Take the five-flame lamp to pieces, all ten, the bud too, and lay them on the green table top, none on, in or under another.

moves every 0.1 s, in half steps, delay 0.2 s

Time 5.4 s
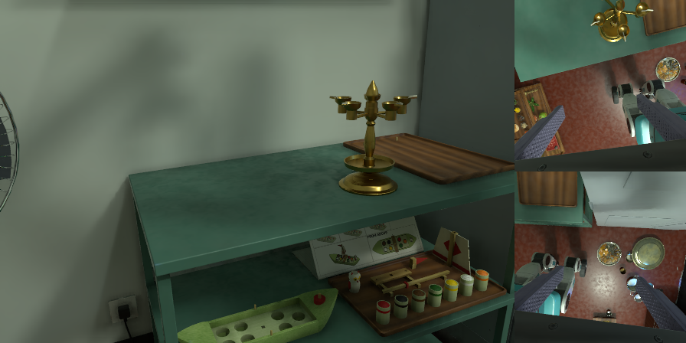C518 R719489473499600499596501527128e772447426 L559481423502600499596499529128e541438354

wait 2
L496500498500498500500
L491502496503496499500
L484504493503492497500
L478504490504490495500e493516477
L474506490507488494500
L470510489507486494500e489526471
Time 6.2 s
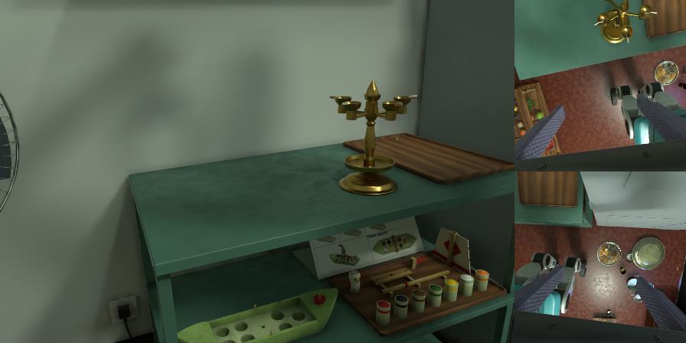C518 R719489473499600499596502527128e772447426 L557481422503600501594497533128e540440352

L467514485508484493500
L467516485509484491500e484538467
L466522487509484491500
L467528490508484488500e482548472
L471534491508484488500
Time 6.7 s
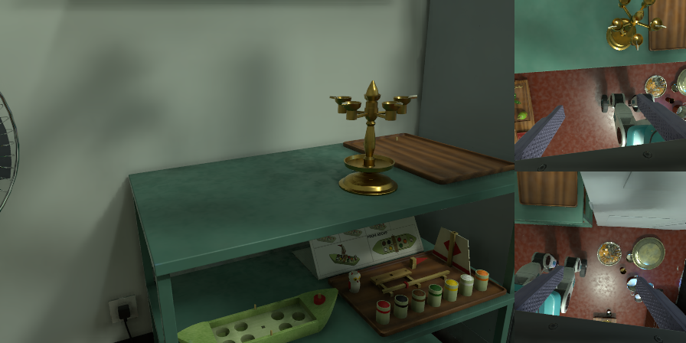C518 R719489473499600499596502527128e772447426 L548485418510599510588486545128e536449344

L477536496508486486500e479558479
L483542503507488485500
L489546510505490485500
L496546518505494485500e476566509
L506546525504498486500e476566520
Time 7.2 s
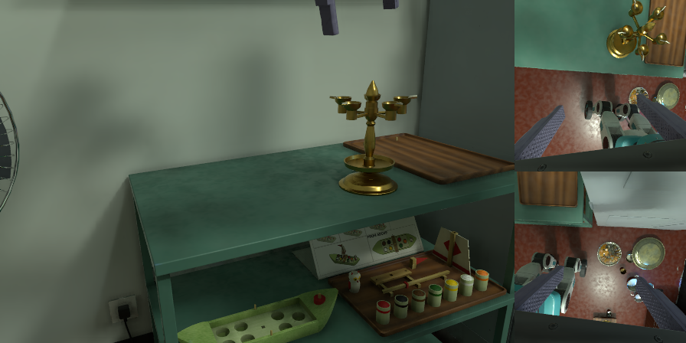C518 R719489473499600499596502527128e772447426 L541496417522596519578471555128e530465338

L514546533503500488500e476562529
L522542538502504490500e476558540
L532538545501508492500
L540532548502510496500
Re499500502 L543526550502510501500e483534563
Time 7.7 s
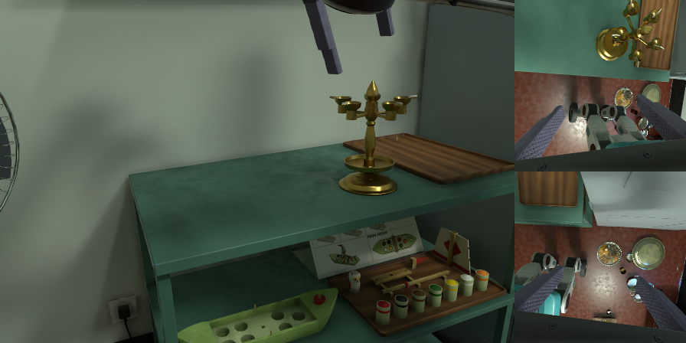C518 R719489473499600499596502527128e772447426 L545508426534591523574459554128e523483344

L546522549501512503500e488518565
Re500498500 L552516554501514507500e489506574
Re499500497 L550514549500514511500e494496572
Re500500496 L545506542501514513500e499488565
L543504537502514514500e504480561
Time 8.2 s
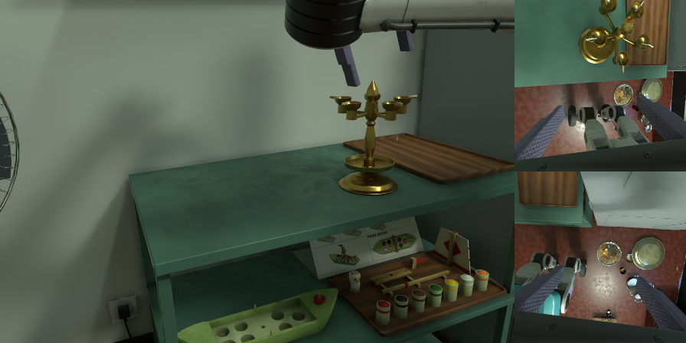C518 R719489473499600499596501527128e772447426 L558514440534592519581461545128e519491362

L539502535502512516500e505474557
L534500531503510519500e509468554
L528498526502508521500e510464546
L521498522502506521500e511462540
L515496520502506521500e512462532
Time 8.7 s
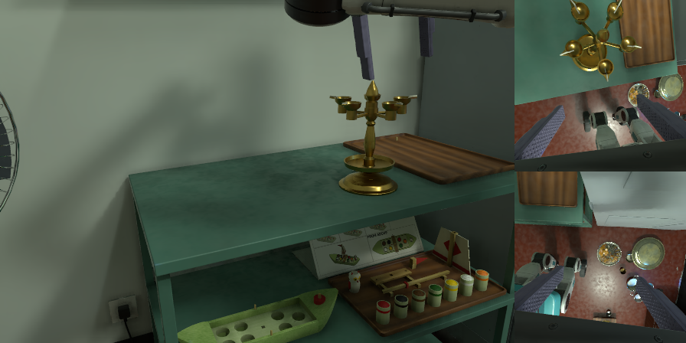C518 R719489473499600499596501527128e771447426 L568515450520597516591475534128e520484380

L512496516503506519500e513462525
L510494513503504517500
L506494511504504515500e511470516
L503496508503502512500
L501496507502500510500e509478509
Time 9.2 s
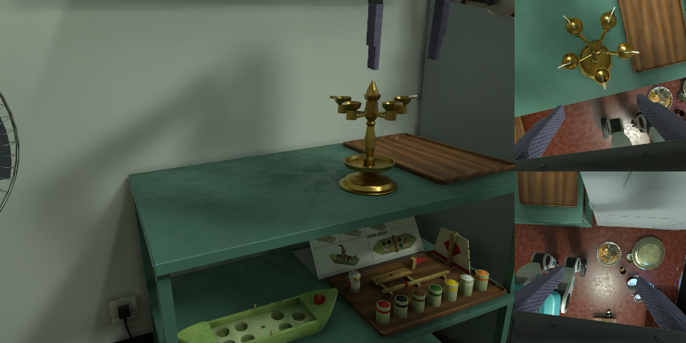C518 R719489473499600499596501527128e771447426 L572514454503598517595492530128e523474390

L502498505501500507500
L501498503
hold
L500500500500502500500
hold
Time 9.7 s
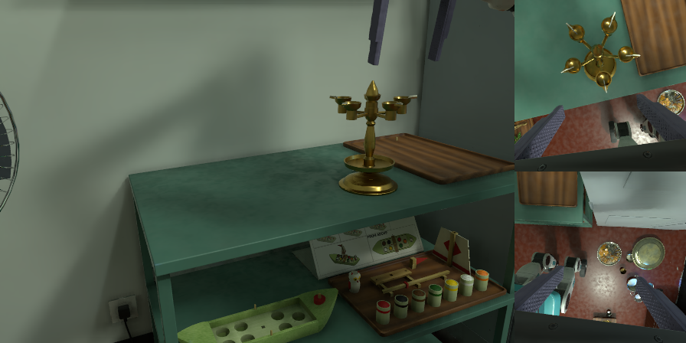C518 R719489473499600499596502527128e771447426 L573513456496598519596498529128e525469392

hold
L500520515500498500460
L502538529500496500460
L502544536500496500460
L502542536
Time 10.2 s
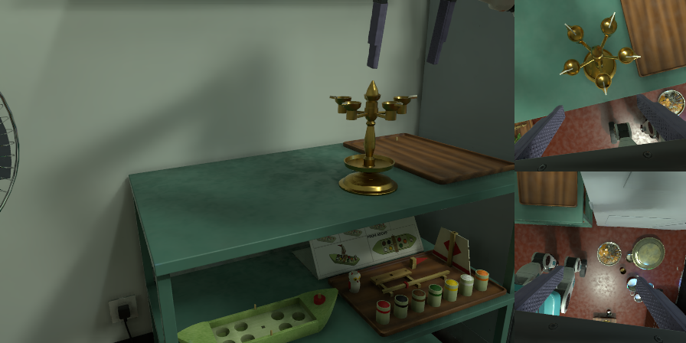C518 R719489473499600499596502527128e771447426 L573516458496598519596499529128e526470393

L501542533500498500460
L500542530502496501460e505506518
L498540523
L497536516
L498536510500500500500
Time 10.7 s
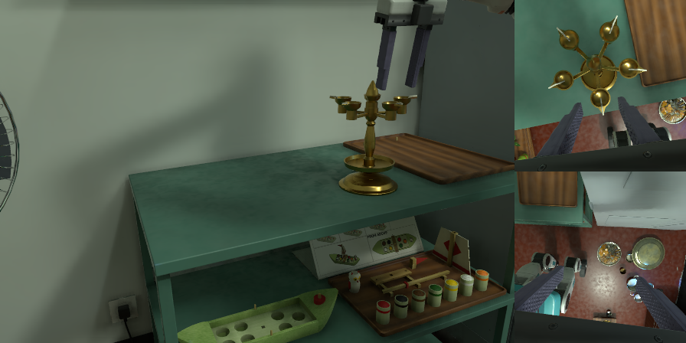C518 R719489473499600499596502527128e772447426 L573528467495598518595499532063e527473399

L497536507
L497536507
L498534505
L498520504
hold
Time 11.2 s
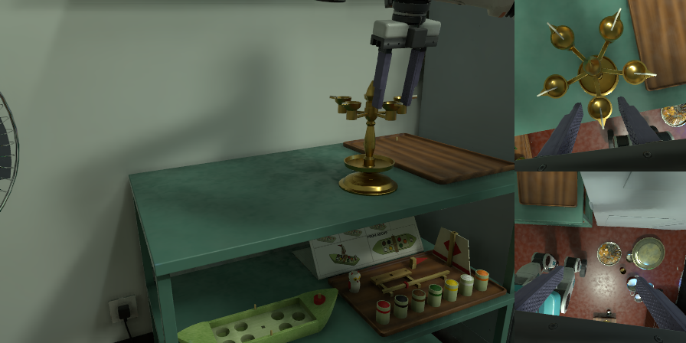C518 R719489473499600499596502527128e772447426 L572538470495598518595499532063e527477401

L500500500
hold
L500500500500500500496
L498500499
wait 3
L500500500500500500496
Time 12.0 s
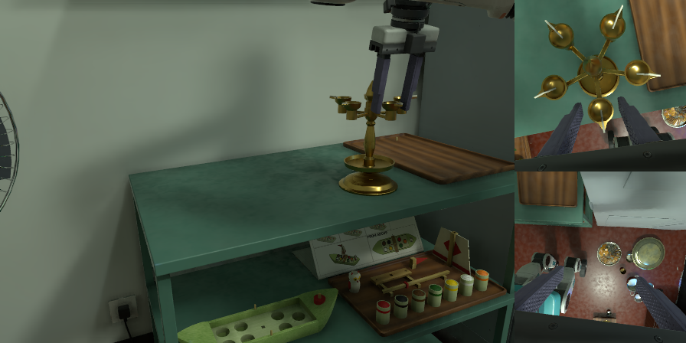C518 R719489473499600499596502527128e772447426 L572540470495598518595499532063e527478401

hold
L500500500500500500496
hold
L500500500500500500496
hold
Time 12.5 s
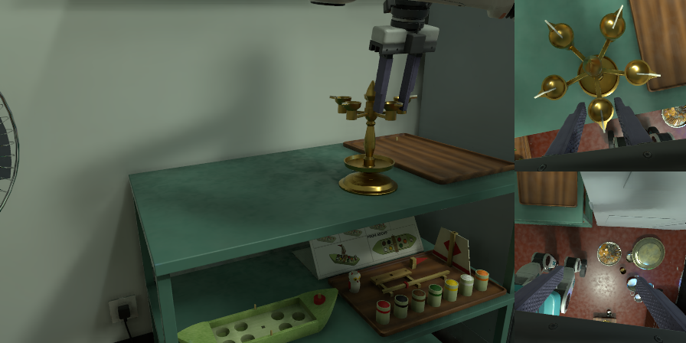C518 R719489473499600499596502527128e772447426 L572540470495598518595499532051e527478401

L500500500500500500496
hold
L500500500500500500496
hold
hold
hold
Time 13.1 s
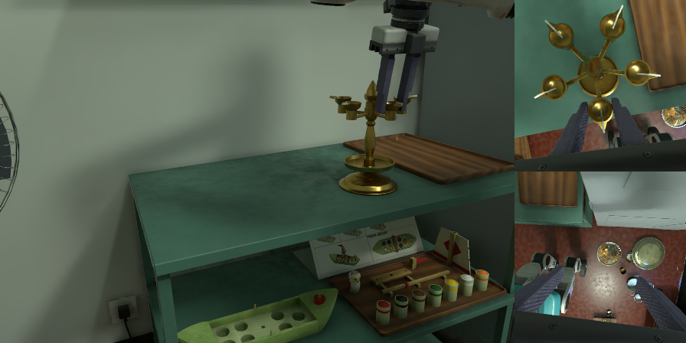C518 R719489473499600499596502527128e772447426 L572540470495598518595499532041e527478401

L500500500500500500496
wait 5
L500498500
L500496500
L500494500
L500492500
L500492500
L500494500
hold
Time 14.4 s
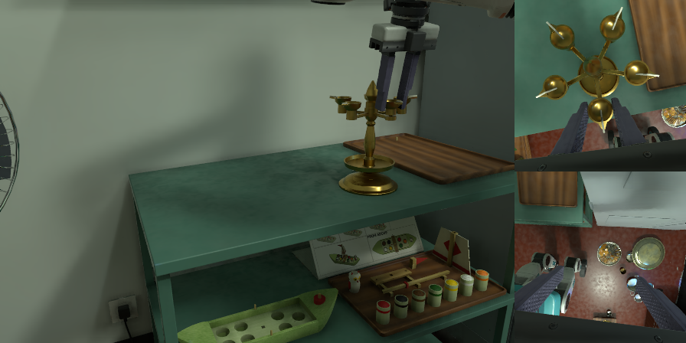C518 R719489473499600499596502527128e772447426 L572538470495598518595499532041e527478401

hold
hold
L500492500
L500484500
L500480500
L498478499
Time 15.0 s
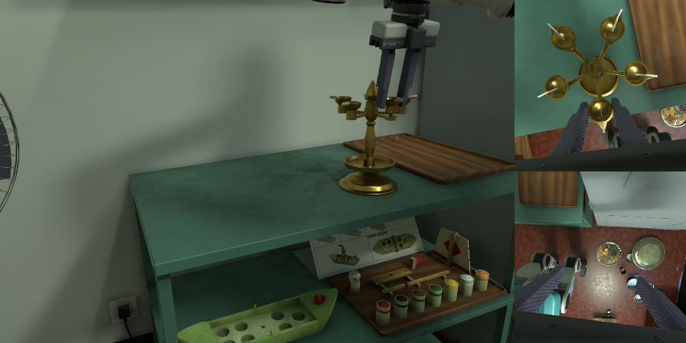C518 R719489473499600499596502527128e772447426 L572537470495598518595499532041e527477401

L495476496
L491474491
L478476481500492500500
L466482469500486500500
L453488459500482500500
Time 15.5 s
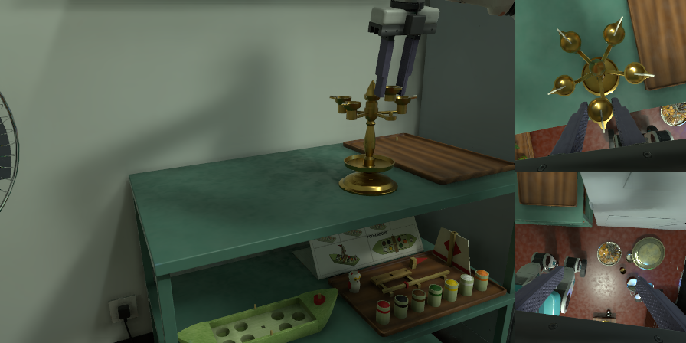C518 R719489473499600499596502527128e772447426 L570530469495598518594499533041e527475400

L443494455500480500500
L434504457498482499500e480510436
L428516461498484499500
L423528466499484502500
L420534469499484502500
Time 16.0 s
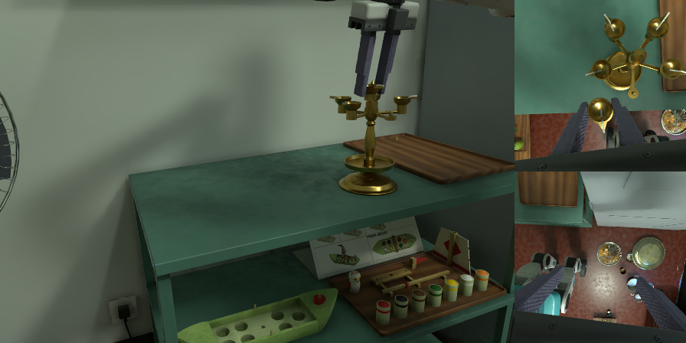C518 R719489473499600499596502527128e772446426 L555529457493598517587498548041e522477385

L417536470500484500500
L415536469500484500500
L415534469499484502500
L415534469499486502500
L415534469499486502500
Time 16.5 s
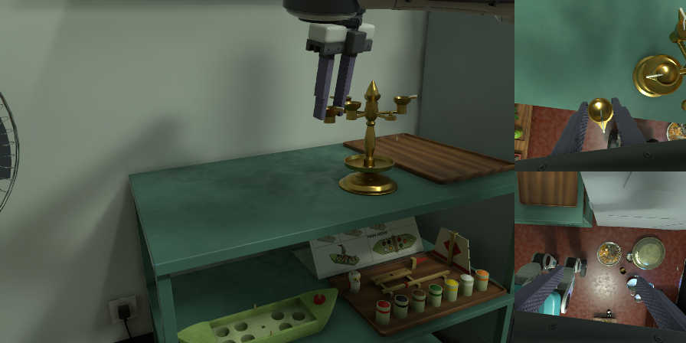C518 R719489473499600499596502527128e772446426 L532539448490598516579498561041e519485368

L417534470502484501500
L415534469500484500500
L414534468499486502500
L414534468499486502500
L415534469501484503500
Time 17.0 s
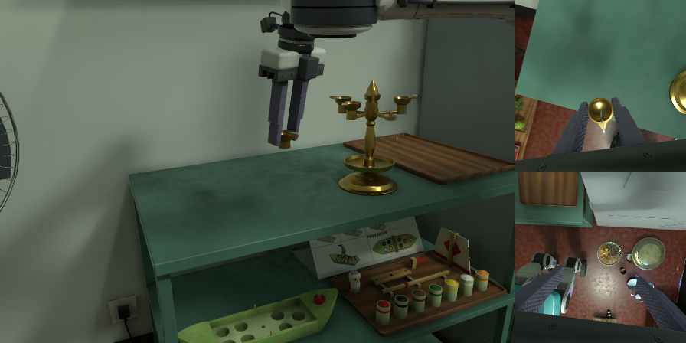C518 R719489473499600499596502527128e772446426 L508548440488598514569498572041e520489356

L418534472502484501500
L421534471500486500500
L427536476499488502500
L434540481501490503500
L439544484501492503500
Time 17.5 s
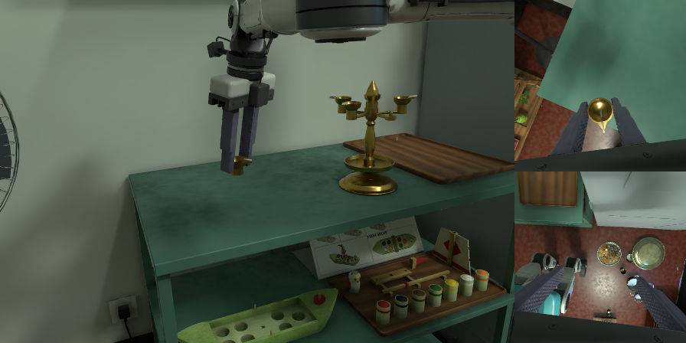C518 R719489473499600499596502527128e772446426 L485558431486598512559498581041e520490352

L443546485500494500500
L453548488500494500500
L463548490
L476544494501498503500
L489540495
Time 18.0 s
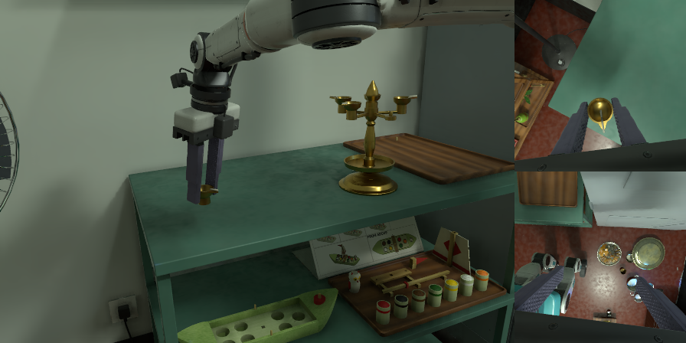C518 R719489473499600499596502527128e772446426 L470571427485598511553498585041e520491357

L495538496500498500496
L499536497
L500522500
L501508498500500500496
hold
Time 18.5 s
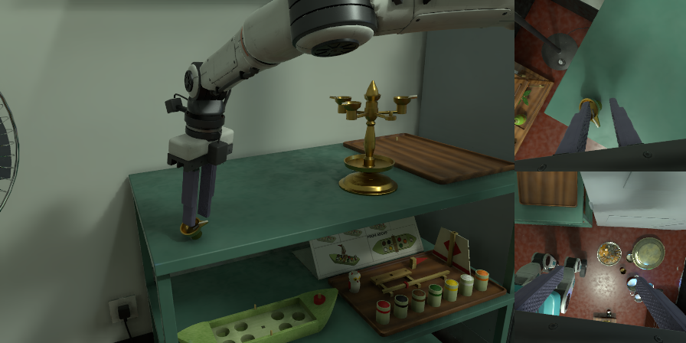C518 R719489473499600499596502527128e772446426 L467582426485598511552499585035e519493360

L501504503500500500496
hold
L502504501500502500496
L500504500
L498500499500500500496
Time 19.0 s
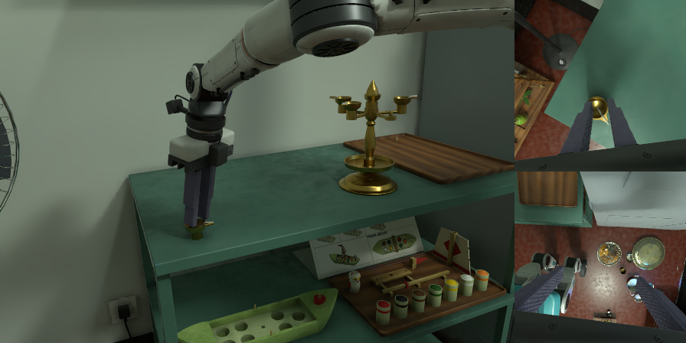C518 R719489473499600499596502527128e772446426 L467582426484598510552499586023e519493360

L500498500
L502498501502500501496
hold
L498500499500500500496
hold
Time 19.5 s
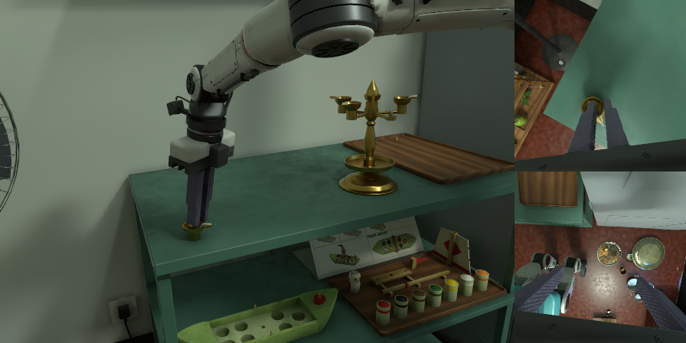C518 R719489473499600499596502527128e772446426 L468582426484598511552499585015e519493360

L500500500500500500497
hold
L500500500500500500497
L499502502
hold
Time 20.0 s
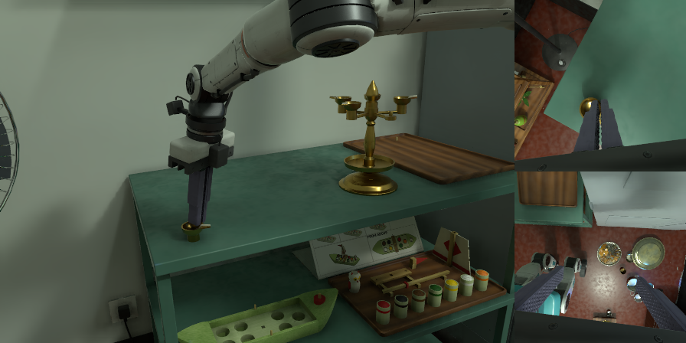C518 R719489473499600499596502527128e772446426 L467582426484598511552499585002e519493360

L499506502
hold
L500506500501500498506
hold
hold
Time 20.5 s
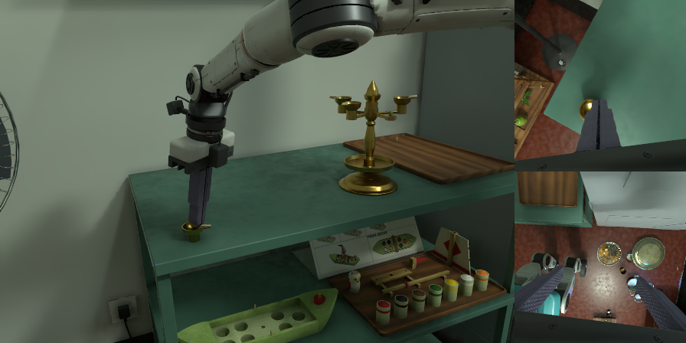C518 R719489473499600499596502527128e772446426 L467582426484598511552499585002e519493360

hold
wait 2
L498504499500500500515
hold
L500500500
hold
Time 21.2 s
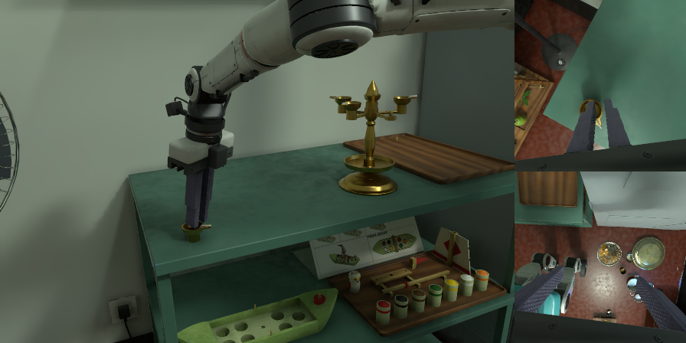C518 R719489473499600499596502527128e772446426 L467583426485598511552499585017e519493360

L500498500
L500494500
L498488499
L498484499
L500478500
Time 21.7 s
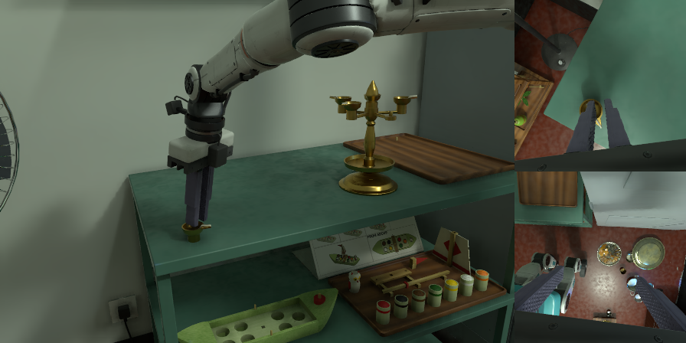C518 R719489473499600499596502527128e772446426 L467582426485598511552499585017e519493360

L500470500500500500540
L502460501500500500540
L507452503500500500540
L515446507500500500535
L521446507
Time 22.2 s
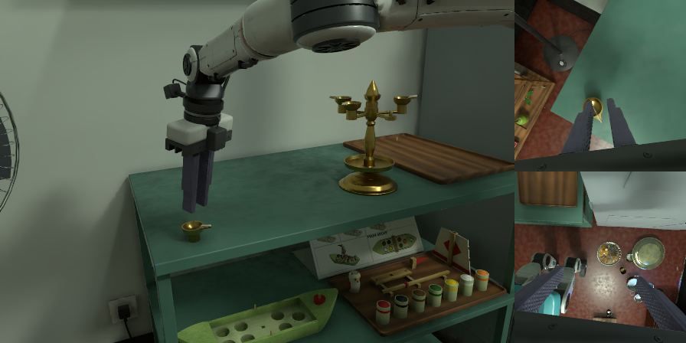C518 R719489473499600499596502527128e772446426 L467573426485598511552498585036e519492358

L515466505
hold
hold
hold
hold
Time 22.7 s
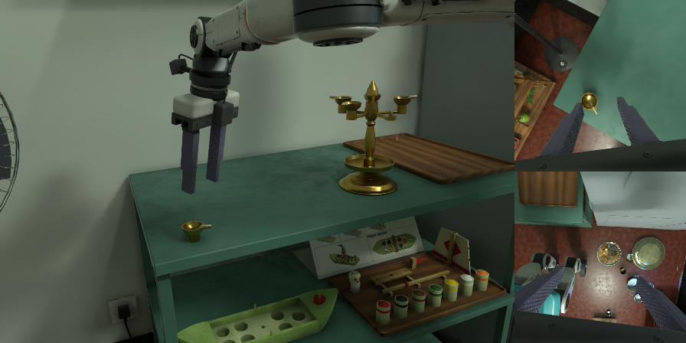C518 R719489473499600499596502527128e772446426 L471564427484598511552499585060e520491355

hold
L529482518499490497503
L561462536498480495500
L571456543498476495500
L570458540498476495500
L570458540499478493496
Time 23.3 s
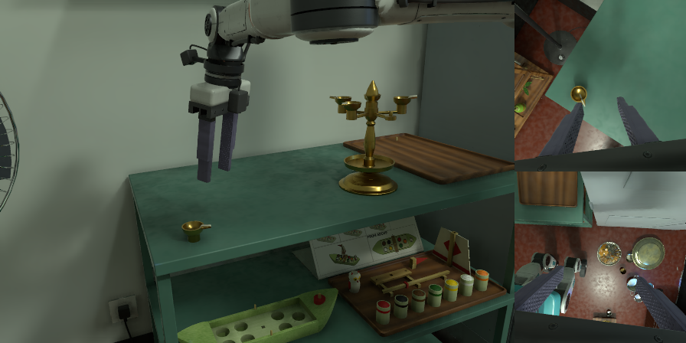C518 R719489473499600499596501527128e772446426 L477560431486599510546498589060e520491357

L570456540499478493500
L570456540499478493500
L568456539499478493496e501486542
L569458537499478493500
L569458537497476492500
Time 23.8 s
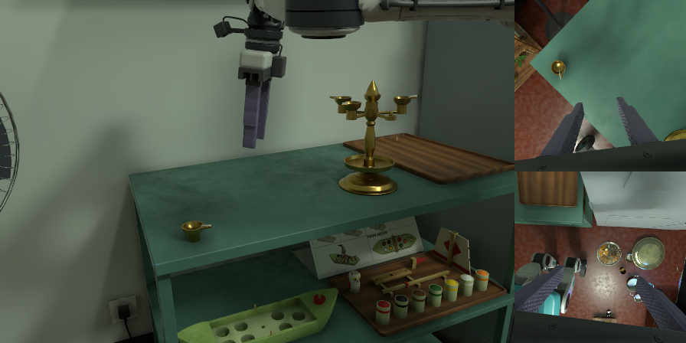C518 R719489473499600499596501527128e772446426 L497548442489599506525497597059e519489366

L569456542497476492500
L568454544499478493500
L568456544498478495500
L569458542498478495500e512476556
L569468542501478494500
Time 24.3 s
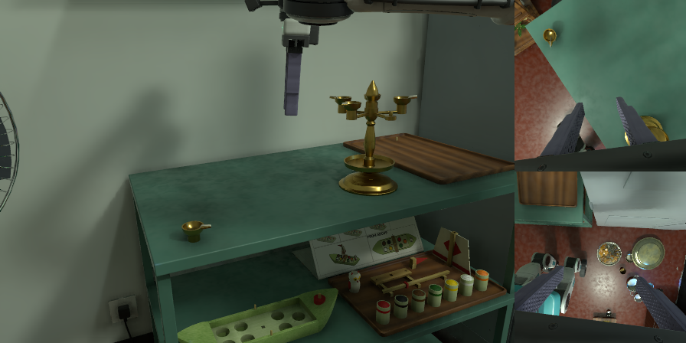C518 R719489473499600499596501527128e772446426 L518534455495600502500498600058e520485379

L565478540501480494500
L565490540500482496500
L564498542502482496500
L564502542502482496500
L563502539502484496500
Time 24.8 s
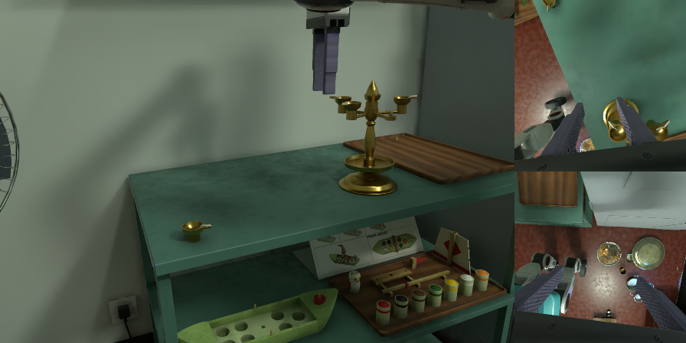C518 R719489473499600499596501527128e772446426 L536528466499600501480499598058e524480394

L556508532501486498500
L545518522501490498500
L527530514e506504511
L513536506
L505536502
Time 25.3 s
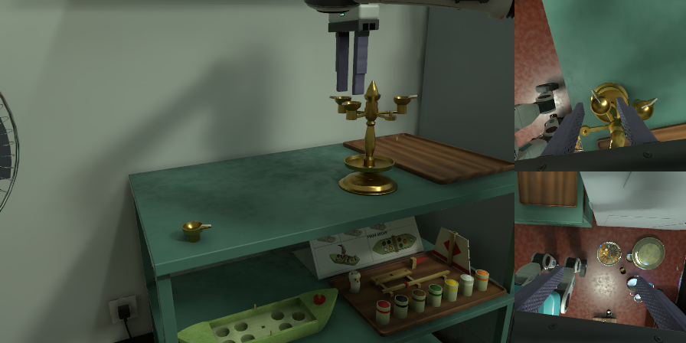C518 R719489473499600499596502527128e772446426 L551531475501600501468499595058e528480405

L500536500
L500534500
L500532500
L500520500
hold
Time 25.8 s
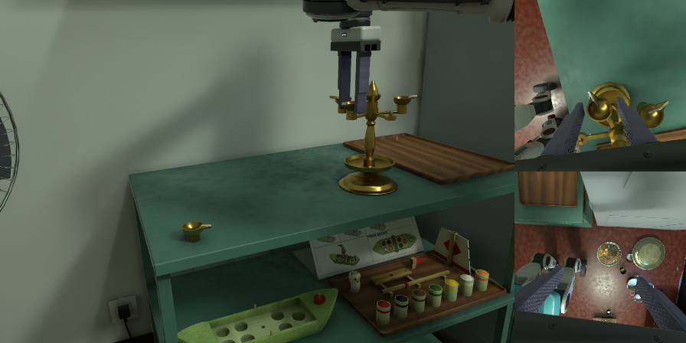C518 R719489473499600499596502527128e772446426 L552541475501600501468499595058e528483405

hold
hold
L501500498500500500497
L502500496500500500496
L502500496500500500508
L501500498500500500497
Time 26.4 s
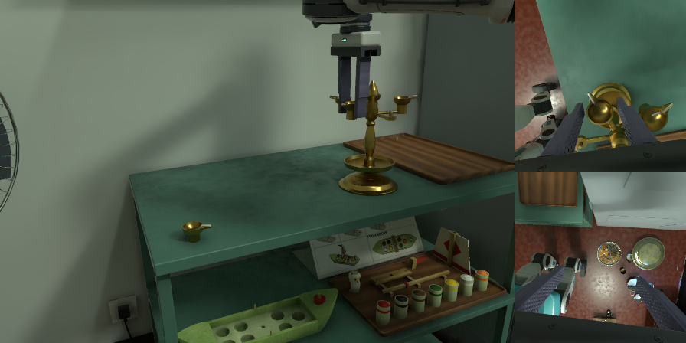C518 R719489473499600499596502527128e772446426 L552542475501600501468499595055e528484405

hold
hold
hold
hold
L500500500500500500497
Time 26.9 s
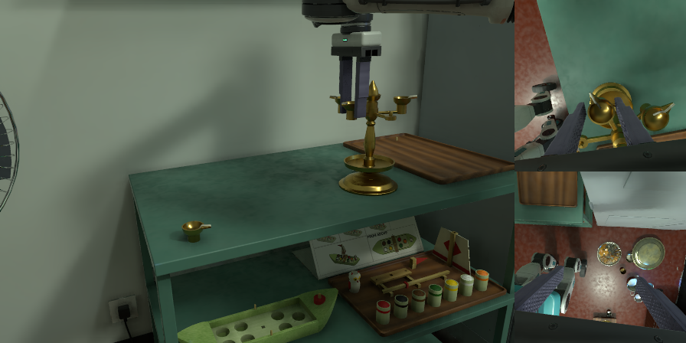C518 R719489473499600499596502527128e772446426 L553542475501600502468499595051e528484404

hold
L500500500500500500497
hold
L500500500500500500497
hold
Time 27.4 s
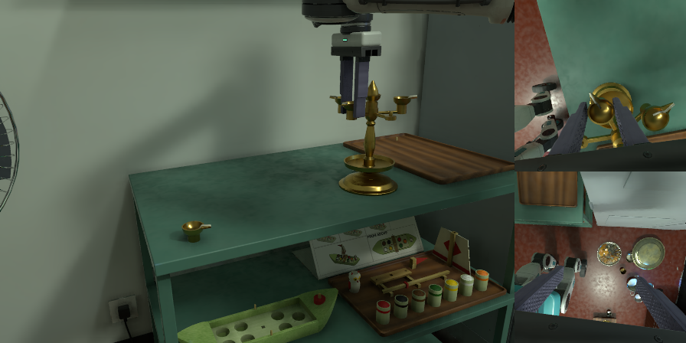C518 R719489473499600499596502527128e772446426 L553542475501600502468499595045e528484404

L500500500500500500497
hold
L500500500500500500497
hold
hold
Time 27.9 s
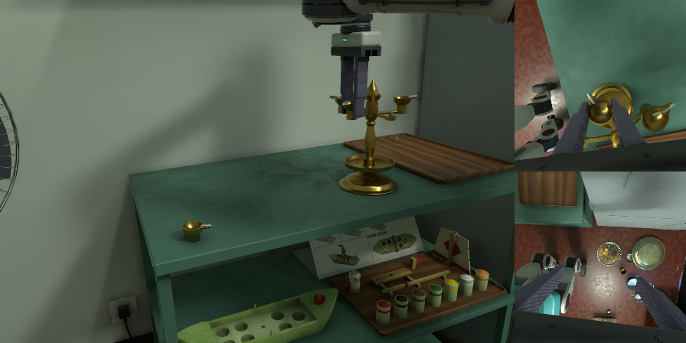C518 R719489473499600499596502527128e772446426 L552542475501600502468499595039e528484404

L500500500500500500496
L500500500500500500508
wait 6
L500494500
L498486499
L500482500
L500480500
L500474500
L496470498
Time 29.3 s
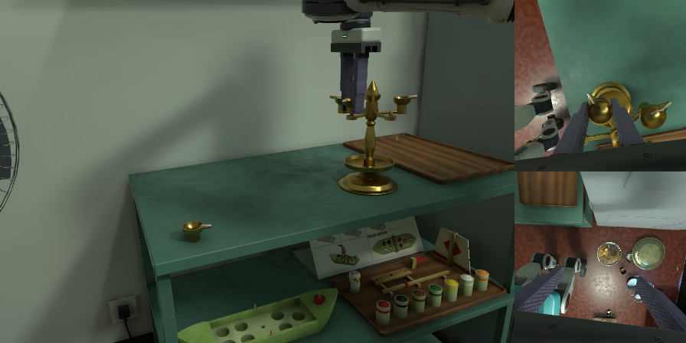C518 R719489473499600499596502527128e772446426 L552541475501600502468499595039e528484405

L480476491
L461484485
L442490478
L431496473
L427510472500504500500
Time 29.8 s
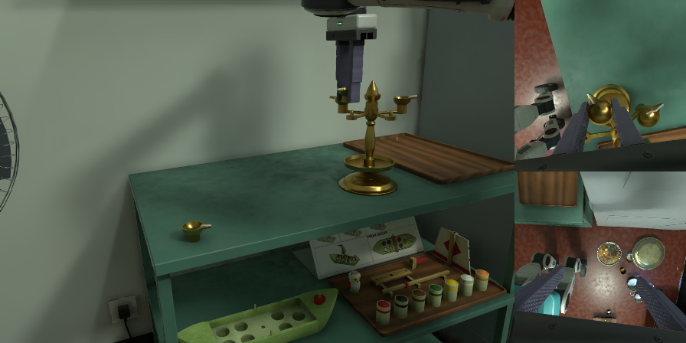C518 R719489473499600499596502527128e772446426 L548534473501600502468499595039e527482402

L425526471500510500500
L423540468499516502500
L421548465499520502500
L421546465500522500500
L421546465500522500500
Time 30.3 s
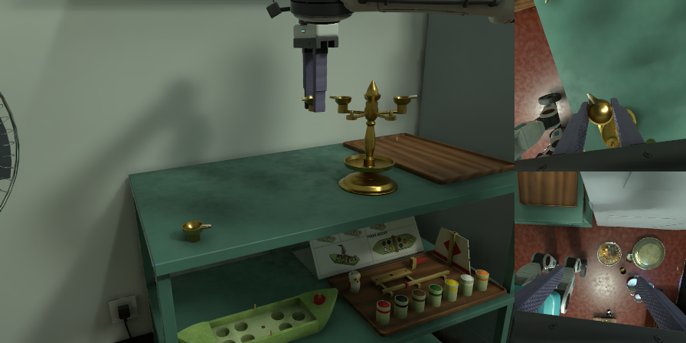C518 R719489473499600499596502527128e772446426 L528539465502600501475499597039e522485391

L423548466500520500500
L425550467499520502500
L425552467499522502500e495508478
L424552468502520501500
L431552473502516501500
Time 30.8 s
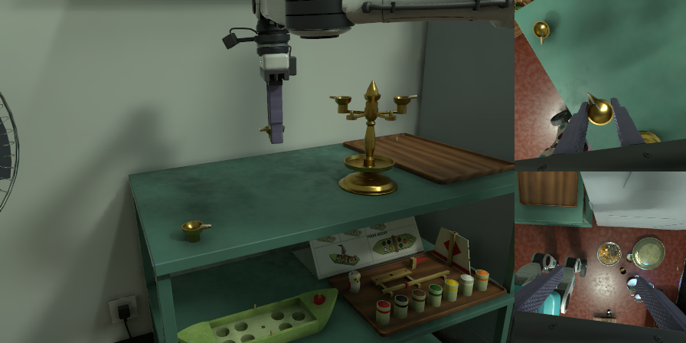C518 R719489473499600499596502527128e772446426 L506552455502600501495499600039e520490382

L438556477499514502500
L448558483499510502500
L457562489501508503500
L464562493501506503500
L468558492500504500500
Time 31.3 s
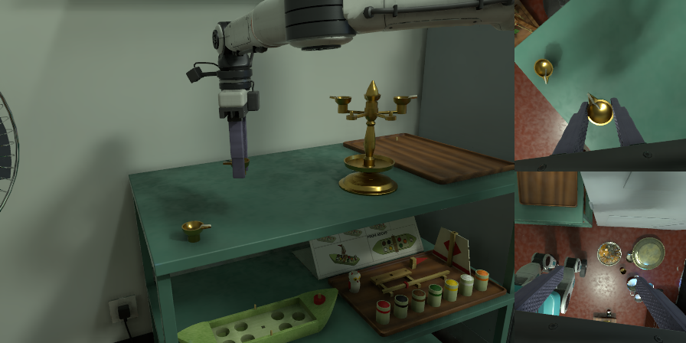C518 R719489473499600499596502527128e772446426 L488568448503600500510499599039e520493381

L480552495
L492546499
L498536499
L500530500
L502522501
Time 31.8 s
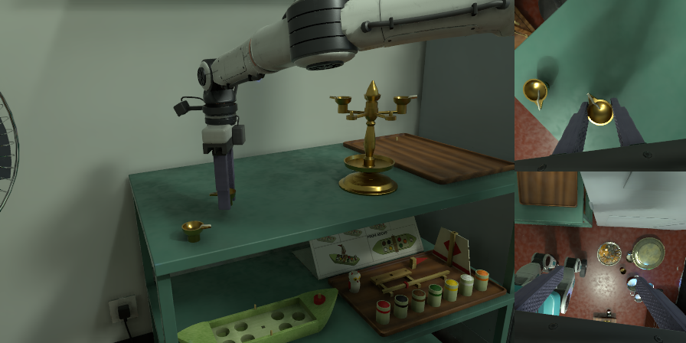C518 R719489473499600499596502527128e772446426 L481583446502600500514499599039e521499386

L502514501
hold
hold
hold
L500500500500500500519
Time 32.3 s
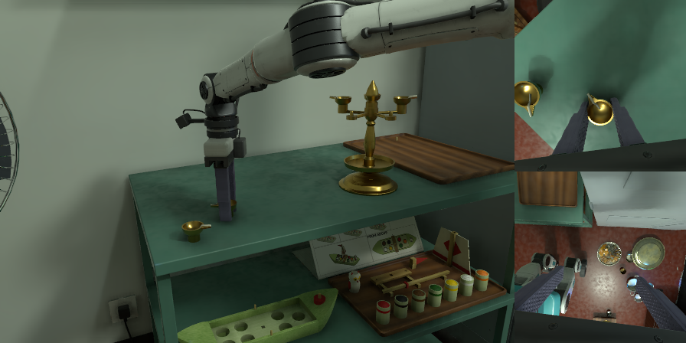C518 R719489473499600499596502527128e772446426 L481589446502600501514499599039e522501387

hold
hold
hold
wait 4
L501488498
L501474498
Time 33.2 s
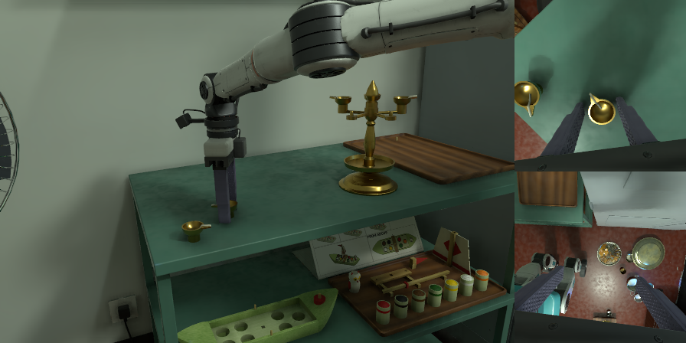C518 R719489473499600499596502527128e772446426 L481589446502600501514499599058e522501387

L502462501
L505452502
L512444503
L524442506
L546444510
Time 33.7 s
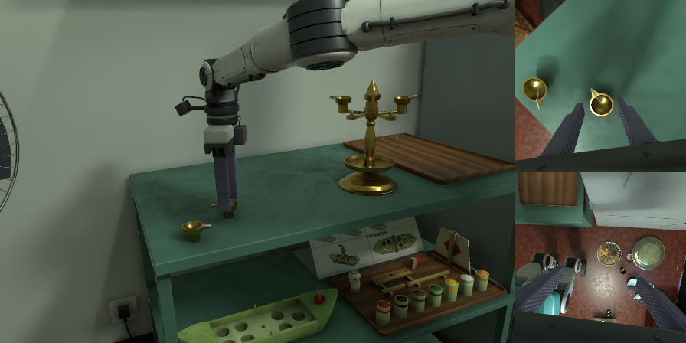C518 R719489473499600499596502527128e772446426 L482581446502600501514499599058e521498385

L566446514
L576446516500498500500e495478482
L580446518
L583448520
L585450521499498497500
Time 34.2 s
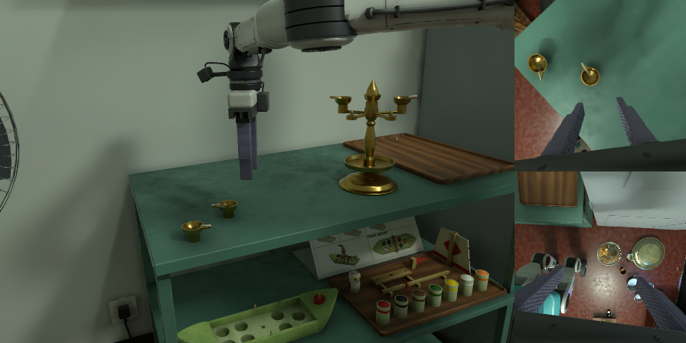C518 R719489473499600499596501527128e772446426 L495565450501600501513499599058e519492379

L583450520
L581448521
L580448518
L579446515500498500500e505478522
L579446515
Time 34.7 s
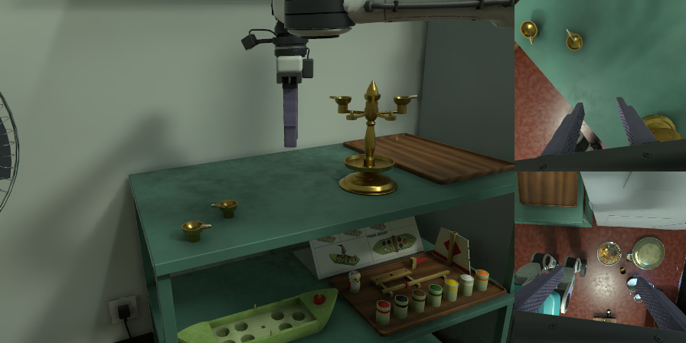C518 R719489473499600499596501527128e772446426 L516552454501600501512499599058e520489380

L579446515
L580448516499498497500
L581452519
L583464524
L584476529500498500500
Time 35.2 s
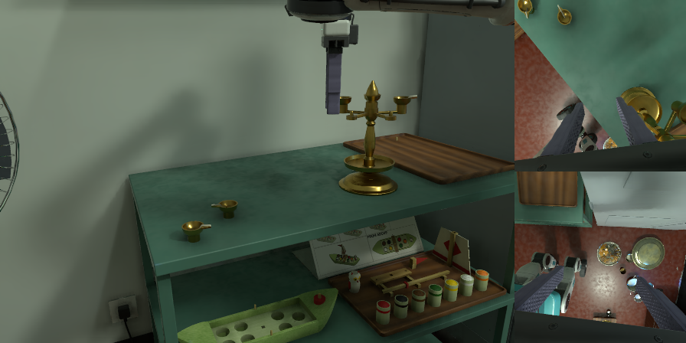C518 R719489473499600499596501527128e771447426 L540535459501600501510499599058e522483388

L584482529500496500500
L585484529
L585486529501498498500
L580490531501496498500e535482555
L566496538
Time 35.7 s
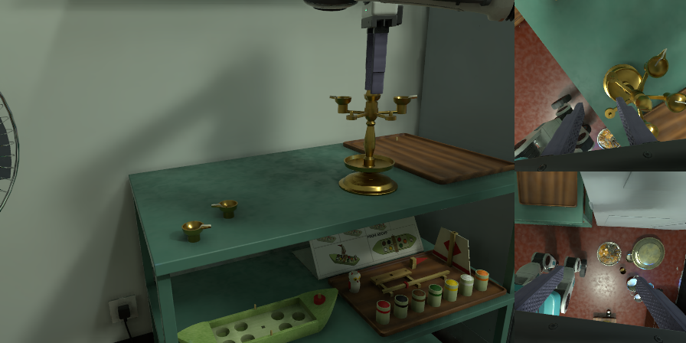C518 R719489473499600499596501527128e771447426 L564528467501600501508499600058e528479404

L550502544
L539508550
L529510552
L522516549
L518522539
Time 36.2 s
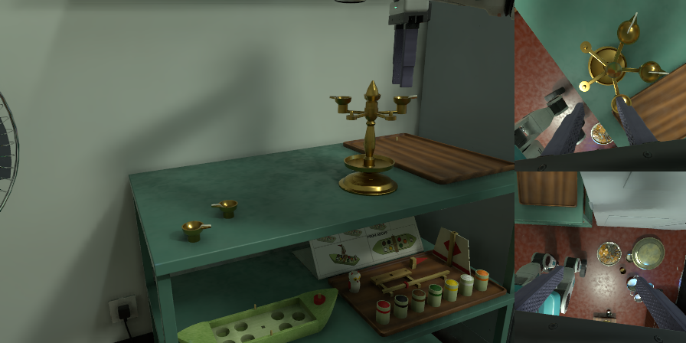C518 R719489473499600499596501527128e772446426 L581527478501600501506499600058e538476419

L509530524
L504536511
L501536503
L498536499
L498534499
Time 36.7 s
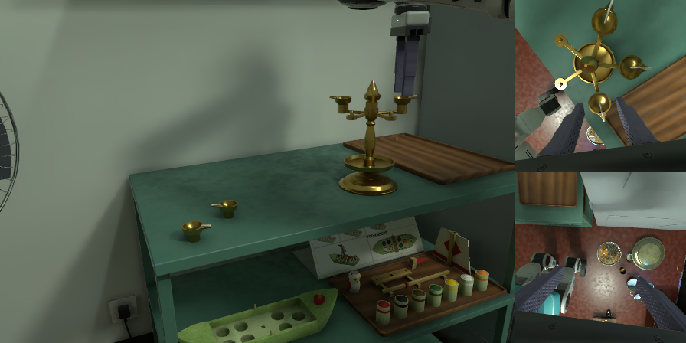C518 R719489473499600499596501527128e772446426 L585534487501600501506499600058e544479425

L501532498
L500518500
hold
L500500500
hold
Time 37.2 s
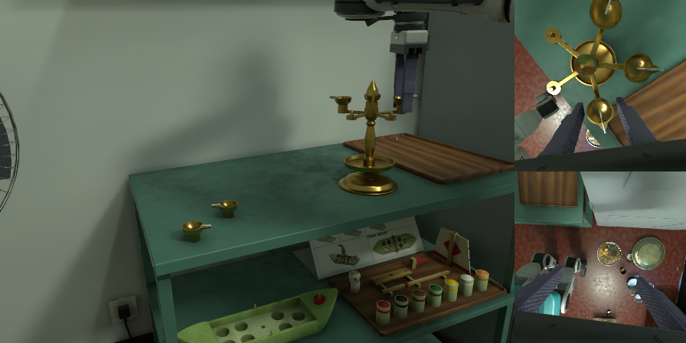C518 R719489473499600499596502527128e772446426 L585543487501600501506499600058e543483425

L501500498500500500497
L501500498500500500496
L499500497500500500508
L498500499500500500508
L500500500500500500497
hold
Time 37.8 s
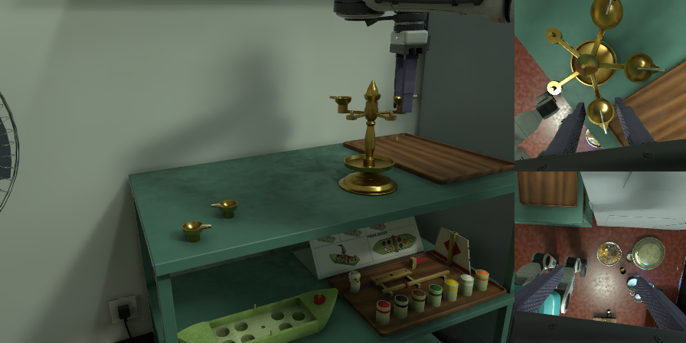C518 R719489473499600499596502527128e772446426 L585543486501600501506499600054e543483425

hold
hold
L500500500500500500497
hold
L500500500500500500497
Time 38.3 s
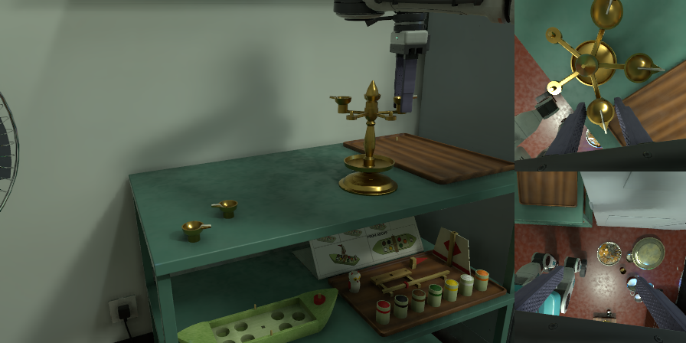C518 R719489473499600499596502527128e772446426 L585543487501600501506499600048e543483425

hold
L500500500500500500497
hold
L500500500500500500497
hold
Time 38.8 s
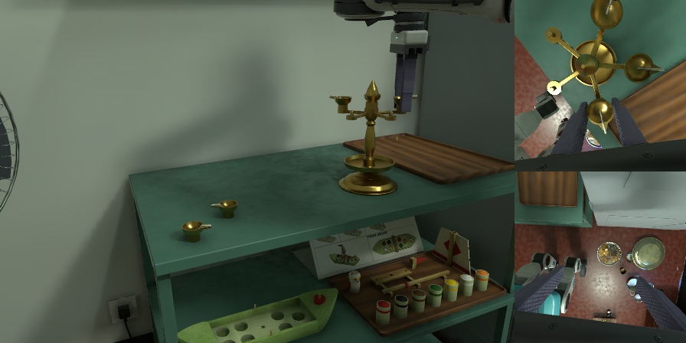C518 R719489473499600499596502527128e772446426 L585543487501600501506498600042e543483425

hold
L500500500500500500496
L500500500500500500508
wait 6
L500494500
L498488499
L498480499
L500476500
L500472500
L499472497
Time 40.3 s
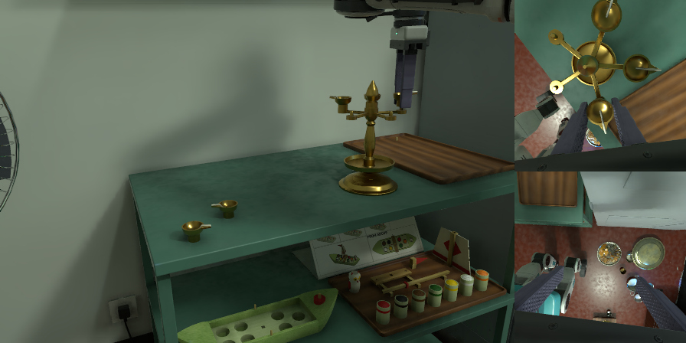C518 R719489473499600499596502527128e772446426 L584540486501600501506498600041e543482424

L497476481
L494480460
L489486440
L482492428498500499500
L463498431e455498443
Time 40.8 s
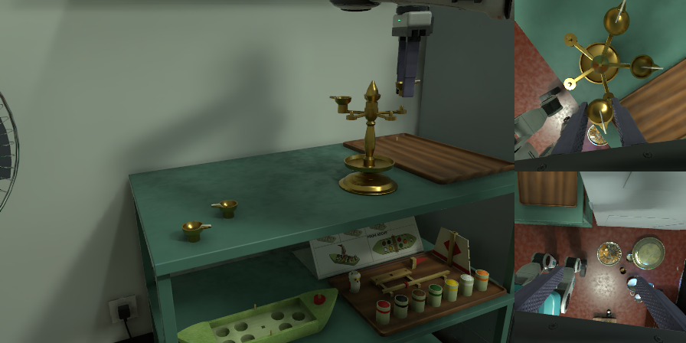C518 R719489473499600499596502527128e772446426 L584533480501600502506498600041e541479422

L444500440
L424506450
L411510458
L409512459
L410512457
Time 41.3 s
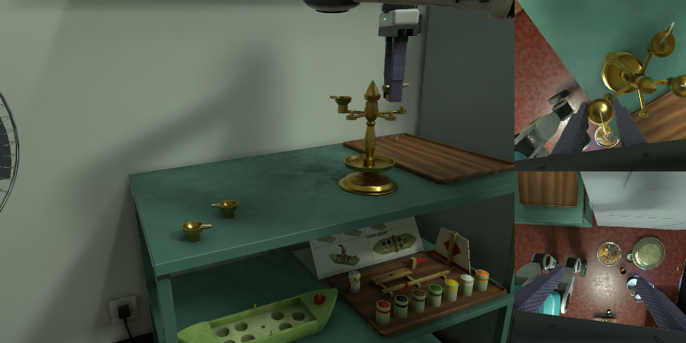C518 R719489473499600499596502527128e772446426 L569533464502600502506498600041e528480405

L410518457
L411526458499502502500
L414534462499504502500
L417540465499506502500
L418544463500506500500
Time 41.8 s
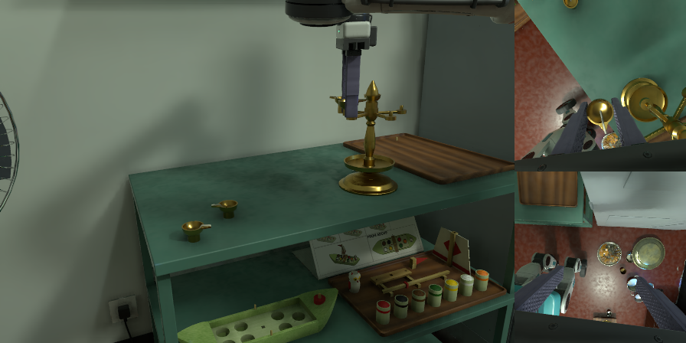C518 R719489473499600499596502527128e772446426 L544539452502600501508499600041e520485384

L416546462500506500500
L416548462499506502500
L420548462499506502500
L420548462500506500500
L420548464500506500500
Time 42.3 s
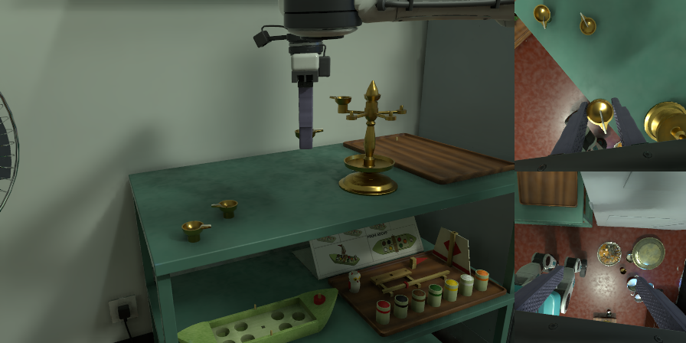C518 R719489473499600499596502527128e772446426 L523551443502600501513499599041e519489368

L421548465499506502500
L429550468499506502500
L439554475499506502500
L447558481501506503500
L456560487502504501500
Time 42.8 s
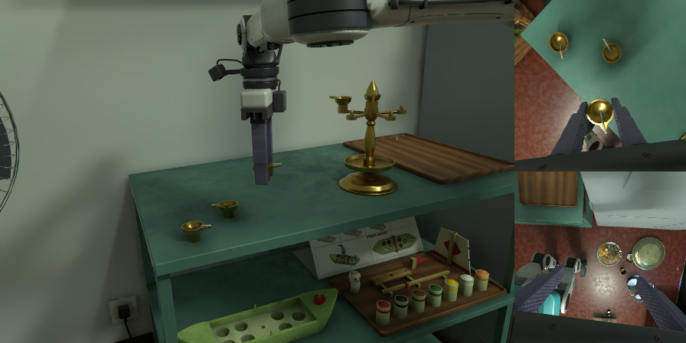C518 R719489473499600499596502527128e772446426 L499566432503600500519500598041e519491361

L463560490500504500500
L477554492
L489548495
L496540498
L499532497
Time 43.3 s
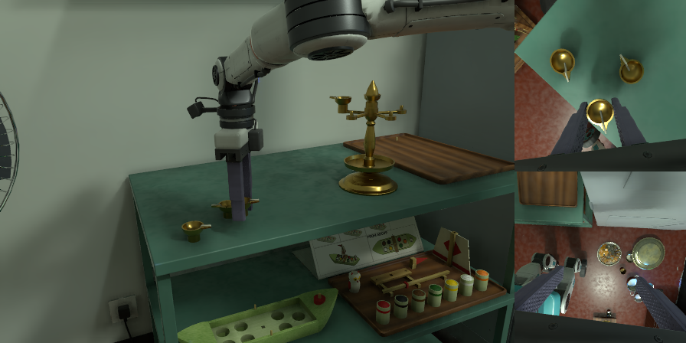C518 R719489473499600499596502527128e772446426 L490581429503600500523500597041e519494364

L500522500e500498504
L502514501
L501506503
L500502500
hold
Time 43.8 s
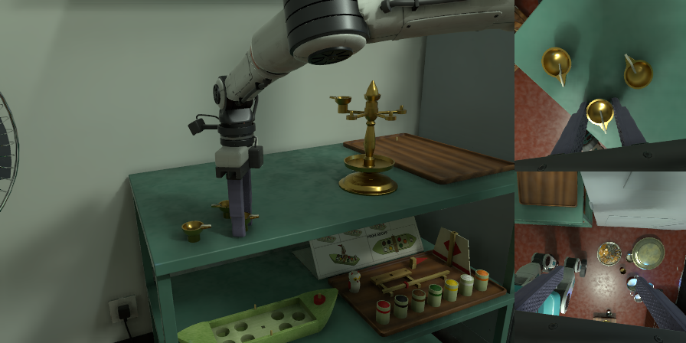C518 R719489473499600499596502527128e772446426 L489589429502600500523500597041e519495366

hold
L500500500502500501516
hold
hold
hold
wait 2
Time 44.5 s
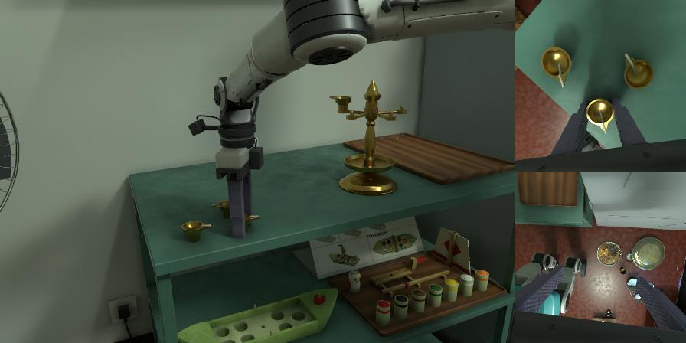C518 R719489473499600499596502527128e772446426 L489589429502600501523499597048e519495366

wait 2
L500488500
L500474500
L502462501
L505452504
L509444510
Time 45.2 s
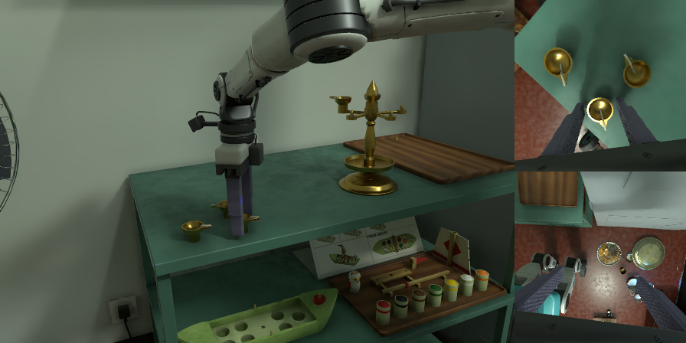C518 R719489473499600499596502527128e772446426 L489587429502600501523499597057e519495365

L514442517
L526444531501504503500
L538448548501510507500
L546448558503510508500
L552446560503510508500
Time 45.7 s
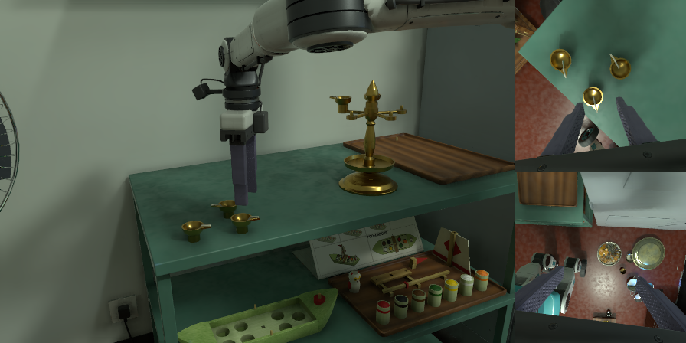C518 R719489473499600499596501527128e772446426 L493572433501600501524499597057e519492363

Re498500499 L553448563503510508500e500488539
L553450563503510508500
L553450563504510506500
L554450561504510506500
L555446564503510508500
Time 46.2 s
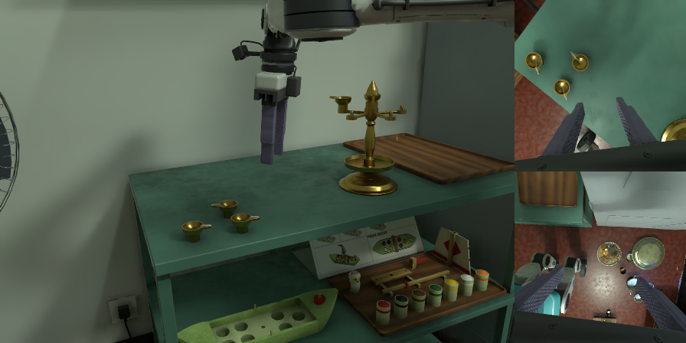C518 R719489473499600499596501527128e772446426 L507557450492600505534498594057e519490372

L555446564503510508500
L556446565504512506500
L555448564504512506500e519472561
L553448563503510508500
L551450562503510508500
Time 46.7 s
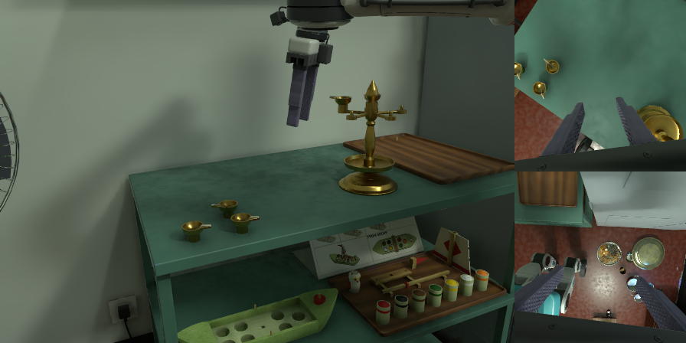C518 R719489473499600499596501527128e772446426 L522542468486599509544498590057e521486388

L553458557504508506500
L556470551504508506500
L558478546505506504500
L560482542503506503500
L556490541501506503500
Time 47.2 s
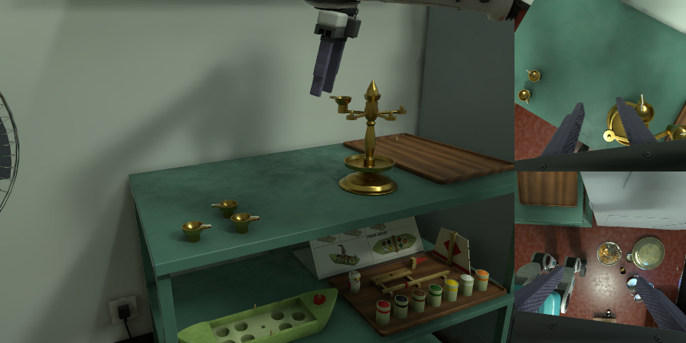C518 R719489473499600499596501527128e771446426 L537530484481597513551499586057e529479405

L551498538502504501500
L535512529502502501500
L517526521502502501500
L503534512
L497534507
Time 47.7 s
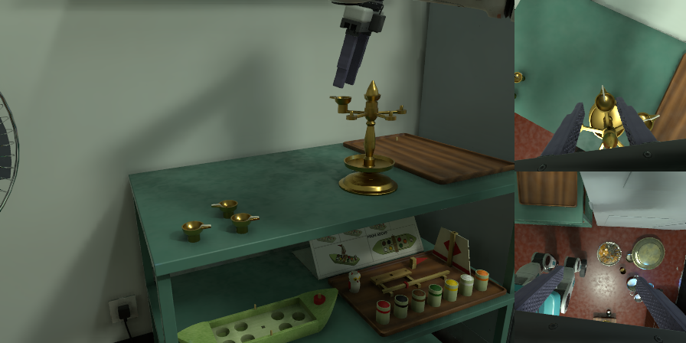C518 R719489473499600499596501527128e771446426 L551528494479597515555499584057e537477417

L494532504
L492532503
L491532505
L493528506
L497518503
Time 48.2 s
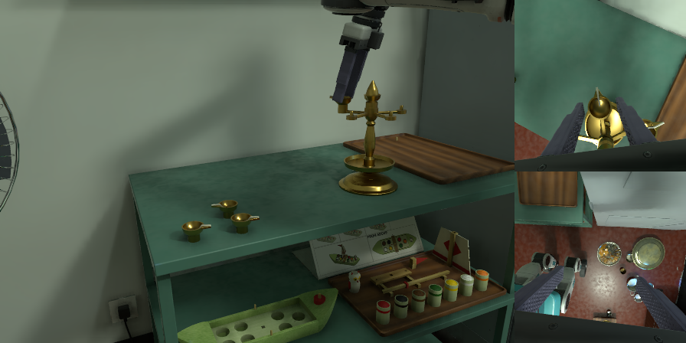C518 R719489473499600499596502527128e771446426 L551538497479596516555498583057e537481418

hold
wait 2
L500500500500500500497
L500500500500500500496
L498500499500500500508
hold
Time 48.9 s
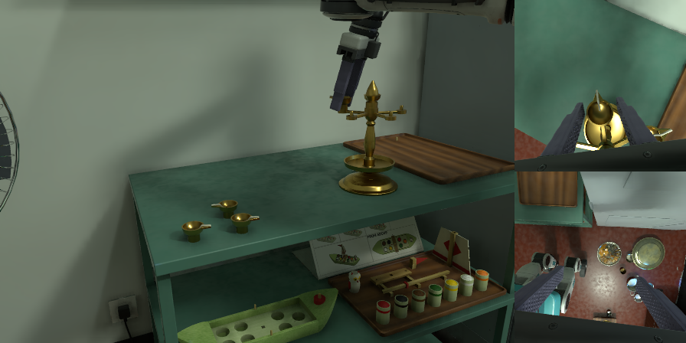C518 R719489473499600499596502527128e771446426 L550542497479596516555498583057e536483418

L500500500500500500497
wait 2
L500498500500500500496
L500498500500500500508
L500500500
L500500500500500500497
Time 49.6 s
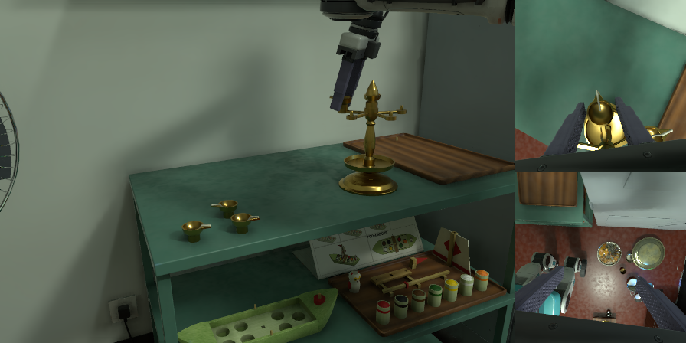C518 R719489473499600499596502527128e771446426 L550542497479596516555498583053e536483418

hold
hold
hold
hold
L500500500500500500497
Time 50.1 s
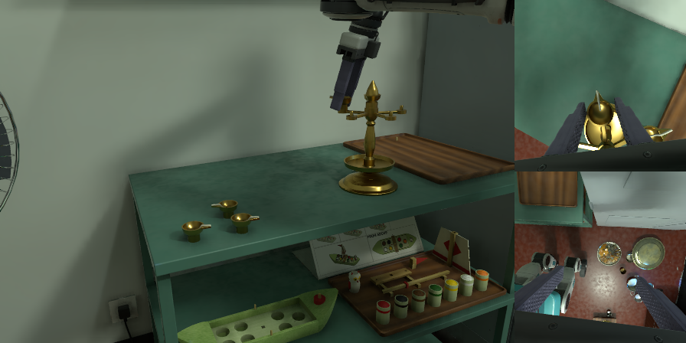C518 R719489473499600499596502527128e771446426 L550542497479596516555498583051e536483418

hold
L500500500500500500497
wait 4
L500494500
L500488500
L502484501
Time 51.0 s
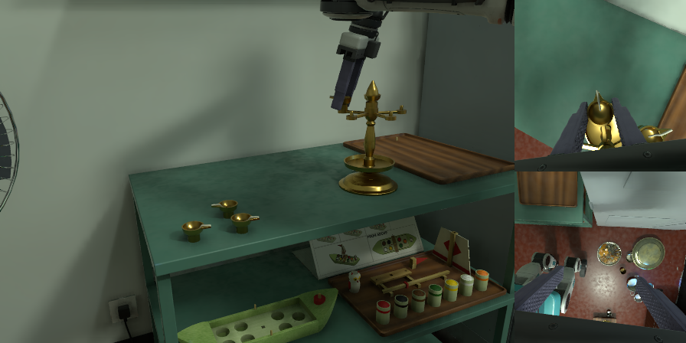C518 R719489473499600499596502527128e771446426 L550541497479596516555498583042e536483418

L502482501
L500476500
L499472497
L486474492
L468478483
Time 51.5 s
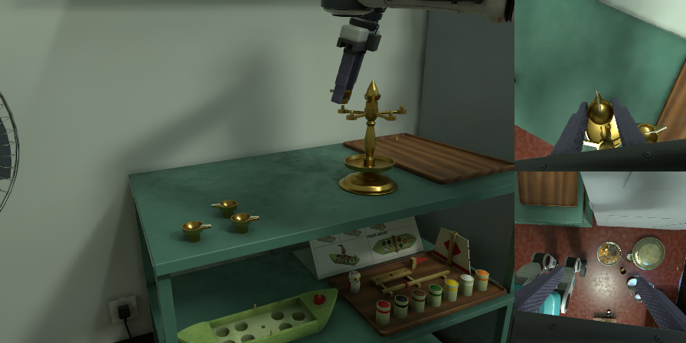C518 R719489473499600499596502527128e771446426 L550537497479596516555498583042e537481418

L451486473
L437494465
L429502462
L428510461500498500500
L425524458
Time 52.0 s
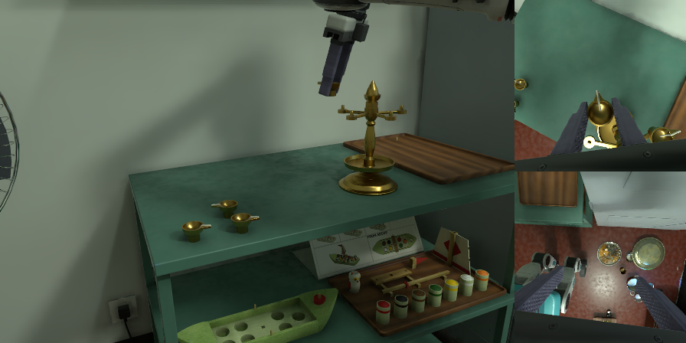C518 R719489473499600499596502527128e771446426 L540532491479596516555498583042e532480411

L422534454500498500500
L421536451499496502500e475512443
L420534453499496502500
L423532452500496500500
L422534450
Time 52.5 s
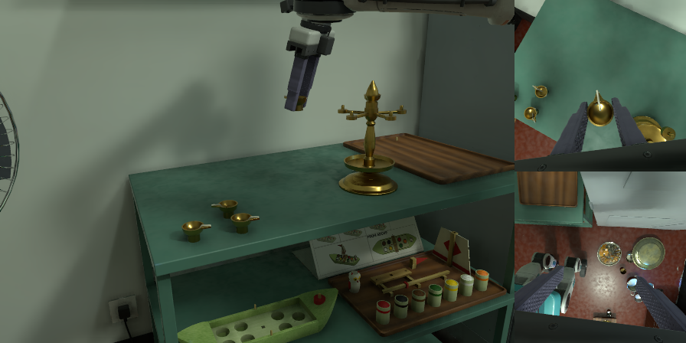C518 R719489473499600499596502527128e772446426 L518539479478596516553498585042e524484395

L424536450500498500500
L425536453500496500500
L425536453
L424534450499498502500
L424532450499496502500
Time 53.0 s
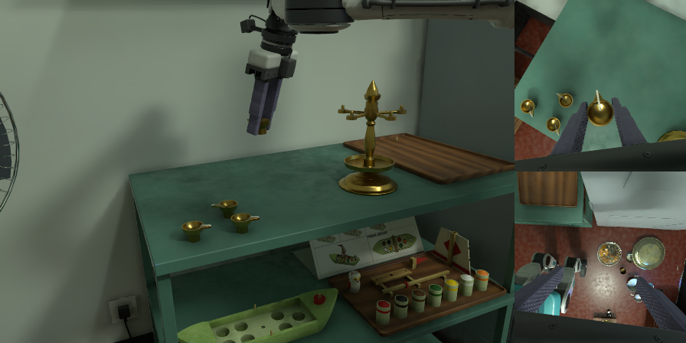C518 R719489473499600499596502527128e772446426 L497549466478596515551498586042e520488381

L424530450
L424532450500498500500
L425534451500496500500
L437540459
L447546466499498502500
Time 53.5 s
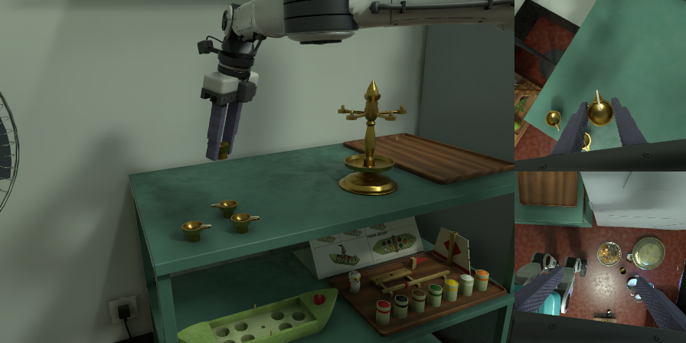C518 R719489473499600499596502527128e772446426 L475558452478597514549499587042e519491373

L456552471e501506503
L462558477501498503500
L471556482502496501500
L477552488500498500500
L487546494
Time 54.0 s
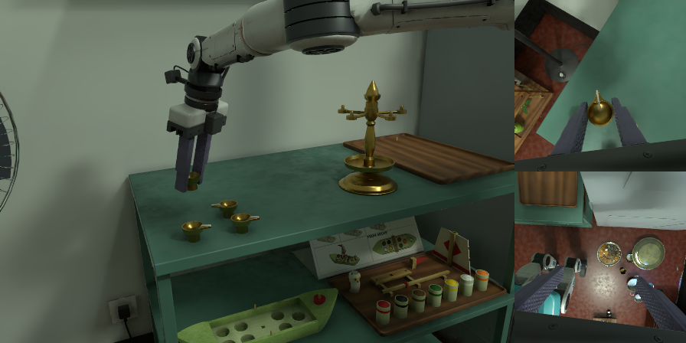C518 R719489473499600499596502527128e772446426 L462570443478597513547499588042e519494373

L496542498
L500536500
L501530498
L500522500
L500516500
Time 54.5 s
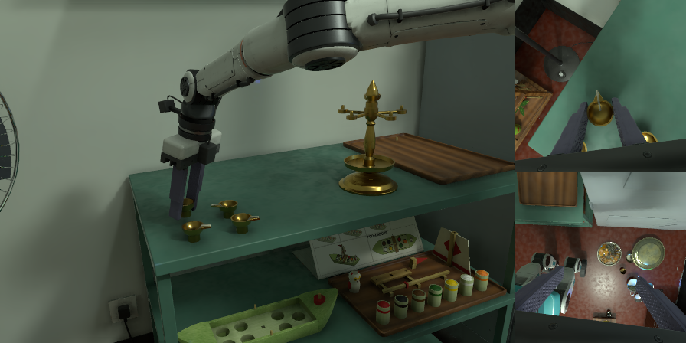C518 R719489473499600499596502527128e772446426 L458585441477596513546499589042e520498377

hold
hold
hold
L500500500500500500516
hold
hold
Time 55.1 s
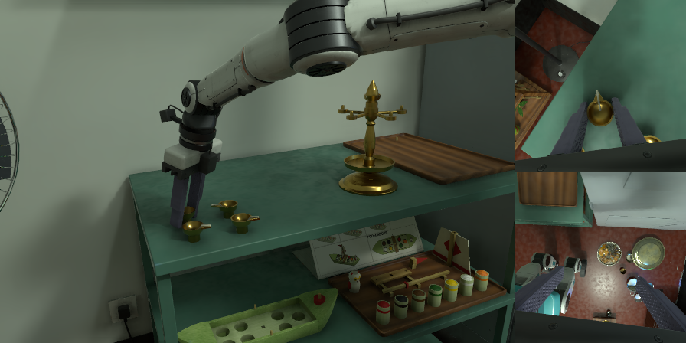C518 R719489473499600499596502527128e772446426 L458588441477596513546499589042e520500378

hold
hold
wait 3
L503488497
L508474497
L511458496
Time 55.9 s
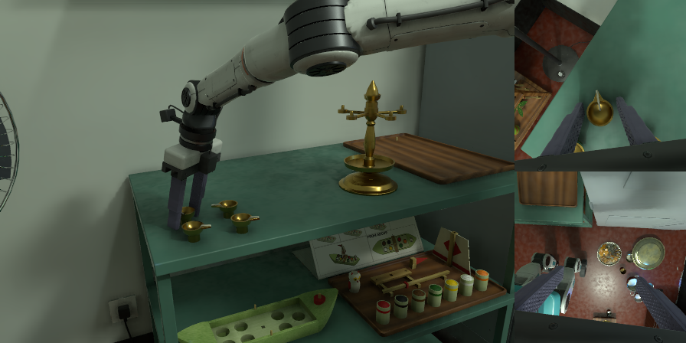C518 R719489473499600499596502527128e772446426 L458588441477596513546499589058e520500378

L515448500
L521442507500502500500
L530442516500504500500
L548446530500510500500
L565452545502516501500
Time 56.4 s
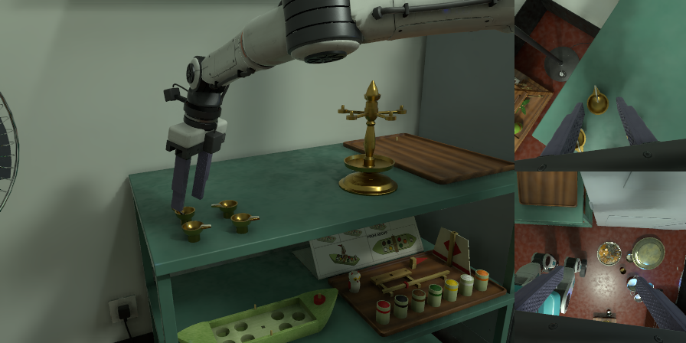C518 R719489473499600499596502527128e772446426 L461578441477596513546499589058e519495371

L572452550502520501500
L574452551502520501500
L574456555502520501500
Re498500499 L571458556502520501500e501486522
L572456554500520500500
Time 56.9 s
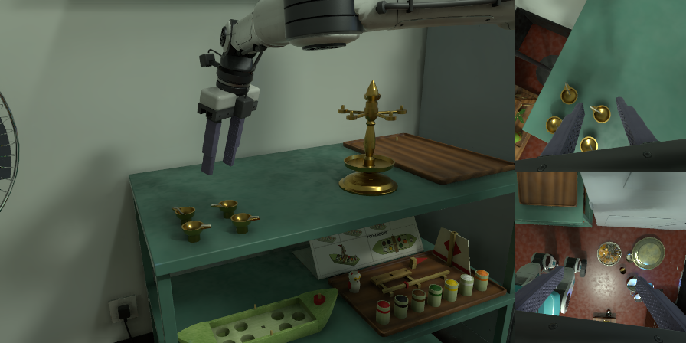C518 R719489473499600499596501527128e772446426 L479562452478596518559498581058e519492369

L574454555502520501500
L575454553502518501500
L575456553502518501500
L576456556502520501500
L573454557502520501500
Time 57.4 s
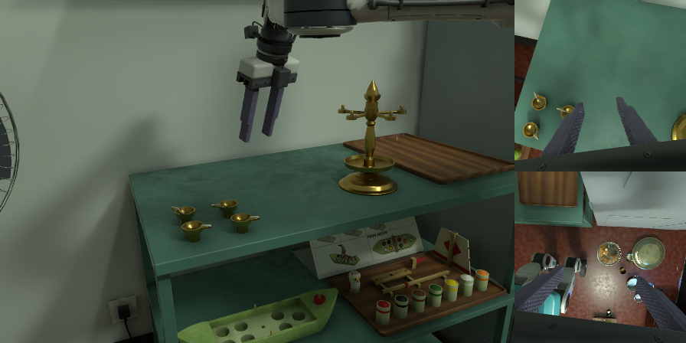C518 R719489473499600499596502527128e772446426 L497551466480595523572498569058e519489377

L571452556502520501500
L570450553502520501500
L572450554502520501500e517474551
L577454552502520501500
L581462545502522501500
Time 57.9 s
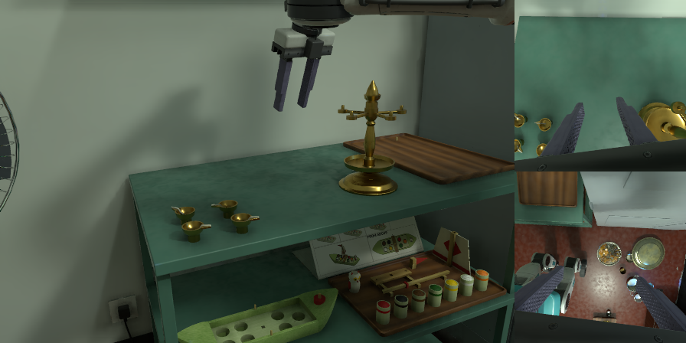C518 R719489473499600499596501527128e772446426 L519536483484594529585499553058e522485390

L583474535502522501500
L584486527503524499500
L587496521503526499500
L588498519502526501500
L588496520500526500500
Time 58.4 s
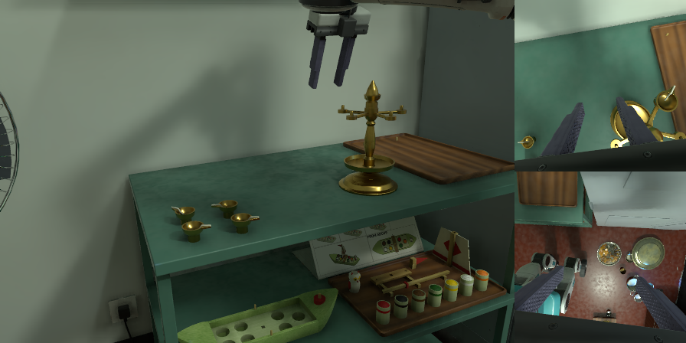C518 R719489473499600499596501527128e772446426 L542527494490594533594499534058e527481402

L583498520501526498500
L575506518503524499500
L554518517e517498525
L534526517500504500500
L519530517
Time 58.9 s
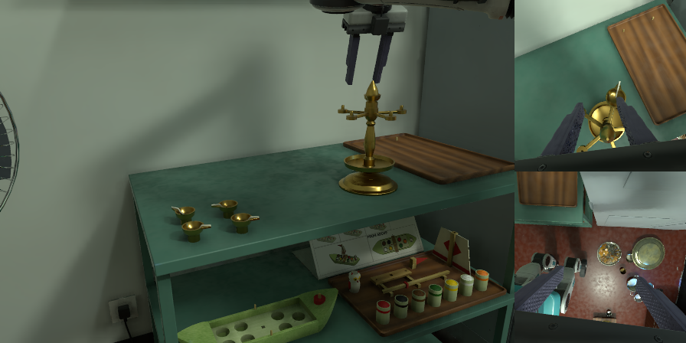C518 R719489473499600499596502527128e772446426 L565527499498593536600499510058e531480410

L511532516
L506532511
L501532512
L498532510
L498528510
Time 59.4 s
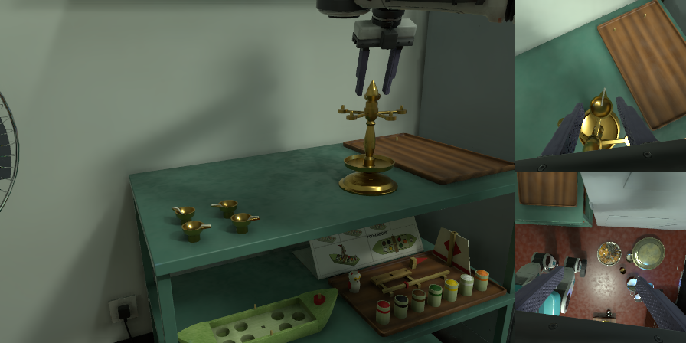C518 R719489473499600499596502527128e771446426 L571536504498593536600499508058e535482415

L499516506
hold
hold
hold
hold
L500500500500500500497
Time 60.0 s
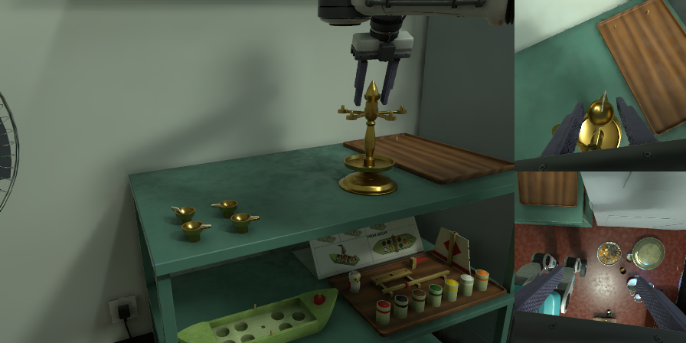C518 R719489473499600499596502527128e772446426 L571541506498593536600499508058e535485416

L502500501500500500496
L502500501500500500508
L500500500500500500497
hold
hold
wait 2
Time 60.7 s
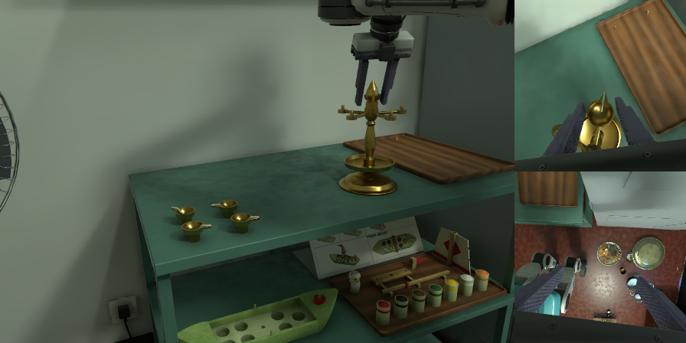C518 R719489473499600499596502527128e772446426 L571541506498593536600499508055e535485416

L500500500500500500497
hold
L500500500500500500497
hold
L500500500500500500497
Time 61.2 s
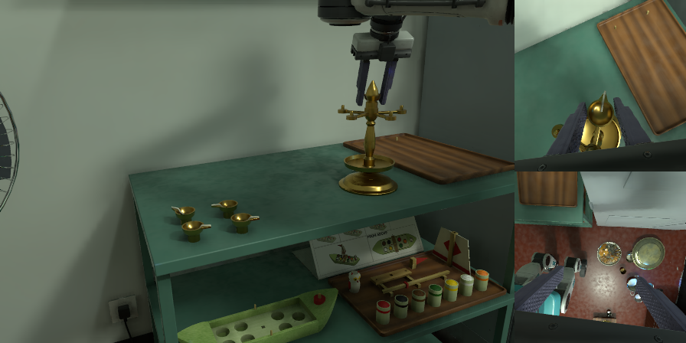C518 R719489473499600499596502527128e772446426 L571541506499593536600499508048e535485416

hold
L500500500500500500497
hold
L500500500500500500497
hold
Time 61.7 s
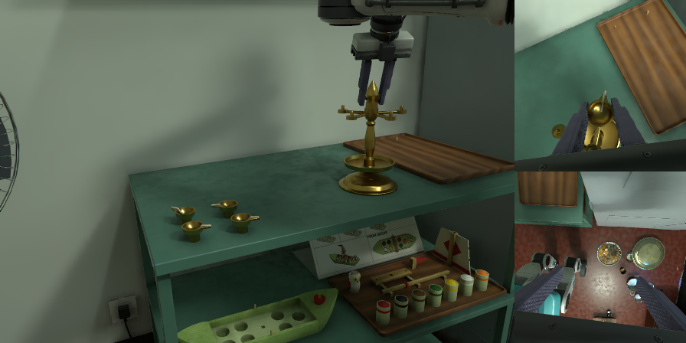C518 R719489473499600499596502527128e772446426 L571541506499593536600499508040e535485416

hold
hold
L500492500
L502486501
L503482499
L501478498
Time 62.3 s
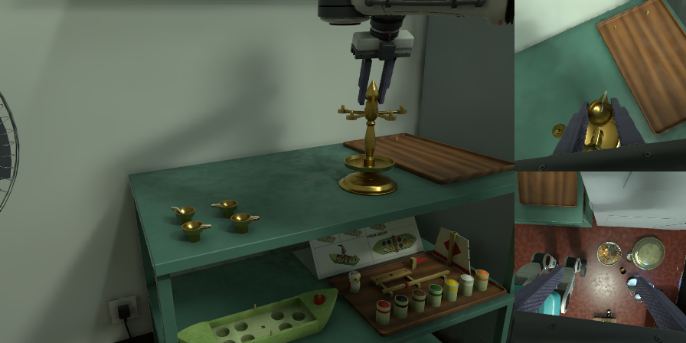C518 R719489473499600499596502527128e772446426 L571540506499593536600498508039e535485416

L500472500
L497470501
L485472500500496500500
L468476499500494500500
L449484497500490500500
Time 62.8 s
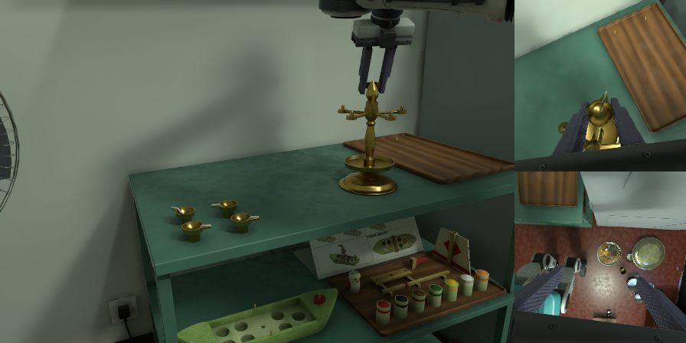C518 R719489473499600499596502527128e772446426 L570533506498593536600499508039e536482416

L432492496500484500500
L420500488500480500500
L414506481500476500500
L408512476500472500500
L405516473500472500500
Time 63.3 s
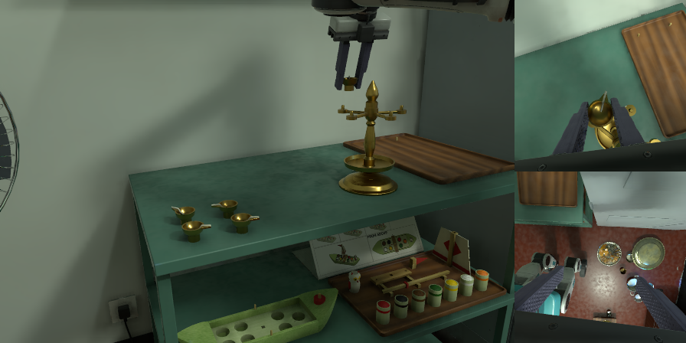C518 R719489473499600499596502527128e772446426 L553531504494593535597498522039e532481411

L405520468500474500500
L405526462499476502500
L409532459499478502500
L415536460500480500500e482508457
L417540461500480500500
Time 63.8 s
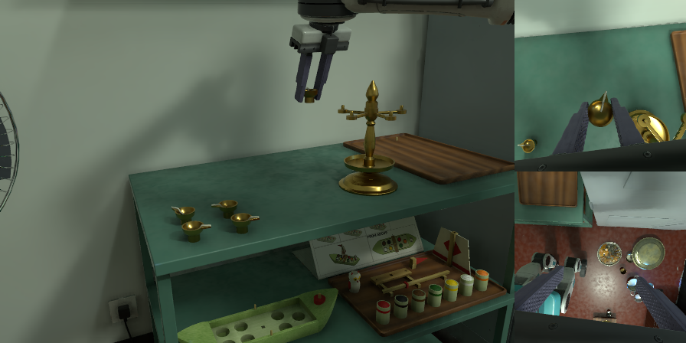C518 R719489473499600499596502527128e772446426 L527537495485593532589498546039e526484401

L417540461500478500500
L417540461499478502500
L417540461499480502500
L418542459500480500500
L418542459502480501500
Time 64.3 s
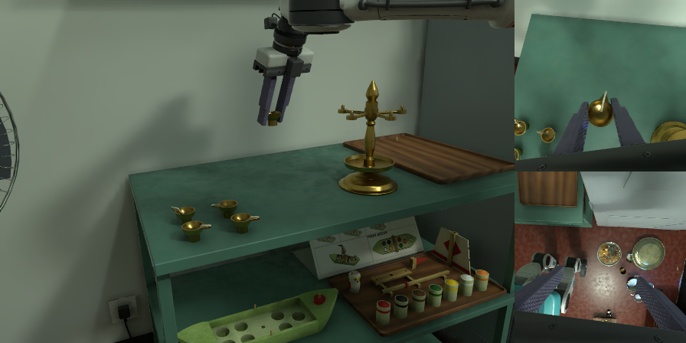C518 R719489473499600499596502527128e772446426 L503548484479593528578499563039e522488390

L418540457502480501500
L418540457500480500500
L423544461499482502500
L430550466499484502500
L441556471500486500500
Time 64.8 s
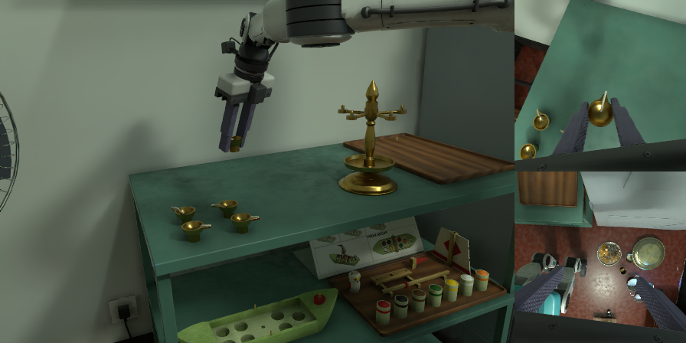C518 R719489473499600499596502527128e772446426 L480560472474593524564498577039e520492384

L452560476500490500500
L461560480499494502500
L471556482501494503500
L483550488
L494544495
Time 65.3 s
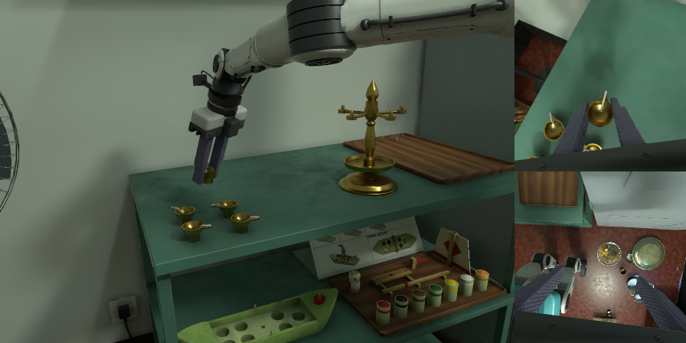C518 R719489473499600499596502527128e772446426 L466576465471593521556499583039e521497386

L498538499500500500500
L500532500
L502522501
L503514499
hold
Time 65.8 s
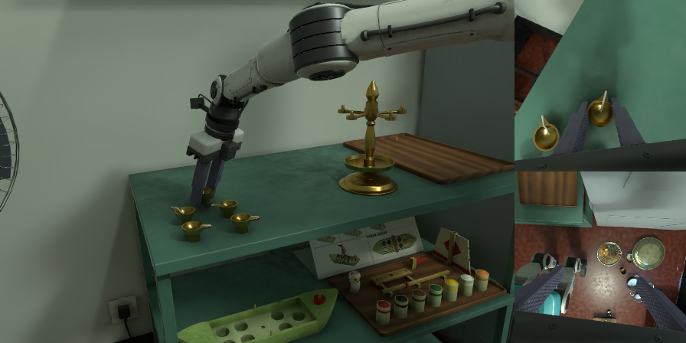C518 R719489473499600499596502527128e772446426 L465587464471593521555499583039e522502388

hold
hold
L500500500500500500519
hold
hold
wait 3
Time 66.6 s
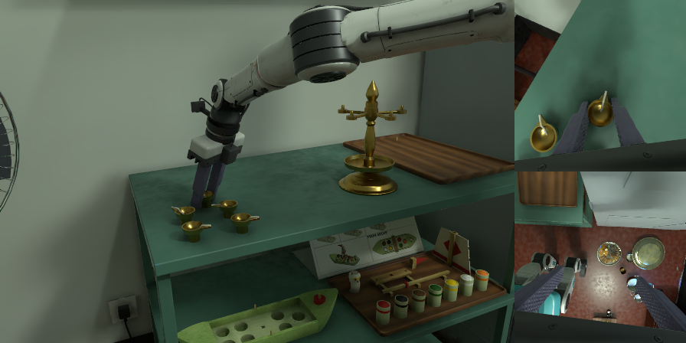C518 R719489473499600499596502527128e772446426 L465588464471593521555499583039e522503389

hold
hold
L503488497e495486496
L509474495
L512458497
L519450497500500500494
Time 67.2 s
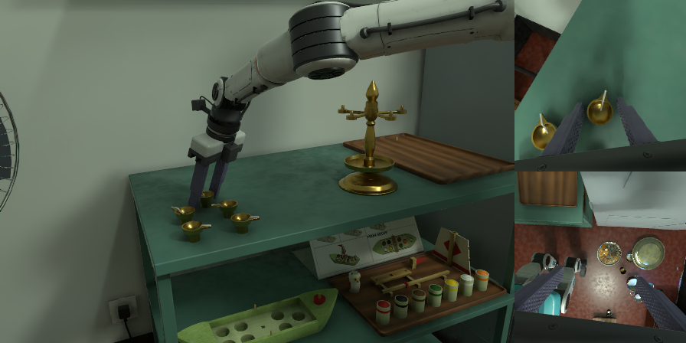C518 R719489473499600499596502527128e772446426 L466586464471593521555499583058e522502388

L528444501499502497500
L540440505497502497500
L557440510495504496500
L574440516493506492497
L582442517491506490500
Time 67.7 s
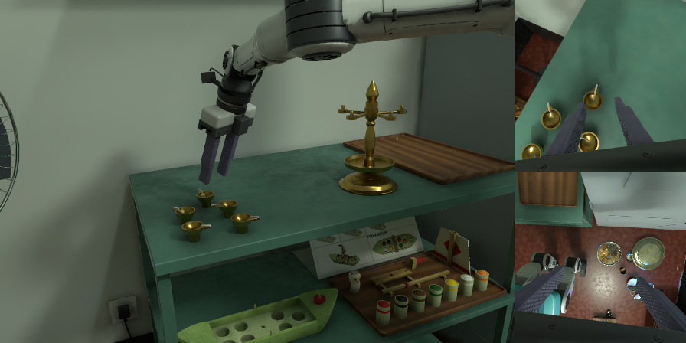C518 R719489473499600499596502527128e771446426 L474571464472594521556499583052e520496382

L583442520491506490500
L582442522493506490500
L582440522493508490500
L584442522491508490500
L585442521491506490500
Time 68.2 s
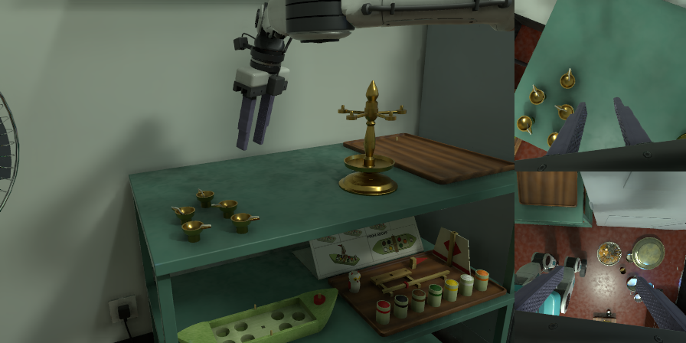C518 R719489473499600499596501527128e771446426 L496555469481597516561499579049e520491383

L583442520491506490500
L580440518493508490500e512472541
L580442516493508492500
L582442517493506492500
L584442518491506490500
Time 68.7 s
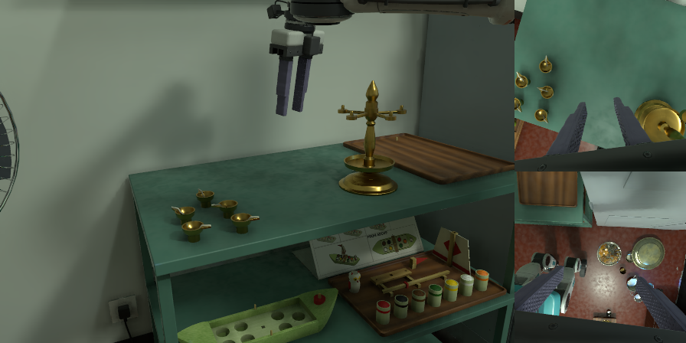C518 R719489473499600499596501527128e772446426 L519538475490599510567499575049e523485393

L583444520491508490500
L580454518493508492500
L580462518494506493500
L579474520496504494500
L579484520495504496500
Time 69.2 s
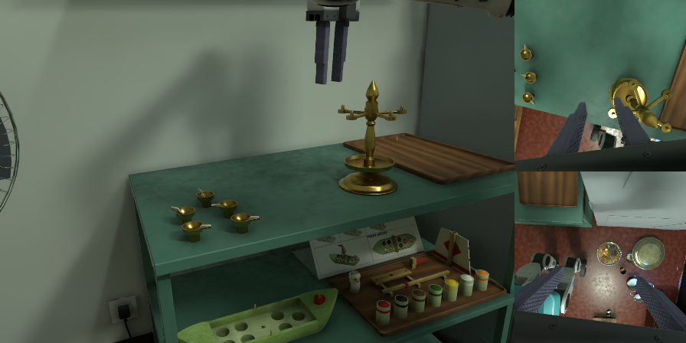C518 R719489473499600499596501527128e772446426 L539524479497600504571499570049e529478405

L576488521495506496500e531482538
L572492521497506497500
L556506516e523482521
L537524510
L520536505
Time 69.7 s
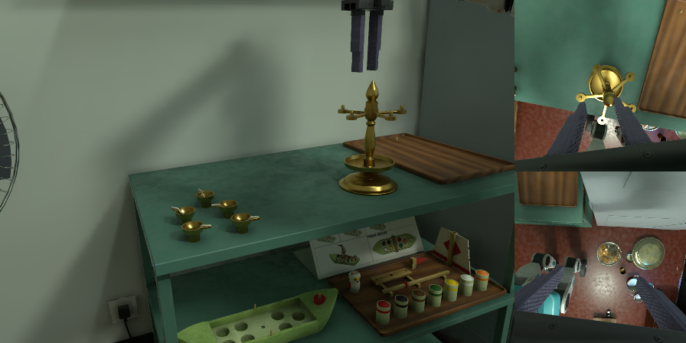C518 R719489473499600499596501527128e772446426 L563519485501600500575499567049e537474417

L511544500
L504546500499500497500
L502544501
L499542502
L497536501
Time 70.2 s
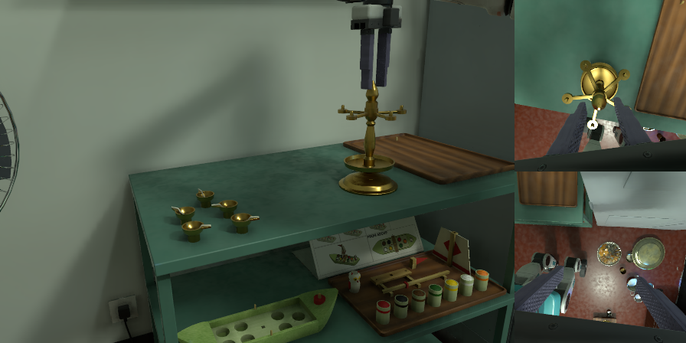C518 R719489473499600499596502527128e772446426 L567530486502600499574499567049e538476418

L498530499
L498524499
L498514499
hold
L500500500
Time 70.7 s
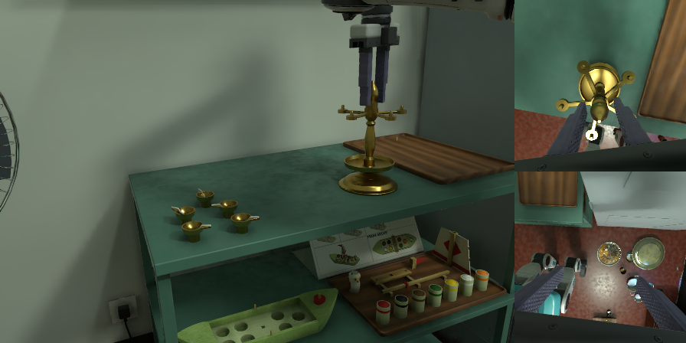C518 R719489473499600499596502527128e772446426 L566539486503600499574499567049e537480418

hold
L500500500500500500497
hold
L500502500
hold
L500502500500500500497
L500500500
L500500500500500500497
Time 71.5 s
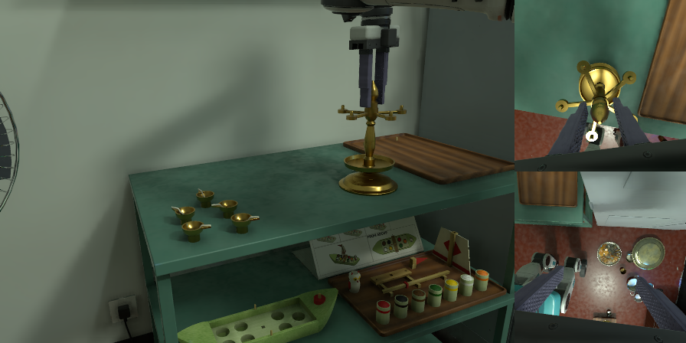C518 R719489473499600499596502527128e772446426 L566539486503600499574499567046e537481418

hold
L500500500500500500497
hold
L500500500500500500497
hold
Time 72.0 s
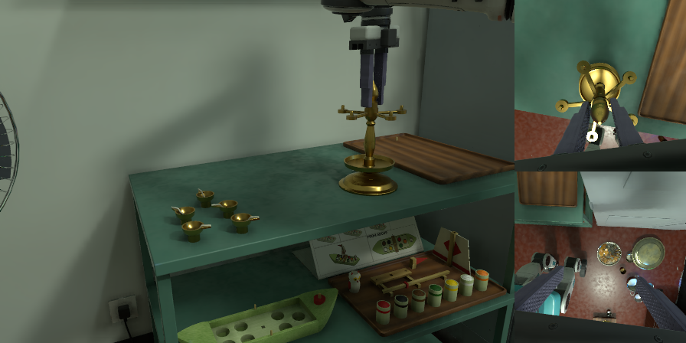C518 R719489473499600499596502527128e772446426 L566539486503600499574499567037e537481418

L500500500500500500497
hold
L500500500500500500497
hold
hold
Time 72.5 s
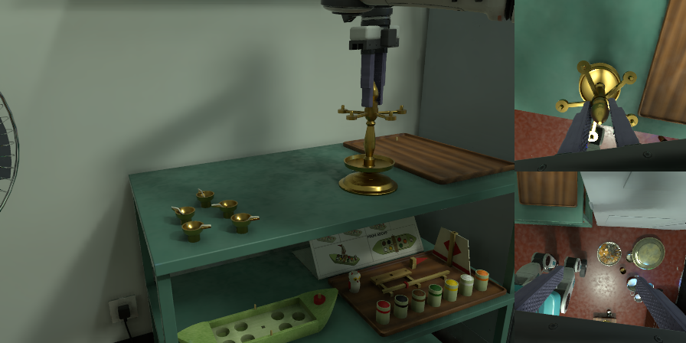C518 R719489473499600499596502527128e772446426 L566539486503600499574499567031e537481418

L500496500
hold
L502492501
L502488501
L502486501
L500486500
hold
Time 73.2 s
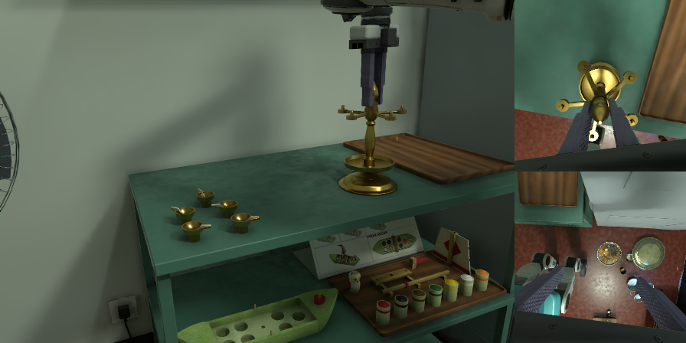C518 R719489474499600499596502527128e772446426 L566539486502600499574499567030e537481418

hold
hold
hold
L502498501502500501505
L502502501
L502506501
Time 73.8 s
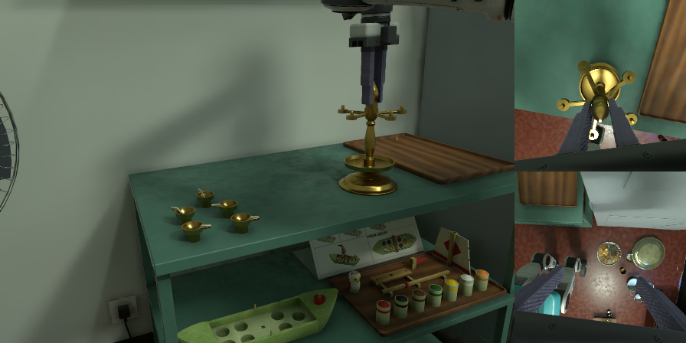C518 R719489473499600499596501527128e772446426 L566538486503600499574499567030e537480418

L500510500
hold
L501504498
L501502498498500499495
hold
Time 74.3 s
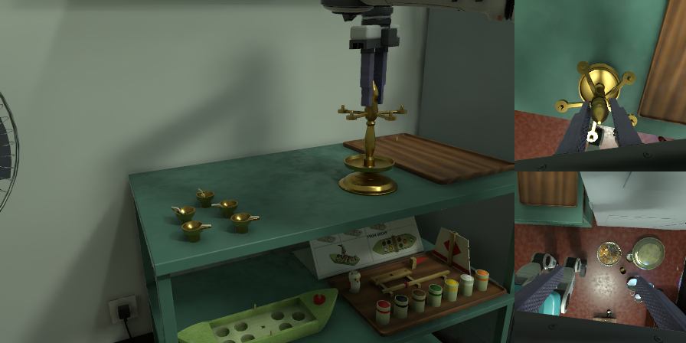C518 R719489473499600499596502527128e772446426 L566539486502600500574498567035e537481417

hold
hold
L502500501502500501495
hold
L502500501500498500495
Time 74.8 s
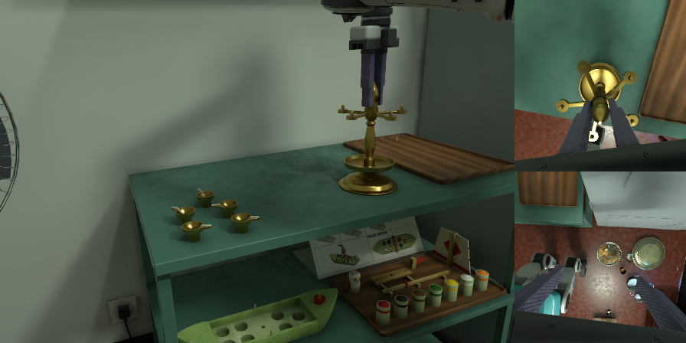C518 R719489473499600499596502527128e772446426 L566539486502600499574499567030e537481418

L502500501500486500500
L502500501500472500500
L502500501500466500500
L502500501500466500500e502492501
L502500501500466500500
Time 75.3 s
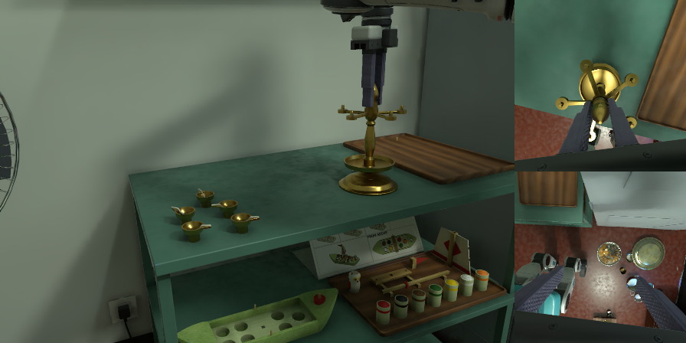C518 R719489473499600499596502527128e772446426 L566539486502600500567499574029e537481418

L502500501500466500500
L502500501500466500500
L502500501500466500500
L502500501500466500500
L502500501500466500500
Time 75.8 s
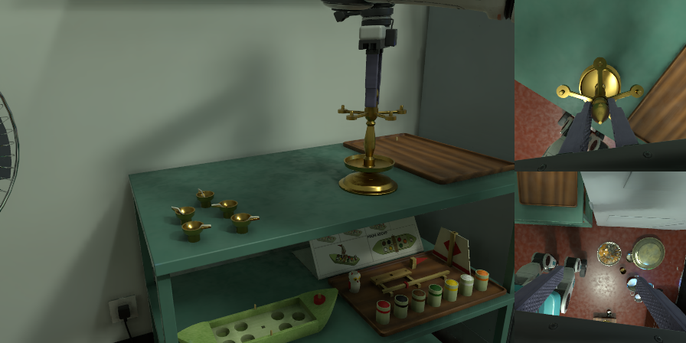C518 R719489473499600499596502527128e772446426 L566539486502600500539499592029e537480417

L502500501500466500500
L502500501500470500500
L502500501500482500500
hold
hold
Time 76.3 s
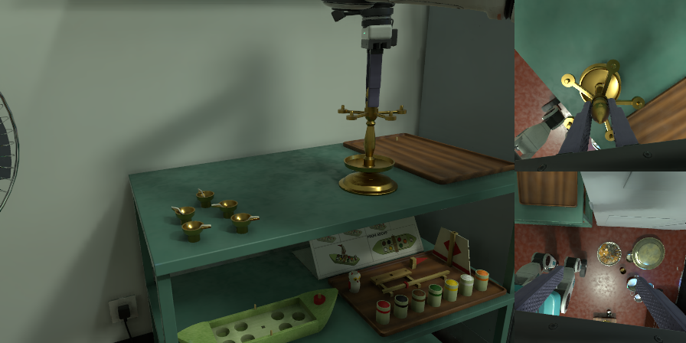C518 R719489473499600499596502527128e772446426 L566539486502600501509499600029e537480418

L502498501501486498500
L502498501501468498500
L502496501500448500500
L502496501500430500500
L502496501500420500500e501490498
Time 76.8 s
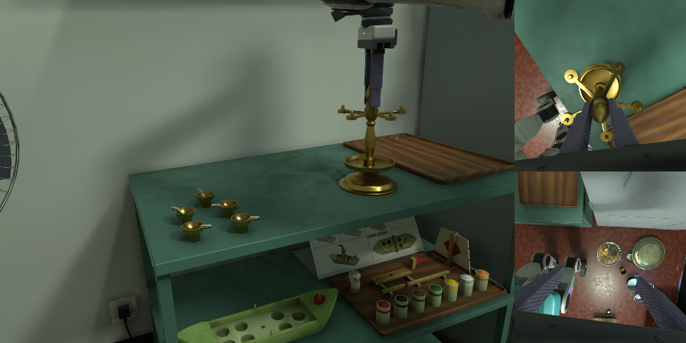C518 R719489473499600499596502527128e772446426 L566539486502600501494499600029e537480417

L500496500500418500500
L500496500500420500500
L500498500500420500500
L501498498500418500500
L501498498500418500500
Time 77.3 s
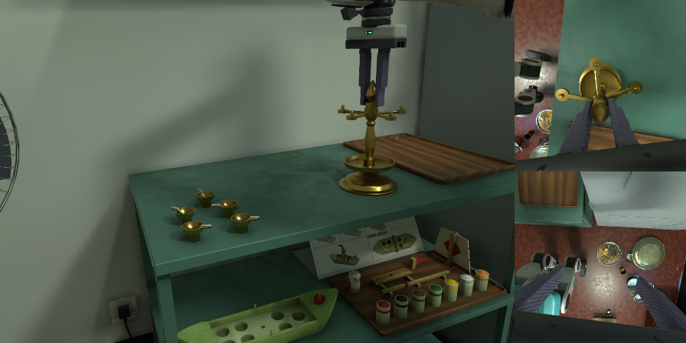C518 R719489473499600499596501527128e772446426 L566539486501600502428499570029e537478417

L500498500500418500500
L500498500500418500500
L500498500500418500500e503488499
L500498500500422500500
L501496498500438500500
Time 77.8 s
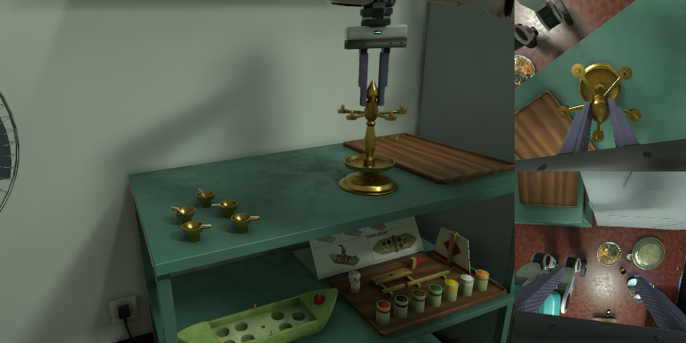C518 R719489473499600499596502527128e772446426 L566539487499600502400499498029e537478417

L503496499500452500500
L503496499500444500500
L503496499500428500500
L503496499500420500500
L503496499500420500500
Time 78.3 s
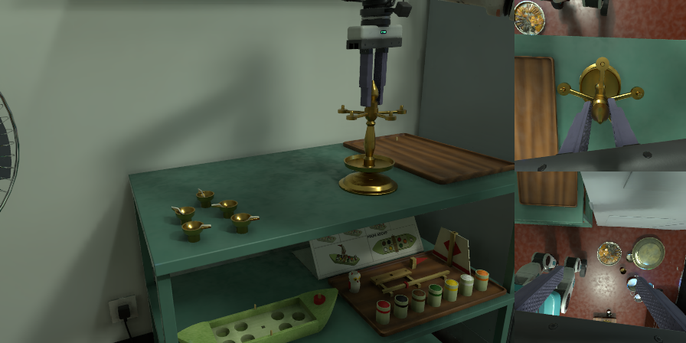C518 R719489473499600499596502527128e771446426 L566539487498600501419499441029e537476417

L503496499500420500500
L503496499500418500500
L503496499500418500500
L504496500500418500500e504488502
L504496500500420500500
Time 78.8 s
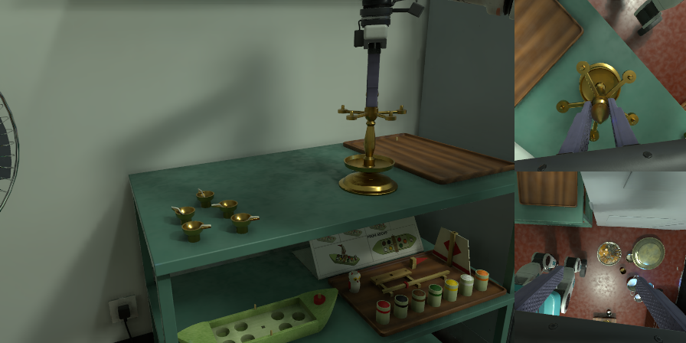C518 R719489473499600499596501527128e771446426 L566539486498600499484499401029e537475417

L504496500500422500500
L504496500500436500500
L504496502500454500500
L504496502500476500500
hold
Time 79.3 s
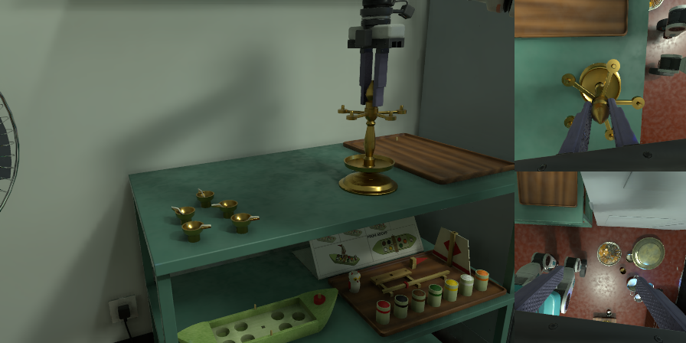C518 R719489473499600499596501527128e772446426 L566539486499600498554499416029e538473417

hold
hold
L502494501
hold
L502492501
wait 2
L502496501501500498515
L503500499
hold
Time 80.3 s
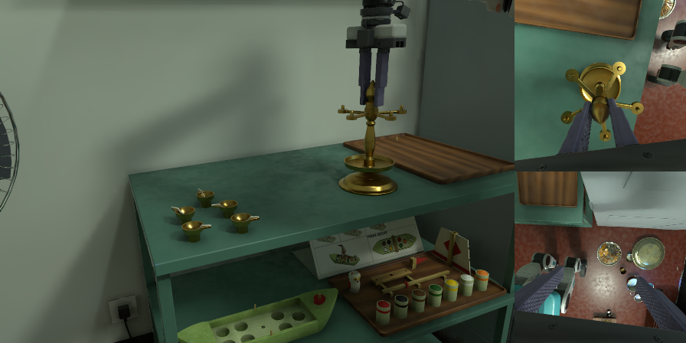C518 R719489473499600499596502527128e772446426 L566539486499600498563499422029e538473417

hold
hold
L498504499500504500500
L498502499500524500500
L498500499499548502500
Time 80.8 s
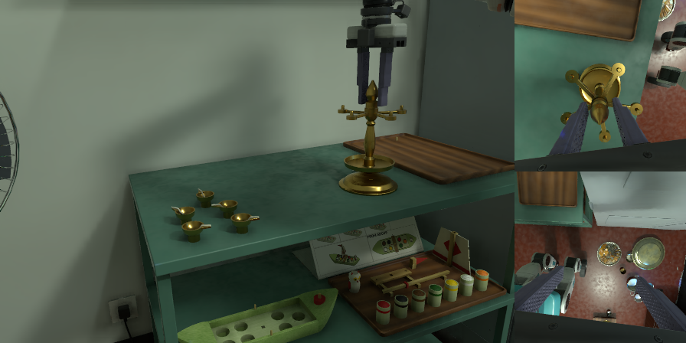C518 R719489473499600499596502527128e772446426 L566539486500600498562499422044e538473417

L500500500499574502500
L500500500500596500500
L499500502500606500500e500502500
L499500502500606500500
L500500500500606500500
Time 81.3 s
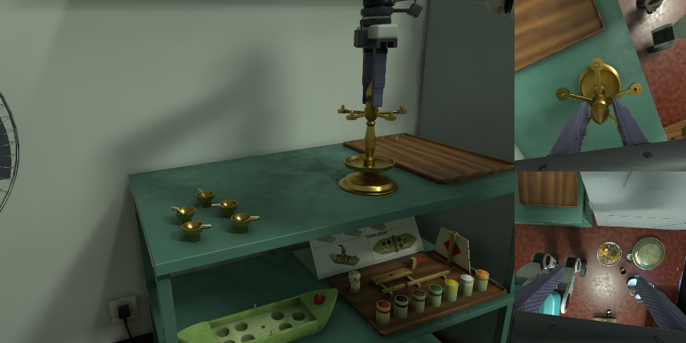C518 R719489473499600499596502527128e772446426 L566539486498600499502499400044e537475417

L500500500500606500500
L500500500500606500500
L500500500500606500500
L500502500500606500500
L500502500500606500500e500500500
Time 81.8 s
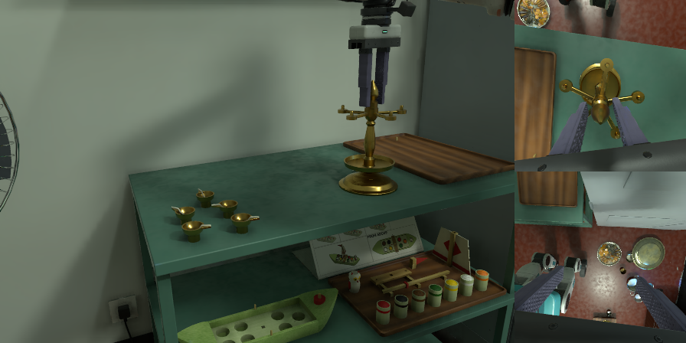C518 R719489473499600499596502527128e771446426 L566539486498600501416499446044e537476417

L500500500500606500500
L502498501500608500500
L500500500500608500500
L500500500500606500500
L500500500500606500500
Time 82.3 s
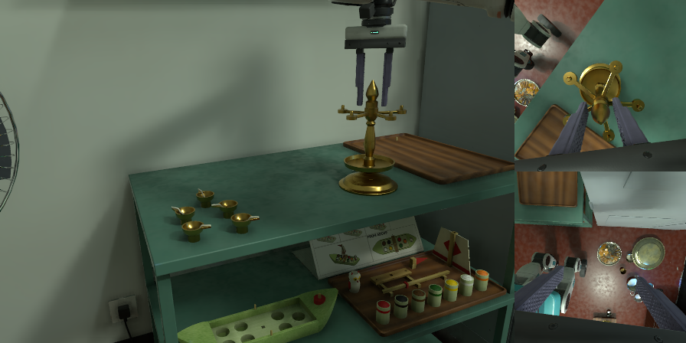C518 R719489473499600499596502527128e771446426 L567539486499600502410498545044e537478417

L500500500500606500500
L500500500500606500500e500498500
L500500500500606500500
L500498500500606500500
L500500500498606499500
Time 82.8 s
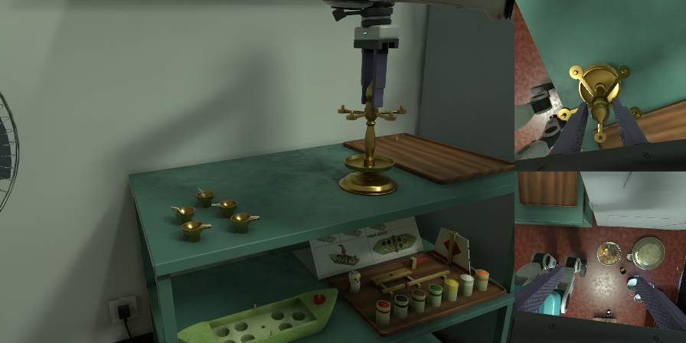C518 R719489473499600499596502527128e771446426 L566539486502600502491498600044e537479417

L500500500500606500500
L500500500500606500500
L500500500499606502500
L500500500499604502500
L500500500500584500500e500496500
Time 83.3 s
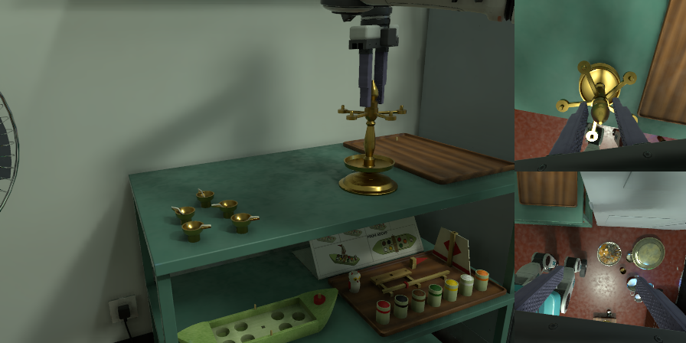C518 R719489473499600499596502527128e771446426 L566539486503600500574498567044e537481417

L500500500500560500500
L500500500500532500500
L500500500500510500500
hold
hold
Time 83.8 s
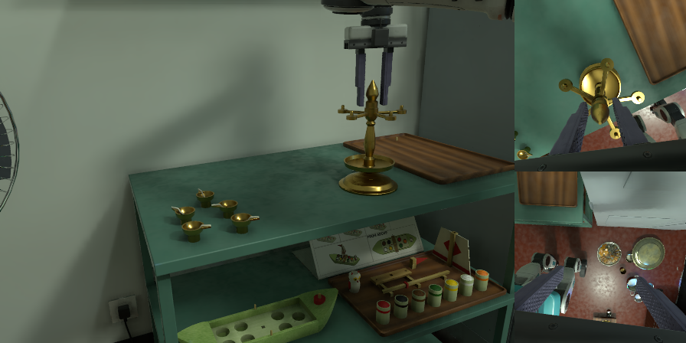C518 R719489473499600499596502527128e772446426 L566539486501600498600499505044e537481418

L500500500500500500495
hold
hold
L500500500500500500495
hold
L500500500500500500495
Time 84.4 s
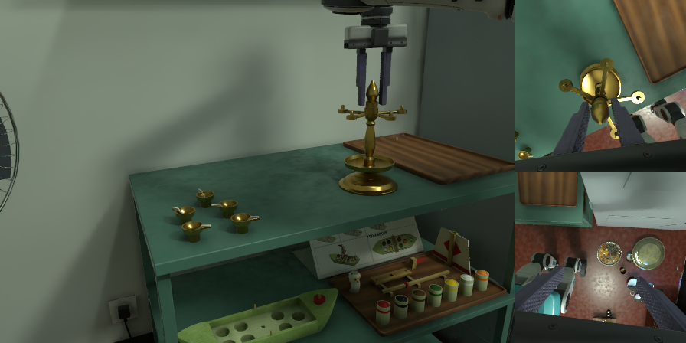C518 R719489473499600499596502527128e772446426 L566539486501600498600499505034e537481418

hold
L500500500500500500495
hold
L500500500500500500495
L500498500500490500500
L500496500500476500500
L500496500500454500500
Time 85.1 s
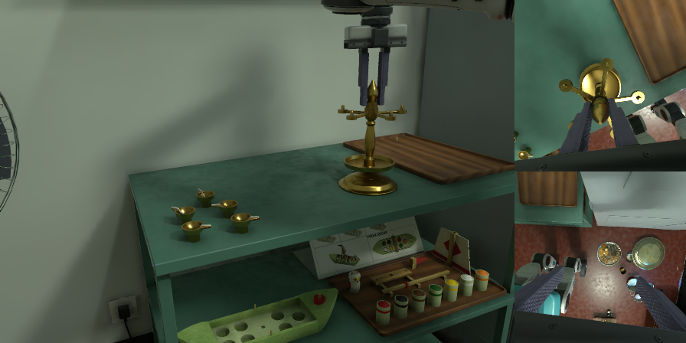C518 R719489473499600499596502527128e772446426 L566539486501600498600499506029e537481418

L500496500500426500500
L500496500500410500500
L500496500500406500500
L500496500500406500500
L500496500500404500500e501490498
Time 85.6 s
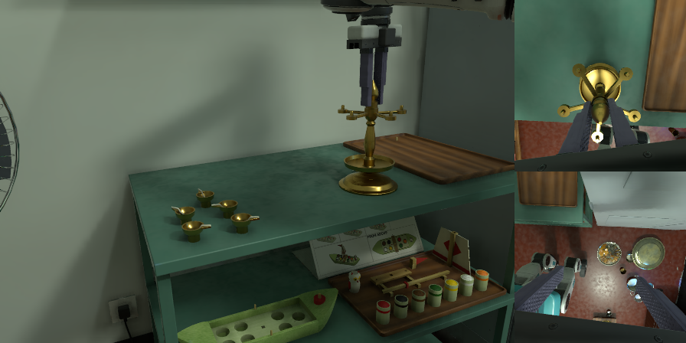C518 R719489473499600499596502527128e772446426 L566539486502600499578499563029e537481418

L500496500500404500500
L500496500500406500500
L500496500500406500500
L500496500500404500500
L500496500500404500500
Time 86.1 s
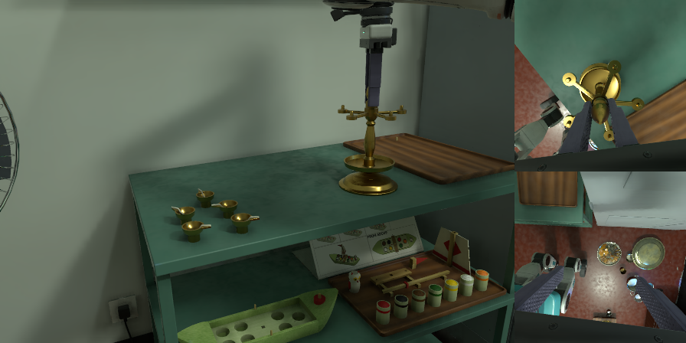C518 R719489473499600499596502527128e772446426 L566539486502600501498499600029e537479417

L500496500500404500500
L500496500500406500500e501488498
L500498500500406500500
L500496500500418500500
L500496500500442500500
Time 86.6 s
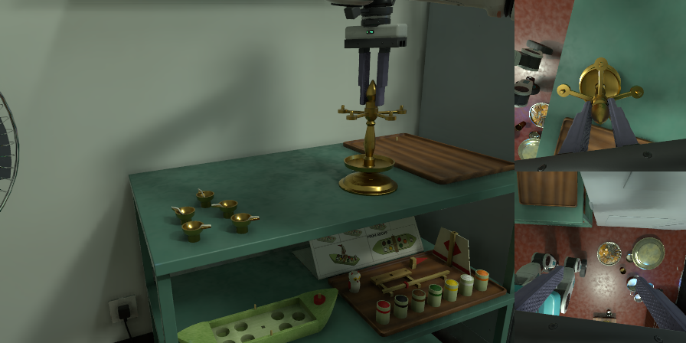C518 R719489473499600499596502527128e772446426 L566539486500600502419499559029e537478417

L500494500500446500500
L500494500500426500500
L500494500500410500500
L500494500500406500500
L500494500500404500500e503488499
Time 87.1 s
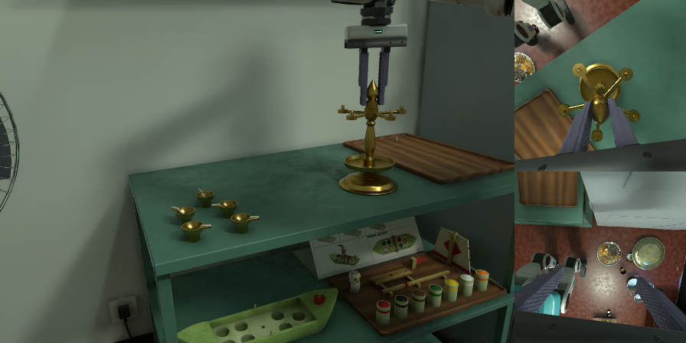C518 R719489473499600499596502527128e772446426 L566539486499600502400499494029e537477417

L500494500500404500500
L500494500500406500500
L500496500500406500500
L500496500500404500500
L500496500500404500500
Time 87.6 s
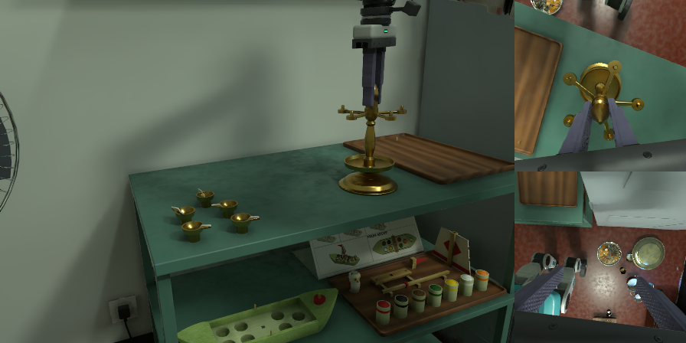C518 R719489473499600499596502527128e772446426 L566539486498600500444499417029e537476417

L500496500500406500500e503488499
L500496500500406500500
L500496500500404500500
L500496500500404500500
L500496500500426500500
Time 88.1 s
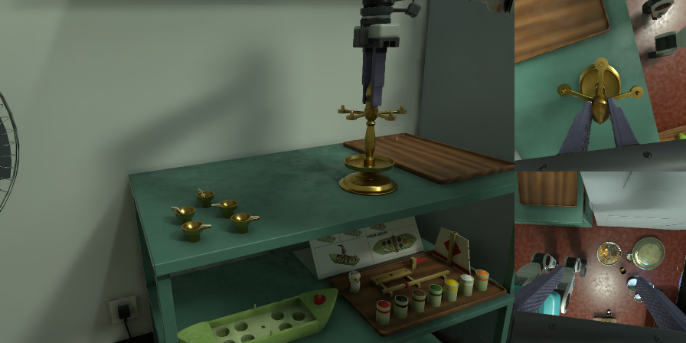C518 R719489473499600499596502527128e772446426 L566539486499600498531499405029e538474417

L500496500500466500500
hold
hold
L500498500500500500515
L501500498
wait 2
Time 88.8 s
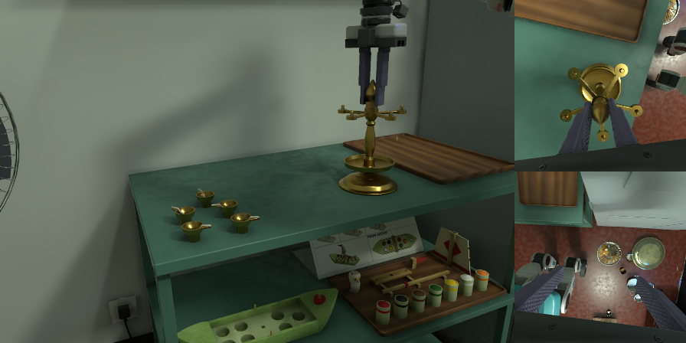C518 R719489473499600499596502527128e772446426 L566539486499600498568499427029e538473417

hold
L498502499500504500500
L498502499500524500500
L500502500500548500500
L500500500500574500500
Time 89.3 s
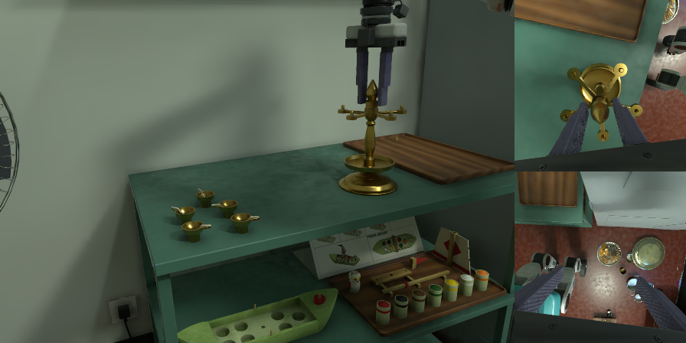C518 R719489473499600499596502527128e772446426 L566539486499600498565499424044e538473417

L500500500500594500500
L500500500500602500500e501500503
L502500501500604500500
L501500503500604500500
L500502500500604500500
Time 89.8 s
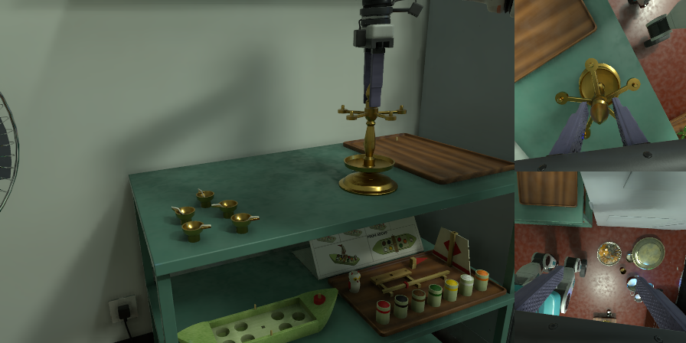C518 R719489473499600499596502527128e772446426 L566539486498600499490499401044e537474417

L500500500500604500500
L498498499500604500500
L500498500500606500500
L500500500500606500500
L500500500500604500500e498500499
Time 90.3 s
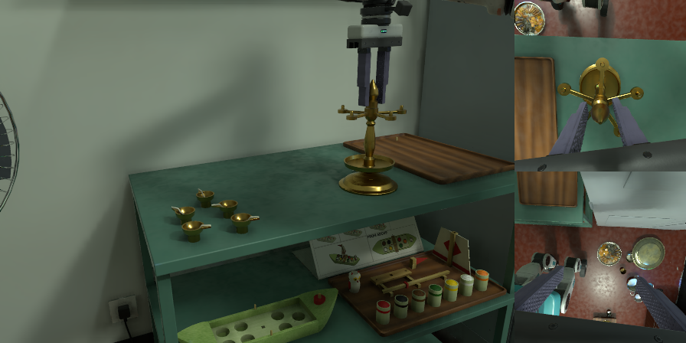C518 R719489473499600499596502527128e772446426 L566539486498600501411499455044e537476417

L500500500500604500500
L500502500500604500500
L500502500500604500500
L500500500500604500500
L500500500500604500500
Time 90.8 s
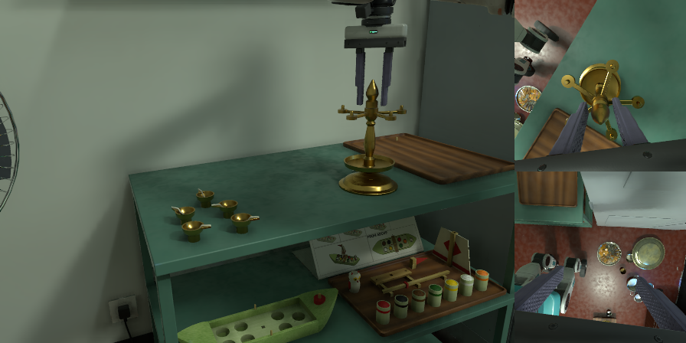C518 R719489473499600499596502527128e772446426 L566539486500600502414498552044e537478417

L502500501500604500500
L502500501500604500500
L500500500500606500500e502498501
L498500499500606500500
L500498500500604500500
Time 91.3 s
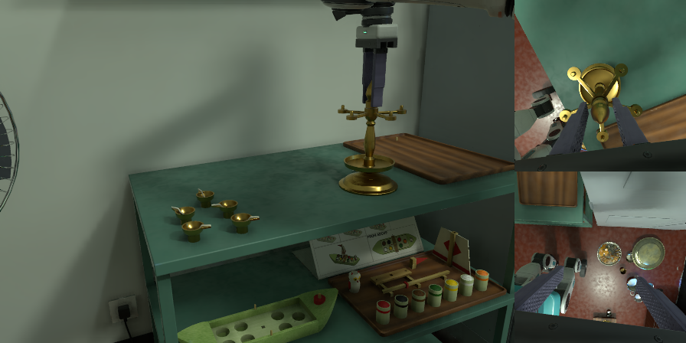C518 R719489473499600499596502527128e772446426 L566539486502600502498498600044e537480417

L500498500498604499500
L500500500498604499500
L500502500500604500500
L500500500502604501500
L500500500500598500500
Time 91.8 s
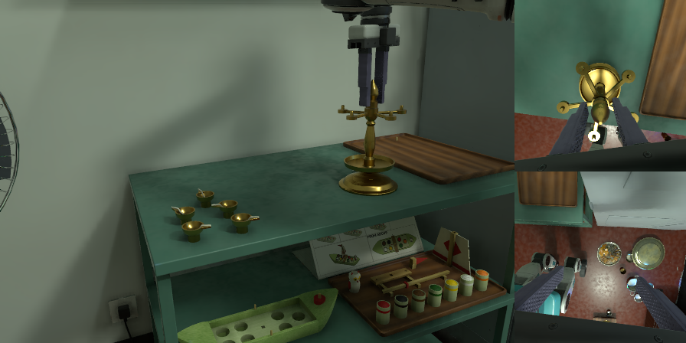C518 R719489473499600499596502527128e772446426 L566539486503600499583498555044e537480418

L500500500500560500500e502494501
hold
hold
L500500500500500500500
L500500500
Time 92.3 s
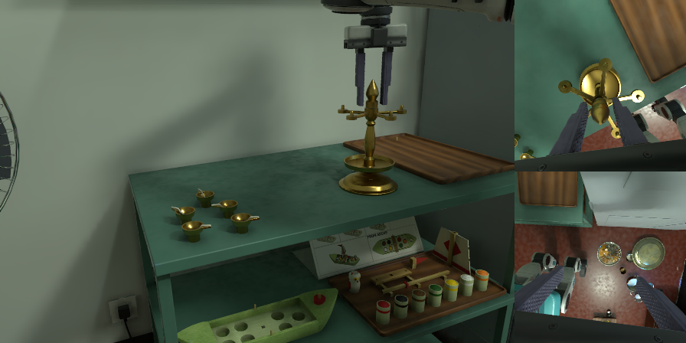C518 R719489473499600499596502527128e771446426 L566539486502600498600498501044e537481417

L500500500500500500495
hold
hold
L500500500500500500495
hold
L500500500500500500495
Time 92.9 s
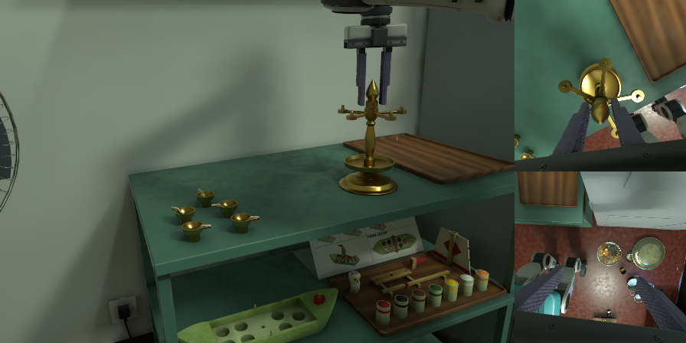C518 R719489473499600499596502527128e771446426 L566539486502600498600498501034e537480417

hold
L500500500500500500495
hold
L500500500500500500495
L500500500500496500500
L500498500500484500500
L500496500500468500500
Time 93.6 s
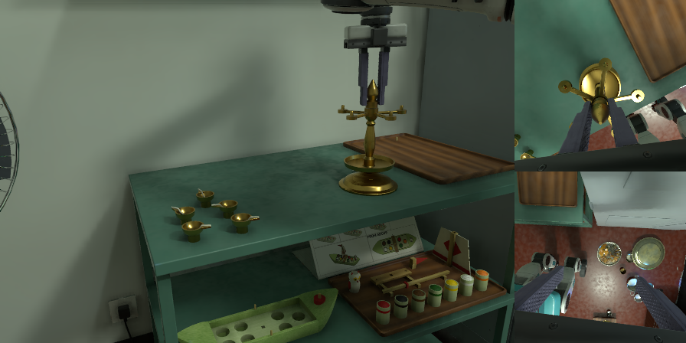C518 R719489473499600499596502527128e771446426 L566539486502600498600498501029e537480417

L500496500500442500500
L500496500500420500500
L500496500500412500500
L500496500500412500500
L500496500500412500500
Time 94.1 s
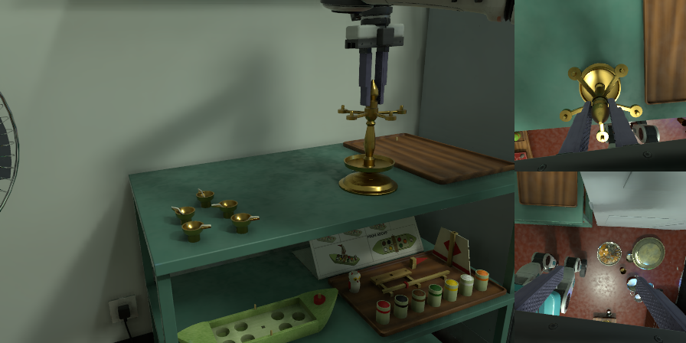C518 R719489473499600499596502527128e771446426 L566539486502600499586498551029e537480417

L500496500500410500500
L500496500500410500500
L500496500500412500500e502488501
L500496500500412500500
L500496500500410500500
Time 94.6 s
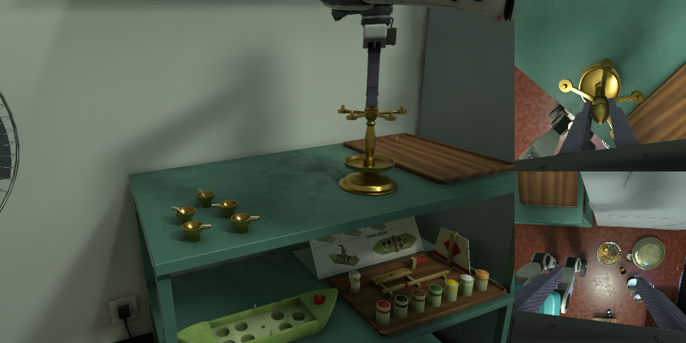C518 R719489473499600499596502527128e771446426 L566539486502600501518498598029e537480417

L500496500500410500500
L500496500500410500500
L500496500500410500500
L500496500500414500500
L500494500500434500500
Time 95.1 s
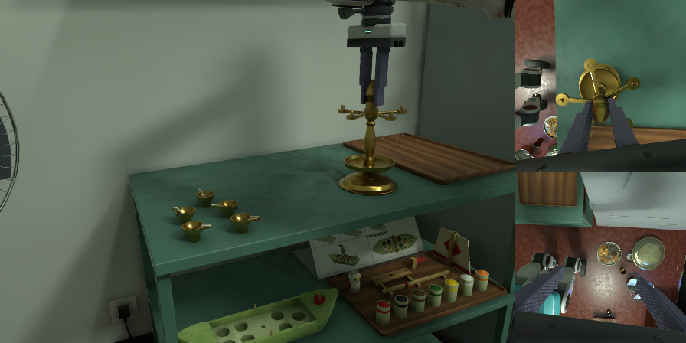C518 R719489473499600499596502527128e771446426 L566539486500600502437498578029e537478417

L500494500500450500500
L500494500500440500500
L500494500500422500500e503488499
L500494500500412500500
L502494501500410500500
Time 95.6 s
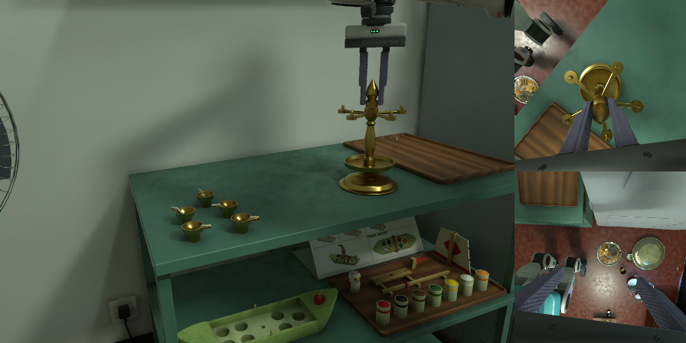C518 R719489473499600499596502527128e771446426 L566539486499600502403498523029e537478417

L502494501500412500500
L502494501500412500500
L500494500500410500500
L502494501500410500500
L502494501500410500500e501486498
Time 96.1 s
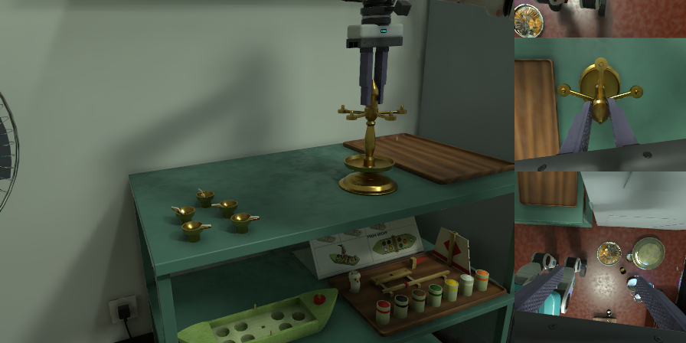C518 R719489473499600499596502527128e771446426 L566539486498600500419498442029e538476417

L502494501502410501500
L502494501502412501500
L500494500500412500500
L500494500500410500500
L500494500500410500500
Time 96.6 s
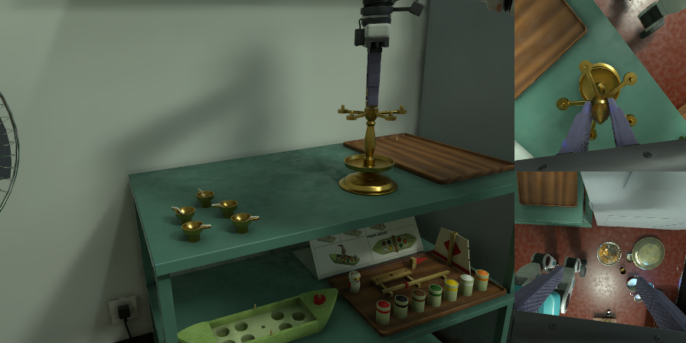C518 R719489473499600499596501527128e772446426 L566539486498600499491498400029e538474417

L502494501500412500500
L502494501500418500500
L502494501500448500500
hold
hold
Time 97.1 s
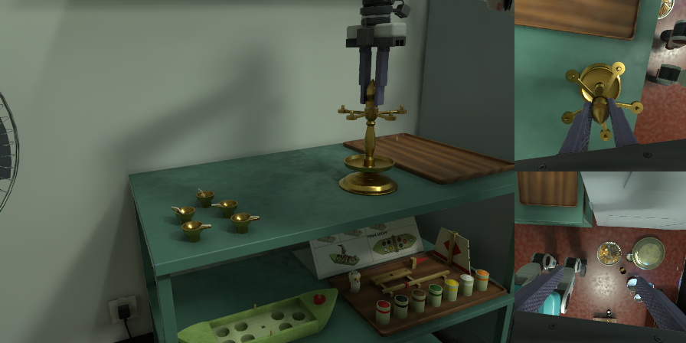C518 R719489473499600499596502527128e772446426 L566539486499600497565498424029e538473417

hold
L502498501500500500515
L503500499
L503502499
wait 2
L498502499500504500500
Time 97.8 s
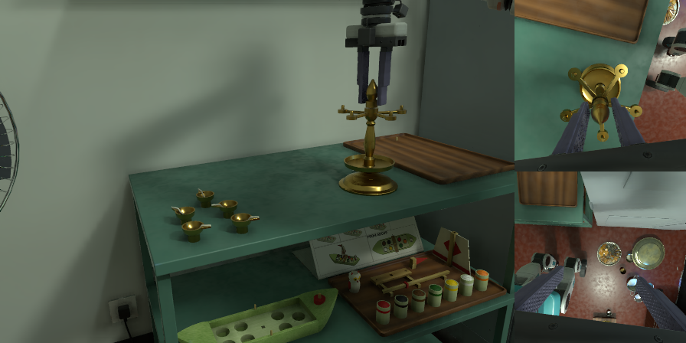C518 R719489473499600499596502527128e772446426 L566538486500600498568499427044e538473417

L498502499500524500500
L498500499500548500500e501498498
L498500499500574500500
L500498500500594500500
L500500500500602500500
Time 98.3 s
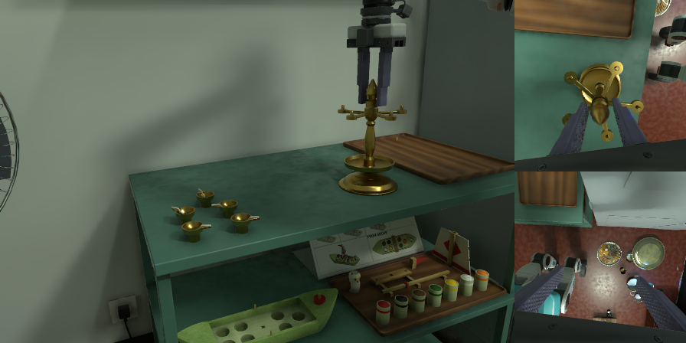C518 R719489473499600499596502527128e772446426 L566539486499600498553499415044e538473417

L500500500500604500500
L500502500500606500500
L500502500500606500500
L498500499500604500500e498500499
L500498500500604500500
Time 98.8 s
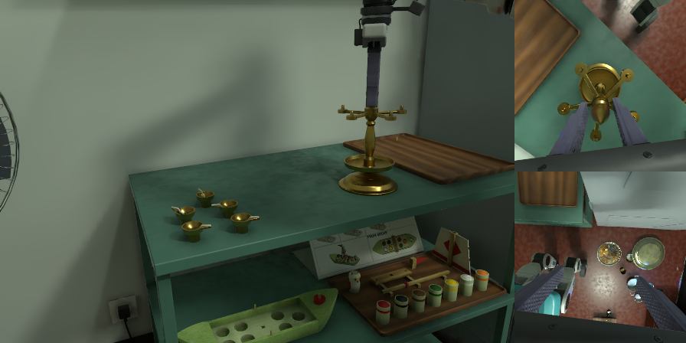C518 R719489473499600499596502527128e772446426 L566539486498600499460499408044e538475417

L502500501500604500500
L502502501500604500500
L500500500500604500500
L498500499500604500500
L498500499500604500500
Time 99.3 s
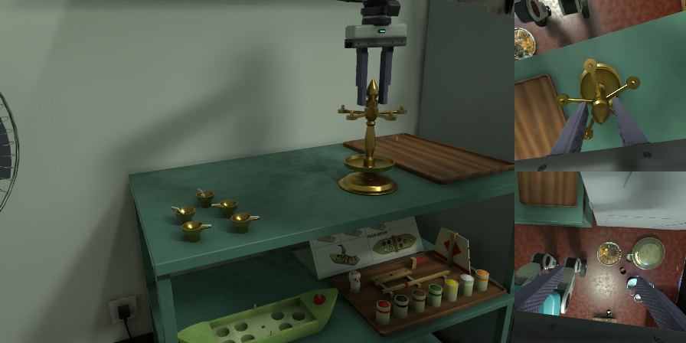C518 R719489473499600499596502527128e772446426 L567539486498600501401498484044e537477417

L500500500500606500500
L500500500500606500500e500500500
L500500500500604500500
L501500503500604500500
L500500500498604499500
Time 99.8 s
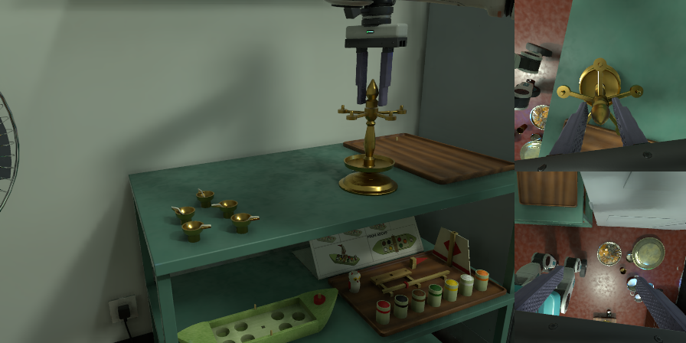C518 R719489473499600499596502527128e772446426 L566539486500600502434498575044e537478417

L500498500498604499500
L500498500500604500500
L500500500500604500500
L500502500500604500500e500498500
L500502500500604500500
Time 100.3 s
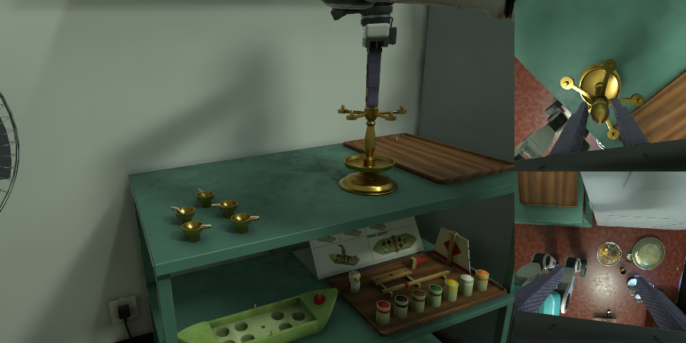C518 R719489473499600499596502527128e772446426 L566538486502600501528499596044e537480417

L500500500500604500500
L500500500500604500500
L500498500500598500500
L500500500500560500500
L500500500500520500500
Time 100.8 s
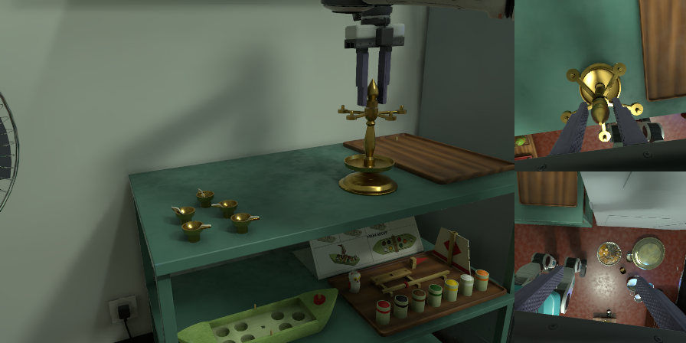C518 R719489473499600499596502527128e772446426 L566539486502600499596499528044e537481418

hold
hold
L500500500500500500495
hold
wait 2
L500500500500500500495
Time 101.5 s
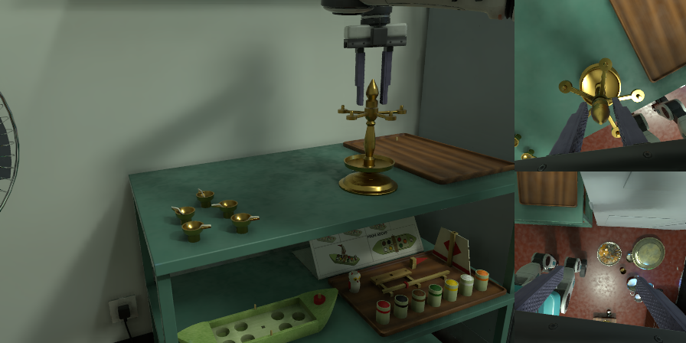C518 R719489473499600499596502527128e772446426 L566539486502600498600499501044e537481418

hold
L500500500500500500495
hold
L500500500500500500495
hold
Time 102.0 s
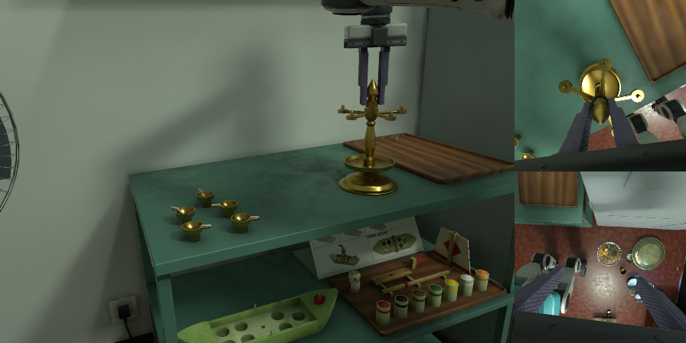C518 R719489473499600499596502527128e772446426 L566539486502600498600498501029e537481418

L500500500500496500495
L500498500500484500500
L500496500500468500500
L500496500500442500500
L500496500500420500500
L500496500500412500500e501490498
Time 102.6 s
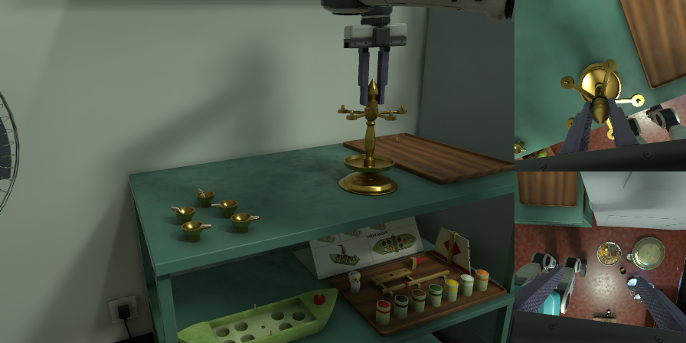C518 R719489473499600499596502527128e772446426 L566539486502600498598498520029e537481418

L500496500500412500500
L500496500500412500500
L500496500500410500500
L500496500500410500500
L500496500500410500500
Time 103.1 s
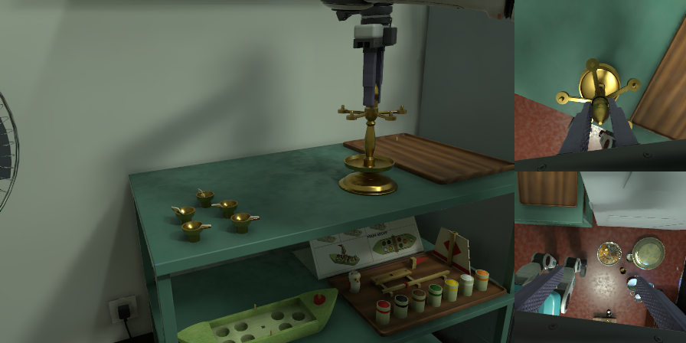C518 R719489473499600499596502527128e772446426 L566539486503600500551498586029e537480417

L500496500500410500500
L500496500500412500500e503488499
L500496500500412500500
L498496499500410500500
L500496500500410500500
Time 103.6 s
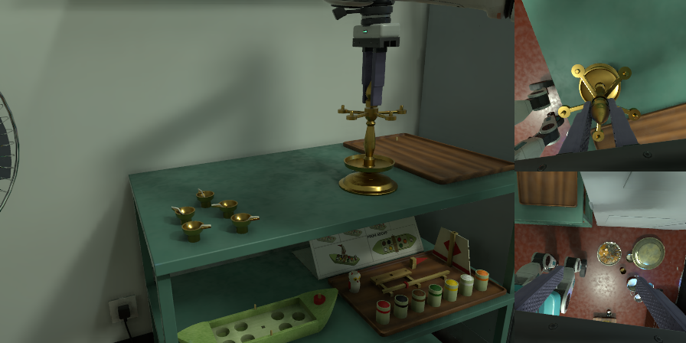C518 R719489473499600499596502527128e771446426 L566539486501600502468498595029e537479417

L500496500500414500500
L500496500500434500500
L500494500500450500500
L500494500500440500500
L498494499500422500500
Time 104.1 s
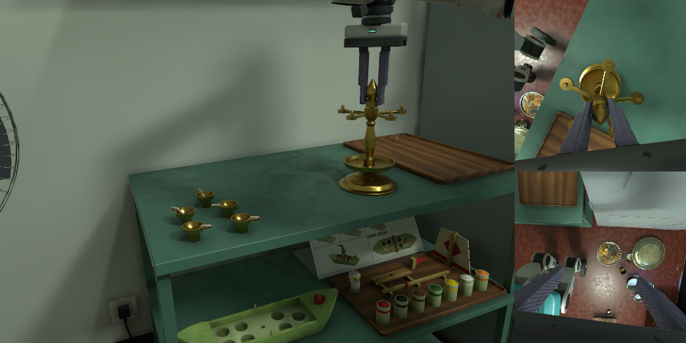C518 R719489473499600499596502527128e771446426 L566539486500600502412499548029e537478417

L498494499500412500500
L500494500500410500500e501486498
L500494500500410500500
L500494500500410500500
L500494500500410500500
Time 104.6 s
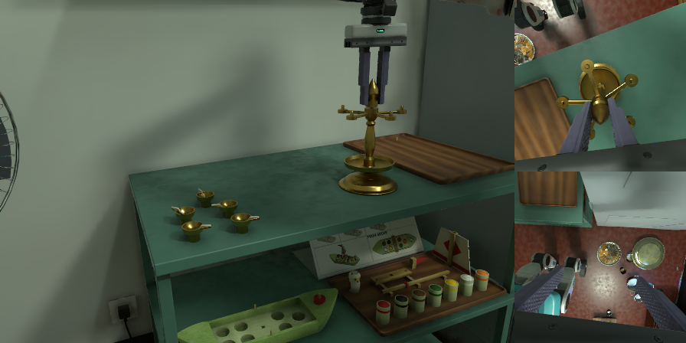C518 R719489474499600499596502527128e771446426 L566538486498600501404499473029e537476417

L500494500500412500500
L500494500500412500500
L500494500500410500500
L500494500500410500500
L500494500500410500500e503486499
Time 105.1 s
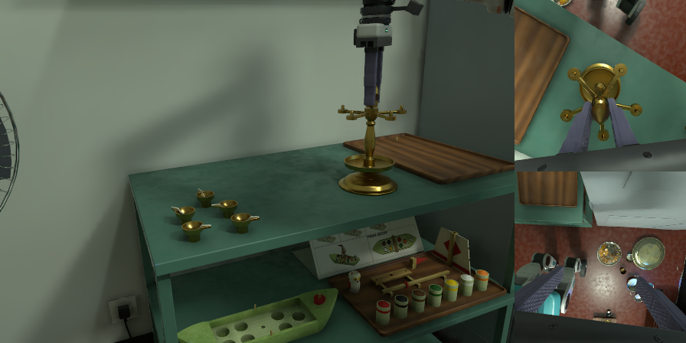C518 R719489473499600499596502527128e772446426 L566538486498600499458498409029e537475417

L500494500500410500500
L500494500500412500500
L500494500500412500500
L500494500500416500500
L500494500500448500500
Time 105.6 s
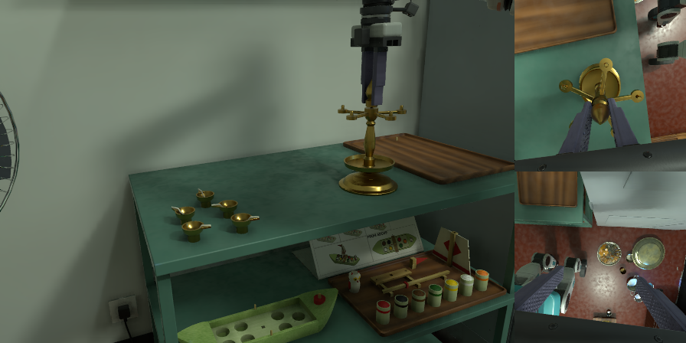C518 R719489473499600499596502527128e772446426 L566538486499600498541498409029e538473417

hold
hold
hold
L500498500500500500515
L500500500
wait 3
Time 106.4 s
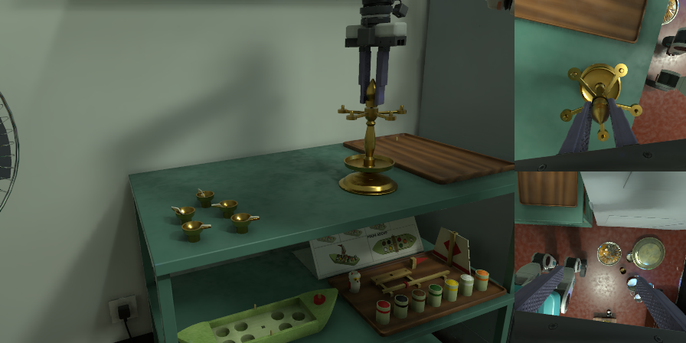C518 R719489473499600499596502527128e772446426 L566538486500600498568498426029e538473417

L501502498500504500500
L501502498500524500500
L500502500500548500500
L500502500500574500500
L500500500500594500500
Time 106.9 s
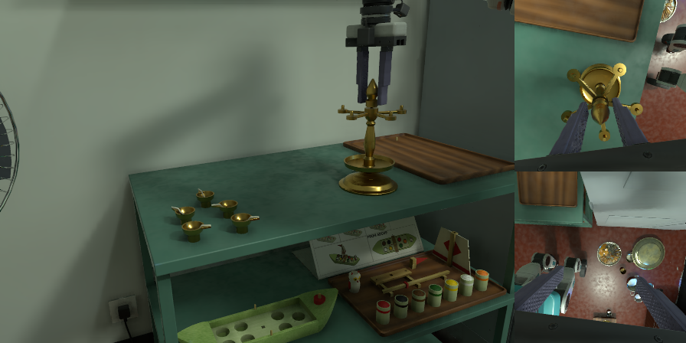C518 R719489473499600499596502527128e772446426 L566538486500600498562499421044e538473417

L500500500500602500500
L500500500500604500500e500500500
L498500499500604500500
L500500500502604501500
L500500500500604500500
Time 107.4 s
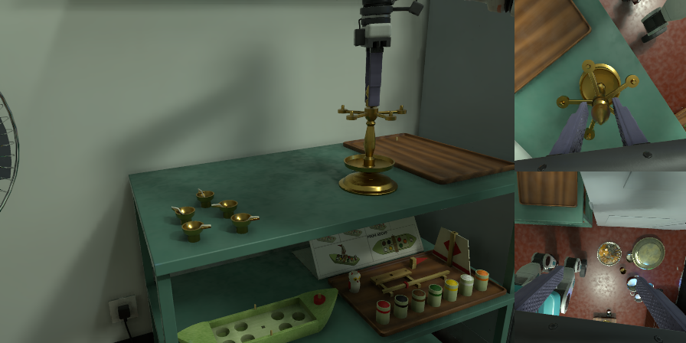C518 R719489473499600499596502527128e772446426 L566539486498600499480498402044e538474417

L500500500500604500500
L500500500500606500500
L498500499500606500500
L500500500500604500500
L500500500500604500500
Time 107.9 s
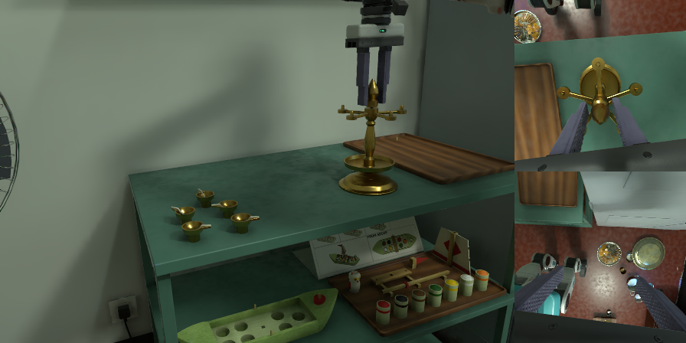C518 R719489473499600499596502527128e772446426 L566539486498600501406499465044e537476417

L500500500500604500500e499500497
L500500500500604500500
L500500500500604500500
L500500500500604500500
L502500501500604500500
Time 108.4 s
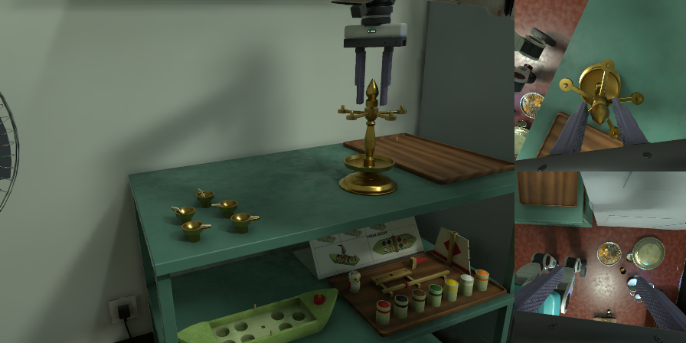C518 R719489473499600499596502527128e772446426 L566539486500600502420499560044e537478417

L503500499500604500500
L502500501500604500500
L500500500500604500500e500498500
L500500500500606500500
L500500500500606500500
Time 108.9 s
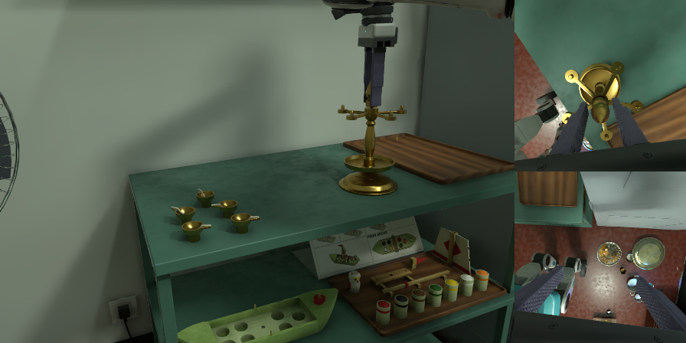C518 R719489473499600499596502527128e772446426 L566538486502600502508498600044e537480417

L500502500500604500500
L500500500499604502500
L498500499499604502500
L500500500500596500500
L500500500500560500500
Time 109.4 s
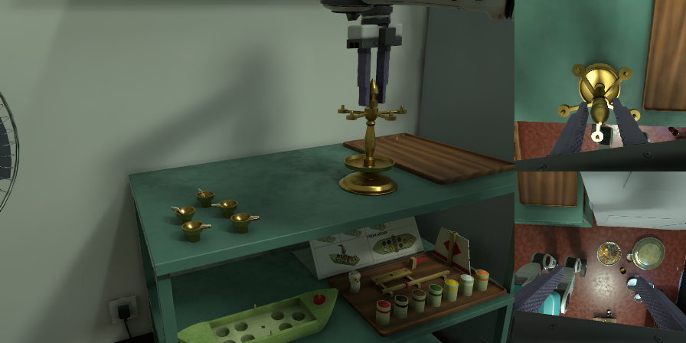C518 R719489473499600499596502527128e772446426 L566539486502600499589499546044e537480417

hold
hold
L500500500500500500500
hold
hold
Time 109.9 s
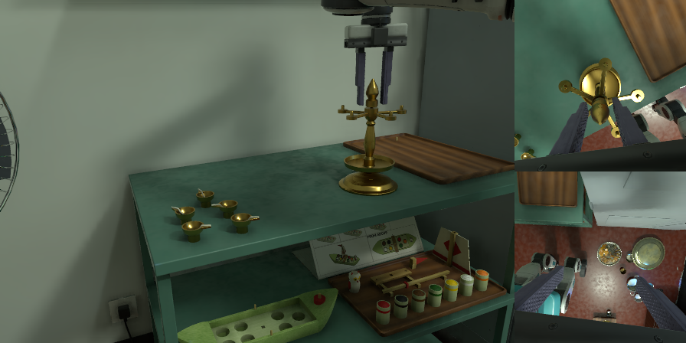C518 R719489473499600499596502527128e772446426 L566539486501600498600499501044e537481418

L500500500500500500495
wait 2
L500500500500500500495
hold
L500500500500500500495
hold
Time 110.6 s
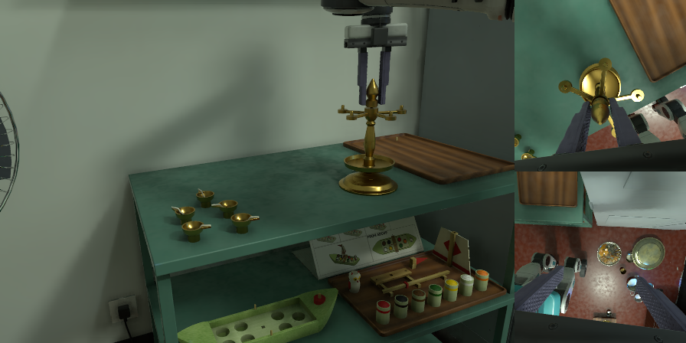C518 R719489473499600499596502527128e772446426 L566539486501600498600499501034e537481418

L500500500500500500495
hold
L500500500500500500495
L500500500500496500500
L500498500500484500500
L500496500500468500500
L500494500500442500500e502490501
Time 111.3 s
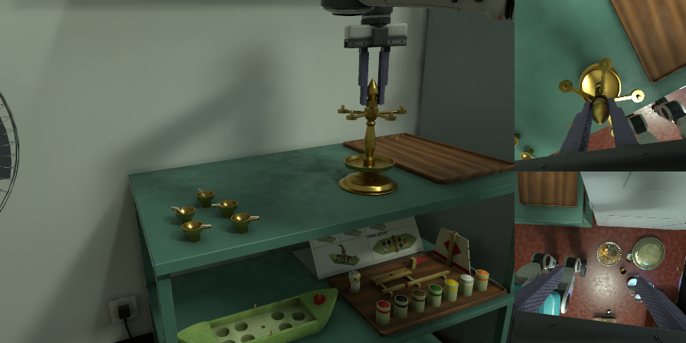C518 R719489473499600499596502527128e772446426 L566539486501600498600499502029e537481418

L500494500500420500500
L500494500500412500500
L500494500500412500500
L500494500500410500500
L500494500500410500500
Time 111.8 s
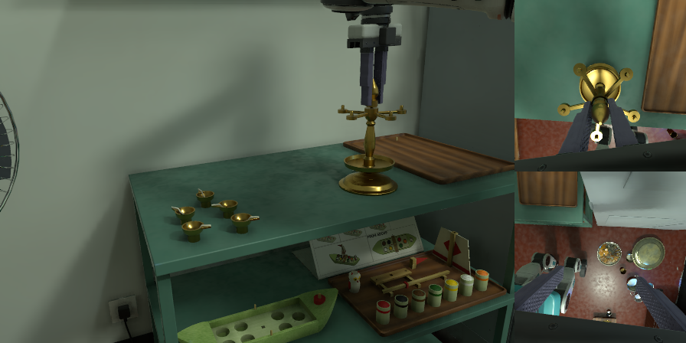C518 R719489473499600499596502527128e772446426 L566539486502600499577499564029e537480417

L500494500500412500500e501488498
L500494500500412500500
L500494500500410500500
L500494500500410500500
L500494500500410500500
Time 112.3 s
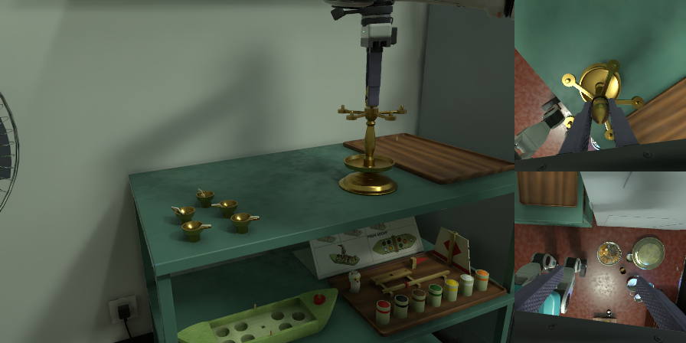C518 R719489473499600499596502527128e772446426 L566539486502600501510499599029e537479417

L500496500500410500500
L500496500500412500500
L500496500500414500500
L500494500500432500500e503488499
L500492500500450500500
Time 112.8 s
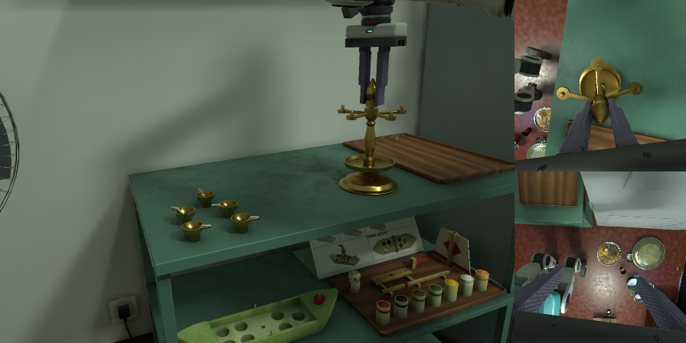C518 R719489473499600499596502527128e772446426 L566538486500600502426499567029e537478417

L500492500500440500500
L500494500500422500500
L500494500500414500500
L500494500500410500500
L500494500500410500500
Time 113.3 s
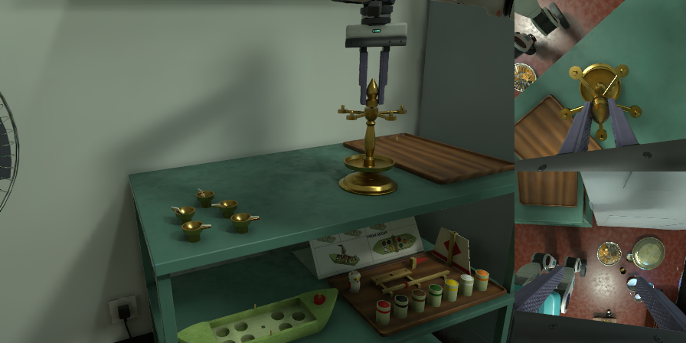C518 R719489473499600499596502527128e771446426 L566538486499600502400499507029e537477417

L500494500500412500500
L500494500500410500500
L500494500500410500500e503486499
L500492500500412500500
L500492500500410500500
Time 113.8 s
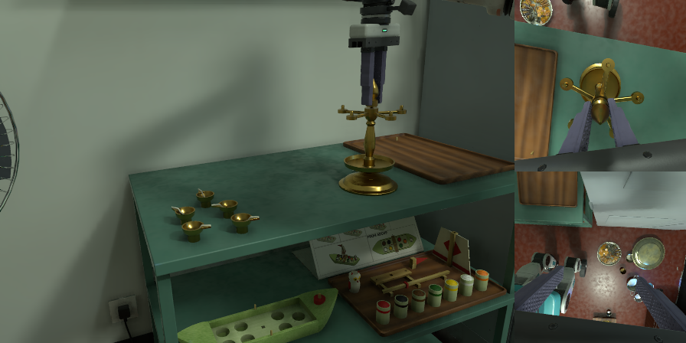C518 R719489473499600499596501527128e771446426 L566538486498600500430499429029e537476417

L500492500500410500500
L501496498500412500500
L501502498499412502500
L500502500500410500500
L500500500500410500500
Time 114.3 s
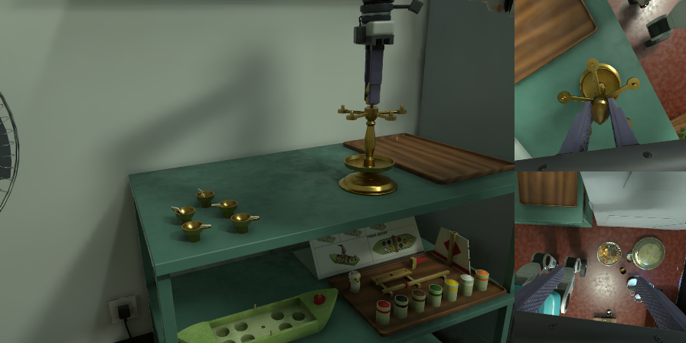C518 R719489473499600499596502527128e772446426 L566537486498600499508499400029e538474417

L501500498498418499500
L501500498498450499500e503490499
L500498500500482500500
L500498500
hold
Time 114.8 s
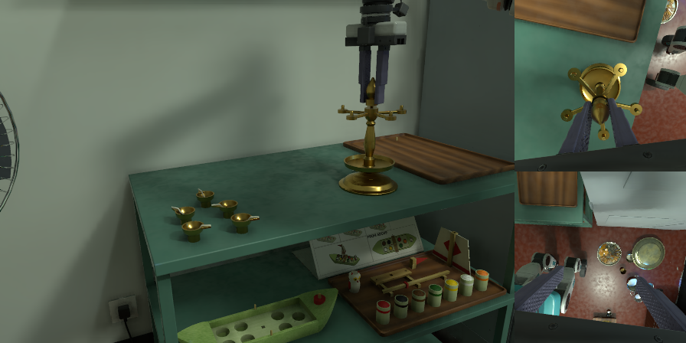C518 R719489473499600499596502527128e772446426 L566538486499600498568499426029e538472417

L500498500500502500507
L500494500
L500490500500500500500
L501488498
L501488498
L501482498
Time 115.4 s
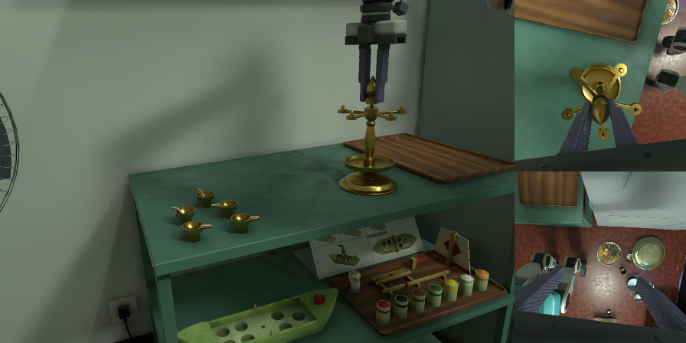C518 R719489473499600499596502527128e772446426 L566537486499600498568499426029e538471417

L498474499
L495472496500502500500
L487476490500506500500
L470484480500518500500
L453492468500532500500
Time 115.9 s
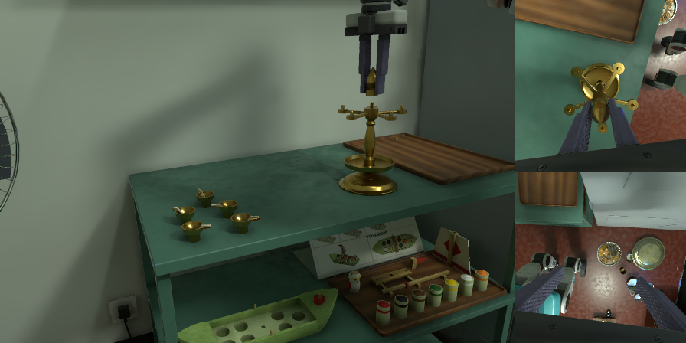C518 R719489473499600499596502527128e772446426 L566531486500600498567499426029e538469416

L445498460500536500500
L444500459500536500500
L444500459500536500500
L444506458500536500500
L442522452500536500500
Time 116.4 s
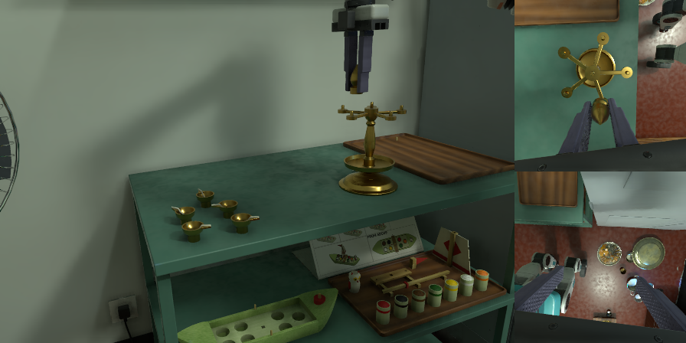C518 R719489473499600499596502527128e772446426 L555530478499600498548499412029e531471406

L442538448498536499500
L443546446497536501500
L443548446499538502500
L440546447500538500500
L439548446500536500500
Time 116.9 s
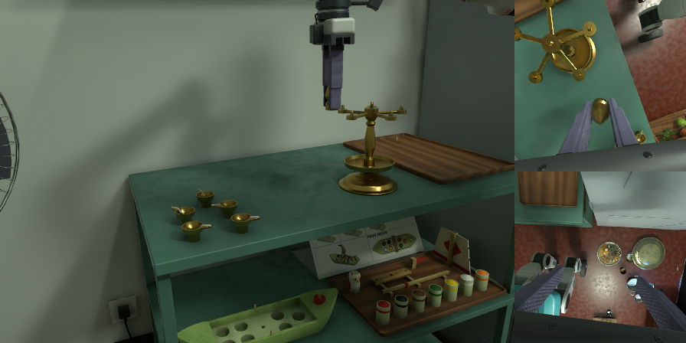C518 R719489473499600499596502527128e772446426 L537537464499600498511498401029e523477390

L439548446500536500500
L440550447500536500500e492516444
L446552450500536500500
L452554455499536502500
L463560466499536502500
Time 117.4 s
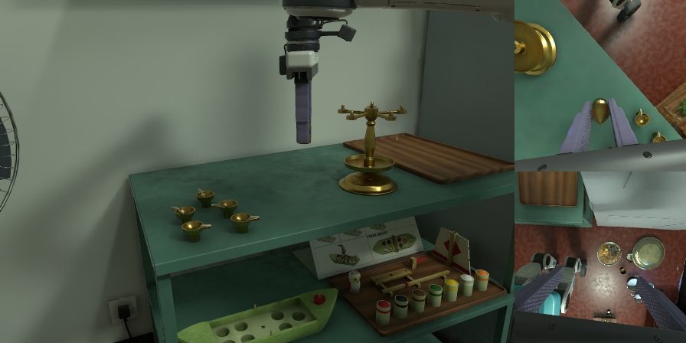C518 R719489473499600499596502527128e772446426 L521551449499600499475499403029e519484374

L470564478500538500500
L475566482500538500500
L476564480500534500500
L481558483502526501500
L489554491502518501500
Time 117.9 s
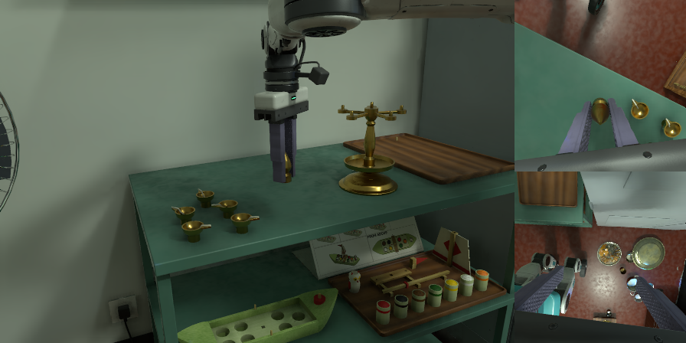C518 R719489473499600499596502527128e772446426 L511567441498600499445498416029e519489367

L495550496
L501544498
L502534501
L502526501
L502518501
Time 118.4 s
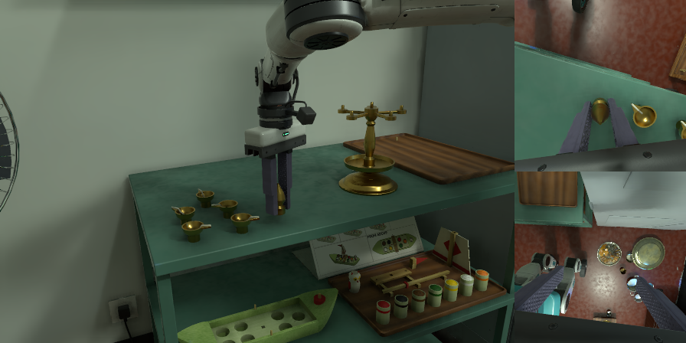C518 R719489473499600499596502527128e772446426 L508584437498600500431499427029e519491368

L499512502
hold
hold
hold
L500504500500500500519
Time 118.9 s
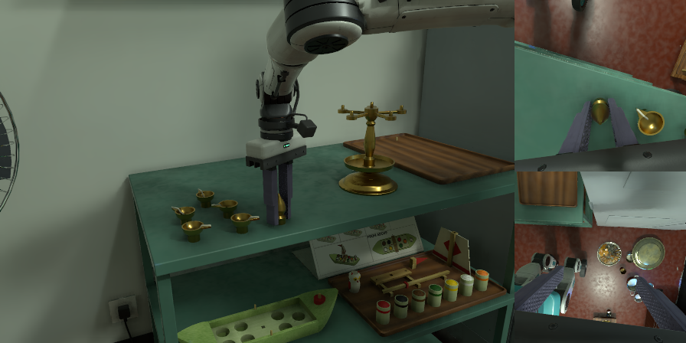C518 R719489473499600499596502527128e772446426 L508589438498600500431499427029e519492370

hold
hold
hold
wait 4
L501486498
L501472498
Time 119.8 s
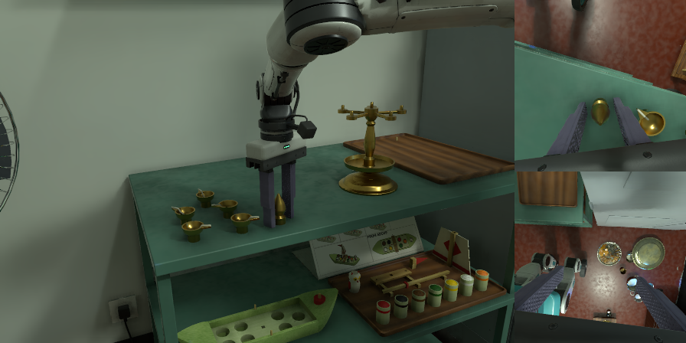C518 R719489473499600499596502527128e772446426 L508589438498600500431499427048e519493370

L500458500
L501450503
L499442502
L501436503500502500500
L511434509500510500500
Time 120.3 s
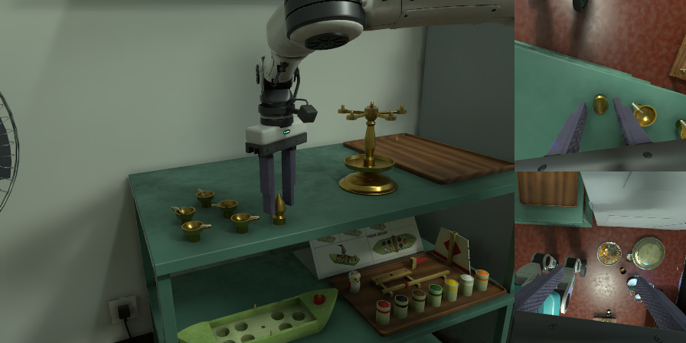C518 R719489473499600499596502527128e772446426 L508582438498600501431499427048e519491367

L522436519498518499500
Re498500499 L537440530498526499500e499482522
L547444536500532500500
L550442540500536500500
L553442539498536499500
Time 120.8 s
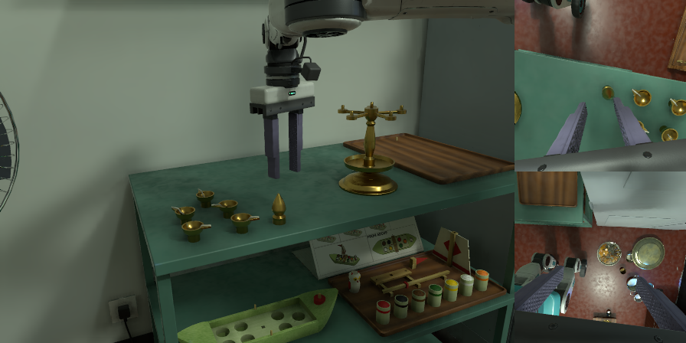C518 R719489473499600499596501527128e772446426 L513563442498600501423499437048e519488367

L552442541498536499500
L549442542500536500500
L547440541501536498500e509472543
L547440541501536498500
L547446541500536500500
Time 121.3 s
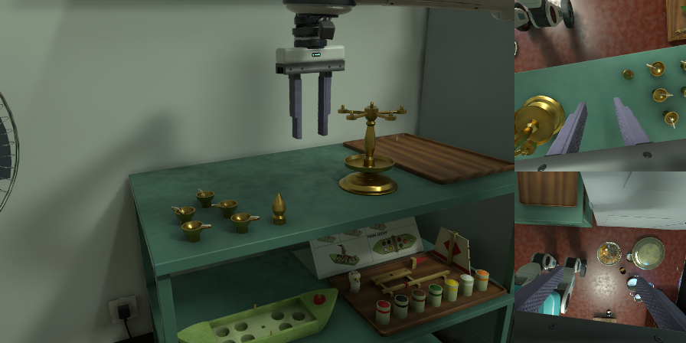C518 R719489473499600499596501527128e772446426 L527546453498600501406499467048e520483378

L550458540500536500500
L551474543500536500500
L550488544500536500500
L554492546500536500500
L556492547500536500500
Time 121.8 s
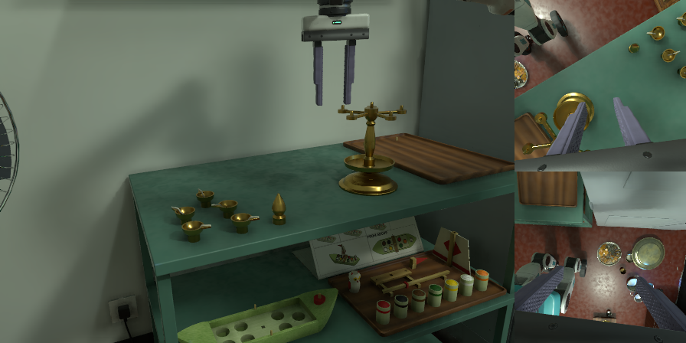C518 R719489473499600499596501527128e772446425 L541534464499600502400499502048e524476392

L558494548500536500500
L556498547501536498500e530488551
L555498544501536498500
L549498542502534501500
L540510533502524501500
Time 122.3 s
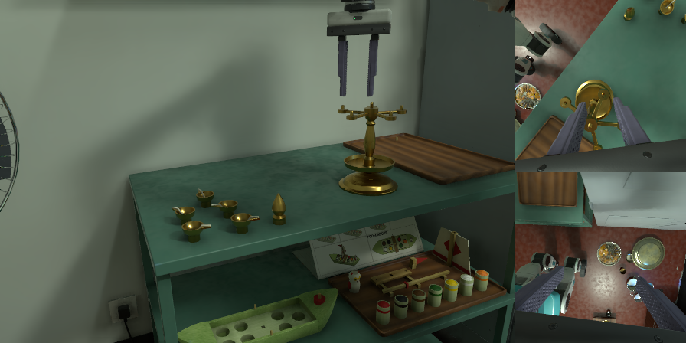C518 R719489473499600499596501527128e772446425 L556532477500600501407499536048e531473407

L529520524501514498500
L518528514501508498500
L511532509
L506530505
L502528501500500500500
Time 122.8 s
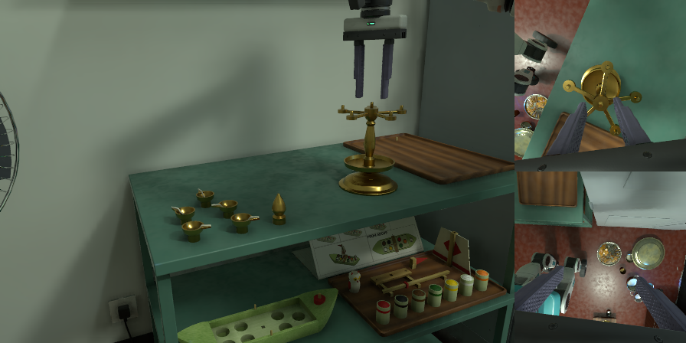C518 R719489473499600499596501527128e772446425 L566536486501600502416500555048e537474416

L500522500
L500516500
L500508500
hold
hold
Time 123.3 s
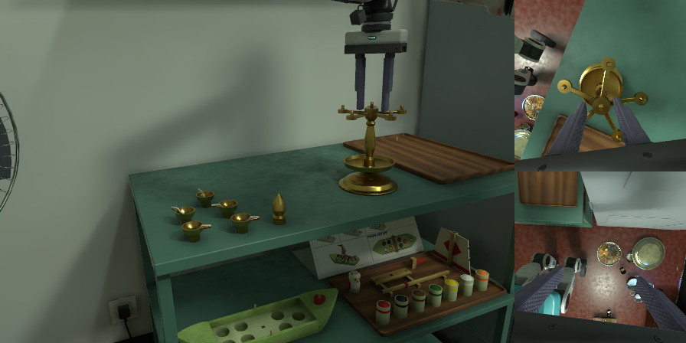C518 R719489473499600499596502527128e772446425 L567542486500600502417499555048e537477417

L497500501500500500495
L497502501
L497502501
hold
L500500500500500500495
hold
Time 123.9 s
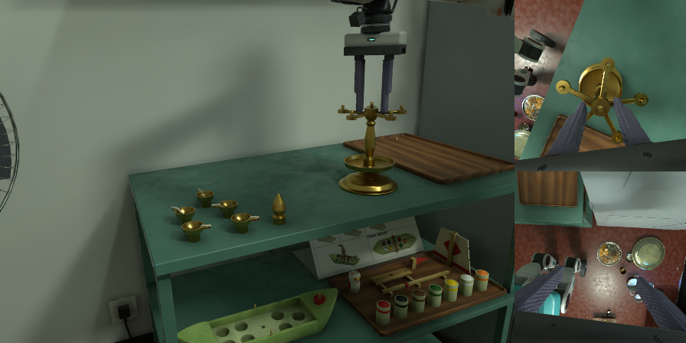C518 R719489473499600499596502527128e772446425 L566543486500600502417499555043e537477417

L500500500500500500495
hold
L500500500500500500495
hold
L500500500500500500495
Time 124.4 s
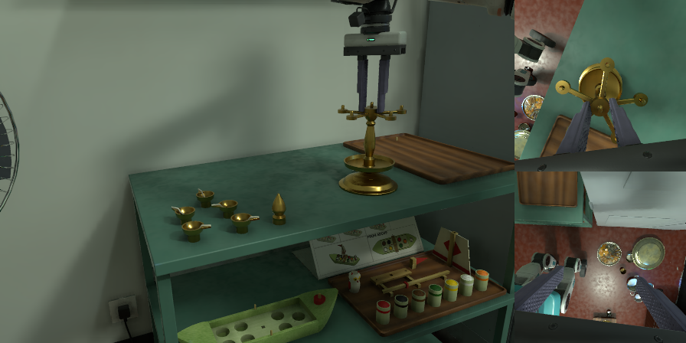C518 R719489473499600499596502527128e772446425 L566543486500600502417499555033e537477417

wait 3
L500498500
L500496500
L500494500
L500492500
L500492500
L500492500
hold
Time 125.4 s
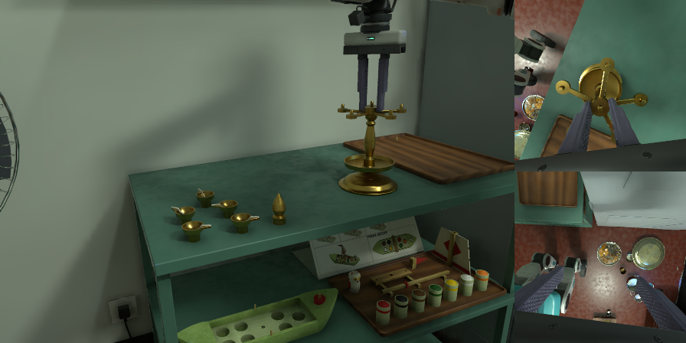C518 R719489473499600499596502527128e772446425 L566542486500600502417499555031e537477417

hold
L500496500
hold
hold
hold
L500494500
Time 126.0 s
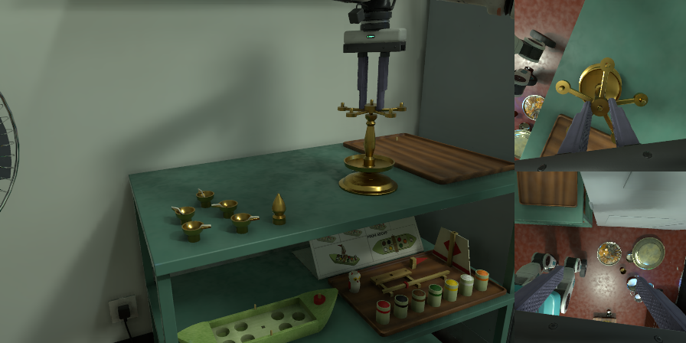C518 R719489473499600499596502527128e772446425 L566541486500600502417499555031e537477417

L500490500
L501486498
L501484498
L500486500
L500488500
L500492500
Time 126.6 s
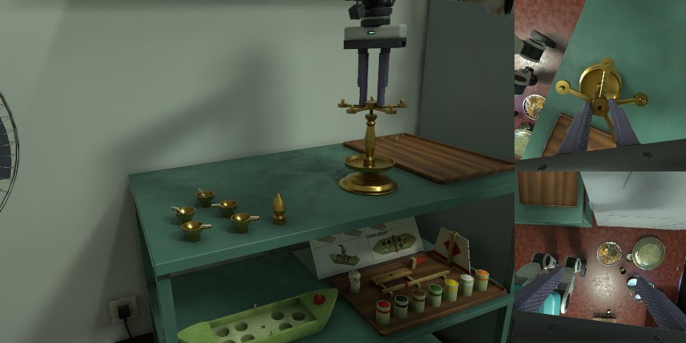C518 R719489473499600499596502527128e772446425 L566539486500600502417499555031e537476417

hold
hold
L501488498
L501480498
L500474500
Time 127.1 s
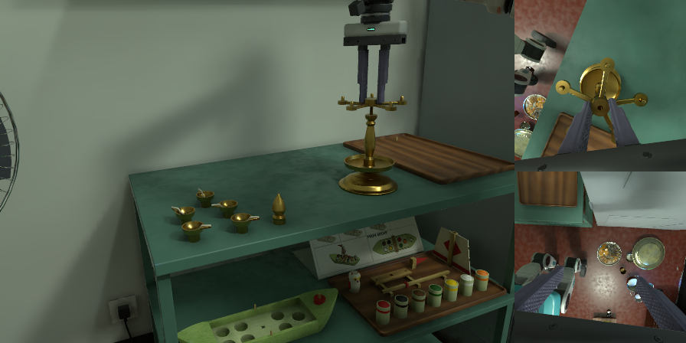C518 R719489473499600499596502527128e772446425 L566538486501600502417499555031e537475417

L498472499
L490474498500504500500
L477478496500510500500
L458486492500518500500
L442494487502524501500
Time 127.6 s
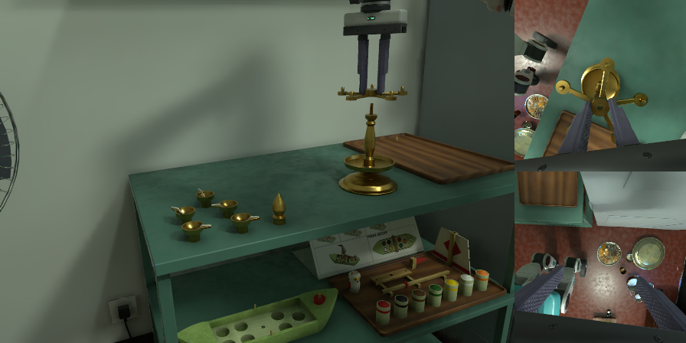C518 R719489473499600499596502527128e772446425 L565531486501600502417499556031e538473417

L434496486502528501500
L431496487500530500500
L430500486499528502500e485500476
L427508487499528502500
L429520488500530500500
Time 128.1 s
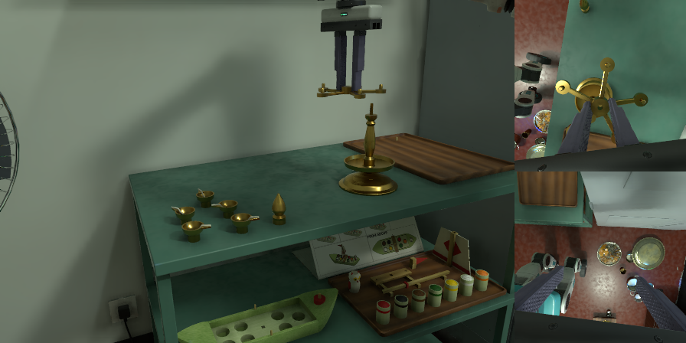C518 R719489473499600499596502527128e772446425 L550529483501600502433499574031e533474410

L432538485500532500500
L434548486500532500500
L438550487500532500500
L438552487499532502500
L438556487501532503500
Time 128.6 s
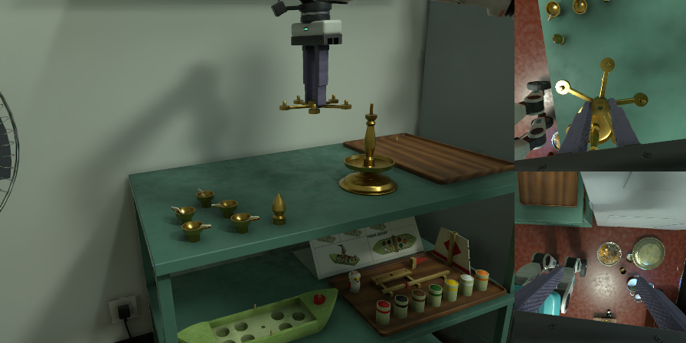C518 R719489473499600499596502527128e772446425 L532536479502600502454499589031e528478404

L448564488502532501500
L460568491500530500500
L472574494500530500500
L479576497500530500500
L482574496499528502500
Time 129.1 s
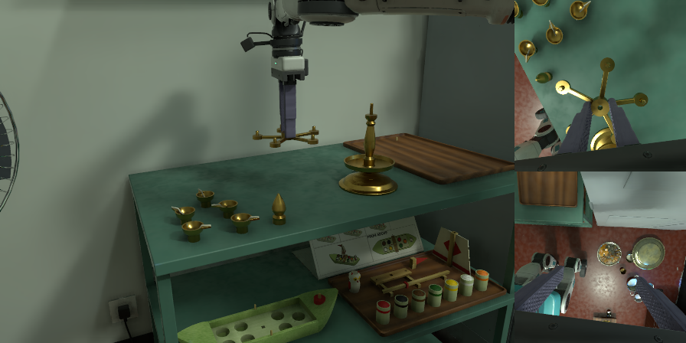C518 R719489473499600499596502527128e772446425 L516553476502600501484499599031e526486402

L486568498501522503500
L490560498502512501500e502518505
L497554497500504500500
L500544500
L502538501
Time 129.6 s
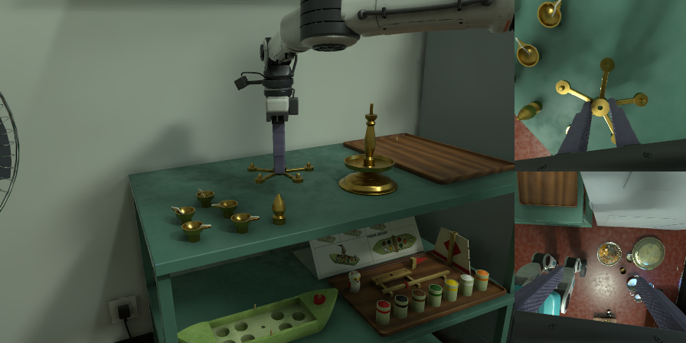C518 R719489473499600499596502527128e771446425 L510575475502600501509499600031e527494403

L500530500
L500522500
L500514500
L500512500
hold
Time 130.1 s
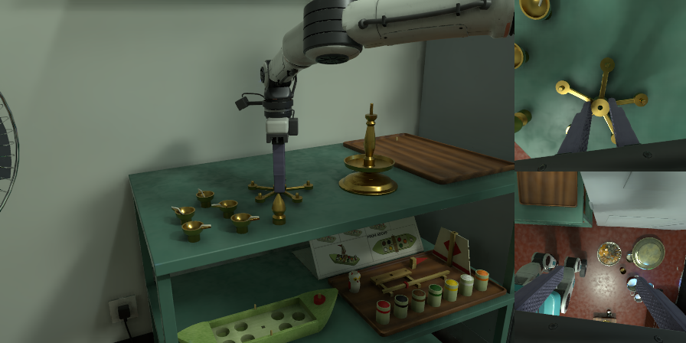C518 R719489473499600499596502527128e771446425 L510586475502600501509499600031e528498405

hold
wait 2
L500500500
L500502500
hold
hold
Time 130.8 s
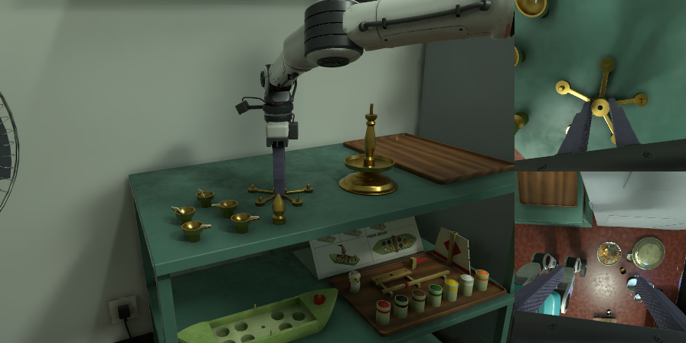C518 R719489473499600499596502527128e771446425 L510588475502600501509499600031e528499406

L500502500501500498520
L500500500
hold
hold
hold
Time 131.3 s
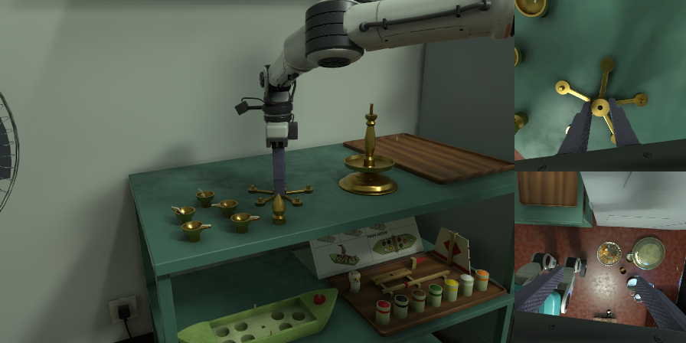C518 R719489473499600499596502527128e771446425 L510588475502600501509499600031e529499406

hold
L500486500
L500472500500502500500
L504456500500506500500
L507446499500512500500
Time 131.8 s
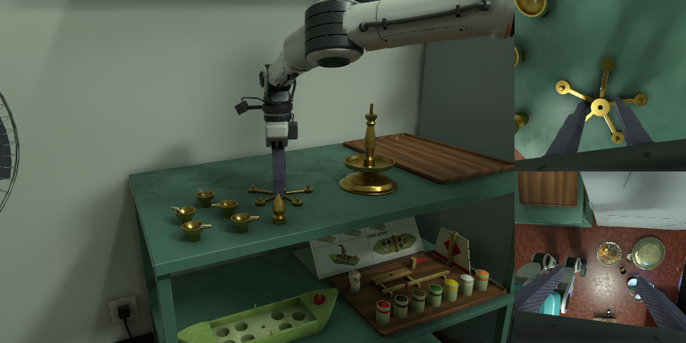C518 R719489473499600499596502527128e771446425 L510587475503600501509499600051e528499405

L514440502500518500500
L524438504500524500500
L536436507500530500500
L548436510500534500500
L556436512500534500500
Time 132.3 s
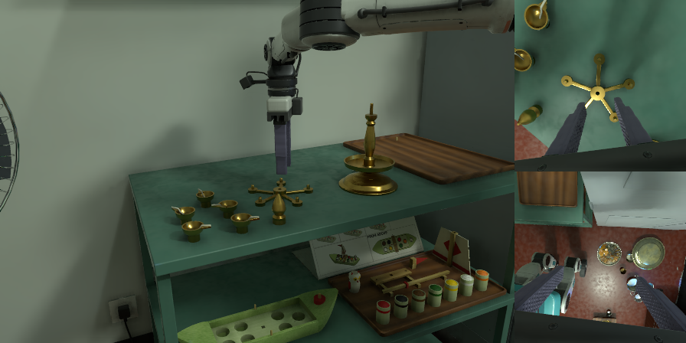C518 R719489473499600499596502527128e771446425 L514572476502600501523498597051e526492402

L559436511498534499500
L560436512498536499500
L560436512498536499500
L559434509500536500500e510468513
L559436509500534500500
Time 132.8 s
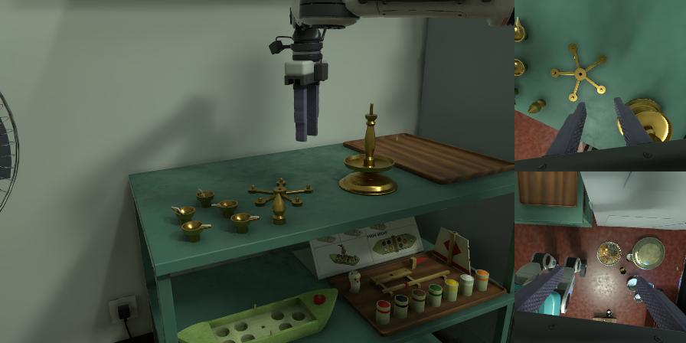C518 R719489473499600499596502527128e771446425 L529554479502600501554498584051e527485403

L559442509498534499500
L560448512498536499500
L562460513500536500500
L564474513500534500500
L566484514498534499500
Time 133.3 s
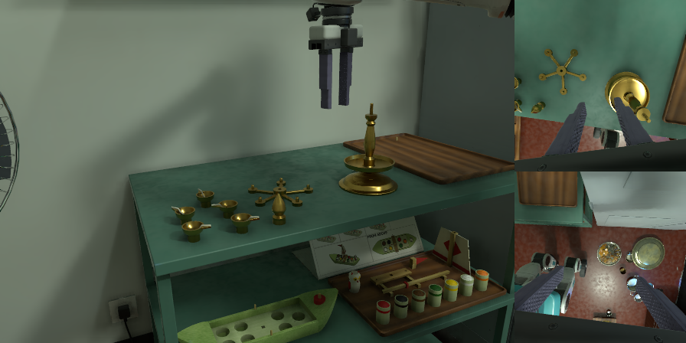C518 R719489473499600499596501527128e771446425 L544538481502600499577499564051e531478408

L564490513499534497500
L556502512501534498500
L544514509500530500500
L526528505500526500500
L510540502500522500500e499510502
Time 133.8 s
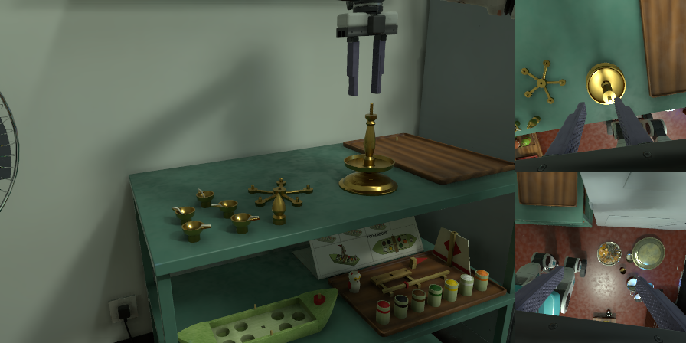C518 R719489473499600499596502527128e771446425 L563533485502600499595499531051e536476416

L502546501500516500500
L502548501501512498500
L502550501501510498500
L500550500500510500500
L500552500500512500500
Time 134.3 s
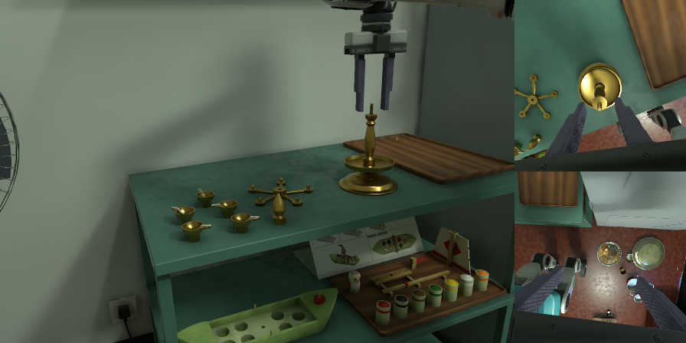C518 R719489473499600499596502527128e772446425 L566544486502600498599499513051e537480417

L500552500500512500500
L499546502500508500500
L502540501502506501500
L502536501
L497530501
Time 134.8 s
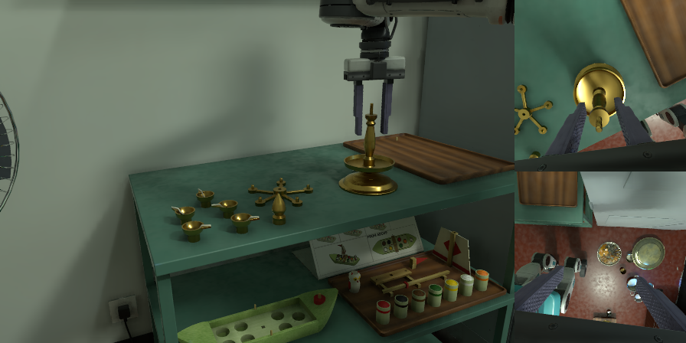C518 R719489473499600499596502527128e772446425 L566558486502600498600498503051e536486418

L497516501
L500504500
hold
L500500500
L500500500500500500494
L498500499
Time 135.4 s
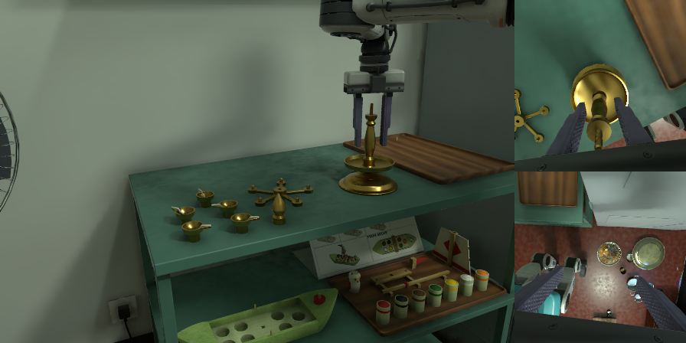C518 R719489473499600499596502527128e772446425 L566564486501600498600499501051e536489418

hold
L498500499
hold
hold
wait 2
L500500500500500500494
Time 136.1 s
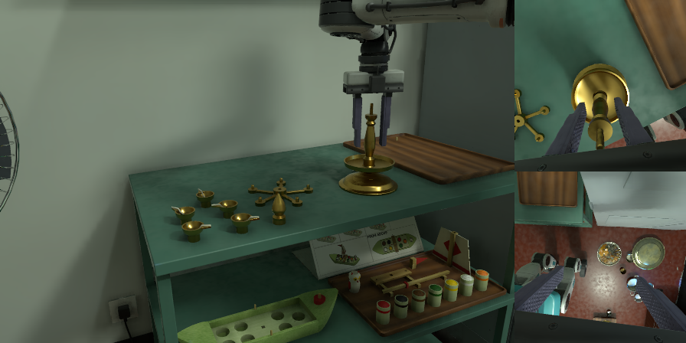C518 R719489473499600499596502527128e772446426 L566564486501600498600499501051e536489418

hold
L500500500500500500494
hold
L500500500500500500494
hold
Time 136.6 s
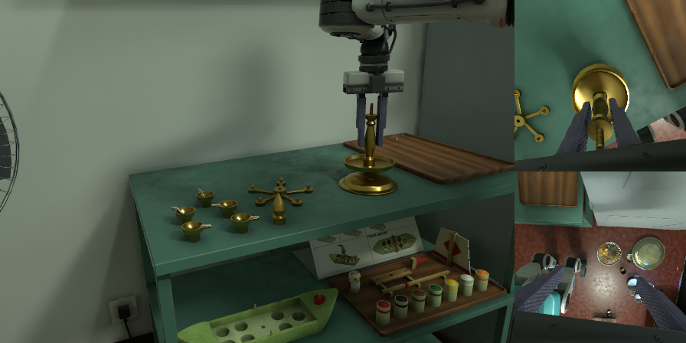C518 R719489473499600499596502527128e772446426 L566564486501600498600499501033e536489418

L500500500500500500494
hold
hold
L500502500500492500500
L500502500500484500500
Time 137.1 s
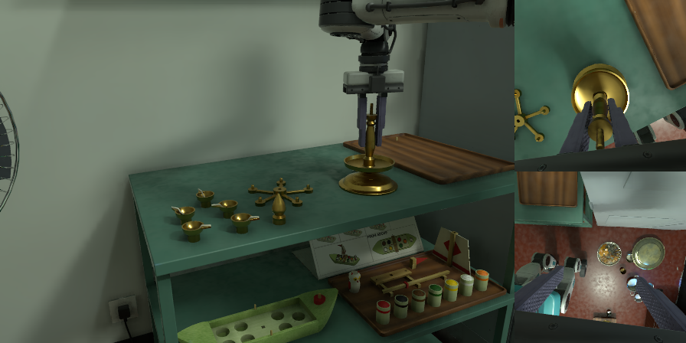C518 R719489473499600499596502527128e772446426 L566564486501600498600499501028e536489418

L500502500500474500500
L500502500500466500500
L500502500500462500500
L500502500500462500500
L498502499500464500500
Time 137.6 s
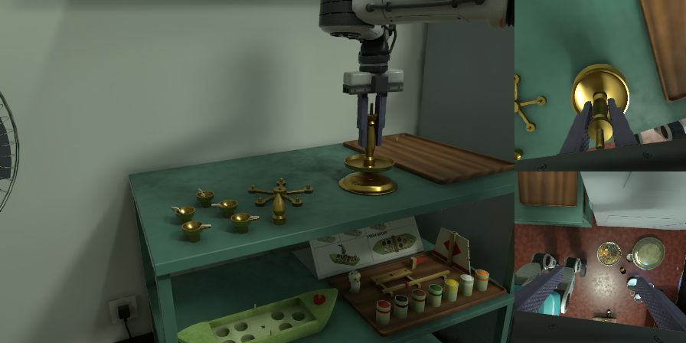C518 R719489473499600499596502527128e772446426 L566564486502600499597499523028e536489418

L498502499500464500500
L498504499500464500500e499494497
L500504500500464500500
L500504500500464500500
L498502499500466500500
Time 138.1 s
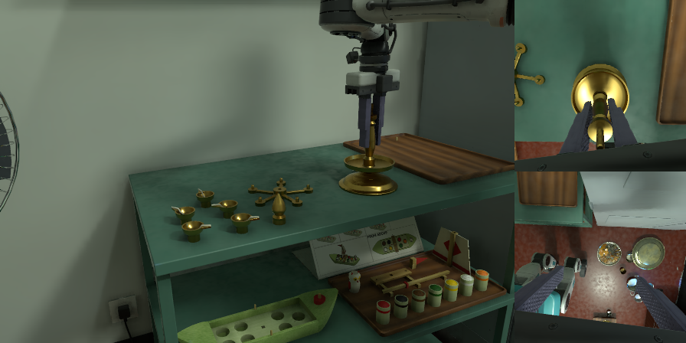C518 R719489473499600499596502527128e772446425 L566564486502600499583499555028e536489418

L498502499500466500500
L500500500500464500500
L500498500500464500500
L501496498500466500500
L501494498501480498500
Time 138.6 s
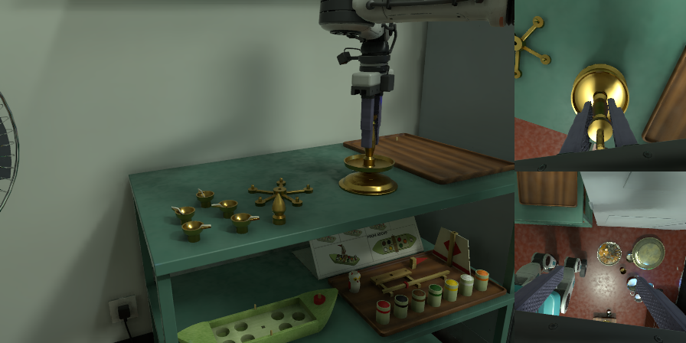C518 R719489473499600499596502527128e772446425 L566564486502600500560499580028e536488418

hold
L500494500500500500500
hold
hold
L500496500500484500500
L500496500500466500500
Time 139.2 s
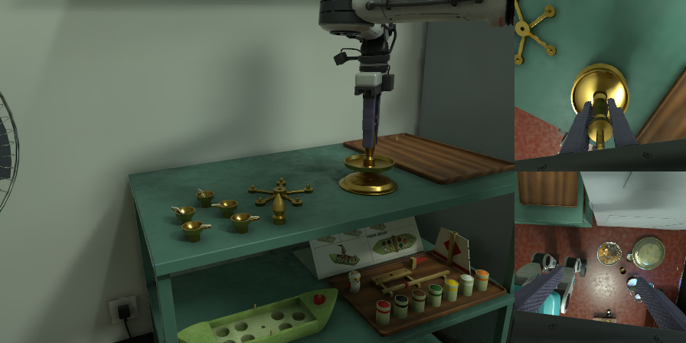C518 R719489473499600499596502527128e772446425 L566564486502600500549499587028e536488418

L499496502500442500500
L499496502500422500500
L500496500500414500500e500492500
Re501504503 L500496500500412500500
L500496500500410500500
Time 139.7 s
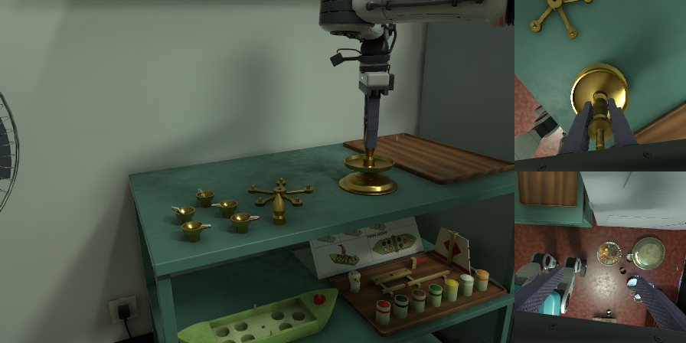C518 R719489473499600499596502527128e772446425 L566564486502600501500499600028e536489418

L500496500500410500500e500494500
L499496502500412500500
L499496502500412500500
L499496502500412500500
L500496500500412500500
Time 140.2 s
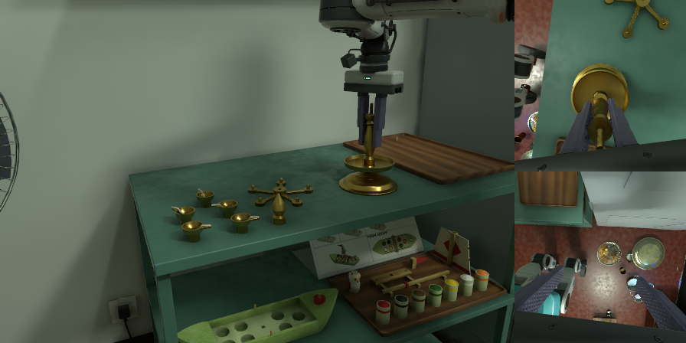C518 R719489473499600499596502527128e772445426 L566564486500600502425499566028e536487418

L500496500500410500500
L500496500500414500500e502490501
L500496500500434500500
L500494500500450500500
L500494500500440500500
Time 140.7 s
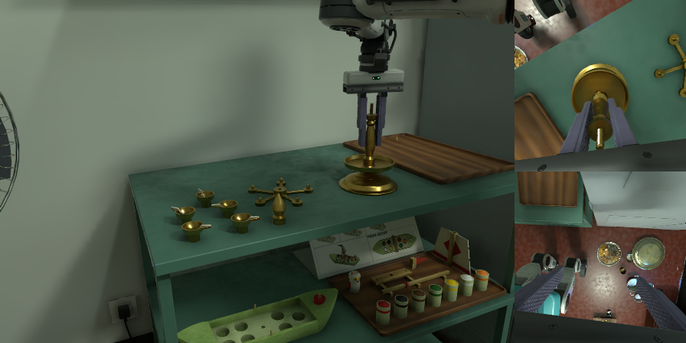C518 R719489473499600499596502527128e772446426 L566564486499600502401499490028e536487418

L500494500500422500500
L500496500500414500500
L500496500500412500500
L502494501500412500500
L502494501500412500500
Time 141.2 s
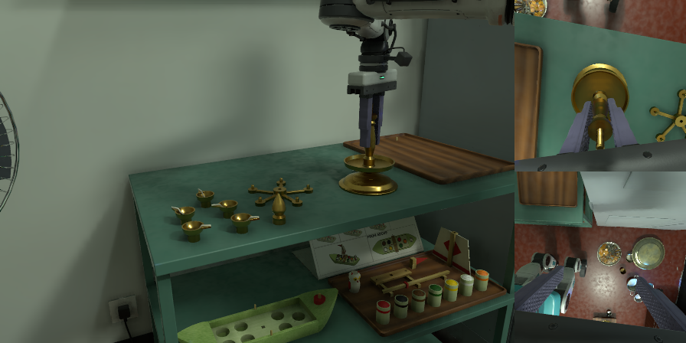C518 R719489473499600499596502527128e772446426 L566564486498600500429499429028e536487418

L502496501500410500500e503490503
L502496501500410500500
L502496501500412500500
L502496501500412500500
L502496501500412500500
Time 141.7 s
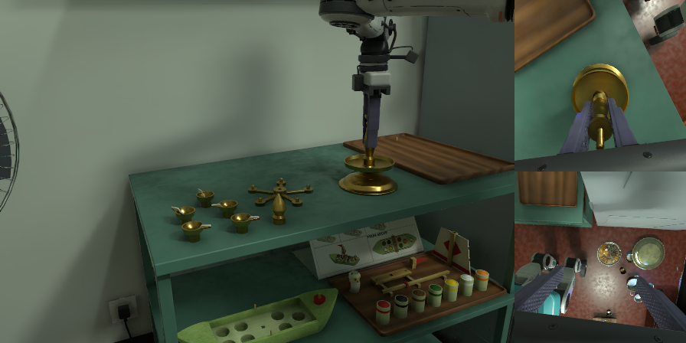C518 R719489473499600499596502527128e772446426 L566564486498600499508499400028e537485418

L502496501500418500500
L502496501500450500500
L502496501500482500500
hold
hold
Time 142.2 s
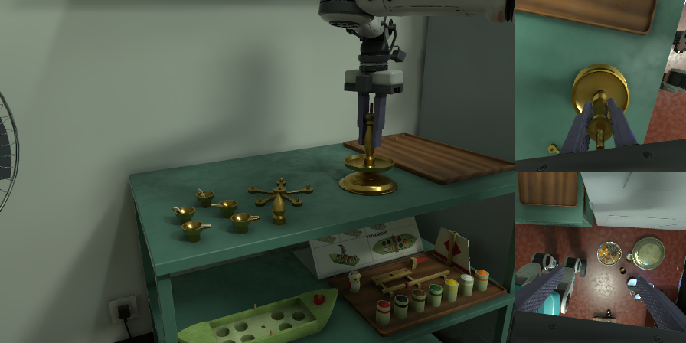C518 R719489473499600499596502527128e772446426 L566564486499600498566499425028e537485418

L500498500498502499515
L500500500
hold
hold
hold
L499504497500504500500
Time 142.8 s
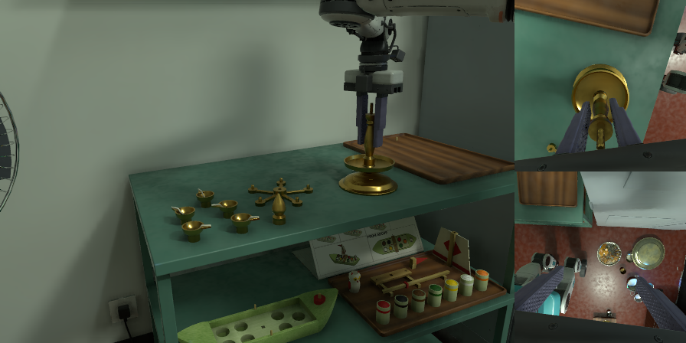C518 R719489473499600499596502527128e772446426 L566563487500600498567499426043e537485418

L499502497500524500500
L501502498500548500500
L500502500500574500500
L500500500499594502500e503498503
L500500500499604502500
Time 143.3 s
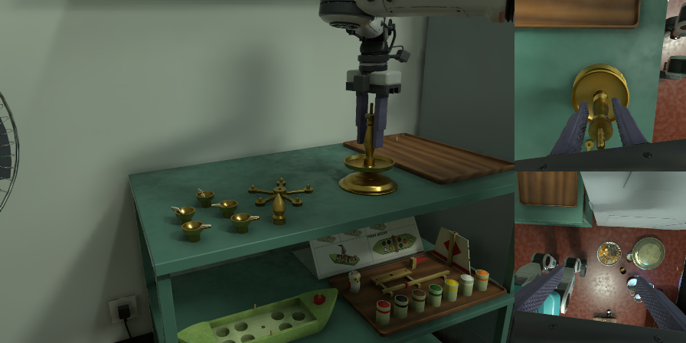C518 R719489473499600499596502527128e772446426 L566564486499600498545499411043e536486418

L500500500500606500500
L500500500500604500500
L500500500500604500500
L501502498500604500500
L501502498500604500500
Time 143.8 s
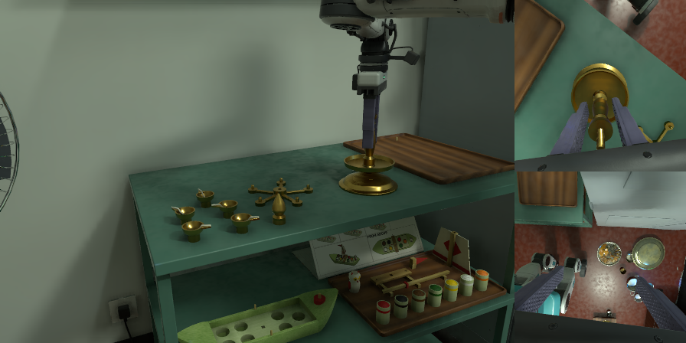C518 R719489473499600499596502527128e772446426 L566564487497600500450498413043e537486418

L500500500500604500500e500498500
L499498502500604500500
L501498503500604500500
L500500500500604500500
L500500500500606500500
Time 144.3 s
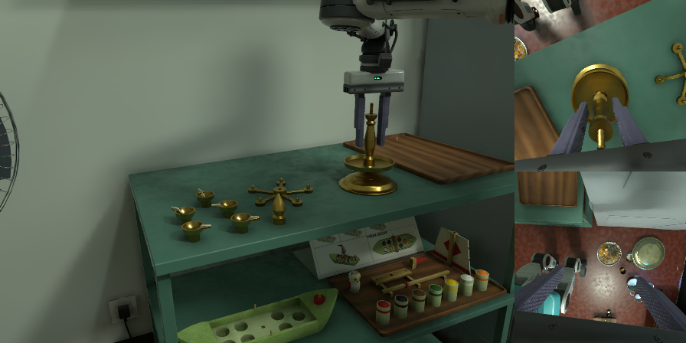C518 R719489473499600499596502527128e772446426 L566564486498600502400498496043e536487418

L500500500500606500500
L500500500498604499500
L500500500498604499500e502496501
L500500500500604500500
L500500500500604500500
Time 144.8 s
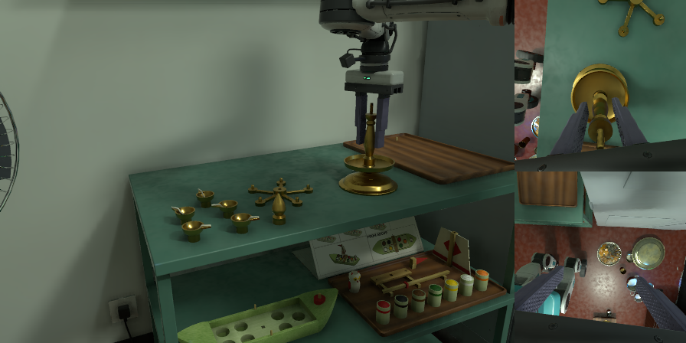C518 R719489473499600499596502527128e772446426 L566564486501600502443499582043e536488418

L500500500500604500500
L500500500500604500500
L500500500500604500500
L498500499500604500500
L498500499500604500500e500496500
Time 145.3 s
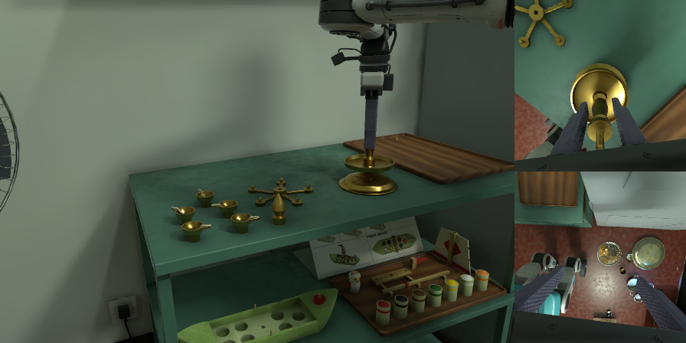C518 R719489473499600499596502527128e771447426 L566564486502600501539498592043e536488418

L500500500500604500500
L500500500500606500500
L501502498499598502500
L500500500500560500500
L500500500500520500500
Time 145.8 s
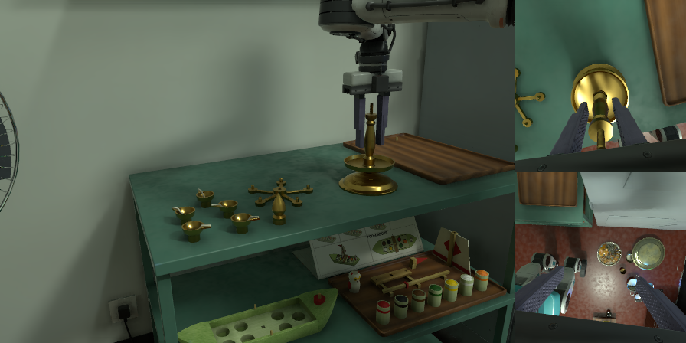C518 R719489473499600499596502527128e772446426 L566564486502600498599498517043e536489418

L500500500
hold
L500500500500500500494
hold
hold
hold
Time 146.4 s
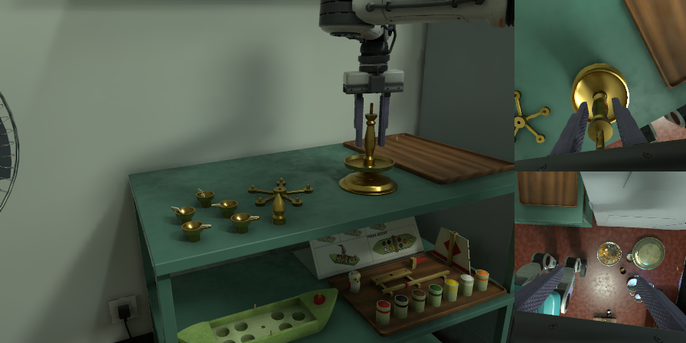C518 R719489473499600499596502527128e772446426 L566564486501600498600499499043e536489418

L500500500500498500494
hold
L500500500500500500494
hold
L500500500500500500494
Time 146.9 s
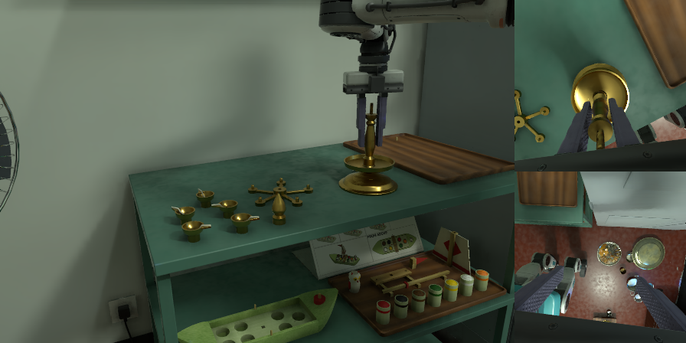C518 R719489473499600499596502527128e772446426 L566564486502600498600498500028e536489418

hold
L500500500500498500500
L500498500500486500500
L500496500500466500500
L500496500500440500500
L499496502500418500500
L499496502500408500500e500494500
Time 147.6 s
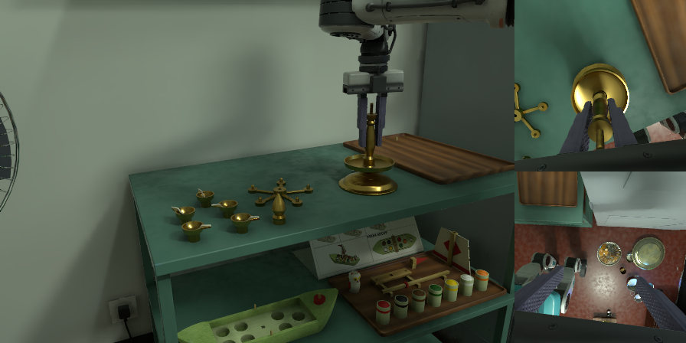C518 R719489473499600499596502527128e772446426 L566564486502600498599499512028e536489418

L500496500500408500500
L500496500500408500500
L500496500500406500500
Re498500499 L500496500500406500500e500492500
L501496498500406500500
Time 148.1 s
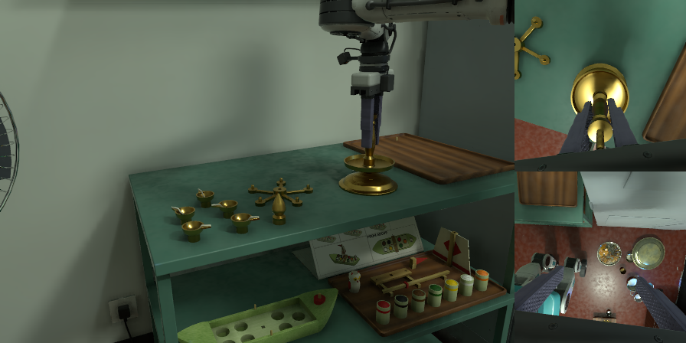C518 R719489473499600499596502527128e772446426 L566564486502600500557499582028e536489418

L501496498500408500500
L499496497500408500500
L499496497500406500500
L499496497500406500500
L499496497500408500500e500494500
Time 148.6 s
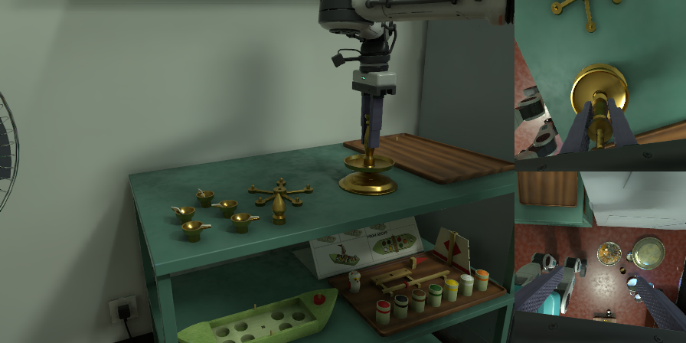C518 R719489474499600499596502527128e772446426 L566564486502600502479499598028e536488418

L499496497500408500500
L499496497500406500500
L501496498500406500500
L501496498500408500500
L501496498500408500500e502490501
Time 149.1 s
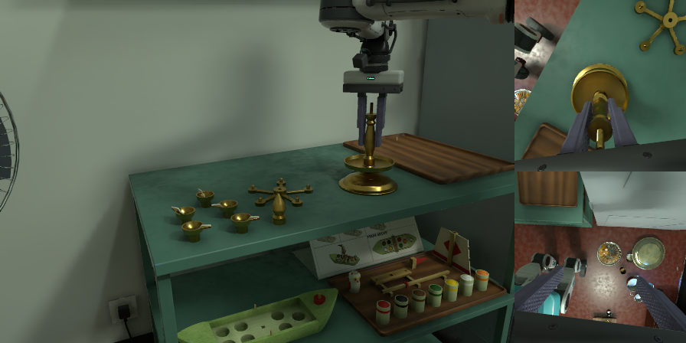C518 R719489474499600499596502527128e772446426 L566564486499600502407499536028e536487418

L501496498500406500500
L500498500502406501500
L500498500502408501500
L501498498500408500500
L501498498500406500500
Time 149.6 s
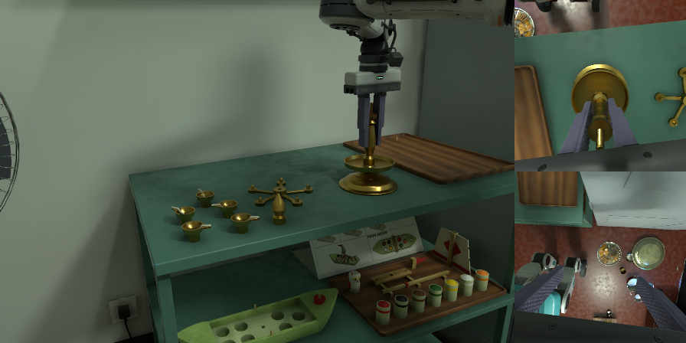C518 R719489474499600499596502527128e771446426 L566564486498600501414499450028e537486418

L500498500500406500500
L500498500500408500500
L500498500500408500500e502488501
L501498498500406500500
L501498498500410500500
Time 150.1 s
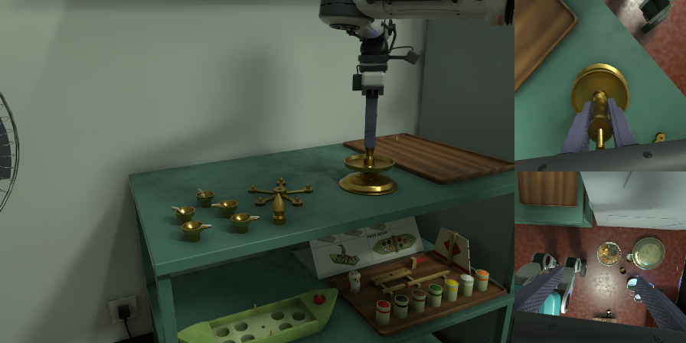C518 R719489473499600499596502527128e771446426 L566564486498600499485499401028e537486418

L500496500500432500500
L500494500500452500500
L500492500500462500500
L500490500500468500500
L500490500500480500500
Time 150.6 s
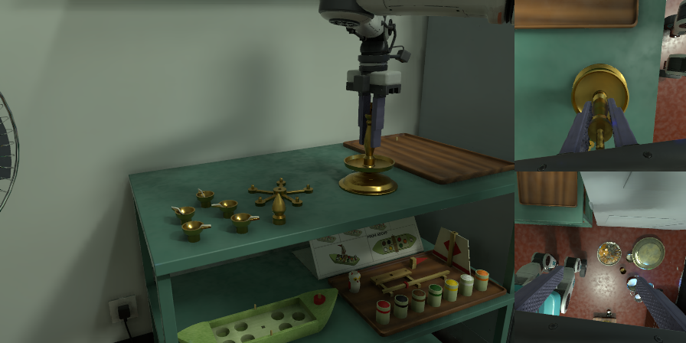C518 R719489473499600499596502527128e772446426 L566564486499600498550499414028e537485418

hold
hold
L502494501500500500515
L502498501500500500516
hold
hold
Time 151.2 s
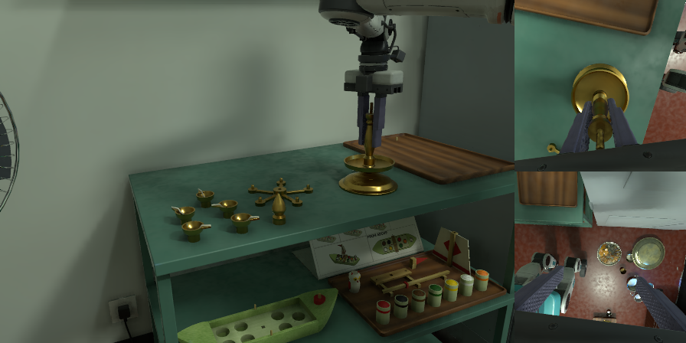C518 R719489474499600499596502527128e772446426 L566564486499600498566499425028e537485418

hold
hold
hold
L499502497500504500500
L499502497500522500500
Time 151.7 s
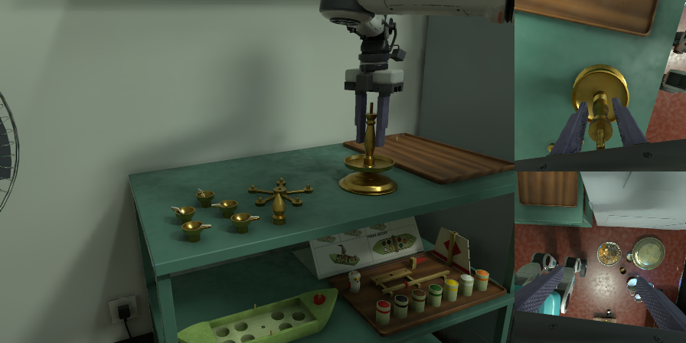C518 R719489473499600499596502527128e772446426 L566563486500600498566499425044e537484418

L498500499500546500500
L500500500500574500500
L500500500500596500500
L500502500500604500500
L500502500500604500500
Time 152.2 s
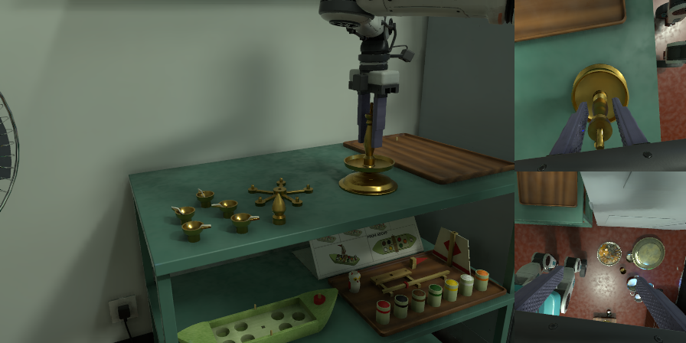C518 R719489473499600499596502527128e772446426 L566563486499600498537499407044e537485418

L500500500500604500500
L500498500500604500500e500496500
L500500500500604500500
L500500500500604500500
L500502500500604500500
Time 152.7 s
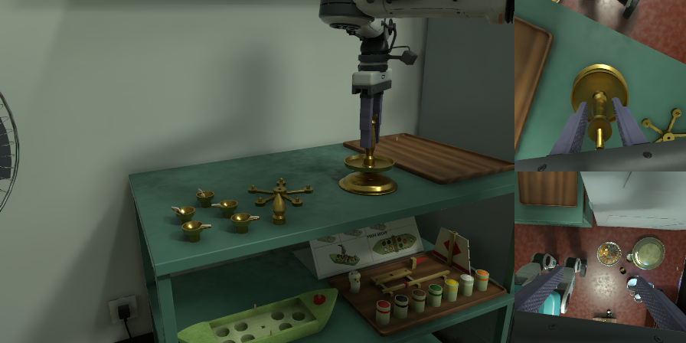C518 R719489473499600499596502527128e772446426 L566563486498600500434499425044e536486418

L500500500500604500500
L500500500500606500500
L499498502500606500500
L500500500500604500500
L500500500500604500500e499496497
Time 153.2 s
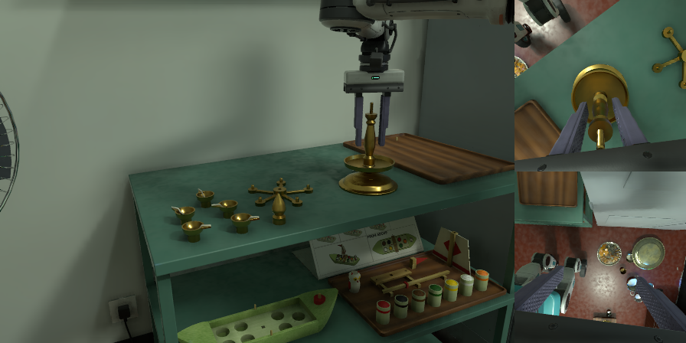C518 R719489473499600499596502527128e772446426 L566563486499600502401498516044e536487418

L500500500500604500500
L502498501500604500500
L500500500500604500500
L500502500500604500500
L500500500500604500500
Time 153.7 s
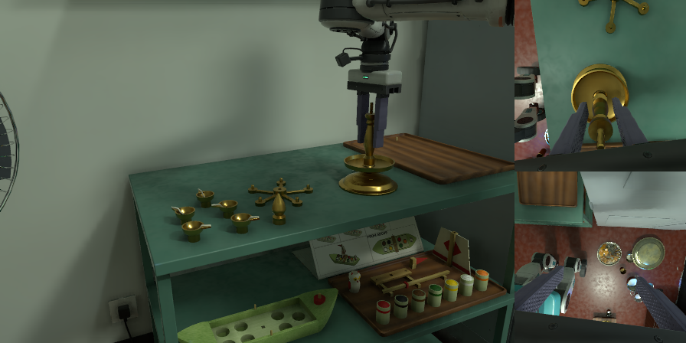C518 R719489473499600499596502527128e772446426 L566563486501600502461498592044e536487418

L498500499500604500500
L500500500498604499500e502496501
L500500500498604499500
L500500500500606500500
L500500500500606500500
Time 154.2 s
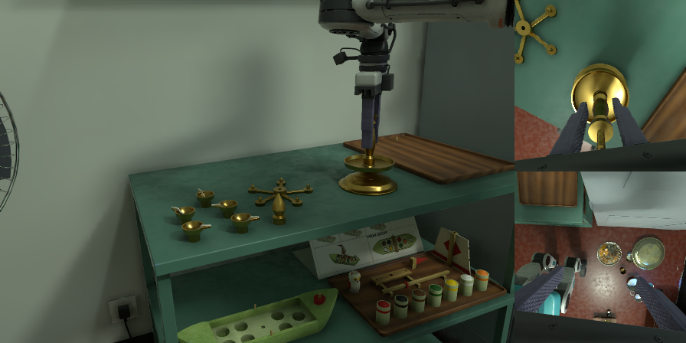C518 R719489473499600499596502527128e772446426 L566564486503600500548498588044e536488418

L500500500500604500500
L500500500500596500500
L501500498500560500500
hold
L500500500
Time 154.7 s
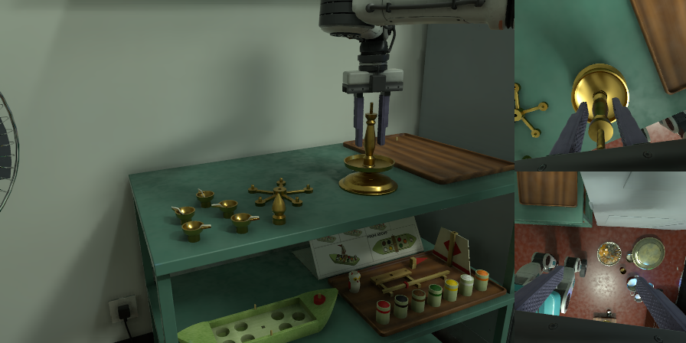C518 R719489473499600499596502527128e771446426 L566563486502600498600498508044e536489418

hold
L500500500500500500494
hold
hold
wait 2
L500500500500500500494
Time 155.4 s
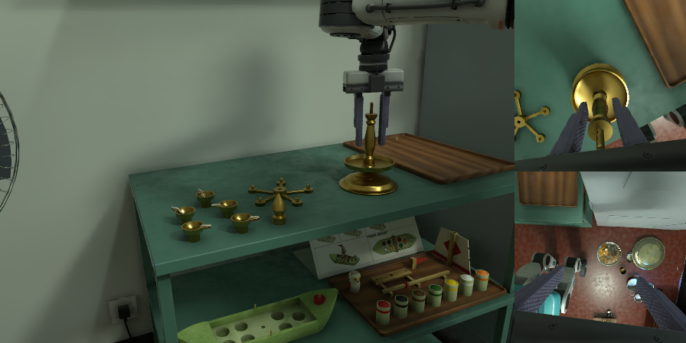C518 R719489473499600499596502527128e771446426 L566563486502600498600498499044e536489418

hold
L500500500500500500494
hold
L500500500500500500494
hold
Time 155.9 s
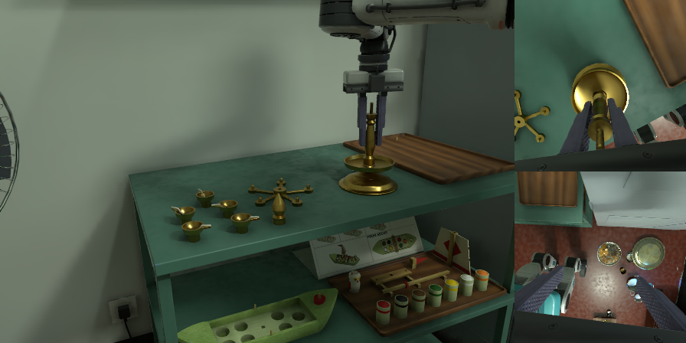C518 R719489473499600499596502527128e771446426 L566563486502600498600498499028e536489418

hold
L500500500500498500500
L500498500500484500500
L500498500500466500500
L500498500500440500500e500490500
L500498500500418500500
L500498500500410500500
L499498502500408500500
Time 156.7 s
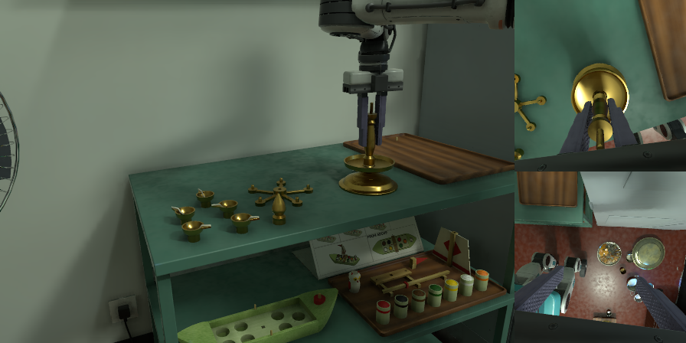C518 R719489473499600499596502527128e772446426 L566563486502600498596498526028e536488418

L499498502500406500500
L499498502500406500500
L500498500500408500500
L498498499500408500500
L498498499500406500500e500492500
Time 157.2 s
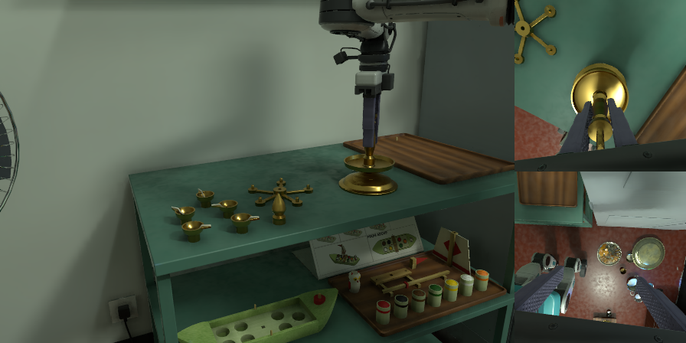C518 R719489473499600499596502527128e772446426 L566563486503600500541499591028e536488418

L500498500500406500500
L500498500500406500500
L498498499500406500500
L498498499500408500500
L498498499500408500500
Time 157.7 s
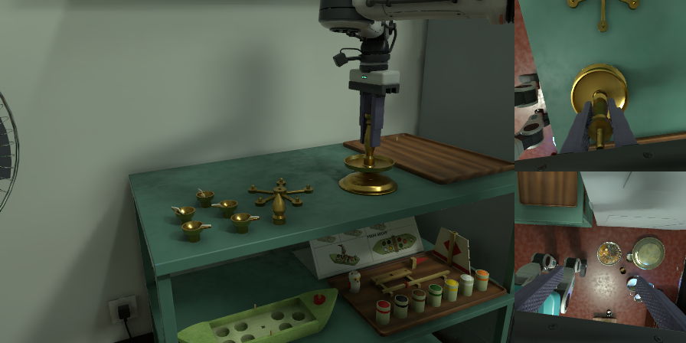C518 R719489473499600499596502527128e772446426 L566563486501600502462498593028e536487418

L500498500500406500500e502492501
L501498498500406500500
L501498498500408500500
L500498500500408500500
L500498500500406500500
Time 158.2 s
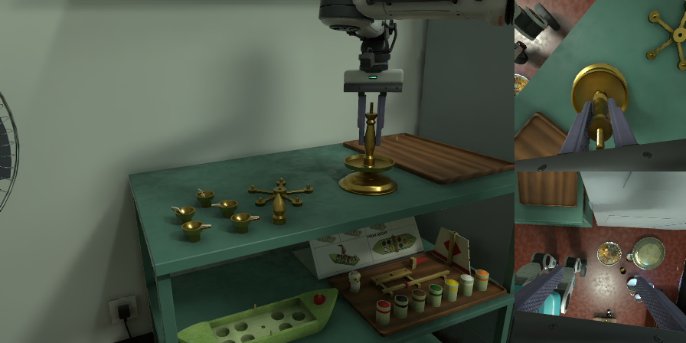C518 R719489473499600499596502527128e772446426 L566563487499600502402498519028e536487418

L500500500500406500500
L501500498500408500500
L501500498500408500500e502490501
L501500498500406500500
L501500498500406500500
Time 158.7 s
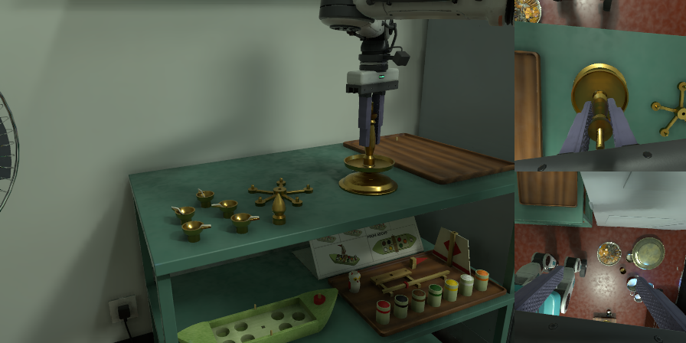C518 R719489473499600499596502527128e772446426 L566563487497600501424498435028e536487418

L501500498500408500500
L501500498500408500500
L503500499500406500500
L502498501500410500500
L502498501500432500500
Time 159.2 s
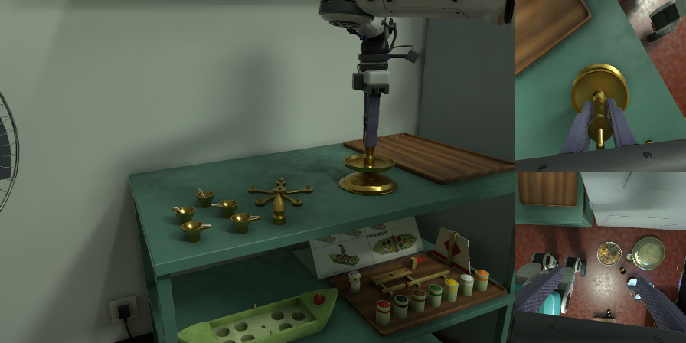C518 R719489473499600499596502527128e771447426 L566563486498600498503499400028e537485418

L502498501500454500500
L502496501500462500500
L500494500500466500500
L500494500500480500500
hold
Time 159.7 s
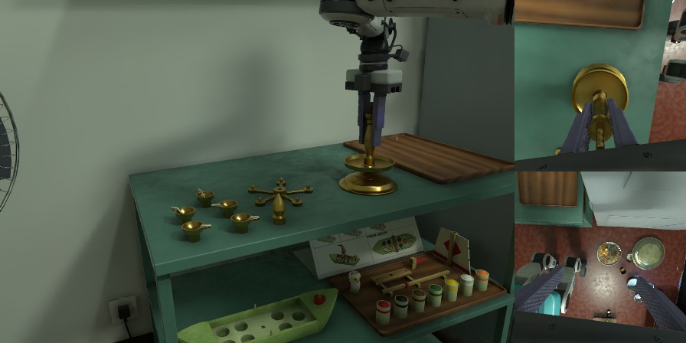C518 R719489473499600499596502527128e771447426 L566563486499600498559499420028e537485418

hold
L502498501500500500515
L502500501500500500516
hold
hold
hold
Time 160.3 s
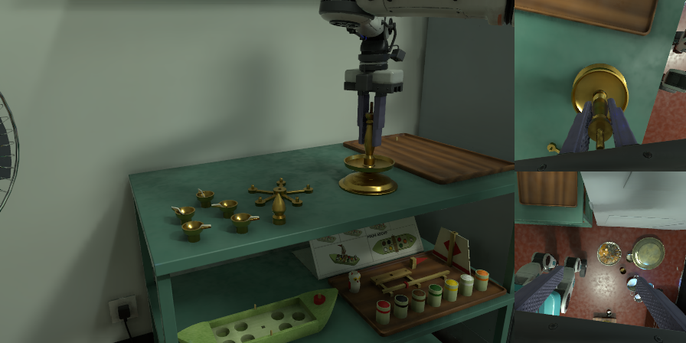C518 R719489473499600499596501527128e771446426 L566563486500600498566499425034e537485418

L498502499500504500500
L498502499500524500500
L498500499500548500500e500496500
L501500498500574500500
L500500500500594500500
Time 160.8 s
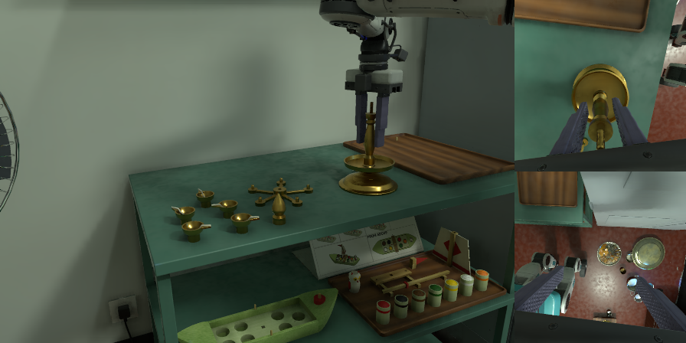C518 R719489473499600499596502527128e771447426 L566563486499600498556499417044e537485418

L498502499500602500500
L500500500500604500500
L502500501500604500500
L502500501500604500500e500498500
L500500500500604500500
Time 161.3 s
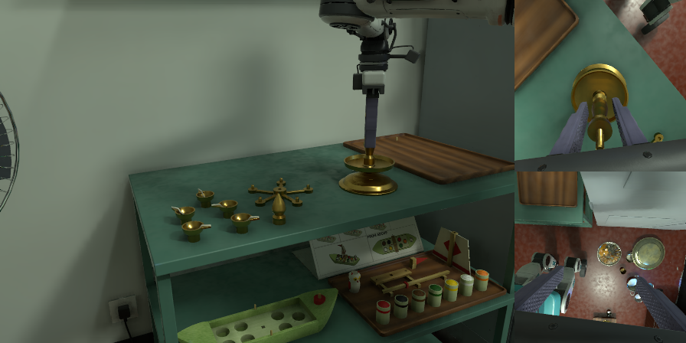C518 R719489473499600499596502527128e772446426 L566563486498600499468498405044e537486418

L499500502500604500500
L499500502500604500500
L500500500500606500500
L501500498500606500500
L500500500500604500500
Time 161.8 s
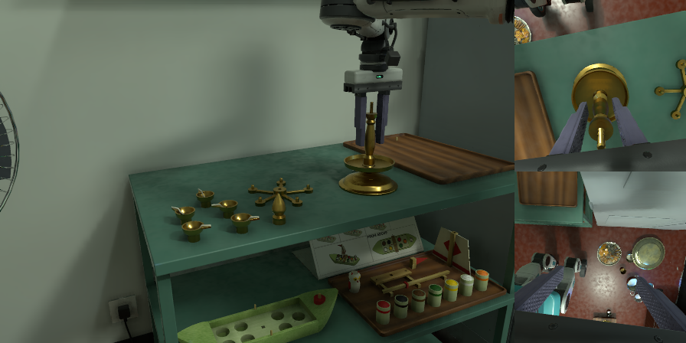C518 R719489473499600499596502527128e772446426 L566563487498600501403498476044e537486418

L500500500500604500500e499496497
L498500499500604500500
L500498500500604500500
L500500500500604500500
L500500500498604499500
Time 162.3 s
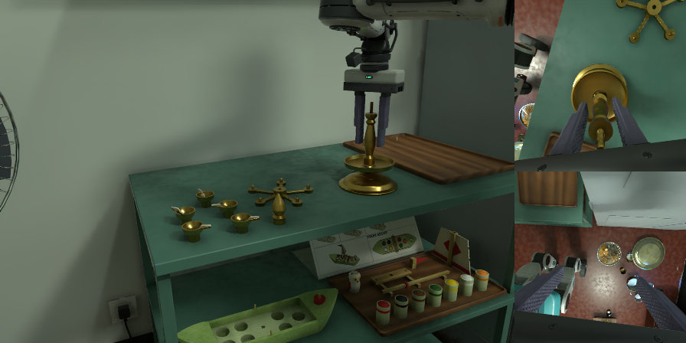C518 R719489473499600499596502527128e771446426 L566563486500600503428498569044e536487418

L500500500498604499500
L500500500500604500500
L500500500500604500500e499496497
L500500500500604500500
L500500500500606500500
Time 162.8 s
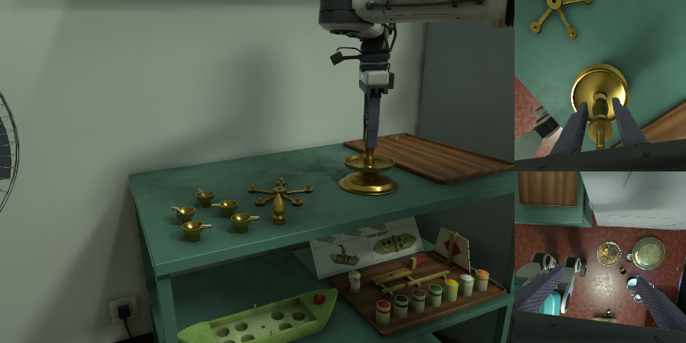C518 R719489473499600499596502527128e771446426 L566563486502600501520499598044e536488418

L501500498500606500500
L500500500500604500500
L500500500500604500500
L500500500500596500500
L500500500500560500500
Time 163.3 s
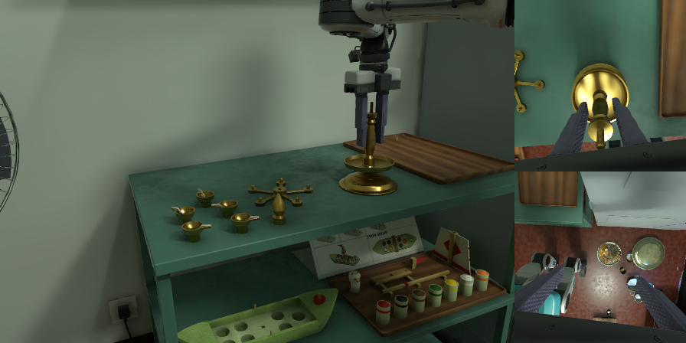C518 R719489473499600499596502527128e772446426 L566563486502600499590498544044e536489418

hold
hold
hold
L500500500500500500494
hold
hold
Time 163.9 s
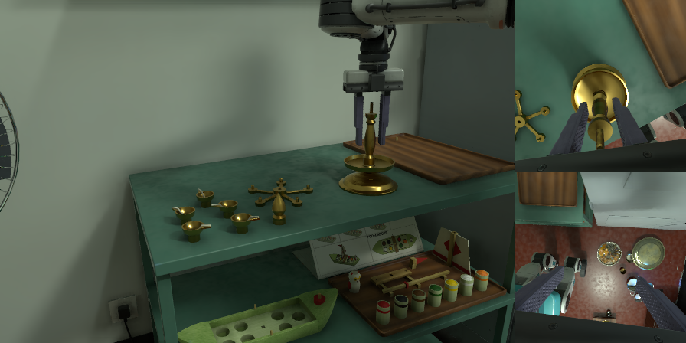C518 R719489473499600499596502527128e772446426 L566563486502600498600498499044e536489418

hold
L500500500500500500494
hold
L500500500500500500494
hold
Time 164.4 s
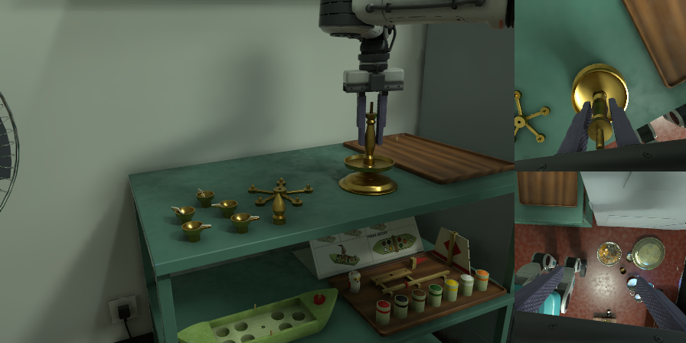C518 R719489473499600499596502527128e772446426 L566563486502600498600498499032e536489418

L500500500500500500494
hold
L500500500500492500500
L500498500500476500500e500492500
L500498500500454500500
L500498500500428500500
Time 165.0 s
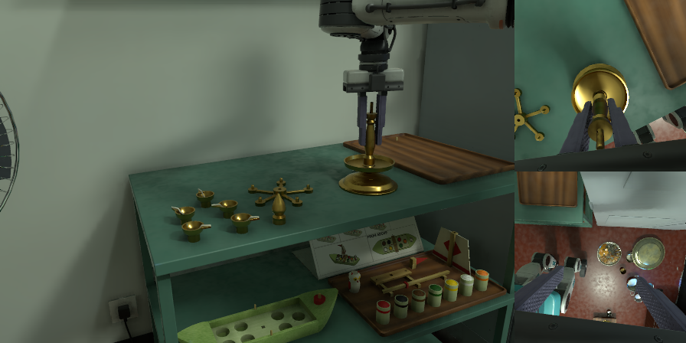C518 R719489473499600499596502527128e772446426 L566563486502600498600498504028e536489418

L500498500500412500500
L500498500500408500500
L500498500500406500500
Re498500499 L500500500500406500500e502492501
L500500500500406500500
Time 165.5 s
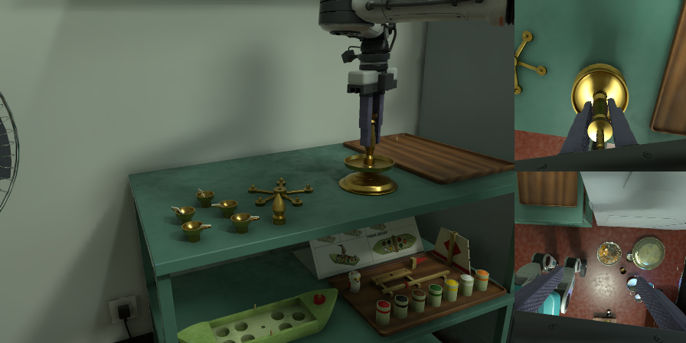C518 R719489473499600499596502527128e772446426 L566563486502600500577498564028e536488418

L500500500500408500500
L500498500500408500500
L500498500500406500500
L500498500500406500500
L500498500500408500500
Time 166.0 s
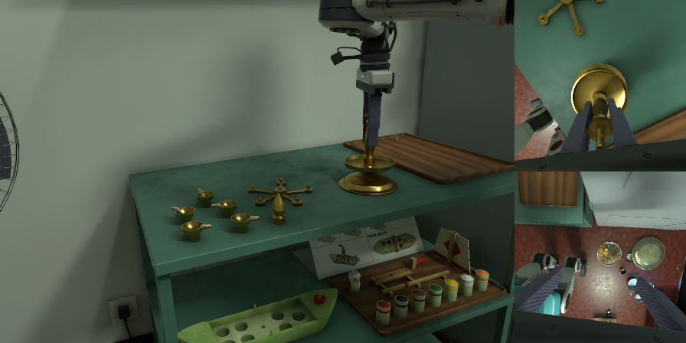C518 R719489473499600499596502527128e772446426 L566563486502600502497498600028e536488418

L500498500500408500500
L500498500500406500500e502490501
L501498498500406500500
L501500498500406500500
L501500498500408500500
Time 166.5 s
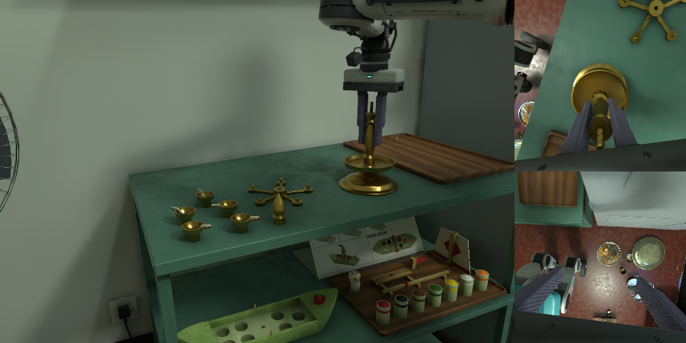C518 R719489473499600499596502527128e772446426 L566563486500600502420498560028e536487418

L501500498500408500500
L501500498500406500500
L501500498500406500500
L501500498500408500500
L501500498500408500500
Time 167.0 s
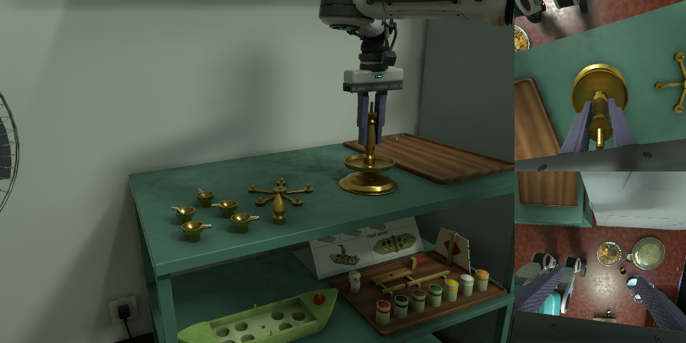C518 R719489473499600499596502527128e771446426 L566563486498600501406498466028e536486418

L502500501500406500500e502490501
L502500501500406500500
L502500501500408500500
L500500500500408500500
L500500500500406500500
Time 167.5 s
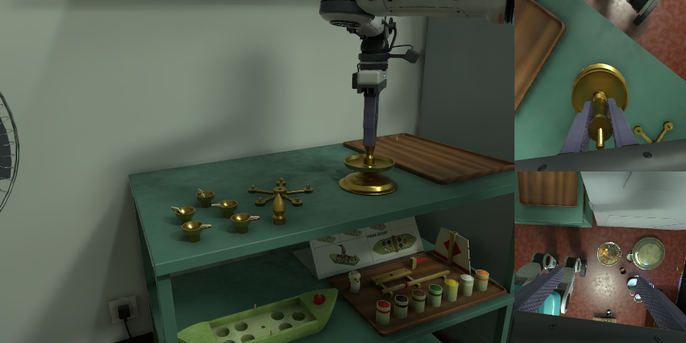C518 R719489473499600499596502527128e771446426 L566563486498600499468498405028e537485418

L500500500500406500500
L500498500500420500500
L500498500500444500500
L502496501500460500500
L502494501500464500500
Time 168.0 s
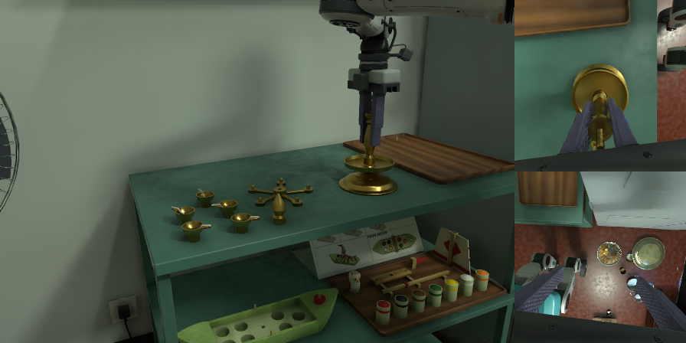C518 R719489473499600499596502527128e772446426 L566563486499600498547498412028e537485418

L502494501500472500500
hold
L502494501500498500500
hold
hold
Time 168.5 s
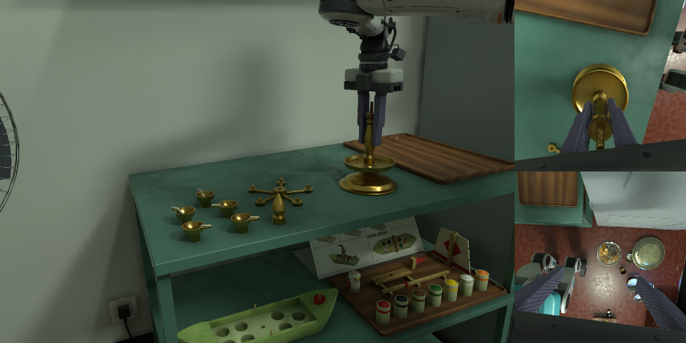C518 R719489474499600499596501527128e771446426 L566563486500600498566498425028e537485418

L500492500
hold
hold
L500496500500500500515
L500500500500500500516
L500502500
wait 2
L499502497500504500500
L499502497500522500500
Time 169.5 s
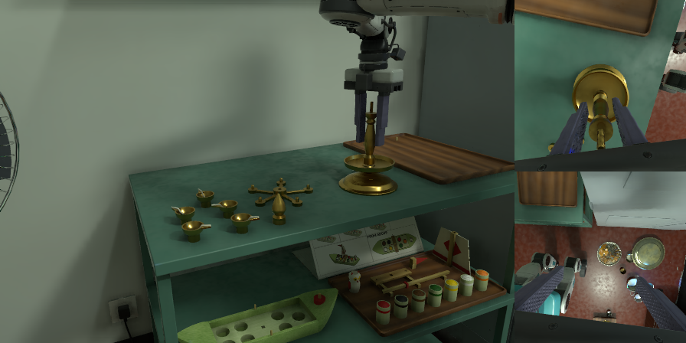C518 R719489473499600499596502527128e772446426 L566563487500600498566499425044e537485418

L500500500500546500500e502494501
L500500500500574500500
L500500500500596500500
L500500500499604502500
L500500500499604502500
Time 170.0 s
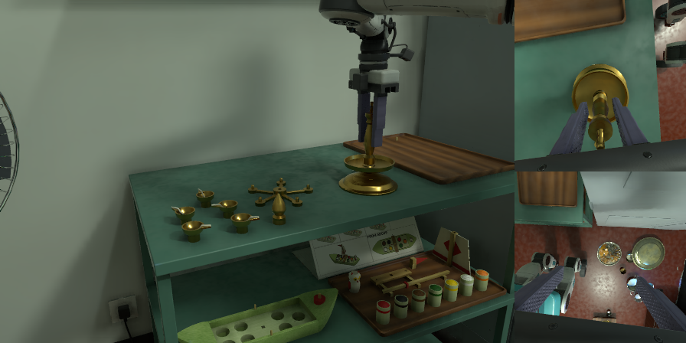C518 R719489473499600499596502527128e771446426 L566563486499600498528499404044e537485418

L501500498500604500500
L500500500500604500500
L500500500500604500500
L500500500500604500500e500498500
L498500499500604500500
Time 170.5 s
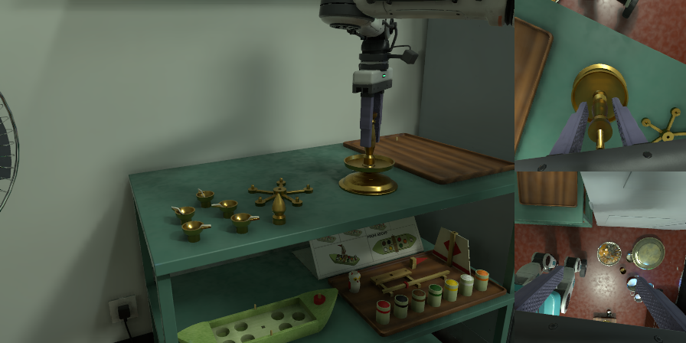C518 R719489473499600499596502527128e771446426 L566563486497600500434498425044e537486418

L499498502500604500500
L500500500500604500500
L500500500500606500500
L500500500500606500500
L500500500498604499500e500498500
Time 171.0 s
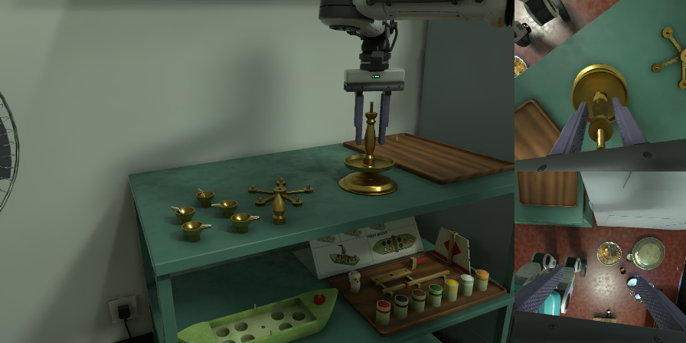C518 R719489473499600499596502527128e771446426 L566563486498600502401498516044e536487418

L500502500498604499500
L500502500500604500500
L500500500500604500500
L499498502500604500500
L499500502500604500500
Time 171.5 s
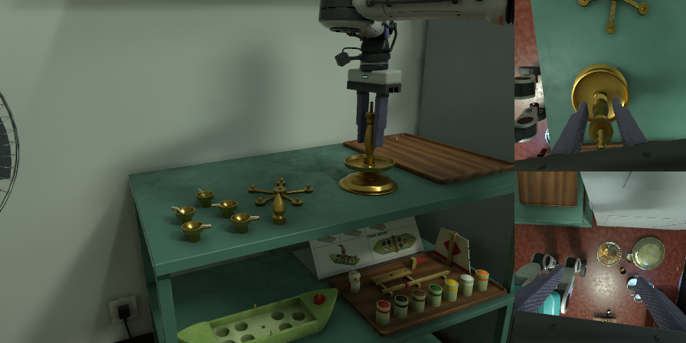C518 R719489473499600499596502527128e772446426 L566563486501600502461498592044e536487418

L500500500500604500500
Re500502500 L500500500500604500500e500496500
L500500500500604500500
L500500500500606500500
L500500500500606500500
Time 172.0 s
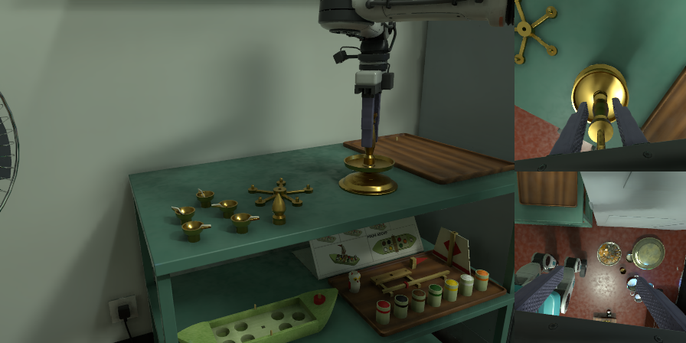C518 R719489473499600499596502527128e772446426 L566563486502600500557498582044e536488418

L500500500500604500500
L501500498500596500500
L501500498500560500500
L500500500
hold
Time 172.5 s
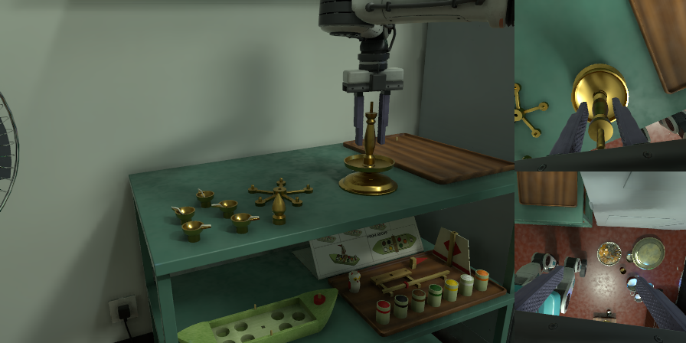C518 R719489473499600499596502527128e772446426 L566563486502600498600498503044e536489417

hold
L500500500499500502494
hold
L500500500500500500500
hold
hold
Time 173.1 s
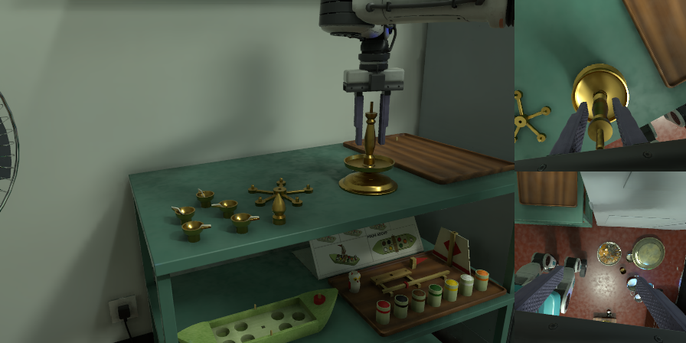C518 R719489473499600499596502527128e772446426 L566563486501600498600499499044e536489418

L500500500500500500494
hold
L500500500500500500494
hold
L500500500500500500494
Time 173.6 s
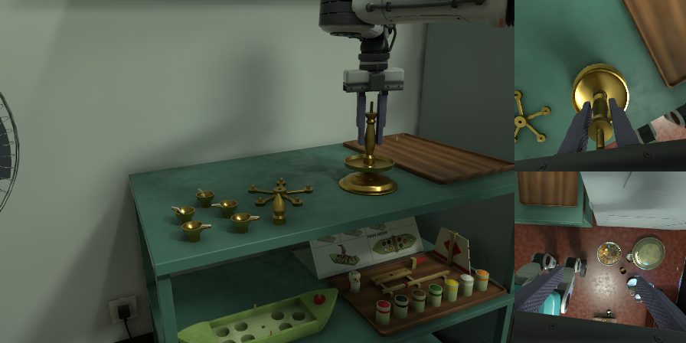C518 R719489473499600499596502527128e772446426 L566563486501600498600499499032e536489418

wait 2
L500500500500498500500
L500498500500484500500
L500496500500466500500
L499498502500440500500e500494500
L499498502500418500500
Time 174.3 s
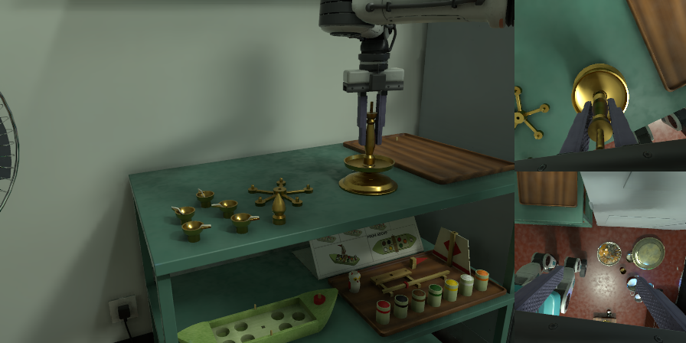C518 R719489473499600499596502527128e772446426 L566563486502600498600499508028e536489418

L499498502500408500500
L499498502500408500500
Re498500499 L499498502500408500500e500492500
L500498500500406500500
L500498500500406500500
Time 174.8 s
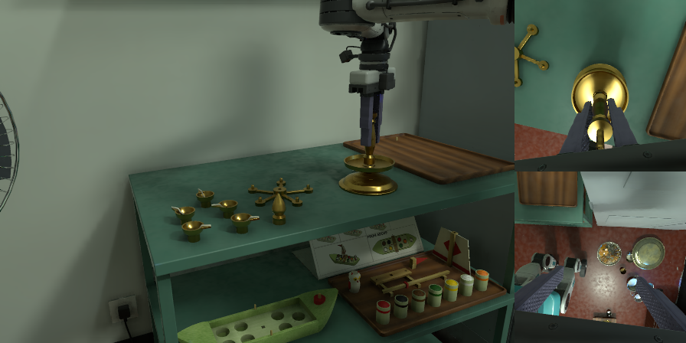C518 R719489473499600499596502527128e772446426 L566563486502600500564499577028e536488418

L500498500500408500500
L500498500500408500500
L498498499500406500500
L500498500500406500500
L500498500500406500500e502492501
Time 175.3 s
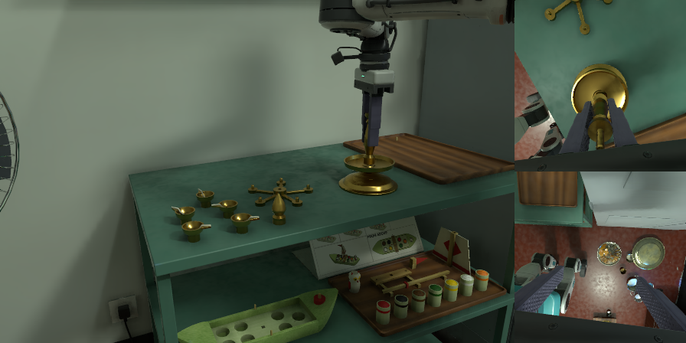C518 R719489473499600499596502527128e772446426 L566563486502600501489499599028e536488418

L500498500500408500500
L500498500500408500500
L500498500500406500500
L500498500500406500500
L500498500500408500500
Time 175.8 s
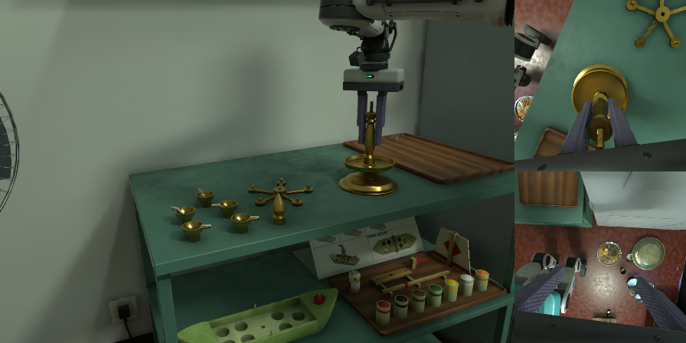C518 R719489473499600499596502527128e771446425 L566563486500600502411499545028e536487418

L500498500500408500500
L500498500500406500500e500494500
L500498500500406500500
L500498500500408500500
L500498500500408500500
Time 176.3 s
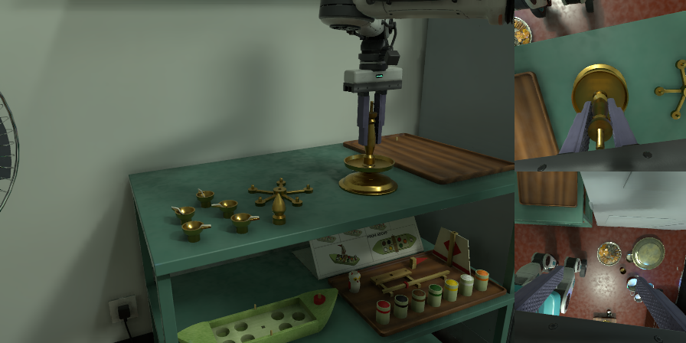C518 R719489473499600499596502527128e772446426 L566563486498600501409499458028e536486418

L501498498500406500500e502490501
L501498498500406500500
L501498498499408502500
L500498500500408500500
L500498500500406500500
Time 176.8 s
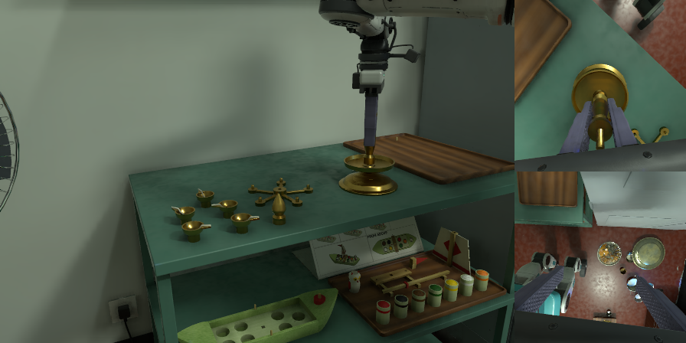C518 R719489473499600499596502527128e771446425 L566563486498600499476499403028e537485418

L500498500500410500500
L500496500500432500500
L500496500500454500500
L500494500500462500500
L500492500500466500500
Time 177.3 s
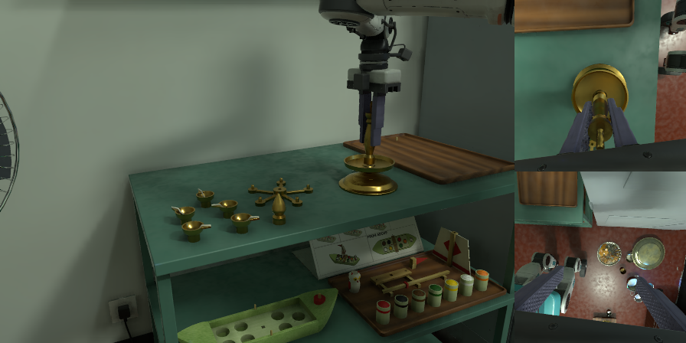C518 R719489473499600499596502527128e771446425 L566563486499600498550499414028e537485418

L500494500500480500500
hold
hold
L502492501500500500505
L502488501
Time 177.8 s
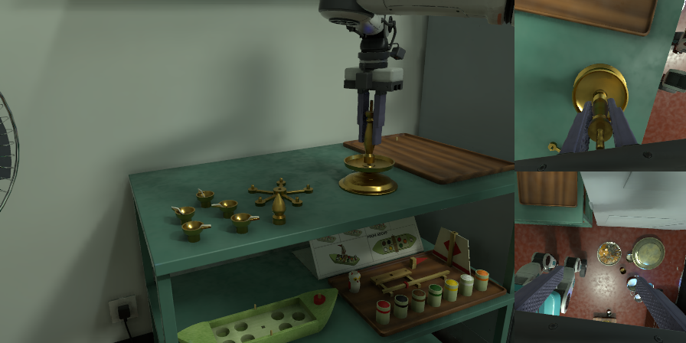C518 R719489473499600499596502527128e771446425 L566562486500600498566499425028e537484418

L500486500
L501484498500502500500
L501480498500508500500
L500478500500514500500
L500474500500520500500
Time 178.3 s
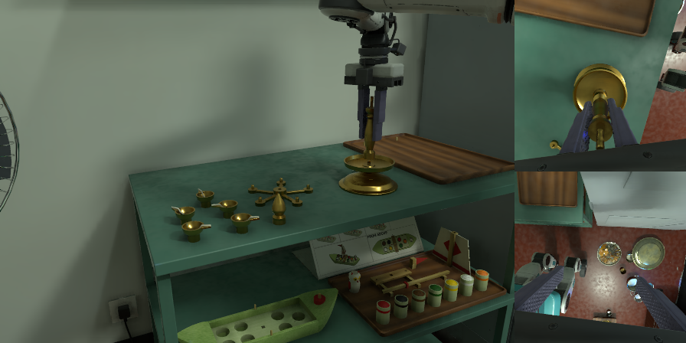C518 R719489473499600499596502527128e771446425 L566560486500600498566499425028e537483418

L500472500500524500500
L500470500500524500500
L500474500500522500500
L502482501500514500500
hold
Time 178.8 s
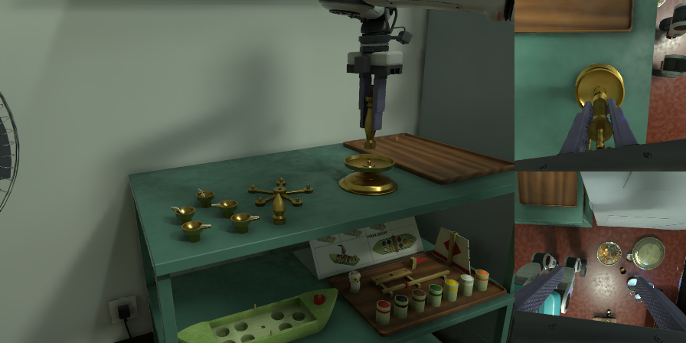C518 R719489473499600499596502527128e771446425 L566553486499600498551498414028e537481417

hold
hold
L481496483502516501500
L465496467502532501500
L457494459500534500500e469494456
L461494461498534499500
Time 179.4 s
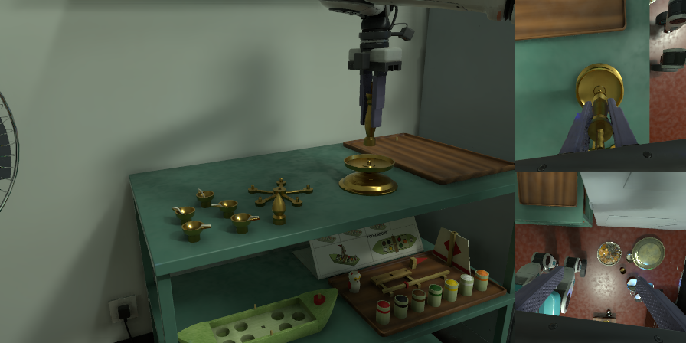C518 R719489474499600499596502527128e771446425 L566551486499600498543499410028e535480416

L462496463500536500500
L458498462500534500500
L459498460500534500500
L461502461500534500500
L461510461500534500500
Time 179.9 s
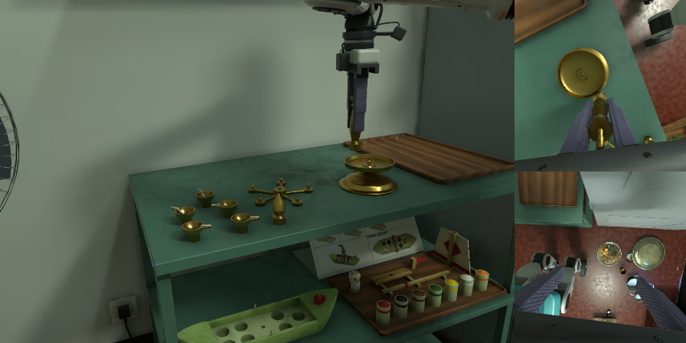C518 R719489473499600499596502527128e771446426 L553551474498600499508499400028e527481403

L460516458499536502500
L459518455499536502500
L459518453498534499500
L459520455498534499500
L460522458500534500500
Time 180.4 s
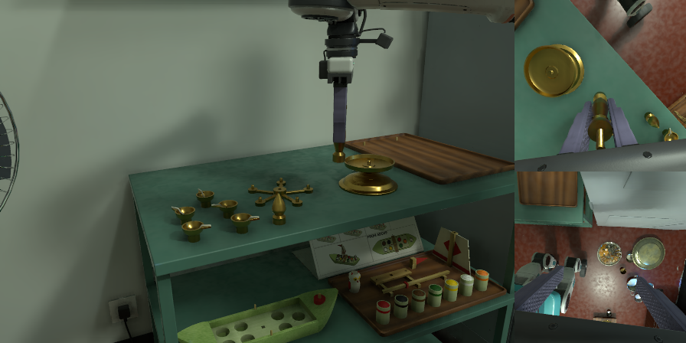C518 R719489473499600499596502527128e771446426 L542554463498600500474500404028e522484390

L463524460500534500500
L467526461500534500500
L474530471500534500500
L484532482500532500500e498502484
L491536490499524502500
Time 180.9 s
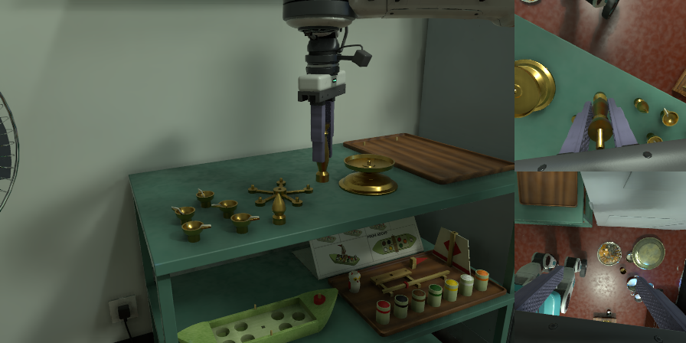C518 R719489473499600499596502527128e771446426 L531562451498600500444499417028e519488377

L496536494499518502500
L499536497500512500500
L498532499500508500500
L500526500500506500500
L502518501
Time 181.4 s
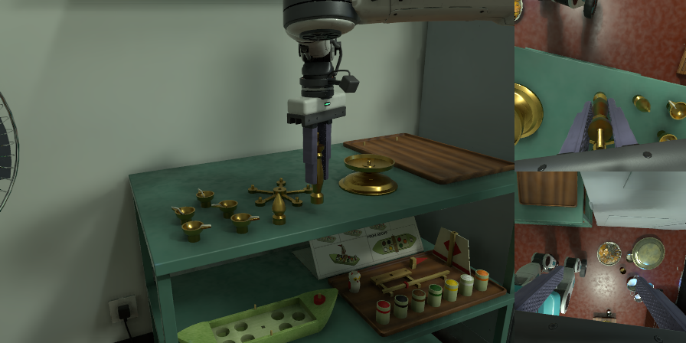C518 R719489473499600499596502527128e772446426 L529572448498600500427499432028e519489375

L503512499
L501506498
L500502500
hold
hold
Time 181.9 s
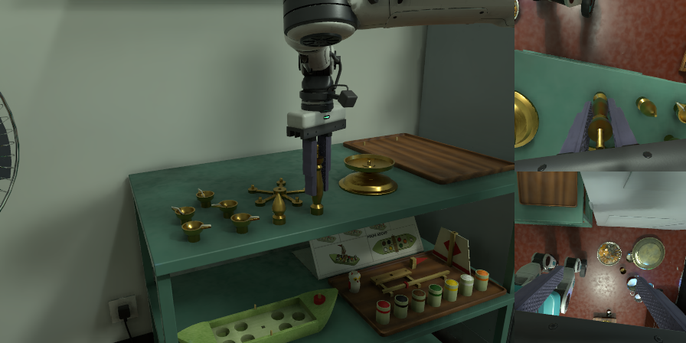C518 R719489473499600499596502527128e772446426 L529578448498600500425499434028e519491376

L500502500501500498514
L500502500501500498506
hold
hold
L500500500500500500513
L501500498
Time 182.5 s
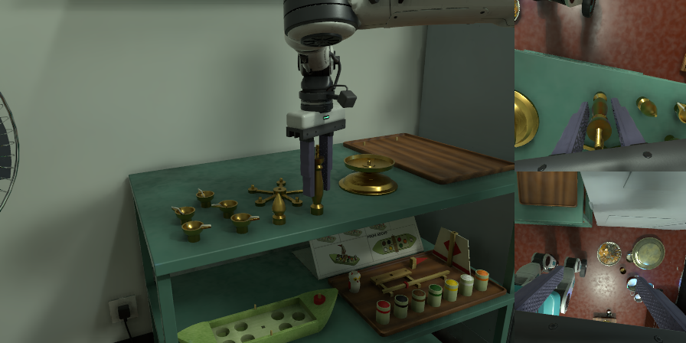C518 R719489473499600499596502527128e772446426 L529578448499600501425500434042e519491376

hold
L500500500
hold
hold
hold
hold
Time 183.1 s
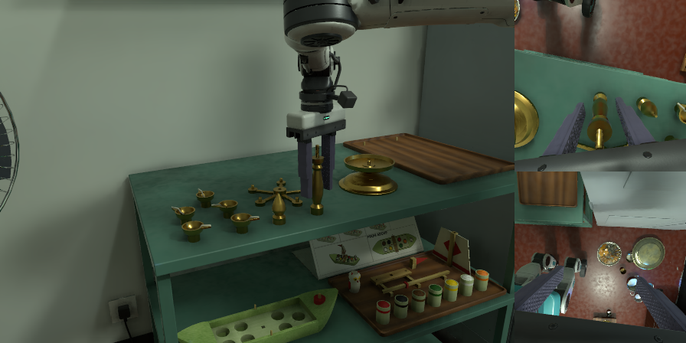C518 R719489473499600499596502527128e772446426 L529578448499600501425500434055e519491376

L500490500
L500478500
L500470500
L500464500
L502452501
L502442501
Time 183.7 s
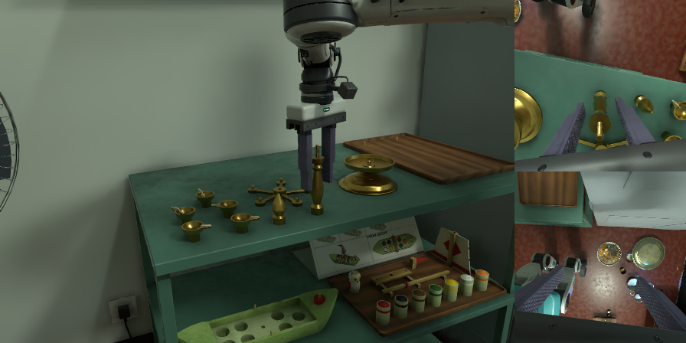C518 R719489473499600499596502527128e772446426 L529573448499600501425500434055e519490375

L500438500
L500436500
L500436500
L504440502500502500500
L513452515501504503500e502480514
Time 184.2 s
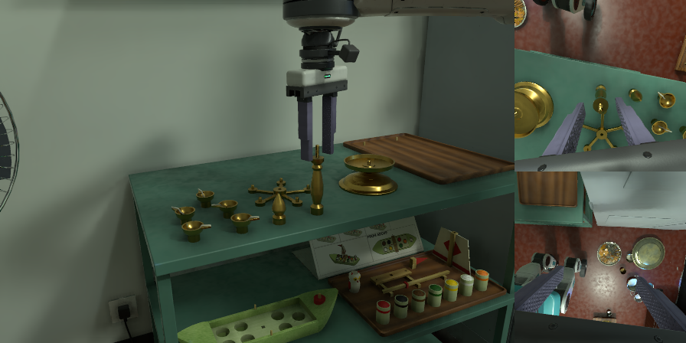C518 R719489473499600499596502527128e772446426 L529558448499600501425500434055e519487373

L523468532503506503500
L536484547505510504500
L544494555506514505540
L545502555508514506540
L545508555510514507540
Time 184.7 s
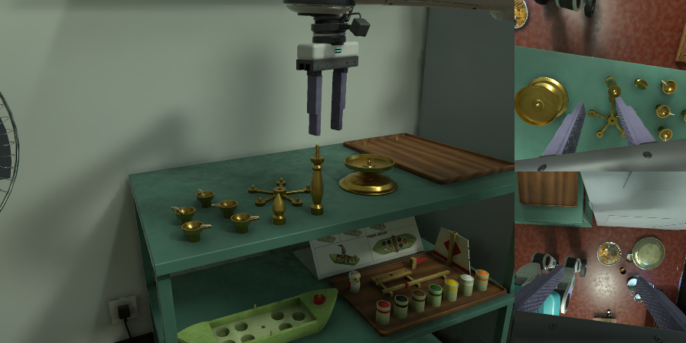C518 R719489473499600499596502527128e772446426 L535547456496600504421499439055e520483378

L548518554511514505540
L551526553511514505540
L551532551513514506540e512500541
L552534550513514506533
L553532552513514506500
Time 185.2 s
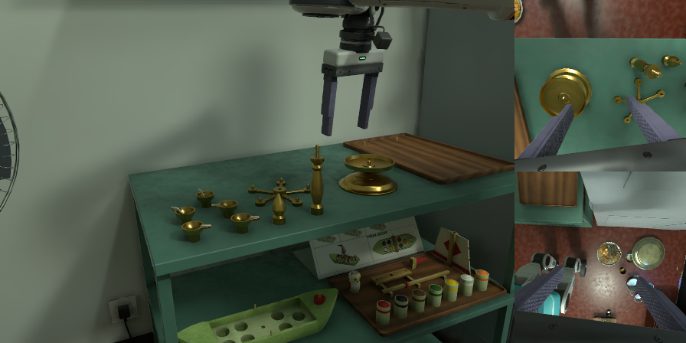C518 R719489473499600499596501527128e772446426 L549551471491599514413500450095e523483392

L551534552513514506500
L542534543511512505500
L534534531507508503500
L524534520
L517536512
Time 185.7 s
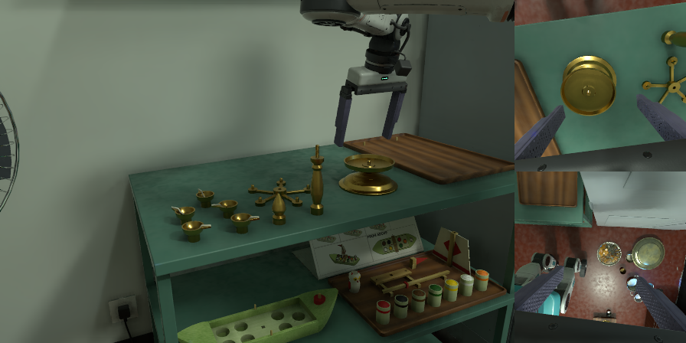C518 R719489473499600499596501527128e772446426 L562561484488596526408499461128e527485404

L512534508
L511534505
L506520505
L504506502
hold
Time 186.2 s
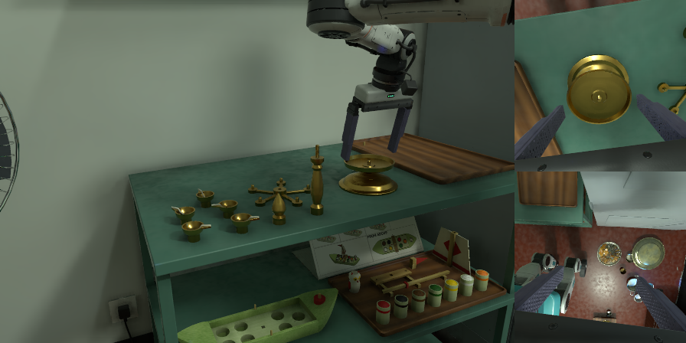C518 R719489473499600499596502527128e772446426 L566570486488596526408499462128e530489410

hold
L498506499
L498512499e498500499
L498514499
L499512502
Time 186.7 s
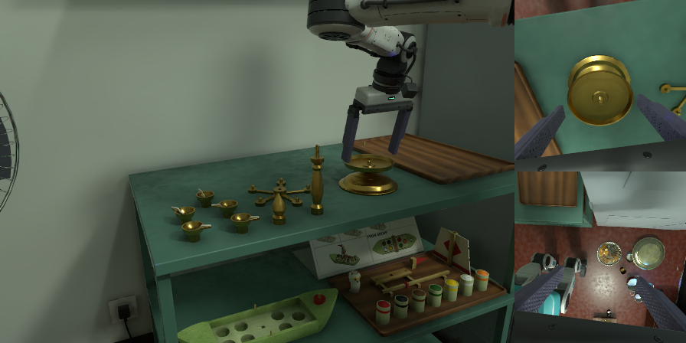C518 R719489473499600499596502527128e772446426 L566571486488596526408499462128e531490410

L500512500
L500510500
L500508500
L498508499
hold
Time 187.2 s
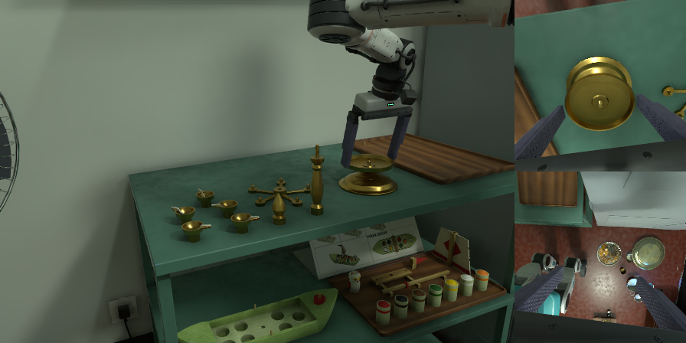C518 R719489473499600499596502527128e772446426 L566574487488596527408499462128e531491410

hold
hold
L502500501500500500496
hold
hold
hold
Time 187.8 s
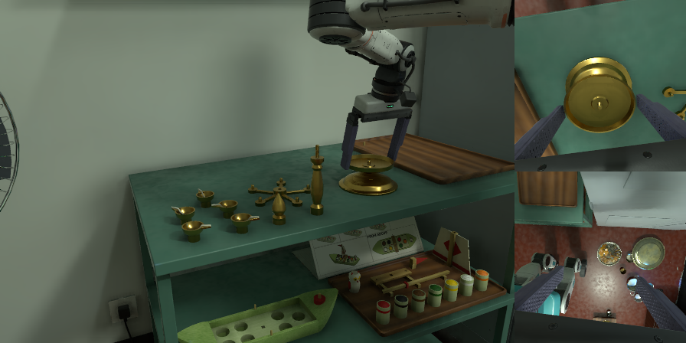C518 R719489473499600499596502527128e772446426 L566575487488596527408499462128e531491410

L500500500500500500496
hold
L500500500500500500496
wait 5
L500498500
L500496500
L500494500
L502492501
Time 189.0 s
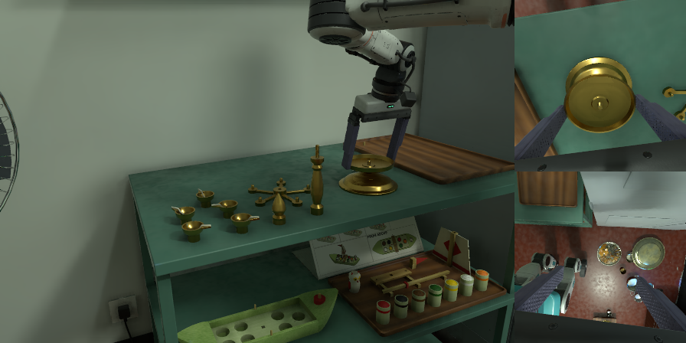C518 R719489473499600499596502527128e772446426 L566575487488596526408499462122e531491410

L502490501
L500488500
L500490500
L500494500
hold
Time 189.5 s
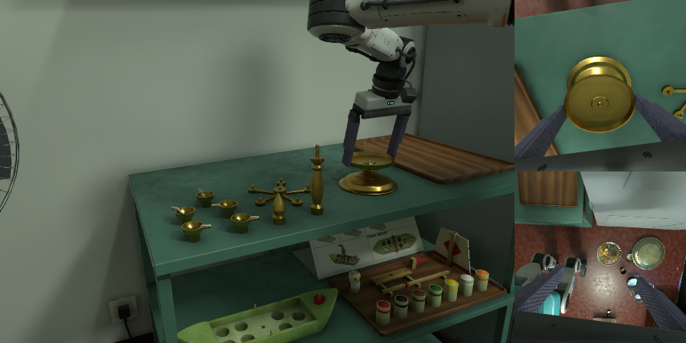C518 R719489473499600499596502527128e772446426 L566573487488596526408499462122e531490410

hold
L500492500
L500484500
L499478502
L499476502
L497476503
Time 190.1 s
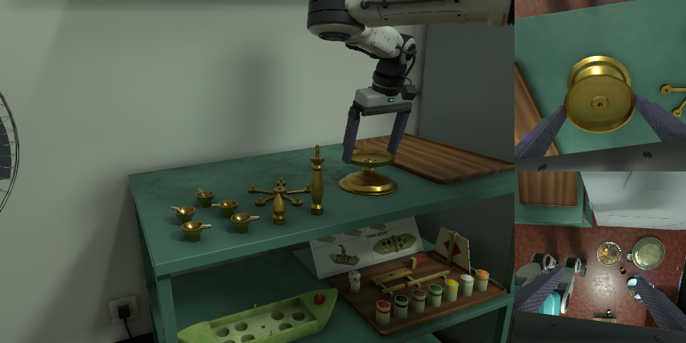C518 R719489473499600499596502527128e772446426 L566571487488596526408499462122e531490410

L490478507
L479482517
L468488527
L460494535
L456498539502500501500e507496510
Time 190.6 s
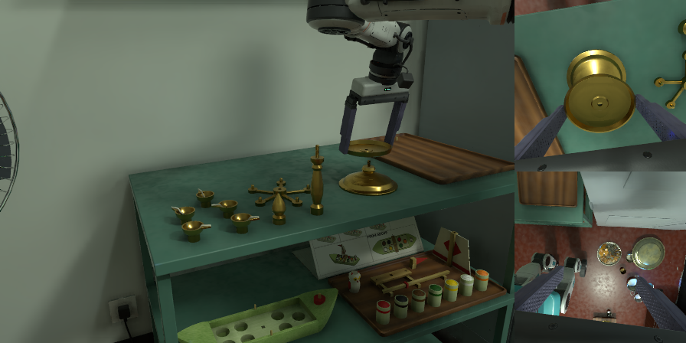C518 R719489473499600499596502527128e772446426 L564566489488596526408499462122e530488410

L455498541
L453498542
L455504541
L456510539
L454512539
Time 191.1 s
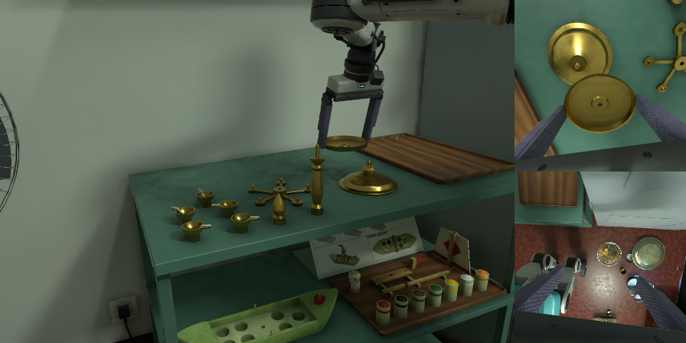C518 R719489473499600499596502527128e772446426 L553565498488596526408499462122e533488413

L454514539
L454516539
L458522534
L470528524502500501500
L483536514
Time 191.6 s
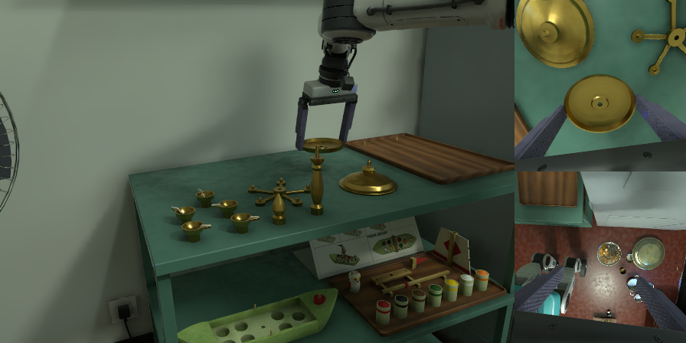C518 R719489473499600499596501527128e772446426 L539569511489596526408500462122e538492420

L491538505
L496536500
L500532500
L501528503
L500528500
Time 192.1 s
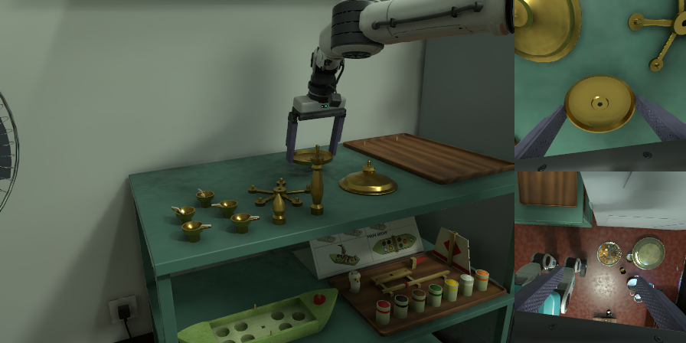C518 R719489473499600499596502527128e772446426 L534579514488596527408500462122e542498423

L500524500
L502512501
L500502500
hold
hold
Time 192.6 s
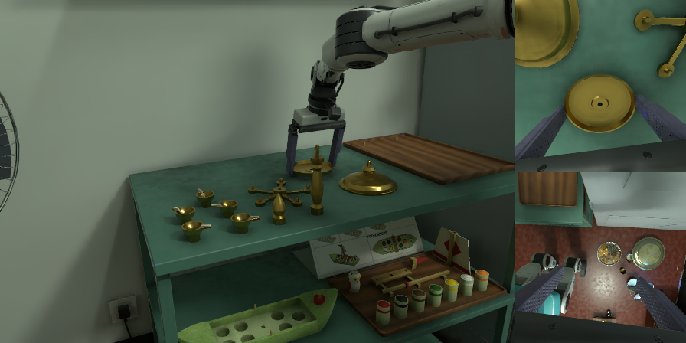C518 R719489473499600499596502527128e772446426 L534586514488596527408500462122e544502425

L500502500
L500504500
L500502500
L498500499
hold
hold
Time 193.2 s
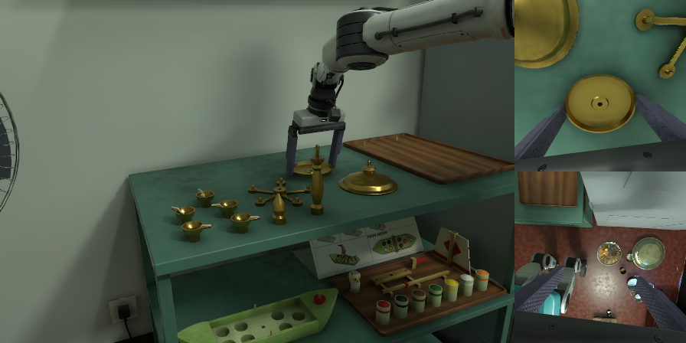C518 R719489473499600499596502527128e772446426 L534587514488596527408500462122e544502425

hold
L502500501
L502502501
hold
hold
L499500502
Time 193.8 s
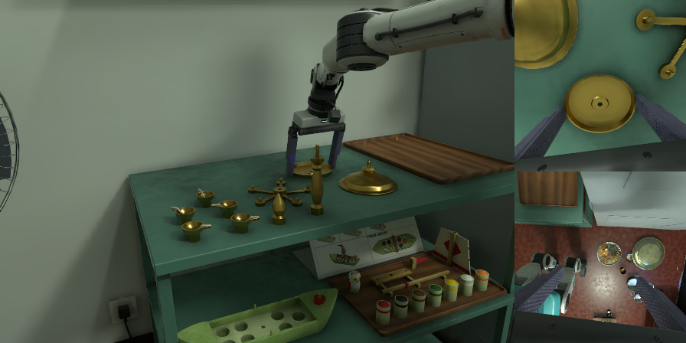C518 R719489473499600499596502527128e772446426 L534588514488596527408500462122e544503425

L499502502
hold
hold
L500504500500500500514
hold
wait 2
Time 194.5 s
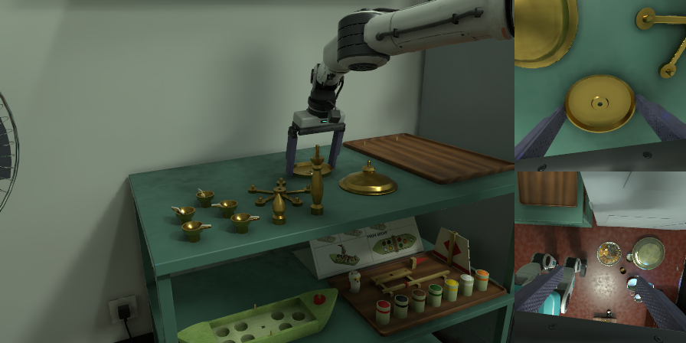C518 R719489473499600499596502527128e772446426 L534588515488596527408499462122e545503425

hold
hold
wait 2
L500496500
L500486500
L500480500
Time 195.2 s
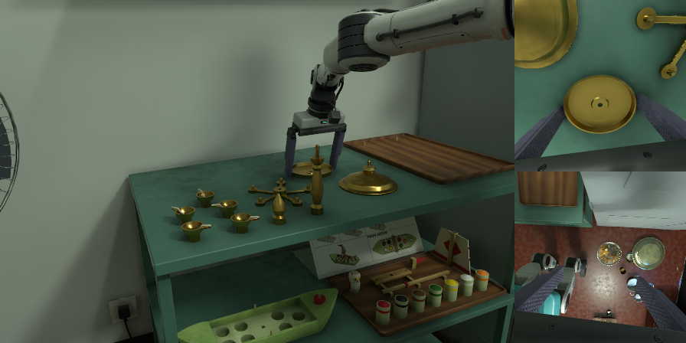C518 R719489473499600499596502527128e772446426 L534588515488596527408499462128e545503425

L501478498
L503474499
L502466496
L502456495
L501448492
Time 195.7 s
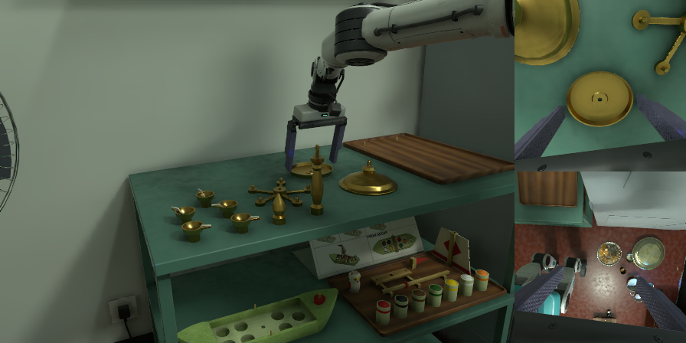C518 R719489473499600499596502527128e772446426 L534583515488596527408499462128e543500424

L502442490
L498440486
L495438476498500499500
L492436464496498498500
L488434453496498498500e471458461
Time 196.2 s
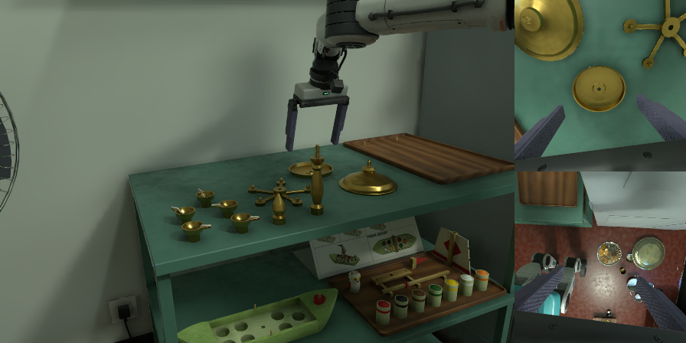C518 R719489473499600499596502527128e772446426 L534568512488595527408499462128e538493420

L486434448495498498500
L487432446495498498500
L486430448495498498500
L484430447495498498500
L485434445495498498500
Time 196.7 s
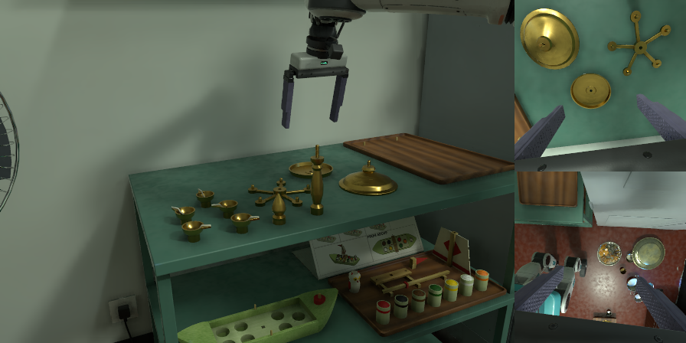C518 R719489473499600499596502527128e771446425 L531550499489596524408499460128e530483409

L485436445495498498500
L484436447495498498500
L486442448495498498500
L490452445495496498500
L489460442495496498500
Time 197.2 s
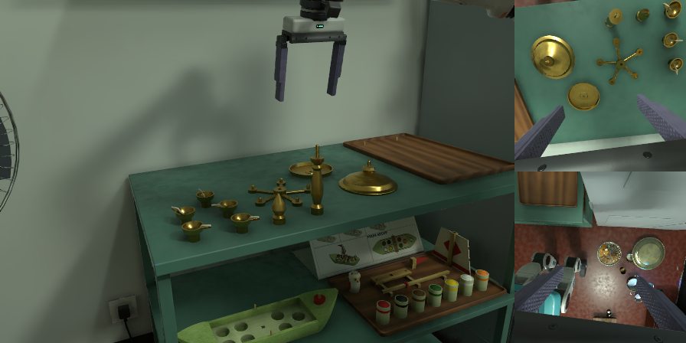C518 R719489473499600499596502527128e771446425 L527531484490597520409499458128e526477397

L489466442493498497500
L489466442493498497500
L487464441493496497500
L490474454
L496488479
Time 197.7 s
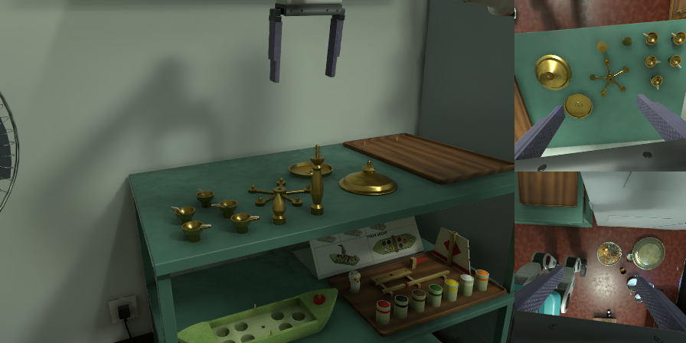C518 R719489473499600499596502527128e771446425 L524521470492598516410499456128e523475387

hold
hold
hold
hold
hold
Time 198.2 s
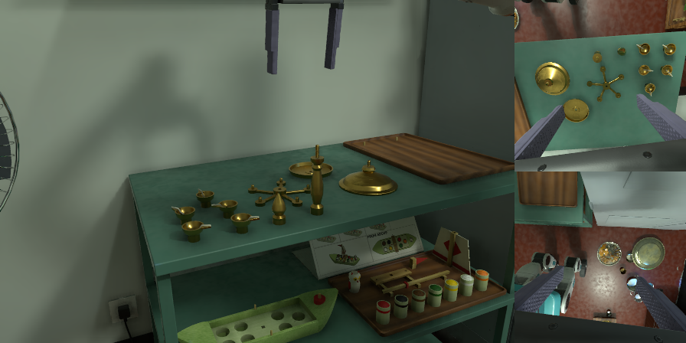C518 R719489473499600499596502527128e771446425 L523516463492599514411499455128e522475383

hold
hold
hold
hold
hold
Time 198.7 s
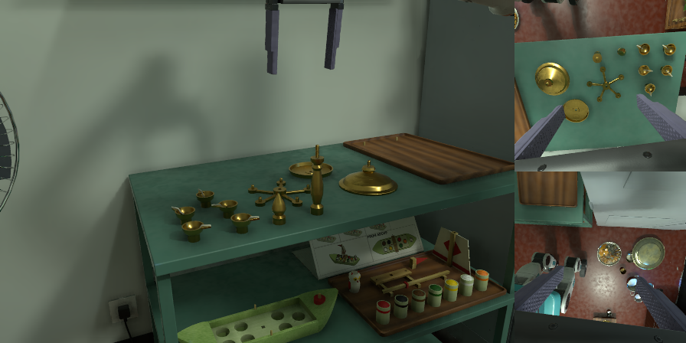C518 R719489473499600499596502527128e771446425 L523516462492599513411499455128e522475383

hold
hold
hold
hold
hold
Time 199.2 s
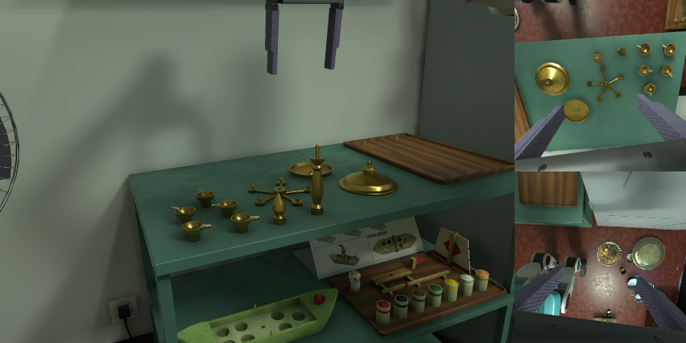C518 R719489473499600499596502527128e771446425 L523516462492599513411499455128e522475383

done
